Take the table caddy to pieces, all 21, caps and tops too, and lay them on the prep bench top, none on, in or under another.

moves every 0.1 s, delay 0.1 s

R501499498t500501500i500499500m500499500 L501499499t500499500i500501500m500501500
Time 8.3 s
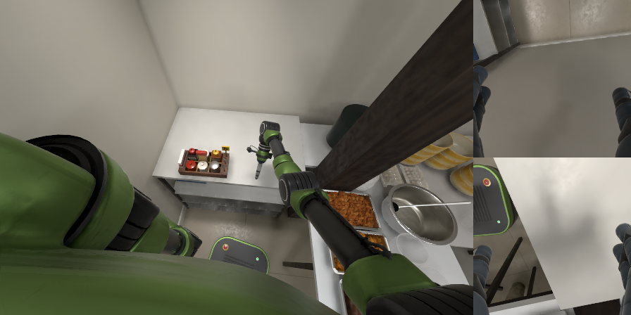C559 R532707360500600500532500595126t500425646i512574647m488574647e547625295 L377695286500600500469500405126t500575645i512426647m488426647e454657257

R500501500503496503500t500509500i500491500m500491500 L507501502500504499500t500491500i500509500m500509500
R499504502508490507500t500512500i500488500m500488500 L515503507499511496500t500488500i500512500m500512500
R498508503515480513500t500511500i500489500m500489500 L530507517498520494500t500489500i500511500m500511500
R499510502522471518500t500510499i500490499m500490499 L544510527497528492500t500489500i500511500m500511500
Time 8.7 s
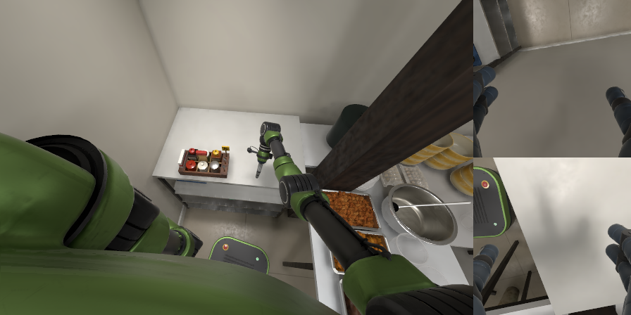C559 R532707361496600505525496597112t500435646i512564647m488564647e548627293 L380696287502600499462500407113t500566646i512436647m488436647e455657256

R501508498528463520500t500511500i500489500m500489500 L555512535498533492500t500489500i500511500m500511500
R505505492531458520500t500511500i500489500m500489500 L561512539498534493500t500489500i500511500m500511500
R508500484534456517500t500512500i500488500m500488500 L564511541499532495500t500489500i500511500m500511500
R512495475535454514500t500511500i500489500m500489500 L565511541501529497500t500489500i500511500m500511500
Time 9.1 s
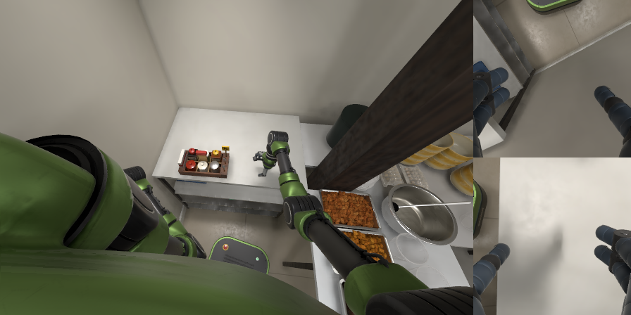C559 R532710362467591527489468594088t500447646i512552647m488552647e552639280 L397700299509599493432501427088t500553646i512448647m488448647e459656250

R515491465536454509500t500511500i500489500m500489500 L567511540503526500500t500489500i500511500m500511500
R518487457537453505500t500511500i500488500m500488500 L569510537505524502500t500489500i500512500m500512500
R521485448537453500500t500512500i500488500m500488500 L571508534507523503500t500489500i500512500m500512500
R522482442537453496500t500512500i500488500m500488500 L573506530509522504500t500489500i500511500m500511500
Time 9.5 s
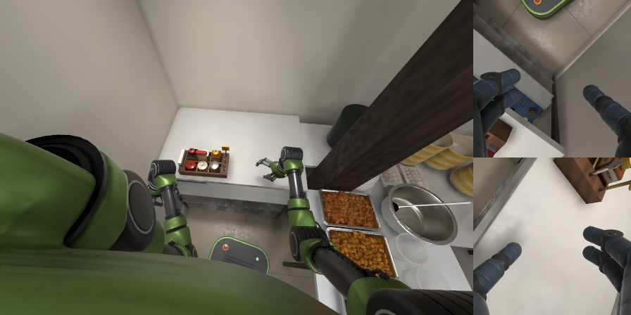C559 R536707351441572536453433557061t500460646i512539647m488539647e556651258 L419704312506600493413501450063t500541646i512461647m488461647e456655243

R522481437537453491500t500512500i500488500m500488500 L575503526513522505500t500492498i500506499m500506499
R521480434537454487500t500502500i500499500m500499500 L576501521516523505500t500497500i500503500m500503500
R519479433536455483500t500509497i500492498m500492498 L576496516520525504500t500492498i500506499m500506499
R517478433535456480500t500505500i500495500m500495500 L576489513524527503500t500485497i500512498m500512498
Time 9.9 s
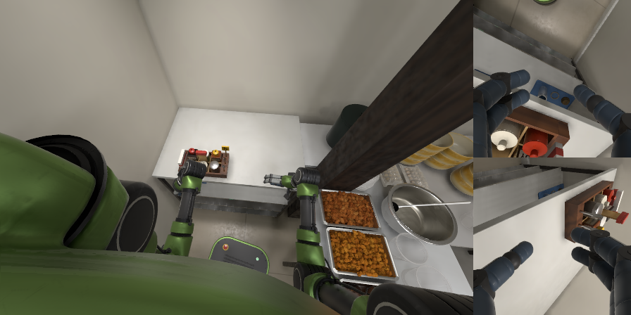C559 R542700331430565530431428494041t500470646i512529647m488529647e556657232 L443705322498600506403500474046t500532645i512469647m488469647e448654238

R513478437535458477500t500510498i500492499m500492499 L573480509527530501500t500495499i500504499m500504499
R509479442534459476500t500517495i500487497m500487497 L568472505529533498500t500505502i500497501m500497501
R503481449533461476500t500503499i500497499m500497499 L556468502527531496500t500509502
R497483457531464477500t500496502i500502501m500502501 L541469500522527496500
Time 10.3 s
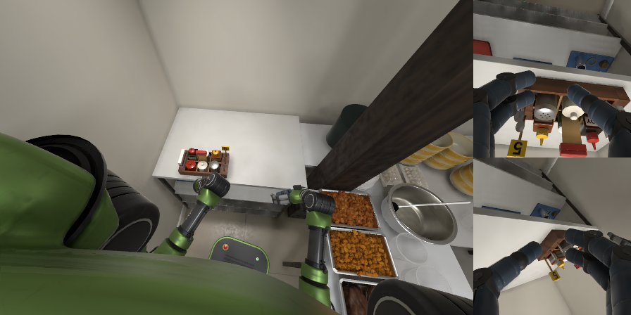C559 R547693311435572524433460438017t500484642i512518645m488518645e550655206 L466698326503594534400500509037t500527645i512473646m488473646e434652235

R493487467527470480500 L525477500515519497500
R492491478521477485500 L513486500
R494495487514485491500
hold
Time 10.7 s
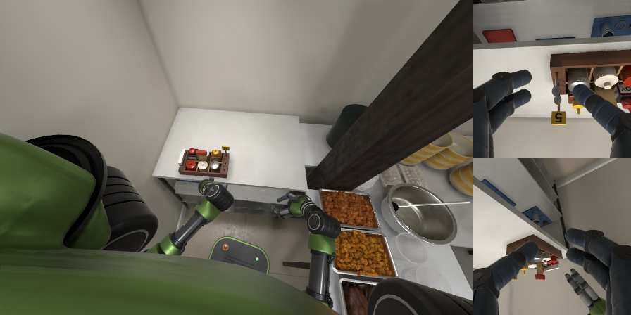C559 R545689301444579525453495412028t500477646i512522647m488522647e545649190 L475691326514587548404499529044t500531645i512470647m488470647e424649234

hold
R499500500501499500500
hold
hold
B501501500
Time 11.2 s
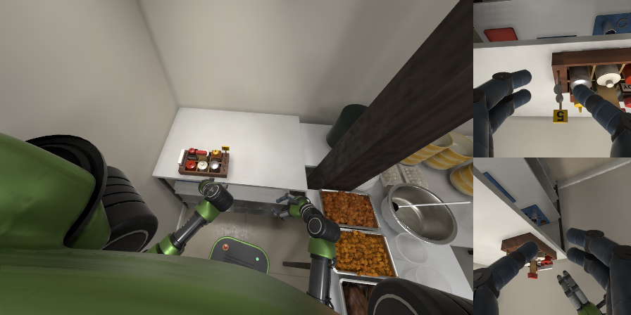C559 R545689300444579526457500409029t500477646i512523647m488523647e543648186 L475691326514587548404500529044t500531645i512470647m488470647e424649233

B505505503
B512514508
L499501502 B520523514
B528532518
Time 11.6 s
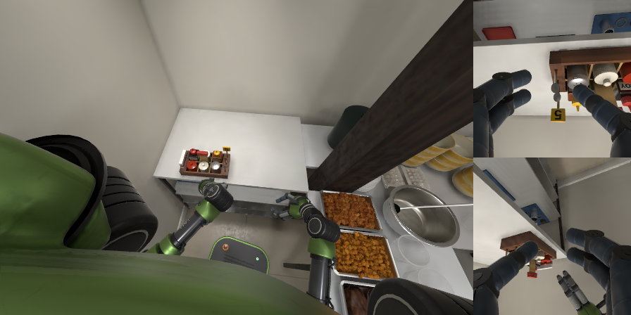C558 R544689301444578527458501409029t500477646i512523647m488523647e542648189 L475690327514586548404499529044t500531645i512470647m488470647e422649236

B534539522
B538545525
B541548527
R500499499 B542549528
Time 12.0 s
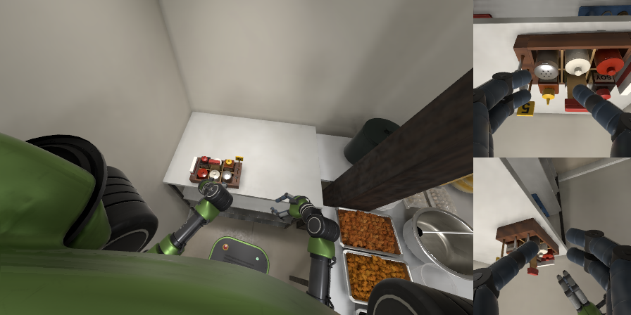C559 R544689300444579526458500409029t500477646i512523647m488523647e543648187 L475691326514587548404500529044t500531645i512470647m488470647e423649234

B542548528
B539546526
B536542523
B531535520
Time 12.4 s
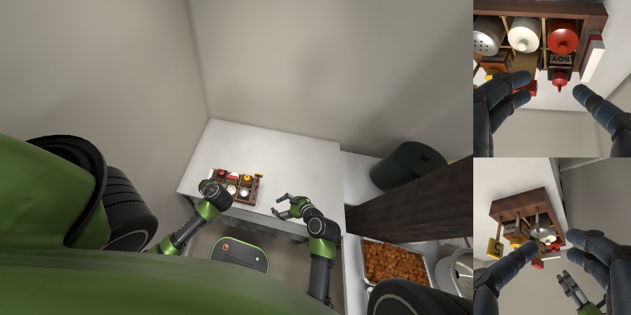C559 R545689299444579526458500409029t500477646i512523647m488523647e544648186 L476691326514587548404500529044t500531645i512470647m488470647e424649233

B524527516
B516519511
B509510506
hold
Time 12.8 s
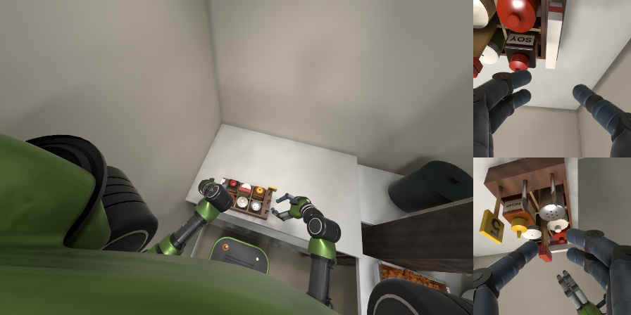C559 R545689298445579526458500409029t500477646i512523647m488523647e544647184 L476691325515587547404500529044t500531645i512470647m488470647e424649231

hold
hold
hold
hold
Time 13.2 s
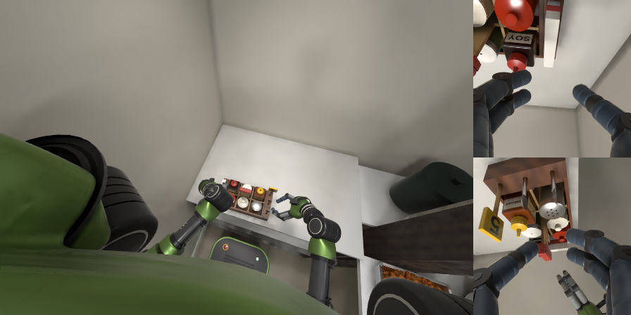C559 R545689300444579526457500410029t500477646i512523647m488523647e543648187 L475691326514587548404499529044t500531645i512470647m488470647e423649234

R498499502 L498499502
R499491500 L499492500
R500484498 L500484498
R501485497 L501485497
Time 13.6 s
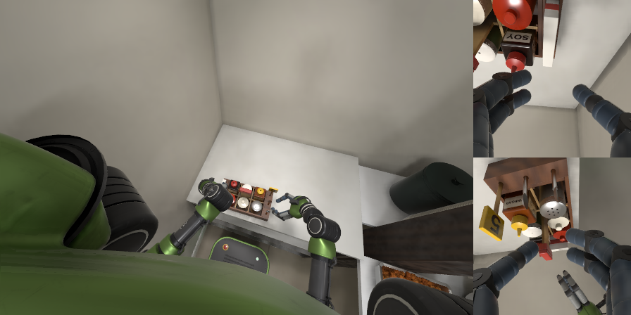C559 R545688299444579526458500409029t500477646i512523647m488523647e544648186 L476690326514587548404500529044t500531645i512470647m488470647e424649233

R501491498
hold
hold
hold
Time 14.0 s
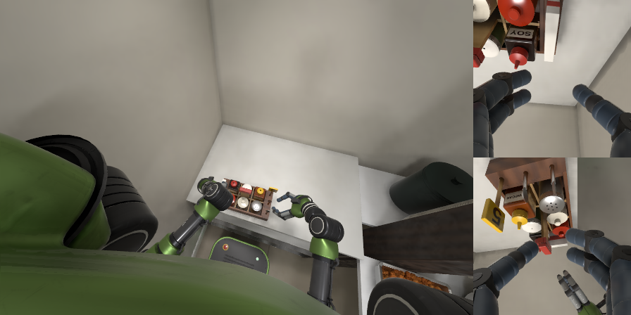C559 R545684299444579526457500409029t500477646i512523647m488523647e543648187 L475687326514587548404500529044t500531645i512470647m488470647e423649234

hold
R500502499 L500502500
R500508499e500509501 L500508499e501508499
R500517499e500518501 L500517499e501518499
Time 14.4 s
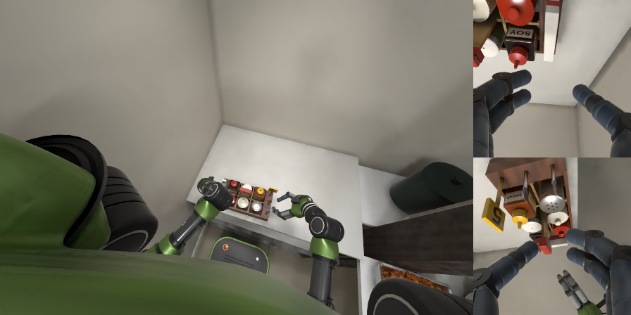C559 R545684299444579526458500409029t500477646i512523647m488523647e543648187 L476687326514587548404500529044t500531645i512470647m488470647e424649234

R500526499e500526501 L500526499e500525499
R500532500e500528500 L500532500e500528499
R500533500e500528500 L500533500e500528499
R500531500e500528500 L500531500e501528499
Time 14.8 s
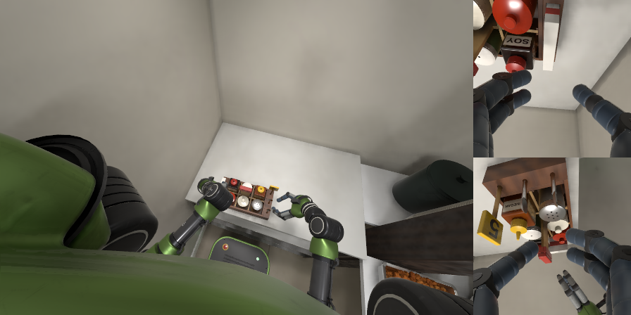C559 R545685299444579526458500409029t500477646i512523647m488523647e543648187 L475688326514587548404500529044t500531645i512470647m488470647e423649234

R500528500e500528500 L500528500e501528499
R500525499e500528501 L500524500e501528500
R500518499e500525501 L500518500e501525500
hold
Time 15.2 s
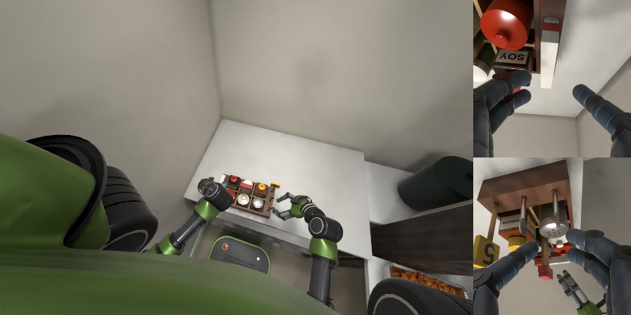C559 R545686299444579526458500409029t500477646i512523647m488523647e543648187 L475688326514587548404500529044t500531645i512470647m488470647e423649234

R500503500
hold
L500500499
hold
hold
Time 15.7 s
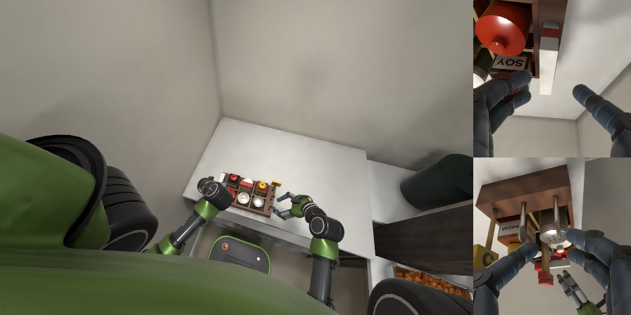C559 R545684299444579526457500409029t500477646i512523647m488523647e543648187 L475687326514587548404500529044t500531645i512470647m488470647e424649234

R496507498500499500500t500505500i500495500m500495500 L503507500t500495501i500506500m500506500
R491514497 L506515502499500499500t500495501
R487519498t500505500i500495500m500495500 L507521505t500495500
R486520501t500505500i500495500m500495500 L506521507t500494500i500506500m500506500
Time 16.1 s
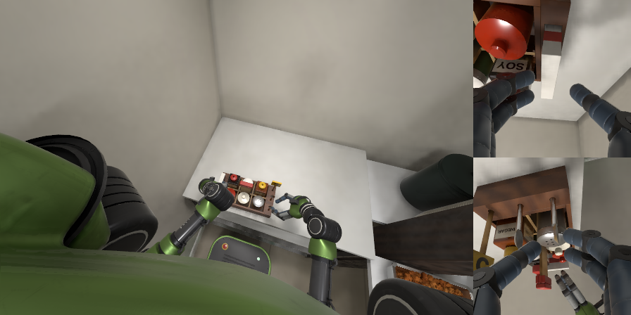C559 R543687299444579526458500409021t500480646i512519647m488519647e544647186 L477689326515587548404500529035t500527646i512475647m488475647e424649234

R488517502t500505500i500495500m500495500 L504518507t500494500i500506500m500506500
R492512503t500505500i500495500m500495500 L503513506t500494500i500506500m500506500
R495507502t500505500i500495500m500495500 L502508504t500494500i500506500m500506500
Rt500505500i500495500m500495500 Lt500494500i500506500m500506500
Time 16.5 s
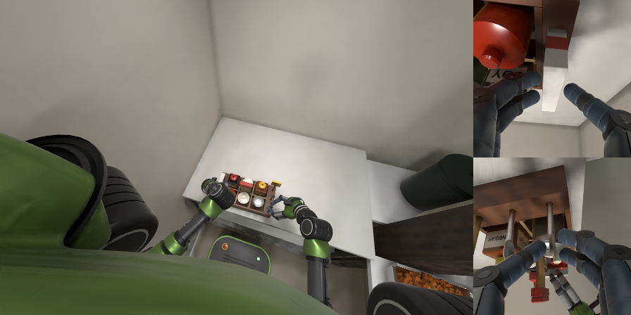C559 R539692300444579526458500409011t500486646i512514647m488514647e547647185 L478695328515587547404501529023t500521646i512481647m488481647e426650235

Rt500505500i500495500m500495500 L500501500t500494500i500506500m500506500
Rt500505500i500495500m500495500 Lt500499500i500503500m500501500
Ri500495500m500494500 Lt500494497i500504498m500504498
Rt500503499i500498499m500498499 Lt500489495i500508496m500508496
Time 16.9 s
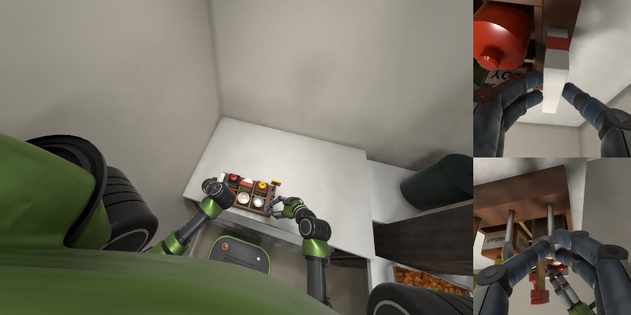C559 R539693300444579526458500409002t500490646i512509647m488510647e548647185 L478695329515587547404501529017t500518647i512484648m488483648e426650236

Rt500508496i500495497m500494497 L500496500t500485494i500510496m500511496
R500501499t500513493i500491495m500491495 L500485500t500487495
R500497499t500513493i500490495m500490495 L500472500i500510496
R500488499i500489496 L499462500
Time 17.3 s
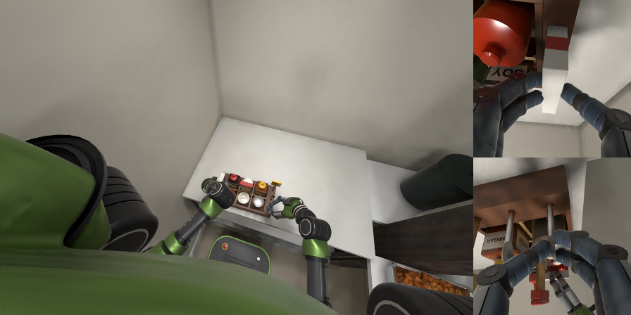C559 R539693300444579526458500409000t500492645i512509646m488509647e548647184 L478693329515587547404501529015t500516645i512484647m488484647e426650236

R500478500m500490496 L498461506501499500500
R500470500 L495469521503496499500
R504470499499500496500 L492480540504492499500
R513478497499498487500 L489492560504488499500
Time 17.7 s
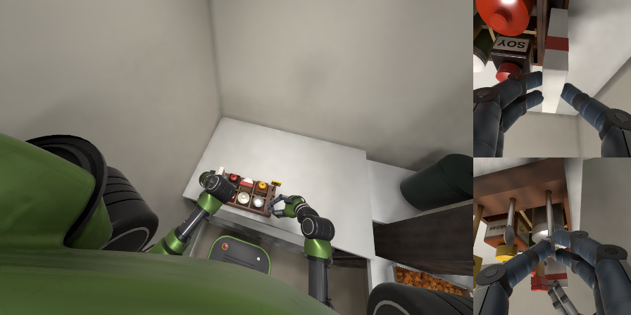C559 R539686300444579526458500409000t500492645i512509647m488509647e548647185 L477682333515586549404501527015t500516645i512484646m488484647e429651237

R525491496499495474500 L486501574503485499500
R539509495498491459500 L485506581501484500500
R550523497495487447500 L484510584500483500500
R555535499491484439500 L484512584498483501500
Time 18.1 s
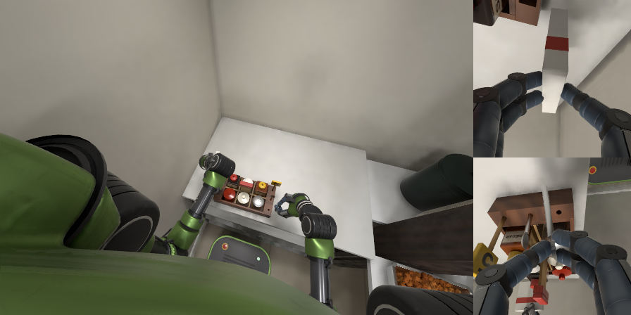C559 R548684298470593521466511407000t500492645i512509647m488509647e551647185 L473682356507585553401502511015t500516645i512484646m488484647e444656249

R556542503486483437500 L485515583498483501500
R555548507482485436500 L486517582497485501500
R549549510482488441500 L489519574498488501500
R537545510485492453500 L493521558499492500500
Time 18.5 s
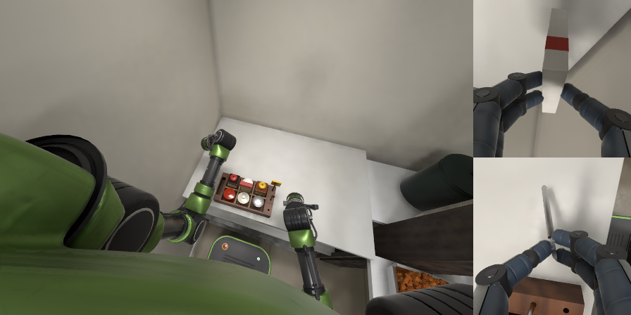C559 R568699298535593506491509401000t500492645i512509647m488509647e559650191 L468687383497586550400501493015t500516645i512484646m488484647e456656274

R524539507490495467500 L496523538
R512532503 L498523519500498500500
R505525500 L499520506
R501515498500499497500 L500513501
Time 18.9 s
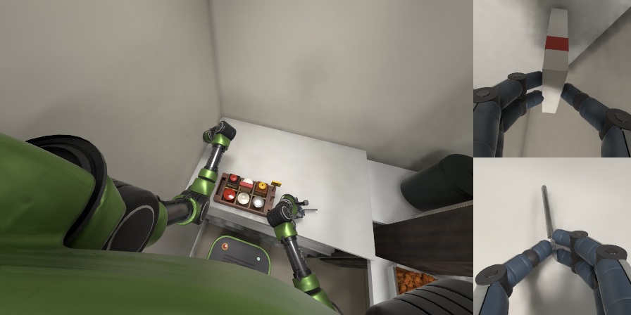C559 R577711300566575499498500400000t500492645i512509647m488509647e561653200 L466695395494587549401501488015t500516645i512484646m488484647e460652288

R500507499
hold
hold
hold
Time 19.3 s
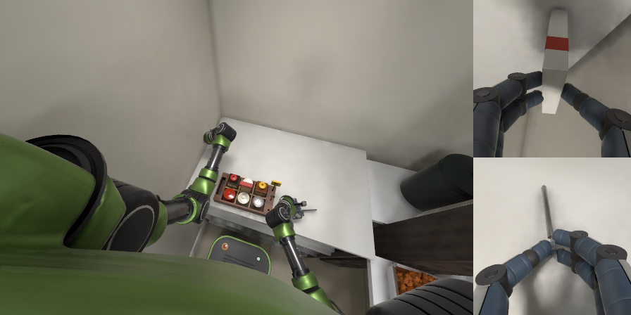C559 R577714301567574499499500400000t500492645i512509647m488509647e561654202 L466697396494587549401500488015t500516645i512484646m488484647e460652289

hold
hold
hold
R500499498
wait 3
R500500499t500509496i500490496m500491496 L500501499t500490496i500509497m500509496
R500501499t500504498i500496498m500496498 Lt500496499i500504499m500504499
R500500499t500499500i500501500m500501500 Lt500501500i500499500m500499500
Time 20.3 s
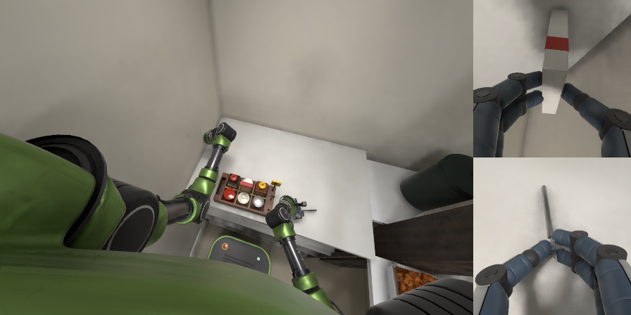C559 R577714300567574499499500400000t500492645i512509647m488509647e561654202 L466697396494587549401500488015t500516645i512484646m488484647e460652289

Rt500498500i500502500m500502500 L500498499t500502500i500498500m500498500
Rt500497500i500503500m500503500 L500489499t500503500i500497500m500497500
R499497499t500496500i500504500m500504500 L500477496499501500500t500504500i500496500m500496500
R496489499t500490500i500510500m500510500 L503467485497506501500t500508500i500492500m500492500
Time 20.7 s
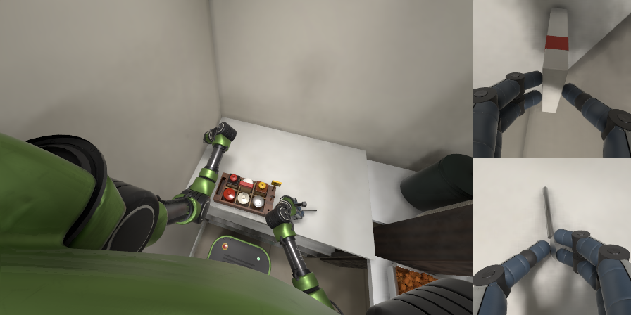C559 R577714300567574499499500400005t500489645i512511647m488511647e561654202 L466696396494587549401500488020t500519645i512482647m488482647e460652289

R492477500501501503500t500489500i500511500m500511500 L506464468495513503500
R485462502505506516500t500491500 L511469449491521505500i500495500
R479452503509511532500 L515475434488528506500
R474448505513516545500 L518482425486533507500
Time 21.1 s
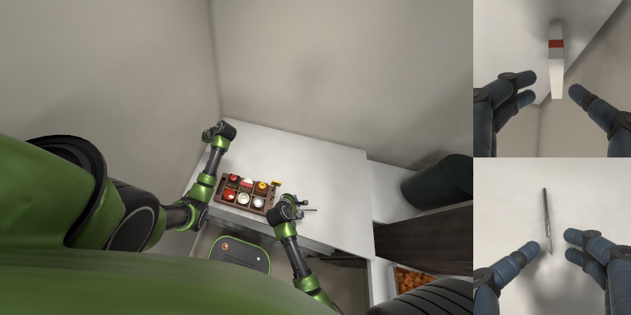C559 R574706301560580499496502400026t500478645i512521647m488521647e562653201 L469685385498590544400497504034t500526645i512475647m488475647e458654283

R470449507515518552500t500499500 L520488422485535507500
R468454509516519554500 L521493421484536507500
R466460510517519555500 L523496421483537507500
R465468509517519555500 L524499421483537508500
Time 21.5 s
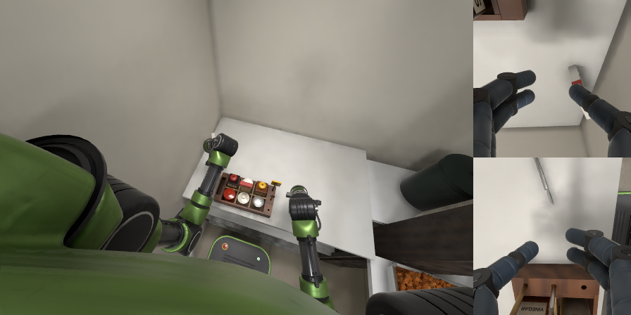C559 R563691304507599508472510405028t500477645i512522647m488523647e556653198 L476681360505596527410493542035t500527645i512475647m488474647e453657266

R465475508516518553500 L526501421484537508500
R469485506513515544500 L527504422484535507500
R476494505510511532500 L527507426486532506500
R486499503506507519500 L523510439489523504500
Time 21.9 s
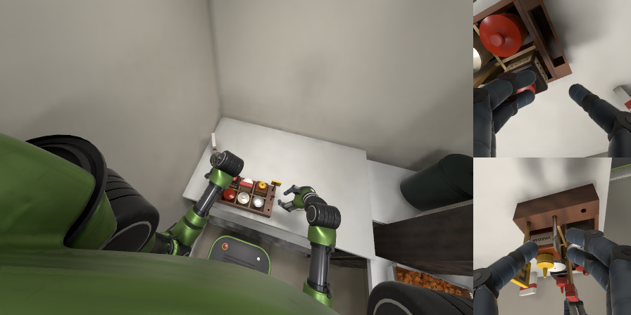C559 R551684307457586528450503413029t500477645i512522647m488523647e549651194 L484682334503600508435496576035t500527645i512475647m488474647e445657253

L518511454493514502500
L511508473496507501500
R499501500 L505505487
hold
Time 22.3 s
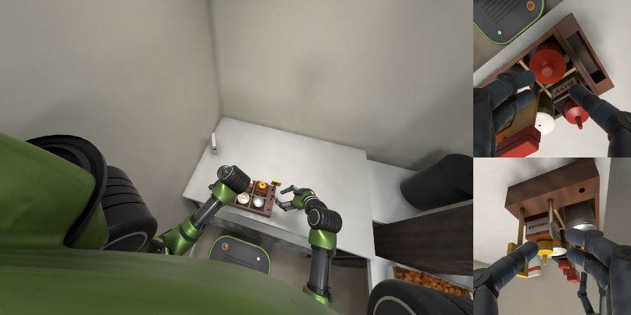C559 R549683308449579533446500416029t500477645i512522647m488523647e546650192 L490685320500600500448500586035t500527645i512475647m488474647e438655249

L500501498
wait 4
L500499499
L501499498
hold
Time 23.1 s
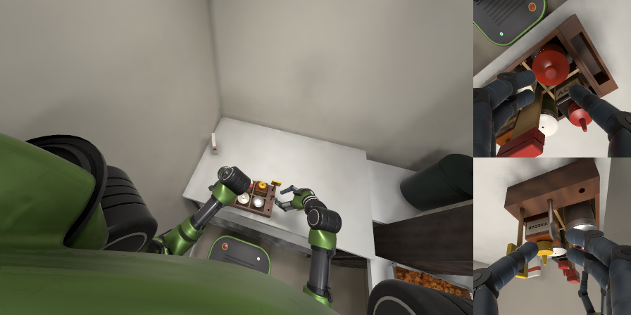C559 R549684308449579533446500416029t500477645i512522647m488523647e546650192 L490685319500600500449500586035t500527645i512475647m488474647e438655249

hold
hold
hold
R494507502t500504500i500494500m500495500 L500510499t500495500i500505500m500505500
R489515505 L500520499
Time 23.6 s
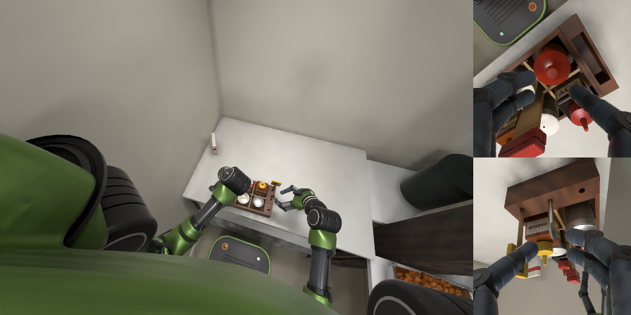C559 R549684308449579533446500416029t500477645i512522647m488523647e546650192 L490685319500600500449500586035t500527645i512475647m488474647e438655249

R486521508t500504500m500495500 L500527499t500495500i500505500m500505500
R486521508t500504500i500494500m500495500 L500527499t500495500i500505500m500505500
R489517507t500504500i500494500m500495500 L500522499t500495500i500505500m500505500
R491513505t500504500i500494500m500495500 L500516499t500495500i500505500m500505500
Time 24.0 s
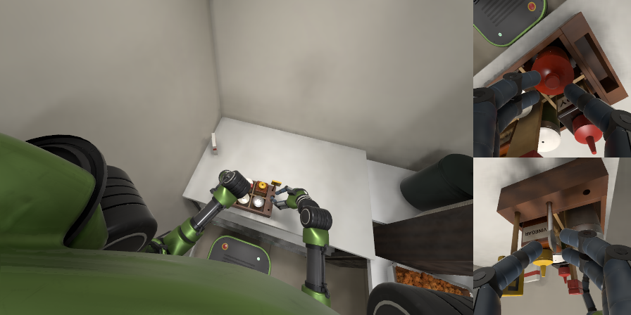C559 R544690311449579533446500416017t500482645i512516647m488517647e549651192 L490693319500600500449500586023t500520645i512481647m488480647e436655248

Rt500504501i500494500m500495500 Lt500495500i500505500m500505500
Rt500504501i500494500m500495500 Lt500495500i500505500m500505500
Rt500505500i500494500m500495500 Lt500501500i500505500m500506500
Rt500506500i500494500m500495500 Lt500501500i500505500m500506500
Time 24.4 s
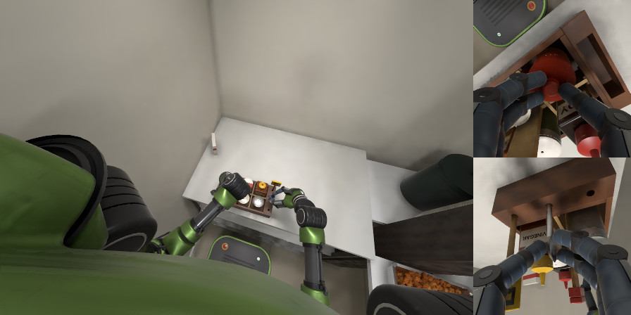C559 R543693312449579533446500416006t500486646i512509647m488511647e551651193 L490696319500600500449500586012t500515646i512486647m488486647e436655247

Rt500506500m500494500 Li500506500m500506500
Rt500502499i500498499m500499499 Li500501500m500506500
Rt500506496i500494496m500495497 L499501500t500496499i500502499m500502499
R500501499t500511494i500490495m500492496 Lt500491496i500505497m500505497
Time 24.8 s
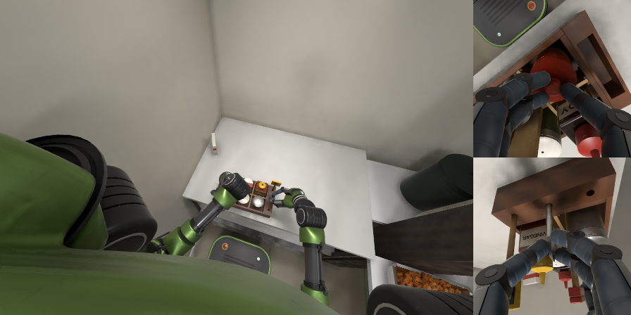C559 R543693312449579533446500416002t500489647i512507648m488509647e551651193 L490696319500600500449500586011t500518646i512489647m488491648e436655247

R500496500t500514493i500489494m500490495 L499495500t500487495i500508496m500507496
R500487500t500513494i500489495 L499484500t500491496i500507497m500506497
R500478500m500491496 L493474506m500507497
R500471499 L483470516500501500500t500492497i500507497
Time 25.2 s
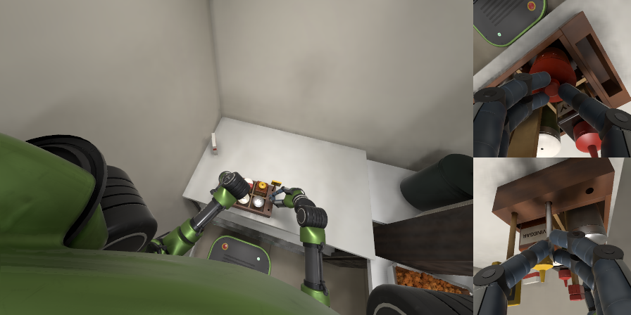C559 R543691312449579533446500416000t500490645i512506647m488508646e551651193 L490694319500600500449500586008t500515645i512490646m488490647e436655247

R504473499498500498500 L474475531500503500500
R511479500494501493500 L469484549500506500500t500491497i500508497
R525490503488502484500 L471495564500509500500t500490497m500508497
R542502506480503473500 L478505574500510500500t500489496i500509496m500509496
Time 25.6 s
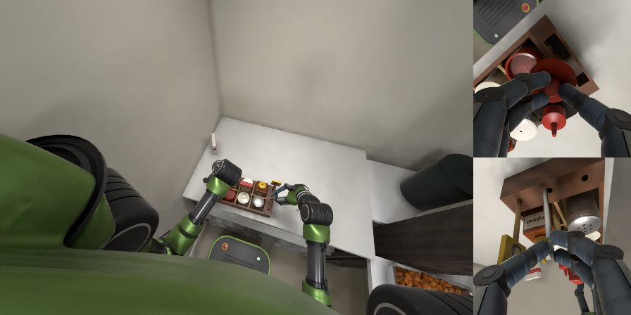C559 R545683312452582531445499416000t500490645i512506647m488508646e551652195 L482687330501600499452501588008t500515645i512490646m488491647e440656248

R556512512473504465500 L489513578501510501500t500488496i500510496
R564519517469505460500 L500520578501509501500
R567522522467506459500 L508530571501508500500
R566524526467506459500 L513541561501507500500
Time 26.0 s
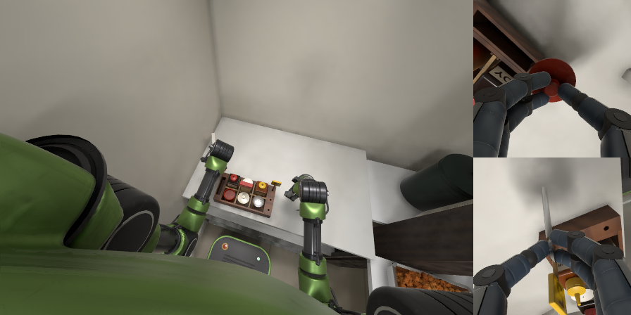C559 R564688315488599505441497419000t500490645i512506647m488508646e554656212 L479691355500600498462502593007t500515645i512490646m488491646e451657261

R564525529468506460500 L513546544
R561527533470506461500 L509546526502503500500
R558530535474506465500 L505540511
R553534537478505470500 L503532502
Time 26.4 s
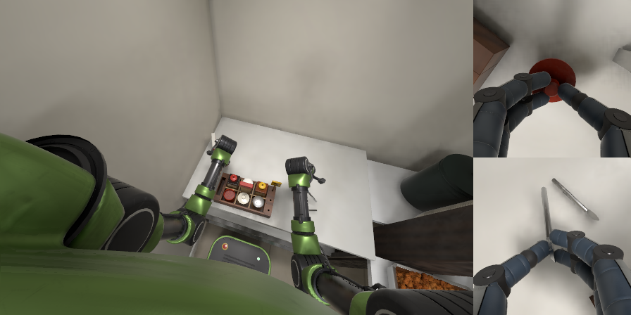C559 R586697323529590469433496426000t500490645i512506647m488508646e555656238 L482706369500600499467501594007t500514645i512490646m488491646e455656272

R543535533485503478500 L502522499
R531534524491501487500 L501512499
R518531514
R509527506
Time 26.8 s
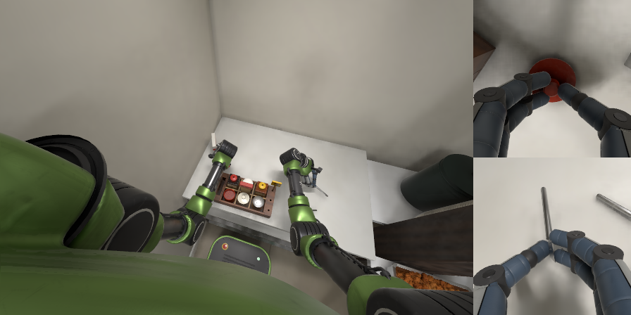C559 R600708333547574452430499429000t500490645i512506647m488508646e557649261 L483713369500600499468501595007t500514645i512490646m488491646e456656272

R503520501 L500500498
hold
R500505499501500500500
hold
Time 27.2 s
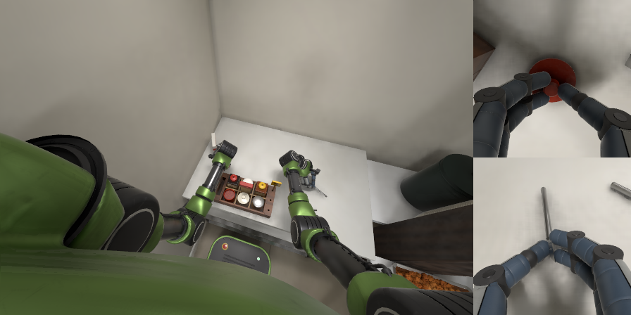C559 R601714335548574452430499429000t500490645i512506647m488508646e557647266 L483713369500600500468500595007t500514645i512490646m488491646e455656272

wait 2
R500500499t500509496i500491496m500493497 Lt500492497i500507497m500507497
Rt500503499i500497499m500498499 L500501499t500497499i500503499m500503499
Rt500499500i500501500m500501500 L500500499t500501500i500499500m500499500
R500499499t500498500i500502500m500502500 L500498499t500502500i500498500m500498500
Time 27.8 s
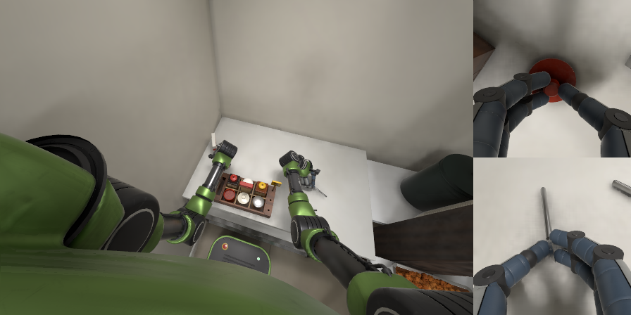C559 R601715335548574453430500429001t500489645i512506647m488509646e557647266 L483713369500600500468500595008t500515645i512489646m488490647e456656273

Rt500497500i500503500m500503500 L500488499t500503500i500497500m500497500
R499497499t500496500i500504500m500504500 L501475497t500504500i500496500m500496500
R498489501t500488500i500515500m500512500 L505458490500501500500t500512500i500486500m500484500
R495478502500500501500i500515499m500512500 L511446479500502500500t500513500i500484500m500483500
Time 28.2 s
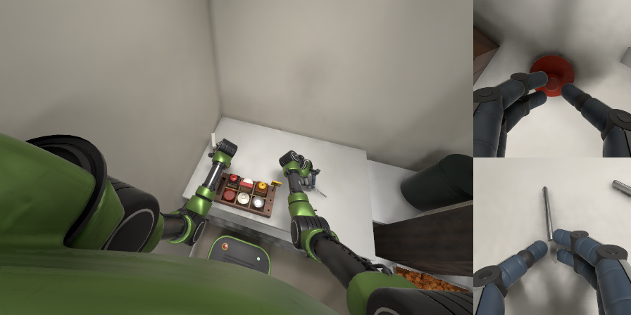C559 R601714335548574453430500429008t500486645i512510647m488512646e557647266 L483709369500600500467500595016t500519645i512486646m488487647e456656272

R489462502503501507500t500491500m500510500 L519441467500507500500t500510500
R481449499506502515500i500506500 L525442456500511500500
R471442493511502527500 L530446448499516500500
R463442486516500537500 L532450443499520500500
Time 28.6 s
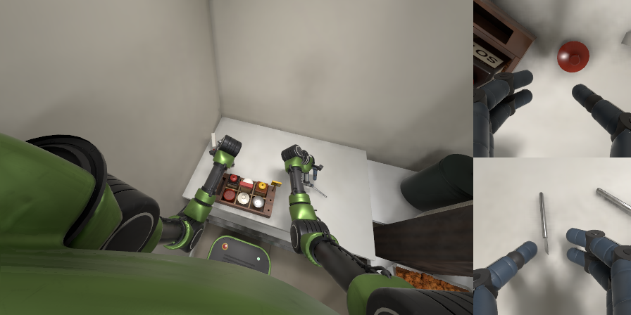C559 R597702335540580456429496430031t500475645i512523646m488523646e557649263 L489690358500600501475500597042t500530645i512471647m488471647e455656268

R455447481522497543500 L534454440499524500500
R449453478526495546500 L535459437499527500500
R444458476530492545500 L536464436499529500500
R441463475533490543500 L534471437499529500500
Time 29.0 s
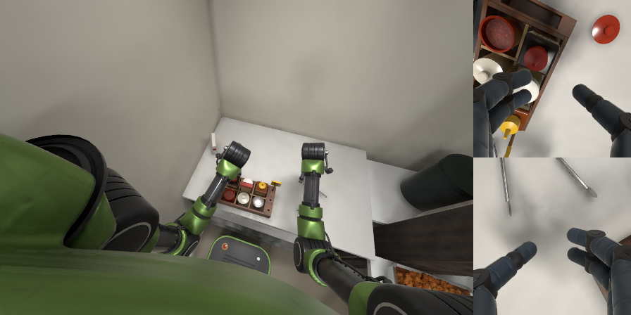C559 R581686331498598479437482424031t500475645i512524647m488524646e558653250 L500675339500600500502500600043t500531645i512471647m488471647e452657261

R439469475535489540500 L528482447499524499500
R440475475535489536500 L521492460499517499500
R449484478530491529500 L512498476
R461491483524494521500 L506500488
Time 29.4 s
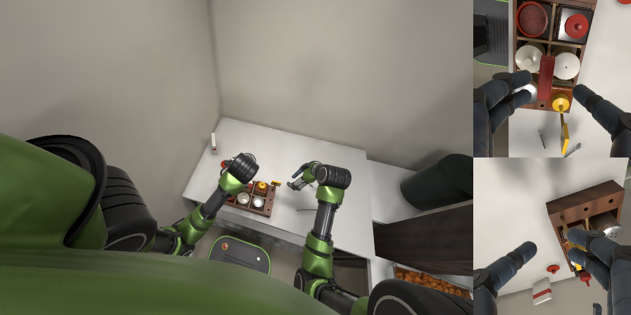C559 R561676324457589513454491412031t500475645i512524647m488524646e555657228 L509669323500600500527500596043t500531645i512471647m488471647e448657258

R476497490
R488499496507499506500 L501500499500501500500
hold
R499500499
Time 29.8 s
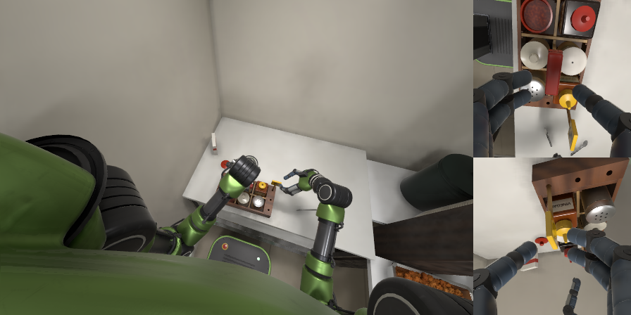C559 R553675321445580525458500409031t500475645i512524647m488524646e551656213 L510670322500600500529500596043t500531645i512471647m488471647e447657258

hold
hold
hold
hold
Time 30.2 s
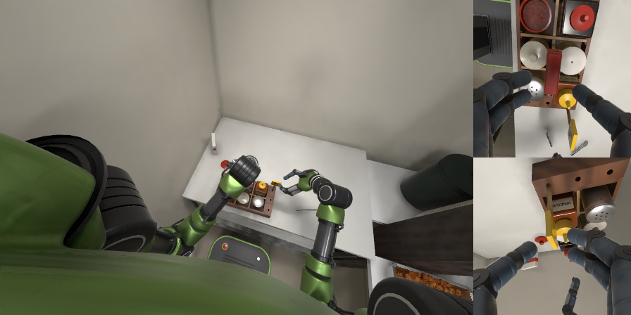C559 R553675321444579525458500409031t500475645i512524647m488524646e551656213 L510669322500600500529500596043t500531645i512471647m488471647e447657258

L499500499
hold
L499499498
L499499498
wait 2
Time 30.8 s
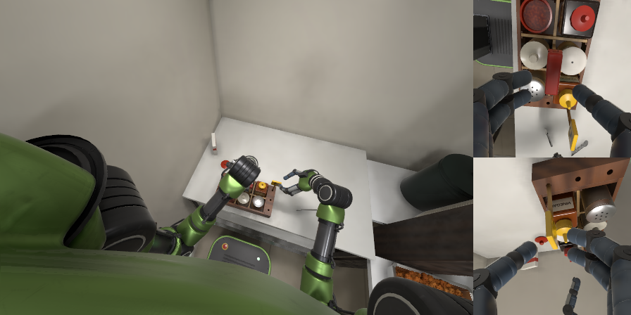C559 R553675321444579525458500409031t500475645i512524647m488524646e551656213 L510669321500600500529500596043t500531645i512471647m488471647e447657257

hold
R494508501t500504500i500495500m500495500 L499509499t500496500i500505500m500505500
R489515504 L500519499
R485521505t500504500i500495500 L499526499t500496500m500505500
R485520505t500504500i500494500m500495500 L499527499t500496500i500505500m500505500
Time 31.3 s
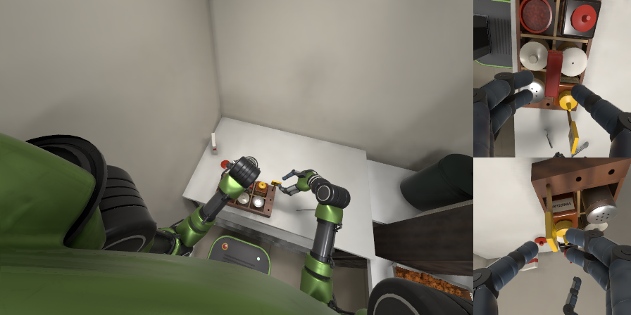C559 R551677322444579525458500409026t500477645i512521647m488521646e551656212 L510672322500600500529500596037t500528645i512474647m488474647e446657257

R488517504t500504500i500495500m500495500 L499522499t500496500i500505500m500505500
R491512503t500504500i500495500 L500516499t500496500i500505500m500505500
R495507501t500504500i500494500m500495500 Lt500496500i500505500m500505500
Rt500504500i500494500m500495500 Lt500496500i500505500m500505500
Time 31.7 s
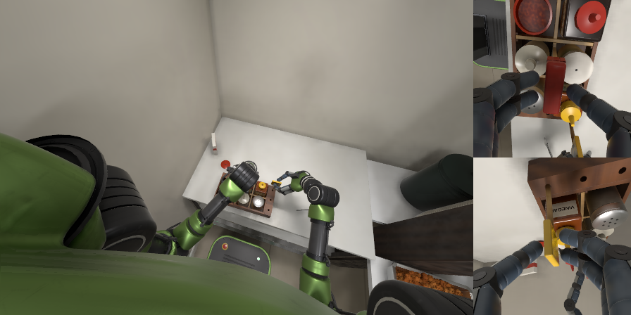C559 R548683324444579525458500409016t500482645i512515647m488516646e552656212 L510680322500600500529500596028t500524645i512479646m488479647e443656254

Rt500504500i500494500m500495500 Lt500496500i500505500m500505500
Rt500504500i500494500m500495500 L499500498t500496500i500505500m500505500
Rt500504500i500494500m500495500 Lt500496500i500505500m500505500
Rt500499500i500497499m500495500 Lt500501500i500505500m500505500
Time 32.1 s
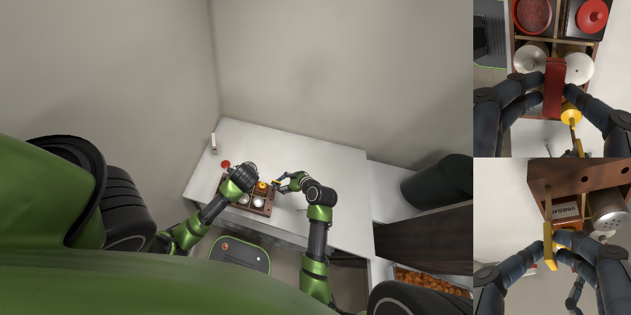C559 R547684324444579525458500409006t500486645i512509647m488511647e552656211 L510681322500600500529500596018t500519645i512484647m488484647e443656254

R499500499t500503499i500497498m500498499 Lt500497499i500502499m500502499
Rt500509496i500493496m500494497 Lt500491496i500506497m500506497
R499496499t500516493i500490495m500492495 Lt500484494i500508496m500509496
R500487499i500489495m500490495 Li500510496m500510496
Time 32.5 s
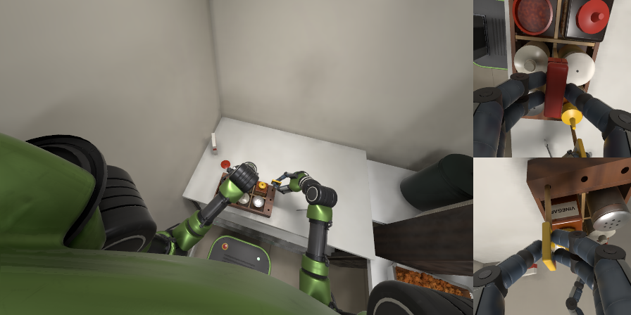C559 R547684324444579525458500409004t500486645i512507647m488509647e552656211 L510681321500600500529500596016t500519645i512486646m488486647e443656254

R500477499 Lm500511496
R500470499 Li500511496
R505471500498503505500 L500494499
R514477501494509512500 L500485499
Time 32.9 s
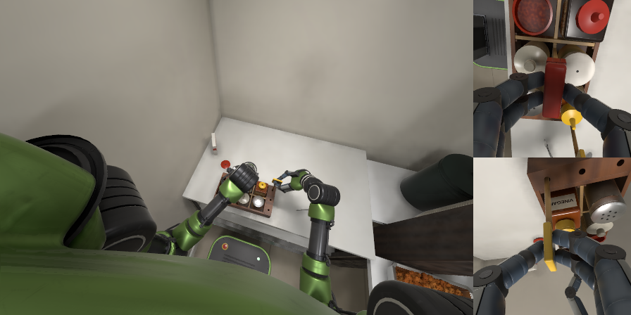C559 R547678324444579525458500409003t500488645i512507646m488508646e552656212 L510681321500600500529500596014t500517644i512486646m488486646e443656254

R527487502488517522500 L505479498
R541496503482525532500 L515477495499501501500
R550501504478531540500 L531484488497505503500
R555504504475535543500 L548494480494512506500
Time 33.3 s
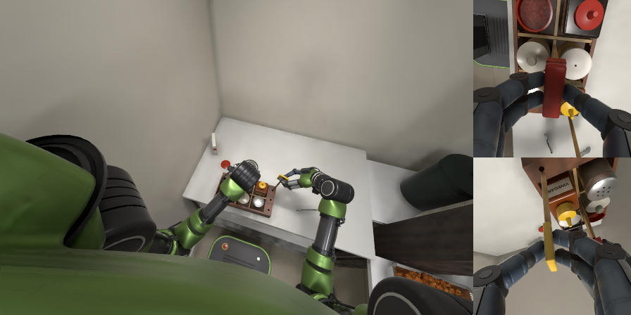C559 R554672325433569527447480418003t500488645i512507646m488508646e553657219 L512676321500600500529500596014t500517644i512486646m488486646e446657256

R557506505474538544500 L559508474493518508500
R556508505474539543500 L563519471493521508500
R555510505473540542500 L561529470495523505500
R554511505473541541500 L558537470498524501500
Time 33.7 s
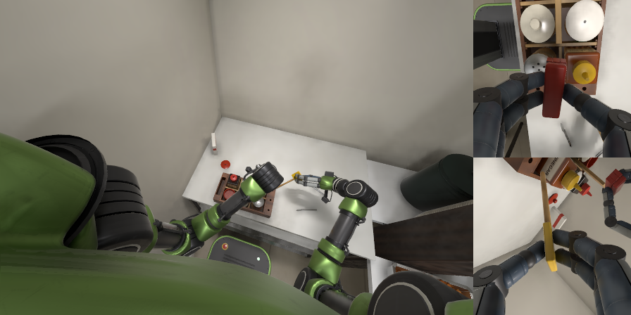C559 R572674327419540543442432455002t500488645i512507646m488508646e556657227 L529676314492599494544509589014t500517644i512486646m488486646e457656264

R553512505472541540500 L554544471501524496500
R552513506472541540500 L550549472502523493500
R551515506471542539500 L545553474503521491500
R551517506470542539500 L539556476503518490500
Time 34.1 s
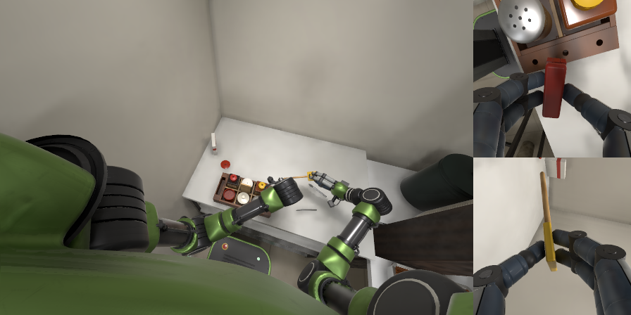C559 R590677329431521569473404502002t500488645i512507646m488508646e561656232 L547690305490599496567510574014t500517644i512486646m488486646e463656265

R551518505470542539500 L529554481502514491500
R551519505470541538500 L517548487501509493500
R550521504469541538500 L508538493
R548523505468541538500 L502530497
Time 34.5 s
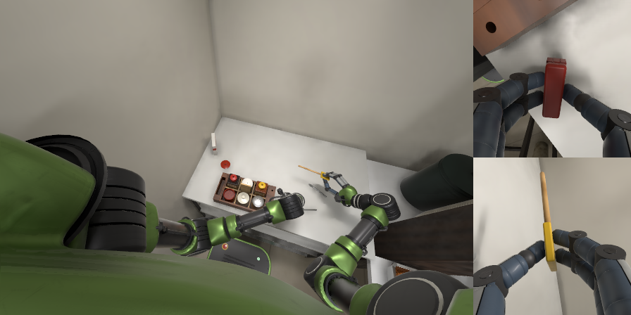C559 R608683332460523589526410535002t500488644i512507646m488508646e567656235 L559707298498600499579502561014t500517644i512486646m488486646e463656264

R547525504467540539500 L500520499
R546527504467539539500 L499511499
R545530504466538539500
R543535504466537539500
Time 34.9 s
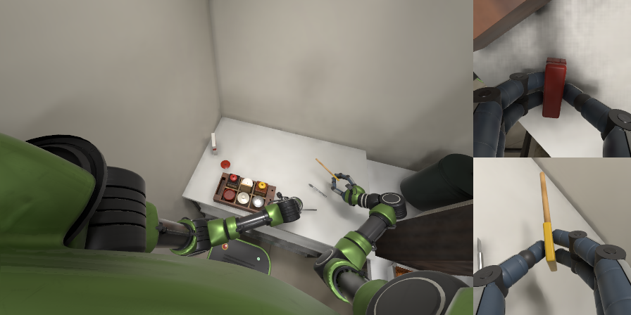C559 R625692334487544589577448538002t500488644i512507646m488508646e576653240 L560715297500600499580501560014t500517644i512486646m488486646e463656263

R536537503470531534500
R525537501478522525500
R514533500487513514500
R505528499494507506500
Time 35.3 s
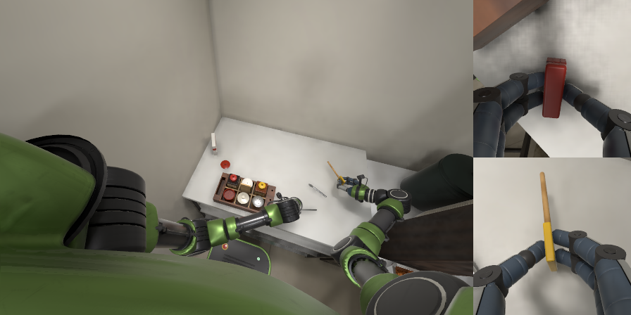C559 R637705335493569572599493515002t500488644i512507646m488508646e589647249 L560716297500600499580500560014t500517644i512486646m488486646e462656263

R500520498
R499511498
R499504499
R499500500500500500500 L499500500
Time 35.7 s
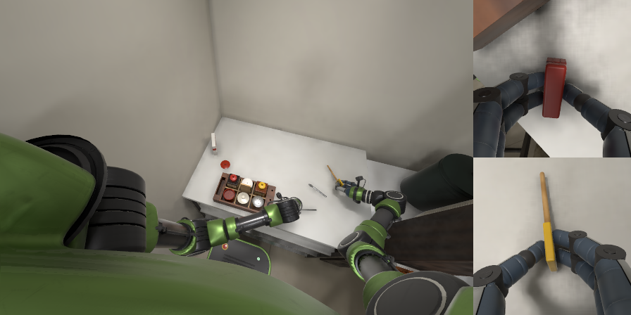C559 R639713334494572569600500509002t500488644i512507646m488508646e592645251 L560716297500600499580500560014t500517644i512486646m488486646e462656263

hold
hold
hold
hold
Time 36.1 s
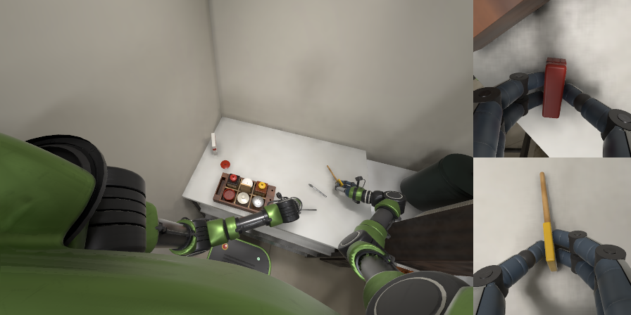C559 R639713335494572569600500509002t500488644i512507646m488508646e593645251 L560716297500600499580500560014t500517644i512486646m488486646e462656263

hold
R498498499 L498499500
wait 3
L499500499t500491497i500508497m500509497
Lt500497499i500503499m500503499
Lt500501500i500499500m500499500
L499497500t500502500i500498500m500498500
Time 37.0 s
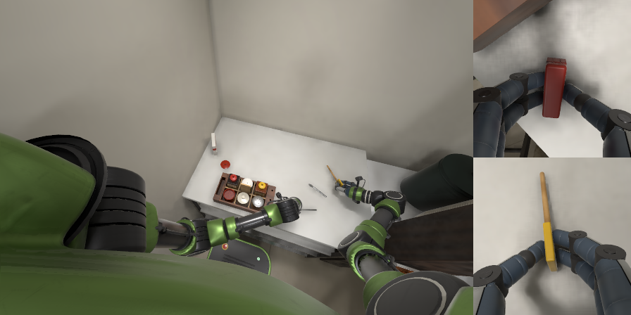C559 R639713334494572569600500509002t500488644i512507646m488508646e592645251 L559716297500600499580500560015t500518645i512486646m488486647e462656263

L498487500t500503500i500497500m500497500
L497474499500499499500t500504500i500496500m500496500
L490458494500494498500t500508500i500491500m500491500
L479447489500487496500t500506500
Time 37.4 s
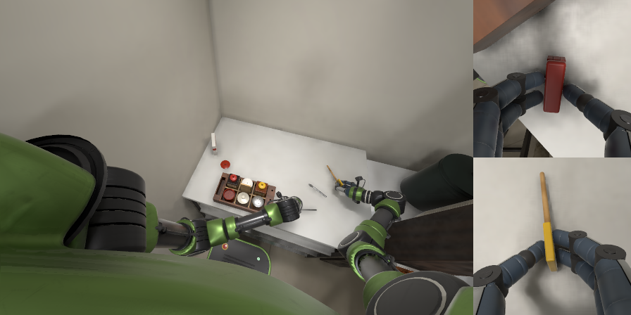C559 R639713334494572569600500509002t500488644i512507646m488508646e592645251 L559713298500600499580500560021t500521645i512483646m488483647e462656263

L460446485500476493500t500503501
L444452484499465491500t500501501i500497500m500497500
L431462491498454491500
L425469502497446493500
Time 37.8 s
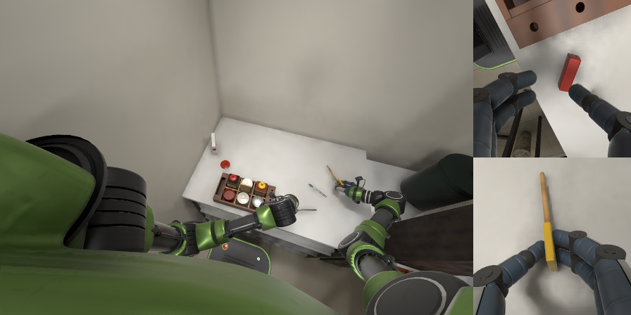C559 R639713334494572569600500509002t500488644i512507646m488508646e592645251 L549696294507600500564495577034t500526645i512475646m488475647e451657260

L426476516496440497500
L430481527495437501500
L436486538495436504500
L442489543495438506500
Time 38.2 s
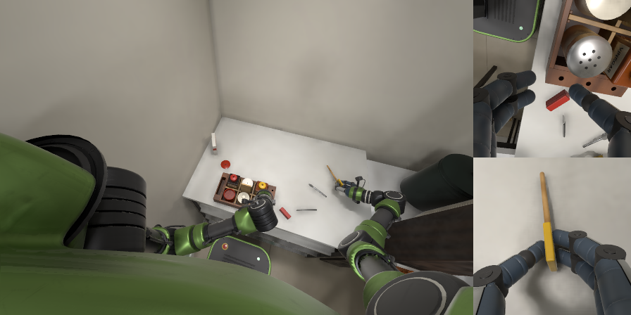C559 R639713335494572569600500509002t500488644i512507646m488508646e593645252 L526687297513599502506497600035t500527646i512475647m488475647e438656257

L453494541496449506500
L464498533498462505500
L478500521499477503500
hold
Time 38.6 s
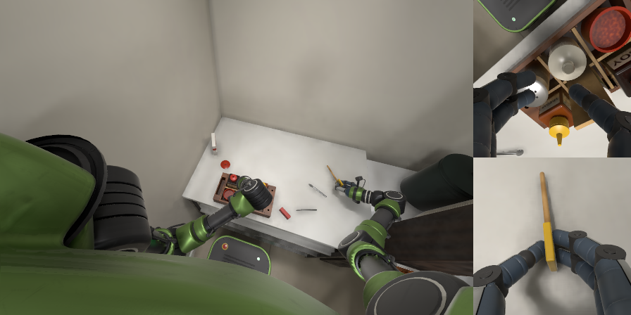C559 R639713335494572569600500509002t500488644i512507646m488508646e593645251 L509685310507600502448502585035t500527646i512475647m488475647e442656256

hold
hold
hold
Rt500510496i500491496m500492497 L499510500499500502500t500495500i500504500m500505500
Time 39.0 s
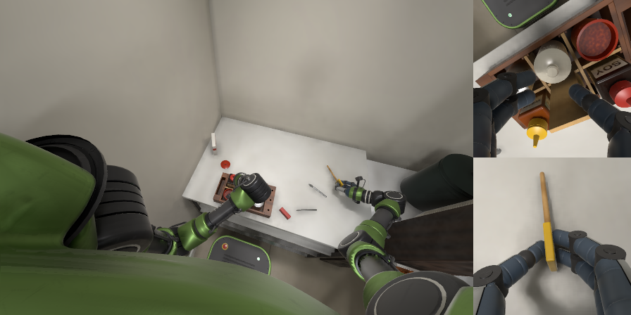C559 R639713334494572569600500509002t500488644i512507646m488508646e593645251 L507685313505600502440501580035t500527646i512475647m488475647e444657256

Rt500503499i500497499m500497499 L499520500497500504500t500494500i500505500
Rt500499500i500501500m500501500 L499526500497500504500m500505500
Rt500498500i500502500m500502500 L499526499t500494500i500505500m500505500
Rt500497500i500503500m500503500 L499522499t500494500i500505500m500505500
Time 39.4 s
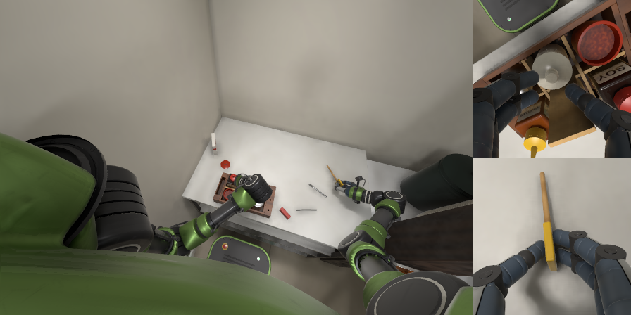C559 R639713334494572569600500509004t500487645i512508647m488509646e593645251 L507690313502600500440501580026t500522646i512479647m488479647e445657257

Rt500496500i500504500m500504500 L498516499t500494500i500505500m500505500
Rt500487500i500515500m500513500 L498509499500500500500t500494500i500505500m500506500
Rt500480501i500522500m500521500 Lt500494500i500505500m500505500
Rt500482501i500522500m500521500 Lt500499500i500505500m500506500
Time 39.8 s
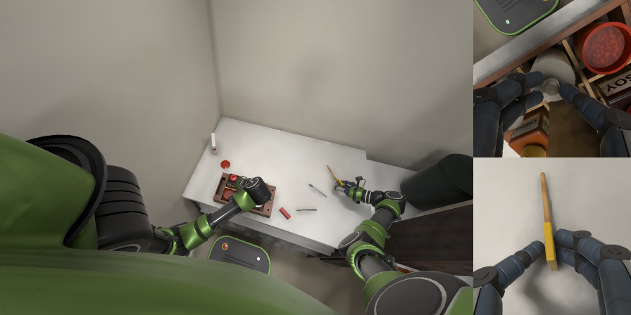C559 R639713334494572569600500509015t500482645i512513647m488514646e593645251 L507696313500600500440501580014t500515646i512484647m488484647e444657256

Rt500489500 Li500505500m500501500
Lt500501499i500505500
Lt500497499i500501500m500503499
Lt500492497i500503498m500507498
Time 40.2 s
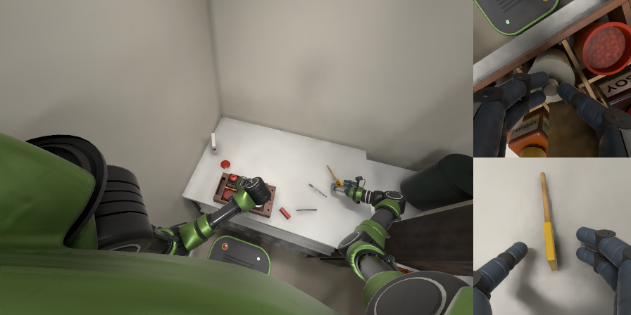C559 R639713335494572569600500509052t500465645i512534647m488534647e593645251 L507696313501600499440501580011t500515646i512488647m488486647e444657256

L499501500t500488496i500505497m500509497
L499494499i500506497
L499481499501500498500
L497465498504497488500i500507497m500509496
L494451497508492472500
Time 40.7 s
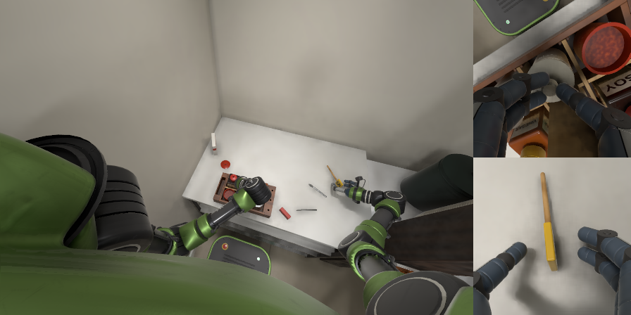C559 R639713334494572569600500509053t500464645i512535647m488535647e593645251 L507695313501600500440501580007t500512645i512489646m488487647e444657256

L491446497511486457500
L491449500510480447500i500506498
R498492497 L493458505506475443500t500489495i500507497m500510496
R498483494 L496467510501471442500t500488495i500508497m500511496
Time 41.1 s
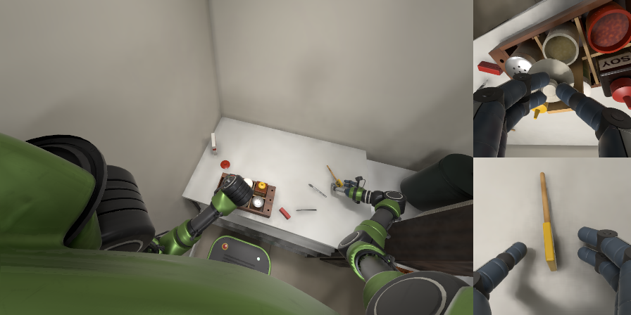C559 R639713334494572569600500509053t500464645i512535647m488535647e593645251 L506679313539591512434519572007t500512645i512489646m488487647e430654245

R491474493498501500500 L500475514495467444500m500512496
R477470494495502500500 L502481518490463446500m500512495
R457468495490503500500 L504487523484460450500
R438469497487504501500 L504492526479458454500
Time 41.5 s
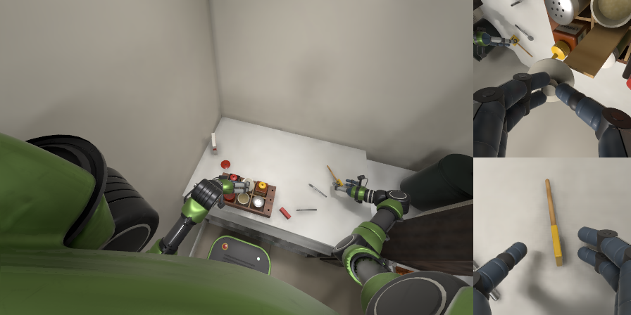C559 R637707333494573568600500508053t500464645i512535647m488535647e588648249 L507669318578553532438563547007t500512645i512489646m488488647e423646225

R425470497484505501500 L505497529473457459500
R418472498483506501500 L506501531469457464500
R416474497483506501500 L509504534465457470500
R416475496483506501500 L511508536461457475500
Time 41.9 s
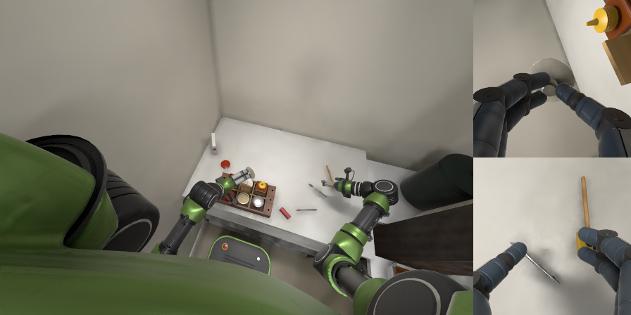C559 R615697332497584554600502503053t500464645i512535647m488535647e573654242 L509666328575527560466594500007t500512645i512489646m488488647e425646224

R417477496483506501500 L513511539457457480500
R417478495483506501500 L514514542454457485500
R416480495483505502500 L514518546451458490500
R416480494484505502500 L515522550449459495500
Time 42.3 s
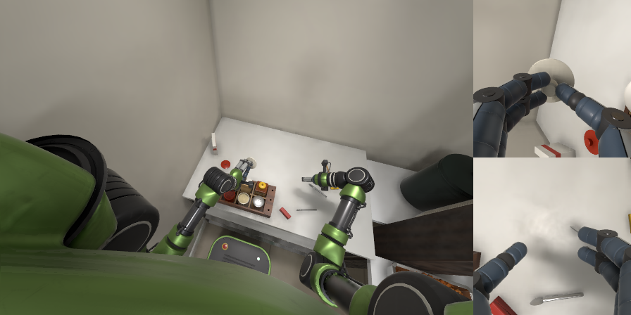C559 R588690331500593537600502495053t500464645i512535647m488535647e562656237 L513670341550543575503586449007t500512645i512490646m488488647e436654241

R416481494484505502500 L515527553448462500500
R417483493484506501500 L515532554447466503500
R419484493484505501500 L514536553450470506500
R421486492485505501500 L513538549456476507500
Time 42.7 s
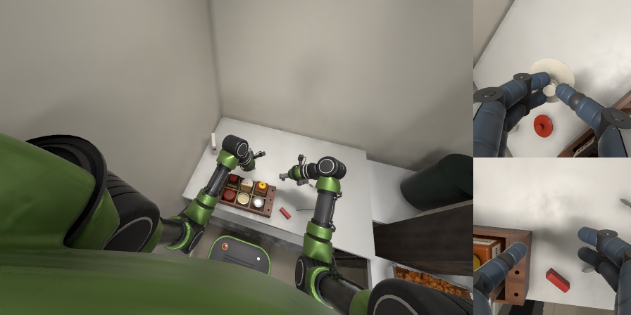C559 R560683328501598519599501488053t500464645i512535647m488535647e558656236 L518680358521582554536545418006t500512645i512490646m488488647e458656272

R427489492487504502500 L511540543463481507500
R440494493490504502500 L509543535470486506500
R455499494493503501500 L507545528476489506500
R473501495 L505544518484493504500
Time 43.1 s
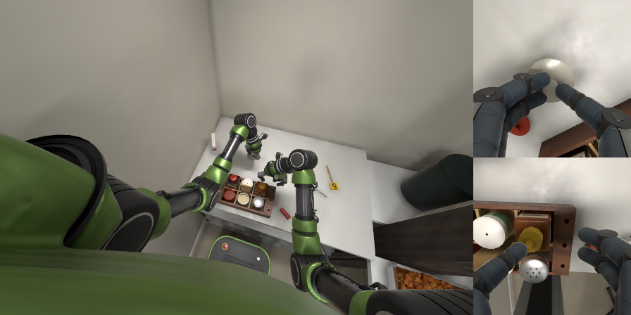C559 R537680325501600503598500483053t500464645i512535647m488535647e555656240 L522694372505599514555509417006t500512645i512490646m488488647e471644301

L503541510491496503500
L501535503
L500527500
L500517498
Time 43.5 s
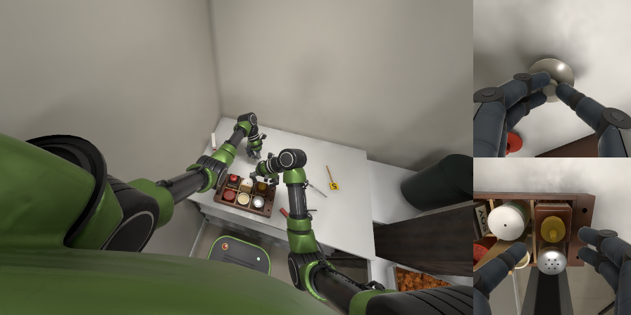C559 R530680324501600500598499481053t500464645i512535647m488535647e553655240 L523708377500600499560499420006t500512645i512490646m488488647e476634314

hold
hold
hold
L499500499
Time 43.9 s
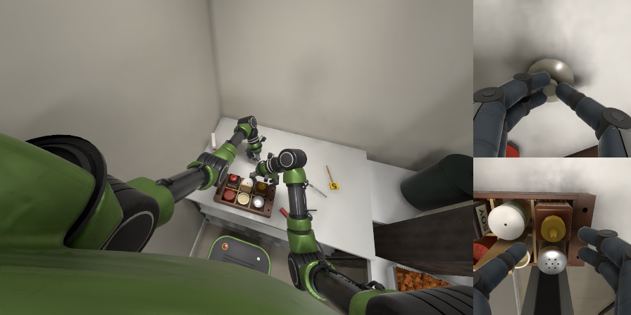C559 R530680324500600500598500481053t500464645i512535647m488535647e554655241 L523713377500600499560499420006t500512645i512490646m488488647e477633316

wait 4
R500500499
hold
hold
R500510499t500505500i500495500m500495500 Lt500494498i500504499m500506498
R500519499 Lt500501500i500501500m500501500
R499526499i500495500m500495500 Lt500502500i500498500m500499500
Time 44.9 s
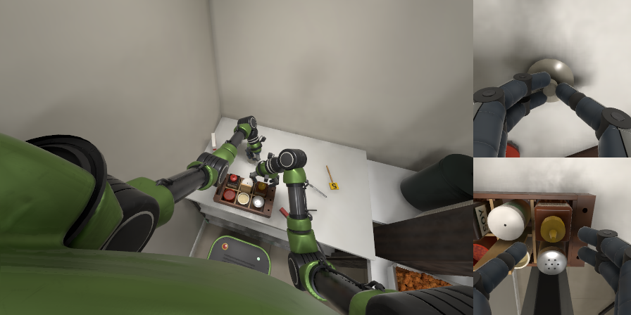C559 R530681325500600500598500481052t500465645i512535647m488534647e554655241 L523713377500600500560500420007t500512645i512490646m488488647e477633316

R499526499t500505500i500494500m500495500 Lt500502500i500497500m500497500
R499522499t500505500i500494500m500495500 Lt500503500i500496500m500496500
R500516499i500494500m500495500 Lt500508500i500491501m500491500
Rt500505500i500494500m500495500 Lt500517499i500480500m500482499
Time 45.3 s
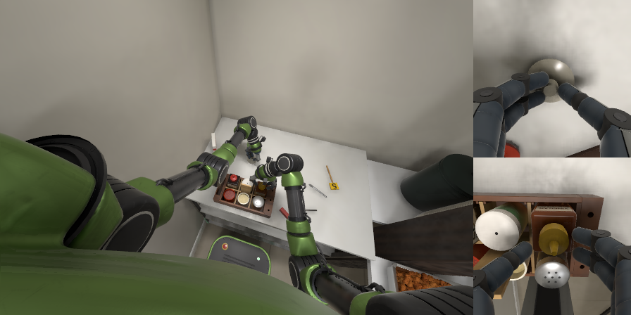C559 R530689324501600500598499481040t500471645i512528647m488528647e554656238 L523713377500600499560500420012t500515645i512487646m488485647e477633316

Rt500505500i500494500m500495500 Lt500523500i500476500m500478499
Ri500494500m500495500 Lt500526500i500473500m500474500
Rt500505500i500499499m500495500 Lt500519500i500480500m500481500
Rt500499500m500495500
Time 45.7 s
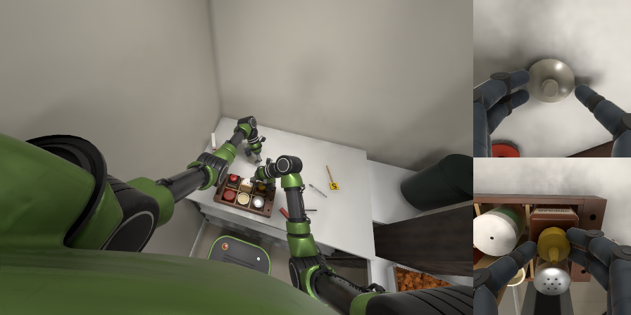C559 R530692325501600500598499481029t500476645i512523647m488523647e554656237 L523713377500600499560500420055t500537646i512465646m488464647e477633316

Rt500504499i500494498m500497499 Lt500505500
Rt500514495i500486496m500489496
Rt500517494i500485496m500489496
Rt500519492i500485495m500487495 L501499498
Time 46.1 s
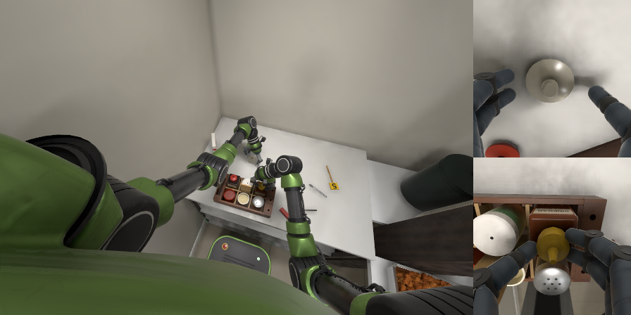C559 R530692324500600500598500481026t500477645i512521646m488520646e554656237 L523713377500600499560500420078t500548646i512453646m488453647e477633316

Rt500519492i500484495m500486495
hold
Rt500518493
hold
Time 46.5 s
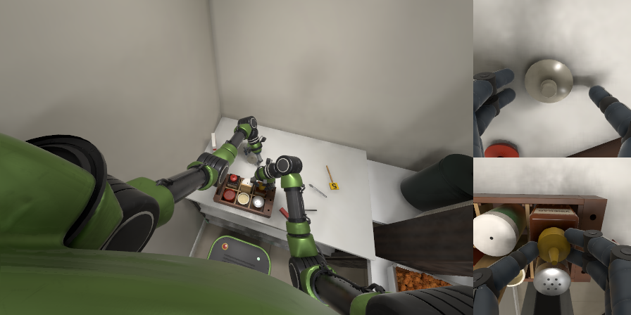C559 R530692324501600500598499481024t500479644i512521646m488520646e554656237 L523713377500600499560500420079t500549646i512453646m488453647e477633316

hold
R500488499 L499488499
R500476499 L498475499499497499500
R500462499 L491457497495487494500
R500455501t500519492i500482494m500484494 L484446495489475489500
R502454510501498500500t500522491i500480493m500482493 L476446494483463483500
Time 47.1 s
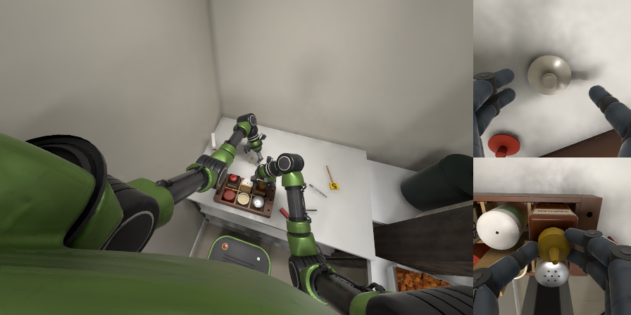C559 R530686324500600500598500481024t500479644i512521647m488520646e554656239 L523707377502600498563497423079t500549646i512453646m488453647e475635313

R504458522504496500500t500524489i500478492m500480492 L471451494479454480500
R503470542509492501500t500525488i500477491m500479491 L470461496477449477500
R499483559514487501500m500479492 L472469497476447476500
R492495570518484501500 L474476499476447476500
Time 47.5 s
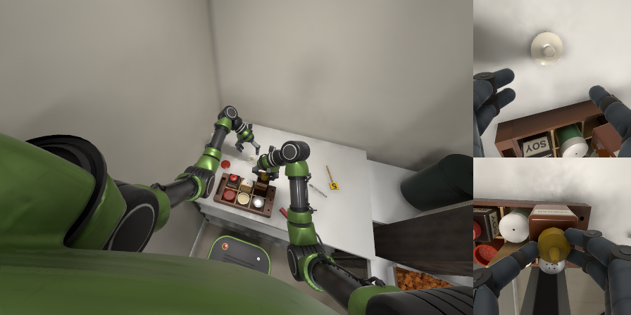C559 R531673331500600504599501485023t500480644i512521647m488520646e554654248 L515690375526595485588470462079t500549646i512453646m488453647e463643306

R484502574519483501500 L476483500475447476500
R476507573519483501500 L479489502476446476500
R471511572519484501500 L481495503476446476500
R466516568518485502500 L482501506476446476500
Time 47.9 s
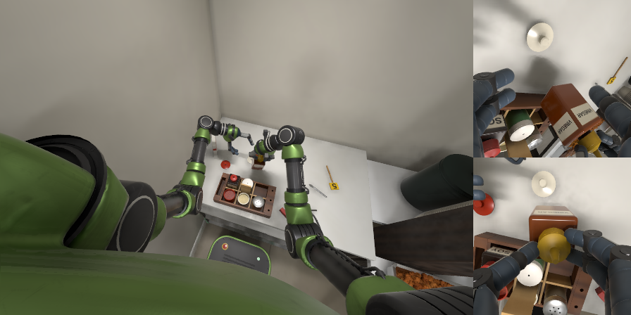C559 R527673355496597523600503504023t500480644i512521647m488520646e552649262 L508684375559580486579446527079t500549646i512453646m488453647e453651291

R465521561517487502500 L484507509476446476500
R472525545513490501500 L487516512477446476500
R481526529509493501500 L490523514479449478500
R490519514 L493527513484460483500
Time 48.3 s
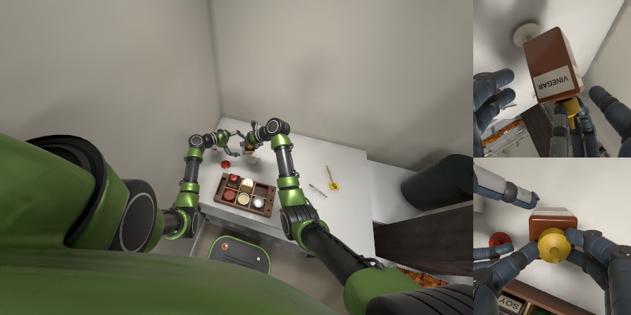C559 R516679377490592538598502520023t500480644i512521647m488520646e549643274 L504685379580560510531445578079t500549646i512453646m488453647e451656273

L496526512489473489500
R499503500 L498519508
L499512503498493498500
hold
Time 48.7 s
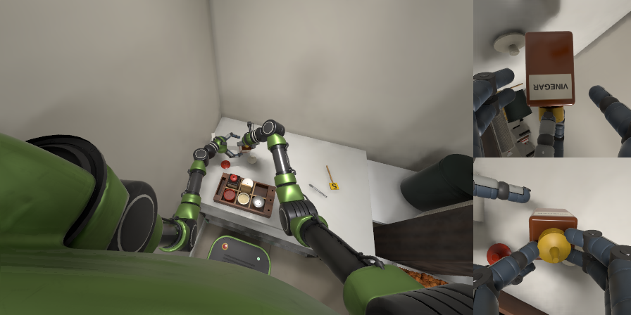C559 R514684381489590542597502523023t500480644i512521647m488520646e548641276 L502693384581550530493457590079t500549646i512453646m488453647e451657266

L500501499500499500500
hold
hold
hold
hold
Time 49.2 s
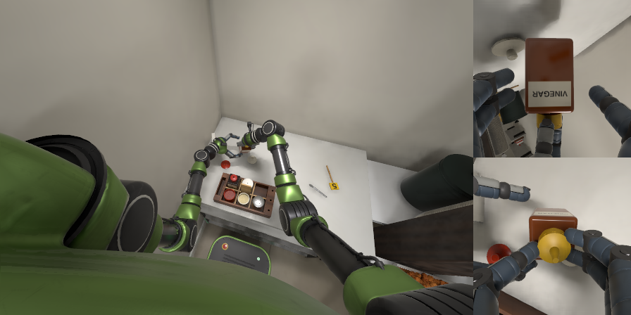C559 R513684381489590542597502523023t500480644i512521647m488520646e548641276 L502694384580550532491457590079t500549646i512453646m488453647e451657266

L501499498
R501498498
L502499498
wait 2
R501498499
L500499499
hold
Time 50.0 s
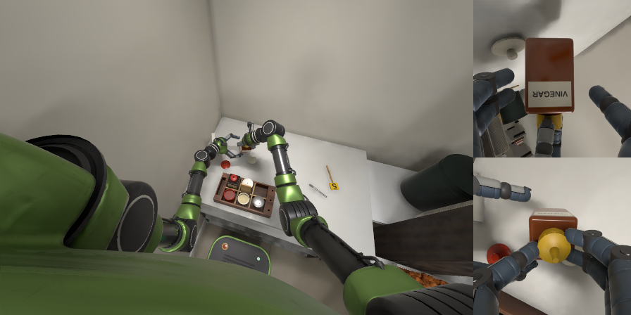C559 R514684381489590542597502523023t500480644i512521647m488520646e548641276 L502694384580550532491457590079t500549646i512453646m488453647e451657266

L504501500t500495500i500505500m500505500
L512505503
Rt500524489m500479491 L519509506i500505500m500505500
L522511508t500495500i500505500m500505500
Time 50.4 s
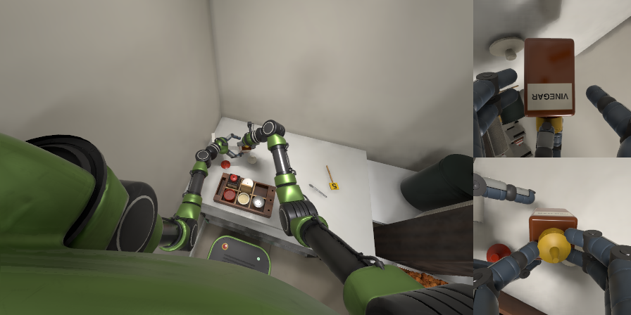C559 R514684381489590542597502523023t500480644i512521647m488520646e549641276 L504695385580550532491457590071t500545646i512456646m488457646e451657266

L520510507t500495500i500505500m500505500
L516508505t500495500i500505500m500505500
L511505502t500495500i500505500m500505500
Lt500495500i500505500m500505500
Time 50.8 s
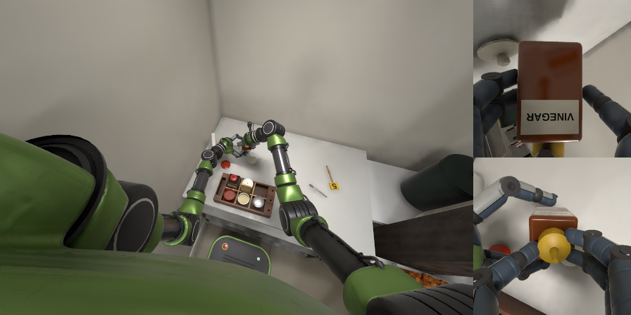C559 R514684381489590542597502523023t500480644i512521647m488520646e548641276 L510699387581550532491457590062t500540646i512461646m488462647e452656270

L502500499t500495500i500501500m500505500
Lt500495500i500499500m500505500
Lt500495500m500499500
Lt500490498i500509499m500508499
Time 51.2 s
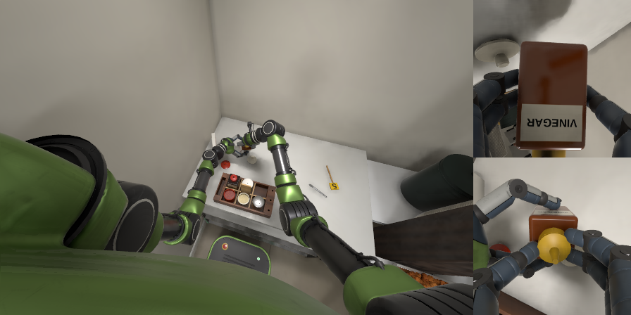C559 R514684381489590542597502523023t500480644i512521647m488520646e548641276 L511699388580550532491457590055t500535646i512462646m488464647e453656271

Rt500523491m500479492 Lt500480494i500518497m500518496
Rt500522491i500478491m500480492 Lt500472490i500526495m500527494
R500498498501498499500t500521492i500479492m500481493 Li500524495m500525494
R501498498502489495500t500520492i500480492m500482493 L501498499500504502500t500472490i500525494m500526493
R501498498503477489500m500483493 L501498500499508504500
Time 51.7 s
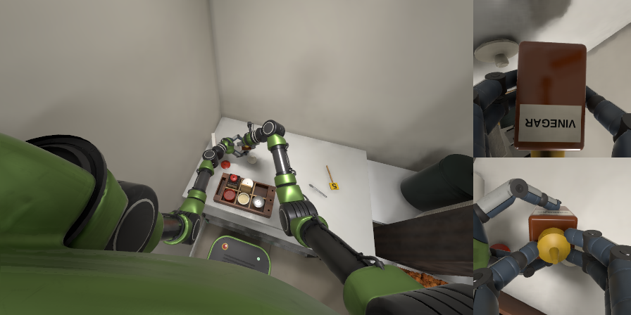C559 R514684381489590542597501524024t500479644i512521647m488520646e548641276 L511699388580550532491457590051t500532645i512464646m488465646e453656272

R501498499505462482500t500519493i500481493m500483494 L500498501499514506500
R500499499506449476500m500484494 L500498502498518509500
R500498498507441472500 L499498502498521510500
R500498498507437470500 L500497502497522511500
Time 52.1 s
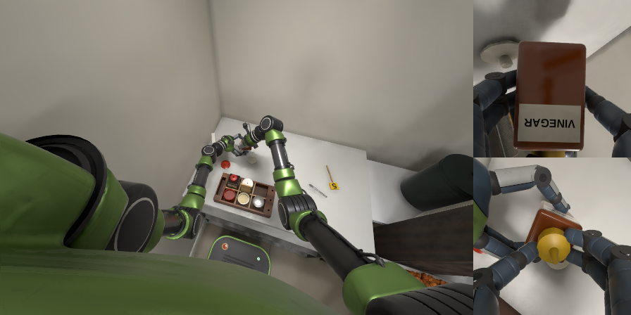C559 R514684381489590543582484555024t500479644i512521647m488520646e547638281 L511699388581555521504458591051t500532644i512464646m488465646e453655277

R500498497507436470500t500518493i500482493 L500497501497522511500
R501497497507436470500 L500497501497522511500
R501498496507436470500m500485494 L501497501497522510500
R501498497507436469500 L501497501498522510500
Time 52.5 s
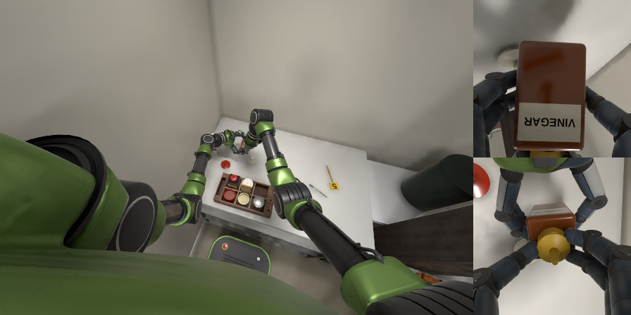C559 R514684381488589543517459590024t500479644i512520646m488520646e542631287 L511699388576565500531463587051t500532644i512464646m488465646e454652288

R501498497507436469500 L502497502498523511500
R501498497508436469500 L502497502498523511500
R501498497508436469500 L502497502497522511500
R502498496508436469500 L503497501497522511500
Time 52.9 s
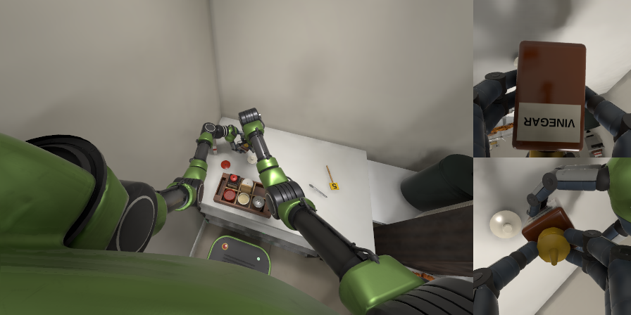C559 R514684381487590542441459570024t500479644i512520646m488520646e536631286 L511699388566573480557470577051t500532644i512464646m488465646e455646301

R501498497509436468500 L503497501498522511500
R501498496509438469500 L503497501498522511500
R501498497508446473500t500520492m500484494 L503497501498519509500
R501498497506456478500 L503497501498515508500
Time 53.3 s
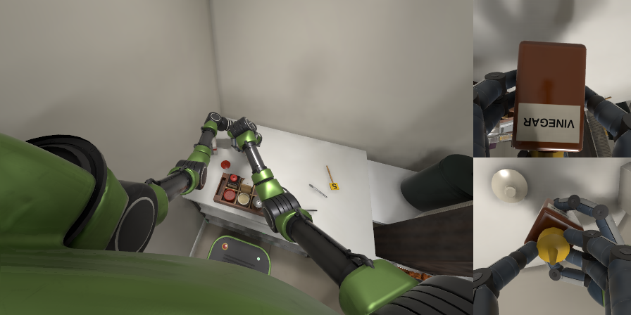C559 R514684381487590542402483507024t500478645i512520646m488519646e535637278 L512699389549579463577480561051t500532644i512464646m488465646e459638315

R501498497504472485500 L502497500499509505500
R501499497503485492500
L501498500
hold
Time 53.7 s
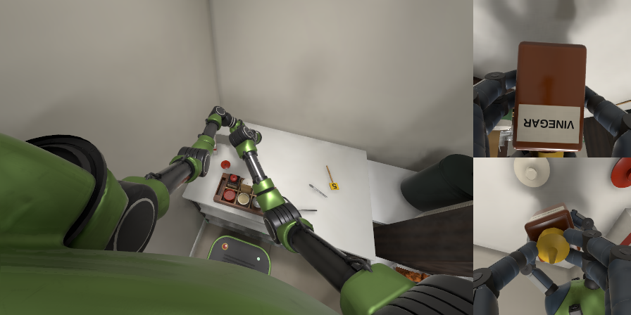C559 R514683380489590541405503468024t500478645i512520646m488519645e536642271 L511699389539581455586487550051t500532644i512464646m488465646e461631322

R501499498
Lt500473492m500527493
R501500498t500511497i500491498m500492498
Rt500499500i500499500m500499500
R501500498499506503500t500499500i500501500m500501500 L501498499500498499500
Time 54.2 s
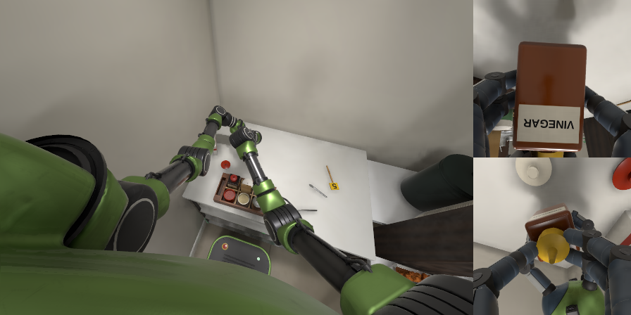C559 R514683381489590542406504467024t500478645i512520646m488519645e536642271 L512699389538581455586487549051t500532644i512464646m488465646e461631323

R500499498498517507500t500498500i500503500m500503500 L500498498500494498500
R500499498496531514500t500498500i500504500m500504500 L499498498501489495500
R500499498495546521500t500498499i500504500m500504500 L498499497502484493500
R501499498493556526500 L498499496502480491500
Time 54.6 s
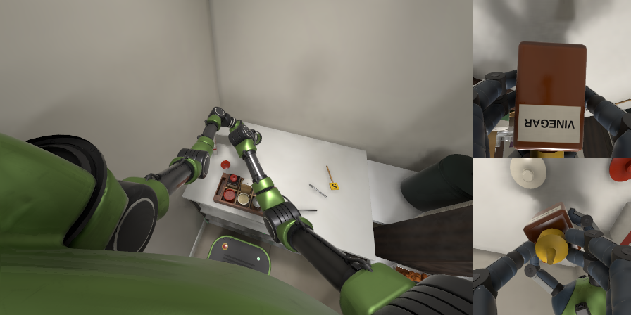C559 R514684380489590542402496482030t500474645i512522646m488522646e535640273 L511699389542580458583485554051t500532644i512464646m488465646e460633320

R501498498492561528500 L499499495502479490500
R501498497491563529500i500502500m500502500 L499499496503478490500
R501498498491563529500t500499501 L499499496503478490500
R502499498491563529500m500502501 L499499496503478490500
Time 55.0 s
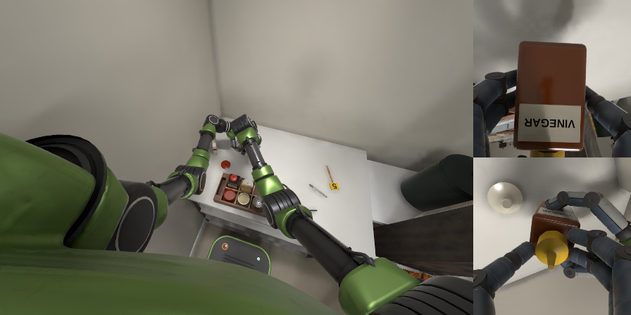C559 R514684380488590543417467545034t500473644i512525646m488524646e535634282 L511699389559576471566475571051t500532645i512464646m488465646e457643308

R502499498491563530500i500501500 L499499495503478489500
R501499498491563530500 L499499495503478489500
R501498498491563530500 L499500495503478489500
R500498498491563530500 L499500496503478490500
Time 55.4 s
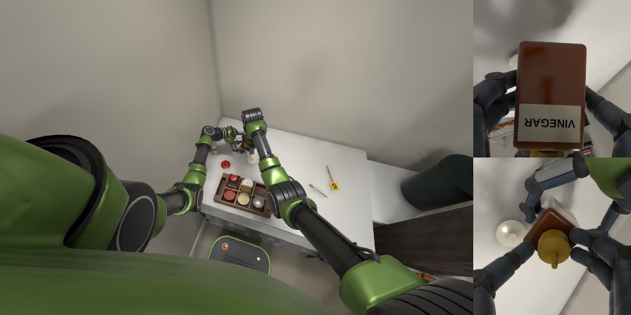C559 R514684380489590543481456588037t500472645i512527647m488527647e539630288 L511699388572568490543466584051t500532645i512464646m488465646e454650294

R500499498492564531500 L499500495502478490500
R501499498492564531500 L499500495503478490500
R501499499492564531500 L500500495503478489500
R500498499493559529500 L500500495503479490500
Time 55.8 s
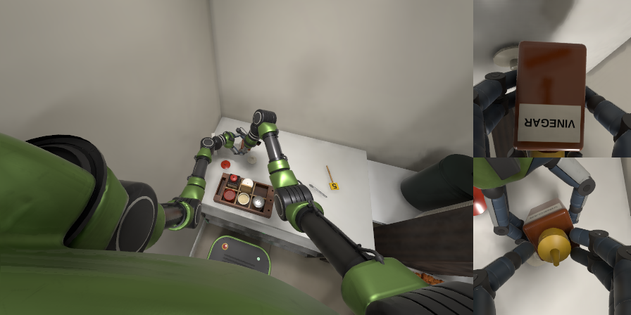C559 R514684380490590542557471577037t500472645i512527647m488527647e545634285 L511699388580560511517460590051t500532645i512464646m488465646e453654281

R500499498494550524500 L500500496502482492500
R500499498496536518500 L500500497501487495500
R500499498498521511500 L500499498501493497500
hold
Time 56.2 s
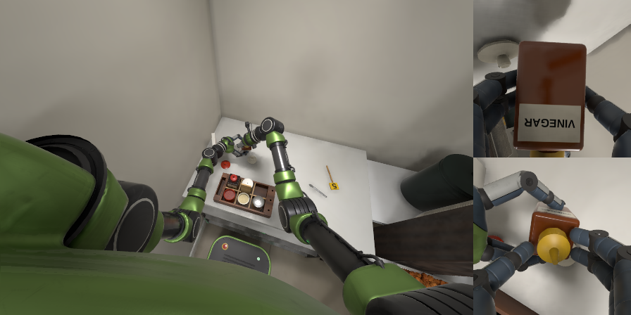C559 R514684380489591541595497531037t500472645i512527647m488527647e548640277 L511699388581551530494457590051t500532645i512464646m488465646e453656273

hold
hold
R501499499
hold
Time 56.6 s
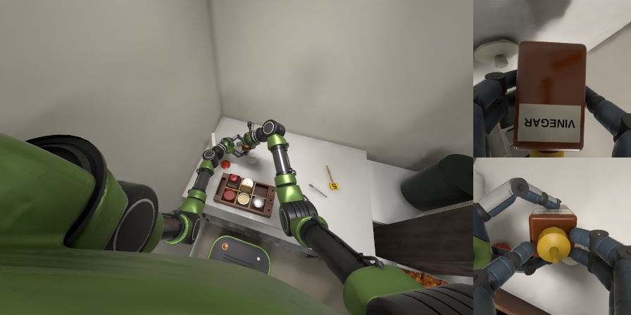C559 R514684380488590542597502523037t500472645i512527647m488527647e548641275 L511699388580550532491457590051t500532645i512464646m488465646e453656272

hold
hold
L500498498
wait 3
Rt500504500i500496500m500496500
R500499499501499499500t500505500i500495500m500495500
Rt500505500m500495500
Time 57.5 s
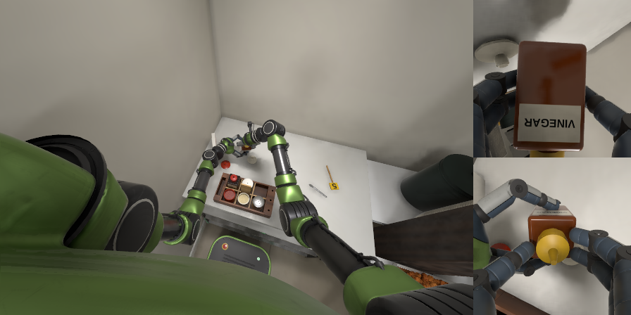C559 R514684380488590542597502523034t500474645i512525647m488525647e548642276 L511699388580550532491457590051t500532645i512464646m488465646e453656271

R500499498501497499500t500505500i500495500m500495500 L501498499500501500500
R501499498501489495500t500505499i500497499m500496499 L501498499499504502500
R501499498503478490500t500515494i500489496m500488496 L500498500499508504500
R501499499505462482500t500524489i500482493m500481493 L500497501498513506500
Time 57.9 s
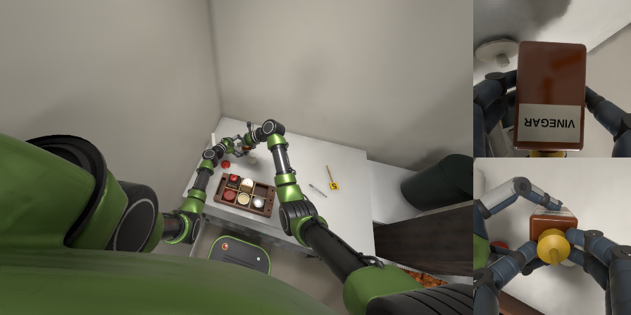C559 R514684380489590542596498530027t500477646i512522647m488522647e548641276 L511699388581551530494457590051t500532645i512464646m488465646e453656272

R501499499506449476500 L500497502498517508500
R500499498507441472500i500482494m500480493 L500498502497520510500
R500498498507438471500t500521491 L500498502497522510500
R500498497507437471500i500481493 L499497501497522510500
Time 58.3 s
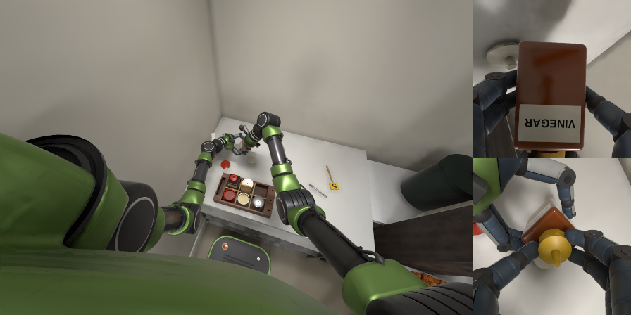C559 R514684380489590543561472574024t500480644i512521646m488521647e546636283 L511699388580559513514460590051t500532645i512464646m488465646e453655279

R501497497507437470500 L500497501498523510500
R501498497507437470500 L501497501498523511500
R501498497507436470500 L501497501498523511500
R501498497507436469500 L501497501497522511500
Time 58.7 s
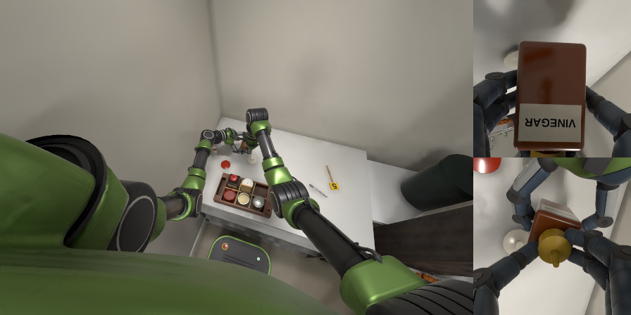C559 R514684380488589543487455589024t500479644i512521646m488521646e540631288 L511699388573568492541466584051t500532645i512464646m488465646e454651291

R501498497507436469500 L501497501497522511500
R501498497508437469500 L502497502498522511500
R501498497508437469500 L502497502498522510500
R501498497508437469500 L503496502498522510500
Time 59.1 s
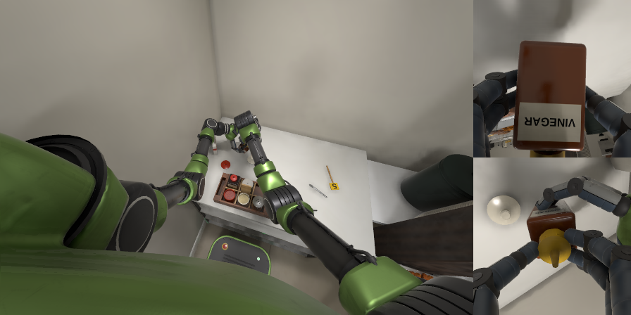C559 R514684380487590543420465549024t500479644i512521646m488521646e535632284 L511699388560575472565475572051t500532645i512464646m488465646e456645305

R501498497508438470500 L503496501498522510500
R502498497507446473500 L503497501498519510500
R501498497506456478500i500483494 L503497501498515508500
R501498498504472486500 L502497500499509505500
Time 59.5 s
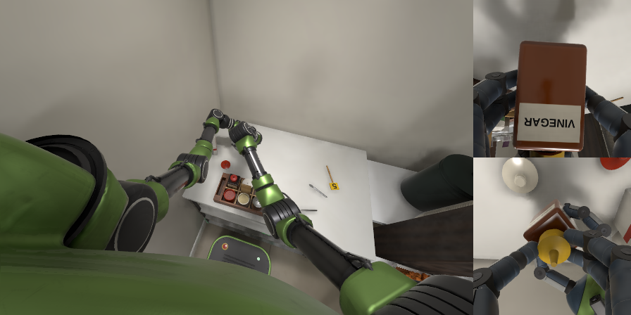C559 R514683380488590541401494485024t500479645i512520646m488521646e535639275 L512699389544580458582484555051t500532645i512464646m488465646e459635318

R500499498503485492500
R500499498
L500498499500500501500
L501498499
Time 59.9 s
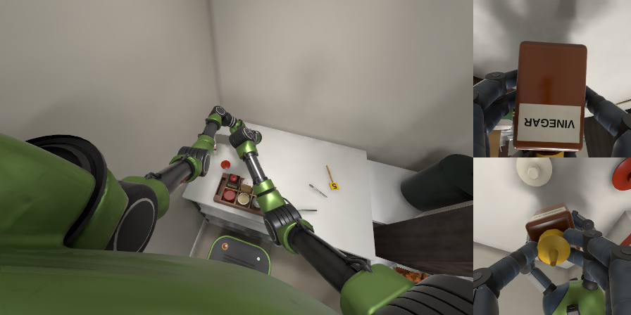C559 R514683380489590542406504466024t500479645i512520646m488521646e536642271 L512699389539581455586486550051t500532645i512464646m488465646e461631322

hold
Rt500512496i500491498m500490497 Lt500474492i500525493
R501499498500501500500t500501500i500500501m500500501
R500499498499507503500t500499500i500502500m500502500 L500498499500498500500
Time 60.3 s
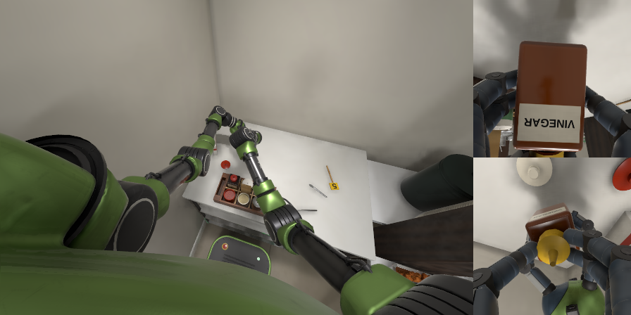C559 R514683380489590542406504466025t500478645i512520646m488520646e536642271 L512699389539581455586486549051t500532645i512464646m488465646e461631323

R500499498498517508500t500498500i500503500m500503500 L499498499501494498500
R500499498496531515500t500498499i500504499m500504499 L499499498501489496500
R500499498495545521500m500503500 L499499497502484493500
R500498498493556525500t500499499i500502500 L499499496502480491500
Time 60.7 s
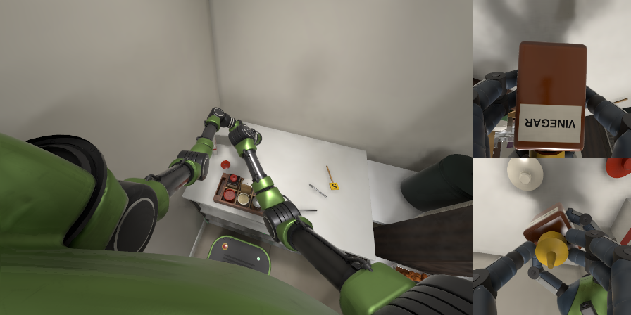C559 R514683380488590542401493488032t500474645i512523646m488524646e535641273 L511699389544580459581483556051t500532645i512464646m488465646e460634320

R501498498492561528500 L498499496502478490500
R501498498491563529500 L498499496502478490500
R502498498491563529500 L498499495503478490500
R502499498491563529500t500499500i500501500m500501500 L499499495503478490500
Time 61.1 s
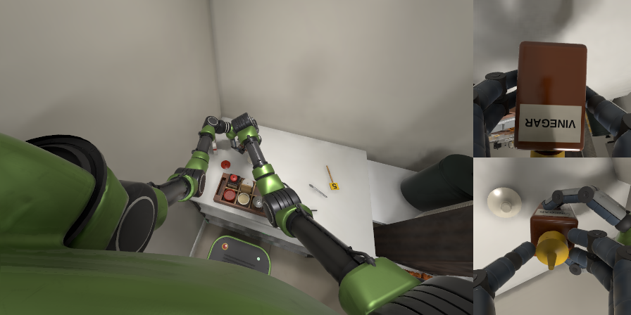C559 R514683380488590543423465553034t500474644i512525646m488525646e535634282 L511699389561575474563474573051t500533645i512464646m488465646e457643307

R502499498491563530500t500499501i500502501m500502500 L499499495503478490500
R501498498491563530500 L499499496503478489500
R501499498491564530500t500499501 L499500496503478489500
R500498498491564530500 L499500495503478489500
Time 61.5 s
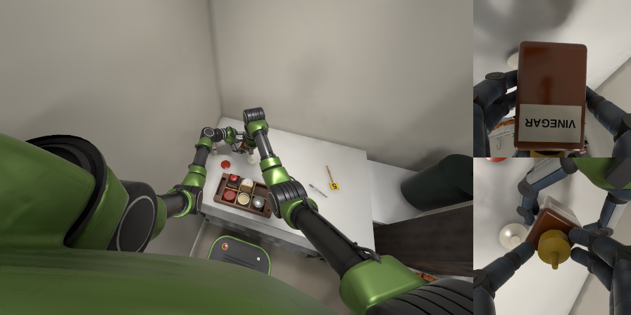C559 R514683380489590543491456589036t500473645i512526646m488527646e539630288 L511699388573568493540465585051t500533645i512464646m488465646e454650294

R500499498492564531500 L499500495503478490500
R500499498492564531500 L500500495503478490500
R501499499493563531500 L500500495503478490500
R500499499493559529500 L500500495502479490500
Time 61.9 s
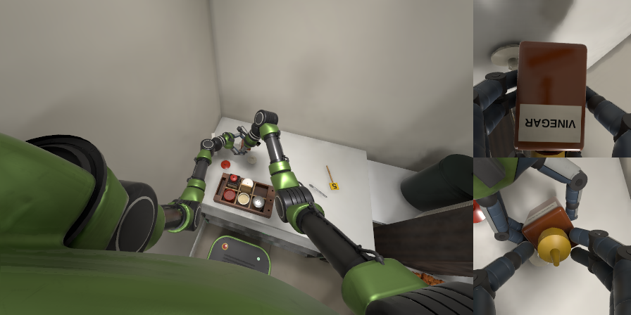C559 R514683380490590542565474571037t500472645i512526647m488527646e545634285 L511699388580558514513459590051t500533645i512464646m488465646e453654281

R501499499494550525500 L500500496502482492500
R500499498496536518500 L500499497501487494500
R500499498498521511500
hold
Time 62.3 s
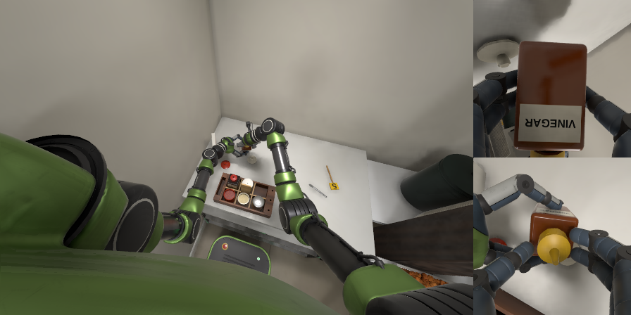C559 R514683380489590541596499527037t500472645i512526647m488527646e548640277 L511699388580551531492457590051t500533645i512464646m488465646e453656272

hold
hold
hold
Rt500504500i500496500m500496500
R501499499501499499500t500505500i500495500
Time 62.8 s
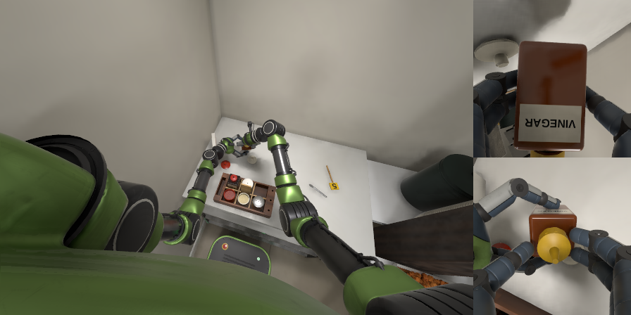C559 R514683380488590542597502523037t500472645i512526647m488527646e548642275 L511699388580550532491457590051t500533645i512464646m488465646e453656271

Ri500495500m500496500
R501499499501497498500t500505500i500495500m500496500 L500498499500501500500
R500499498501489495500t500501500i500496500m500496500 L500498499500504502500
R500499498503477490500t500499500i500499500m500496500 L500498500500508504500
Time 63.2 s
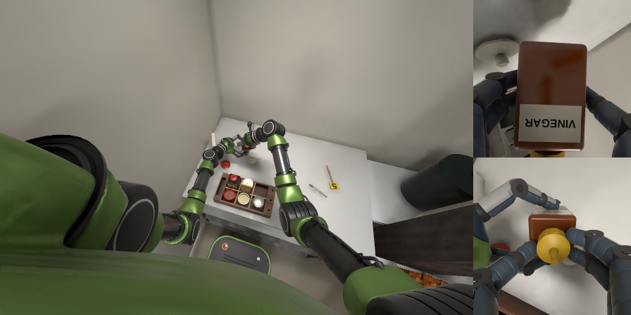C559 R514683380489590542597501524029t500477645i512522647m488523646e548642275 L511699388580550532491457590051t500533645i512464646m488465646e453656271

R501499498505462482500t500510496i500492497m500494498 L500497501499513506500
R501499499506449476500t500520492i500485495m500488496 L500497502498518508500
R500499498507441472500t500519493i500487495m500490496 L500497502497521510500
R500498498507438471500i500487495m500489496 L500497502497522511500
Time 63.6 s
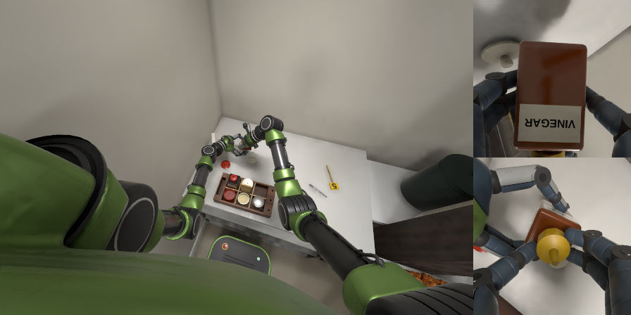C559 R514683380489590543581483556025t500478645i512521646m488520646e547638281 L511699388581555522505458591051t500533645i512464646m488465646e453655277

R500498497507437471500t500518494i500484495m500487496 L500497501497522511500
R500498497507437470500t500520492i500482494m500485495 L500497501497522510500
R501498497507437470500t500522491i500480493m500483494 L501497501497522510500
R501497497507437470500i500481493 L501497502497522510500
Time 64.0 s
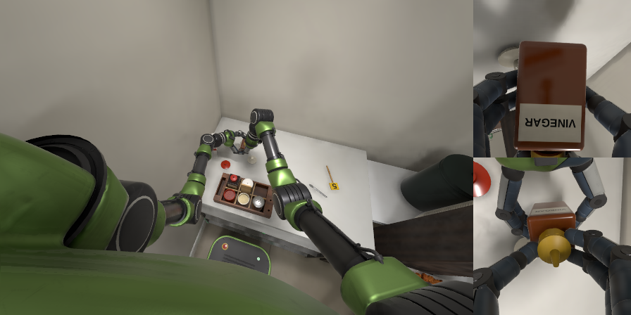C559 R514683380488589543517459590024t500479644i512521646m488520646e542632287 L511699388576565500532463587051t500533645i512464646m488465646e454652288

R501498497507437469500m500484494 L501497502498522511500
R501498497507436469500t500521491 L502497502498522511500
R501498497507436469500 L502497502498522511500
R501498497508436469500 L503497502497522511500
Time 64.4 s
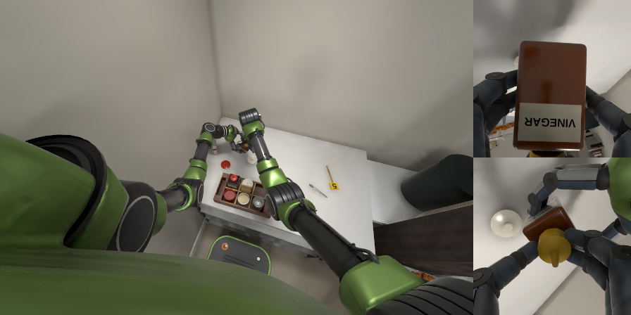C559 R514683380488590543441459570024t500480644i512521646m488520646e536631286 L511699388566572480556471577051t500532645i512464646m488465646e455647301

R501498497508437469500 L503497502497522511500
R501498497508438469500 L503497502498522511500
R501498497508445473500 L503496502498519510500
R501498497507456478500 L502497501498515508500
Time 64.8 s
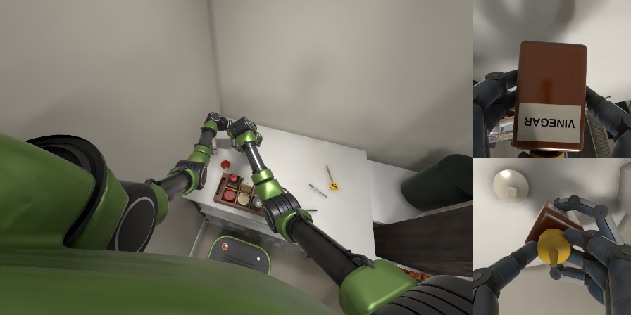C559 R514683380488590541402483507024t500479644i512520646m488520646e535638277 L512699388550578463577480561051t500532645i512464646m488465646e458638315

R501496496505472486500 L502497500499510505500
R500495496503485493500
R500495497
Rt500516494i500487496m500489497
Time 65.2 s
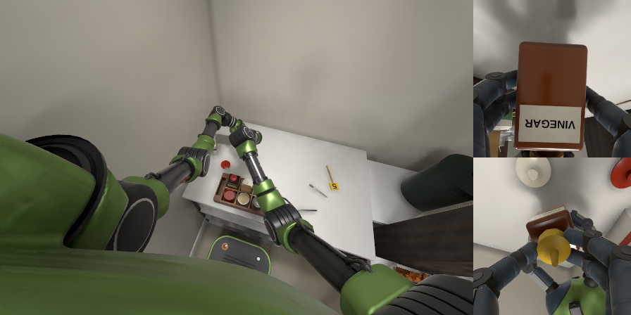C559 R515682380489590542405503468023t500479644i512520646m488520645e536642271 L511699389539581455586486550051t500533645i512464646m488465646e461631322

Rt500515495m500490497
hold
Ri500487496
hold
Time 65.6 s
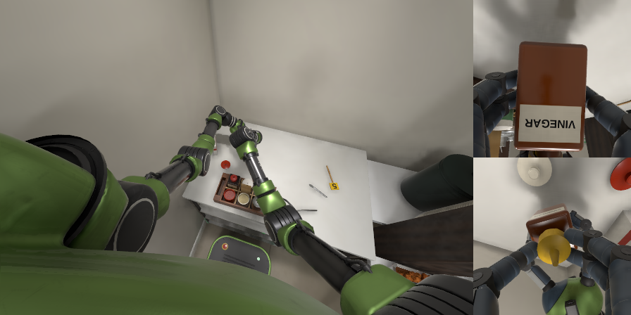C559 R515682379489590542406504466024t500479645i512521646m488520646e536643270 L512699389538581455586487549051t500533645i512464646m488465646e461631323

hold
R502490495
R505482493501503502500 L501499498
R514478501502511511500
R525479512504520520500 L502498497499499500500t500474493m500526492
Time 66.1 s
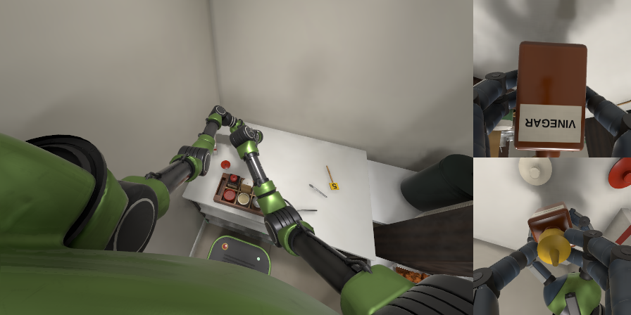C559 R515678378488590543405503468024t500479645i512521646m488520646e537643270 L512699389538581455586487549051t500533645i512464646m488465646e461631323

R538482524506531530500 L510495491496498499500
R549484531507540536500 L522494483493497498500
R558487533507546539500 L539496470489495496500
R565490530507550539500 L552499458485493495500
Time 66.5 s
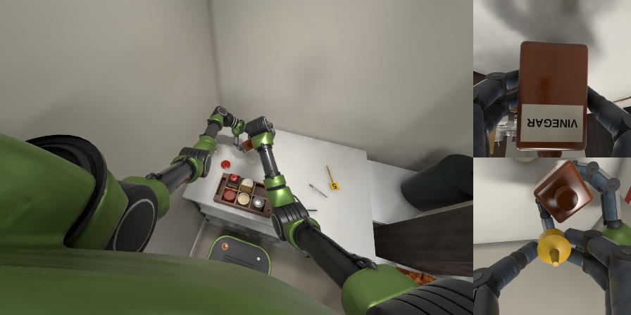C559 R527673387477580555404471502024t500479645i512521646m488520646e542642273 L516698386540578452585488552051t500534645i512465646m488466646e462632322

R571494523505552537500t500517494i500485495m500487496 L561502449483492494500
R575496515503553535500t500519492i500483494m500485495 L564504445483491493500
R577502505501553534500t500520492i500482494 L564507443484492493500
R577507496499554532500 L563509442485492494500
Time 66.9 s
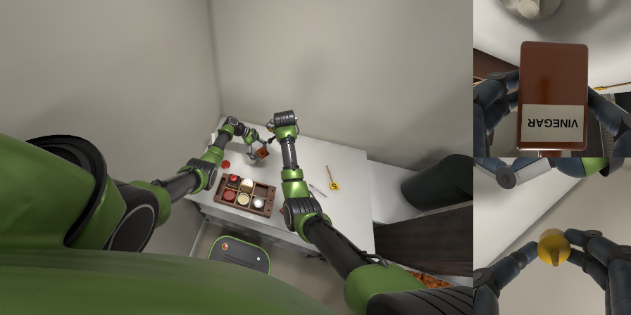C559 R550671395483567572440435547024t500479644i512521646m488520646e551640278 L535699370550565443579493561051t500534645i512465646m488466646e467638313

R575512485497554531500 L562510441486493494500
R572517475494554529500 L560511442487494495500
R565521463492553528500 L554513446491495496500
R558525454490552527500 L545514454494497498500
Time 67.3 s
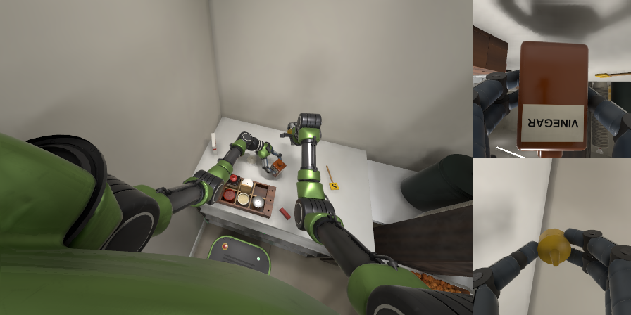C559 R575675391505568573503426568024t500479644i512521646m488520646e560640277 L556702351558553438574499567051t500534645i512466646m488466646e472643303

R548527446488550525500 L530517468
R539528440486548524500 L516518483499499499500
R528530435485546523500 L505514493
R518530431484544522500
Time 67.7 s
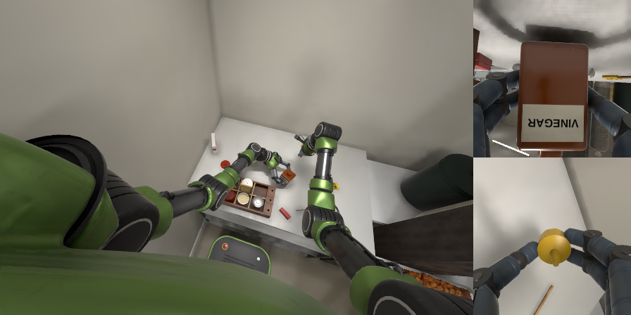C559 R591684373521581556559445558024t500479644i512521646m488520646e566644271 L566708342560549437572500569051t500534645i512466646m488466646e476644299

R508528429483541522500
R499527427482539521500
R491526427481537520500
R485527428480534519500
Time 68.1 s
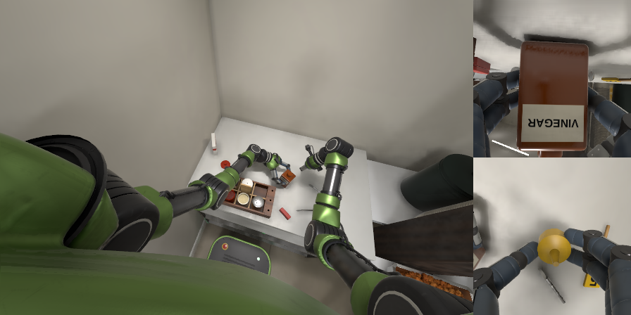C559 R594695349519594529591472530024t500479644i512521646m488520646e568649260 L566710341560549437572500569051t500534645i512466646m488466646e476644299

R480530433481530518500
R478533440483526516500t500517494i500484495m500486495
R482535457487519512500t500513496i500488496m500490497
R488534473492511507500
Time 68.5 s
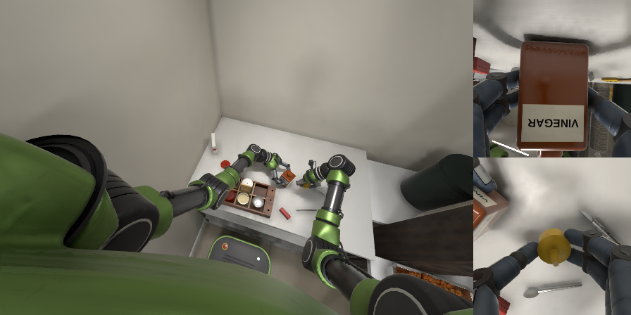C559 R587705327505600505600495500024t500479644i512521646m488520646e565653248 L566709342560549437572500569051t500534645i512466646m488466646e476644299

R493531487496505504500
R497525494
R498516498
hold
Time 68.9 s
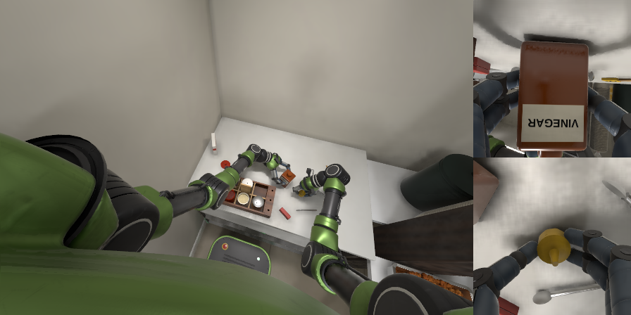C559 R585715323500600499600500493024t500479645i512521646m488520646e564654244 L566710342560549437572500569051t500534645i512466646m488466646e476644299

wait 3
R500499499
hold
L499499500
L498499500
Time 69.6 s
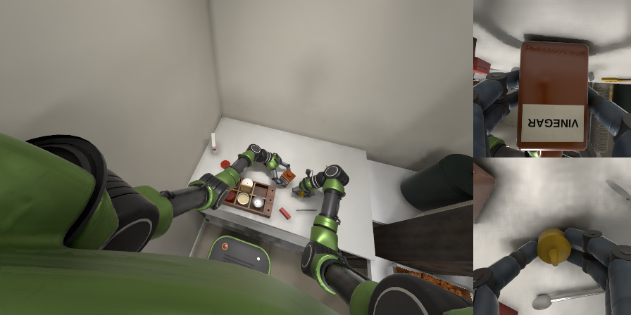C559 R585716323500600499600500493024t500479645i512521646m488520646e564654244 L566710342560549437572500569051t500534645i512466646m488466646e476644299

hold
hold
L499499499
hold
Lt500472492m500524494
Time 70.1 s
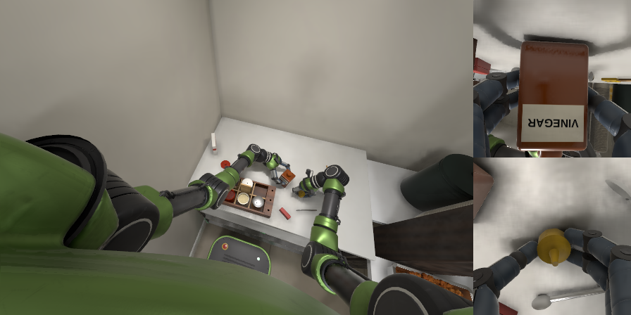C559 R585716323500600499600500493024t500479645i512521646m488520646e564654244 L566710342560549437572500569051t500534645i512466646m488466646e476643300

Rt500507498i500494498m500495498 L499500499t500485497i500512498m500513498
R499500499t500501500i500499500m500499500 Lt500501500i500501500m500501500
Rt500498500i500502500m500501500 Lt500502500i500499500m500499500
Rt500497500i500503500m500503500 Lt500503500i500497500m500497500
R499499499t500497500i500504500m500504500 Lt500503500i500496500m500496500
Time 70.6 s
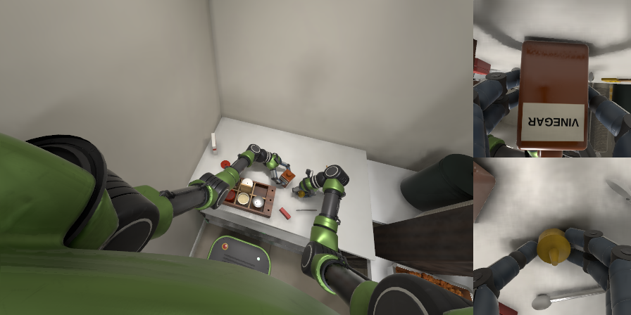C559 R585716323500600499600500493027t500477645i512522647m488521646e564654244 L566710342560549437572500569054t500536645i512464646m488465646e477643300

Rt500492500i500509500m500509500 Lt500508500i500492500m500492500
R499492500t500489500i500511500m500512500 L495495503t500512500i500490500m500489500
R499481500 L488490510t500510500
R491467500t500494500m500506500 L475484520502497499500
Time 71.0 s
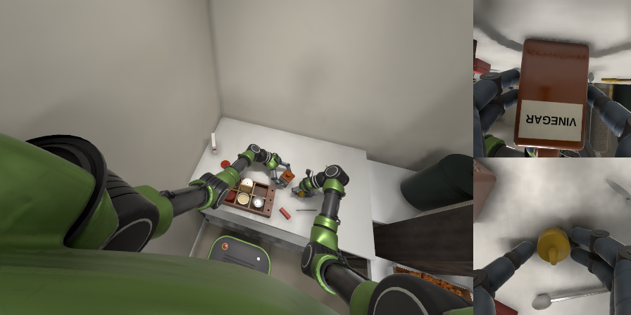C559 R585716323500600499600500493042t500470645i512529647m488529646e564654244 L565710342560549437572500569068t500543645i512458646m488458646e477643300

R477457499 L460481530504492498500t500502500
R458453499500499500500 L446481536508486496500
R441454500500497500500 L436483539511479495500
R430458501500495500500 L430486539514474494500
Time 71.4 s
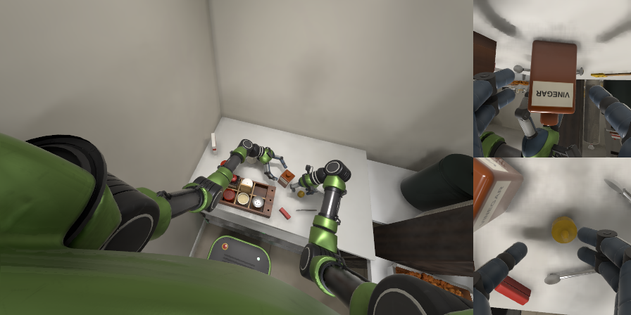C559 R579704323500600500600500493053t500465645i512535647m488534646e562655242 L555705351565551444567496574079t500549645i512453646m488453646e469647297

R425463503500493500500 L428487539516471495500
R422467504500491500500 L428486539516469495500
R421471506500489501500 L429485539516467496500
R421473508500487501500 L430485539516466497500
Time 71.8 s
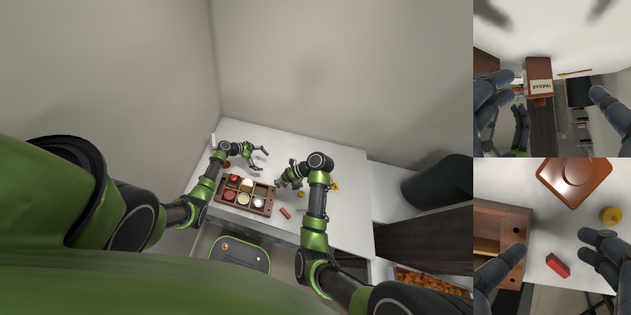C559 R556691324501600500600499500053t500464645i512535647m488534646e558655242 L533700365581553476541479589079t500549645i512453646m488453646e457654283

R420475509500486501500 L431485538515466498500
R419477511500486501500 L438487534513469499500
R418479513500486501500 L450490527510474500500
R419483515500486501500 L466495518507482500500
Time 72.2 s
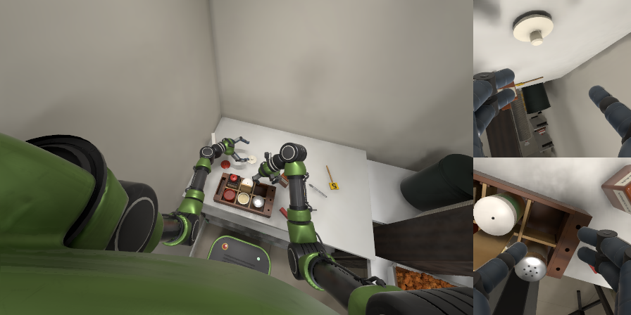C559 R530683327501600500599499515053t500464645i512535647m488534646e553654248 L510695379584552516506462593079t500549645i512453646m488453646e452656270

R420487516500487501500 L482498510
R430494515500489501500
R447503513
R467507509 L500499499500499500500
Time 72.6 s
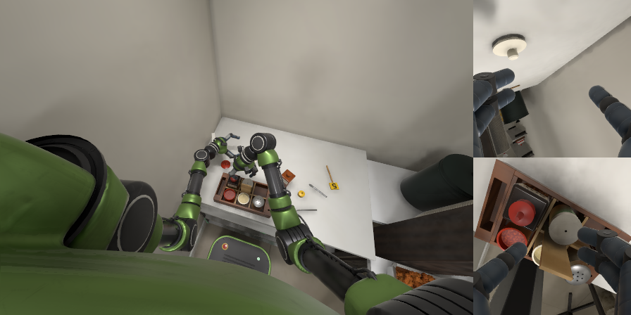C559 R504678333501600499595499530053t500464645i512535647m488534646e544649260 L502694385581550532491457590079t500549645i512453646m488453646e451657266

R484506504
hold
L501499498
hold
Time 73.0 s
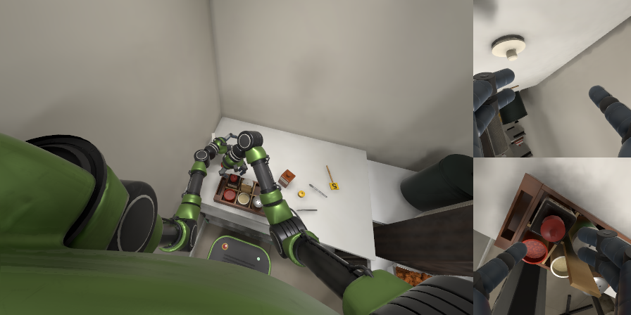C559 R496680335501600499595499533053t500464645i512535647m488534646e541648263 L502694384580550532491457590079t500549645i512453646m488453646e451657266

hold
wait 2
L501499499
L502498499
hold
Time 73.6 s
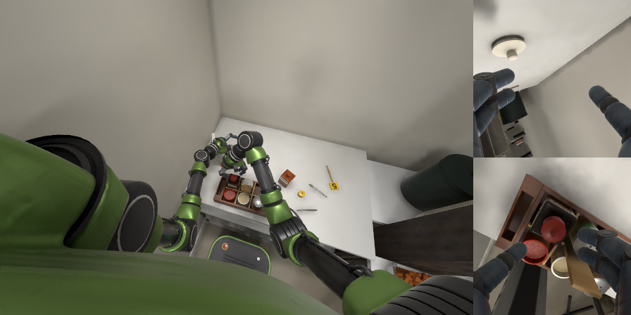C559 R495680335500600500595500532053t500464645i512535647m488534646e541648263 L502694384580550532491457590079t500549645i512453646m488453646e451657266

hold
hold
R500509498t500504500i500496500m500496500
R500519498t500505500i500495500
R500526498i500495500m500495500
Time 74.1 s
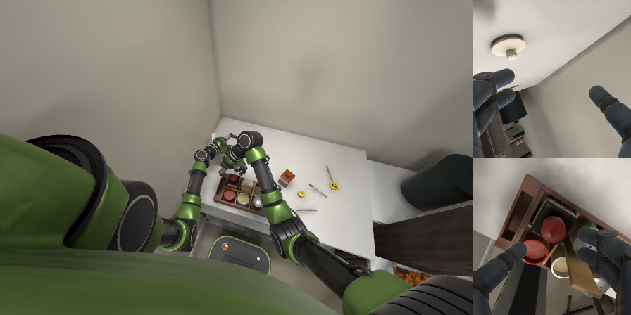C559 R495681335500600500595500532052t500465645i512534647m488534646e541648263 L502694385580550532491457590079t500549645i512453646m488453646e451657266

R501526498t500505500i500495500m500496500
R501521498t500505500i500495500m500496500
R501515499i500495500m500496500
R501509499t500505500i500495500m500496500
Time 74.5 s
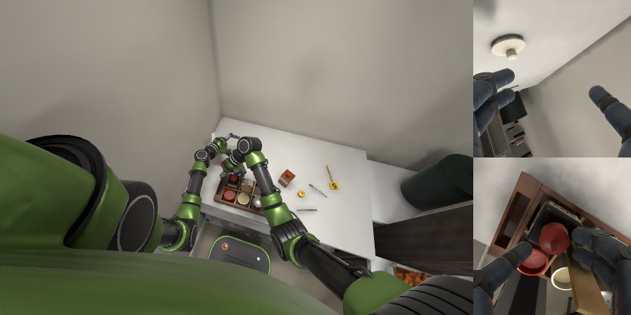C559 R495689335500600499595500533040t500471645i512528647m488529646e542648261 L502694385580550532491457590079t500549645i512453646m488453646e451657266

Rt500504500i500495500m500496500
Rt500504500i500495500m500496500
Rt500504500i500499500m500496500
Rt500504500m500496500
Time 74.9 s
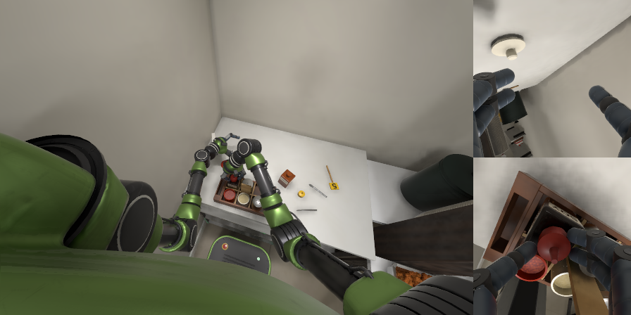C559 R496692335500600500595500532030t500476645i512524647m488524646e542649261 L502694385580550532491457590079t500549645i512453646m488453646e451657266

Rt500499500m500496500
Rt500499500m500496500
R500500499t500506498i500494498m500497499
Rt500517494i500486496m500489496
Rt500521492i500483495m500485495
R500493499m500485495
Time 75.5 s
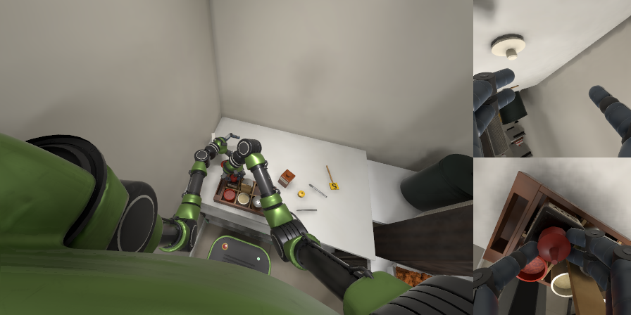C559 R495692335500600500595500532025t500479645i512523646m488521646e542649261 L502694385580550532491457590079t500549645i512453646m488453646e451657266

R500482499i500484495m500485495
R500470499t500520491i500482494m500484494
R501459499t500523490i500480493m500481493 L501499498
R506449501500501501500t500525489i500478492m500479492
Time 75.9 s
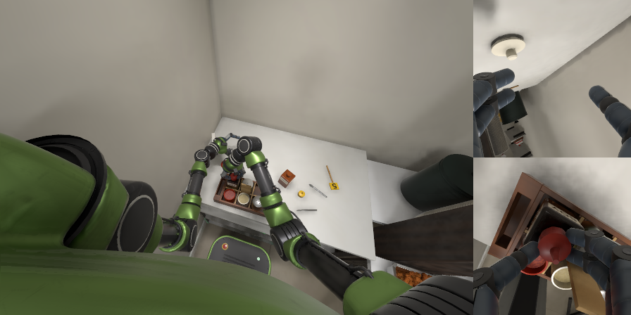C559 R495686335500600500595500532024t500480644i512522646m488521646e542648261 L502694384580550532491457590079t500549645i512453646m488453646e451657266

R514441504501503501500t500525489
R526439510502508503500
R538441516504513504500
R548446524505519506500
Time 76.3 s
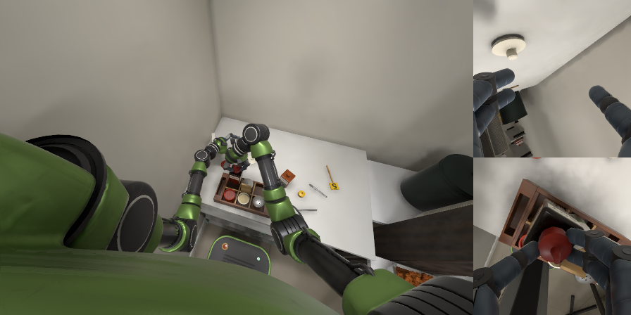C559 R500668337498600501596501528024t500481644i512522646m488520646e542647265 L502694384580550532491457590079t500549645i512453646m488453646e451657266

R555454531507524507500
R555465539508530509500
R551478547510536511500
R540495553512540512500
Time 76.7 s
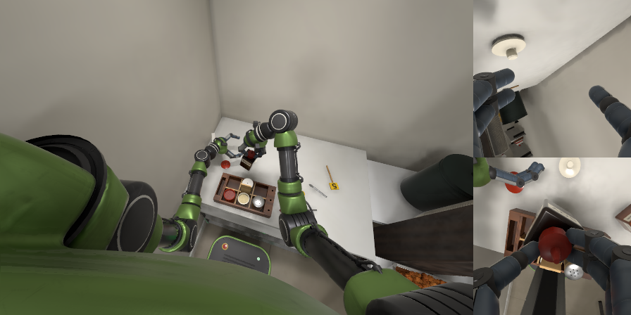C559 R517654348491599511600509500024t500481644i512522646m488520646e548645269 L502694384580550532491457590079t500549645i512453646m488453646e451657266

R524514557513543513500
R506531556512542512500
R489545552512538511500
R477554543511532509500i500477491
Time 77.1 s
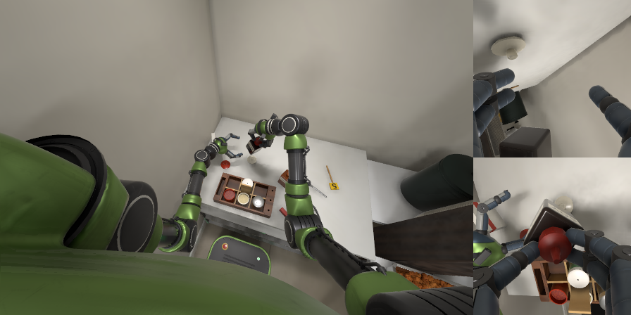C559 R524658368486595528587525457024t500481644i512522646m488520646e552647267 L502694384580550532491457590079t500549645i512453646m488453646e451657266

R471560534509526507500
R473557523507519505500
R480549514505512503500
R488534506504506502500
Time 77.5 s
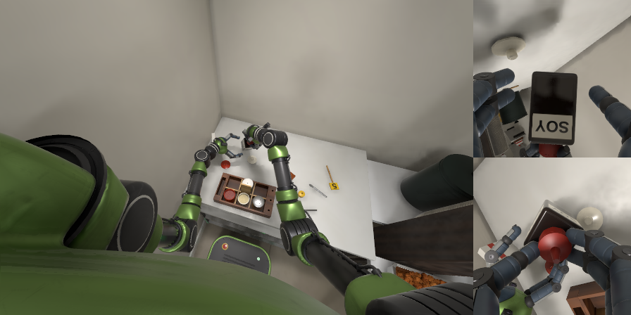C559 R516677380488591539569536437024t500481644i512522646m488520646e549648263 L502694384580550532491457590079t500549645i512453646m488453646e451657266

R494519501
hold
hold
hold
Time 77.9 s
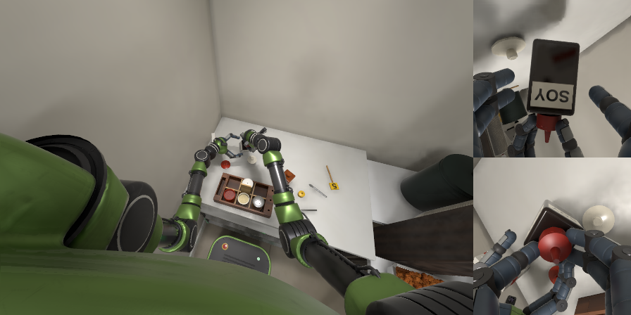C559 R514684381489590542566538435024t500481644i512522646m488520646e548649262 L502694384580550532491457590079t500549645i512453646m488453646e451657266

hold
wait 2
L508504502t500495500i500506501m500506501
L516508505
L522511507t500495500
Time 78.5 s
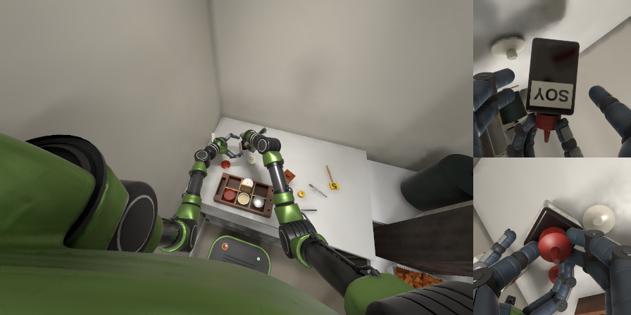C559 R514684381489590542566538436024t500481644i512522646m488520646e548649262 L502694385580550532491457590078t500548645i512454646m488453646e451657266

L522511508t500495500i500505500m500505500
L518509506t500495500i500505500m500505500
L513507504t500495500i500505500m500505500
Lt500495500i500505500m500505500
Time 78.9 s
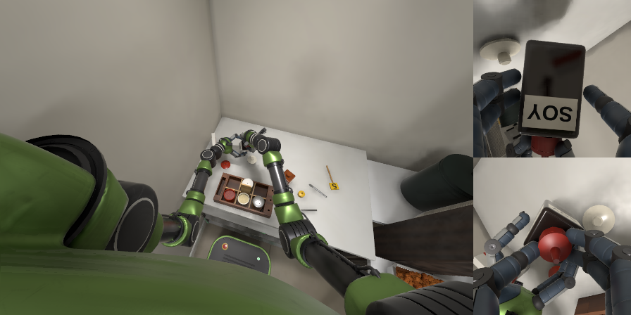C559 R514684381489590542566538436024t500481644i512522646m488520646e548649262 L509698387580550532491457590064t500542645i512461647m488460647e452656270

Lt500495500i500505500m500505500
Lt500495500i500505500m500505500
Lt500495500i500505500m500505500
Lt500495499i500504499m500504499
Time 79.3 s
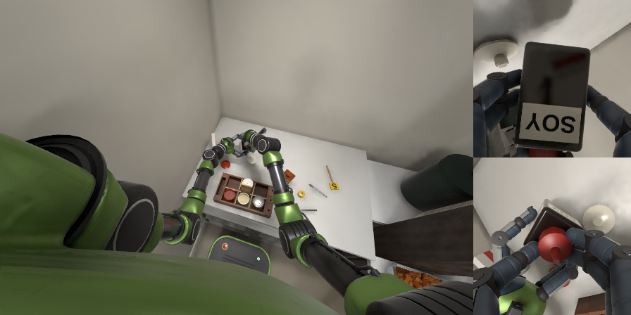C559 R514684381489590542566538436023t500481644i512522646m488520646e548649262 L511699388580550532491457590053t500536645i512466647m488465647e453656272

L501499499t500483496i500513497m500513497
Rt500522490i500478491m500480492 Lt500473492i500521495m500521495
Lt500471490i500523494m500523494
R500499498501496498500t500521492i500479492m500481493 L501499499500502501500t500470491i500524494m500524494
R500498499502488494500m500482493 L500499499500505502500t500471491
R500498499504475488500t500520492i500480492 L500498500499509504500i500525494m500525494
R500498499505460481500 L500498501499514506500
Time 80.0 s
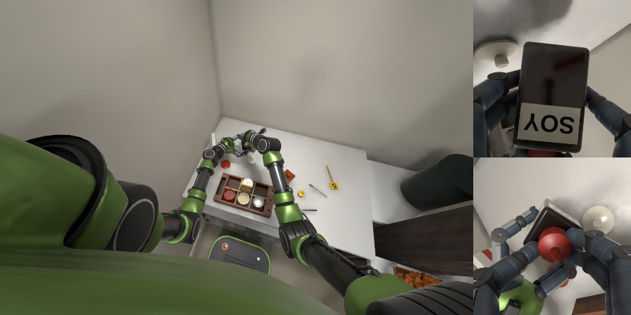C559 R514684381489590542570537439024t500480644i512522646m488520646e548649262 L511699388580551531493457590051t500534645i512466647m488466647e453656273

R500498499507447476500 L500498501498518509500
R500498499508439473500 L500498501498521510500
R500497499508435471500 L500498501497523511500
R500497498508433470500 L500497501497523511500
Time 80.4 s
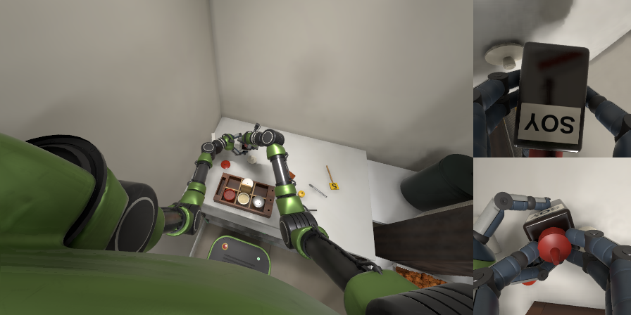C559 R514684381490590542597518484024t500480644i512522646m488520646e549646269 L511699388580558515512459591051t500534645i512466647m488466647e453654280

R500496498508433470500 L501497501498523511500
R500496498507433470500 L501497501498523511500
R500497498507433470500 L501497501498523511500
R500497498507434469500i500482493m500483494 L501497501498523511500
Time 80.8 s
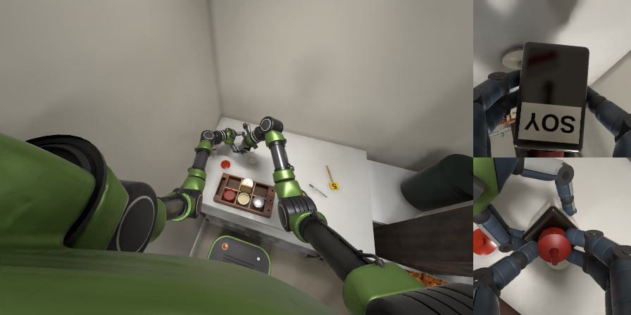C559 R514684380489589543582483555024t500480645i512521646m488520646e547638280 L511699389574567493539466585051t500534645i512466647m488466647e454651292

R501497498507434469500 L502497501498523510500
R501497497507434469500 L502497501498523510500
R501497497507434468500 L503497500498523511500
R501497497507434468500 L503497500498523511500
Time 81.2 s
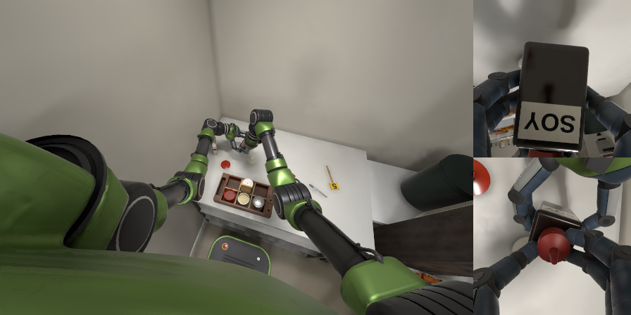C559 R514684380488589544514458590024t500479645i512521646m488520645e542631287 L511699389561575473564474573051t500534645i512466647m488466647e456644306

R501497497506439470500 L503497500498522510500
R501497497505448474500 L503497500499518508500
R501497497504463481500 L502497500499513506500
R501498497503479489500
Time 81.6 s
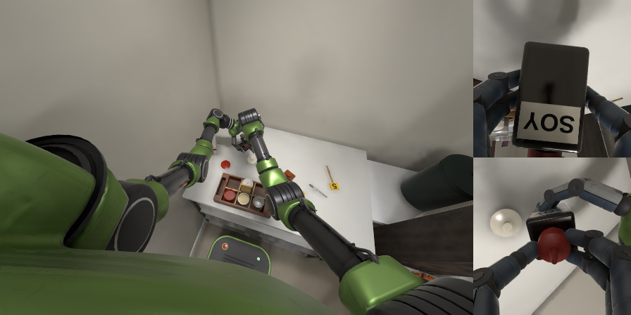C559 R514684380488590542441459570024t500479645i512521646m488520645e536631286 L512699389544580458582484555051t500534645i512466647m488466647e460634319

L501498499500503502500
hold
R500498497500499499500
hold
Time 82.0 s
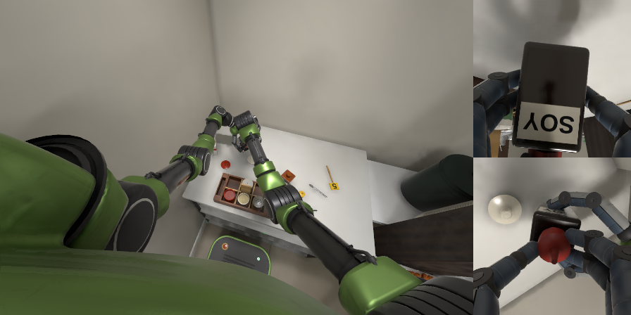C559 R514684380489590542426464557024t500479645i512521646m488520645e535632284 L512699389538581455586487550051t500534645i512466647m488466647e461631323

hold
R500499498t500516494i500486496m500488496
R500499498499502501500t500506498i500495499m500496499 L501499499501499500500
R500499498498511505500t500499500i500501500m500501500 L500499499501495498500
R501499498497524511500t500498500i500502500m500502500 L500498498501491496500
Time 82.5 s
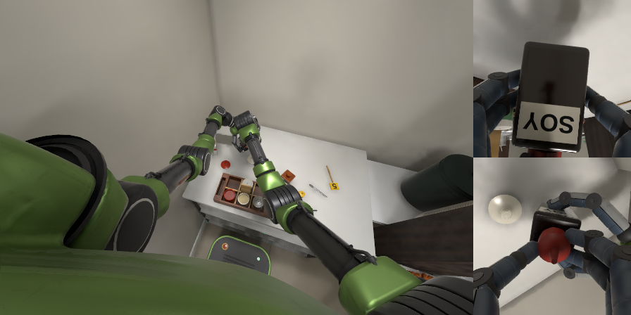C559 R514684380489590542426464557025t500479645i512522646m488520645e535632284 L512699389538581455586487549051t500534645i512466647m488466647e461631323

R500499497495540519500t500497500i500503500m500503500 L499498498502485494500
R500499498494553524500i500503500m500503500 L499498497502481492500
R500499497492560528500t500498500 L498499496503479491500
R501498498491564530500i500501500 L498499495503478490500
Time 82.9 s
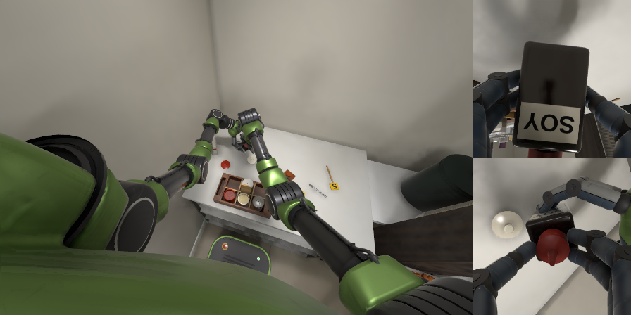C559 R514684380489590543459457580031t500475645i512524646m488523646e537630287 L512699389549579462578481560051t500534645i512466647m488466647e459637315

R502498498491565531500 L498499495503477489500
R502499498491565531500 L499499495503477489500
R501499498492565531500 L499499496503477489500
R500499498492565531500 L499500496503477489500
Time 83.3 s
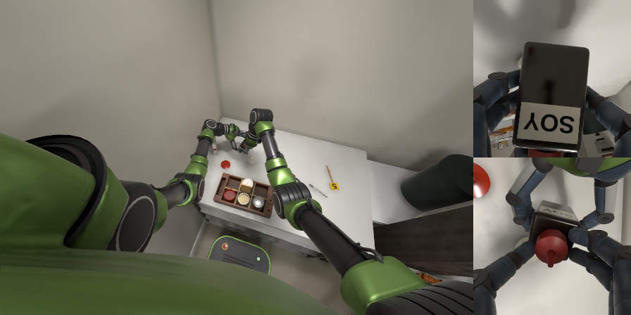C559 R514684380490590542538464585034t500474645i512525646m488524646e543632286 L511699389565573479557471577051t500534645i512466647m488466647e455646302

R500499498492565532500 L498500496503477489500
R501499498492566532500t500499500i500501500m500501500 L498500495503477489500
R501499498492566532500 L499499495503478490500
R501499498493565531500m500501500 L500500495502478490500
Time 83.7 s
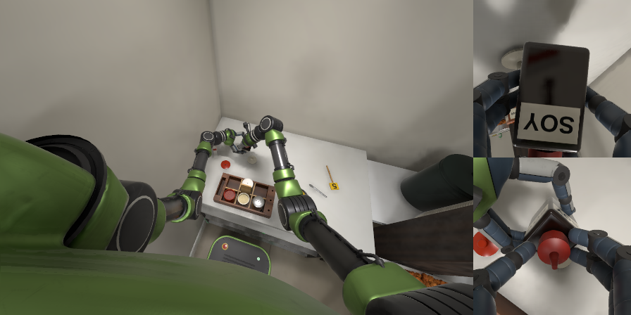C559 R514684380490590542593494536034t500474645i512526646m488525646e548640278 L511699388576564500531463587051t500534645i512466647m488466647e454652288

R501499499493564530500 L501500496503478490500
R501499499494561528500t500499500 L500500496503479490500
R500499499496551524500m500501500 L500500496502482492500
R500499499498538518500m500501501 L499500496501487494500
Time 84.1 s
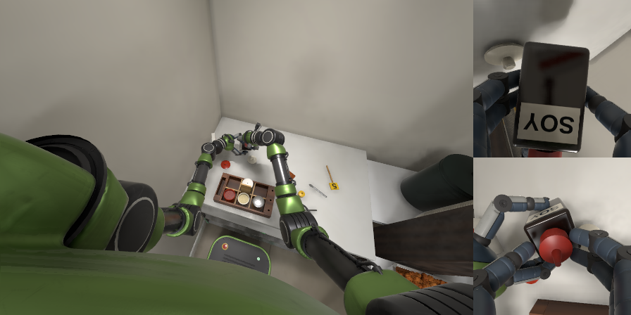C559 R514684381489591540589526464036t500473645i512526646m488526646e549647267 L511699388581555522504458591051t500534645i512466647m488466647e453655277

R500499499499523511500 L500499497501492496500
hold
R500499499i500501500
hold
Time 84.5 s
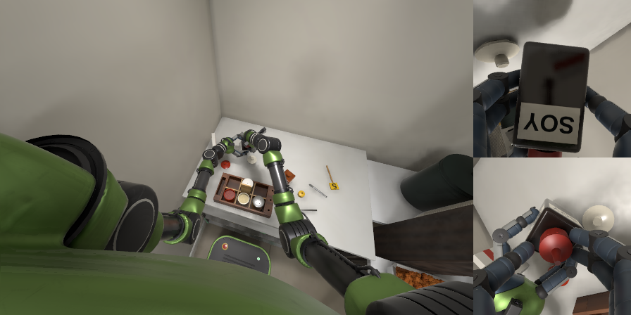C559 R514684381488590542567538436037t500472645i512526646m488527647e548649262 L511699388580550532491457590051t500534645i512466647m488466647e453656272

hold
hold
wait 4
Rt500504500i500496500m500495500
Lt500472492i500525493m500525493
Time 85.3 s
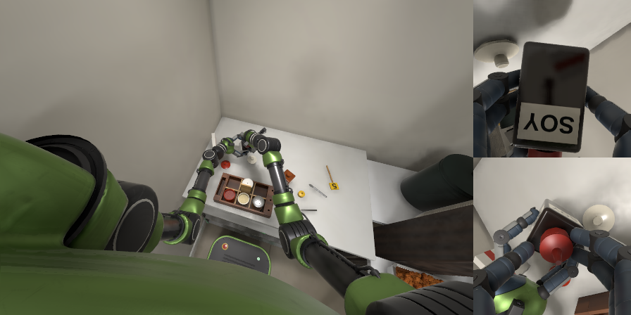C559 R514684381489590542566538436037t500472645i512527646m488527647e548649261 L511699388580550532491457590051t500534645i512466647m488466647e453656272

Rt500504500i500496500m500495500
R501499499501498499500t500504500i500496500m500500499 L500498498500501500500
R500499499501491496500t500504500i500495500 L500498499500503501500
R500499499502482492500t500501500i500499500m500497499 L500498499499506503500
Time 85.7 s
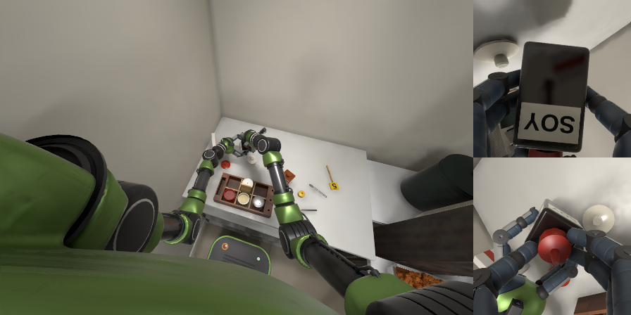C559 R514684381489590542567538436029t500477645i512524647m488524647e548649261 L511699388581550532491457590051t500534645i512466647m488466647e453656272

R500499498504467485500t500510496i500492497m500489497 L500498500499511506500
R500499498506454479500t500518492i500485495m500482495 L500498501498516508500
R500498499508443474500t500523489i500481493m500480493 L500497502498520509500
R500498499508438472500t500523489i500480493m500479493 L500498502497522510500
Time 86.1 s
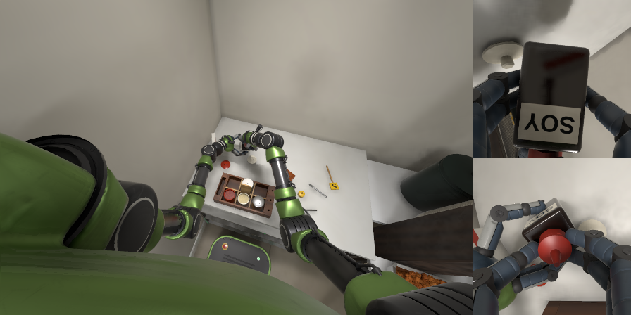C559 R514684381490590542591525468024t500480644i512522646m488521646e549647265 L511699388581555520506458591051t500534645i512466647m488466647e453655276

R500497499508435471500t500523490i500479493 L500498502497522511500
R500497498508434470500 L500497501497523511500
R500496498507434470500 L501497501498523511500
R500496497507434470500i500481493 L501497501498523511500
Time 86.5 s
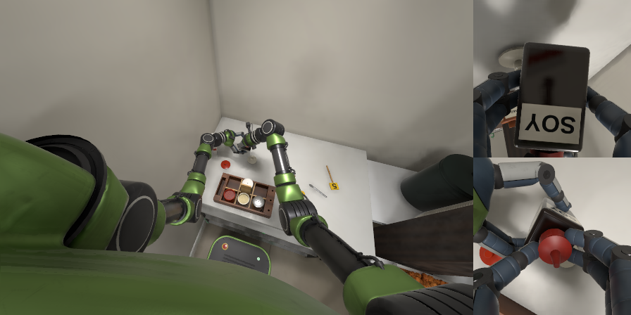C559 R514684380490590543592492539023t500480644i512521646m488520646e548641276 L511699388576565498533464587051t500534645i512467647m488467646e453652287

R500496497507434470500 L501497501498523511500
R501497497507434469500t500522491i500483494m500482494 L502497501498523511500
R501497498507434469500 L502497501498523510500
R501497498506434469500t500521491i500484494m500483494 L503497501498523510500
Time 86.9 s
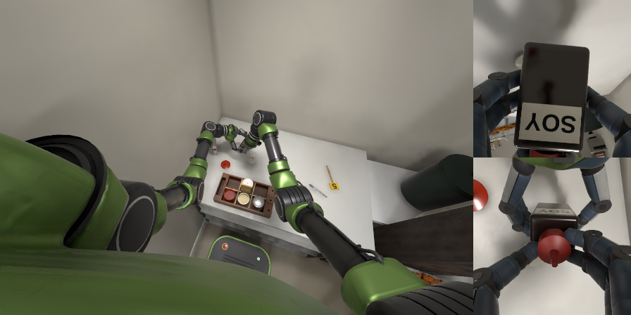C559 R514684380489589544533462586023t500480644i512521646m488520646e544634285 L511699388564573478558472576051t500534645i512467647m488467646e455647301

R501497497506435468500 L503497501498523510500
R501497497507436469500t500520491m500484494 L503497501498523510500
R501497496506444472500 L502497500498520509500
R501497497505455477500 L502497500499516508500
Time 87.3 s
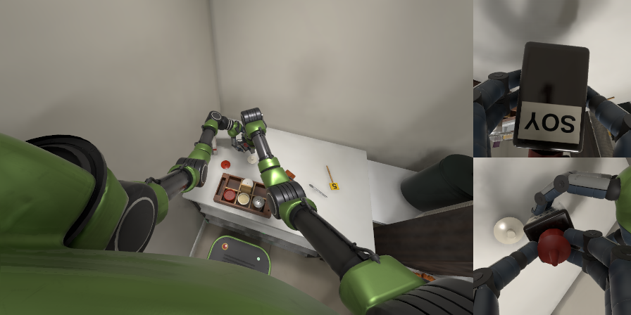C559 R514684380488590543455457578023t500480644i512521646m488520646e538631287 L512699389548579461579482559051t500534645i512467647m488467646e458638315

R501498497503471485500
R501498497 L501498500500505503500
hold
hold
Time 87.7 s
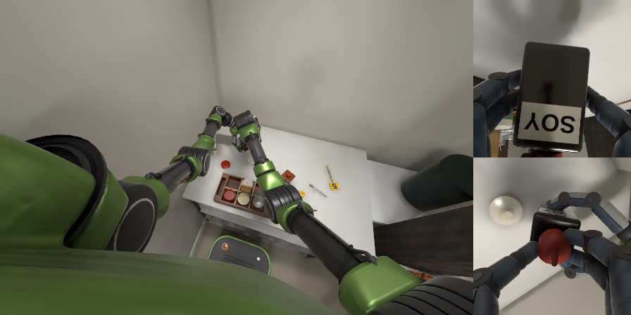C559 R514683380488590542426464557023t500480644i512521646m488520646e535632284 L512699389538580455586487550051t500534645i512467647m488466646e461631322

hold
hold
R501499498500500500500
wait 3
Rt500513495i500490497m500490497 L501498499
R501498497500503500500t500502500i500498500m500498500 L501498499501498500500
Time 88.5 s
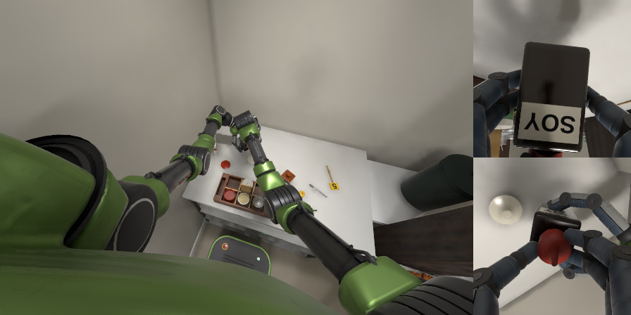C559 R514684380488590542425464556023t500480644i512521646m488520646e535632284 L512699389538580454586487549051t500534645i512467647m488466646e461630323

R501498497499512505500t500499500i500501500m500501500 L500498499501495498500
R501498497497524511500t500498500i500503500m500502500 L499498498502491496500
R500498498495540518500t500497499i500504500m500504500 L499499498502485494500
R500498499493553524500 L499499497502481492500
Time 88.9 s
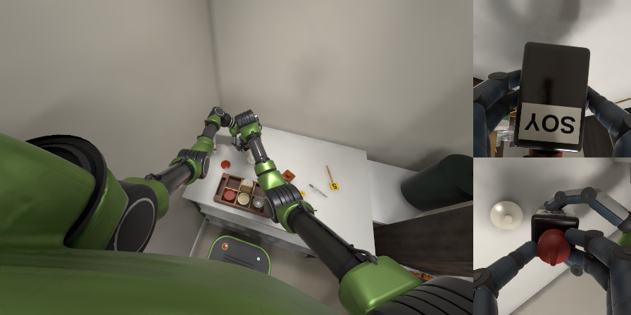C559 R514683380488590542438460568029t500476645i512523646m488523646e535632285 L511699389543580458583484554051t500534645i512467647m488466646e460633321

R500499499492561528500 L498499496502479490500
R501499498492564530500t500499500 L498499495503478489500
R501498498492565531500 L498499495503477489500
R501499498492565531500 L499499495503477490500
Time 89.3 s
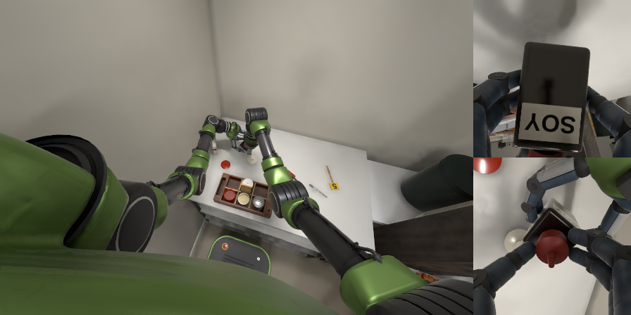C559 R514683380490590543508458590033t500474644i512525646m488525646e540630287 L511699388560575472566475571051t500534645i512467647m488466646e457642309

R501499498491565532500 L499499496503477490500
R501499498492565532500 L499499496503477489500
R501499498492566532500i500501500m500501500 L499500496503477489500
R501499498492566532500t500499501m500502500 L499500495503477489500
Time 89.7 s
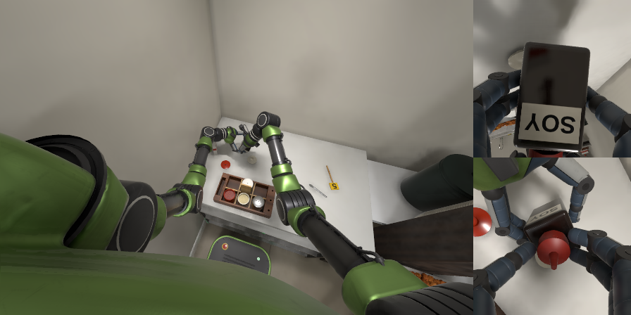C559 R514683380490590542578481560033t500474644i512525646m488525646e546636283 L511699388573568492541466584051t500534645i512467647m488466646e454650295

R500499498492566532500t500498501i500502500 L499500495503477489500
R500499499493565531500 L499500495503478489500
R501499499493564530500 L500500495503478490500
R501499499494561528500 L500500496503479490500
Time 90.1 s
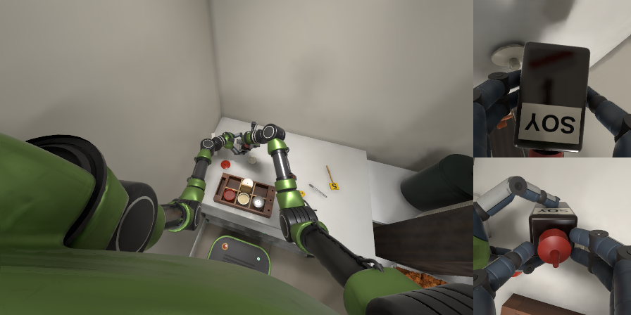C559 R514683380490591541598516490037t500473645i512527646m488526646e549644272 L511699388580558514514459590051t500534645i512467647m488466646e453654282

R500499499496551524500 L500500496502482492500
R500498499498538518500 L500500497501487494500
R500498499499523511500 L500499497501492497500
hold
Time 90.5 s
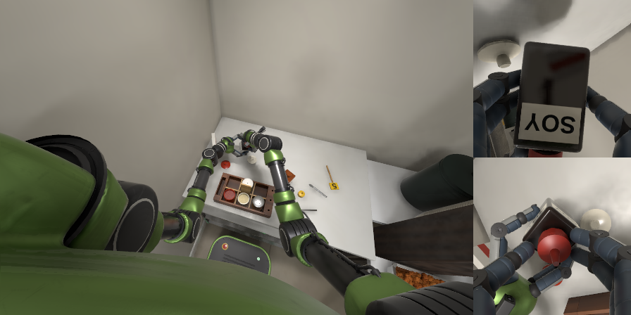C559 R514683380489590541571536440037t500472645i512527646m488527646e548649263 L511699388581551530493457590051t500534645i512467647m488466646e453656273

hold
hold
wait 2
Rt500505500i500495500m500496500
hold
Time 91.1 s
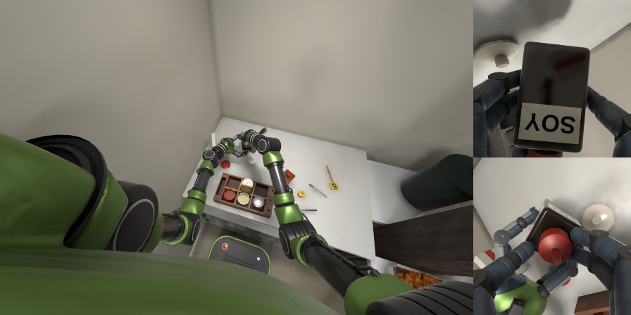C559 R514683380489590542566538435037t500472645i512527646m488527646e548649261 L511699388580550532491457590051t500534645i512467647m488466646e453656271

hold
R501499499501498499500t500505500i500495500m500496500 L501499499500501500500
R501499499502491496500i500500501m500496500 L501498500500503501500
R500499499502482492500t500504499i500497499m500498500 L501498500499506503500
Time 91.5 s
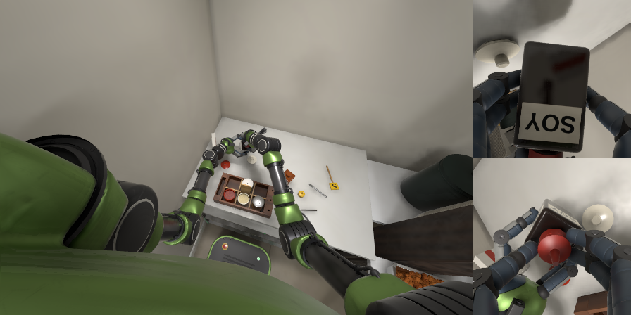C559 R514683380489590542567538436029t500477645i512523647m488523646e548649261 L511699388580550532491457590051t500534645i512467647m488467646e453656271

R500499499504467485500t500514495i500488496m500490497 L500498500499512505500
R500499498506454479500t500522490i500480493m500483494 L500498501498516507500
R500498499507443474500i500481493 L499497502497520509500
R500498499508438472500m500483494 L500497502497521511500
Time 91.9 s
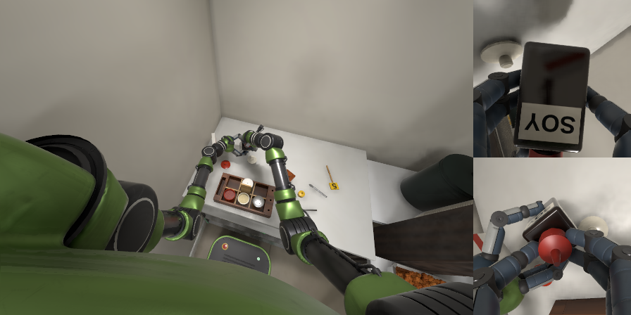C559 R514683380490590542588528461024t500480645i512522646m488521646e549648265 L511699388581554523503458591051t500534645i512467647m488466646e453655276

R500497498508435471500t500519492 L499497502497522511500
R500497498508434471500 L500498501497523511500
R500497498507434470500 L501497501497523511500
R500497498507434470500i500482494 L501497501498523511500
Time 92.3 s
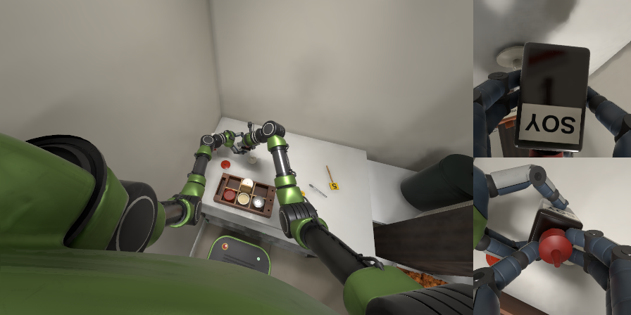C559 R514684380489590543595497531023t500481644i512522646m488521646e548641276 L511699388577564501529463588051t500534645i512467647m488467646e453652287

R500497498507434469500 L501497501498523510500
R501497498507434469500 L501497501498523510500
R501497497507434469500 L502497501498523510500
R501497497507435469500 L503497501498523511500
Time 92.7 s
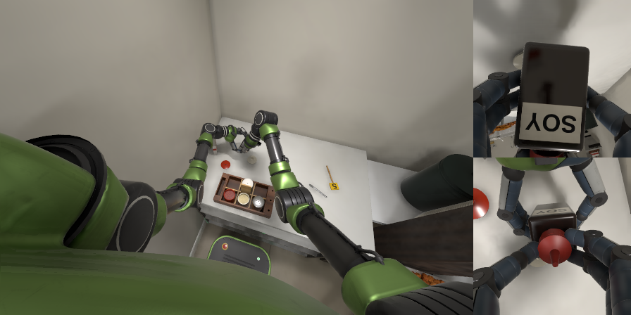C559 R514683380489589543543465583023t500480644i512521646m488521646e544634285 L511699388566572480555471578051t500534645i512467647m488467646e455647301

R501497497507435469500 L503497501498523511500
R501497497507436469500 L503497501498523511500
R501497497506444472500 L503497500498520509500
R501497497505455477500 L502497500499516507500
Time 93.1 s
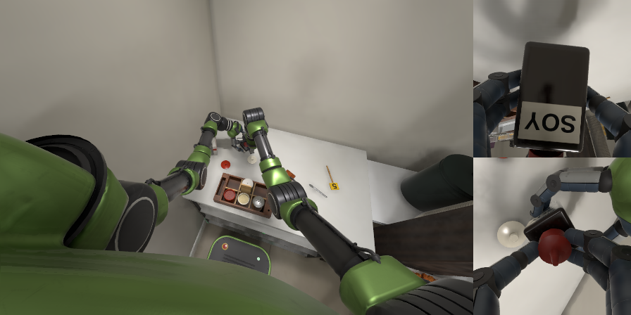C559 R514683380488590543464456582023t500480644i512521646m488521646e538631287 L512699389550578463576481561051t500534645i512467647m488467646e458638315

R501495496503471485500 L502497500500510505500
R501494496502485492500 L501498500500505503500
R501494496
hold
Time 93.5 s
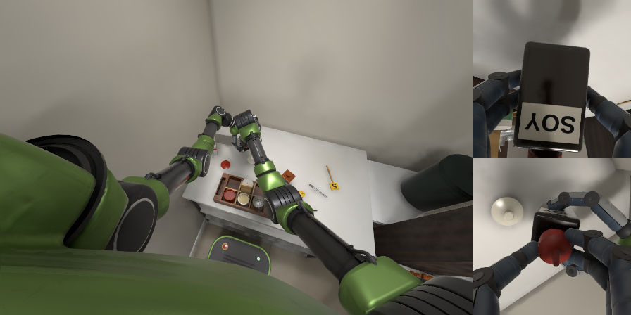C559 R514682379488590541427464558023t500480644i512521646m488521646e535633284 L512699389539581455586487550051t500534645i512467647m488467646e461631322

hold
hold
R502493495
R505488491500498499500 L501499498
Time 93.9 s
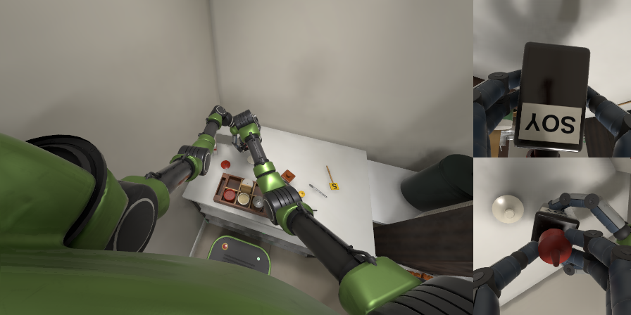C559 R514682379489590542426465557023t500480644i512521646m488521646e535633283 L512699389538581455586487550051t500534645i512467647m488467646e461631323

R514493483498491497500
R524504476495482495500 L502497497500499500500
R537517468491471491500 L509494494498497499500
R547526462487462488500 L519492490495492497500
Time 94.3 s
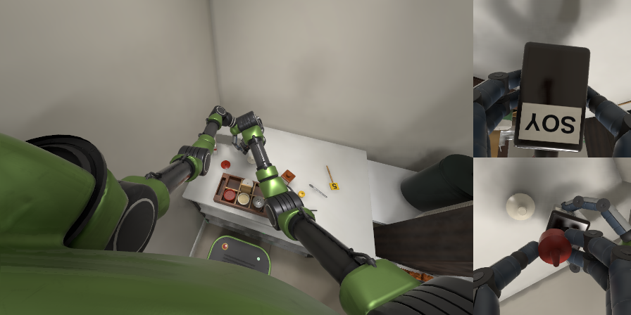C559 R519681373487592537418469548023t500480644i512521646m488521646e537636280 L512699389538581455586487550051t500534645i512467647m488467646e462631323

R554530460485455485500 L536494483489482493500
R557531460484451484500 L551498478483473489500
R559532463484449483500 L561507474478465486500
R558534468484452484500 L563515475476461484500
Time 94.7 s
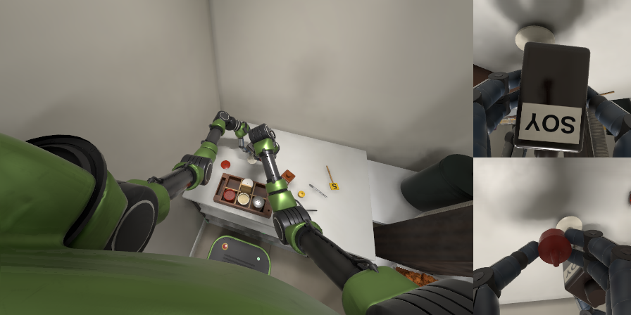C559 R536691361489598515401488505023t500480644i512521646m488521646e543644271 L524698384554571455572489568051t500534645i512467647m488467646e463636316

R550539477488464487500 L555522480479466486500
R538543487493479492500 L544526486484474489500
R523544494 L527526492491484493500
R511541498 L513523496
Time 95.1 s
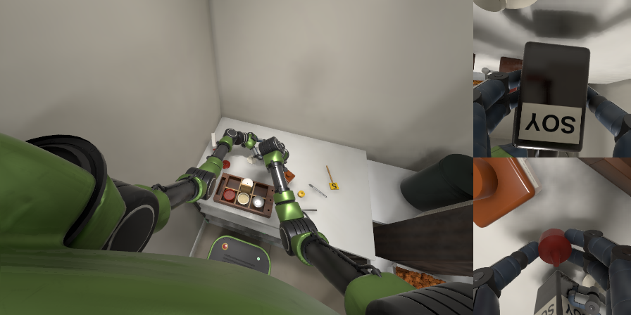C559 R552704354499600500405499467023t500480644i512521646m488521646e548648263 L542705378578552464543499590051t500534645i512467647m488467646e465643307

R504534499 L504515498499496499500
R500526499
R500515498
hold
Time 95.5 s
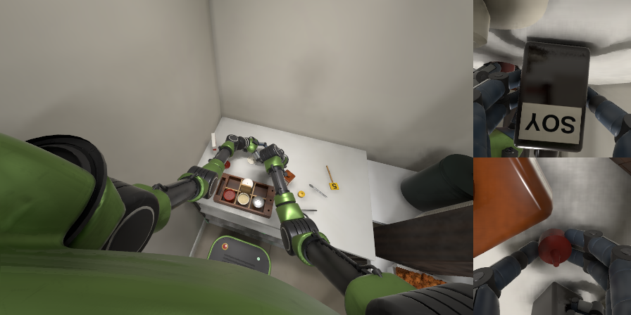C559 R554715354500600499406500466023t500480644i512521646m488521646e549648263 L544710378580549467538500593051t500534645i512467647m488467646e467642307

hold
R500500499
hold
hold
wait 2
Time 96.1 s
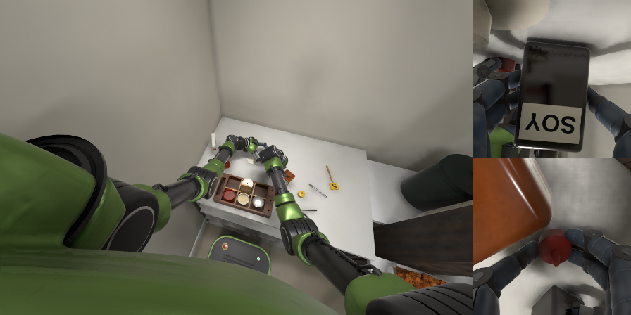C559 R554716354500600500406500466023t500480644i512521646m488521646e549648263 L544710378580550467538500593051t500534645i512467647m488467646e467642307

R499499499 L499499499i500525492m500524494
hold
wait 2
Rt500515495i500487496m500488497 L500499499t500478495i500519495m500518496
R500500499t500505499i500495499m500496499 Lt500492499i500507499m500506499
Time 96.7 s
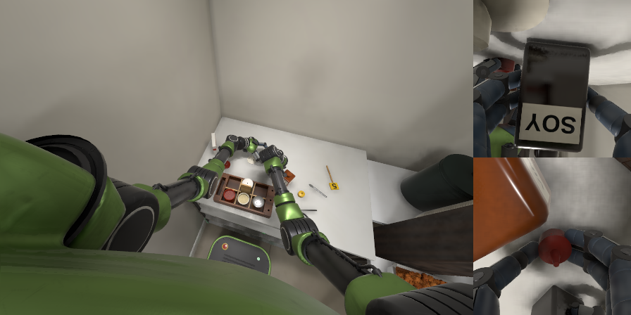C559 R553716354500600500406500466023t500480644i512521646m488521646e549648263 L544710378580550467538500593051t500534645i512467646m488467646e467642307

Rt500499500i500501500m500501500 Lt500501500i500499500m500499500
R500499499t500498500i500502500m500502500 Lt500502500i500498500m500498500
Rt500497500i500503500m500503500 Lt500503500i500497500m500497500
R500496499t500496500i500504500m500504500 L498497499t500503500i500496500m500496500
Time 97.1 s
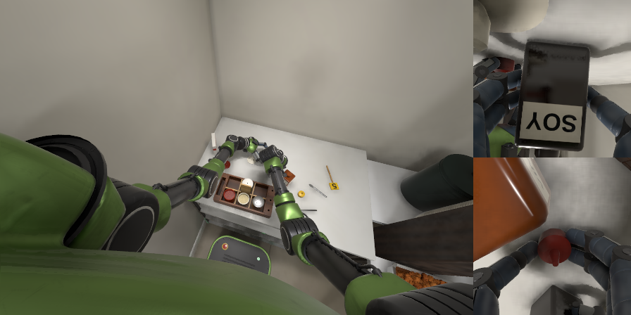C559 R553717354500600500406500466027t500478645i512523647m488522646e549648263 L544710378580549467538500593055t500537645i512465647m488465646e467641308

R500487499t500486500i500512500m500513500 L490493502t500511500i500488500m500489500
R499475499501501501500t500479500i500519500m500520500 L480487506501501501500t500510500i500490500
R495461498507510508500t500480500i500518500m500518500 L465478511505505505500t500507500
R489453497513521515500m500512500 L453471512511510510500
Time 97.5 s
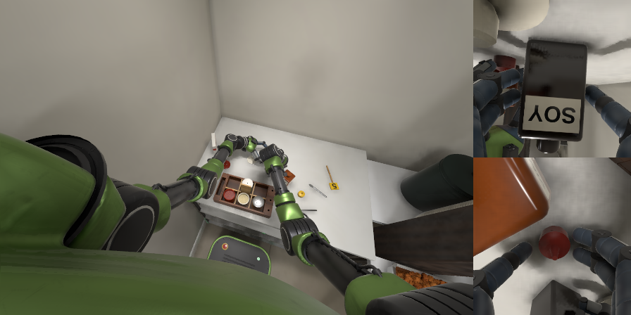C559 R553713354500600500406500467049t500466645i512533647m488533646e549648263 L542709379580550467538500593071t500545645i512456647m488457647e466642307

R485455495519534523500 L448469508522519518500
R482461495522543528500 L450473501531528526500
R483469493522549531500 L457478496537535531500
R485474492521551532500i500501500 L463483491539539533500
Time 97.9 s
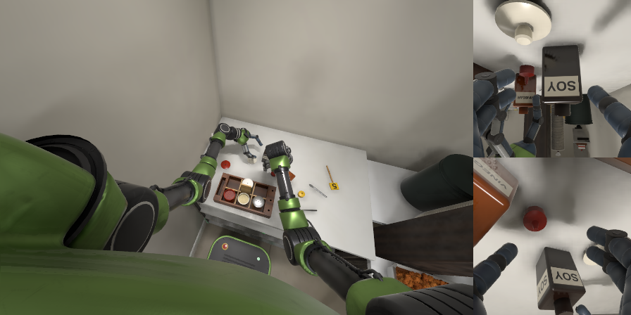C559 R548699354482596522402482496073t500454645i512544647m488544646e552652255 L526700382564569467554489583076t500547645i512454646m488454646e461645303

R487477491517553531500 L468486489539541532500
R489479489514553531500 L471488486538543532500
R491481487510554530500 L473489485536544532500
R492484484507553530500 L475489483535545532500
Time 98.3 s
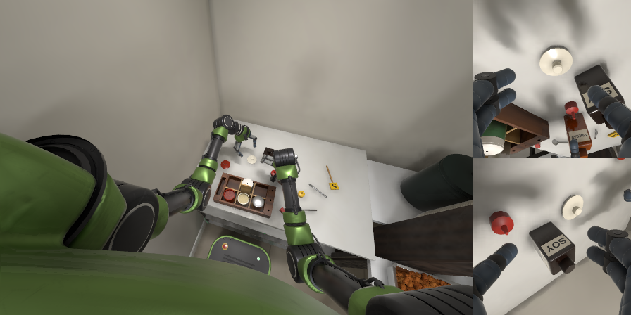C559 R543691352474579556426446541074t500454645i512545647m488545646e553655244 L513696380522597486589487544076t500547645i512454646m488454646e461648297

R493487481504553529500 L477490482534546532500
R494489479501552528500 L478490480533547532500
R494490476497551528500 L479490480531547532500
R493492473494550527500 L479490479530547532500
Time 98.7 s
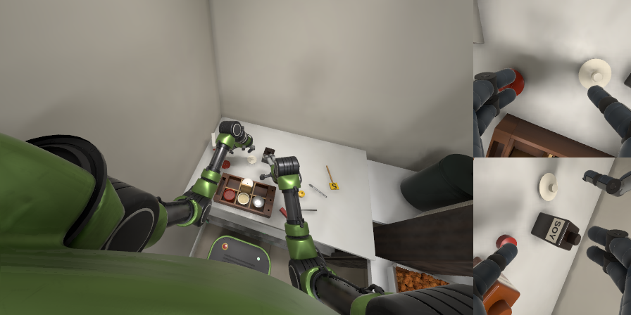C559 R541686347489568573482427566074t500454645i512545647m488545646e554656235 L504693376488596524599514494076t500547645i512454646m488454646e461653285

R492494470490550527500 L480490478529548532500
R490495467487549526500 L481490477528548533500
R488497463484548526500 L482490476527548534500
R486498460481548525500 L483490476526548535500
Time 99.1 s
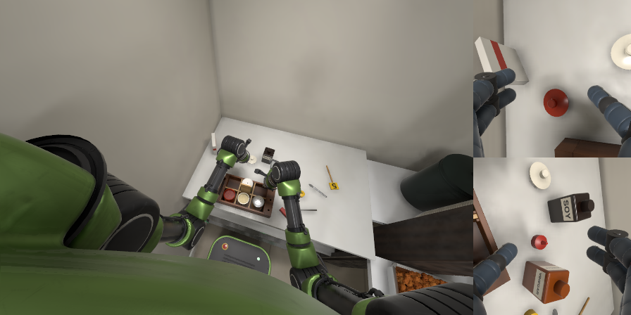C559 R539683339508574567543437564074t500454645i512545647m488545646e554657231 L497689370480575564572555458076t500547645i512454646m488454646e455656268

R483498457477547524500 L484491475525548536500
R480498454473546524500 L485491474524547538500
R477499451470544523500 L486492473524547539500
R476502450468541522500 L487492472523546540500
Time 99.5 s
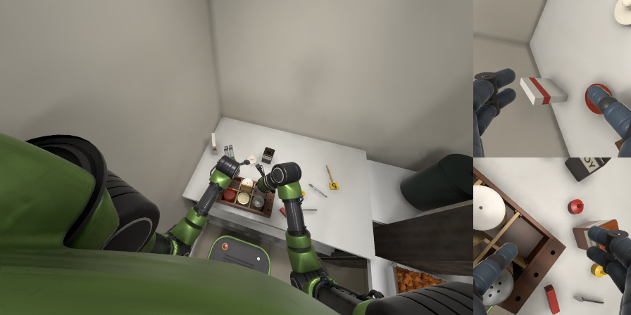C559 R534683325515590540586468540074t500454645i512545647m488545646e554657229 L492686363498547588516587454076t500547645i512454646m488454646e444656250

R479506457472533518500 L487493471522546541500
R483510467478523513500 L487493470521545542500
R490508480486513507500 L487495469520543544500
R495505490 L487496468520542545500
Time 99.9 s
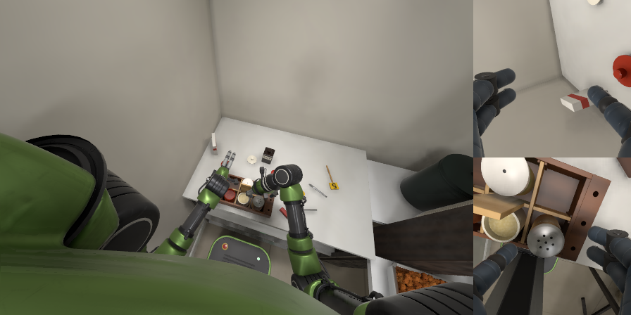C559 R526685310503600506600497508074t500454645i512545647m488545646e555657227 L489683354530529591457589485076t500547645i512454646m488454646e434651233

L487498467520541547500
L488500466519540548500
L488503466519537548500
L488506467518534546500
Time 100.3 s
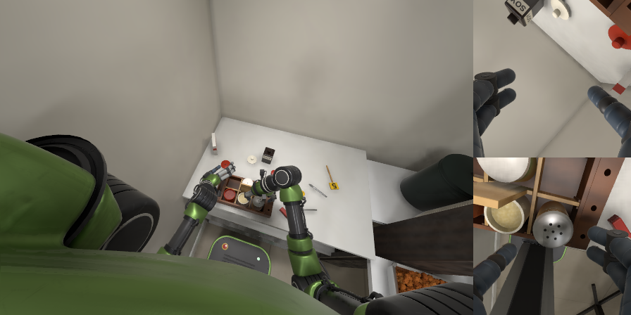C559 R525686307500600499600500502074t500454645i512545647m488545646e555657227 L485682344555533577422554532076t500547645i512454646m488454646e430645219

L489511472515527539500
L492514479511520529500
L496512488507512517500
L498507494
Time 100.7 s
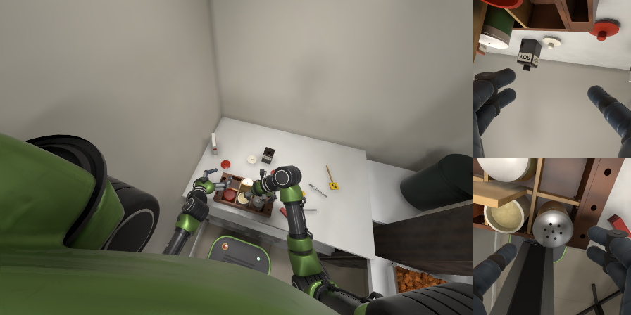C559 R525686307500600499600500503074t500454645i512545647m488545646e555657227 L482685334560548564424508565076t500547645i512454646m488454646e429639209

hold
hold
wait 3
L500500500
R501501500
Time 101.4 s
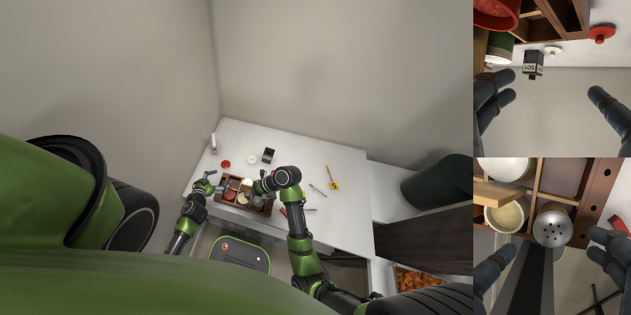C559 R525686307501600500600500503074t500454645i512545647m488545646e555657227 L481687333560550563427501569076t500547645i512454646m488454646e430638208

hold
hold
hold
R500509499t500505500i500496500m500495500
R499519499t500506500i500495500
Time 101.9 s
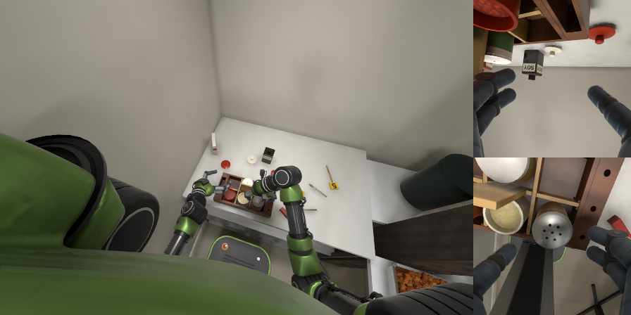C559 R525687308500600500600500503074t500454645i512545647m488545646e555657227 L481687333560550563427501569076t500547645i512454646m488454646e430638208

R499526499m500495500
R500526499t500505500i500495500m500495500
R500522499t500505500i500495500m500495500
R500516499t500505500i500495500m500495500
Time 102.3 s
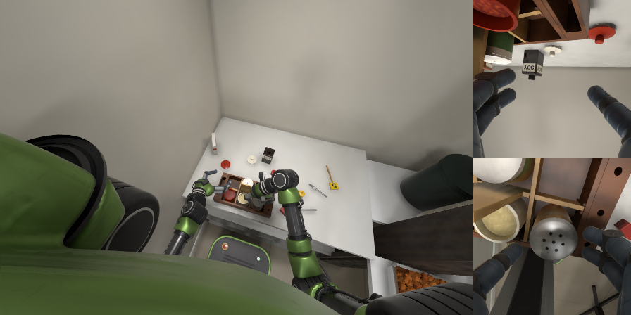C559 R525695308501600499600499503062t500460645i512540647m488539646e555657226 L481687333560550563427501569076t500547645i512454646m488454646e430638208

R500509499t500505500i500495500m500495500
Rt500505500i500495500m500495500
Rt500505500i500495500m500495500
Rt500505500i500495500m500500501
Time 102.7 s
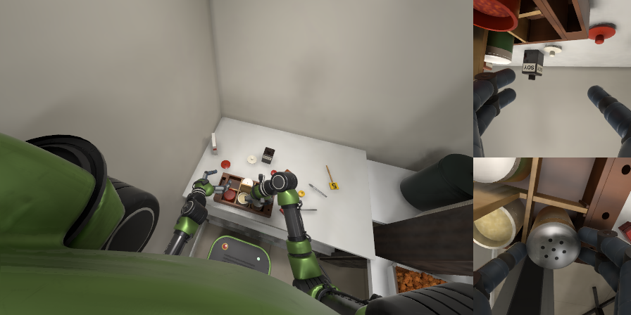C559 R525698307501600499600499503051t500466645i512534647m488534646e555657225 L481687333560550563427501569076t500547645i512454646m488454646e430638208

Rt500508499i500494499m500494499
Rt500517496i500487497m500487497
Rt500524492i500481495m500480495
hold
R500494500t500523492i500480495m500480495
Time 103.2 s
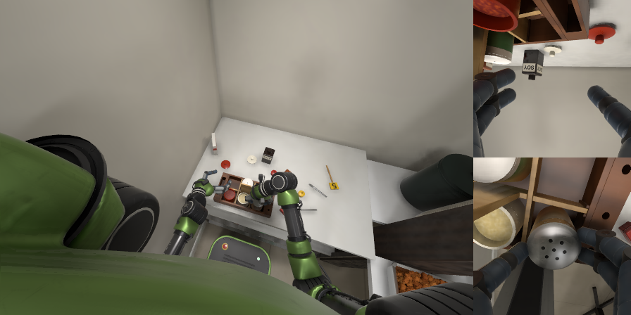C559 R525698307501600500600499503047t500468645i512533646m488533646e555657224 L481687333560550563427501569076t500547645i512454646m488454646e430638208

R500483500t500522493i500479495
R500470500
R499460500
R492452501
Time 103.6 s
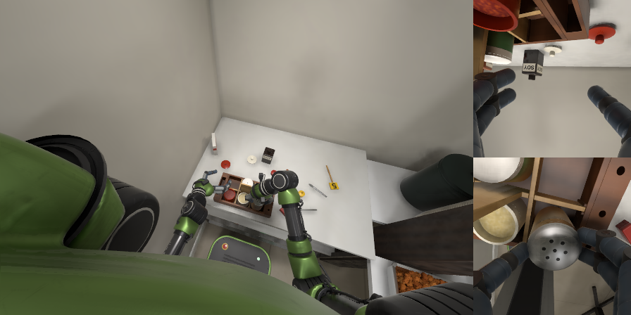C559 R525694308500600500600500503046t500469644i512533646m488533646e555657225 L481687333560550563427501569076t500547645i512454646m488454646e430638208

R480445502
R466441505500501500500
R456439507 L500500500
R449439509
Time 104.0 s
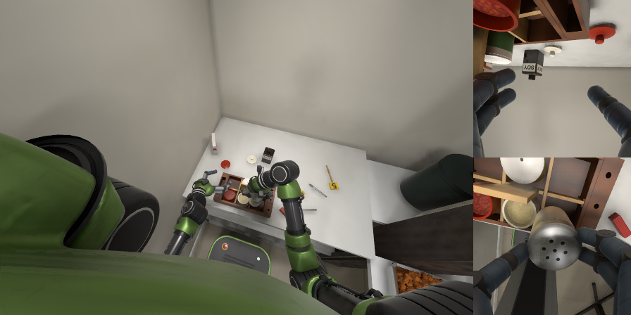C559 R520677309501600500600499502046t500469644i512533646m488533646e554657233 L481687333560550563427501569076t500547645i512454646m488454646e430638208

R446439510
R445441513
R444443515
R444447520
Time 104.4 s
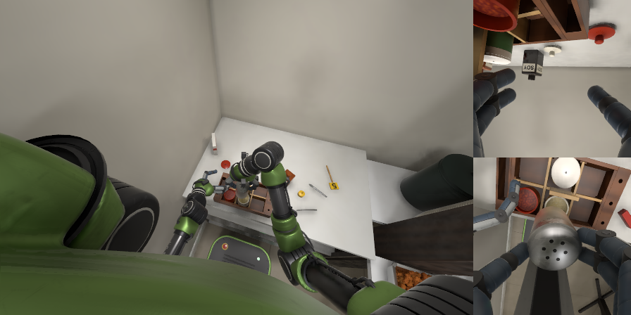C559 R503657312501600500600499502046t500469644i512533646m488533646e546653249 L481687333560550563427501569076t500547645i512454646m488454646e430638208

R444451525500501501500
R451464531
R462482535
R479507538
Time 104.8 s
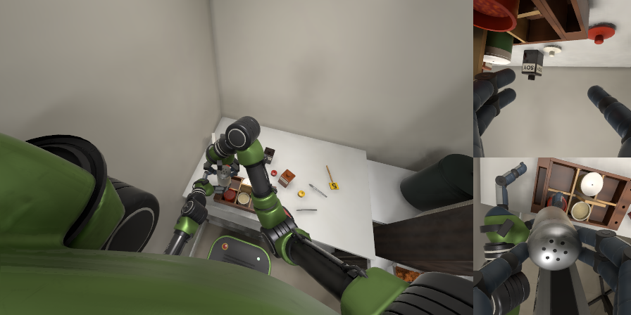C559 R484641320501600500600499501046t500469644i512533646m488533646e533644266 L481687333560550563427501569076t500547645i512454646m488454646e430638208

R496531538
R511552535
R520565530
R524572523
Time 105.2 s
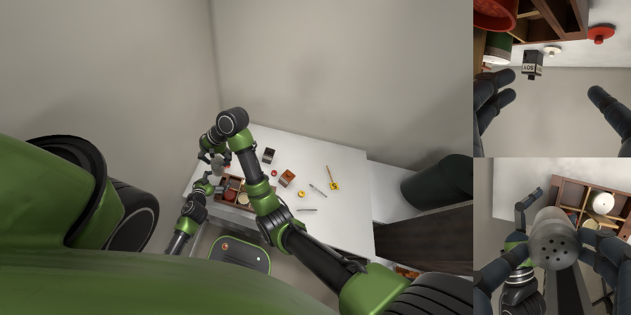C559 R480648333500600499600500501046t500469644i512533646m488533646e531641271 L481687333560550563427501569076t500547645i512454646m488454646e431638208

R524574517
R520568511
R514556506
R509538502
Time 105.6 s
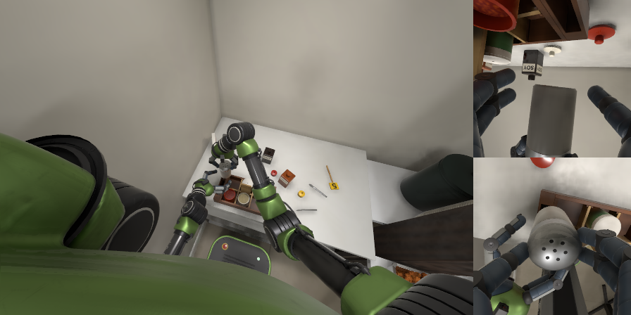C559 R486671340500600499600500501046t500469644i512533646m488533646e537645267 L481687333560550563427501569076t500547645i512454646m488454646e430638208

R504521500
hold
hold
hold
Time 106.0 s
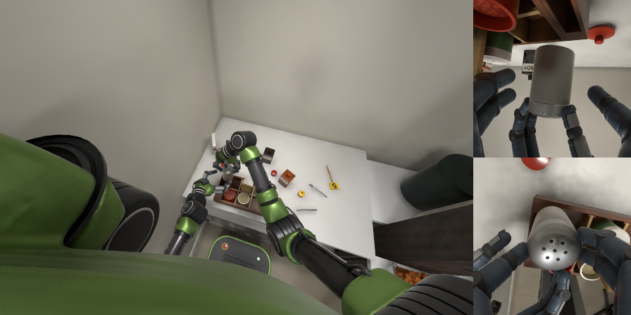C559 R488681341500600500600500501046t500469644i512533646m488533646e539647265 L481687333560550563427501569076t500547645i512454646m488454646e430638208

hold
hold
hold
R501498498
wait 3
L507503505t500495500i500504500m500505500
L512507511i500505500
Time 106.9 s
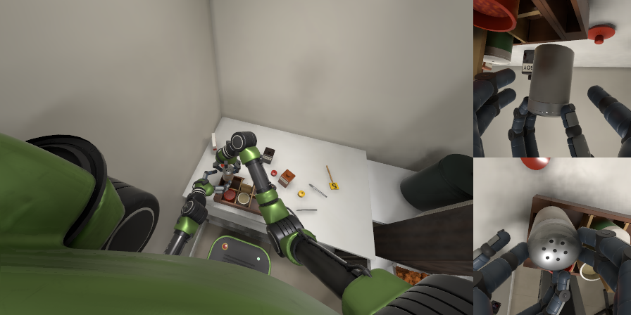C559 R489681341500600500600500501046t500469644i512533646m488533646e539647264 L481687333560550563427501569076t500547645i512454646m488454646e430638208

L516511515t500495500i500505500m500505500
L516512516t500495500i500505500m500505500
L514510513t500495500i500505500m500505500
L511507509500500501500t500495500i500505500m500505500
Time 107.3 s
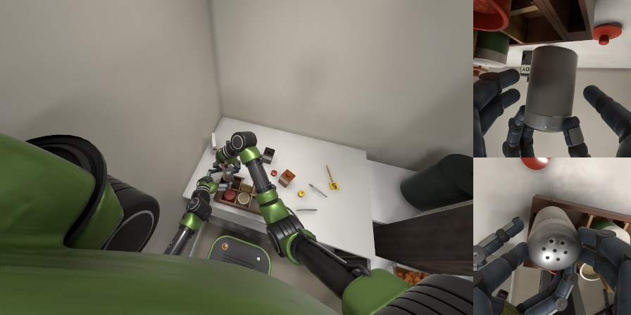C559 R489681341500600500600500501046t500469644i512533646m488533646e539647264 L485691337560550563427501569066t500542645i512459646m488459646e429642214

L506504504t500495500i500505500m500505500
Lt500495500i500505500m500505500
Lt500495500i500505500m500505500
Lt500495500i500505500m500505500
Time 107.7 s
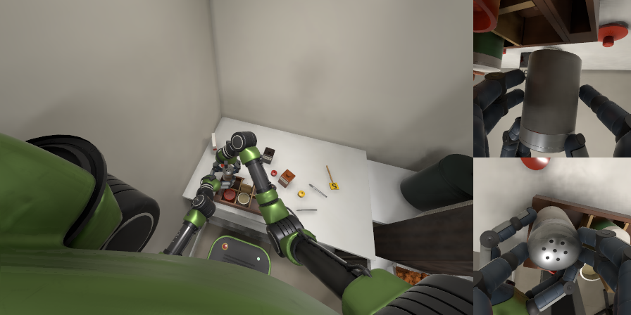C559 R488681341500600500600500501046t500469644i512533646m488533646e539647264 L488692340560550563427501569055t500536645i512464647m488464646e429644218

R501499499 Lt500501500i500501500m500500501
Lt500489498i500508499m500508499
Lt500478494i500516496m500516496
Rt500521494m500479495 Lt500469490i500523494m500524494
L501499498t500471490m500523494
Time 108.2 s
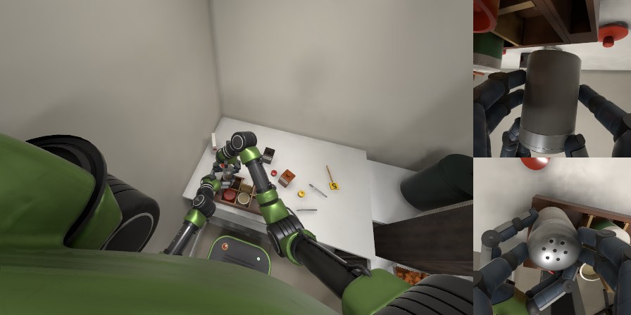C559 R489681341500600500600500501046t500469644i512533646m488533646e539647264 L488693340560550563427501569049t500533645i512467646m488467646e429644218

Lt500471490i500524494m500524494
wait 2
R501488499 L500500498
R504478498500501500500
R515472494501505501500
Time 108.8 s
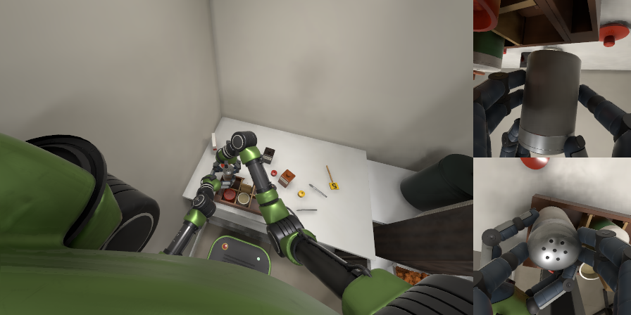C559 R489679341500600500600500501046t500469644i512533646m488532646e539647264 L488692340560550563427501569048t500532645i512467646m488467646e429644218

R530476487502510502500 L501498500500499500500
R550489479505519504500 L502494508500495500500
R564502474507527505500 L503489518500490500500
R572514470508532505500 L504487536500480500500
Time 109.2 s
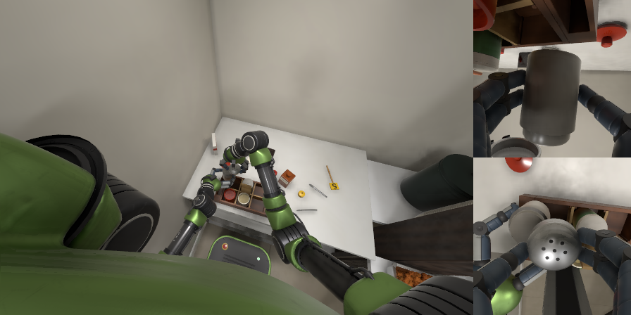C559 R499673337497600503599503487046t500469644i512533646m488532646e543649260 L488692341558550564425501567048t500532645i512467646m488467646e429645219

R575521470507534504500 L506488551500470500500
R574527472506534503500 L507493564500460501500
R573530474504533502500 L507498570500453501500
R571533477501530500500 L508507571500448501500
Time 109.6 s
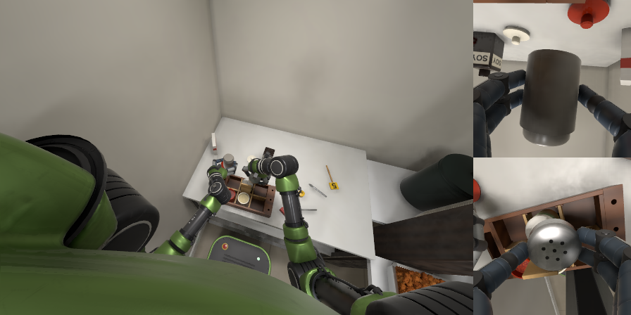C559 R523680328495599513587511452046t500469644i512533646m488532646e553656236 L488690359533551580408501538048t500532645i512467646m488467647e433652236

R570535479498527499500 L508515567500446500500
R568537481495524499500 L508523558500449501500
R566540482492523499500 L506529547500454501500
R563544484491520499500 L503533533500464501500
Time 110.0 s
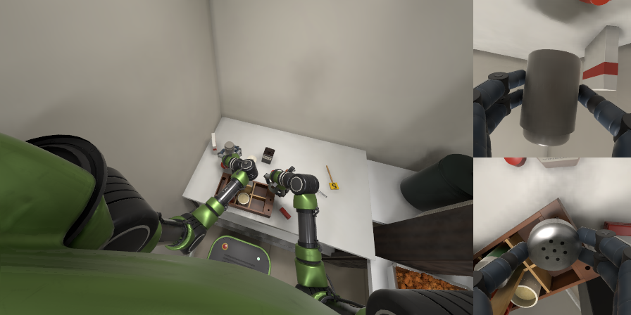C559 R546691321498599511568509427046t500469644i512533646m488532646e555657219 L490696381484550585402501481048t500532645i512467646m488467647e457656267

R558549487491518499500 L501536521499474501500
R545549489492513499500 L499533511499484500500
R529545492495509499500 L498529504499492500500
R514537496 L498519500
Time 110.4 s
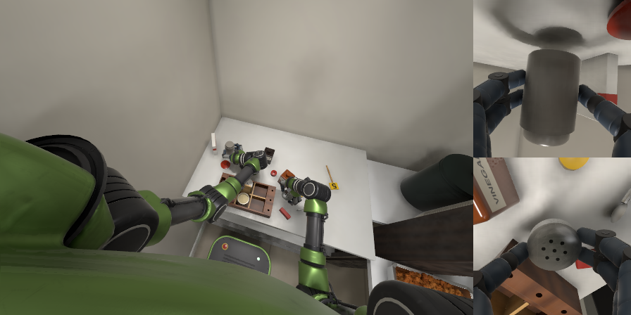C559 R564707317499600501553502415046t500469644i512533646m488532646e553656217 L489707388460550577412500453048t500532645i512467646m488467647e475648290

R505529498499502499500 L499510498
R501519499
hold
hold
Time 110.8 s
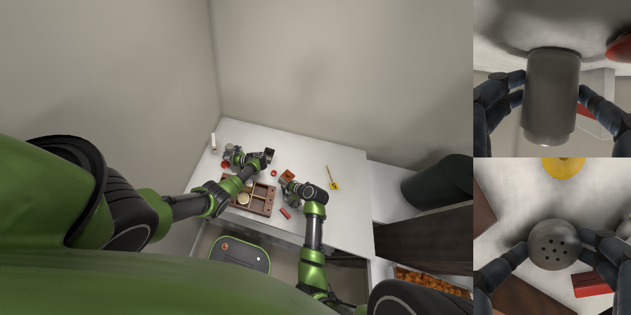C559 R566716316500600500550500414046t500469644i512533646m488532646e553657218 L489711388459550576412500452048t500532645i512467646m488467647e478646293

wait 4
R499500499 L499499500
R498500499 L498499500
hold
hold
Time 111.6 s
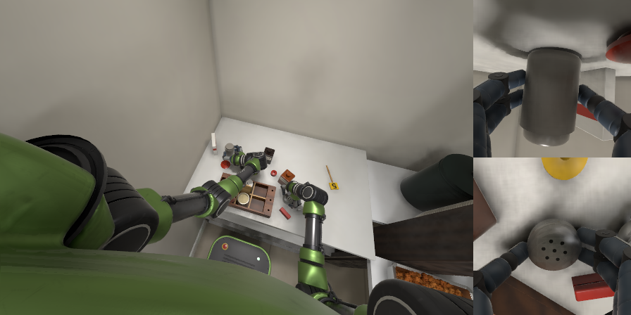C559 R566717316500600500550500414046t500469644i512533646m488532646e553657218 L489711388459551576412500452048t500532645i512467646m488467647e478646294

hold
Rt500518496i500482496m500482496 L500500499t500476493i500521495m500521495
R500500499t500508499i500492499m500492499 Lt500490498i500509499m500509499
Rt500499500i500501500m500501500 Lt500501500i500499500m500499500
Rt500499500i500502500m500502500 L499499499t500502500i500498500m500498500
R499499500t500498500i500503500m500503500 Lt500503500i500497500m500497500
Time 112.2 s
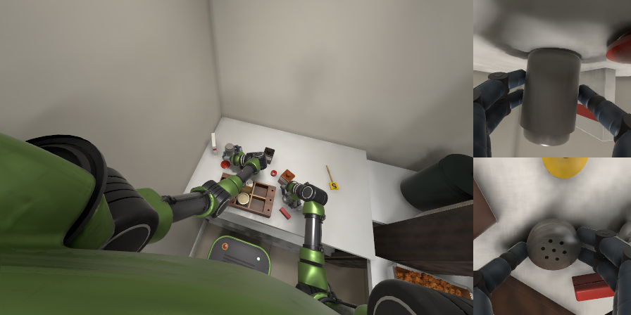C559 R566717316500600500550500414048t500468645i512533647m488533646e553657218 L489711388459551576412500452050t500534645i512466647m488466647e478646294

R499497500t500497500i500504500m500504500 L500498498t500503500i500496500m500496500
R499489500t500488500i500511500m500511500 L504493491t500511500i500490500m500490500
R498478500t500487500i500511500 L508487482t500512501i500490500m500490500
R490464502500497500500t500490500i500507500 L509476471500502500500
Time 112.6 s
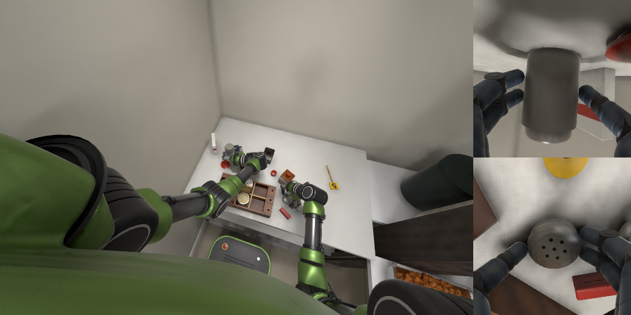C559 R566716316500600500550500414057t500463645i512538647m488538647e553657218 L490711387459551576412500452060t500538645i512462647m488461647e478646293

R480455504500494500500m500503500 L506466463500506500500
R465452508500489500500 L497456459500512500500t500501500
R452455511500485500500 L486450459501518500500
R442461514500481500500 L476444459501524500500
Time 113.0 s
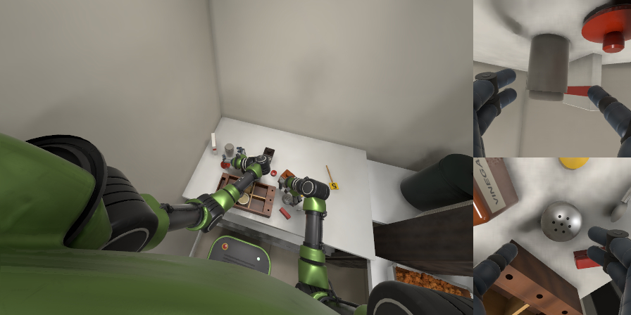C559 R560703318500600500555500417074t500454645i512545647m488545647e553657219 L492702377464551578409500458076t500548646i512454647m488454647e470652280

R436466515500478500500 L470440459501529500500
R432471516499477501500 L466438457501534500500
R430476517499477501500 L465439455501539500500
R430481516500479501500 L468445454502542501500
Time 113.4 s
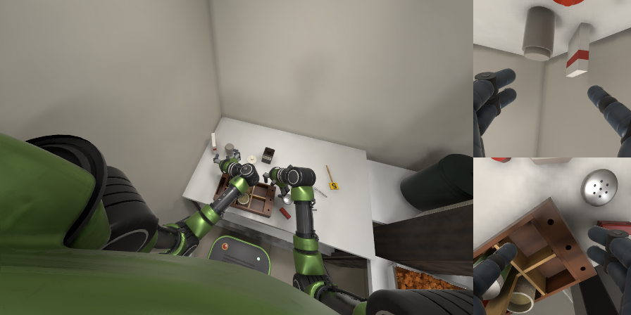C559 R541691323501600500573499432074t500454645i512545647m488545647e555657228 L485683364489552585401501487076t500547645i512454647m488454647e448657257

R432486515500482501500 L473453454502543500500
R443492512500487501500 L482466455502542500500
R457497509500492501500 L490479457502540500500
R474500505 L500497459503536500500
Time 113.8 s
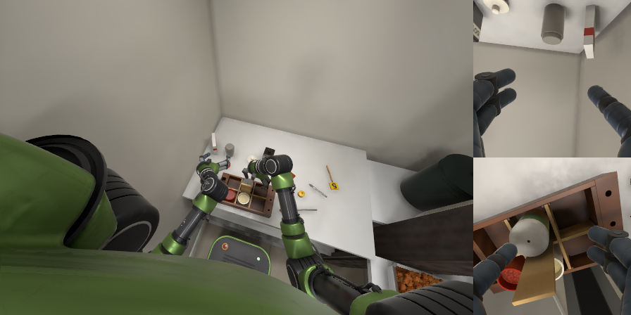C559 R520686329501600499586499449074t500454645i512545647m488545647e552656240 L477668350530552580406502534076t500547645i512454647m488454647e429649228

R488501502 L507515462503530499500
L511534468503521499500
L513549475502512499500
L511551483
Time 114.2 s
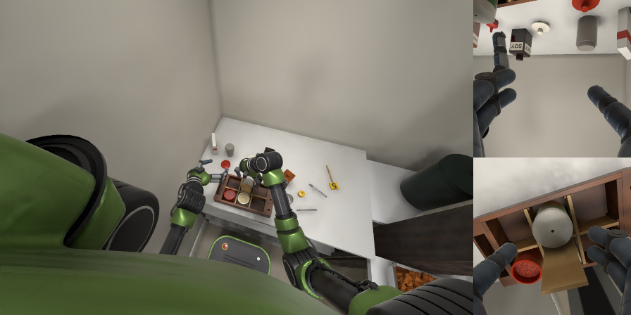C559 R513687330500600499587499452074t500454645i512545647m488545647e550655243 L478671338556551565424500565076t500547645i512454647m488454647e433639208

L507544489
L503528494
L502515497
hold
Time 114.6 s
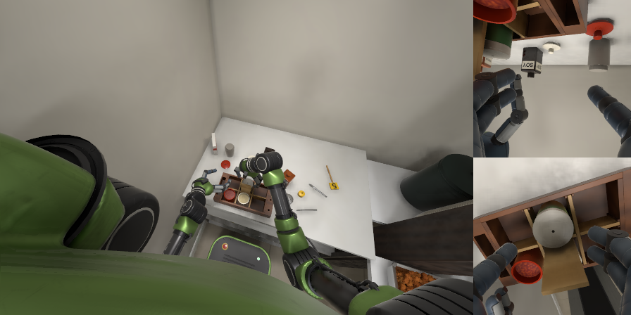C559 R513687330500600500588500452074t500454645i512545647m488545647e551655242 L481686333559550563427501568076t500547645i512454647m488454647e430638207

L501501499
hold
hold
hold
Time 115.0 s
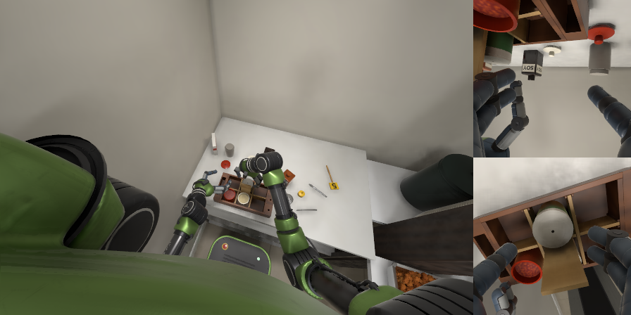C559 R513687330500600500588500452074t500454645i512545647m488545647e550655243 L481687333559550563427500568076t500547645i512454647m488454647e430638208

hold
R501499499
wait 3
R500510499t500504500i500497500m500497500
R500519499t500506500i500495500m500495500
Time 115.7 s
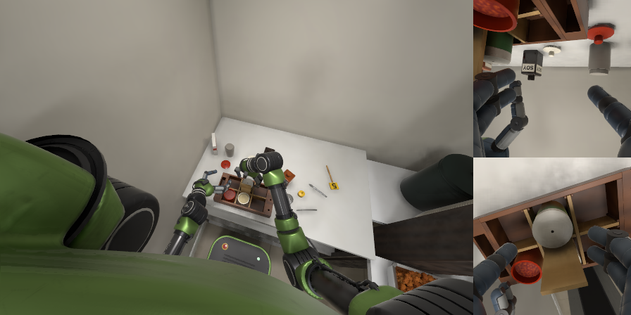C559 R513687330500600500588500452074t500454645i512545647m488545647e551655243 L481687333559550563427501568076t500547645i512454647m488454647e430638208

R500526499
R500526499t500506500i500495500m500495500
R501522499t500505500i500495500m500495500
R501516499t500505500i500495500m500495500
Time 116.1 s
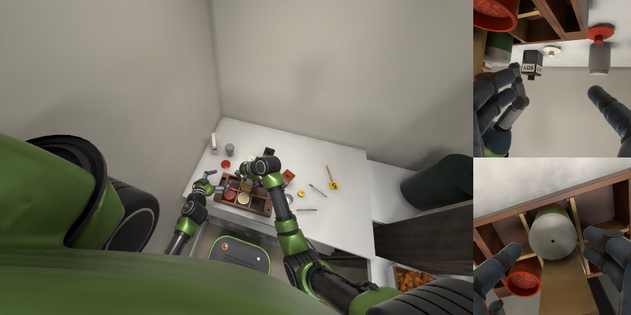C559 R513695330500600499588500452063t500460645i512540647m488540647e551655241 L481687333559550563427501568076t500547645i512454647m488454647e430638208

Rt500505500i500495500m500495500
Rt500505500i500495500m500495500
R500501499t500505500i500495500m500495500
Rt500505500i500495500m500495500
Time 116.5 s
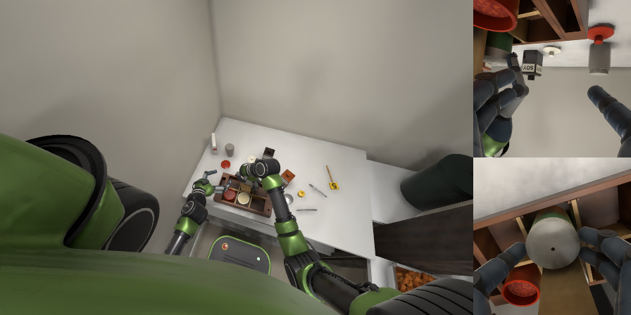C559 R513698330500600500587500452052t500466645i512535647m488534647e551656240 L481687333559550563427501568076t500547645i512454647m488454647e430638208

Rt500499500i500499500m500495500
Rt500504499i500496499m500497499
Rt500514497i500489498m500490498
R500501499t500523493i500483496m500484496
R500495499t500525493i500481496m500482496
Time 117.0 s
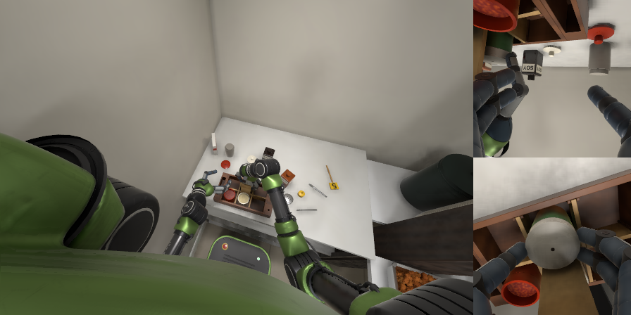C559 R513698330500600500587500452048t500467645i512533647m488532646e551656240 L481687333559550563427501568076t500547645i512454647m488454647e430638208

R500486499t500524493i500480495m500481495
R500474500
R500464500
R499460504
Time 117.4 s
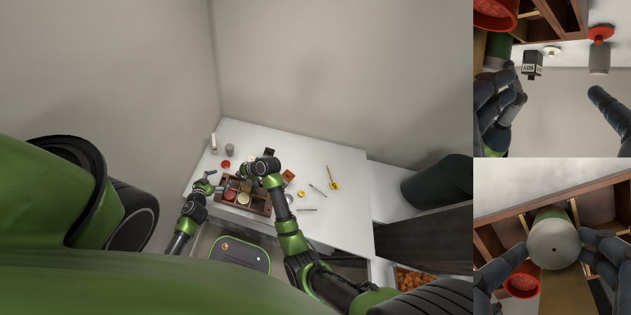C559 R513693330500600500588500452046t500469644i512533646m488532646e551656241 L481687333559550563427501568076t500547645i512454647m488454647e430638208

R496462510
R486468520
R471475528
R456482529500501500500
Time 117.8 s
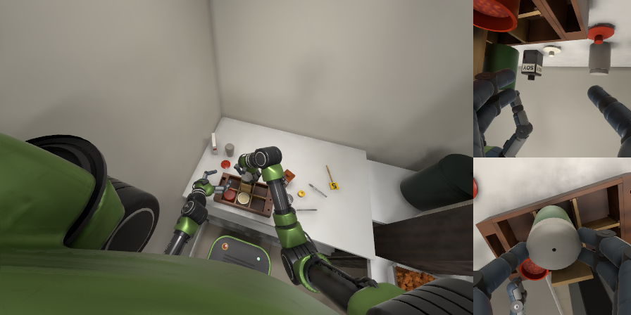C559 R510682335500600500587500452046t500469644i512533646m488532646e549654247 L481687333559550563427500568076t500547645i512454647m488454647e430638208

R445490522
R446498511
R456505501 L500499498500501500500
R472507497
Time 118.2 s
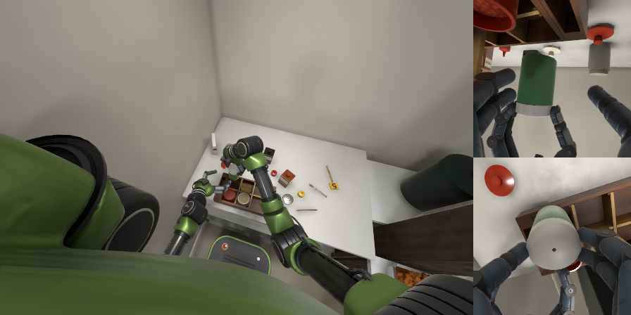C559 R494679341500600499587499451046t500469644i512533646m488532646e542650257 L481687333559550563427501568076t500547645i512454647m488454647e430638207

L501499498
hold
hold
R500500499
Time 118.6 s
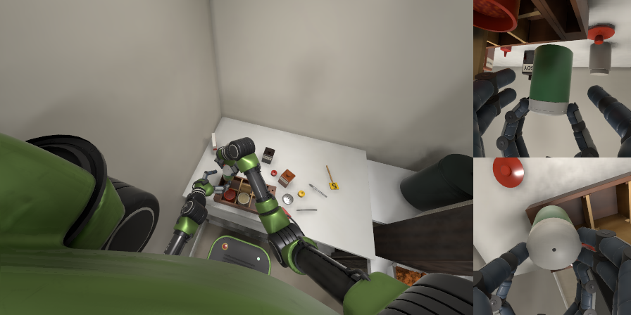C559 R489681341500600500587500451046t500469644i512533646m488532646e540649258 L481687333560550563428501569076t500547645i512454647m488454647e430638208

hold
Lt500497500i500503500m500502500
L505502504t500495500i500505500m500505500
L511506510t500495500
L516510515t500495500i500505500m500505500
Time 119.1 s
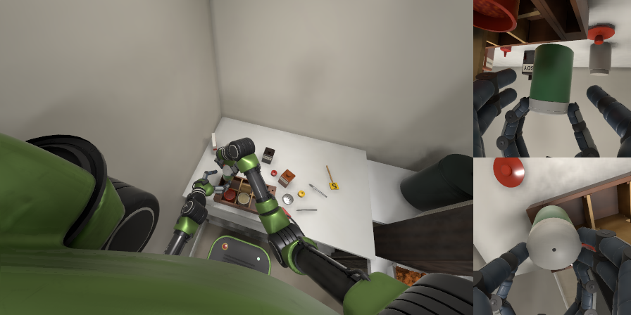C559 R488681341500600500587500451046t500469644i512533646m488532646e540650258 L481688333560550563428501569073t500545645i512456647m488455647e430639208

R501499499 L517513516t500495500i500505500m500505500
L514511514t500495500i500505500m500505500
L511508510t500495500i500505500m500505500
Lt500495500i500505500m500505500
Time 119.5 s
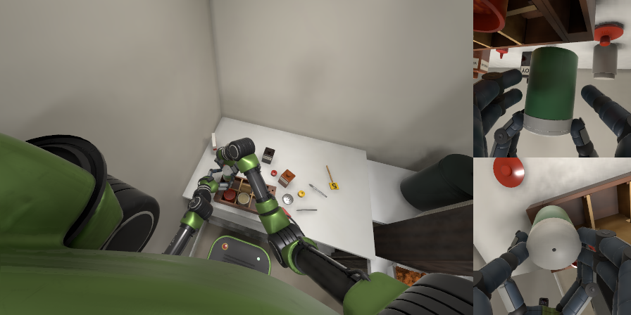C559 R489681341500600500587500451046t500469644i512533646m488532646e540650258 L486691338560550563428501569061t500539645i512461647m488461647e429643215

Lt500495500i500505500m500505500
L501500499t500495500i500505500m500505500
L501500499t500499500i500505500m500501500
Lt500497499i500502499m500503499
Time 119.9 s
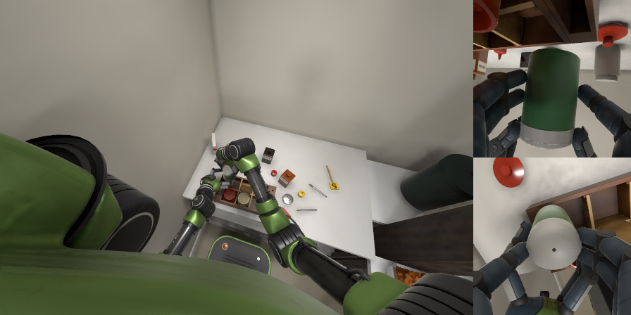C559 R489681341500600500587500451046t500469644i512533646m488532646e540650258 L487692340560550563428501569053t500535646i512466647m488465647e429644218

Lt500485497i500510498m500512498
Lt500474492i500518495m500520495
Lt500470490i500523494m500524494
L501500498
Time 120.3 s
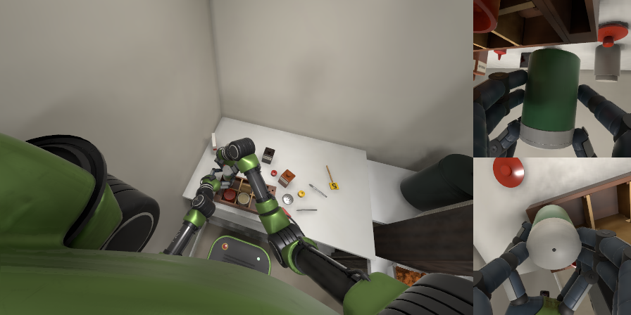C559 R489681341500600500587500451046t500469644i512533646m488532646e540650258 L488692340560550563427501569049t500533645i512467646m488466646e429644218

L502500498t500471490i500524494m500525494
hold
hold
hold
R500488499
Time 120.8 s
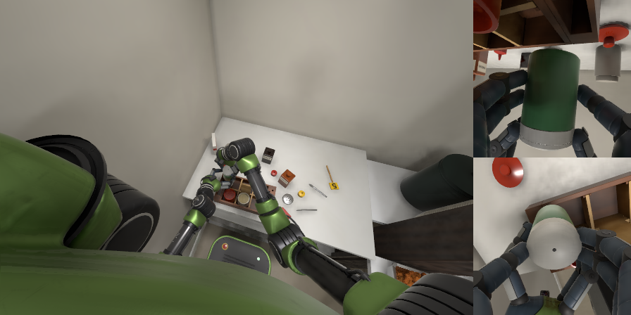C559 R489681341500600500587500451046t500469644i512533646m488532646e540650258 L488693340560550563427501569048t500533645i512468646m488466646e429644218

R501477501500501500500
R506467506500504500500
R514469513500509500500 L499499500500499500500
R522485523500515500500 L492497504500494500500
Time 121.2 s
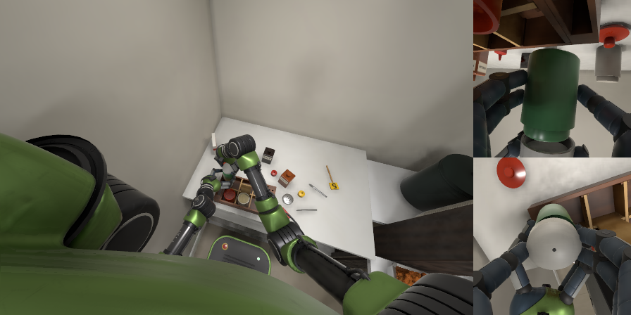C559 R489675342500600500586500450046t500469644i512533646m488532646e539649260 L488693340560550562428501569048t500532645i512468646m488466646e429644218

R529504531500520500500 L483497511500487500500
R531528535500522500500 L469502521500476500500
R530546534500521500500 L457509530500466500500
R525560530501518499500 L449518536500461501500
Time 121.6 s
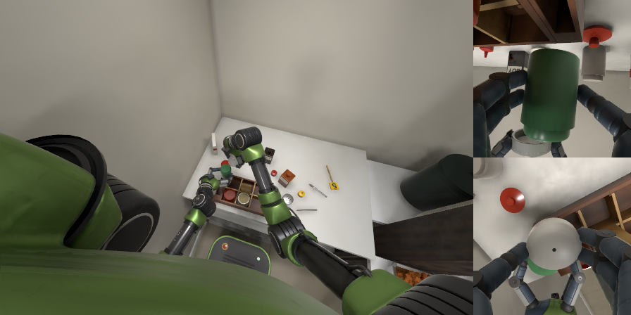C559 R497675351500600499575500434046t500469644i512533646m488532646e540647264 L483693343552550569420501560048t500532645i512468646m488466646e430645219

R520567524501514499500 L446525538501461501500
R515571517501510499500 L452532534501469501500
R510569511501507500500 L462536526501479501500
R506560505 L476535516
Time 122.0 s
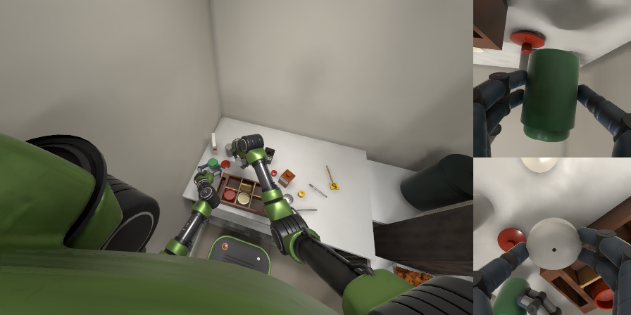C559 R504695360500600499562499421046t500469644i512533646m488532646e542647265 L466700356520550584403501523048t500532645i512468646m488466646e436651229

R503548501 L488529507
R501535499 L496518501500498500500
R501526498
R500515498 L500502499
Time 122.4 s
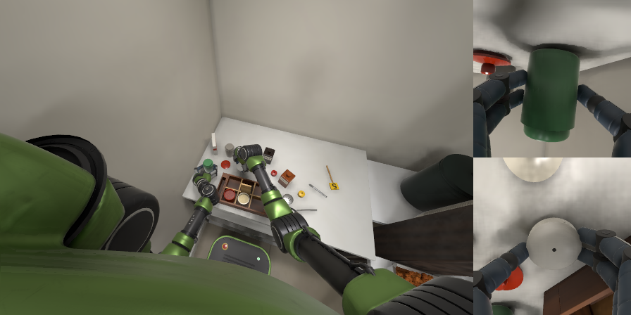C559 R505713362500600499559499419046t500469644i512533646m488532646e542646266 L459711360512550586401500513048t500532645i512468646m488466646e440653234

hold
R500502499
hold
hold
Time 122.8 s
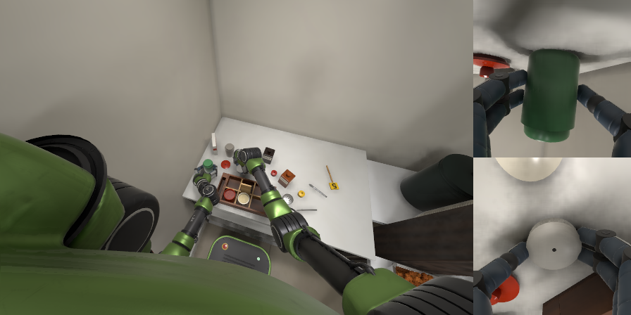C559 R505717362500600499559499419046t500469644i512533646m488532646e542646267 L459711360512550586401501513048t500532645i512468646m488466646e440653234

hold
R501500499t500511498i500489498m500490498
Rt500501500i500499500m500499500
Rt500499500i500502500m500502500
R500499499t500498500i500503500m500503500
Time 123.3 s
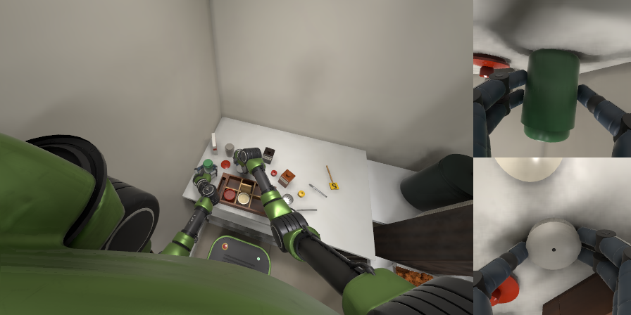C559 R505717362500600500559500419048t500468645i512533646m488532646e542646267 L459711360512550586401501513048t500532645i512468646m488466646e440653234

Rt500497500i500504500m500504500
R500497499t500492500i500508500m500508500
R500488499t500486500i500512500m500513500
R501475498t500488500i500509500m500510500
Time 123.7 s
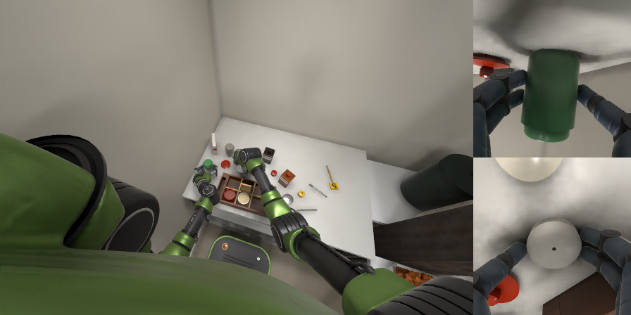C559 R505717362500600500559499419059t500462645i512539647m488538646e542646267 L459711360512550586401501513048t500532645i512468646m488466646e440653234

R501456494t500493501
R501441488
R500432478500499500500
R501430467500498500500
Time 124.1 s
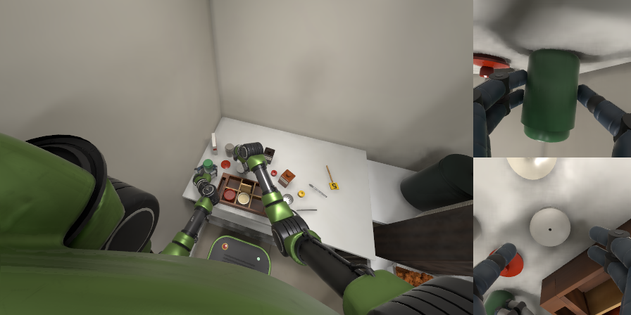C559 R505702360500600500559500419076t500453646i512546647m488546646e543647264 L459711360512550586401501513048t500532645i512468646m488466646e440653234

R502434456499497500500
R502440446499496500500
R503451437499495500500
R503463430499495500500
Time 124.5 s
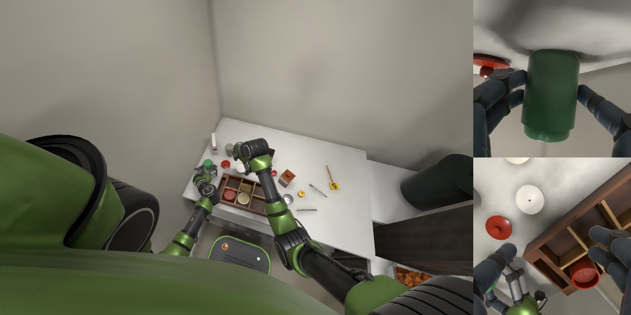C559 R506681346500600501562501422076t500453646i512547647m488546646e544651256 L459711360512550586401501513048t500532645i512468646m488466646e441653234

R504482427499494499500
R504501429499494499500
R505525439499495500500
R504542452
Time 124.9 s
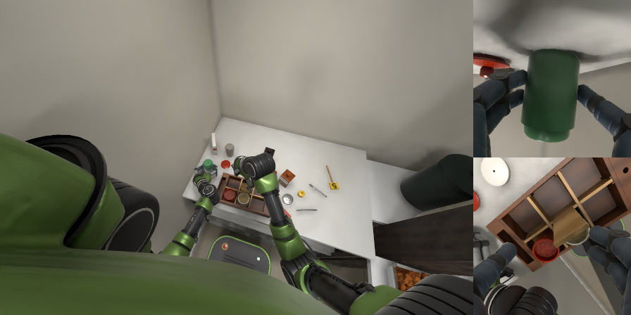C559 R507676323500600501567500426076t500453646i512547647m488546646e549655240 L459711360512550586401501513048t500532645i512468646m488466646e441653235

R503547469499498500500
R502541482
R501526492
hold
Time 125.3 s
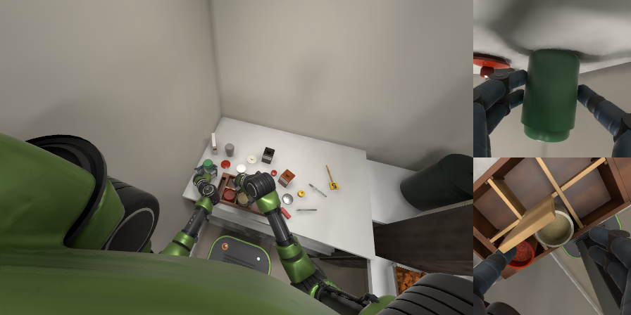C559 R508690313500600500569500427076t500453646i512547647m488546646e555657226 L459711360512550586401501513048t500532645i512468646m488466646e440653235

hold
R500501499
hold
hold
R500510499t500504500i500495500m500495500 Lt500485497i500512498m500513498
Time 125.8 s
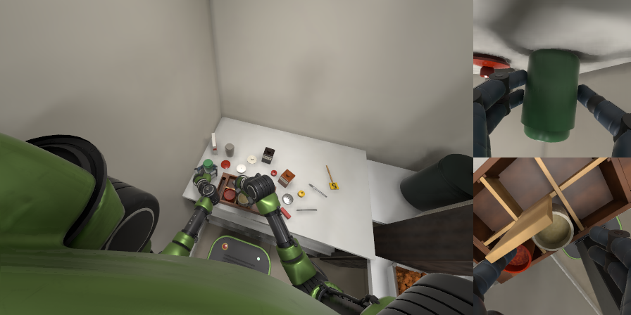C559 R508692313500600500569500427076t500453646i512547647m488546646e556657225 L459711360512550586401501513048t500532645i512468646m488466646e440653235

R500519498 Lt500499500i500501500m500501500
R500526498t500504500i500495500m500495500 Lt500502500i500499500m500499500
R500526498t500504500i500495500m500495500 Lt500502500i500497500m500497500
R500522498t500505500i500495500m500495500 Lt500503500i500496500m500496500
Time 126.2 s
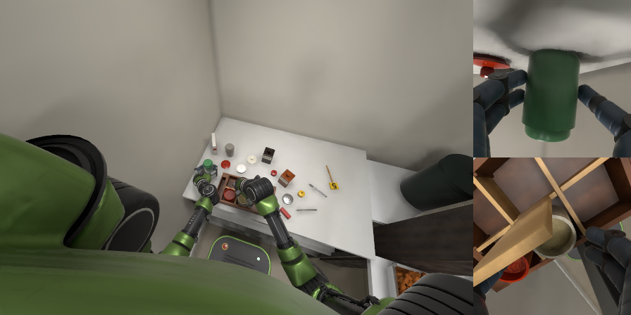C559 R508698313500600500569499427068t500457646i512542647m488542646e556657224 L459711360512550586401501513052t500535645i512466646m488465647e440653235

R500516498i500495500m500495500 Lt500508500i500492500m500492500
Rt500505500i500495500m500495500 Lt500513500i500488500m500490500
R501504499t500505500i500495500m500495500 Lt500510500i500490500
Rt500505500i500495500m500495500 Li500494500
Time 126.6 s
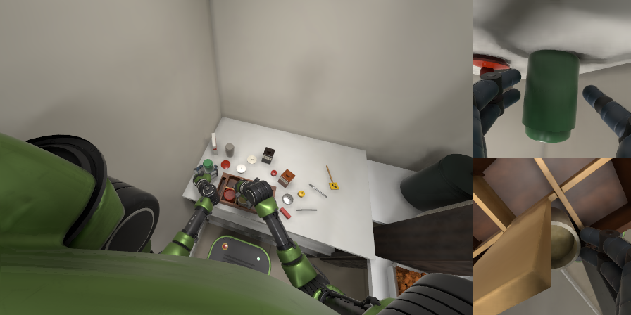C559 R508703312500600500569499427057t500462646i512537647m488536646e557657223 L459711360512550586401501513070t500544645i512457646m488457647e440653235

Rt500501500i500495500m500495500
Ri500495500m500495500
Ri500499500m500499500
R500500499t500508498i500496499m500496499
Rt500516496i500491498m500492498
Rt500521495i500487497m500487497
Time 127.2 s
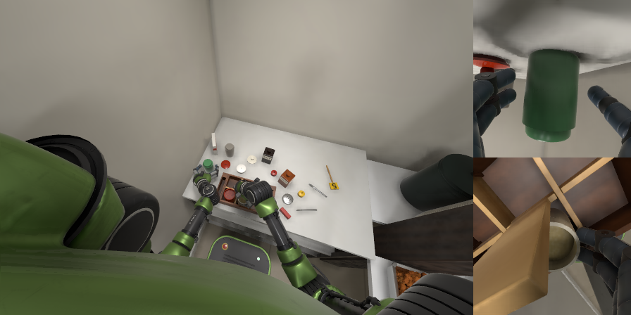C559 R508703313500600500569500427052t500463646i512533647m488532647e557657223 L459711360512550586401501513076t500547645i512454646m488454647e440653235

Rt500518496i500486497
R500493499t500518496i500485497m500486497
R500482499
R500467499 L500497494
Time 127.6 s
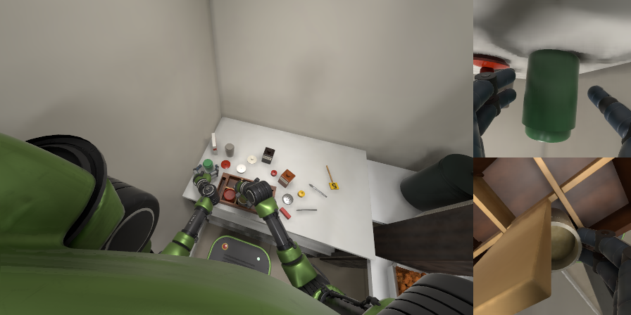C559 R508703312500600500569499427049t500466645i512533646m488532646e557657223 L459711360512550586401501513076t500547645i512454646m488454647e441653235

R500456498 L498492486
R502444495 L499484474497501501500
R505434489 L502475462494504503500
R511427486500502500500 L510469456488509507500
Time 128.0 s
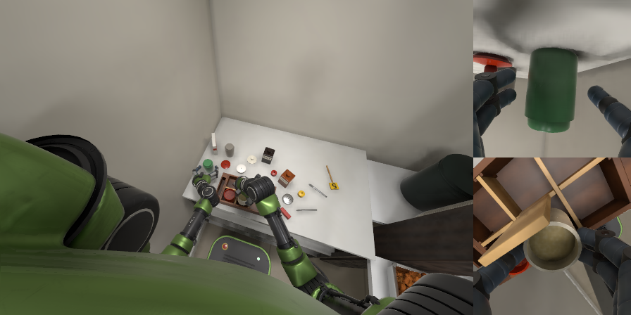C559 R508691312500600500569500427049t500466645i512533646m488532646e556657224 L459709357512551585401500513076t500547645i512454646m488454647e439652231

R518424487500504500500 L519467455481515511500
R525433498500507500500 L527469459476520514500
R530450516499509500500 L533471462472523516500
R533475536499510499500 L538475465469525518500
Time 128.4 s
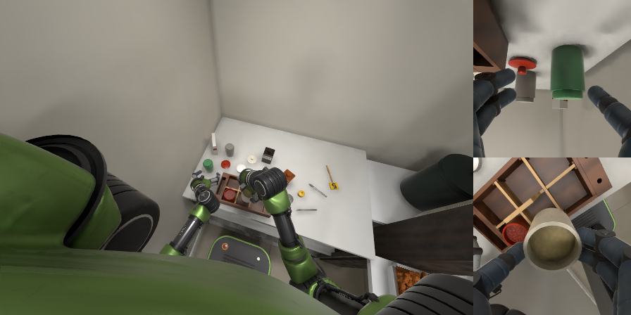C559 R513667309500600501566501425049t500466645i512533646m488532646e554657229 L464700343516567573404494527076t500547645i512454646m488454647e430647224

R533499555499510499500 L542478465466527519500
R531520565500509499500 L546481464464529520500
R528534568500508500500 L549485462462530521500
R524544566501506500500 L547490464464528520500
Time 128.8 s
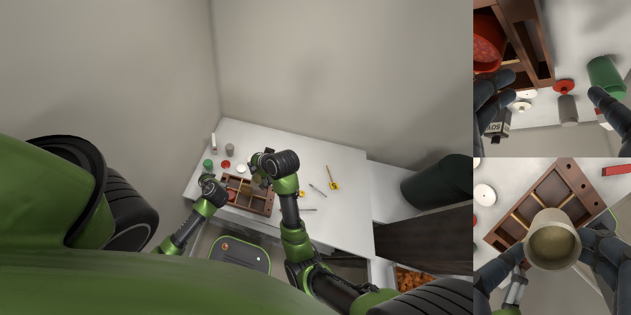C559 R523664324500600499557499418049t500466645i512533646m488532646e551656240 L476693330515591540418490556076t500547645i512454646m488454647e427650232

R521550563501504500500 L538498470471523516500
R518556558 L526502480480516511500
R514561552 L514502488
R510561541 L506501495495503502500
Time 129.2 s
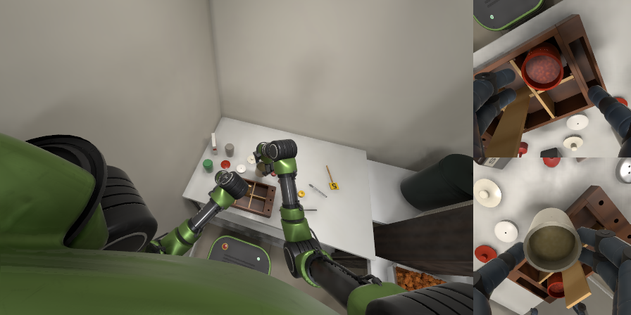C559 R530679345500600498553499415049t500466645i512533646m488532646e551653250 L489691319502600504438498578076t500547645i512454646m488454647e435655246

R507556527
R504546514
R502536505
R500525500
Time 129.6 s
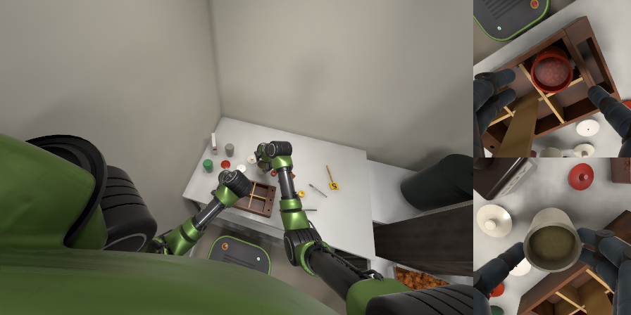C559 R533698356500600499552499415049t500466645i512533646m488532646e552651256 L490692318500600500440500580076t500547645i512454646m488454647e438655248

hold
hold
hold
hold
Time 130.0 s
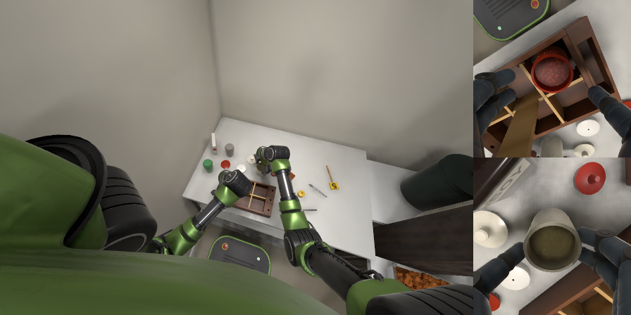C559 R533705357500600499552500415049t500466645i512533646m488532646e552651256 L490692318500600500440500580076t500547645i512454646m488454647e437655248

R500499499
Rt500513498i500488498m500489498 L500501498t500495500i500504500m500504500
Rt500504499i500496499m500496499 L500509498t500494500i500505500m500505500
Rt500499500i500501500m500501500 L500519498i500505500
R500496499t500498500i500502500m500502500 L500525498t500494500i500505500m500505500
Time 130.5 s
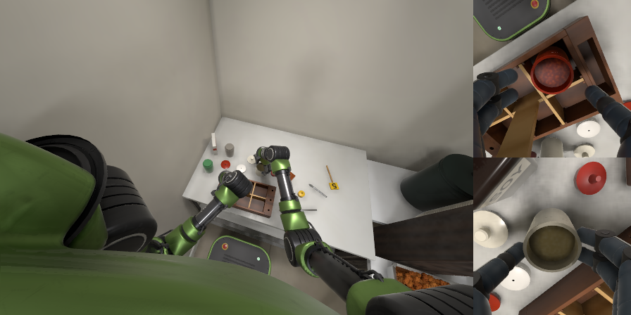C559 R533705357500600500553500415050t500465645i512533646m488532646e552652256 L490693318500600500440500580069t500543645i512457646m488457647e437655248

R500492499t500497500i500503500m500504500 L501526498t500495500i500505500m500505500
R500484499t500496500i500504500m500504500 L500521498t500495500i500505500m500505500
R500478499t500494500i500506500m500507500 L500515499t500495500i500505500m500505500
R500482499t500496500 L500508499t500495500i500505500m500505500
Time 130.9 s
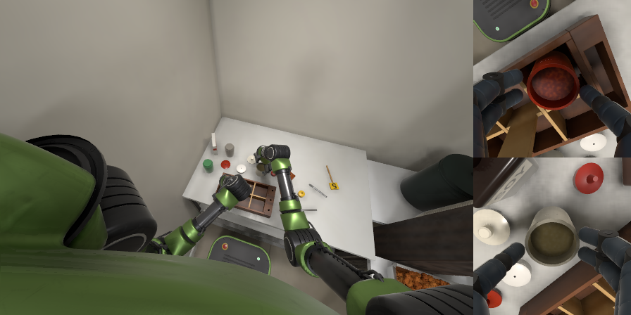C559 R533702357500600500553500415057t500461645i512536647m488536646e552651256 L490701318500600500440500580059t500538645i512462646m488462647e436655247

R500489499500501500500 Lt500501500i500505500m500505500
Li500505500m500505500
Lt500502500i500505500m500505500
L500500499i500499500m500505500
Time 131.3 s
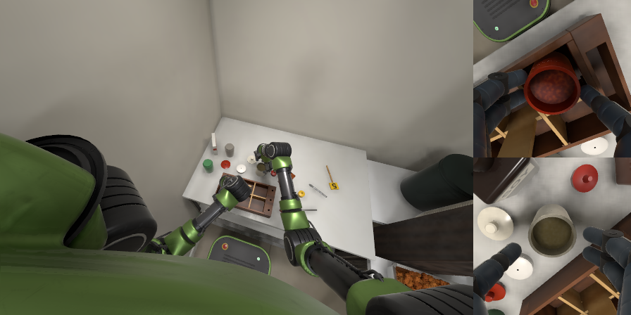C559 R533698357500600500552500414065t500458645i512540647m488540646e552651256 L490703318500600500440501580054t500538645i512467647m488467647e436655247

Lt500495500i500502500m500503500
R501494497t500509500i500492500m500491500 Lt500488498i500507498m500507498
R502483491t500512500i500488500m500488500 L500501500t500482496i500513497m500512497
R503471478503498500500t500512500i500488500m500488500 L500495499t500483496i500514497m500514496
R504461460507496500500t500512500i500488500m500488500 L500485499t500483496i500515497m500516496
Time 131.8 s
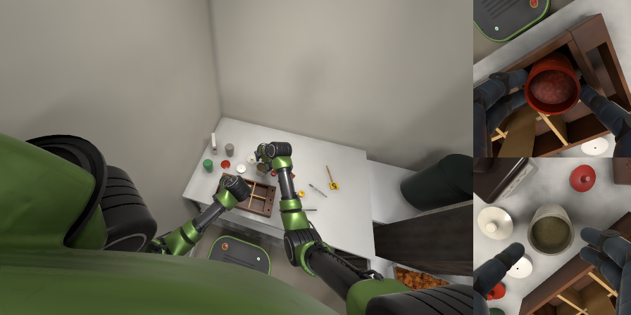C559 R533697356500600500552500414053t500464645i512535647m488535646e552652256 L490703318500600500440501580050t500535645i512468646m488468647e436655247

R504458442514493499500t500502500i500498500m500498500 L500473499
R502459429520490499500t500507499i500494499m500494499 L500462499m500515497
R496466422522484498500t500501500i500499500m500499500 L495458501500498500500
R489475419521478495500t500507499i500494499m500494499 L487460505500495500500
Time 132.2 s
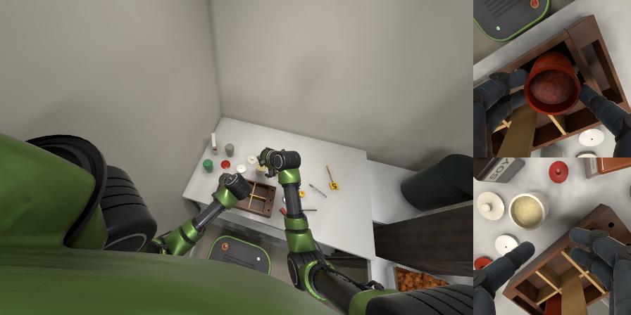C559 R534684341500599513557511419036t500473645i512527647m488526646e554656237 L490697318501600500440501580049t500535645i512468646m488469646e437655247

R480490423513470492500t500501501i500498501m500498501 L472469513500488500500
R471508431501462487500t500503500i500497500m500497500 L456481523500478500500
R463527449492461485500t500509497i500492498m500493498 L444495529500470501500
R459545469488465486500t500499500i500499500m500500501 L438509533500466501500
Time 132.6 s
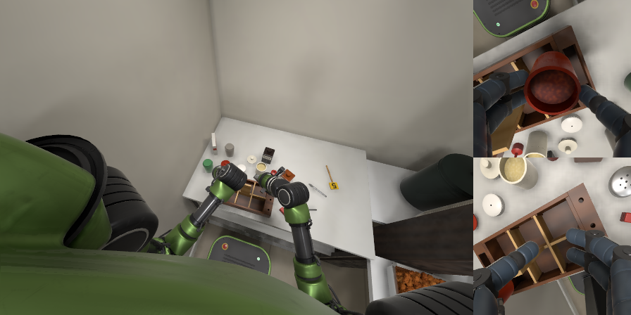C559 R529679317501595530580517442028t500477645i512523647m488522646e558656210 L483686322501600500431501572049t500535645i512468646m488469646e439656249

R464552486490475490500i500501500m500501500 L439522532500467501500
R475549496493486495500i500504501m500504501 L443532530500470501500
R486535500 L455536523500476501500
R494520499 L470535514500484501500
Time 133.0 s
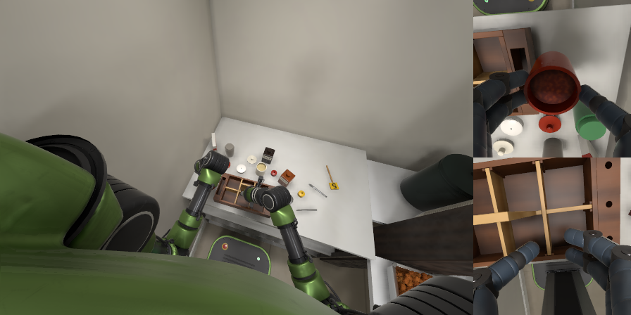C559 R518694309506598521595500469027t500477645i512521646m488522646e560656212 L463691332501600499410502543049t500535645i512468646m488469646e446656248

L483531506
L493526502
L497519500501499501500
hold
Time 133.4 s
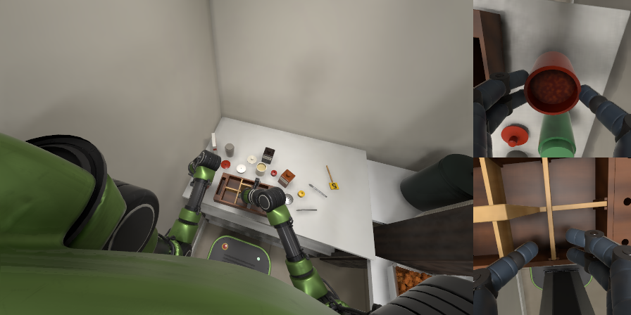C559 R516699309506598520596500471029t500476645i512522646m488523646e560656213 L456702336501600499405501530049t500535645i512468646m488469646e447656250

L500504499
hold
hold
R500509501t500503500i500496500m500496500 Lt500487498i500511498m500511498
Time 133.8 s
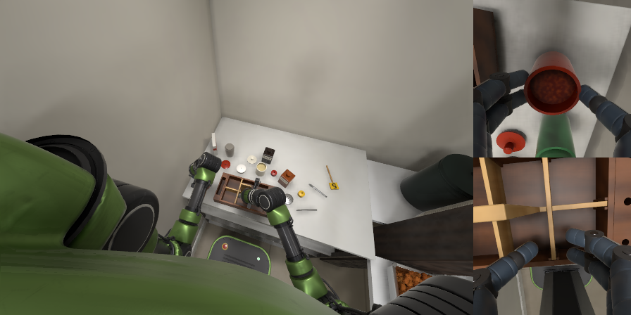C559 R516699309506598519596500471029t500476645i512522646m488523646e560656213 L455705337500600499404500529049t500535645i512468646m488469646e447656249

R501518503 Lt500496499i500504499m500504499
R502525505t500504500i500496500m500496500 L500496499t500501500i500499500m500499500
R502526505t500504500i500496500m500496500 L500492499t500502500i500498500m500498500
R502521503i500496500m500496500 L500484499t500503500i500497500m500497500
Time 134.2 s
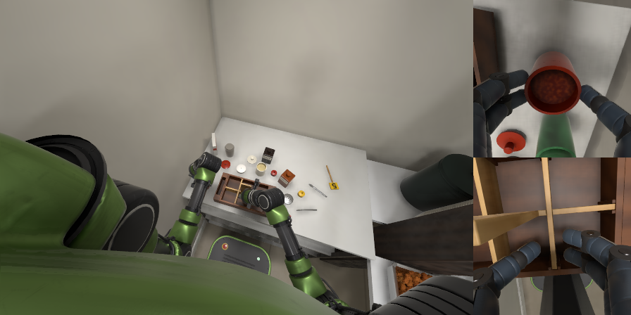C559 R517705310506598519596500471022t500479645i512519646m488519646e560656214 L455704337500600500404500529052t500537645i512467646m488468647e447656249

R501515502t500504500i500496500m500496500 L500478499t500504500i500496500m500496500
Rt500504500i500496500m500496500 L500482499t500506500i500493500m500492500
R500504499i500496500m500496500 L500489499t500503500
R500501499t500504500i500496500m500496500
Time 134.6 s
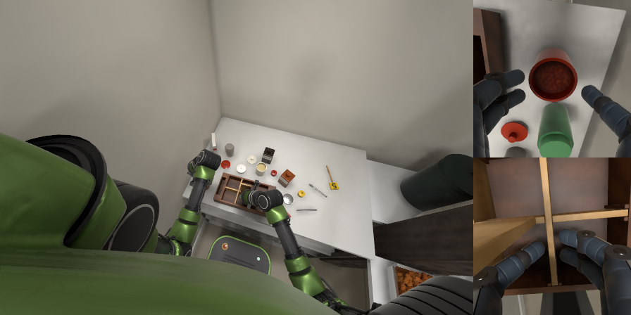C559 R517710312506598519596500471013t500484645i512514646m488515646e559656214 L455699337500600500404500529062t500541645i512462646m488463647e447656250

Rt500504500i500496500m500495500 Lt500500501
Ri500496500m500495500
Rt500504500i500495500m500495500
Rt500504500i500495500m500495500 Lt500494500i500506500m500506500
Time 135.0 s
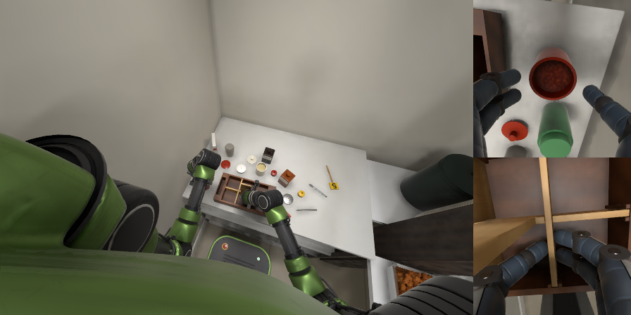C559 R517710312506598519596500471005t500488645i512510646m488510647e559656214 L455698337500600500404500529065t500542646i512459646m488459647e447656250

R500500499t500499500i500499500m500499500 Lt500488500i500512500m500512500
Rt500504498i500497498m500496498 Lt500488500i500512500m500512500
Rt500509495i500493496m500493496 Lt500488500i500512500m500512500
R500497499t500512494i500491495m500490495 Lt500498500i500501500m500501500
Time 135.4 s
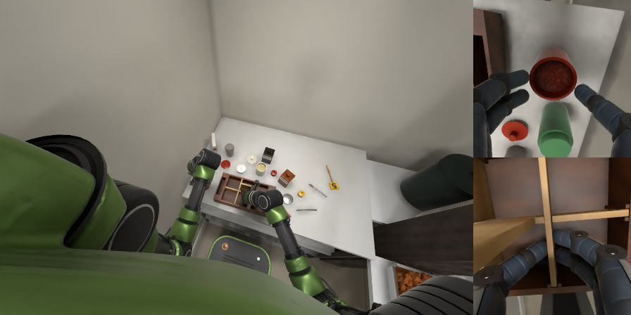C559 R517710312506598520596500471003t500488645i512509646m488508647e559656214 L455698337500600500404500529045t500531646i512469646m488469647e447656250

R500489499i500492496m500491496 Lt500494498i500504499m500504499
R500480499i500492497 Lt500496500i500504500m500505500
R500473499t500510496 Li500504500m500505500
R501469499 Li500504501
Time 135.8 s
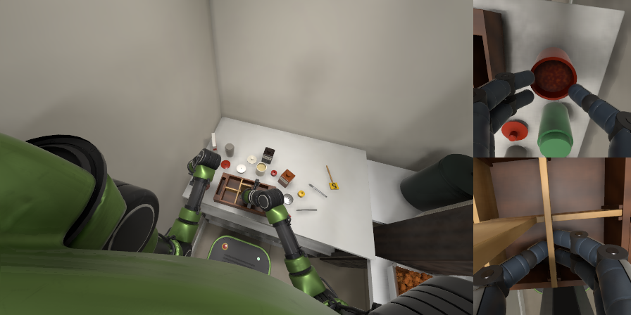C559 R517706311506598520596500471001t500490644i512508646m488508646e559656214 L455698337500600500404500529034t500525645i512474646m488475646e447656250

R506470498 Lt500497499i500502500m500502499
R516474496 Lt500499500i500500501m500501500
R535481492500502499500 Li500501500
R554487488500503499500
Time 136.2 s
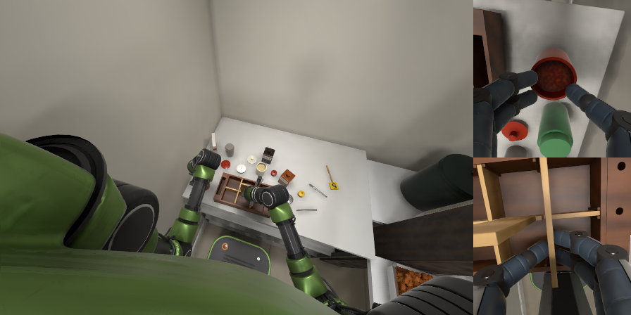C559 R520697311506598520596500471001t500490644i512508646m488508646e559656214 L455698337500600500404500529029t500523645i512476647m488477646e448656250

R568492486499504498500
R575495484499504498500 L502499497
R578497483499504498500 L509498491
R579499483500504498500 L520498484503500499500
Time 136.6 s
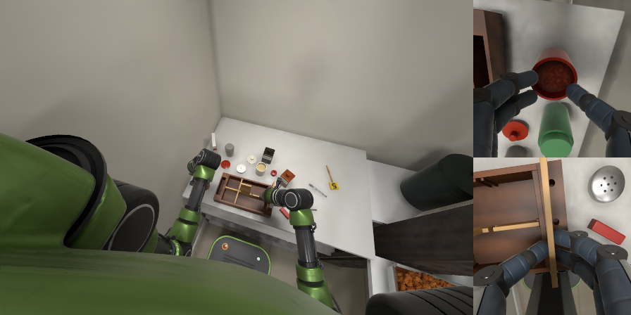C559 R542694307508598519594499467001t500490644i512508646m488508646e556655207 L456698337500600500404500529029t500523646i512477647m488477646e447656250

R580501483500505498500 L537500473509500497500
R580503483499505498500 L551503463516500495500
R580505482499505498500 L562503458522500493500
R580506482499505498500 L567502457525500492500
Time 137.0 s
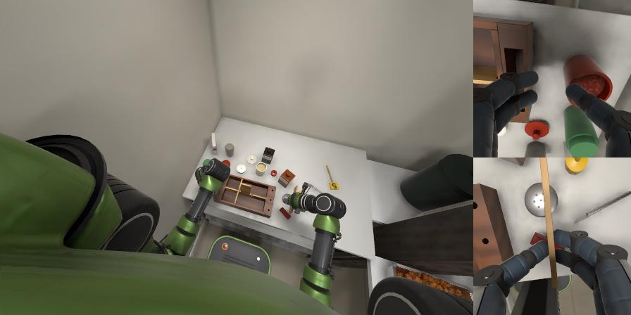C559 R568695301510598518593498462001t500490644i512508646m488508646e548654205 L468698328503599511404500529029t500523646i512477647m488477646e442655244

R580508483499505498500 L569501459525500491500
R579509484499505498500 L565501463523500491500
R579511484499504497500 L554502471517500493500
R579513483499504497500i500491496 L540503480512500495500
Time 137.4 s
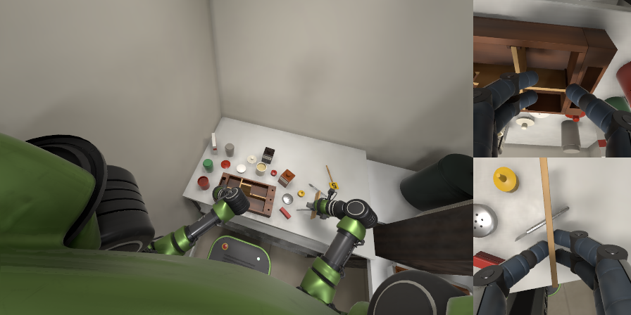C559 R594697296512598517590497457001t500490644i512508646m488508646e546656215 L490699316511592538404499529029t500523646i512477647m488477646e428653245

R577516483499504498500 L524502488
R570518484499504498500
R553520488499503498500
R535521491
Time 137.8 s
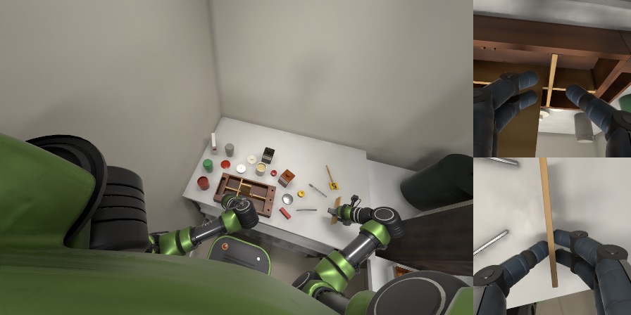C559 R618703291514598516588495453001t500490644i512508646m488508646e553657224 L498699312513588545404500529029t500523646i512477647m488477646e427654251

R518522495
R507519498
R501513499
hold
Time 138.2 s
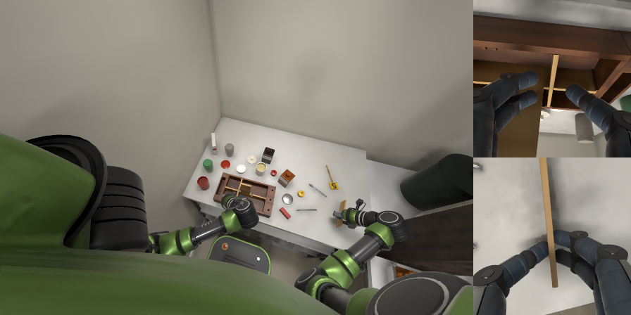C559 R624710289515598515588494453001t500490644i512508646m488508646e558657227 L498699312514588545404500529029t500523646i512477647m488477646e427654251

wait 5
L499500500
hold
R499499499
hold
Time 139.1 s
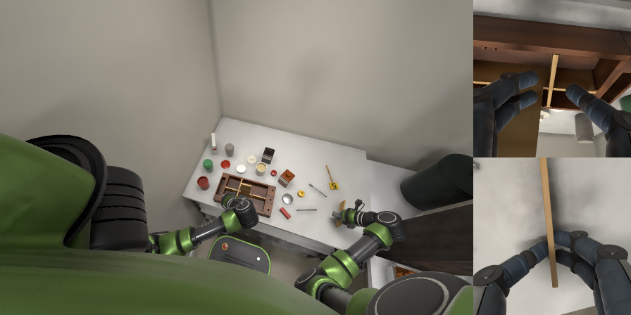C559 R624711289515598515588494453001t500490644i512508646m488508646e558657227 L498699312514588545404500529029t500523646i512477647m488477646e427654251

hold
Rt500506498i500494498m500494498 L500508503498501500500t500495500i500505500m500505500
Rt500501499i500498499m500499499 L501517507496501501500
Rt500499500i500501500m500501500 L502523510495500501500t500495500i500505500
Rt500498500i500503500m500502500 L503524510t500495500i500505500m500505500
Rt500497500i500504500m500504500 L503519508t500495500i500505500m500505500
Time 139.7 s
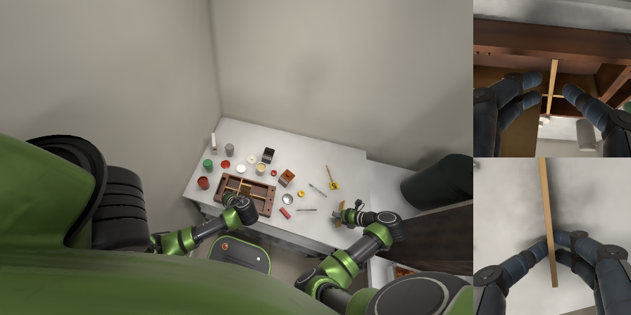C559 R624711289515598515588494453003t500488644i512509646m488509646e558657227 L499704314513590541404501529020t500519646i512481647m488481646e429654251

Rt500495500i500507500m500507500 L502514505t500495500i500505500m500505500
Rt500485501i500515500m500515500 L501507503t500495500i500505500m500505500
Rt500478501i500522500m500522500 Lt500495500i500505500m500505500
Rt500472501i500527500m500527500 L499501500t500495500i500505500m500505500
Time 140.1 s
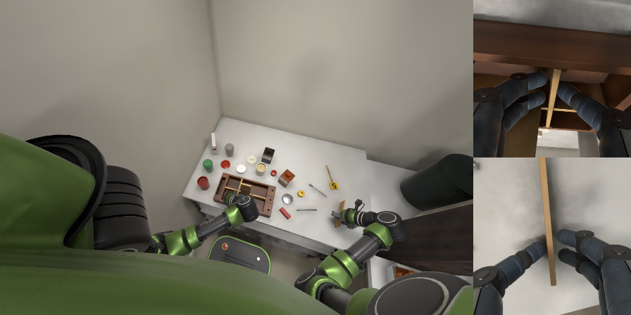C559 R624711289515598515588494453016t500483645i512516646m488515646e558657227 L499709317513591540404501529010t500513646i512487647m488487647e432655251

Rt500480500i500521500m500522500 Lt500497500i500505500m500505500
Lt500500499i500505500m500505500
Rm500506500 Lt500497498i500502499m500502499
R499496500 L499497499t500491496i500505497m500505497
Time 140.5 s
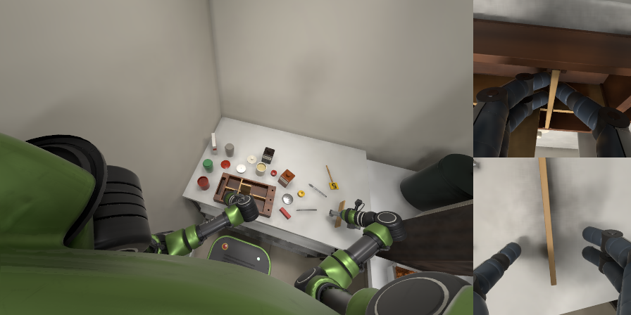C559 R624711289515598515588494453067t500457646i512541647m488541647e558657227 L500710317513591540404501529003t500511646i512491647m488491647e432655251

R499486500 L499490499t500486494i500507496m500507496
R495474501500497497500 L499480499t500486494i500509496m500509496
R484465504499486490500 L499472499
R471463507499473482500 L498466500
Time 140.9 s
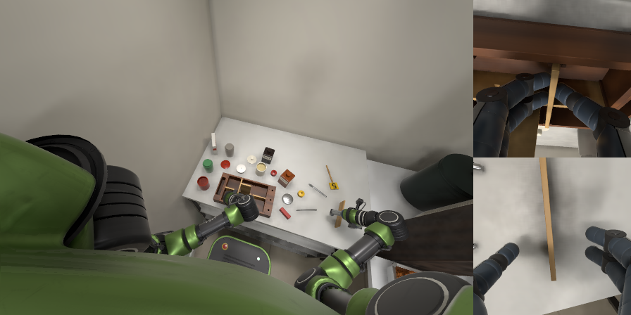C559 R624707290516598515588493453070t500456645i512543646m488543647e558657227 L499707317513591540404501529001t500509645i512491646m488491646e431655251

R459467510498460475500 L493463501m500510496
R451472512497451471500 L483462504
R448478513497445470500 L465463511
R448481513496443471500 L449464520
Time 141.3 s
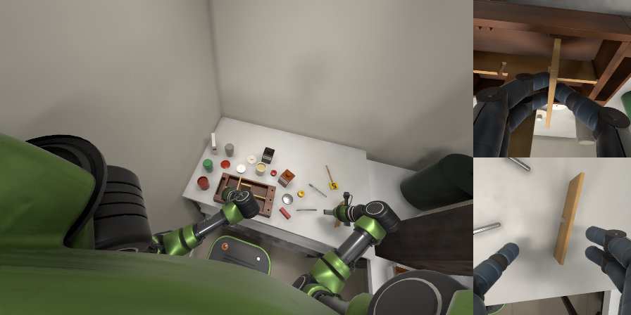C559 R613696293532592522595469489070t500456645i512543646m488543647e550657221 L497696317513591540404501529001t500509645i512491646m488491646e431654250

R450484512496441473500 L439468531
R451486511495441474500 L440471542
R453488510494440475500 L449476555
R454489509493440475500 L463481567501498501500
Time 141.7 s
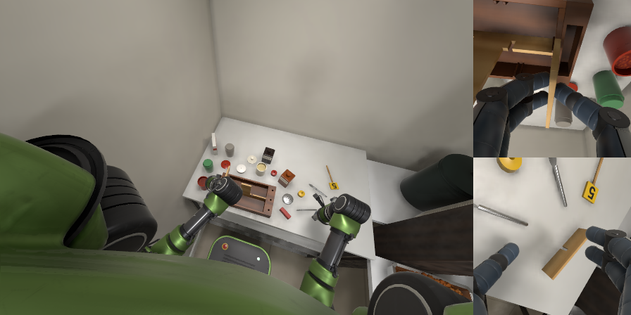C559 R597690298539581543567442547070t500456645i512543646m488543647e546655209 L481685327514591539404502529001t500509645i512491646m488491646e430653240

R455490509492440476500 L481487576501496500500
R456491509490440476500 L498493581500494500500
R456492508489440476500 L514498581500493499500
R457493507488441476500 L526503579500493499500
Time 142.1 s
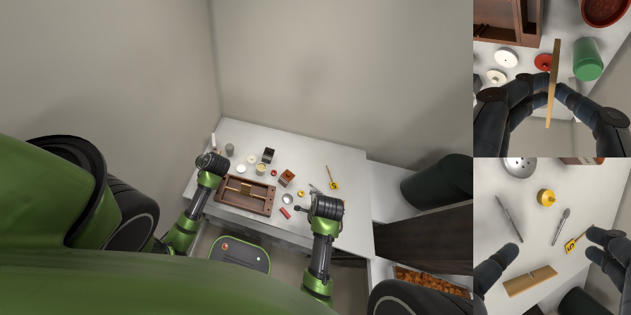C559 R582687302526576559504438578070t500456645i512543646m488543647e550653201 L472680350513591540404502526001t500509645i512491646m488491646e445656250

R457493505487441476500 L536507575501493498500
R458493504486442475500 L543510571501493498500
R460494504485442474500 L549514566501493498500
R461494503485443473500 L552518563500493498500
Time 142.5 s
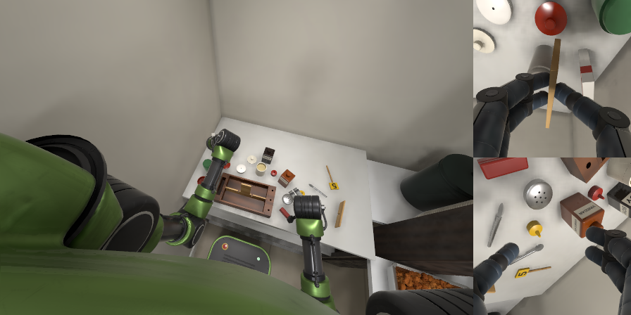C559 R567684304507581559437458565070t500456645i512543646m488543647e556653199 L482682375511591540402504519001t500509645i512491646m488491646e457655274

R462495503484443471500 L554524559500494498500
R462495503485444469500 L554530555500495498500
R463495503485445468500 L552538548500496498500
R464495502485447466500 L546544539
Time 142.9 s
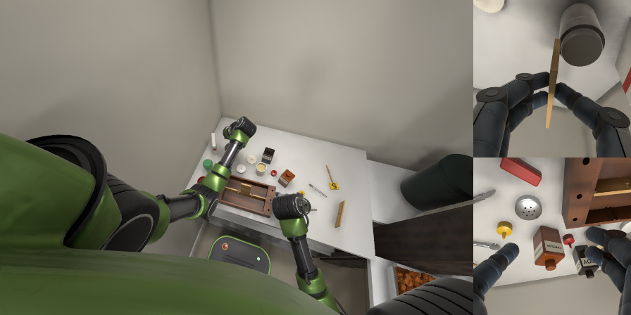C559 R554683305501589545401493515070t500456645i512543646m488543647e562654203 L499690395510591541401505511001t500509645i512491646m488491646e469648295

R464495502485448464500 L532545525501498499500
R465495502486449462500 L519542513
R465496501487450460500 L509535503
R465496501489451459500 L504526499t500489495i500510495m500510495
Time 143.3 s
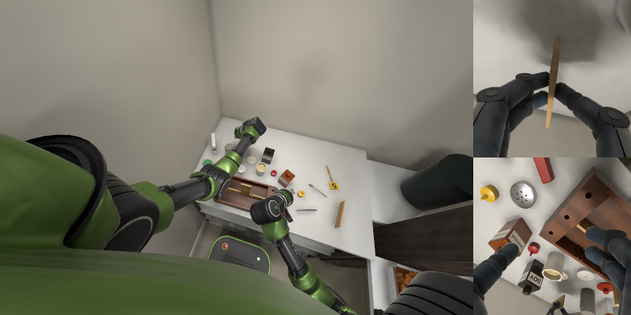C559 R543682306515593533416529455070t500456645i512543646m488543647e565655209 L510704405509591541401506508001t500509645i512491646m488491646e479638308

R466497502491452457500 L501515498
R467497502493454456500
R467498502496455454500 L500502499
R467498501498456453500
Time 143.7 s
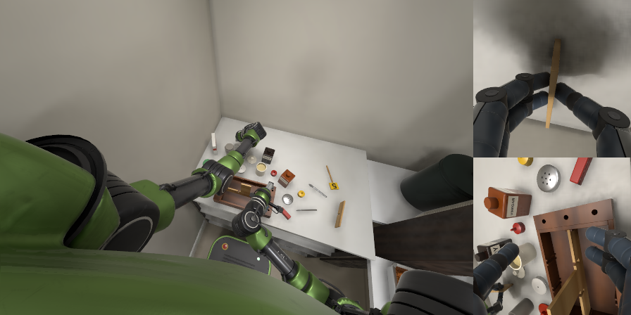C559 R532681307540584537472550418070t500456645i512543646m488543647e567655213 L512711406509591541401506508001t500509645i512491646m488491646e481636310

R467500501501457452500
R467501500504458451500
R466503500508459450500
R466506499511460450500
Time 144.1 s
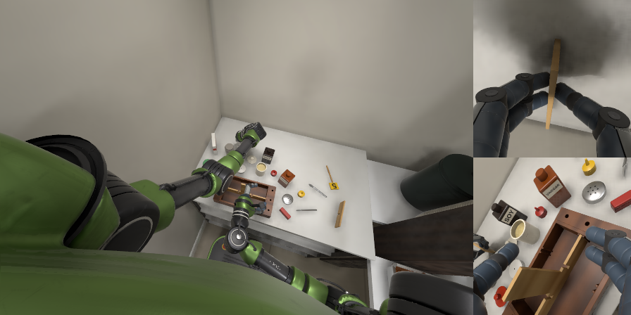C559 R522680308556556561541545421070t500455645i512543646m488543647e571655215 L512711406509590541401507508001t500509645i512491646m488491646e481636310

R467511498514462451500
R470516497515465456500
R477522496513472466500
R485523496510481477500
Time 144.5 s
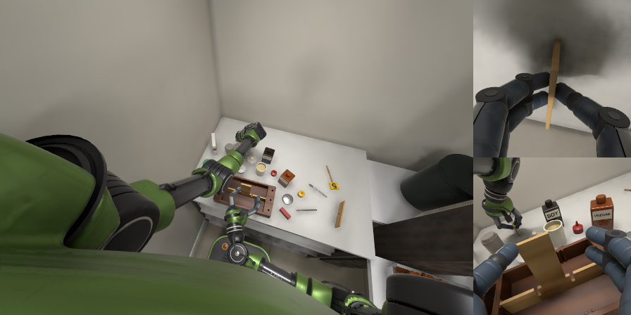C559 R510681309543516589587516454070t500455645i512543646m488543647e576654215 L512711406509591541401507509001t500509645i512491646m488491646e481636310

R492517497505489487500
R497509499
hold
R500501499500500500500
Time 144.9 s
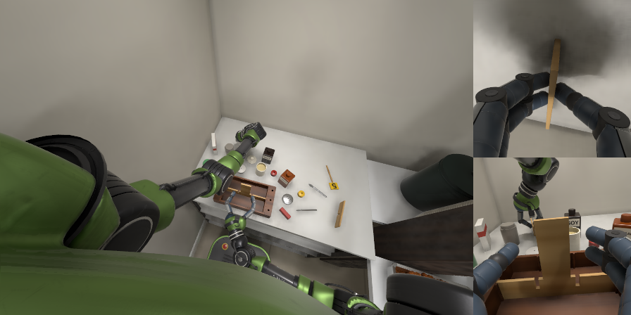C559 R506687309529500596596500471070t500455645i512543646m488543647e577653214 L512711406509591541401506508001t500509645i512491646m488491646e481636310

hold
R500500499
Rt500502500i500498500m500498500 Lt500490496i500509496m500509496
R502500506t500505500i500495500m500495500 Lt500496498i500504498m500504498
R504500515 Lt500501500i500499500m500499500
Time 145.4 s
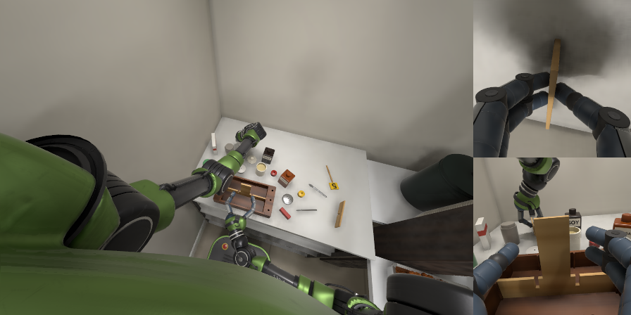C559 R506687309529500596596500471070t500456645i512543646m488543647e577653214 L512711406509591541401507508001t500509645i512491646m488491646e481636310

R506500522t500505500i500495500m500495500 Lt500502500i500498500m500498500
R508499525t500505500i500495500m500495500 Lt500503500i500497500m500497500
R507499522t500505500i500495500m500495500 Lt500504500i500496500m500496500
R505499517t500505500i500495500m500495500 Lt500510500i500491500m500491500
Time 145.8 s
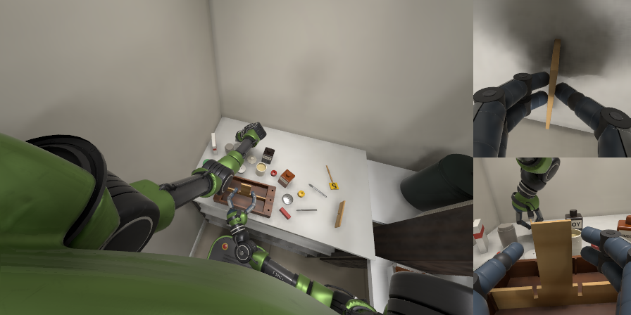C559 R508687315529501596596500471059t500461645i512537646m488537647e575654212 L512711406509591541401507509005t500511645i512489646m488489646e481636310

Rt500505500i500495500m500495500 Lt500517500i500483500m500483500
R501500504t500505500i500495500m500495500 Lt500524500i500476500m500476500
Rt500505500i500495500m500495500 Lt500524500i500475500m500476500
Rt500505500i500495500m500495500 Lm500483500
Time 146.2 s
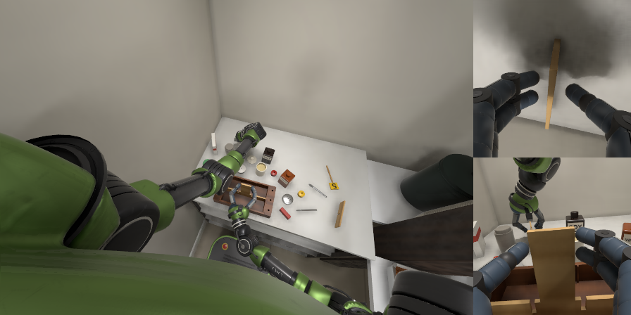C559 R509687319529501596596500471048t500467645i512532647m488532647e573654211 L512711406509591541401507509035t500527645i512475647m488474646e481636310

Rt500501500i500499500m500499500
Rt500508498i500494499m500494499 Lm500496500
R499497499t500515496i500489497m500489497
R499489499t500518494i500486496m500486496
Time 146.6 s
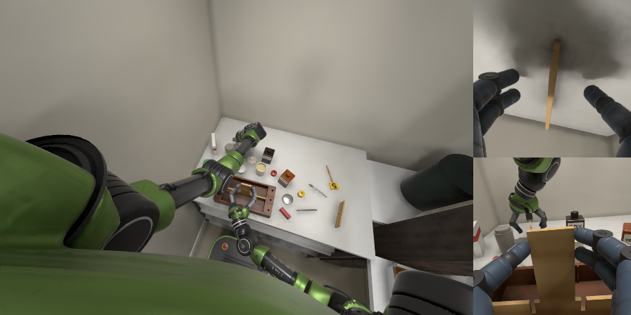C559 R510687319529501596596500471045t500469646i512531647m488531647e572654211 L512711406509591541401507509068t500543645i512457646m488458646e481636310

R499479499t500517495 L499496499
R500471499t500517495i500486497m500486497 L499487499
R501466499501501501500 L495478499
R505462501502504504500 L482474499
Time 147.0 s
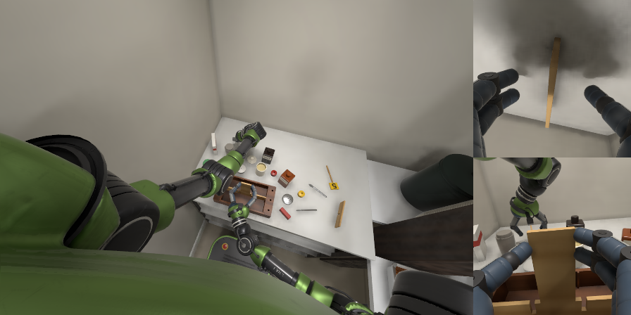C559 R509682319529501596596500471042t500470645i512530646m488530646e574654210 L512710406509591541401506509069t500543645i512457646m488458646e480636309

R512460505504511510500 L465473498
R527461512507524521500 L446471497
R541464519509536531500 L433467496
R550471525512544539500 L427463495
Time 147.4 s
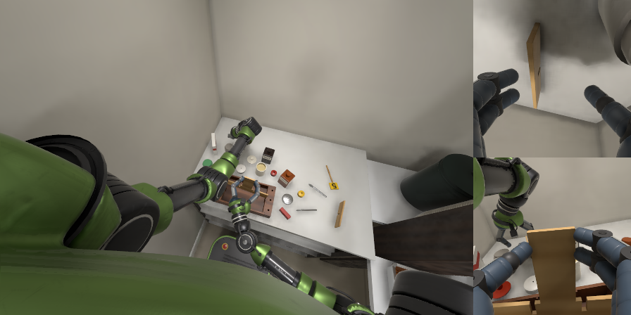C559 R514670321539501592591511461042t500470645i512530646m488530646e573654210 L502702406510591541401507509069t500543645i512457646m488458646e474642305

R555479527513548542500 L427459494
R557486528514550544500 L433454492
R558491529514551544500 L446451490
R558496530514551544500 L472452489
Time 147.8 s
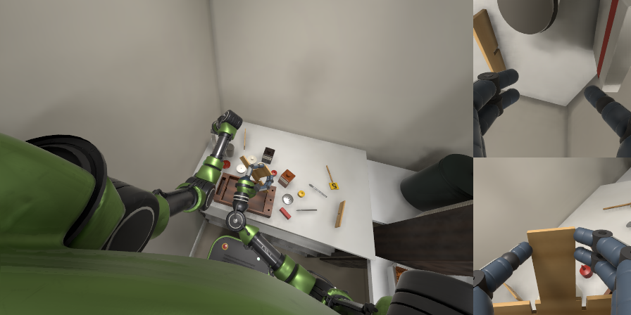C559 R533662329576518563547551428042t500471645i512530646m488530647e559657221 L479689404510591541401507509069t500543645i512457646m488458646e464647298

R559501531513551544500 L501457489
R560506532513550544500 L535467490
R561511533514550544500 L560478491
R561518533514550544500 L575493491
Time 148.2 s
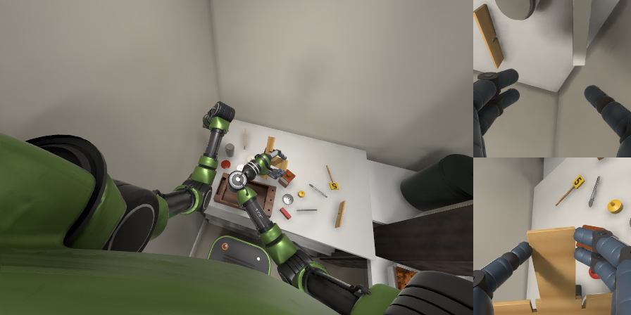C559 R552663339582553521474567431042t500471645i512530646m488530647e546655241 L476675401510590542401507509069t500543645i512457646m488458646e463648297

R562526533514550544500 L574506492
R561535532513550543500 L558517494
R558545530512547541500 L538520495
R552554527511543537500 L519515497
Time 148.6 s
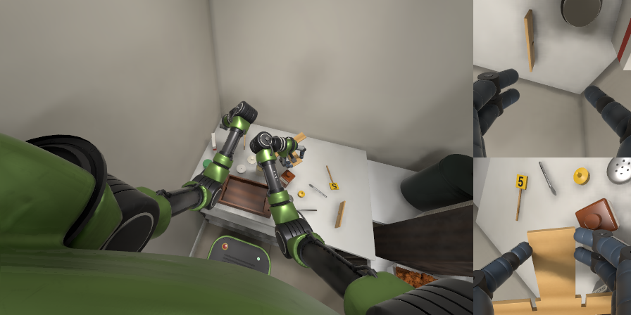C559 R571673349550587493415546473042t500471645i512530646m488530647e546647265 L498675399509591541401506508069t500543645i512457646m488457646e471645299

R544562523510537532500
R533568517509529525500 L502502498
R523569511507520518500
R513562505504512510500
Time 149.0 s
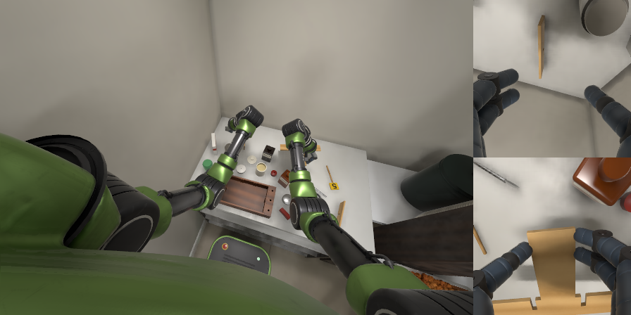C559 R585693357509599490402510518042t500471645i512530646m488530647e558639279 L503679398509591541401506508069t500543645i512457646m488457646e473645299

R506552502503506505500
R501539500502502502500 L499499499
R500528499
hold
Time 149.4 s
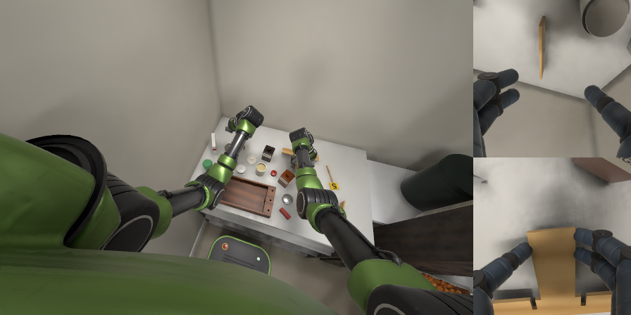C559 R588712359498600492404501529042t500471645i512530646m488530647e562634285 L503679398509591541401506508069t500543645i512457646m488457646e473645299

R500506499
hold
hold
hold
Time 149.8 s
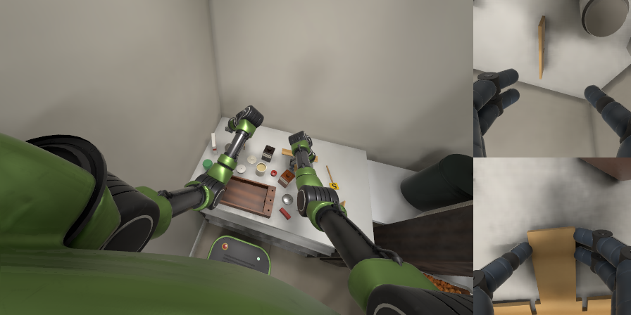C559 R588716359498600493404500529042t500471645i512530646m488530647e562633286 L503679398509591541401507509069t500543645i512457646m488457646e473645299

R499500498t500511498i500490498m500490498
Rt500502500i500498500m500498500
Rt500499500i500501500m500501500
R500499499t500498500i500503500m500503500
R500498499t500497500i500504500m500504500
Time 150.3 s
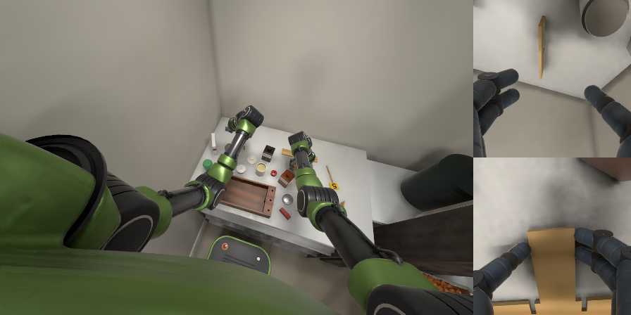C559 R588716359498600493404500529045t500468645i512531647m488531647e562634286 L503679398509591541401507509069t500543645i512457646m488457646e473645299

R500496499t500495500i500505500m500506500
R500487499t500489500i500510500m500511500
R500474498t500490500m500509500
R501455494
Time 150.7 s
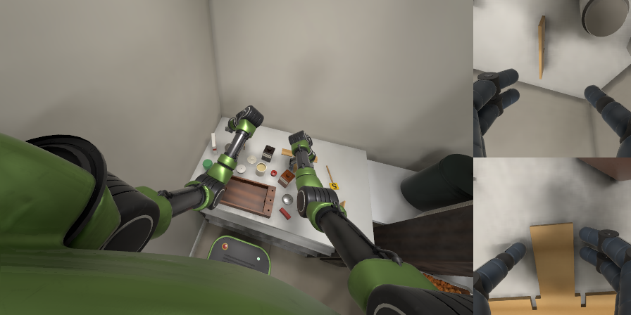C559 R588714359498600493404500529060t500461645i512538647m488539647e562634285 L503679398509591541401507509069t500543645i512457646m488457646e473645299

R502441486
R504434476
R505435469
R505447471
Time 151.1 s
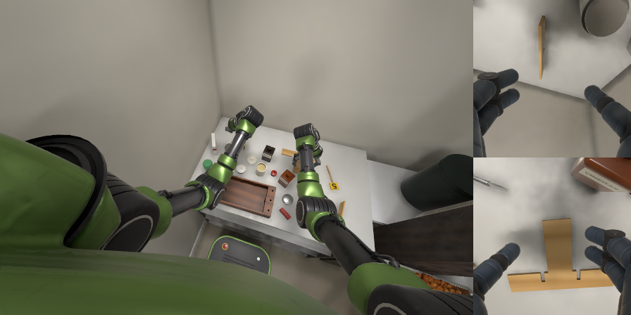C559 R589696355498600494404500529068t500457645i512542647m488543647e562639279 L503679398509591541401507509069t500543645i512457646m488457646e473645299

R504462477
R502479486
hold
hold
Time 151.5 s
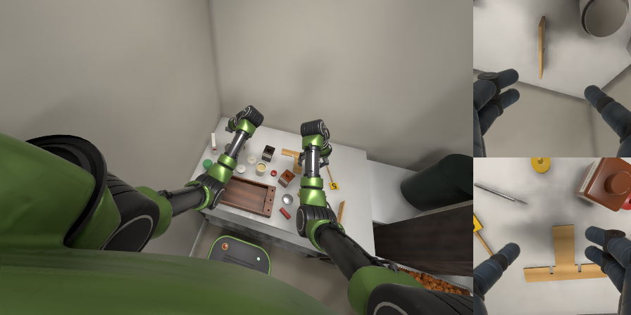C559 R591684348498600494404500529069t500457645i512542647m488543647e562643273 L503679398509591541401507509069t500543645i512457646m488457646e473645300

hold
hold
hold
hold
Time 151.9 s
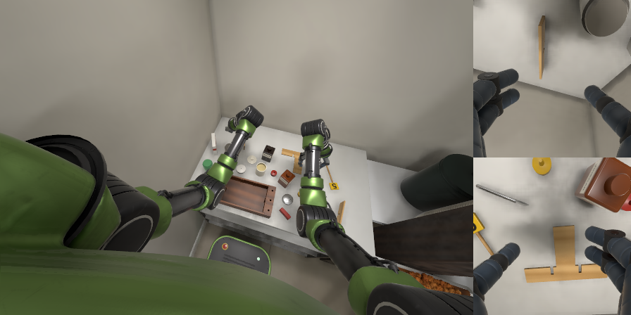C559 R591683348498600493404500529069t500457645i512542647m488543647e562643272 L503679398509591541401507508069t500543645i512457646m488457646e473645299

hold
hold
hold
hold
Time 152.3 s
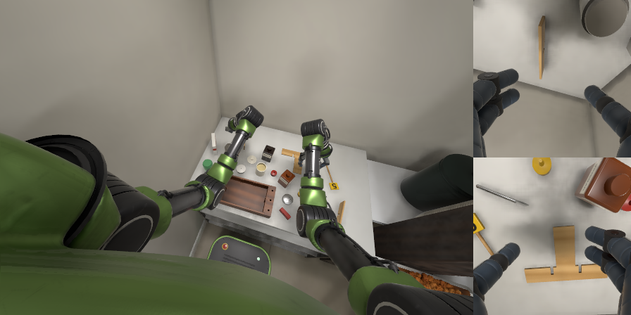C559 R591683348498600493404500529069t500457645i512542647m488543647e562643273 L503679398509591541401506509069t500543645i512457646m488457646e473645299

done
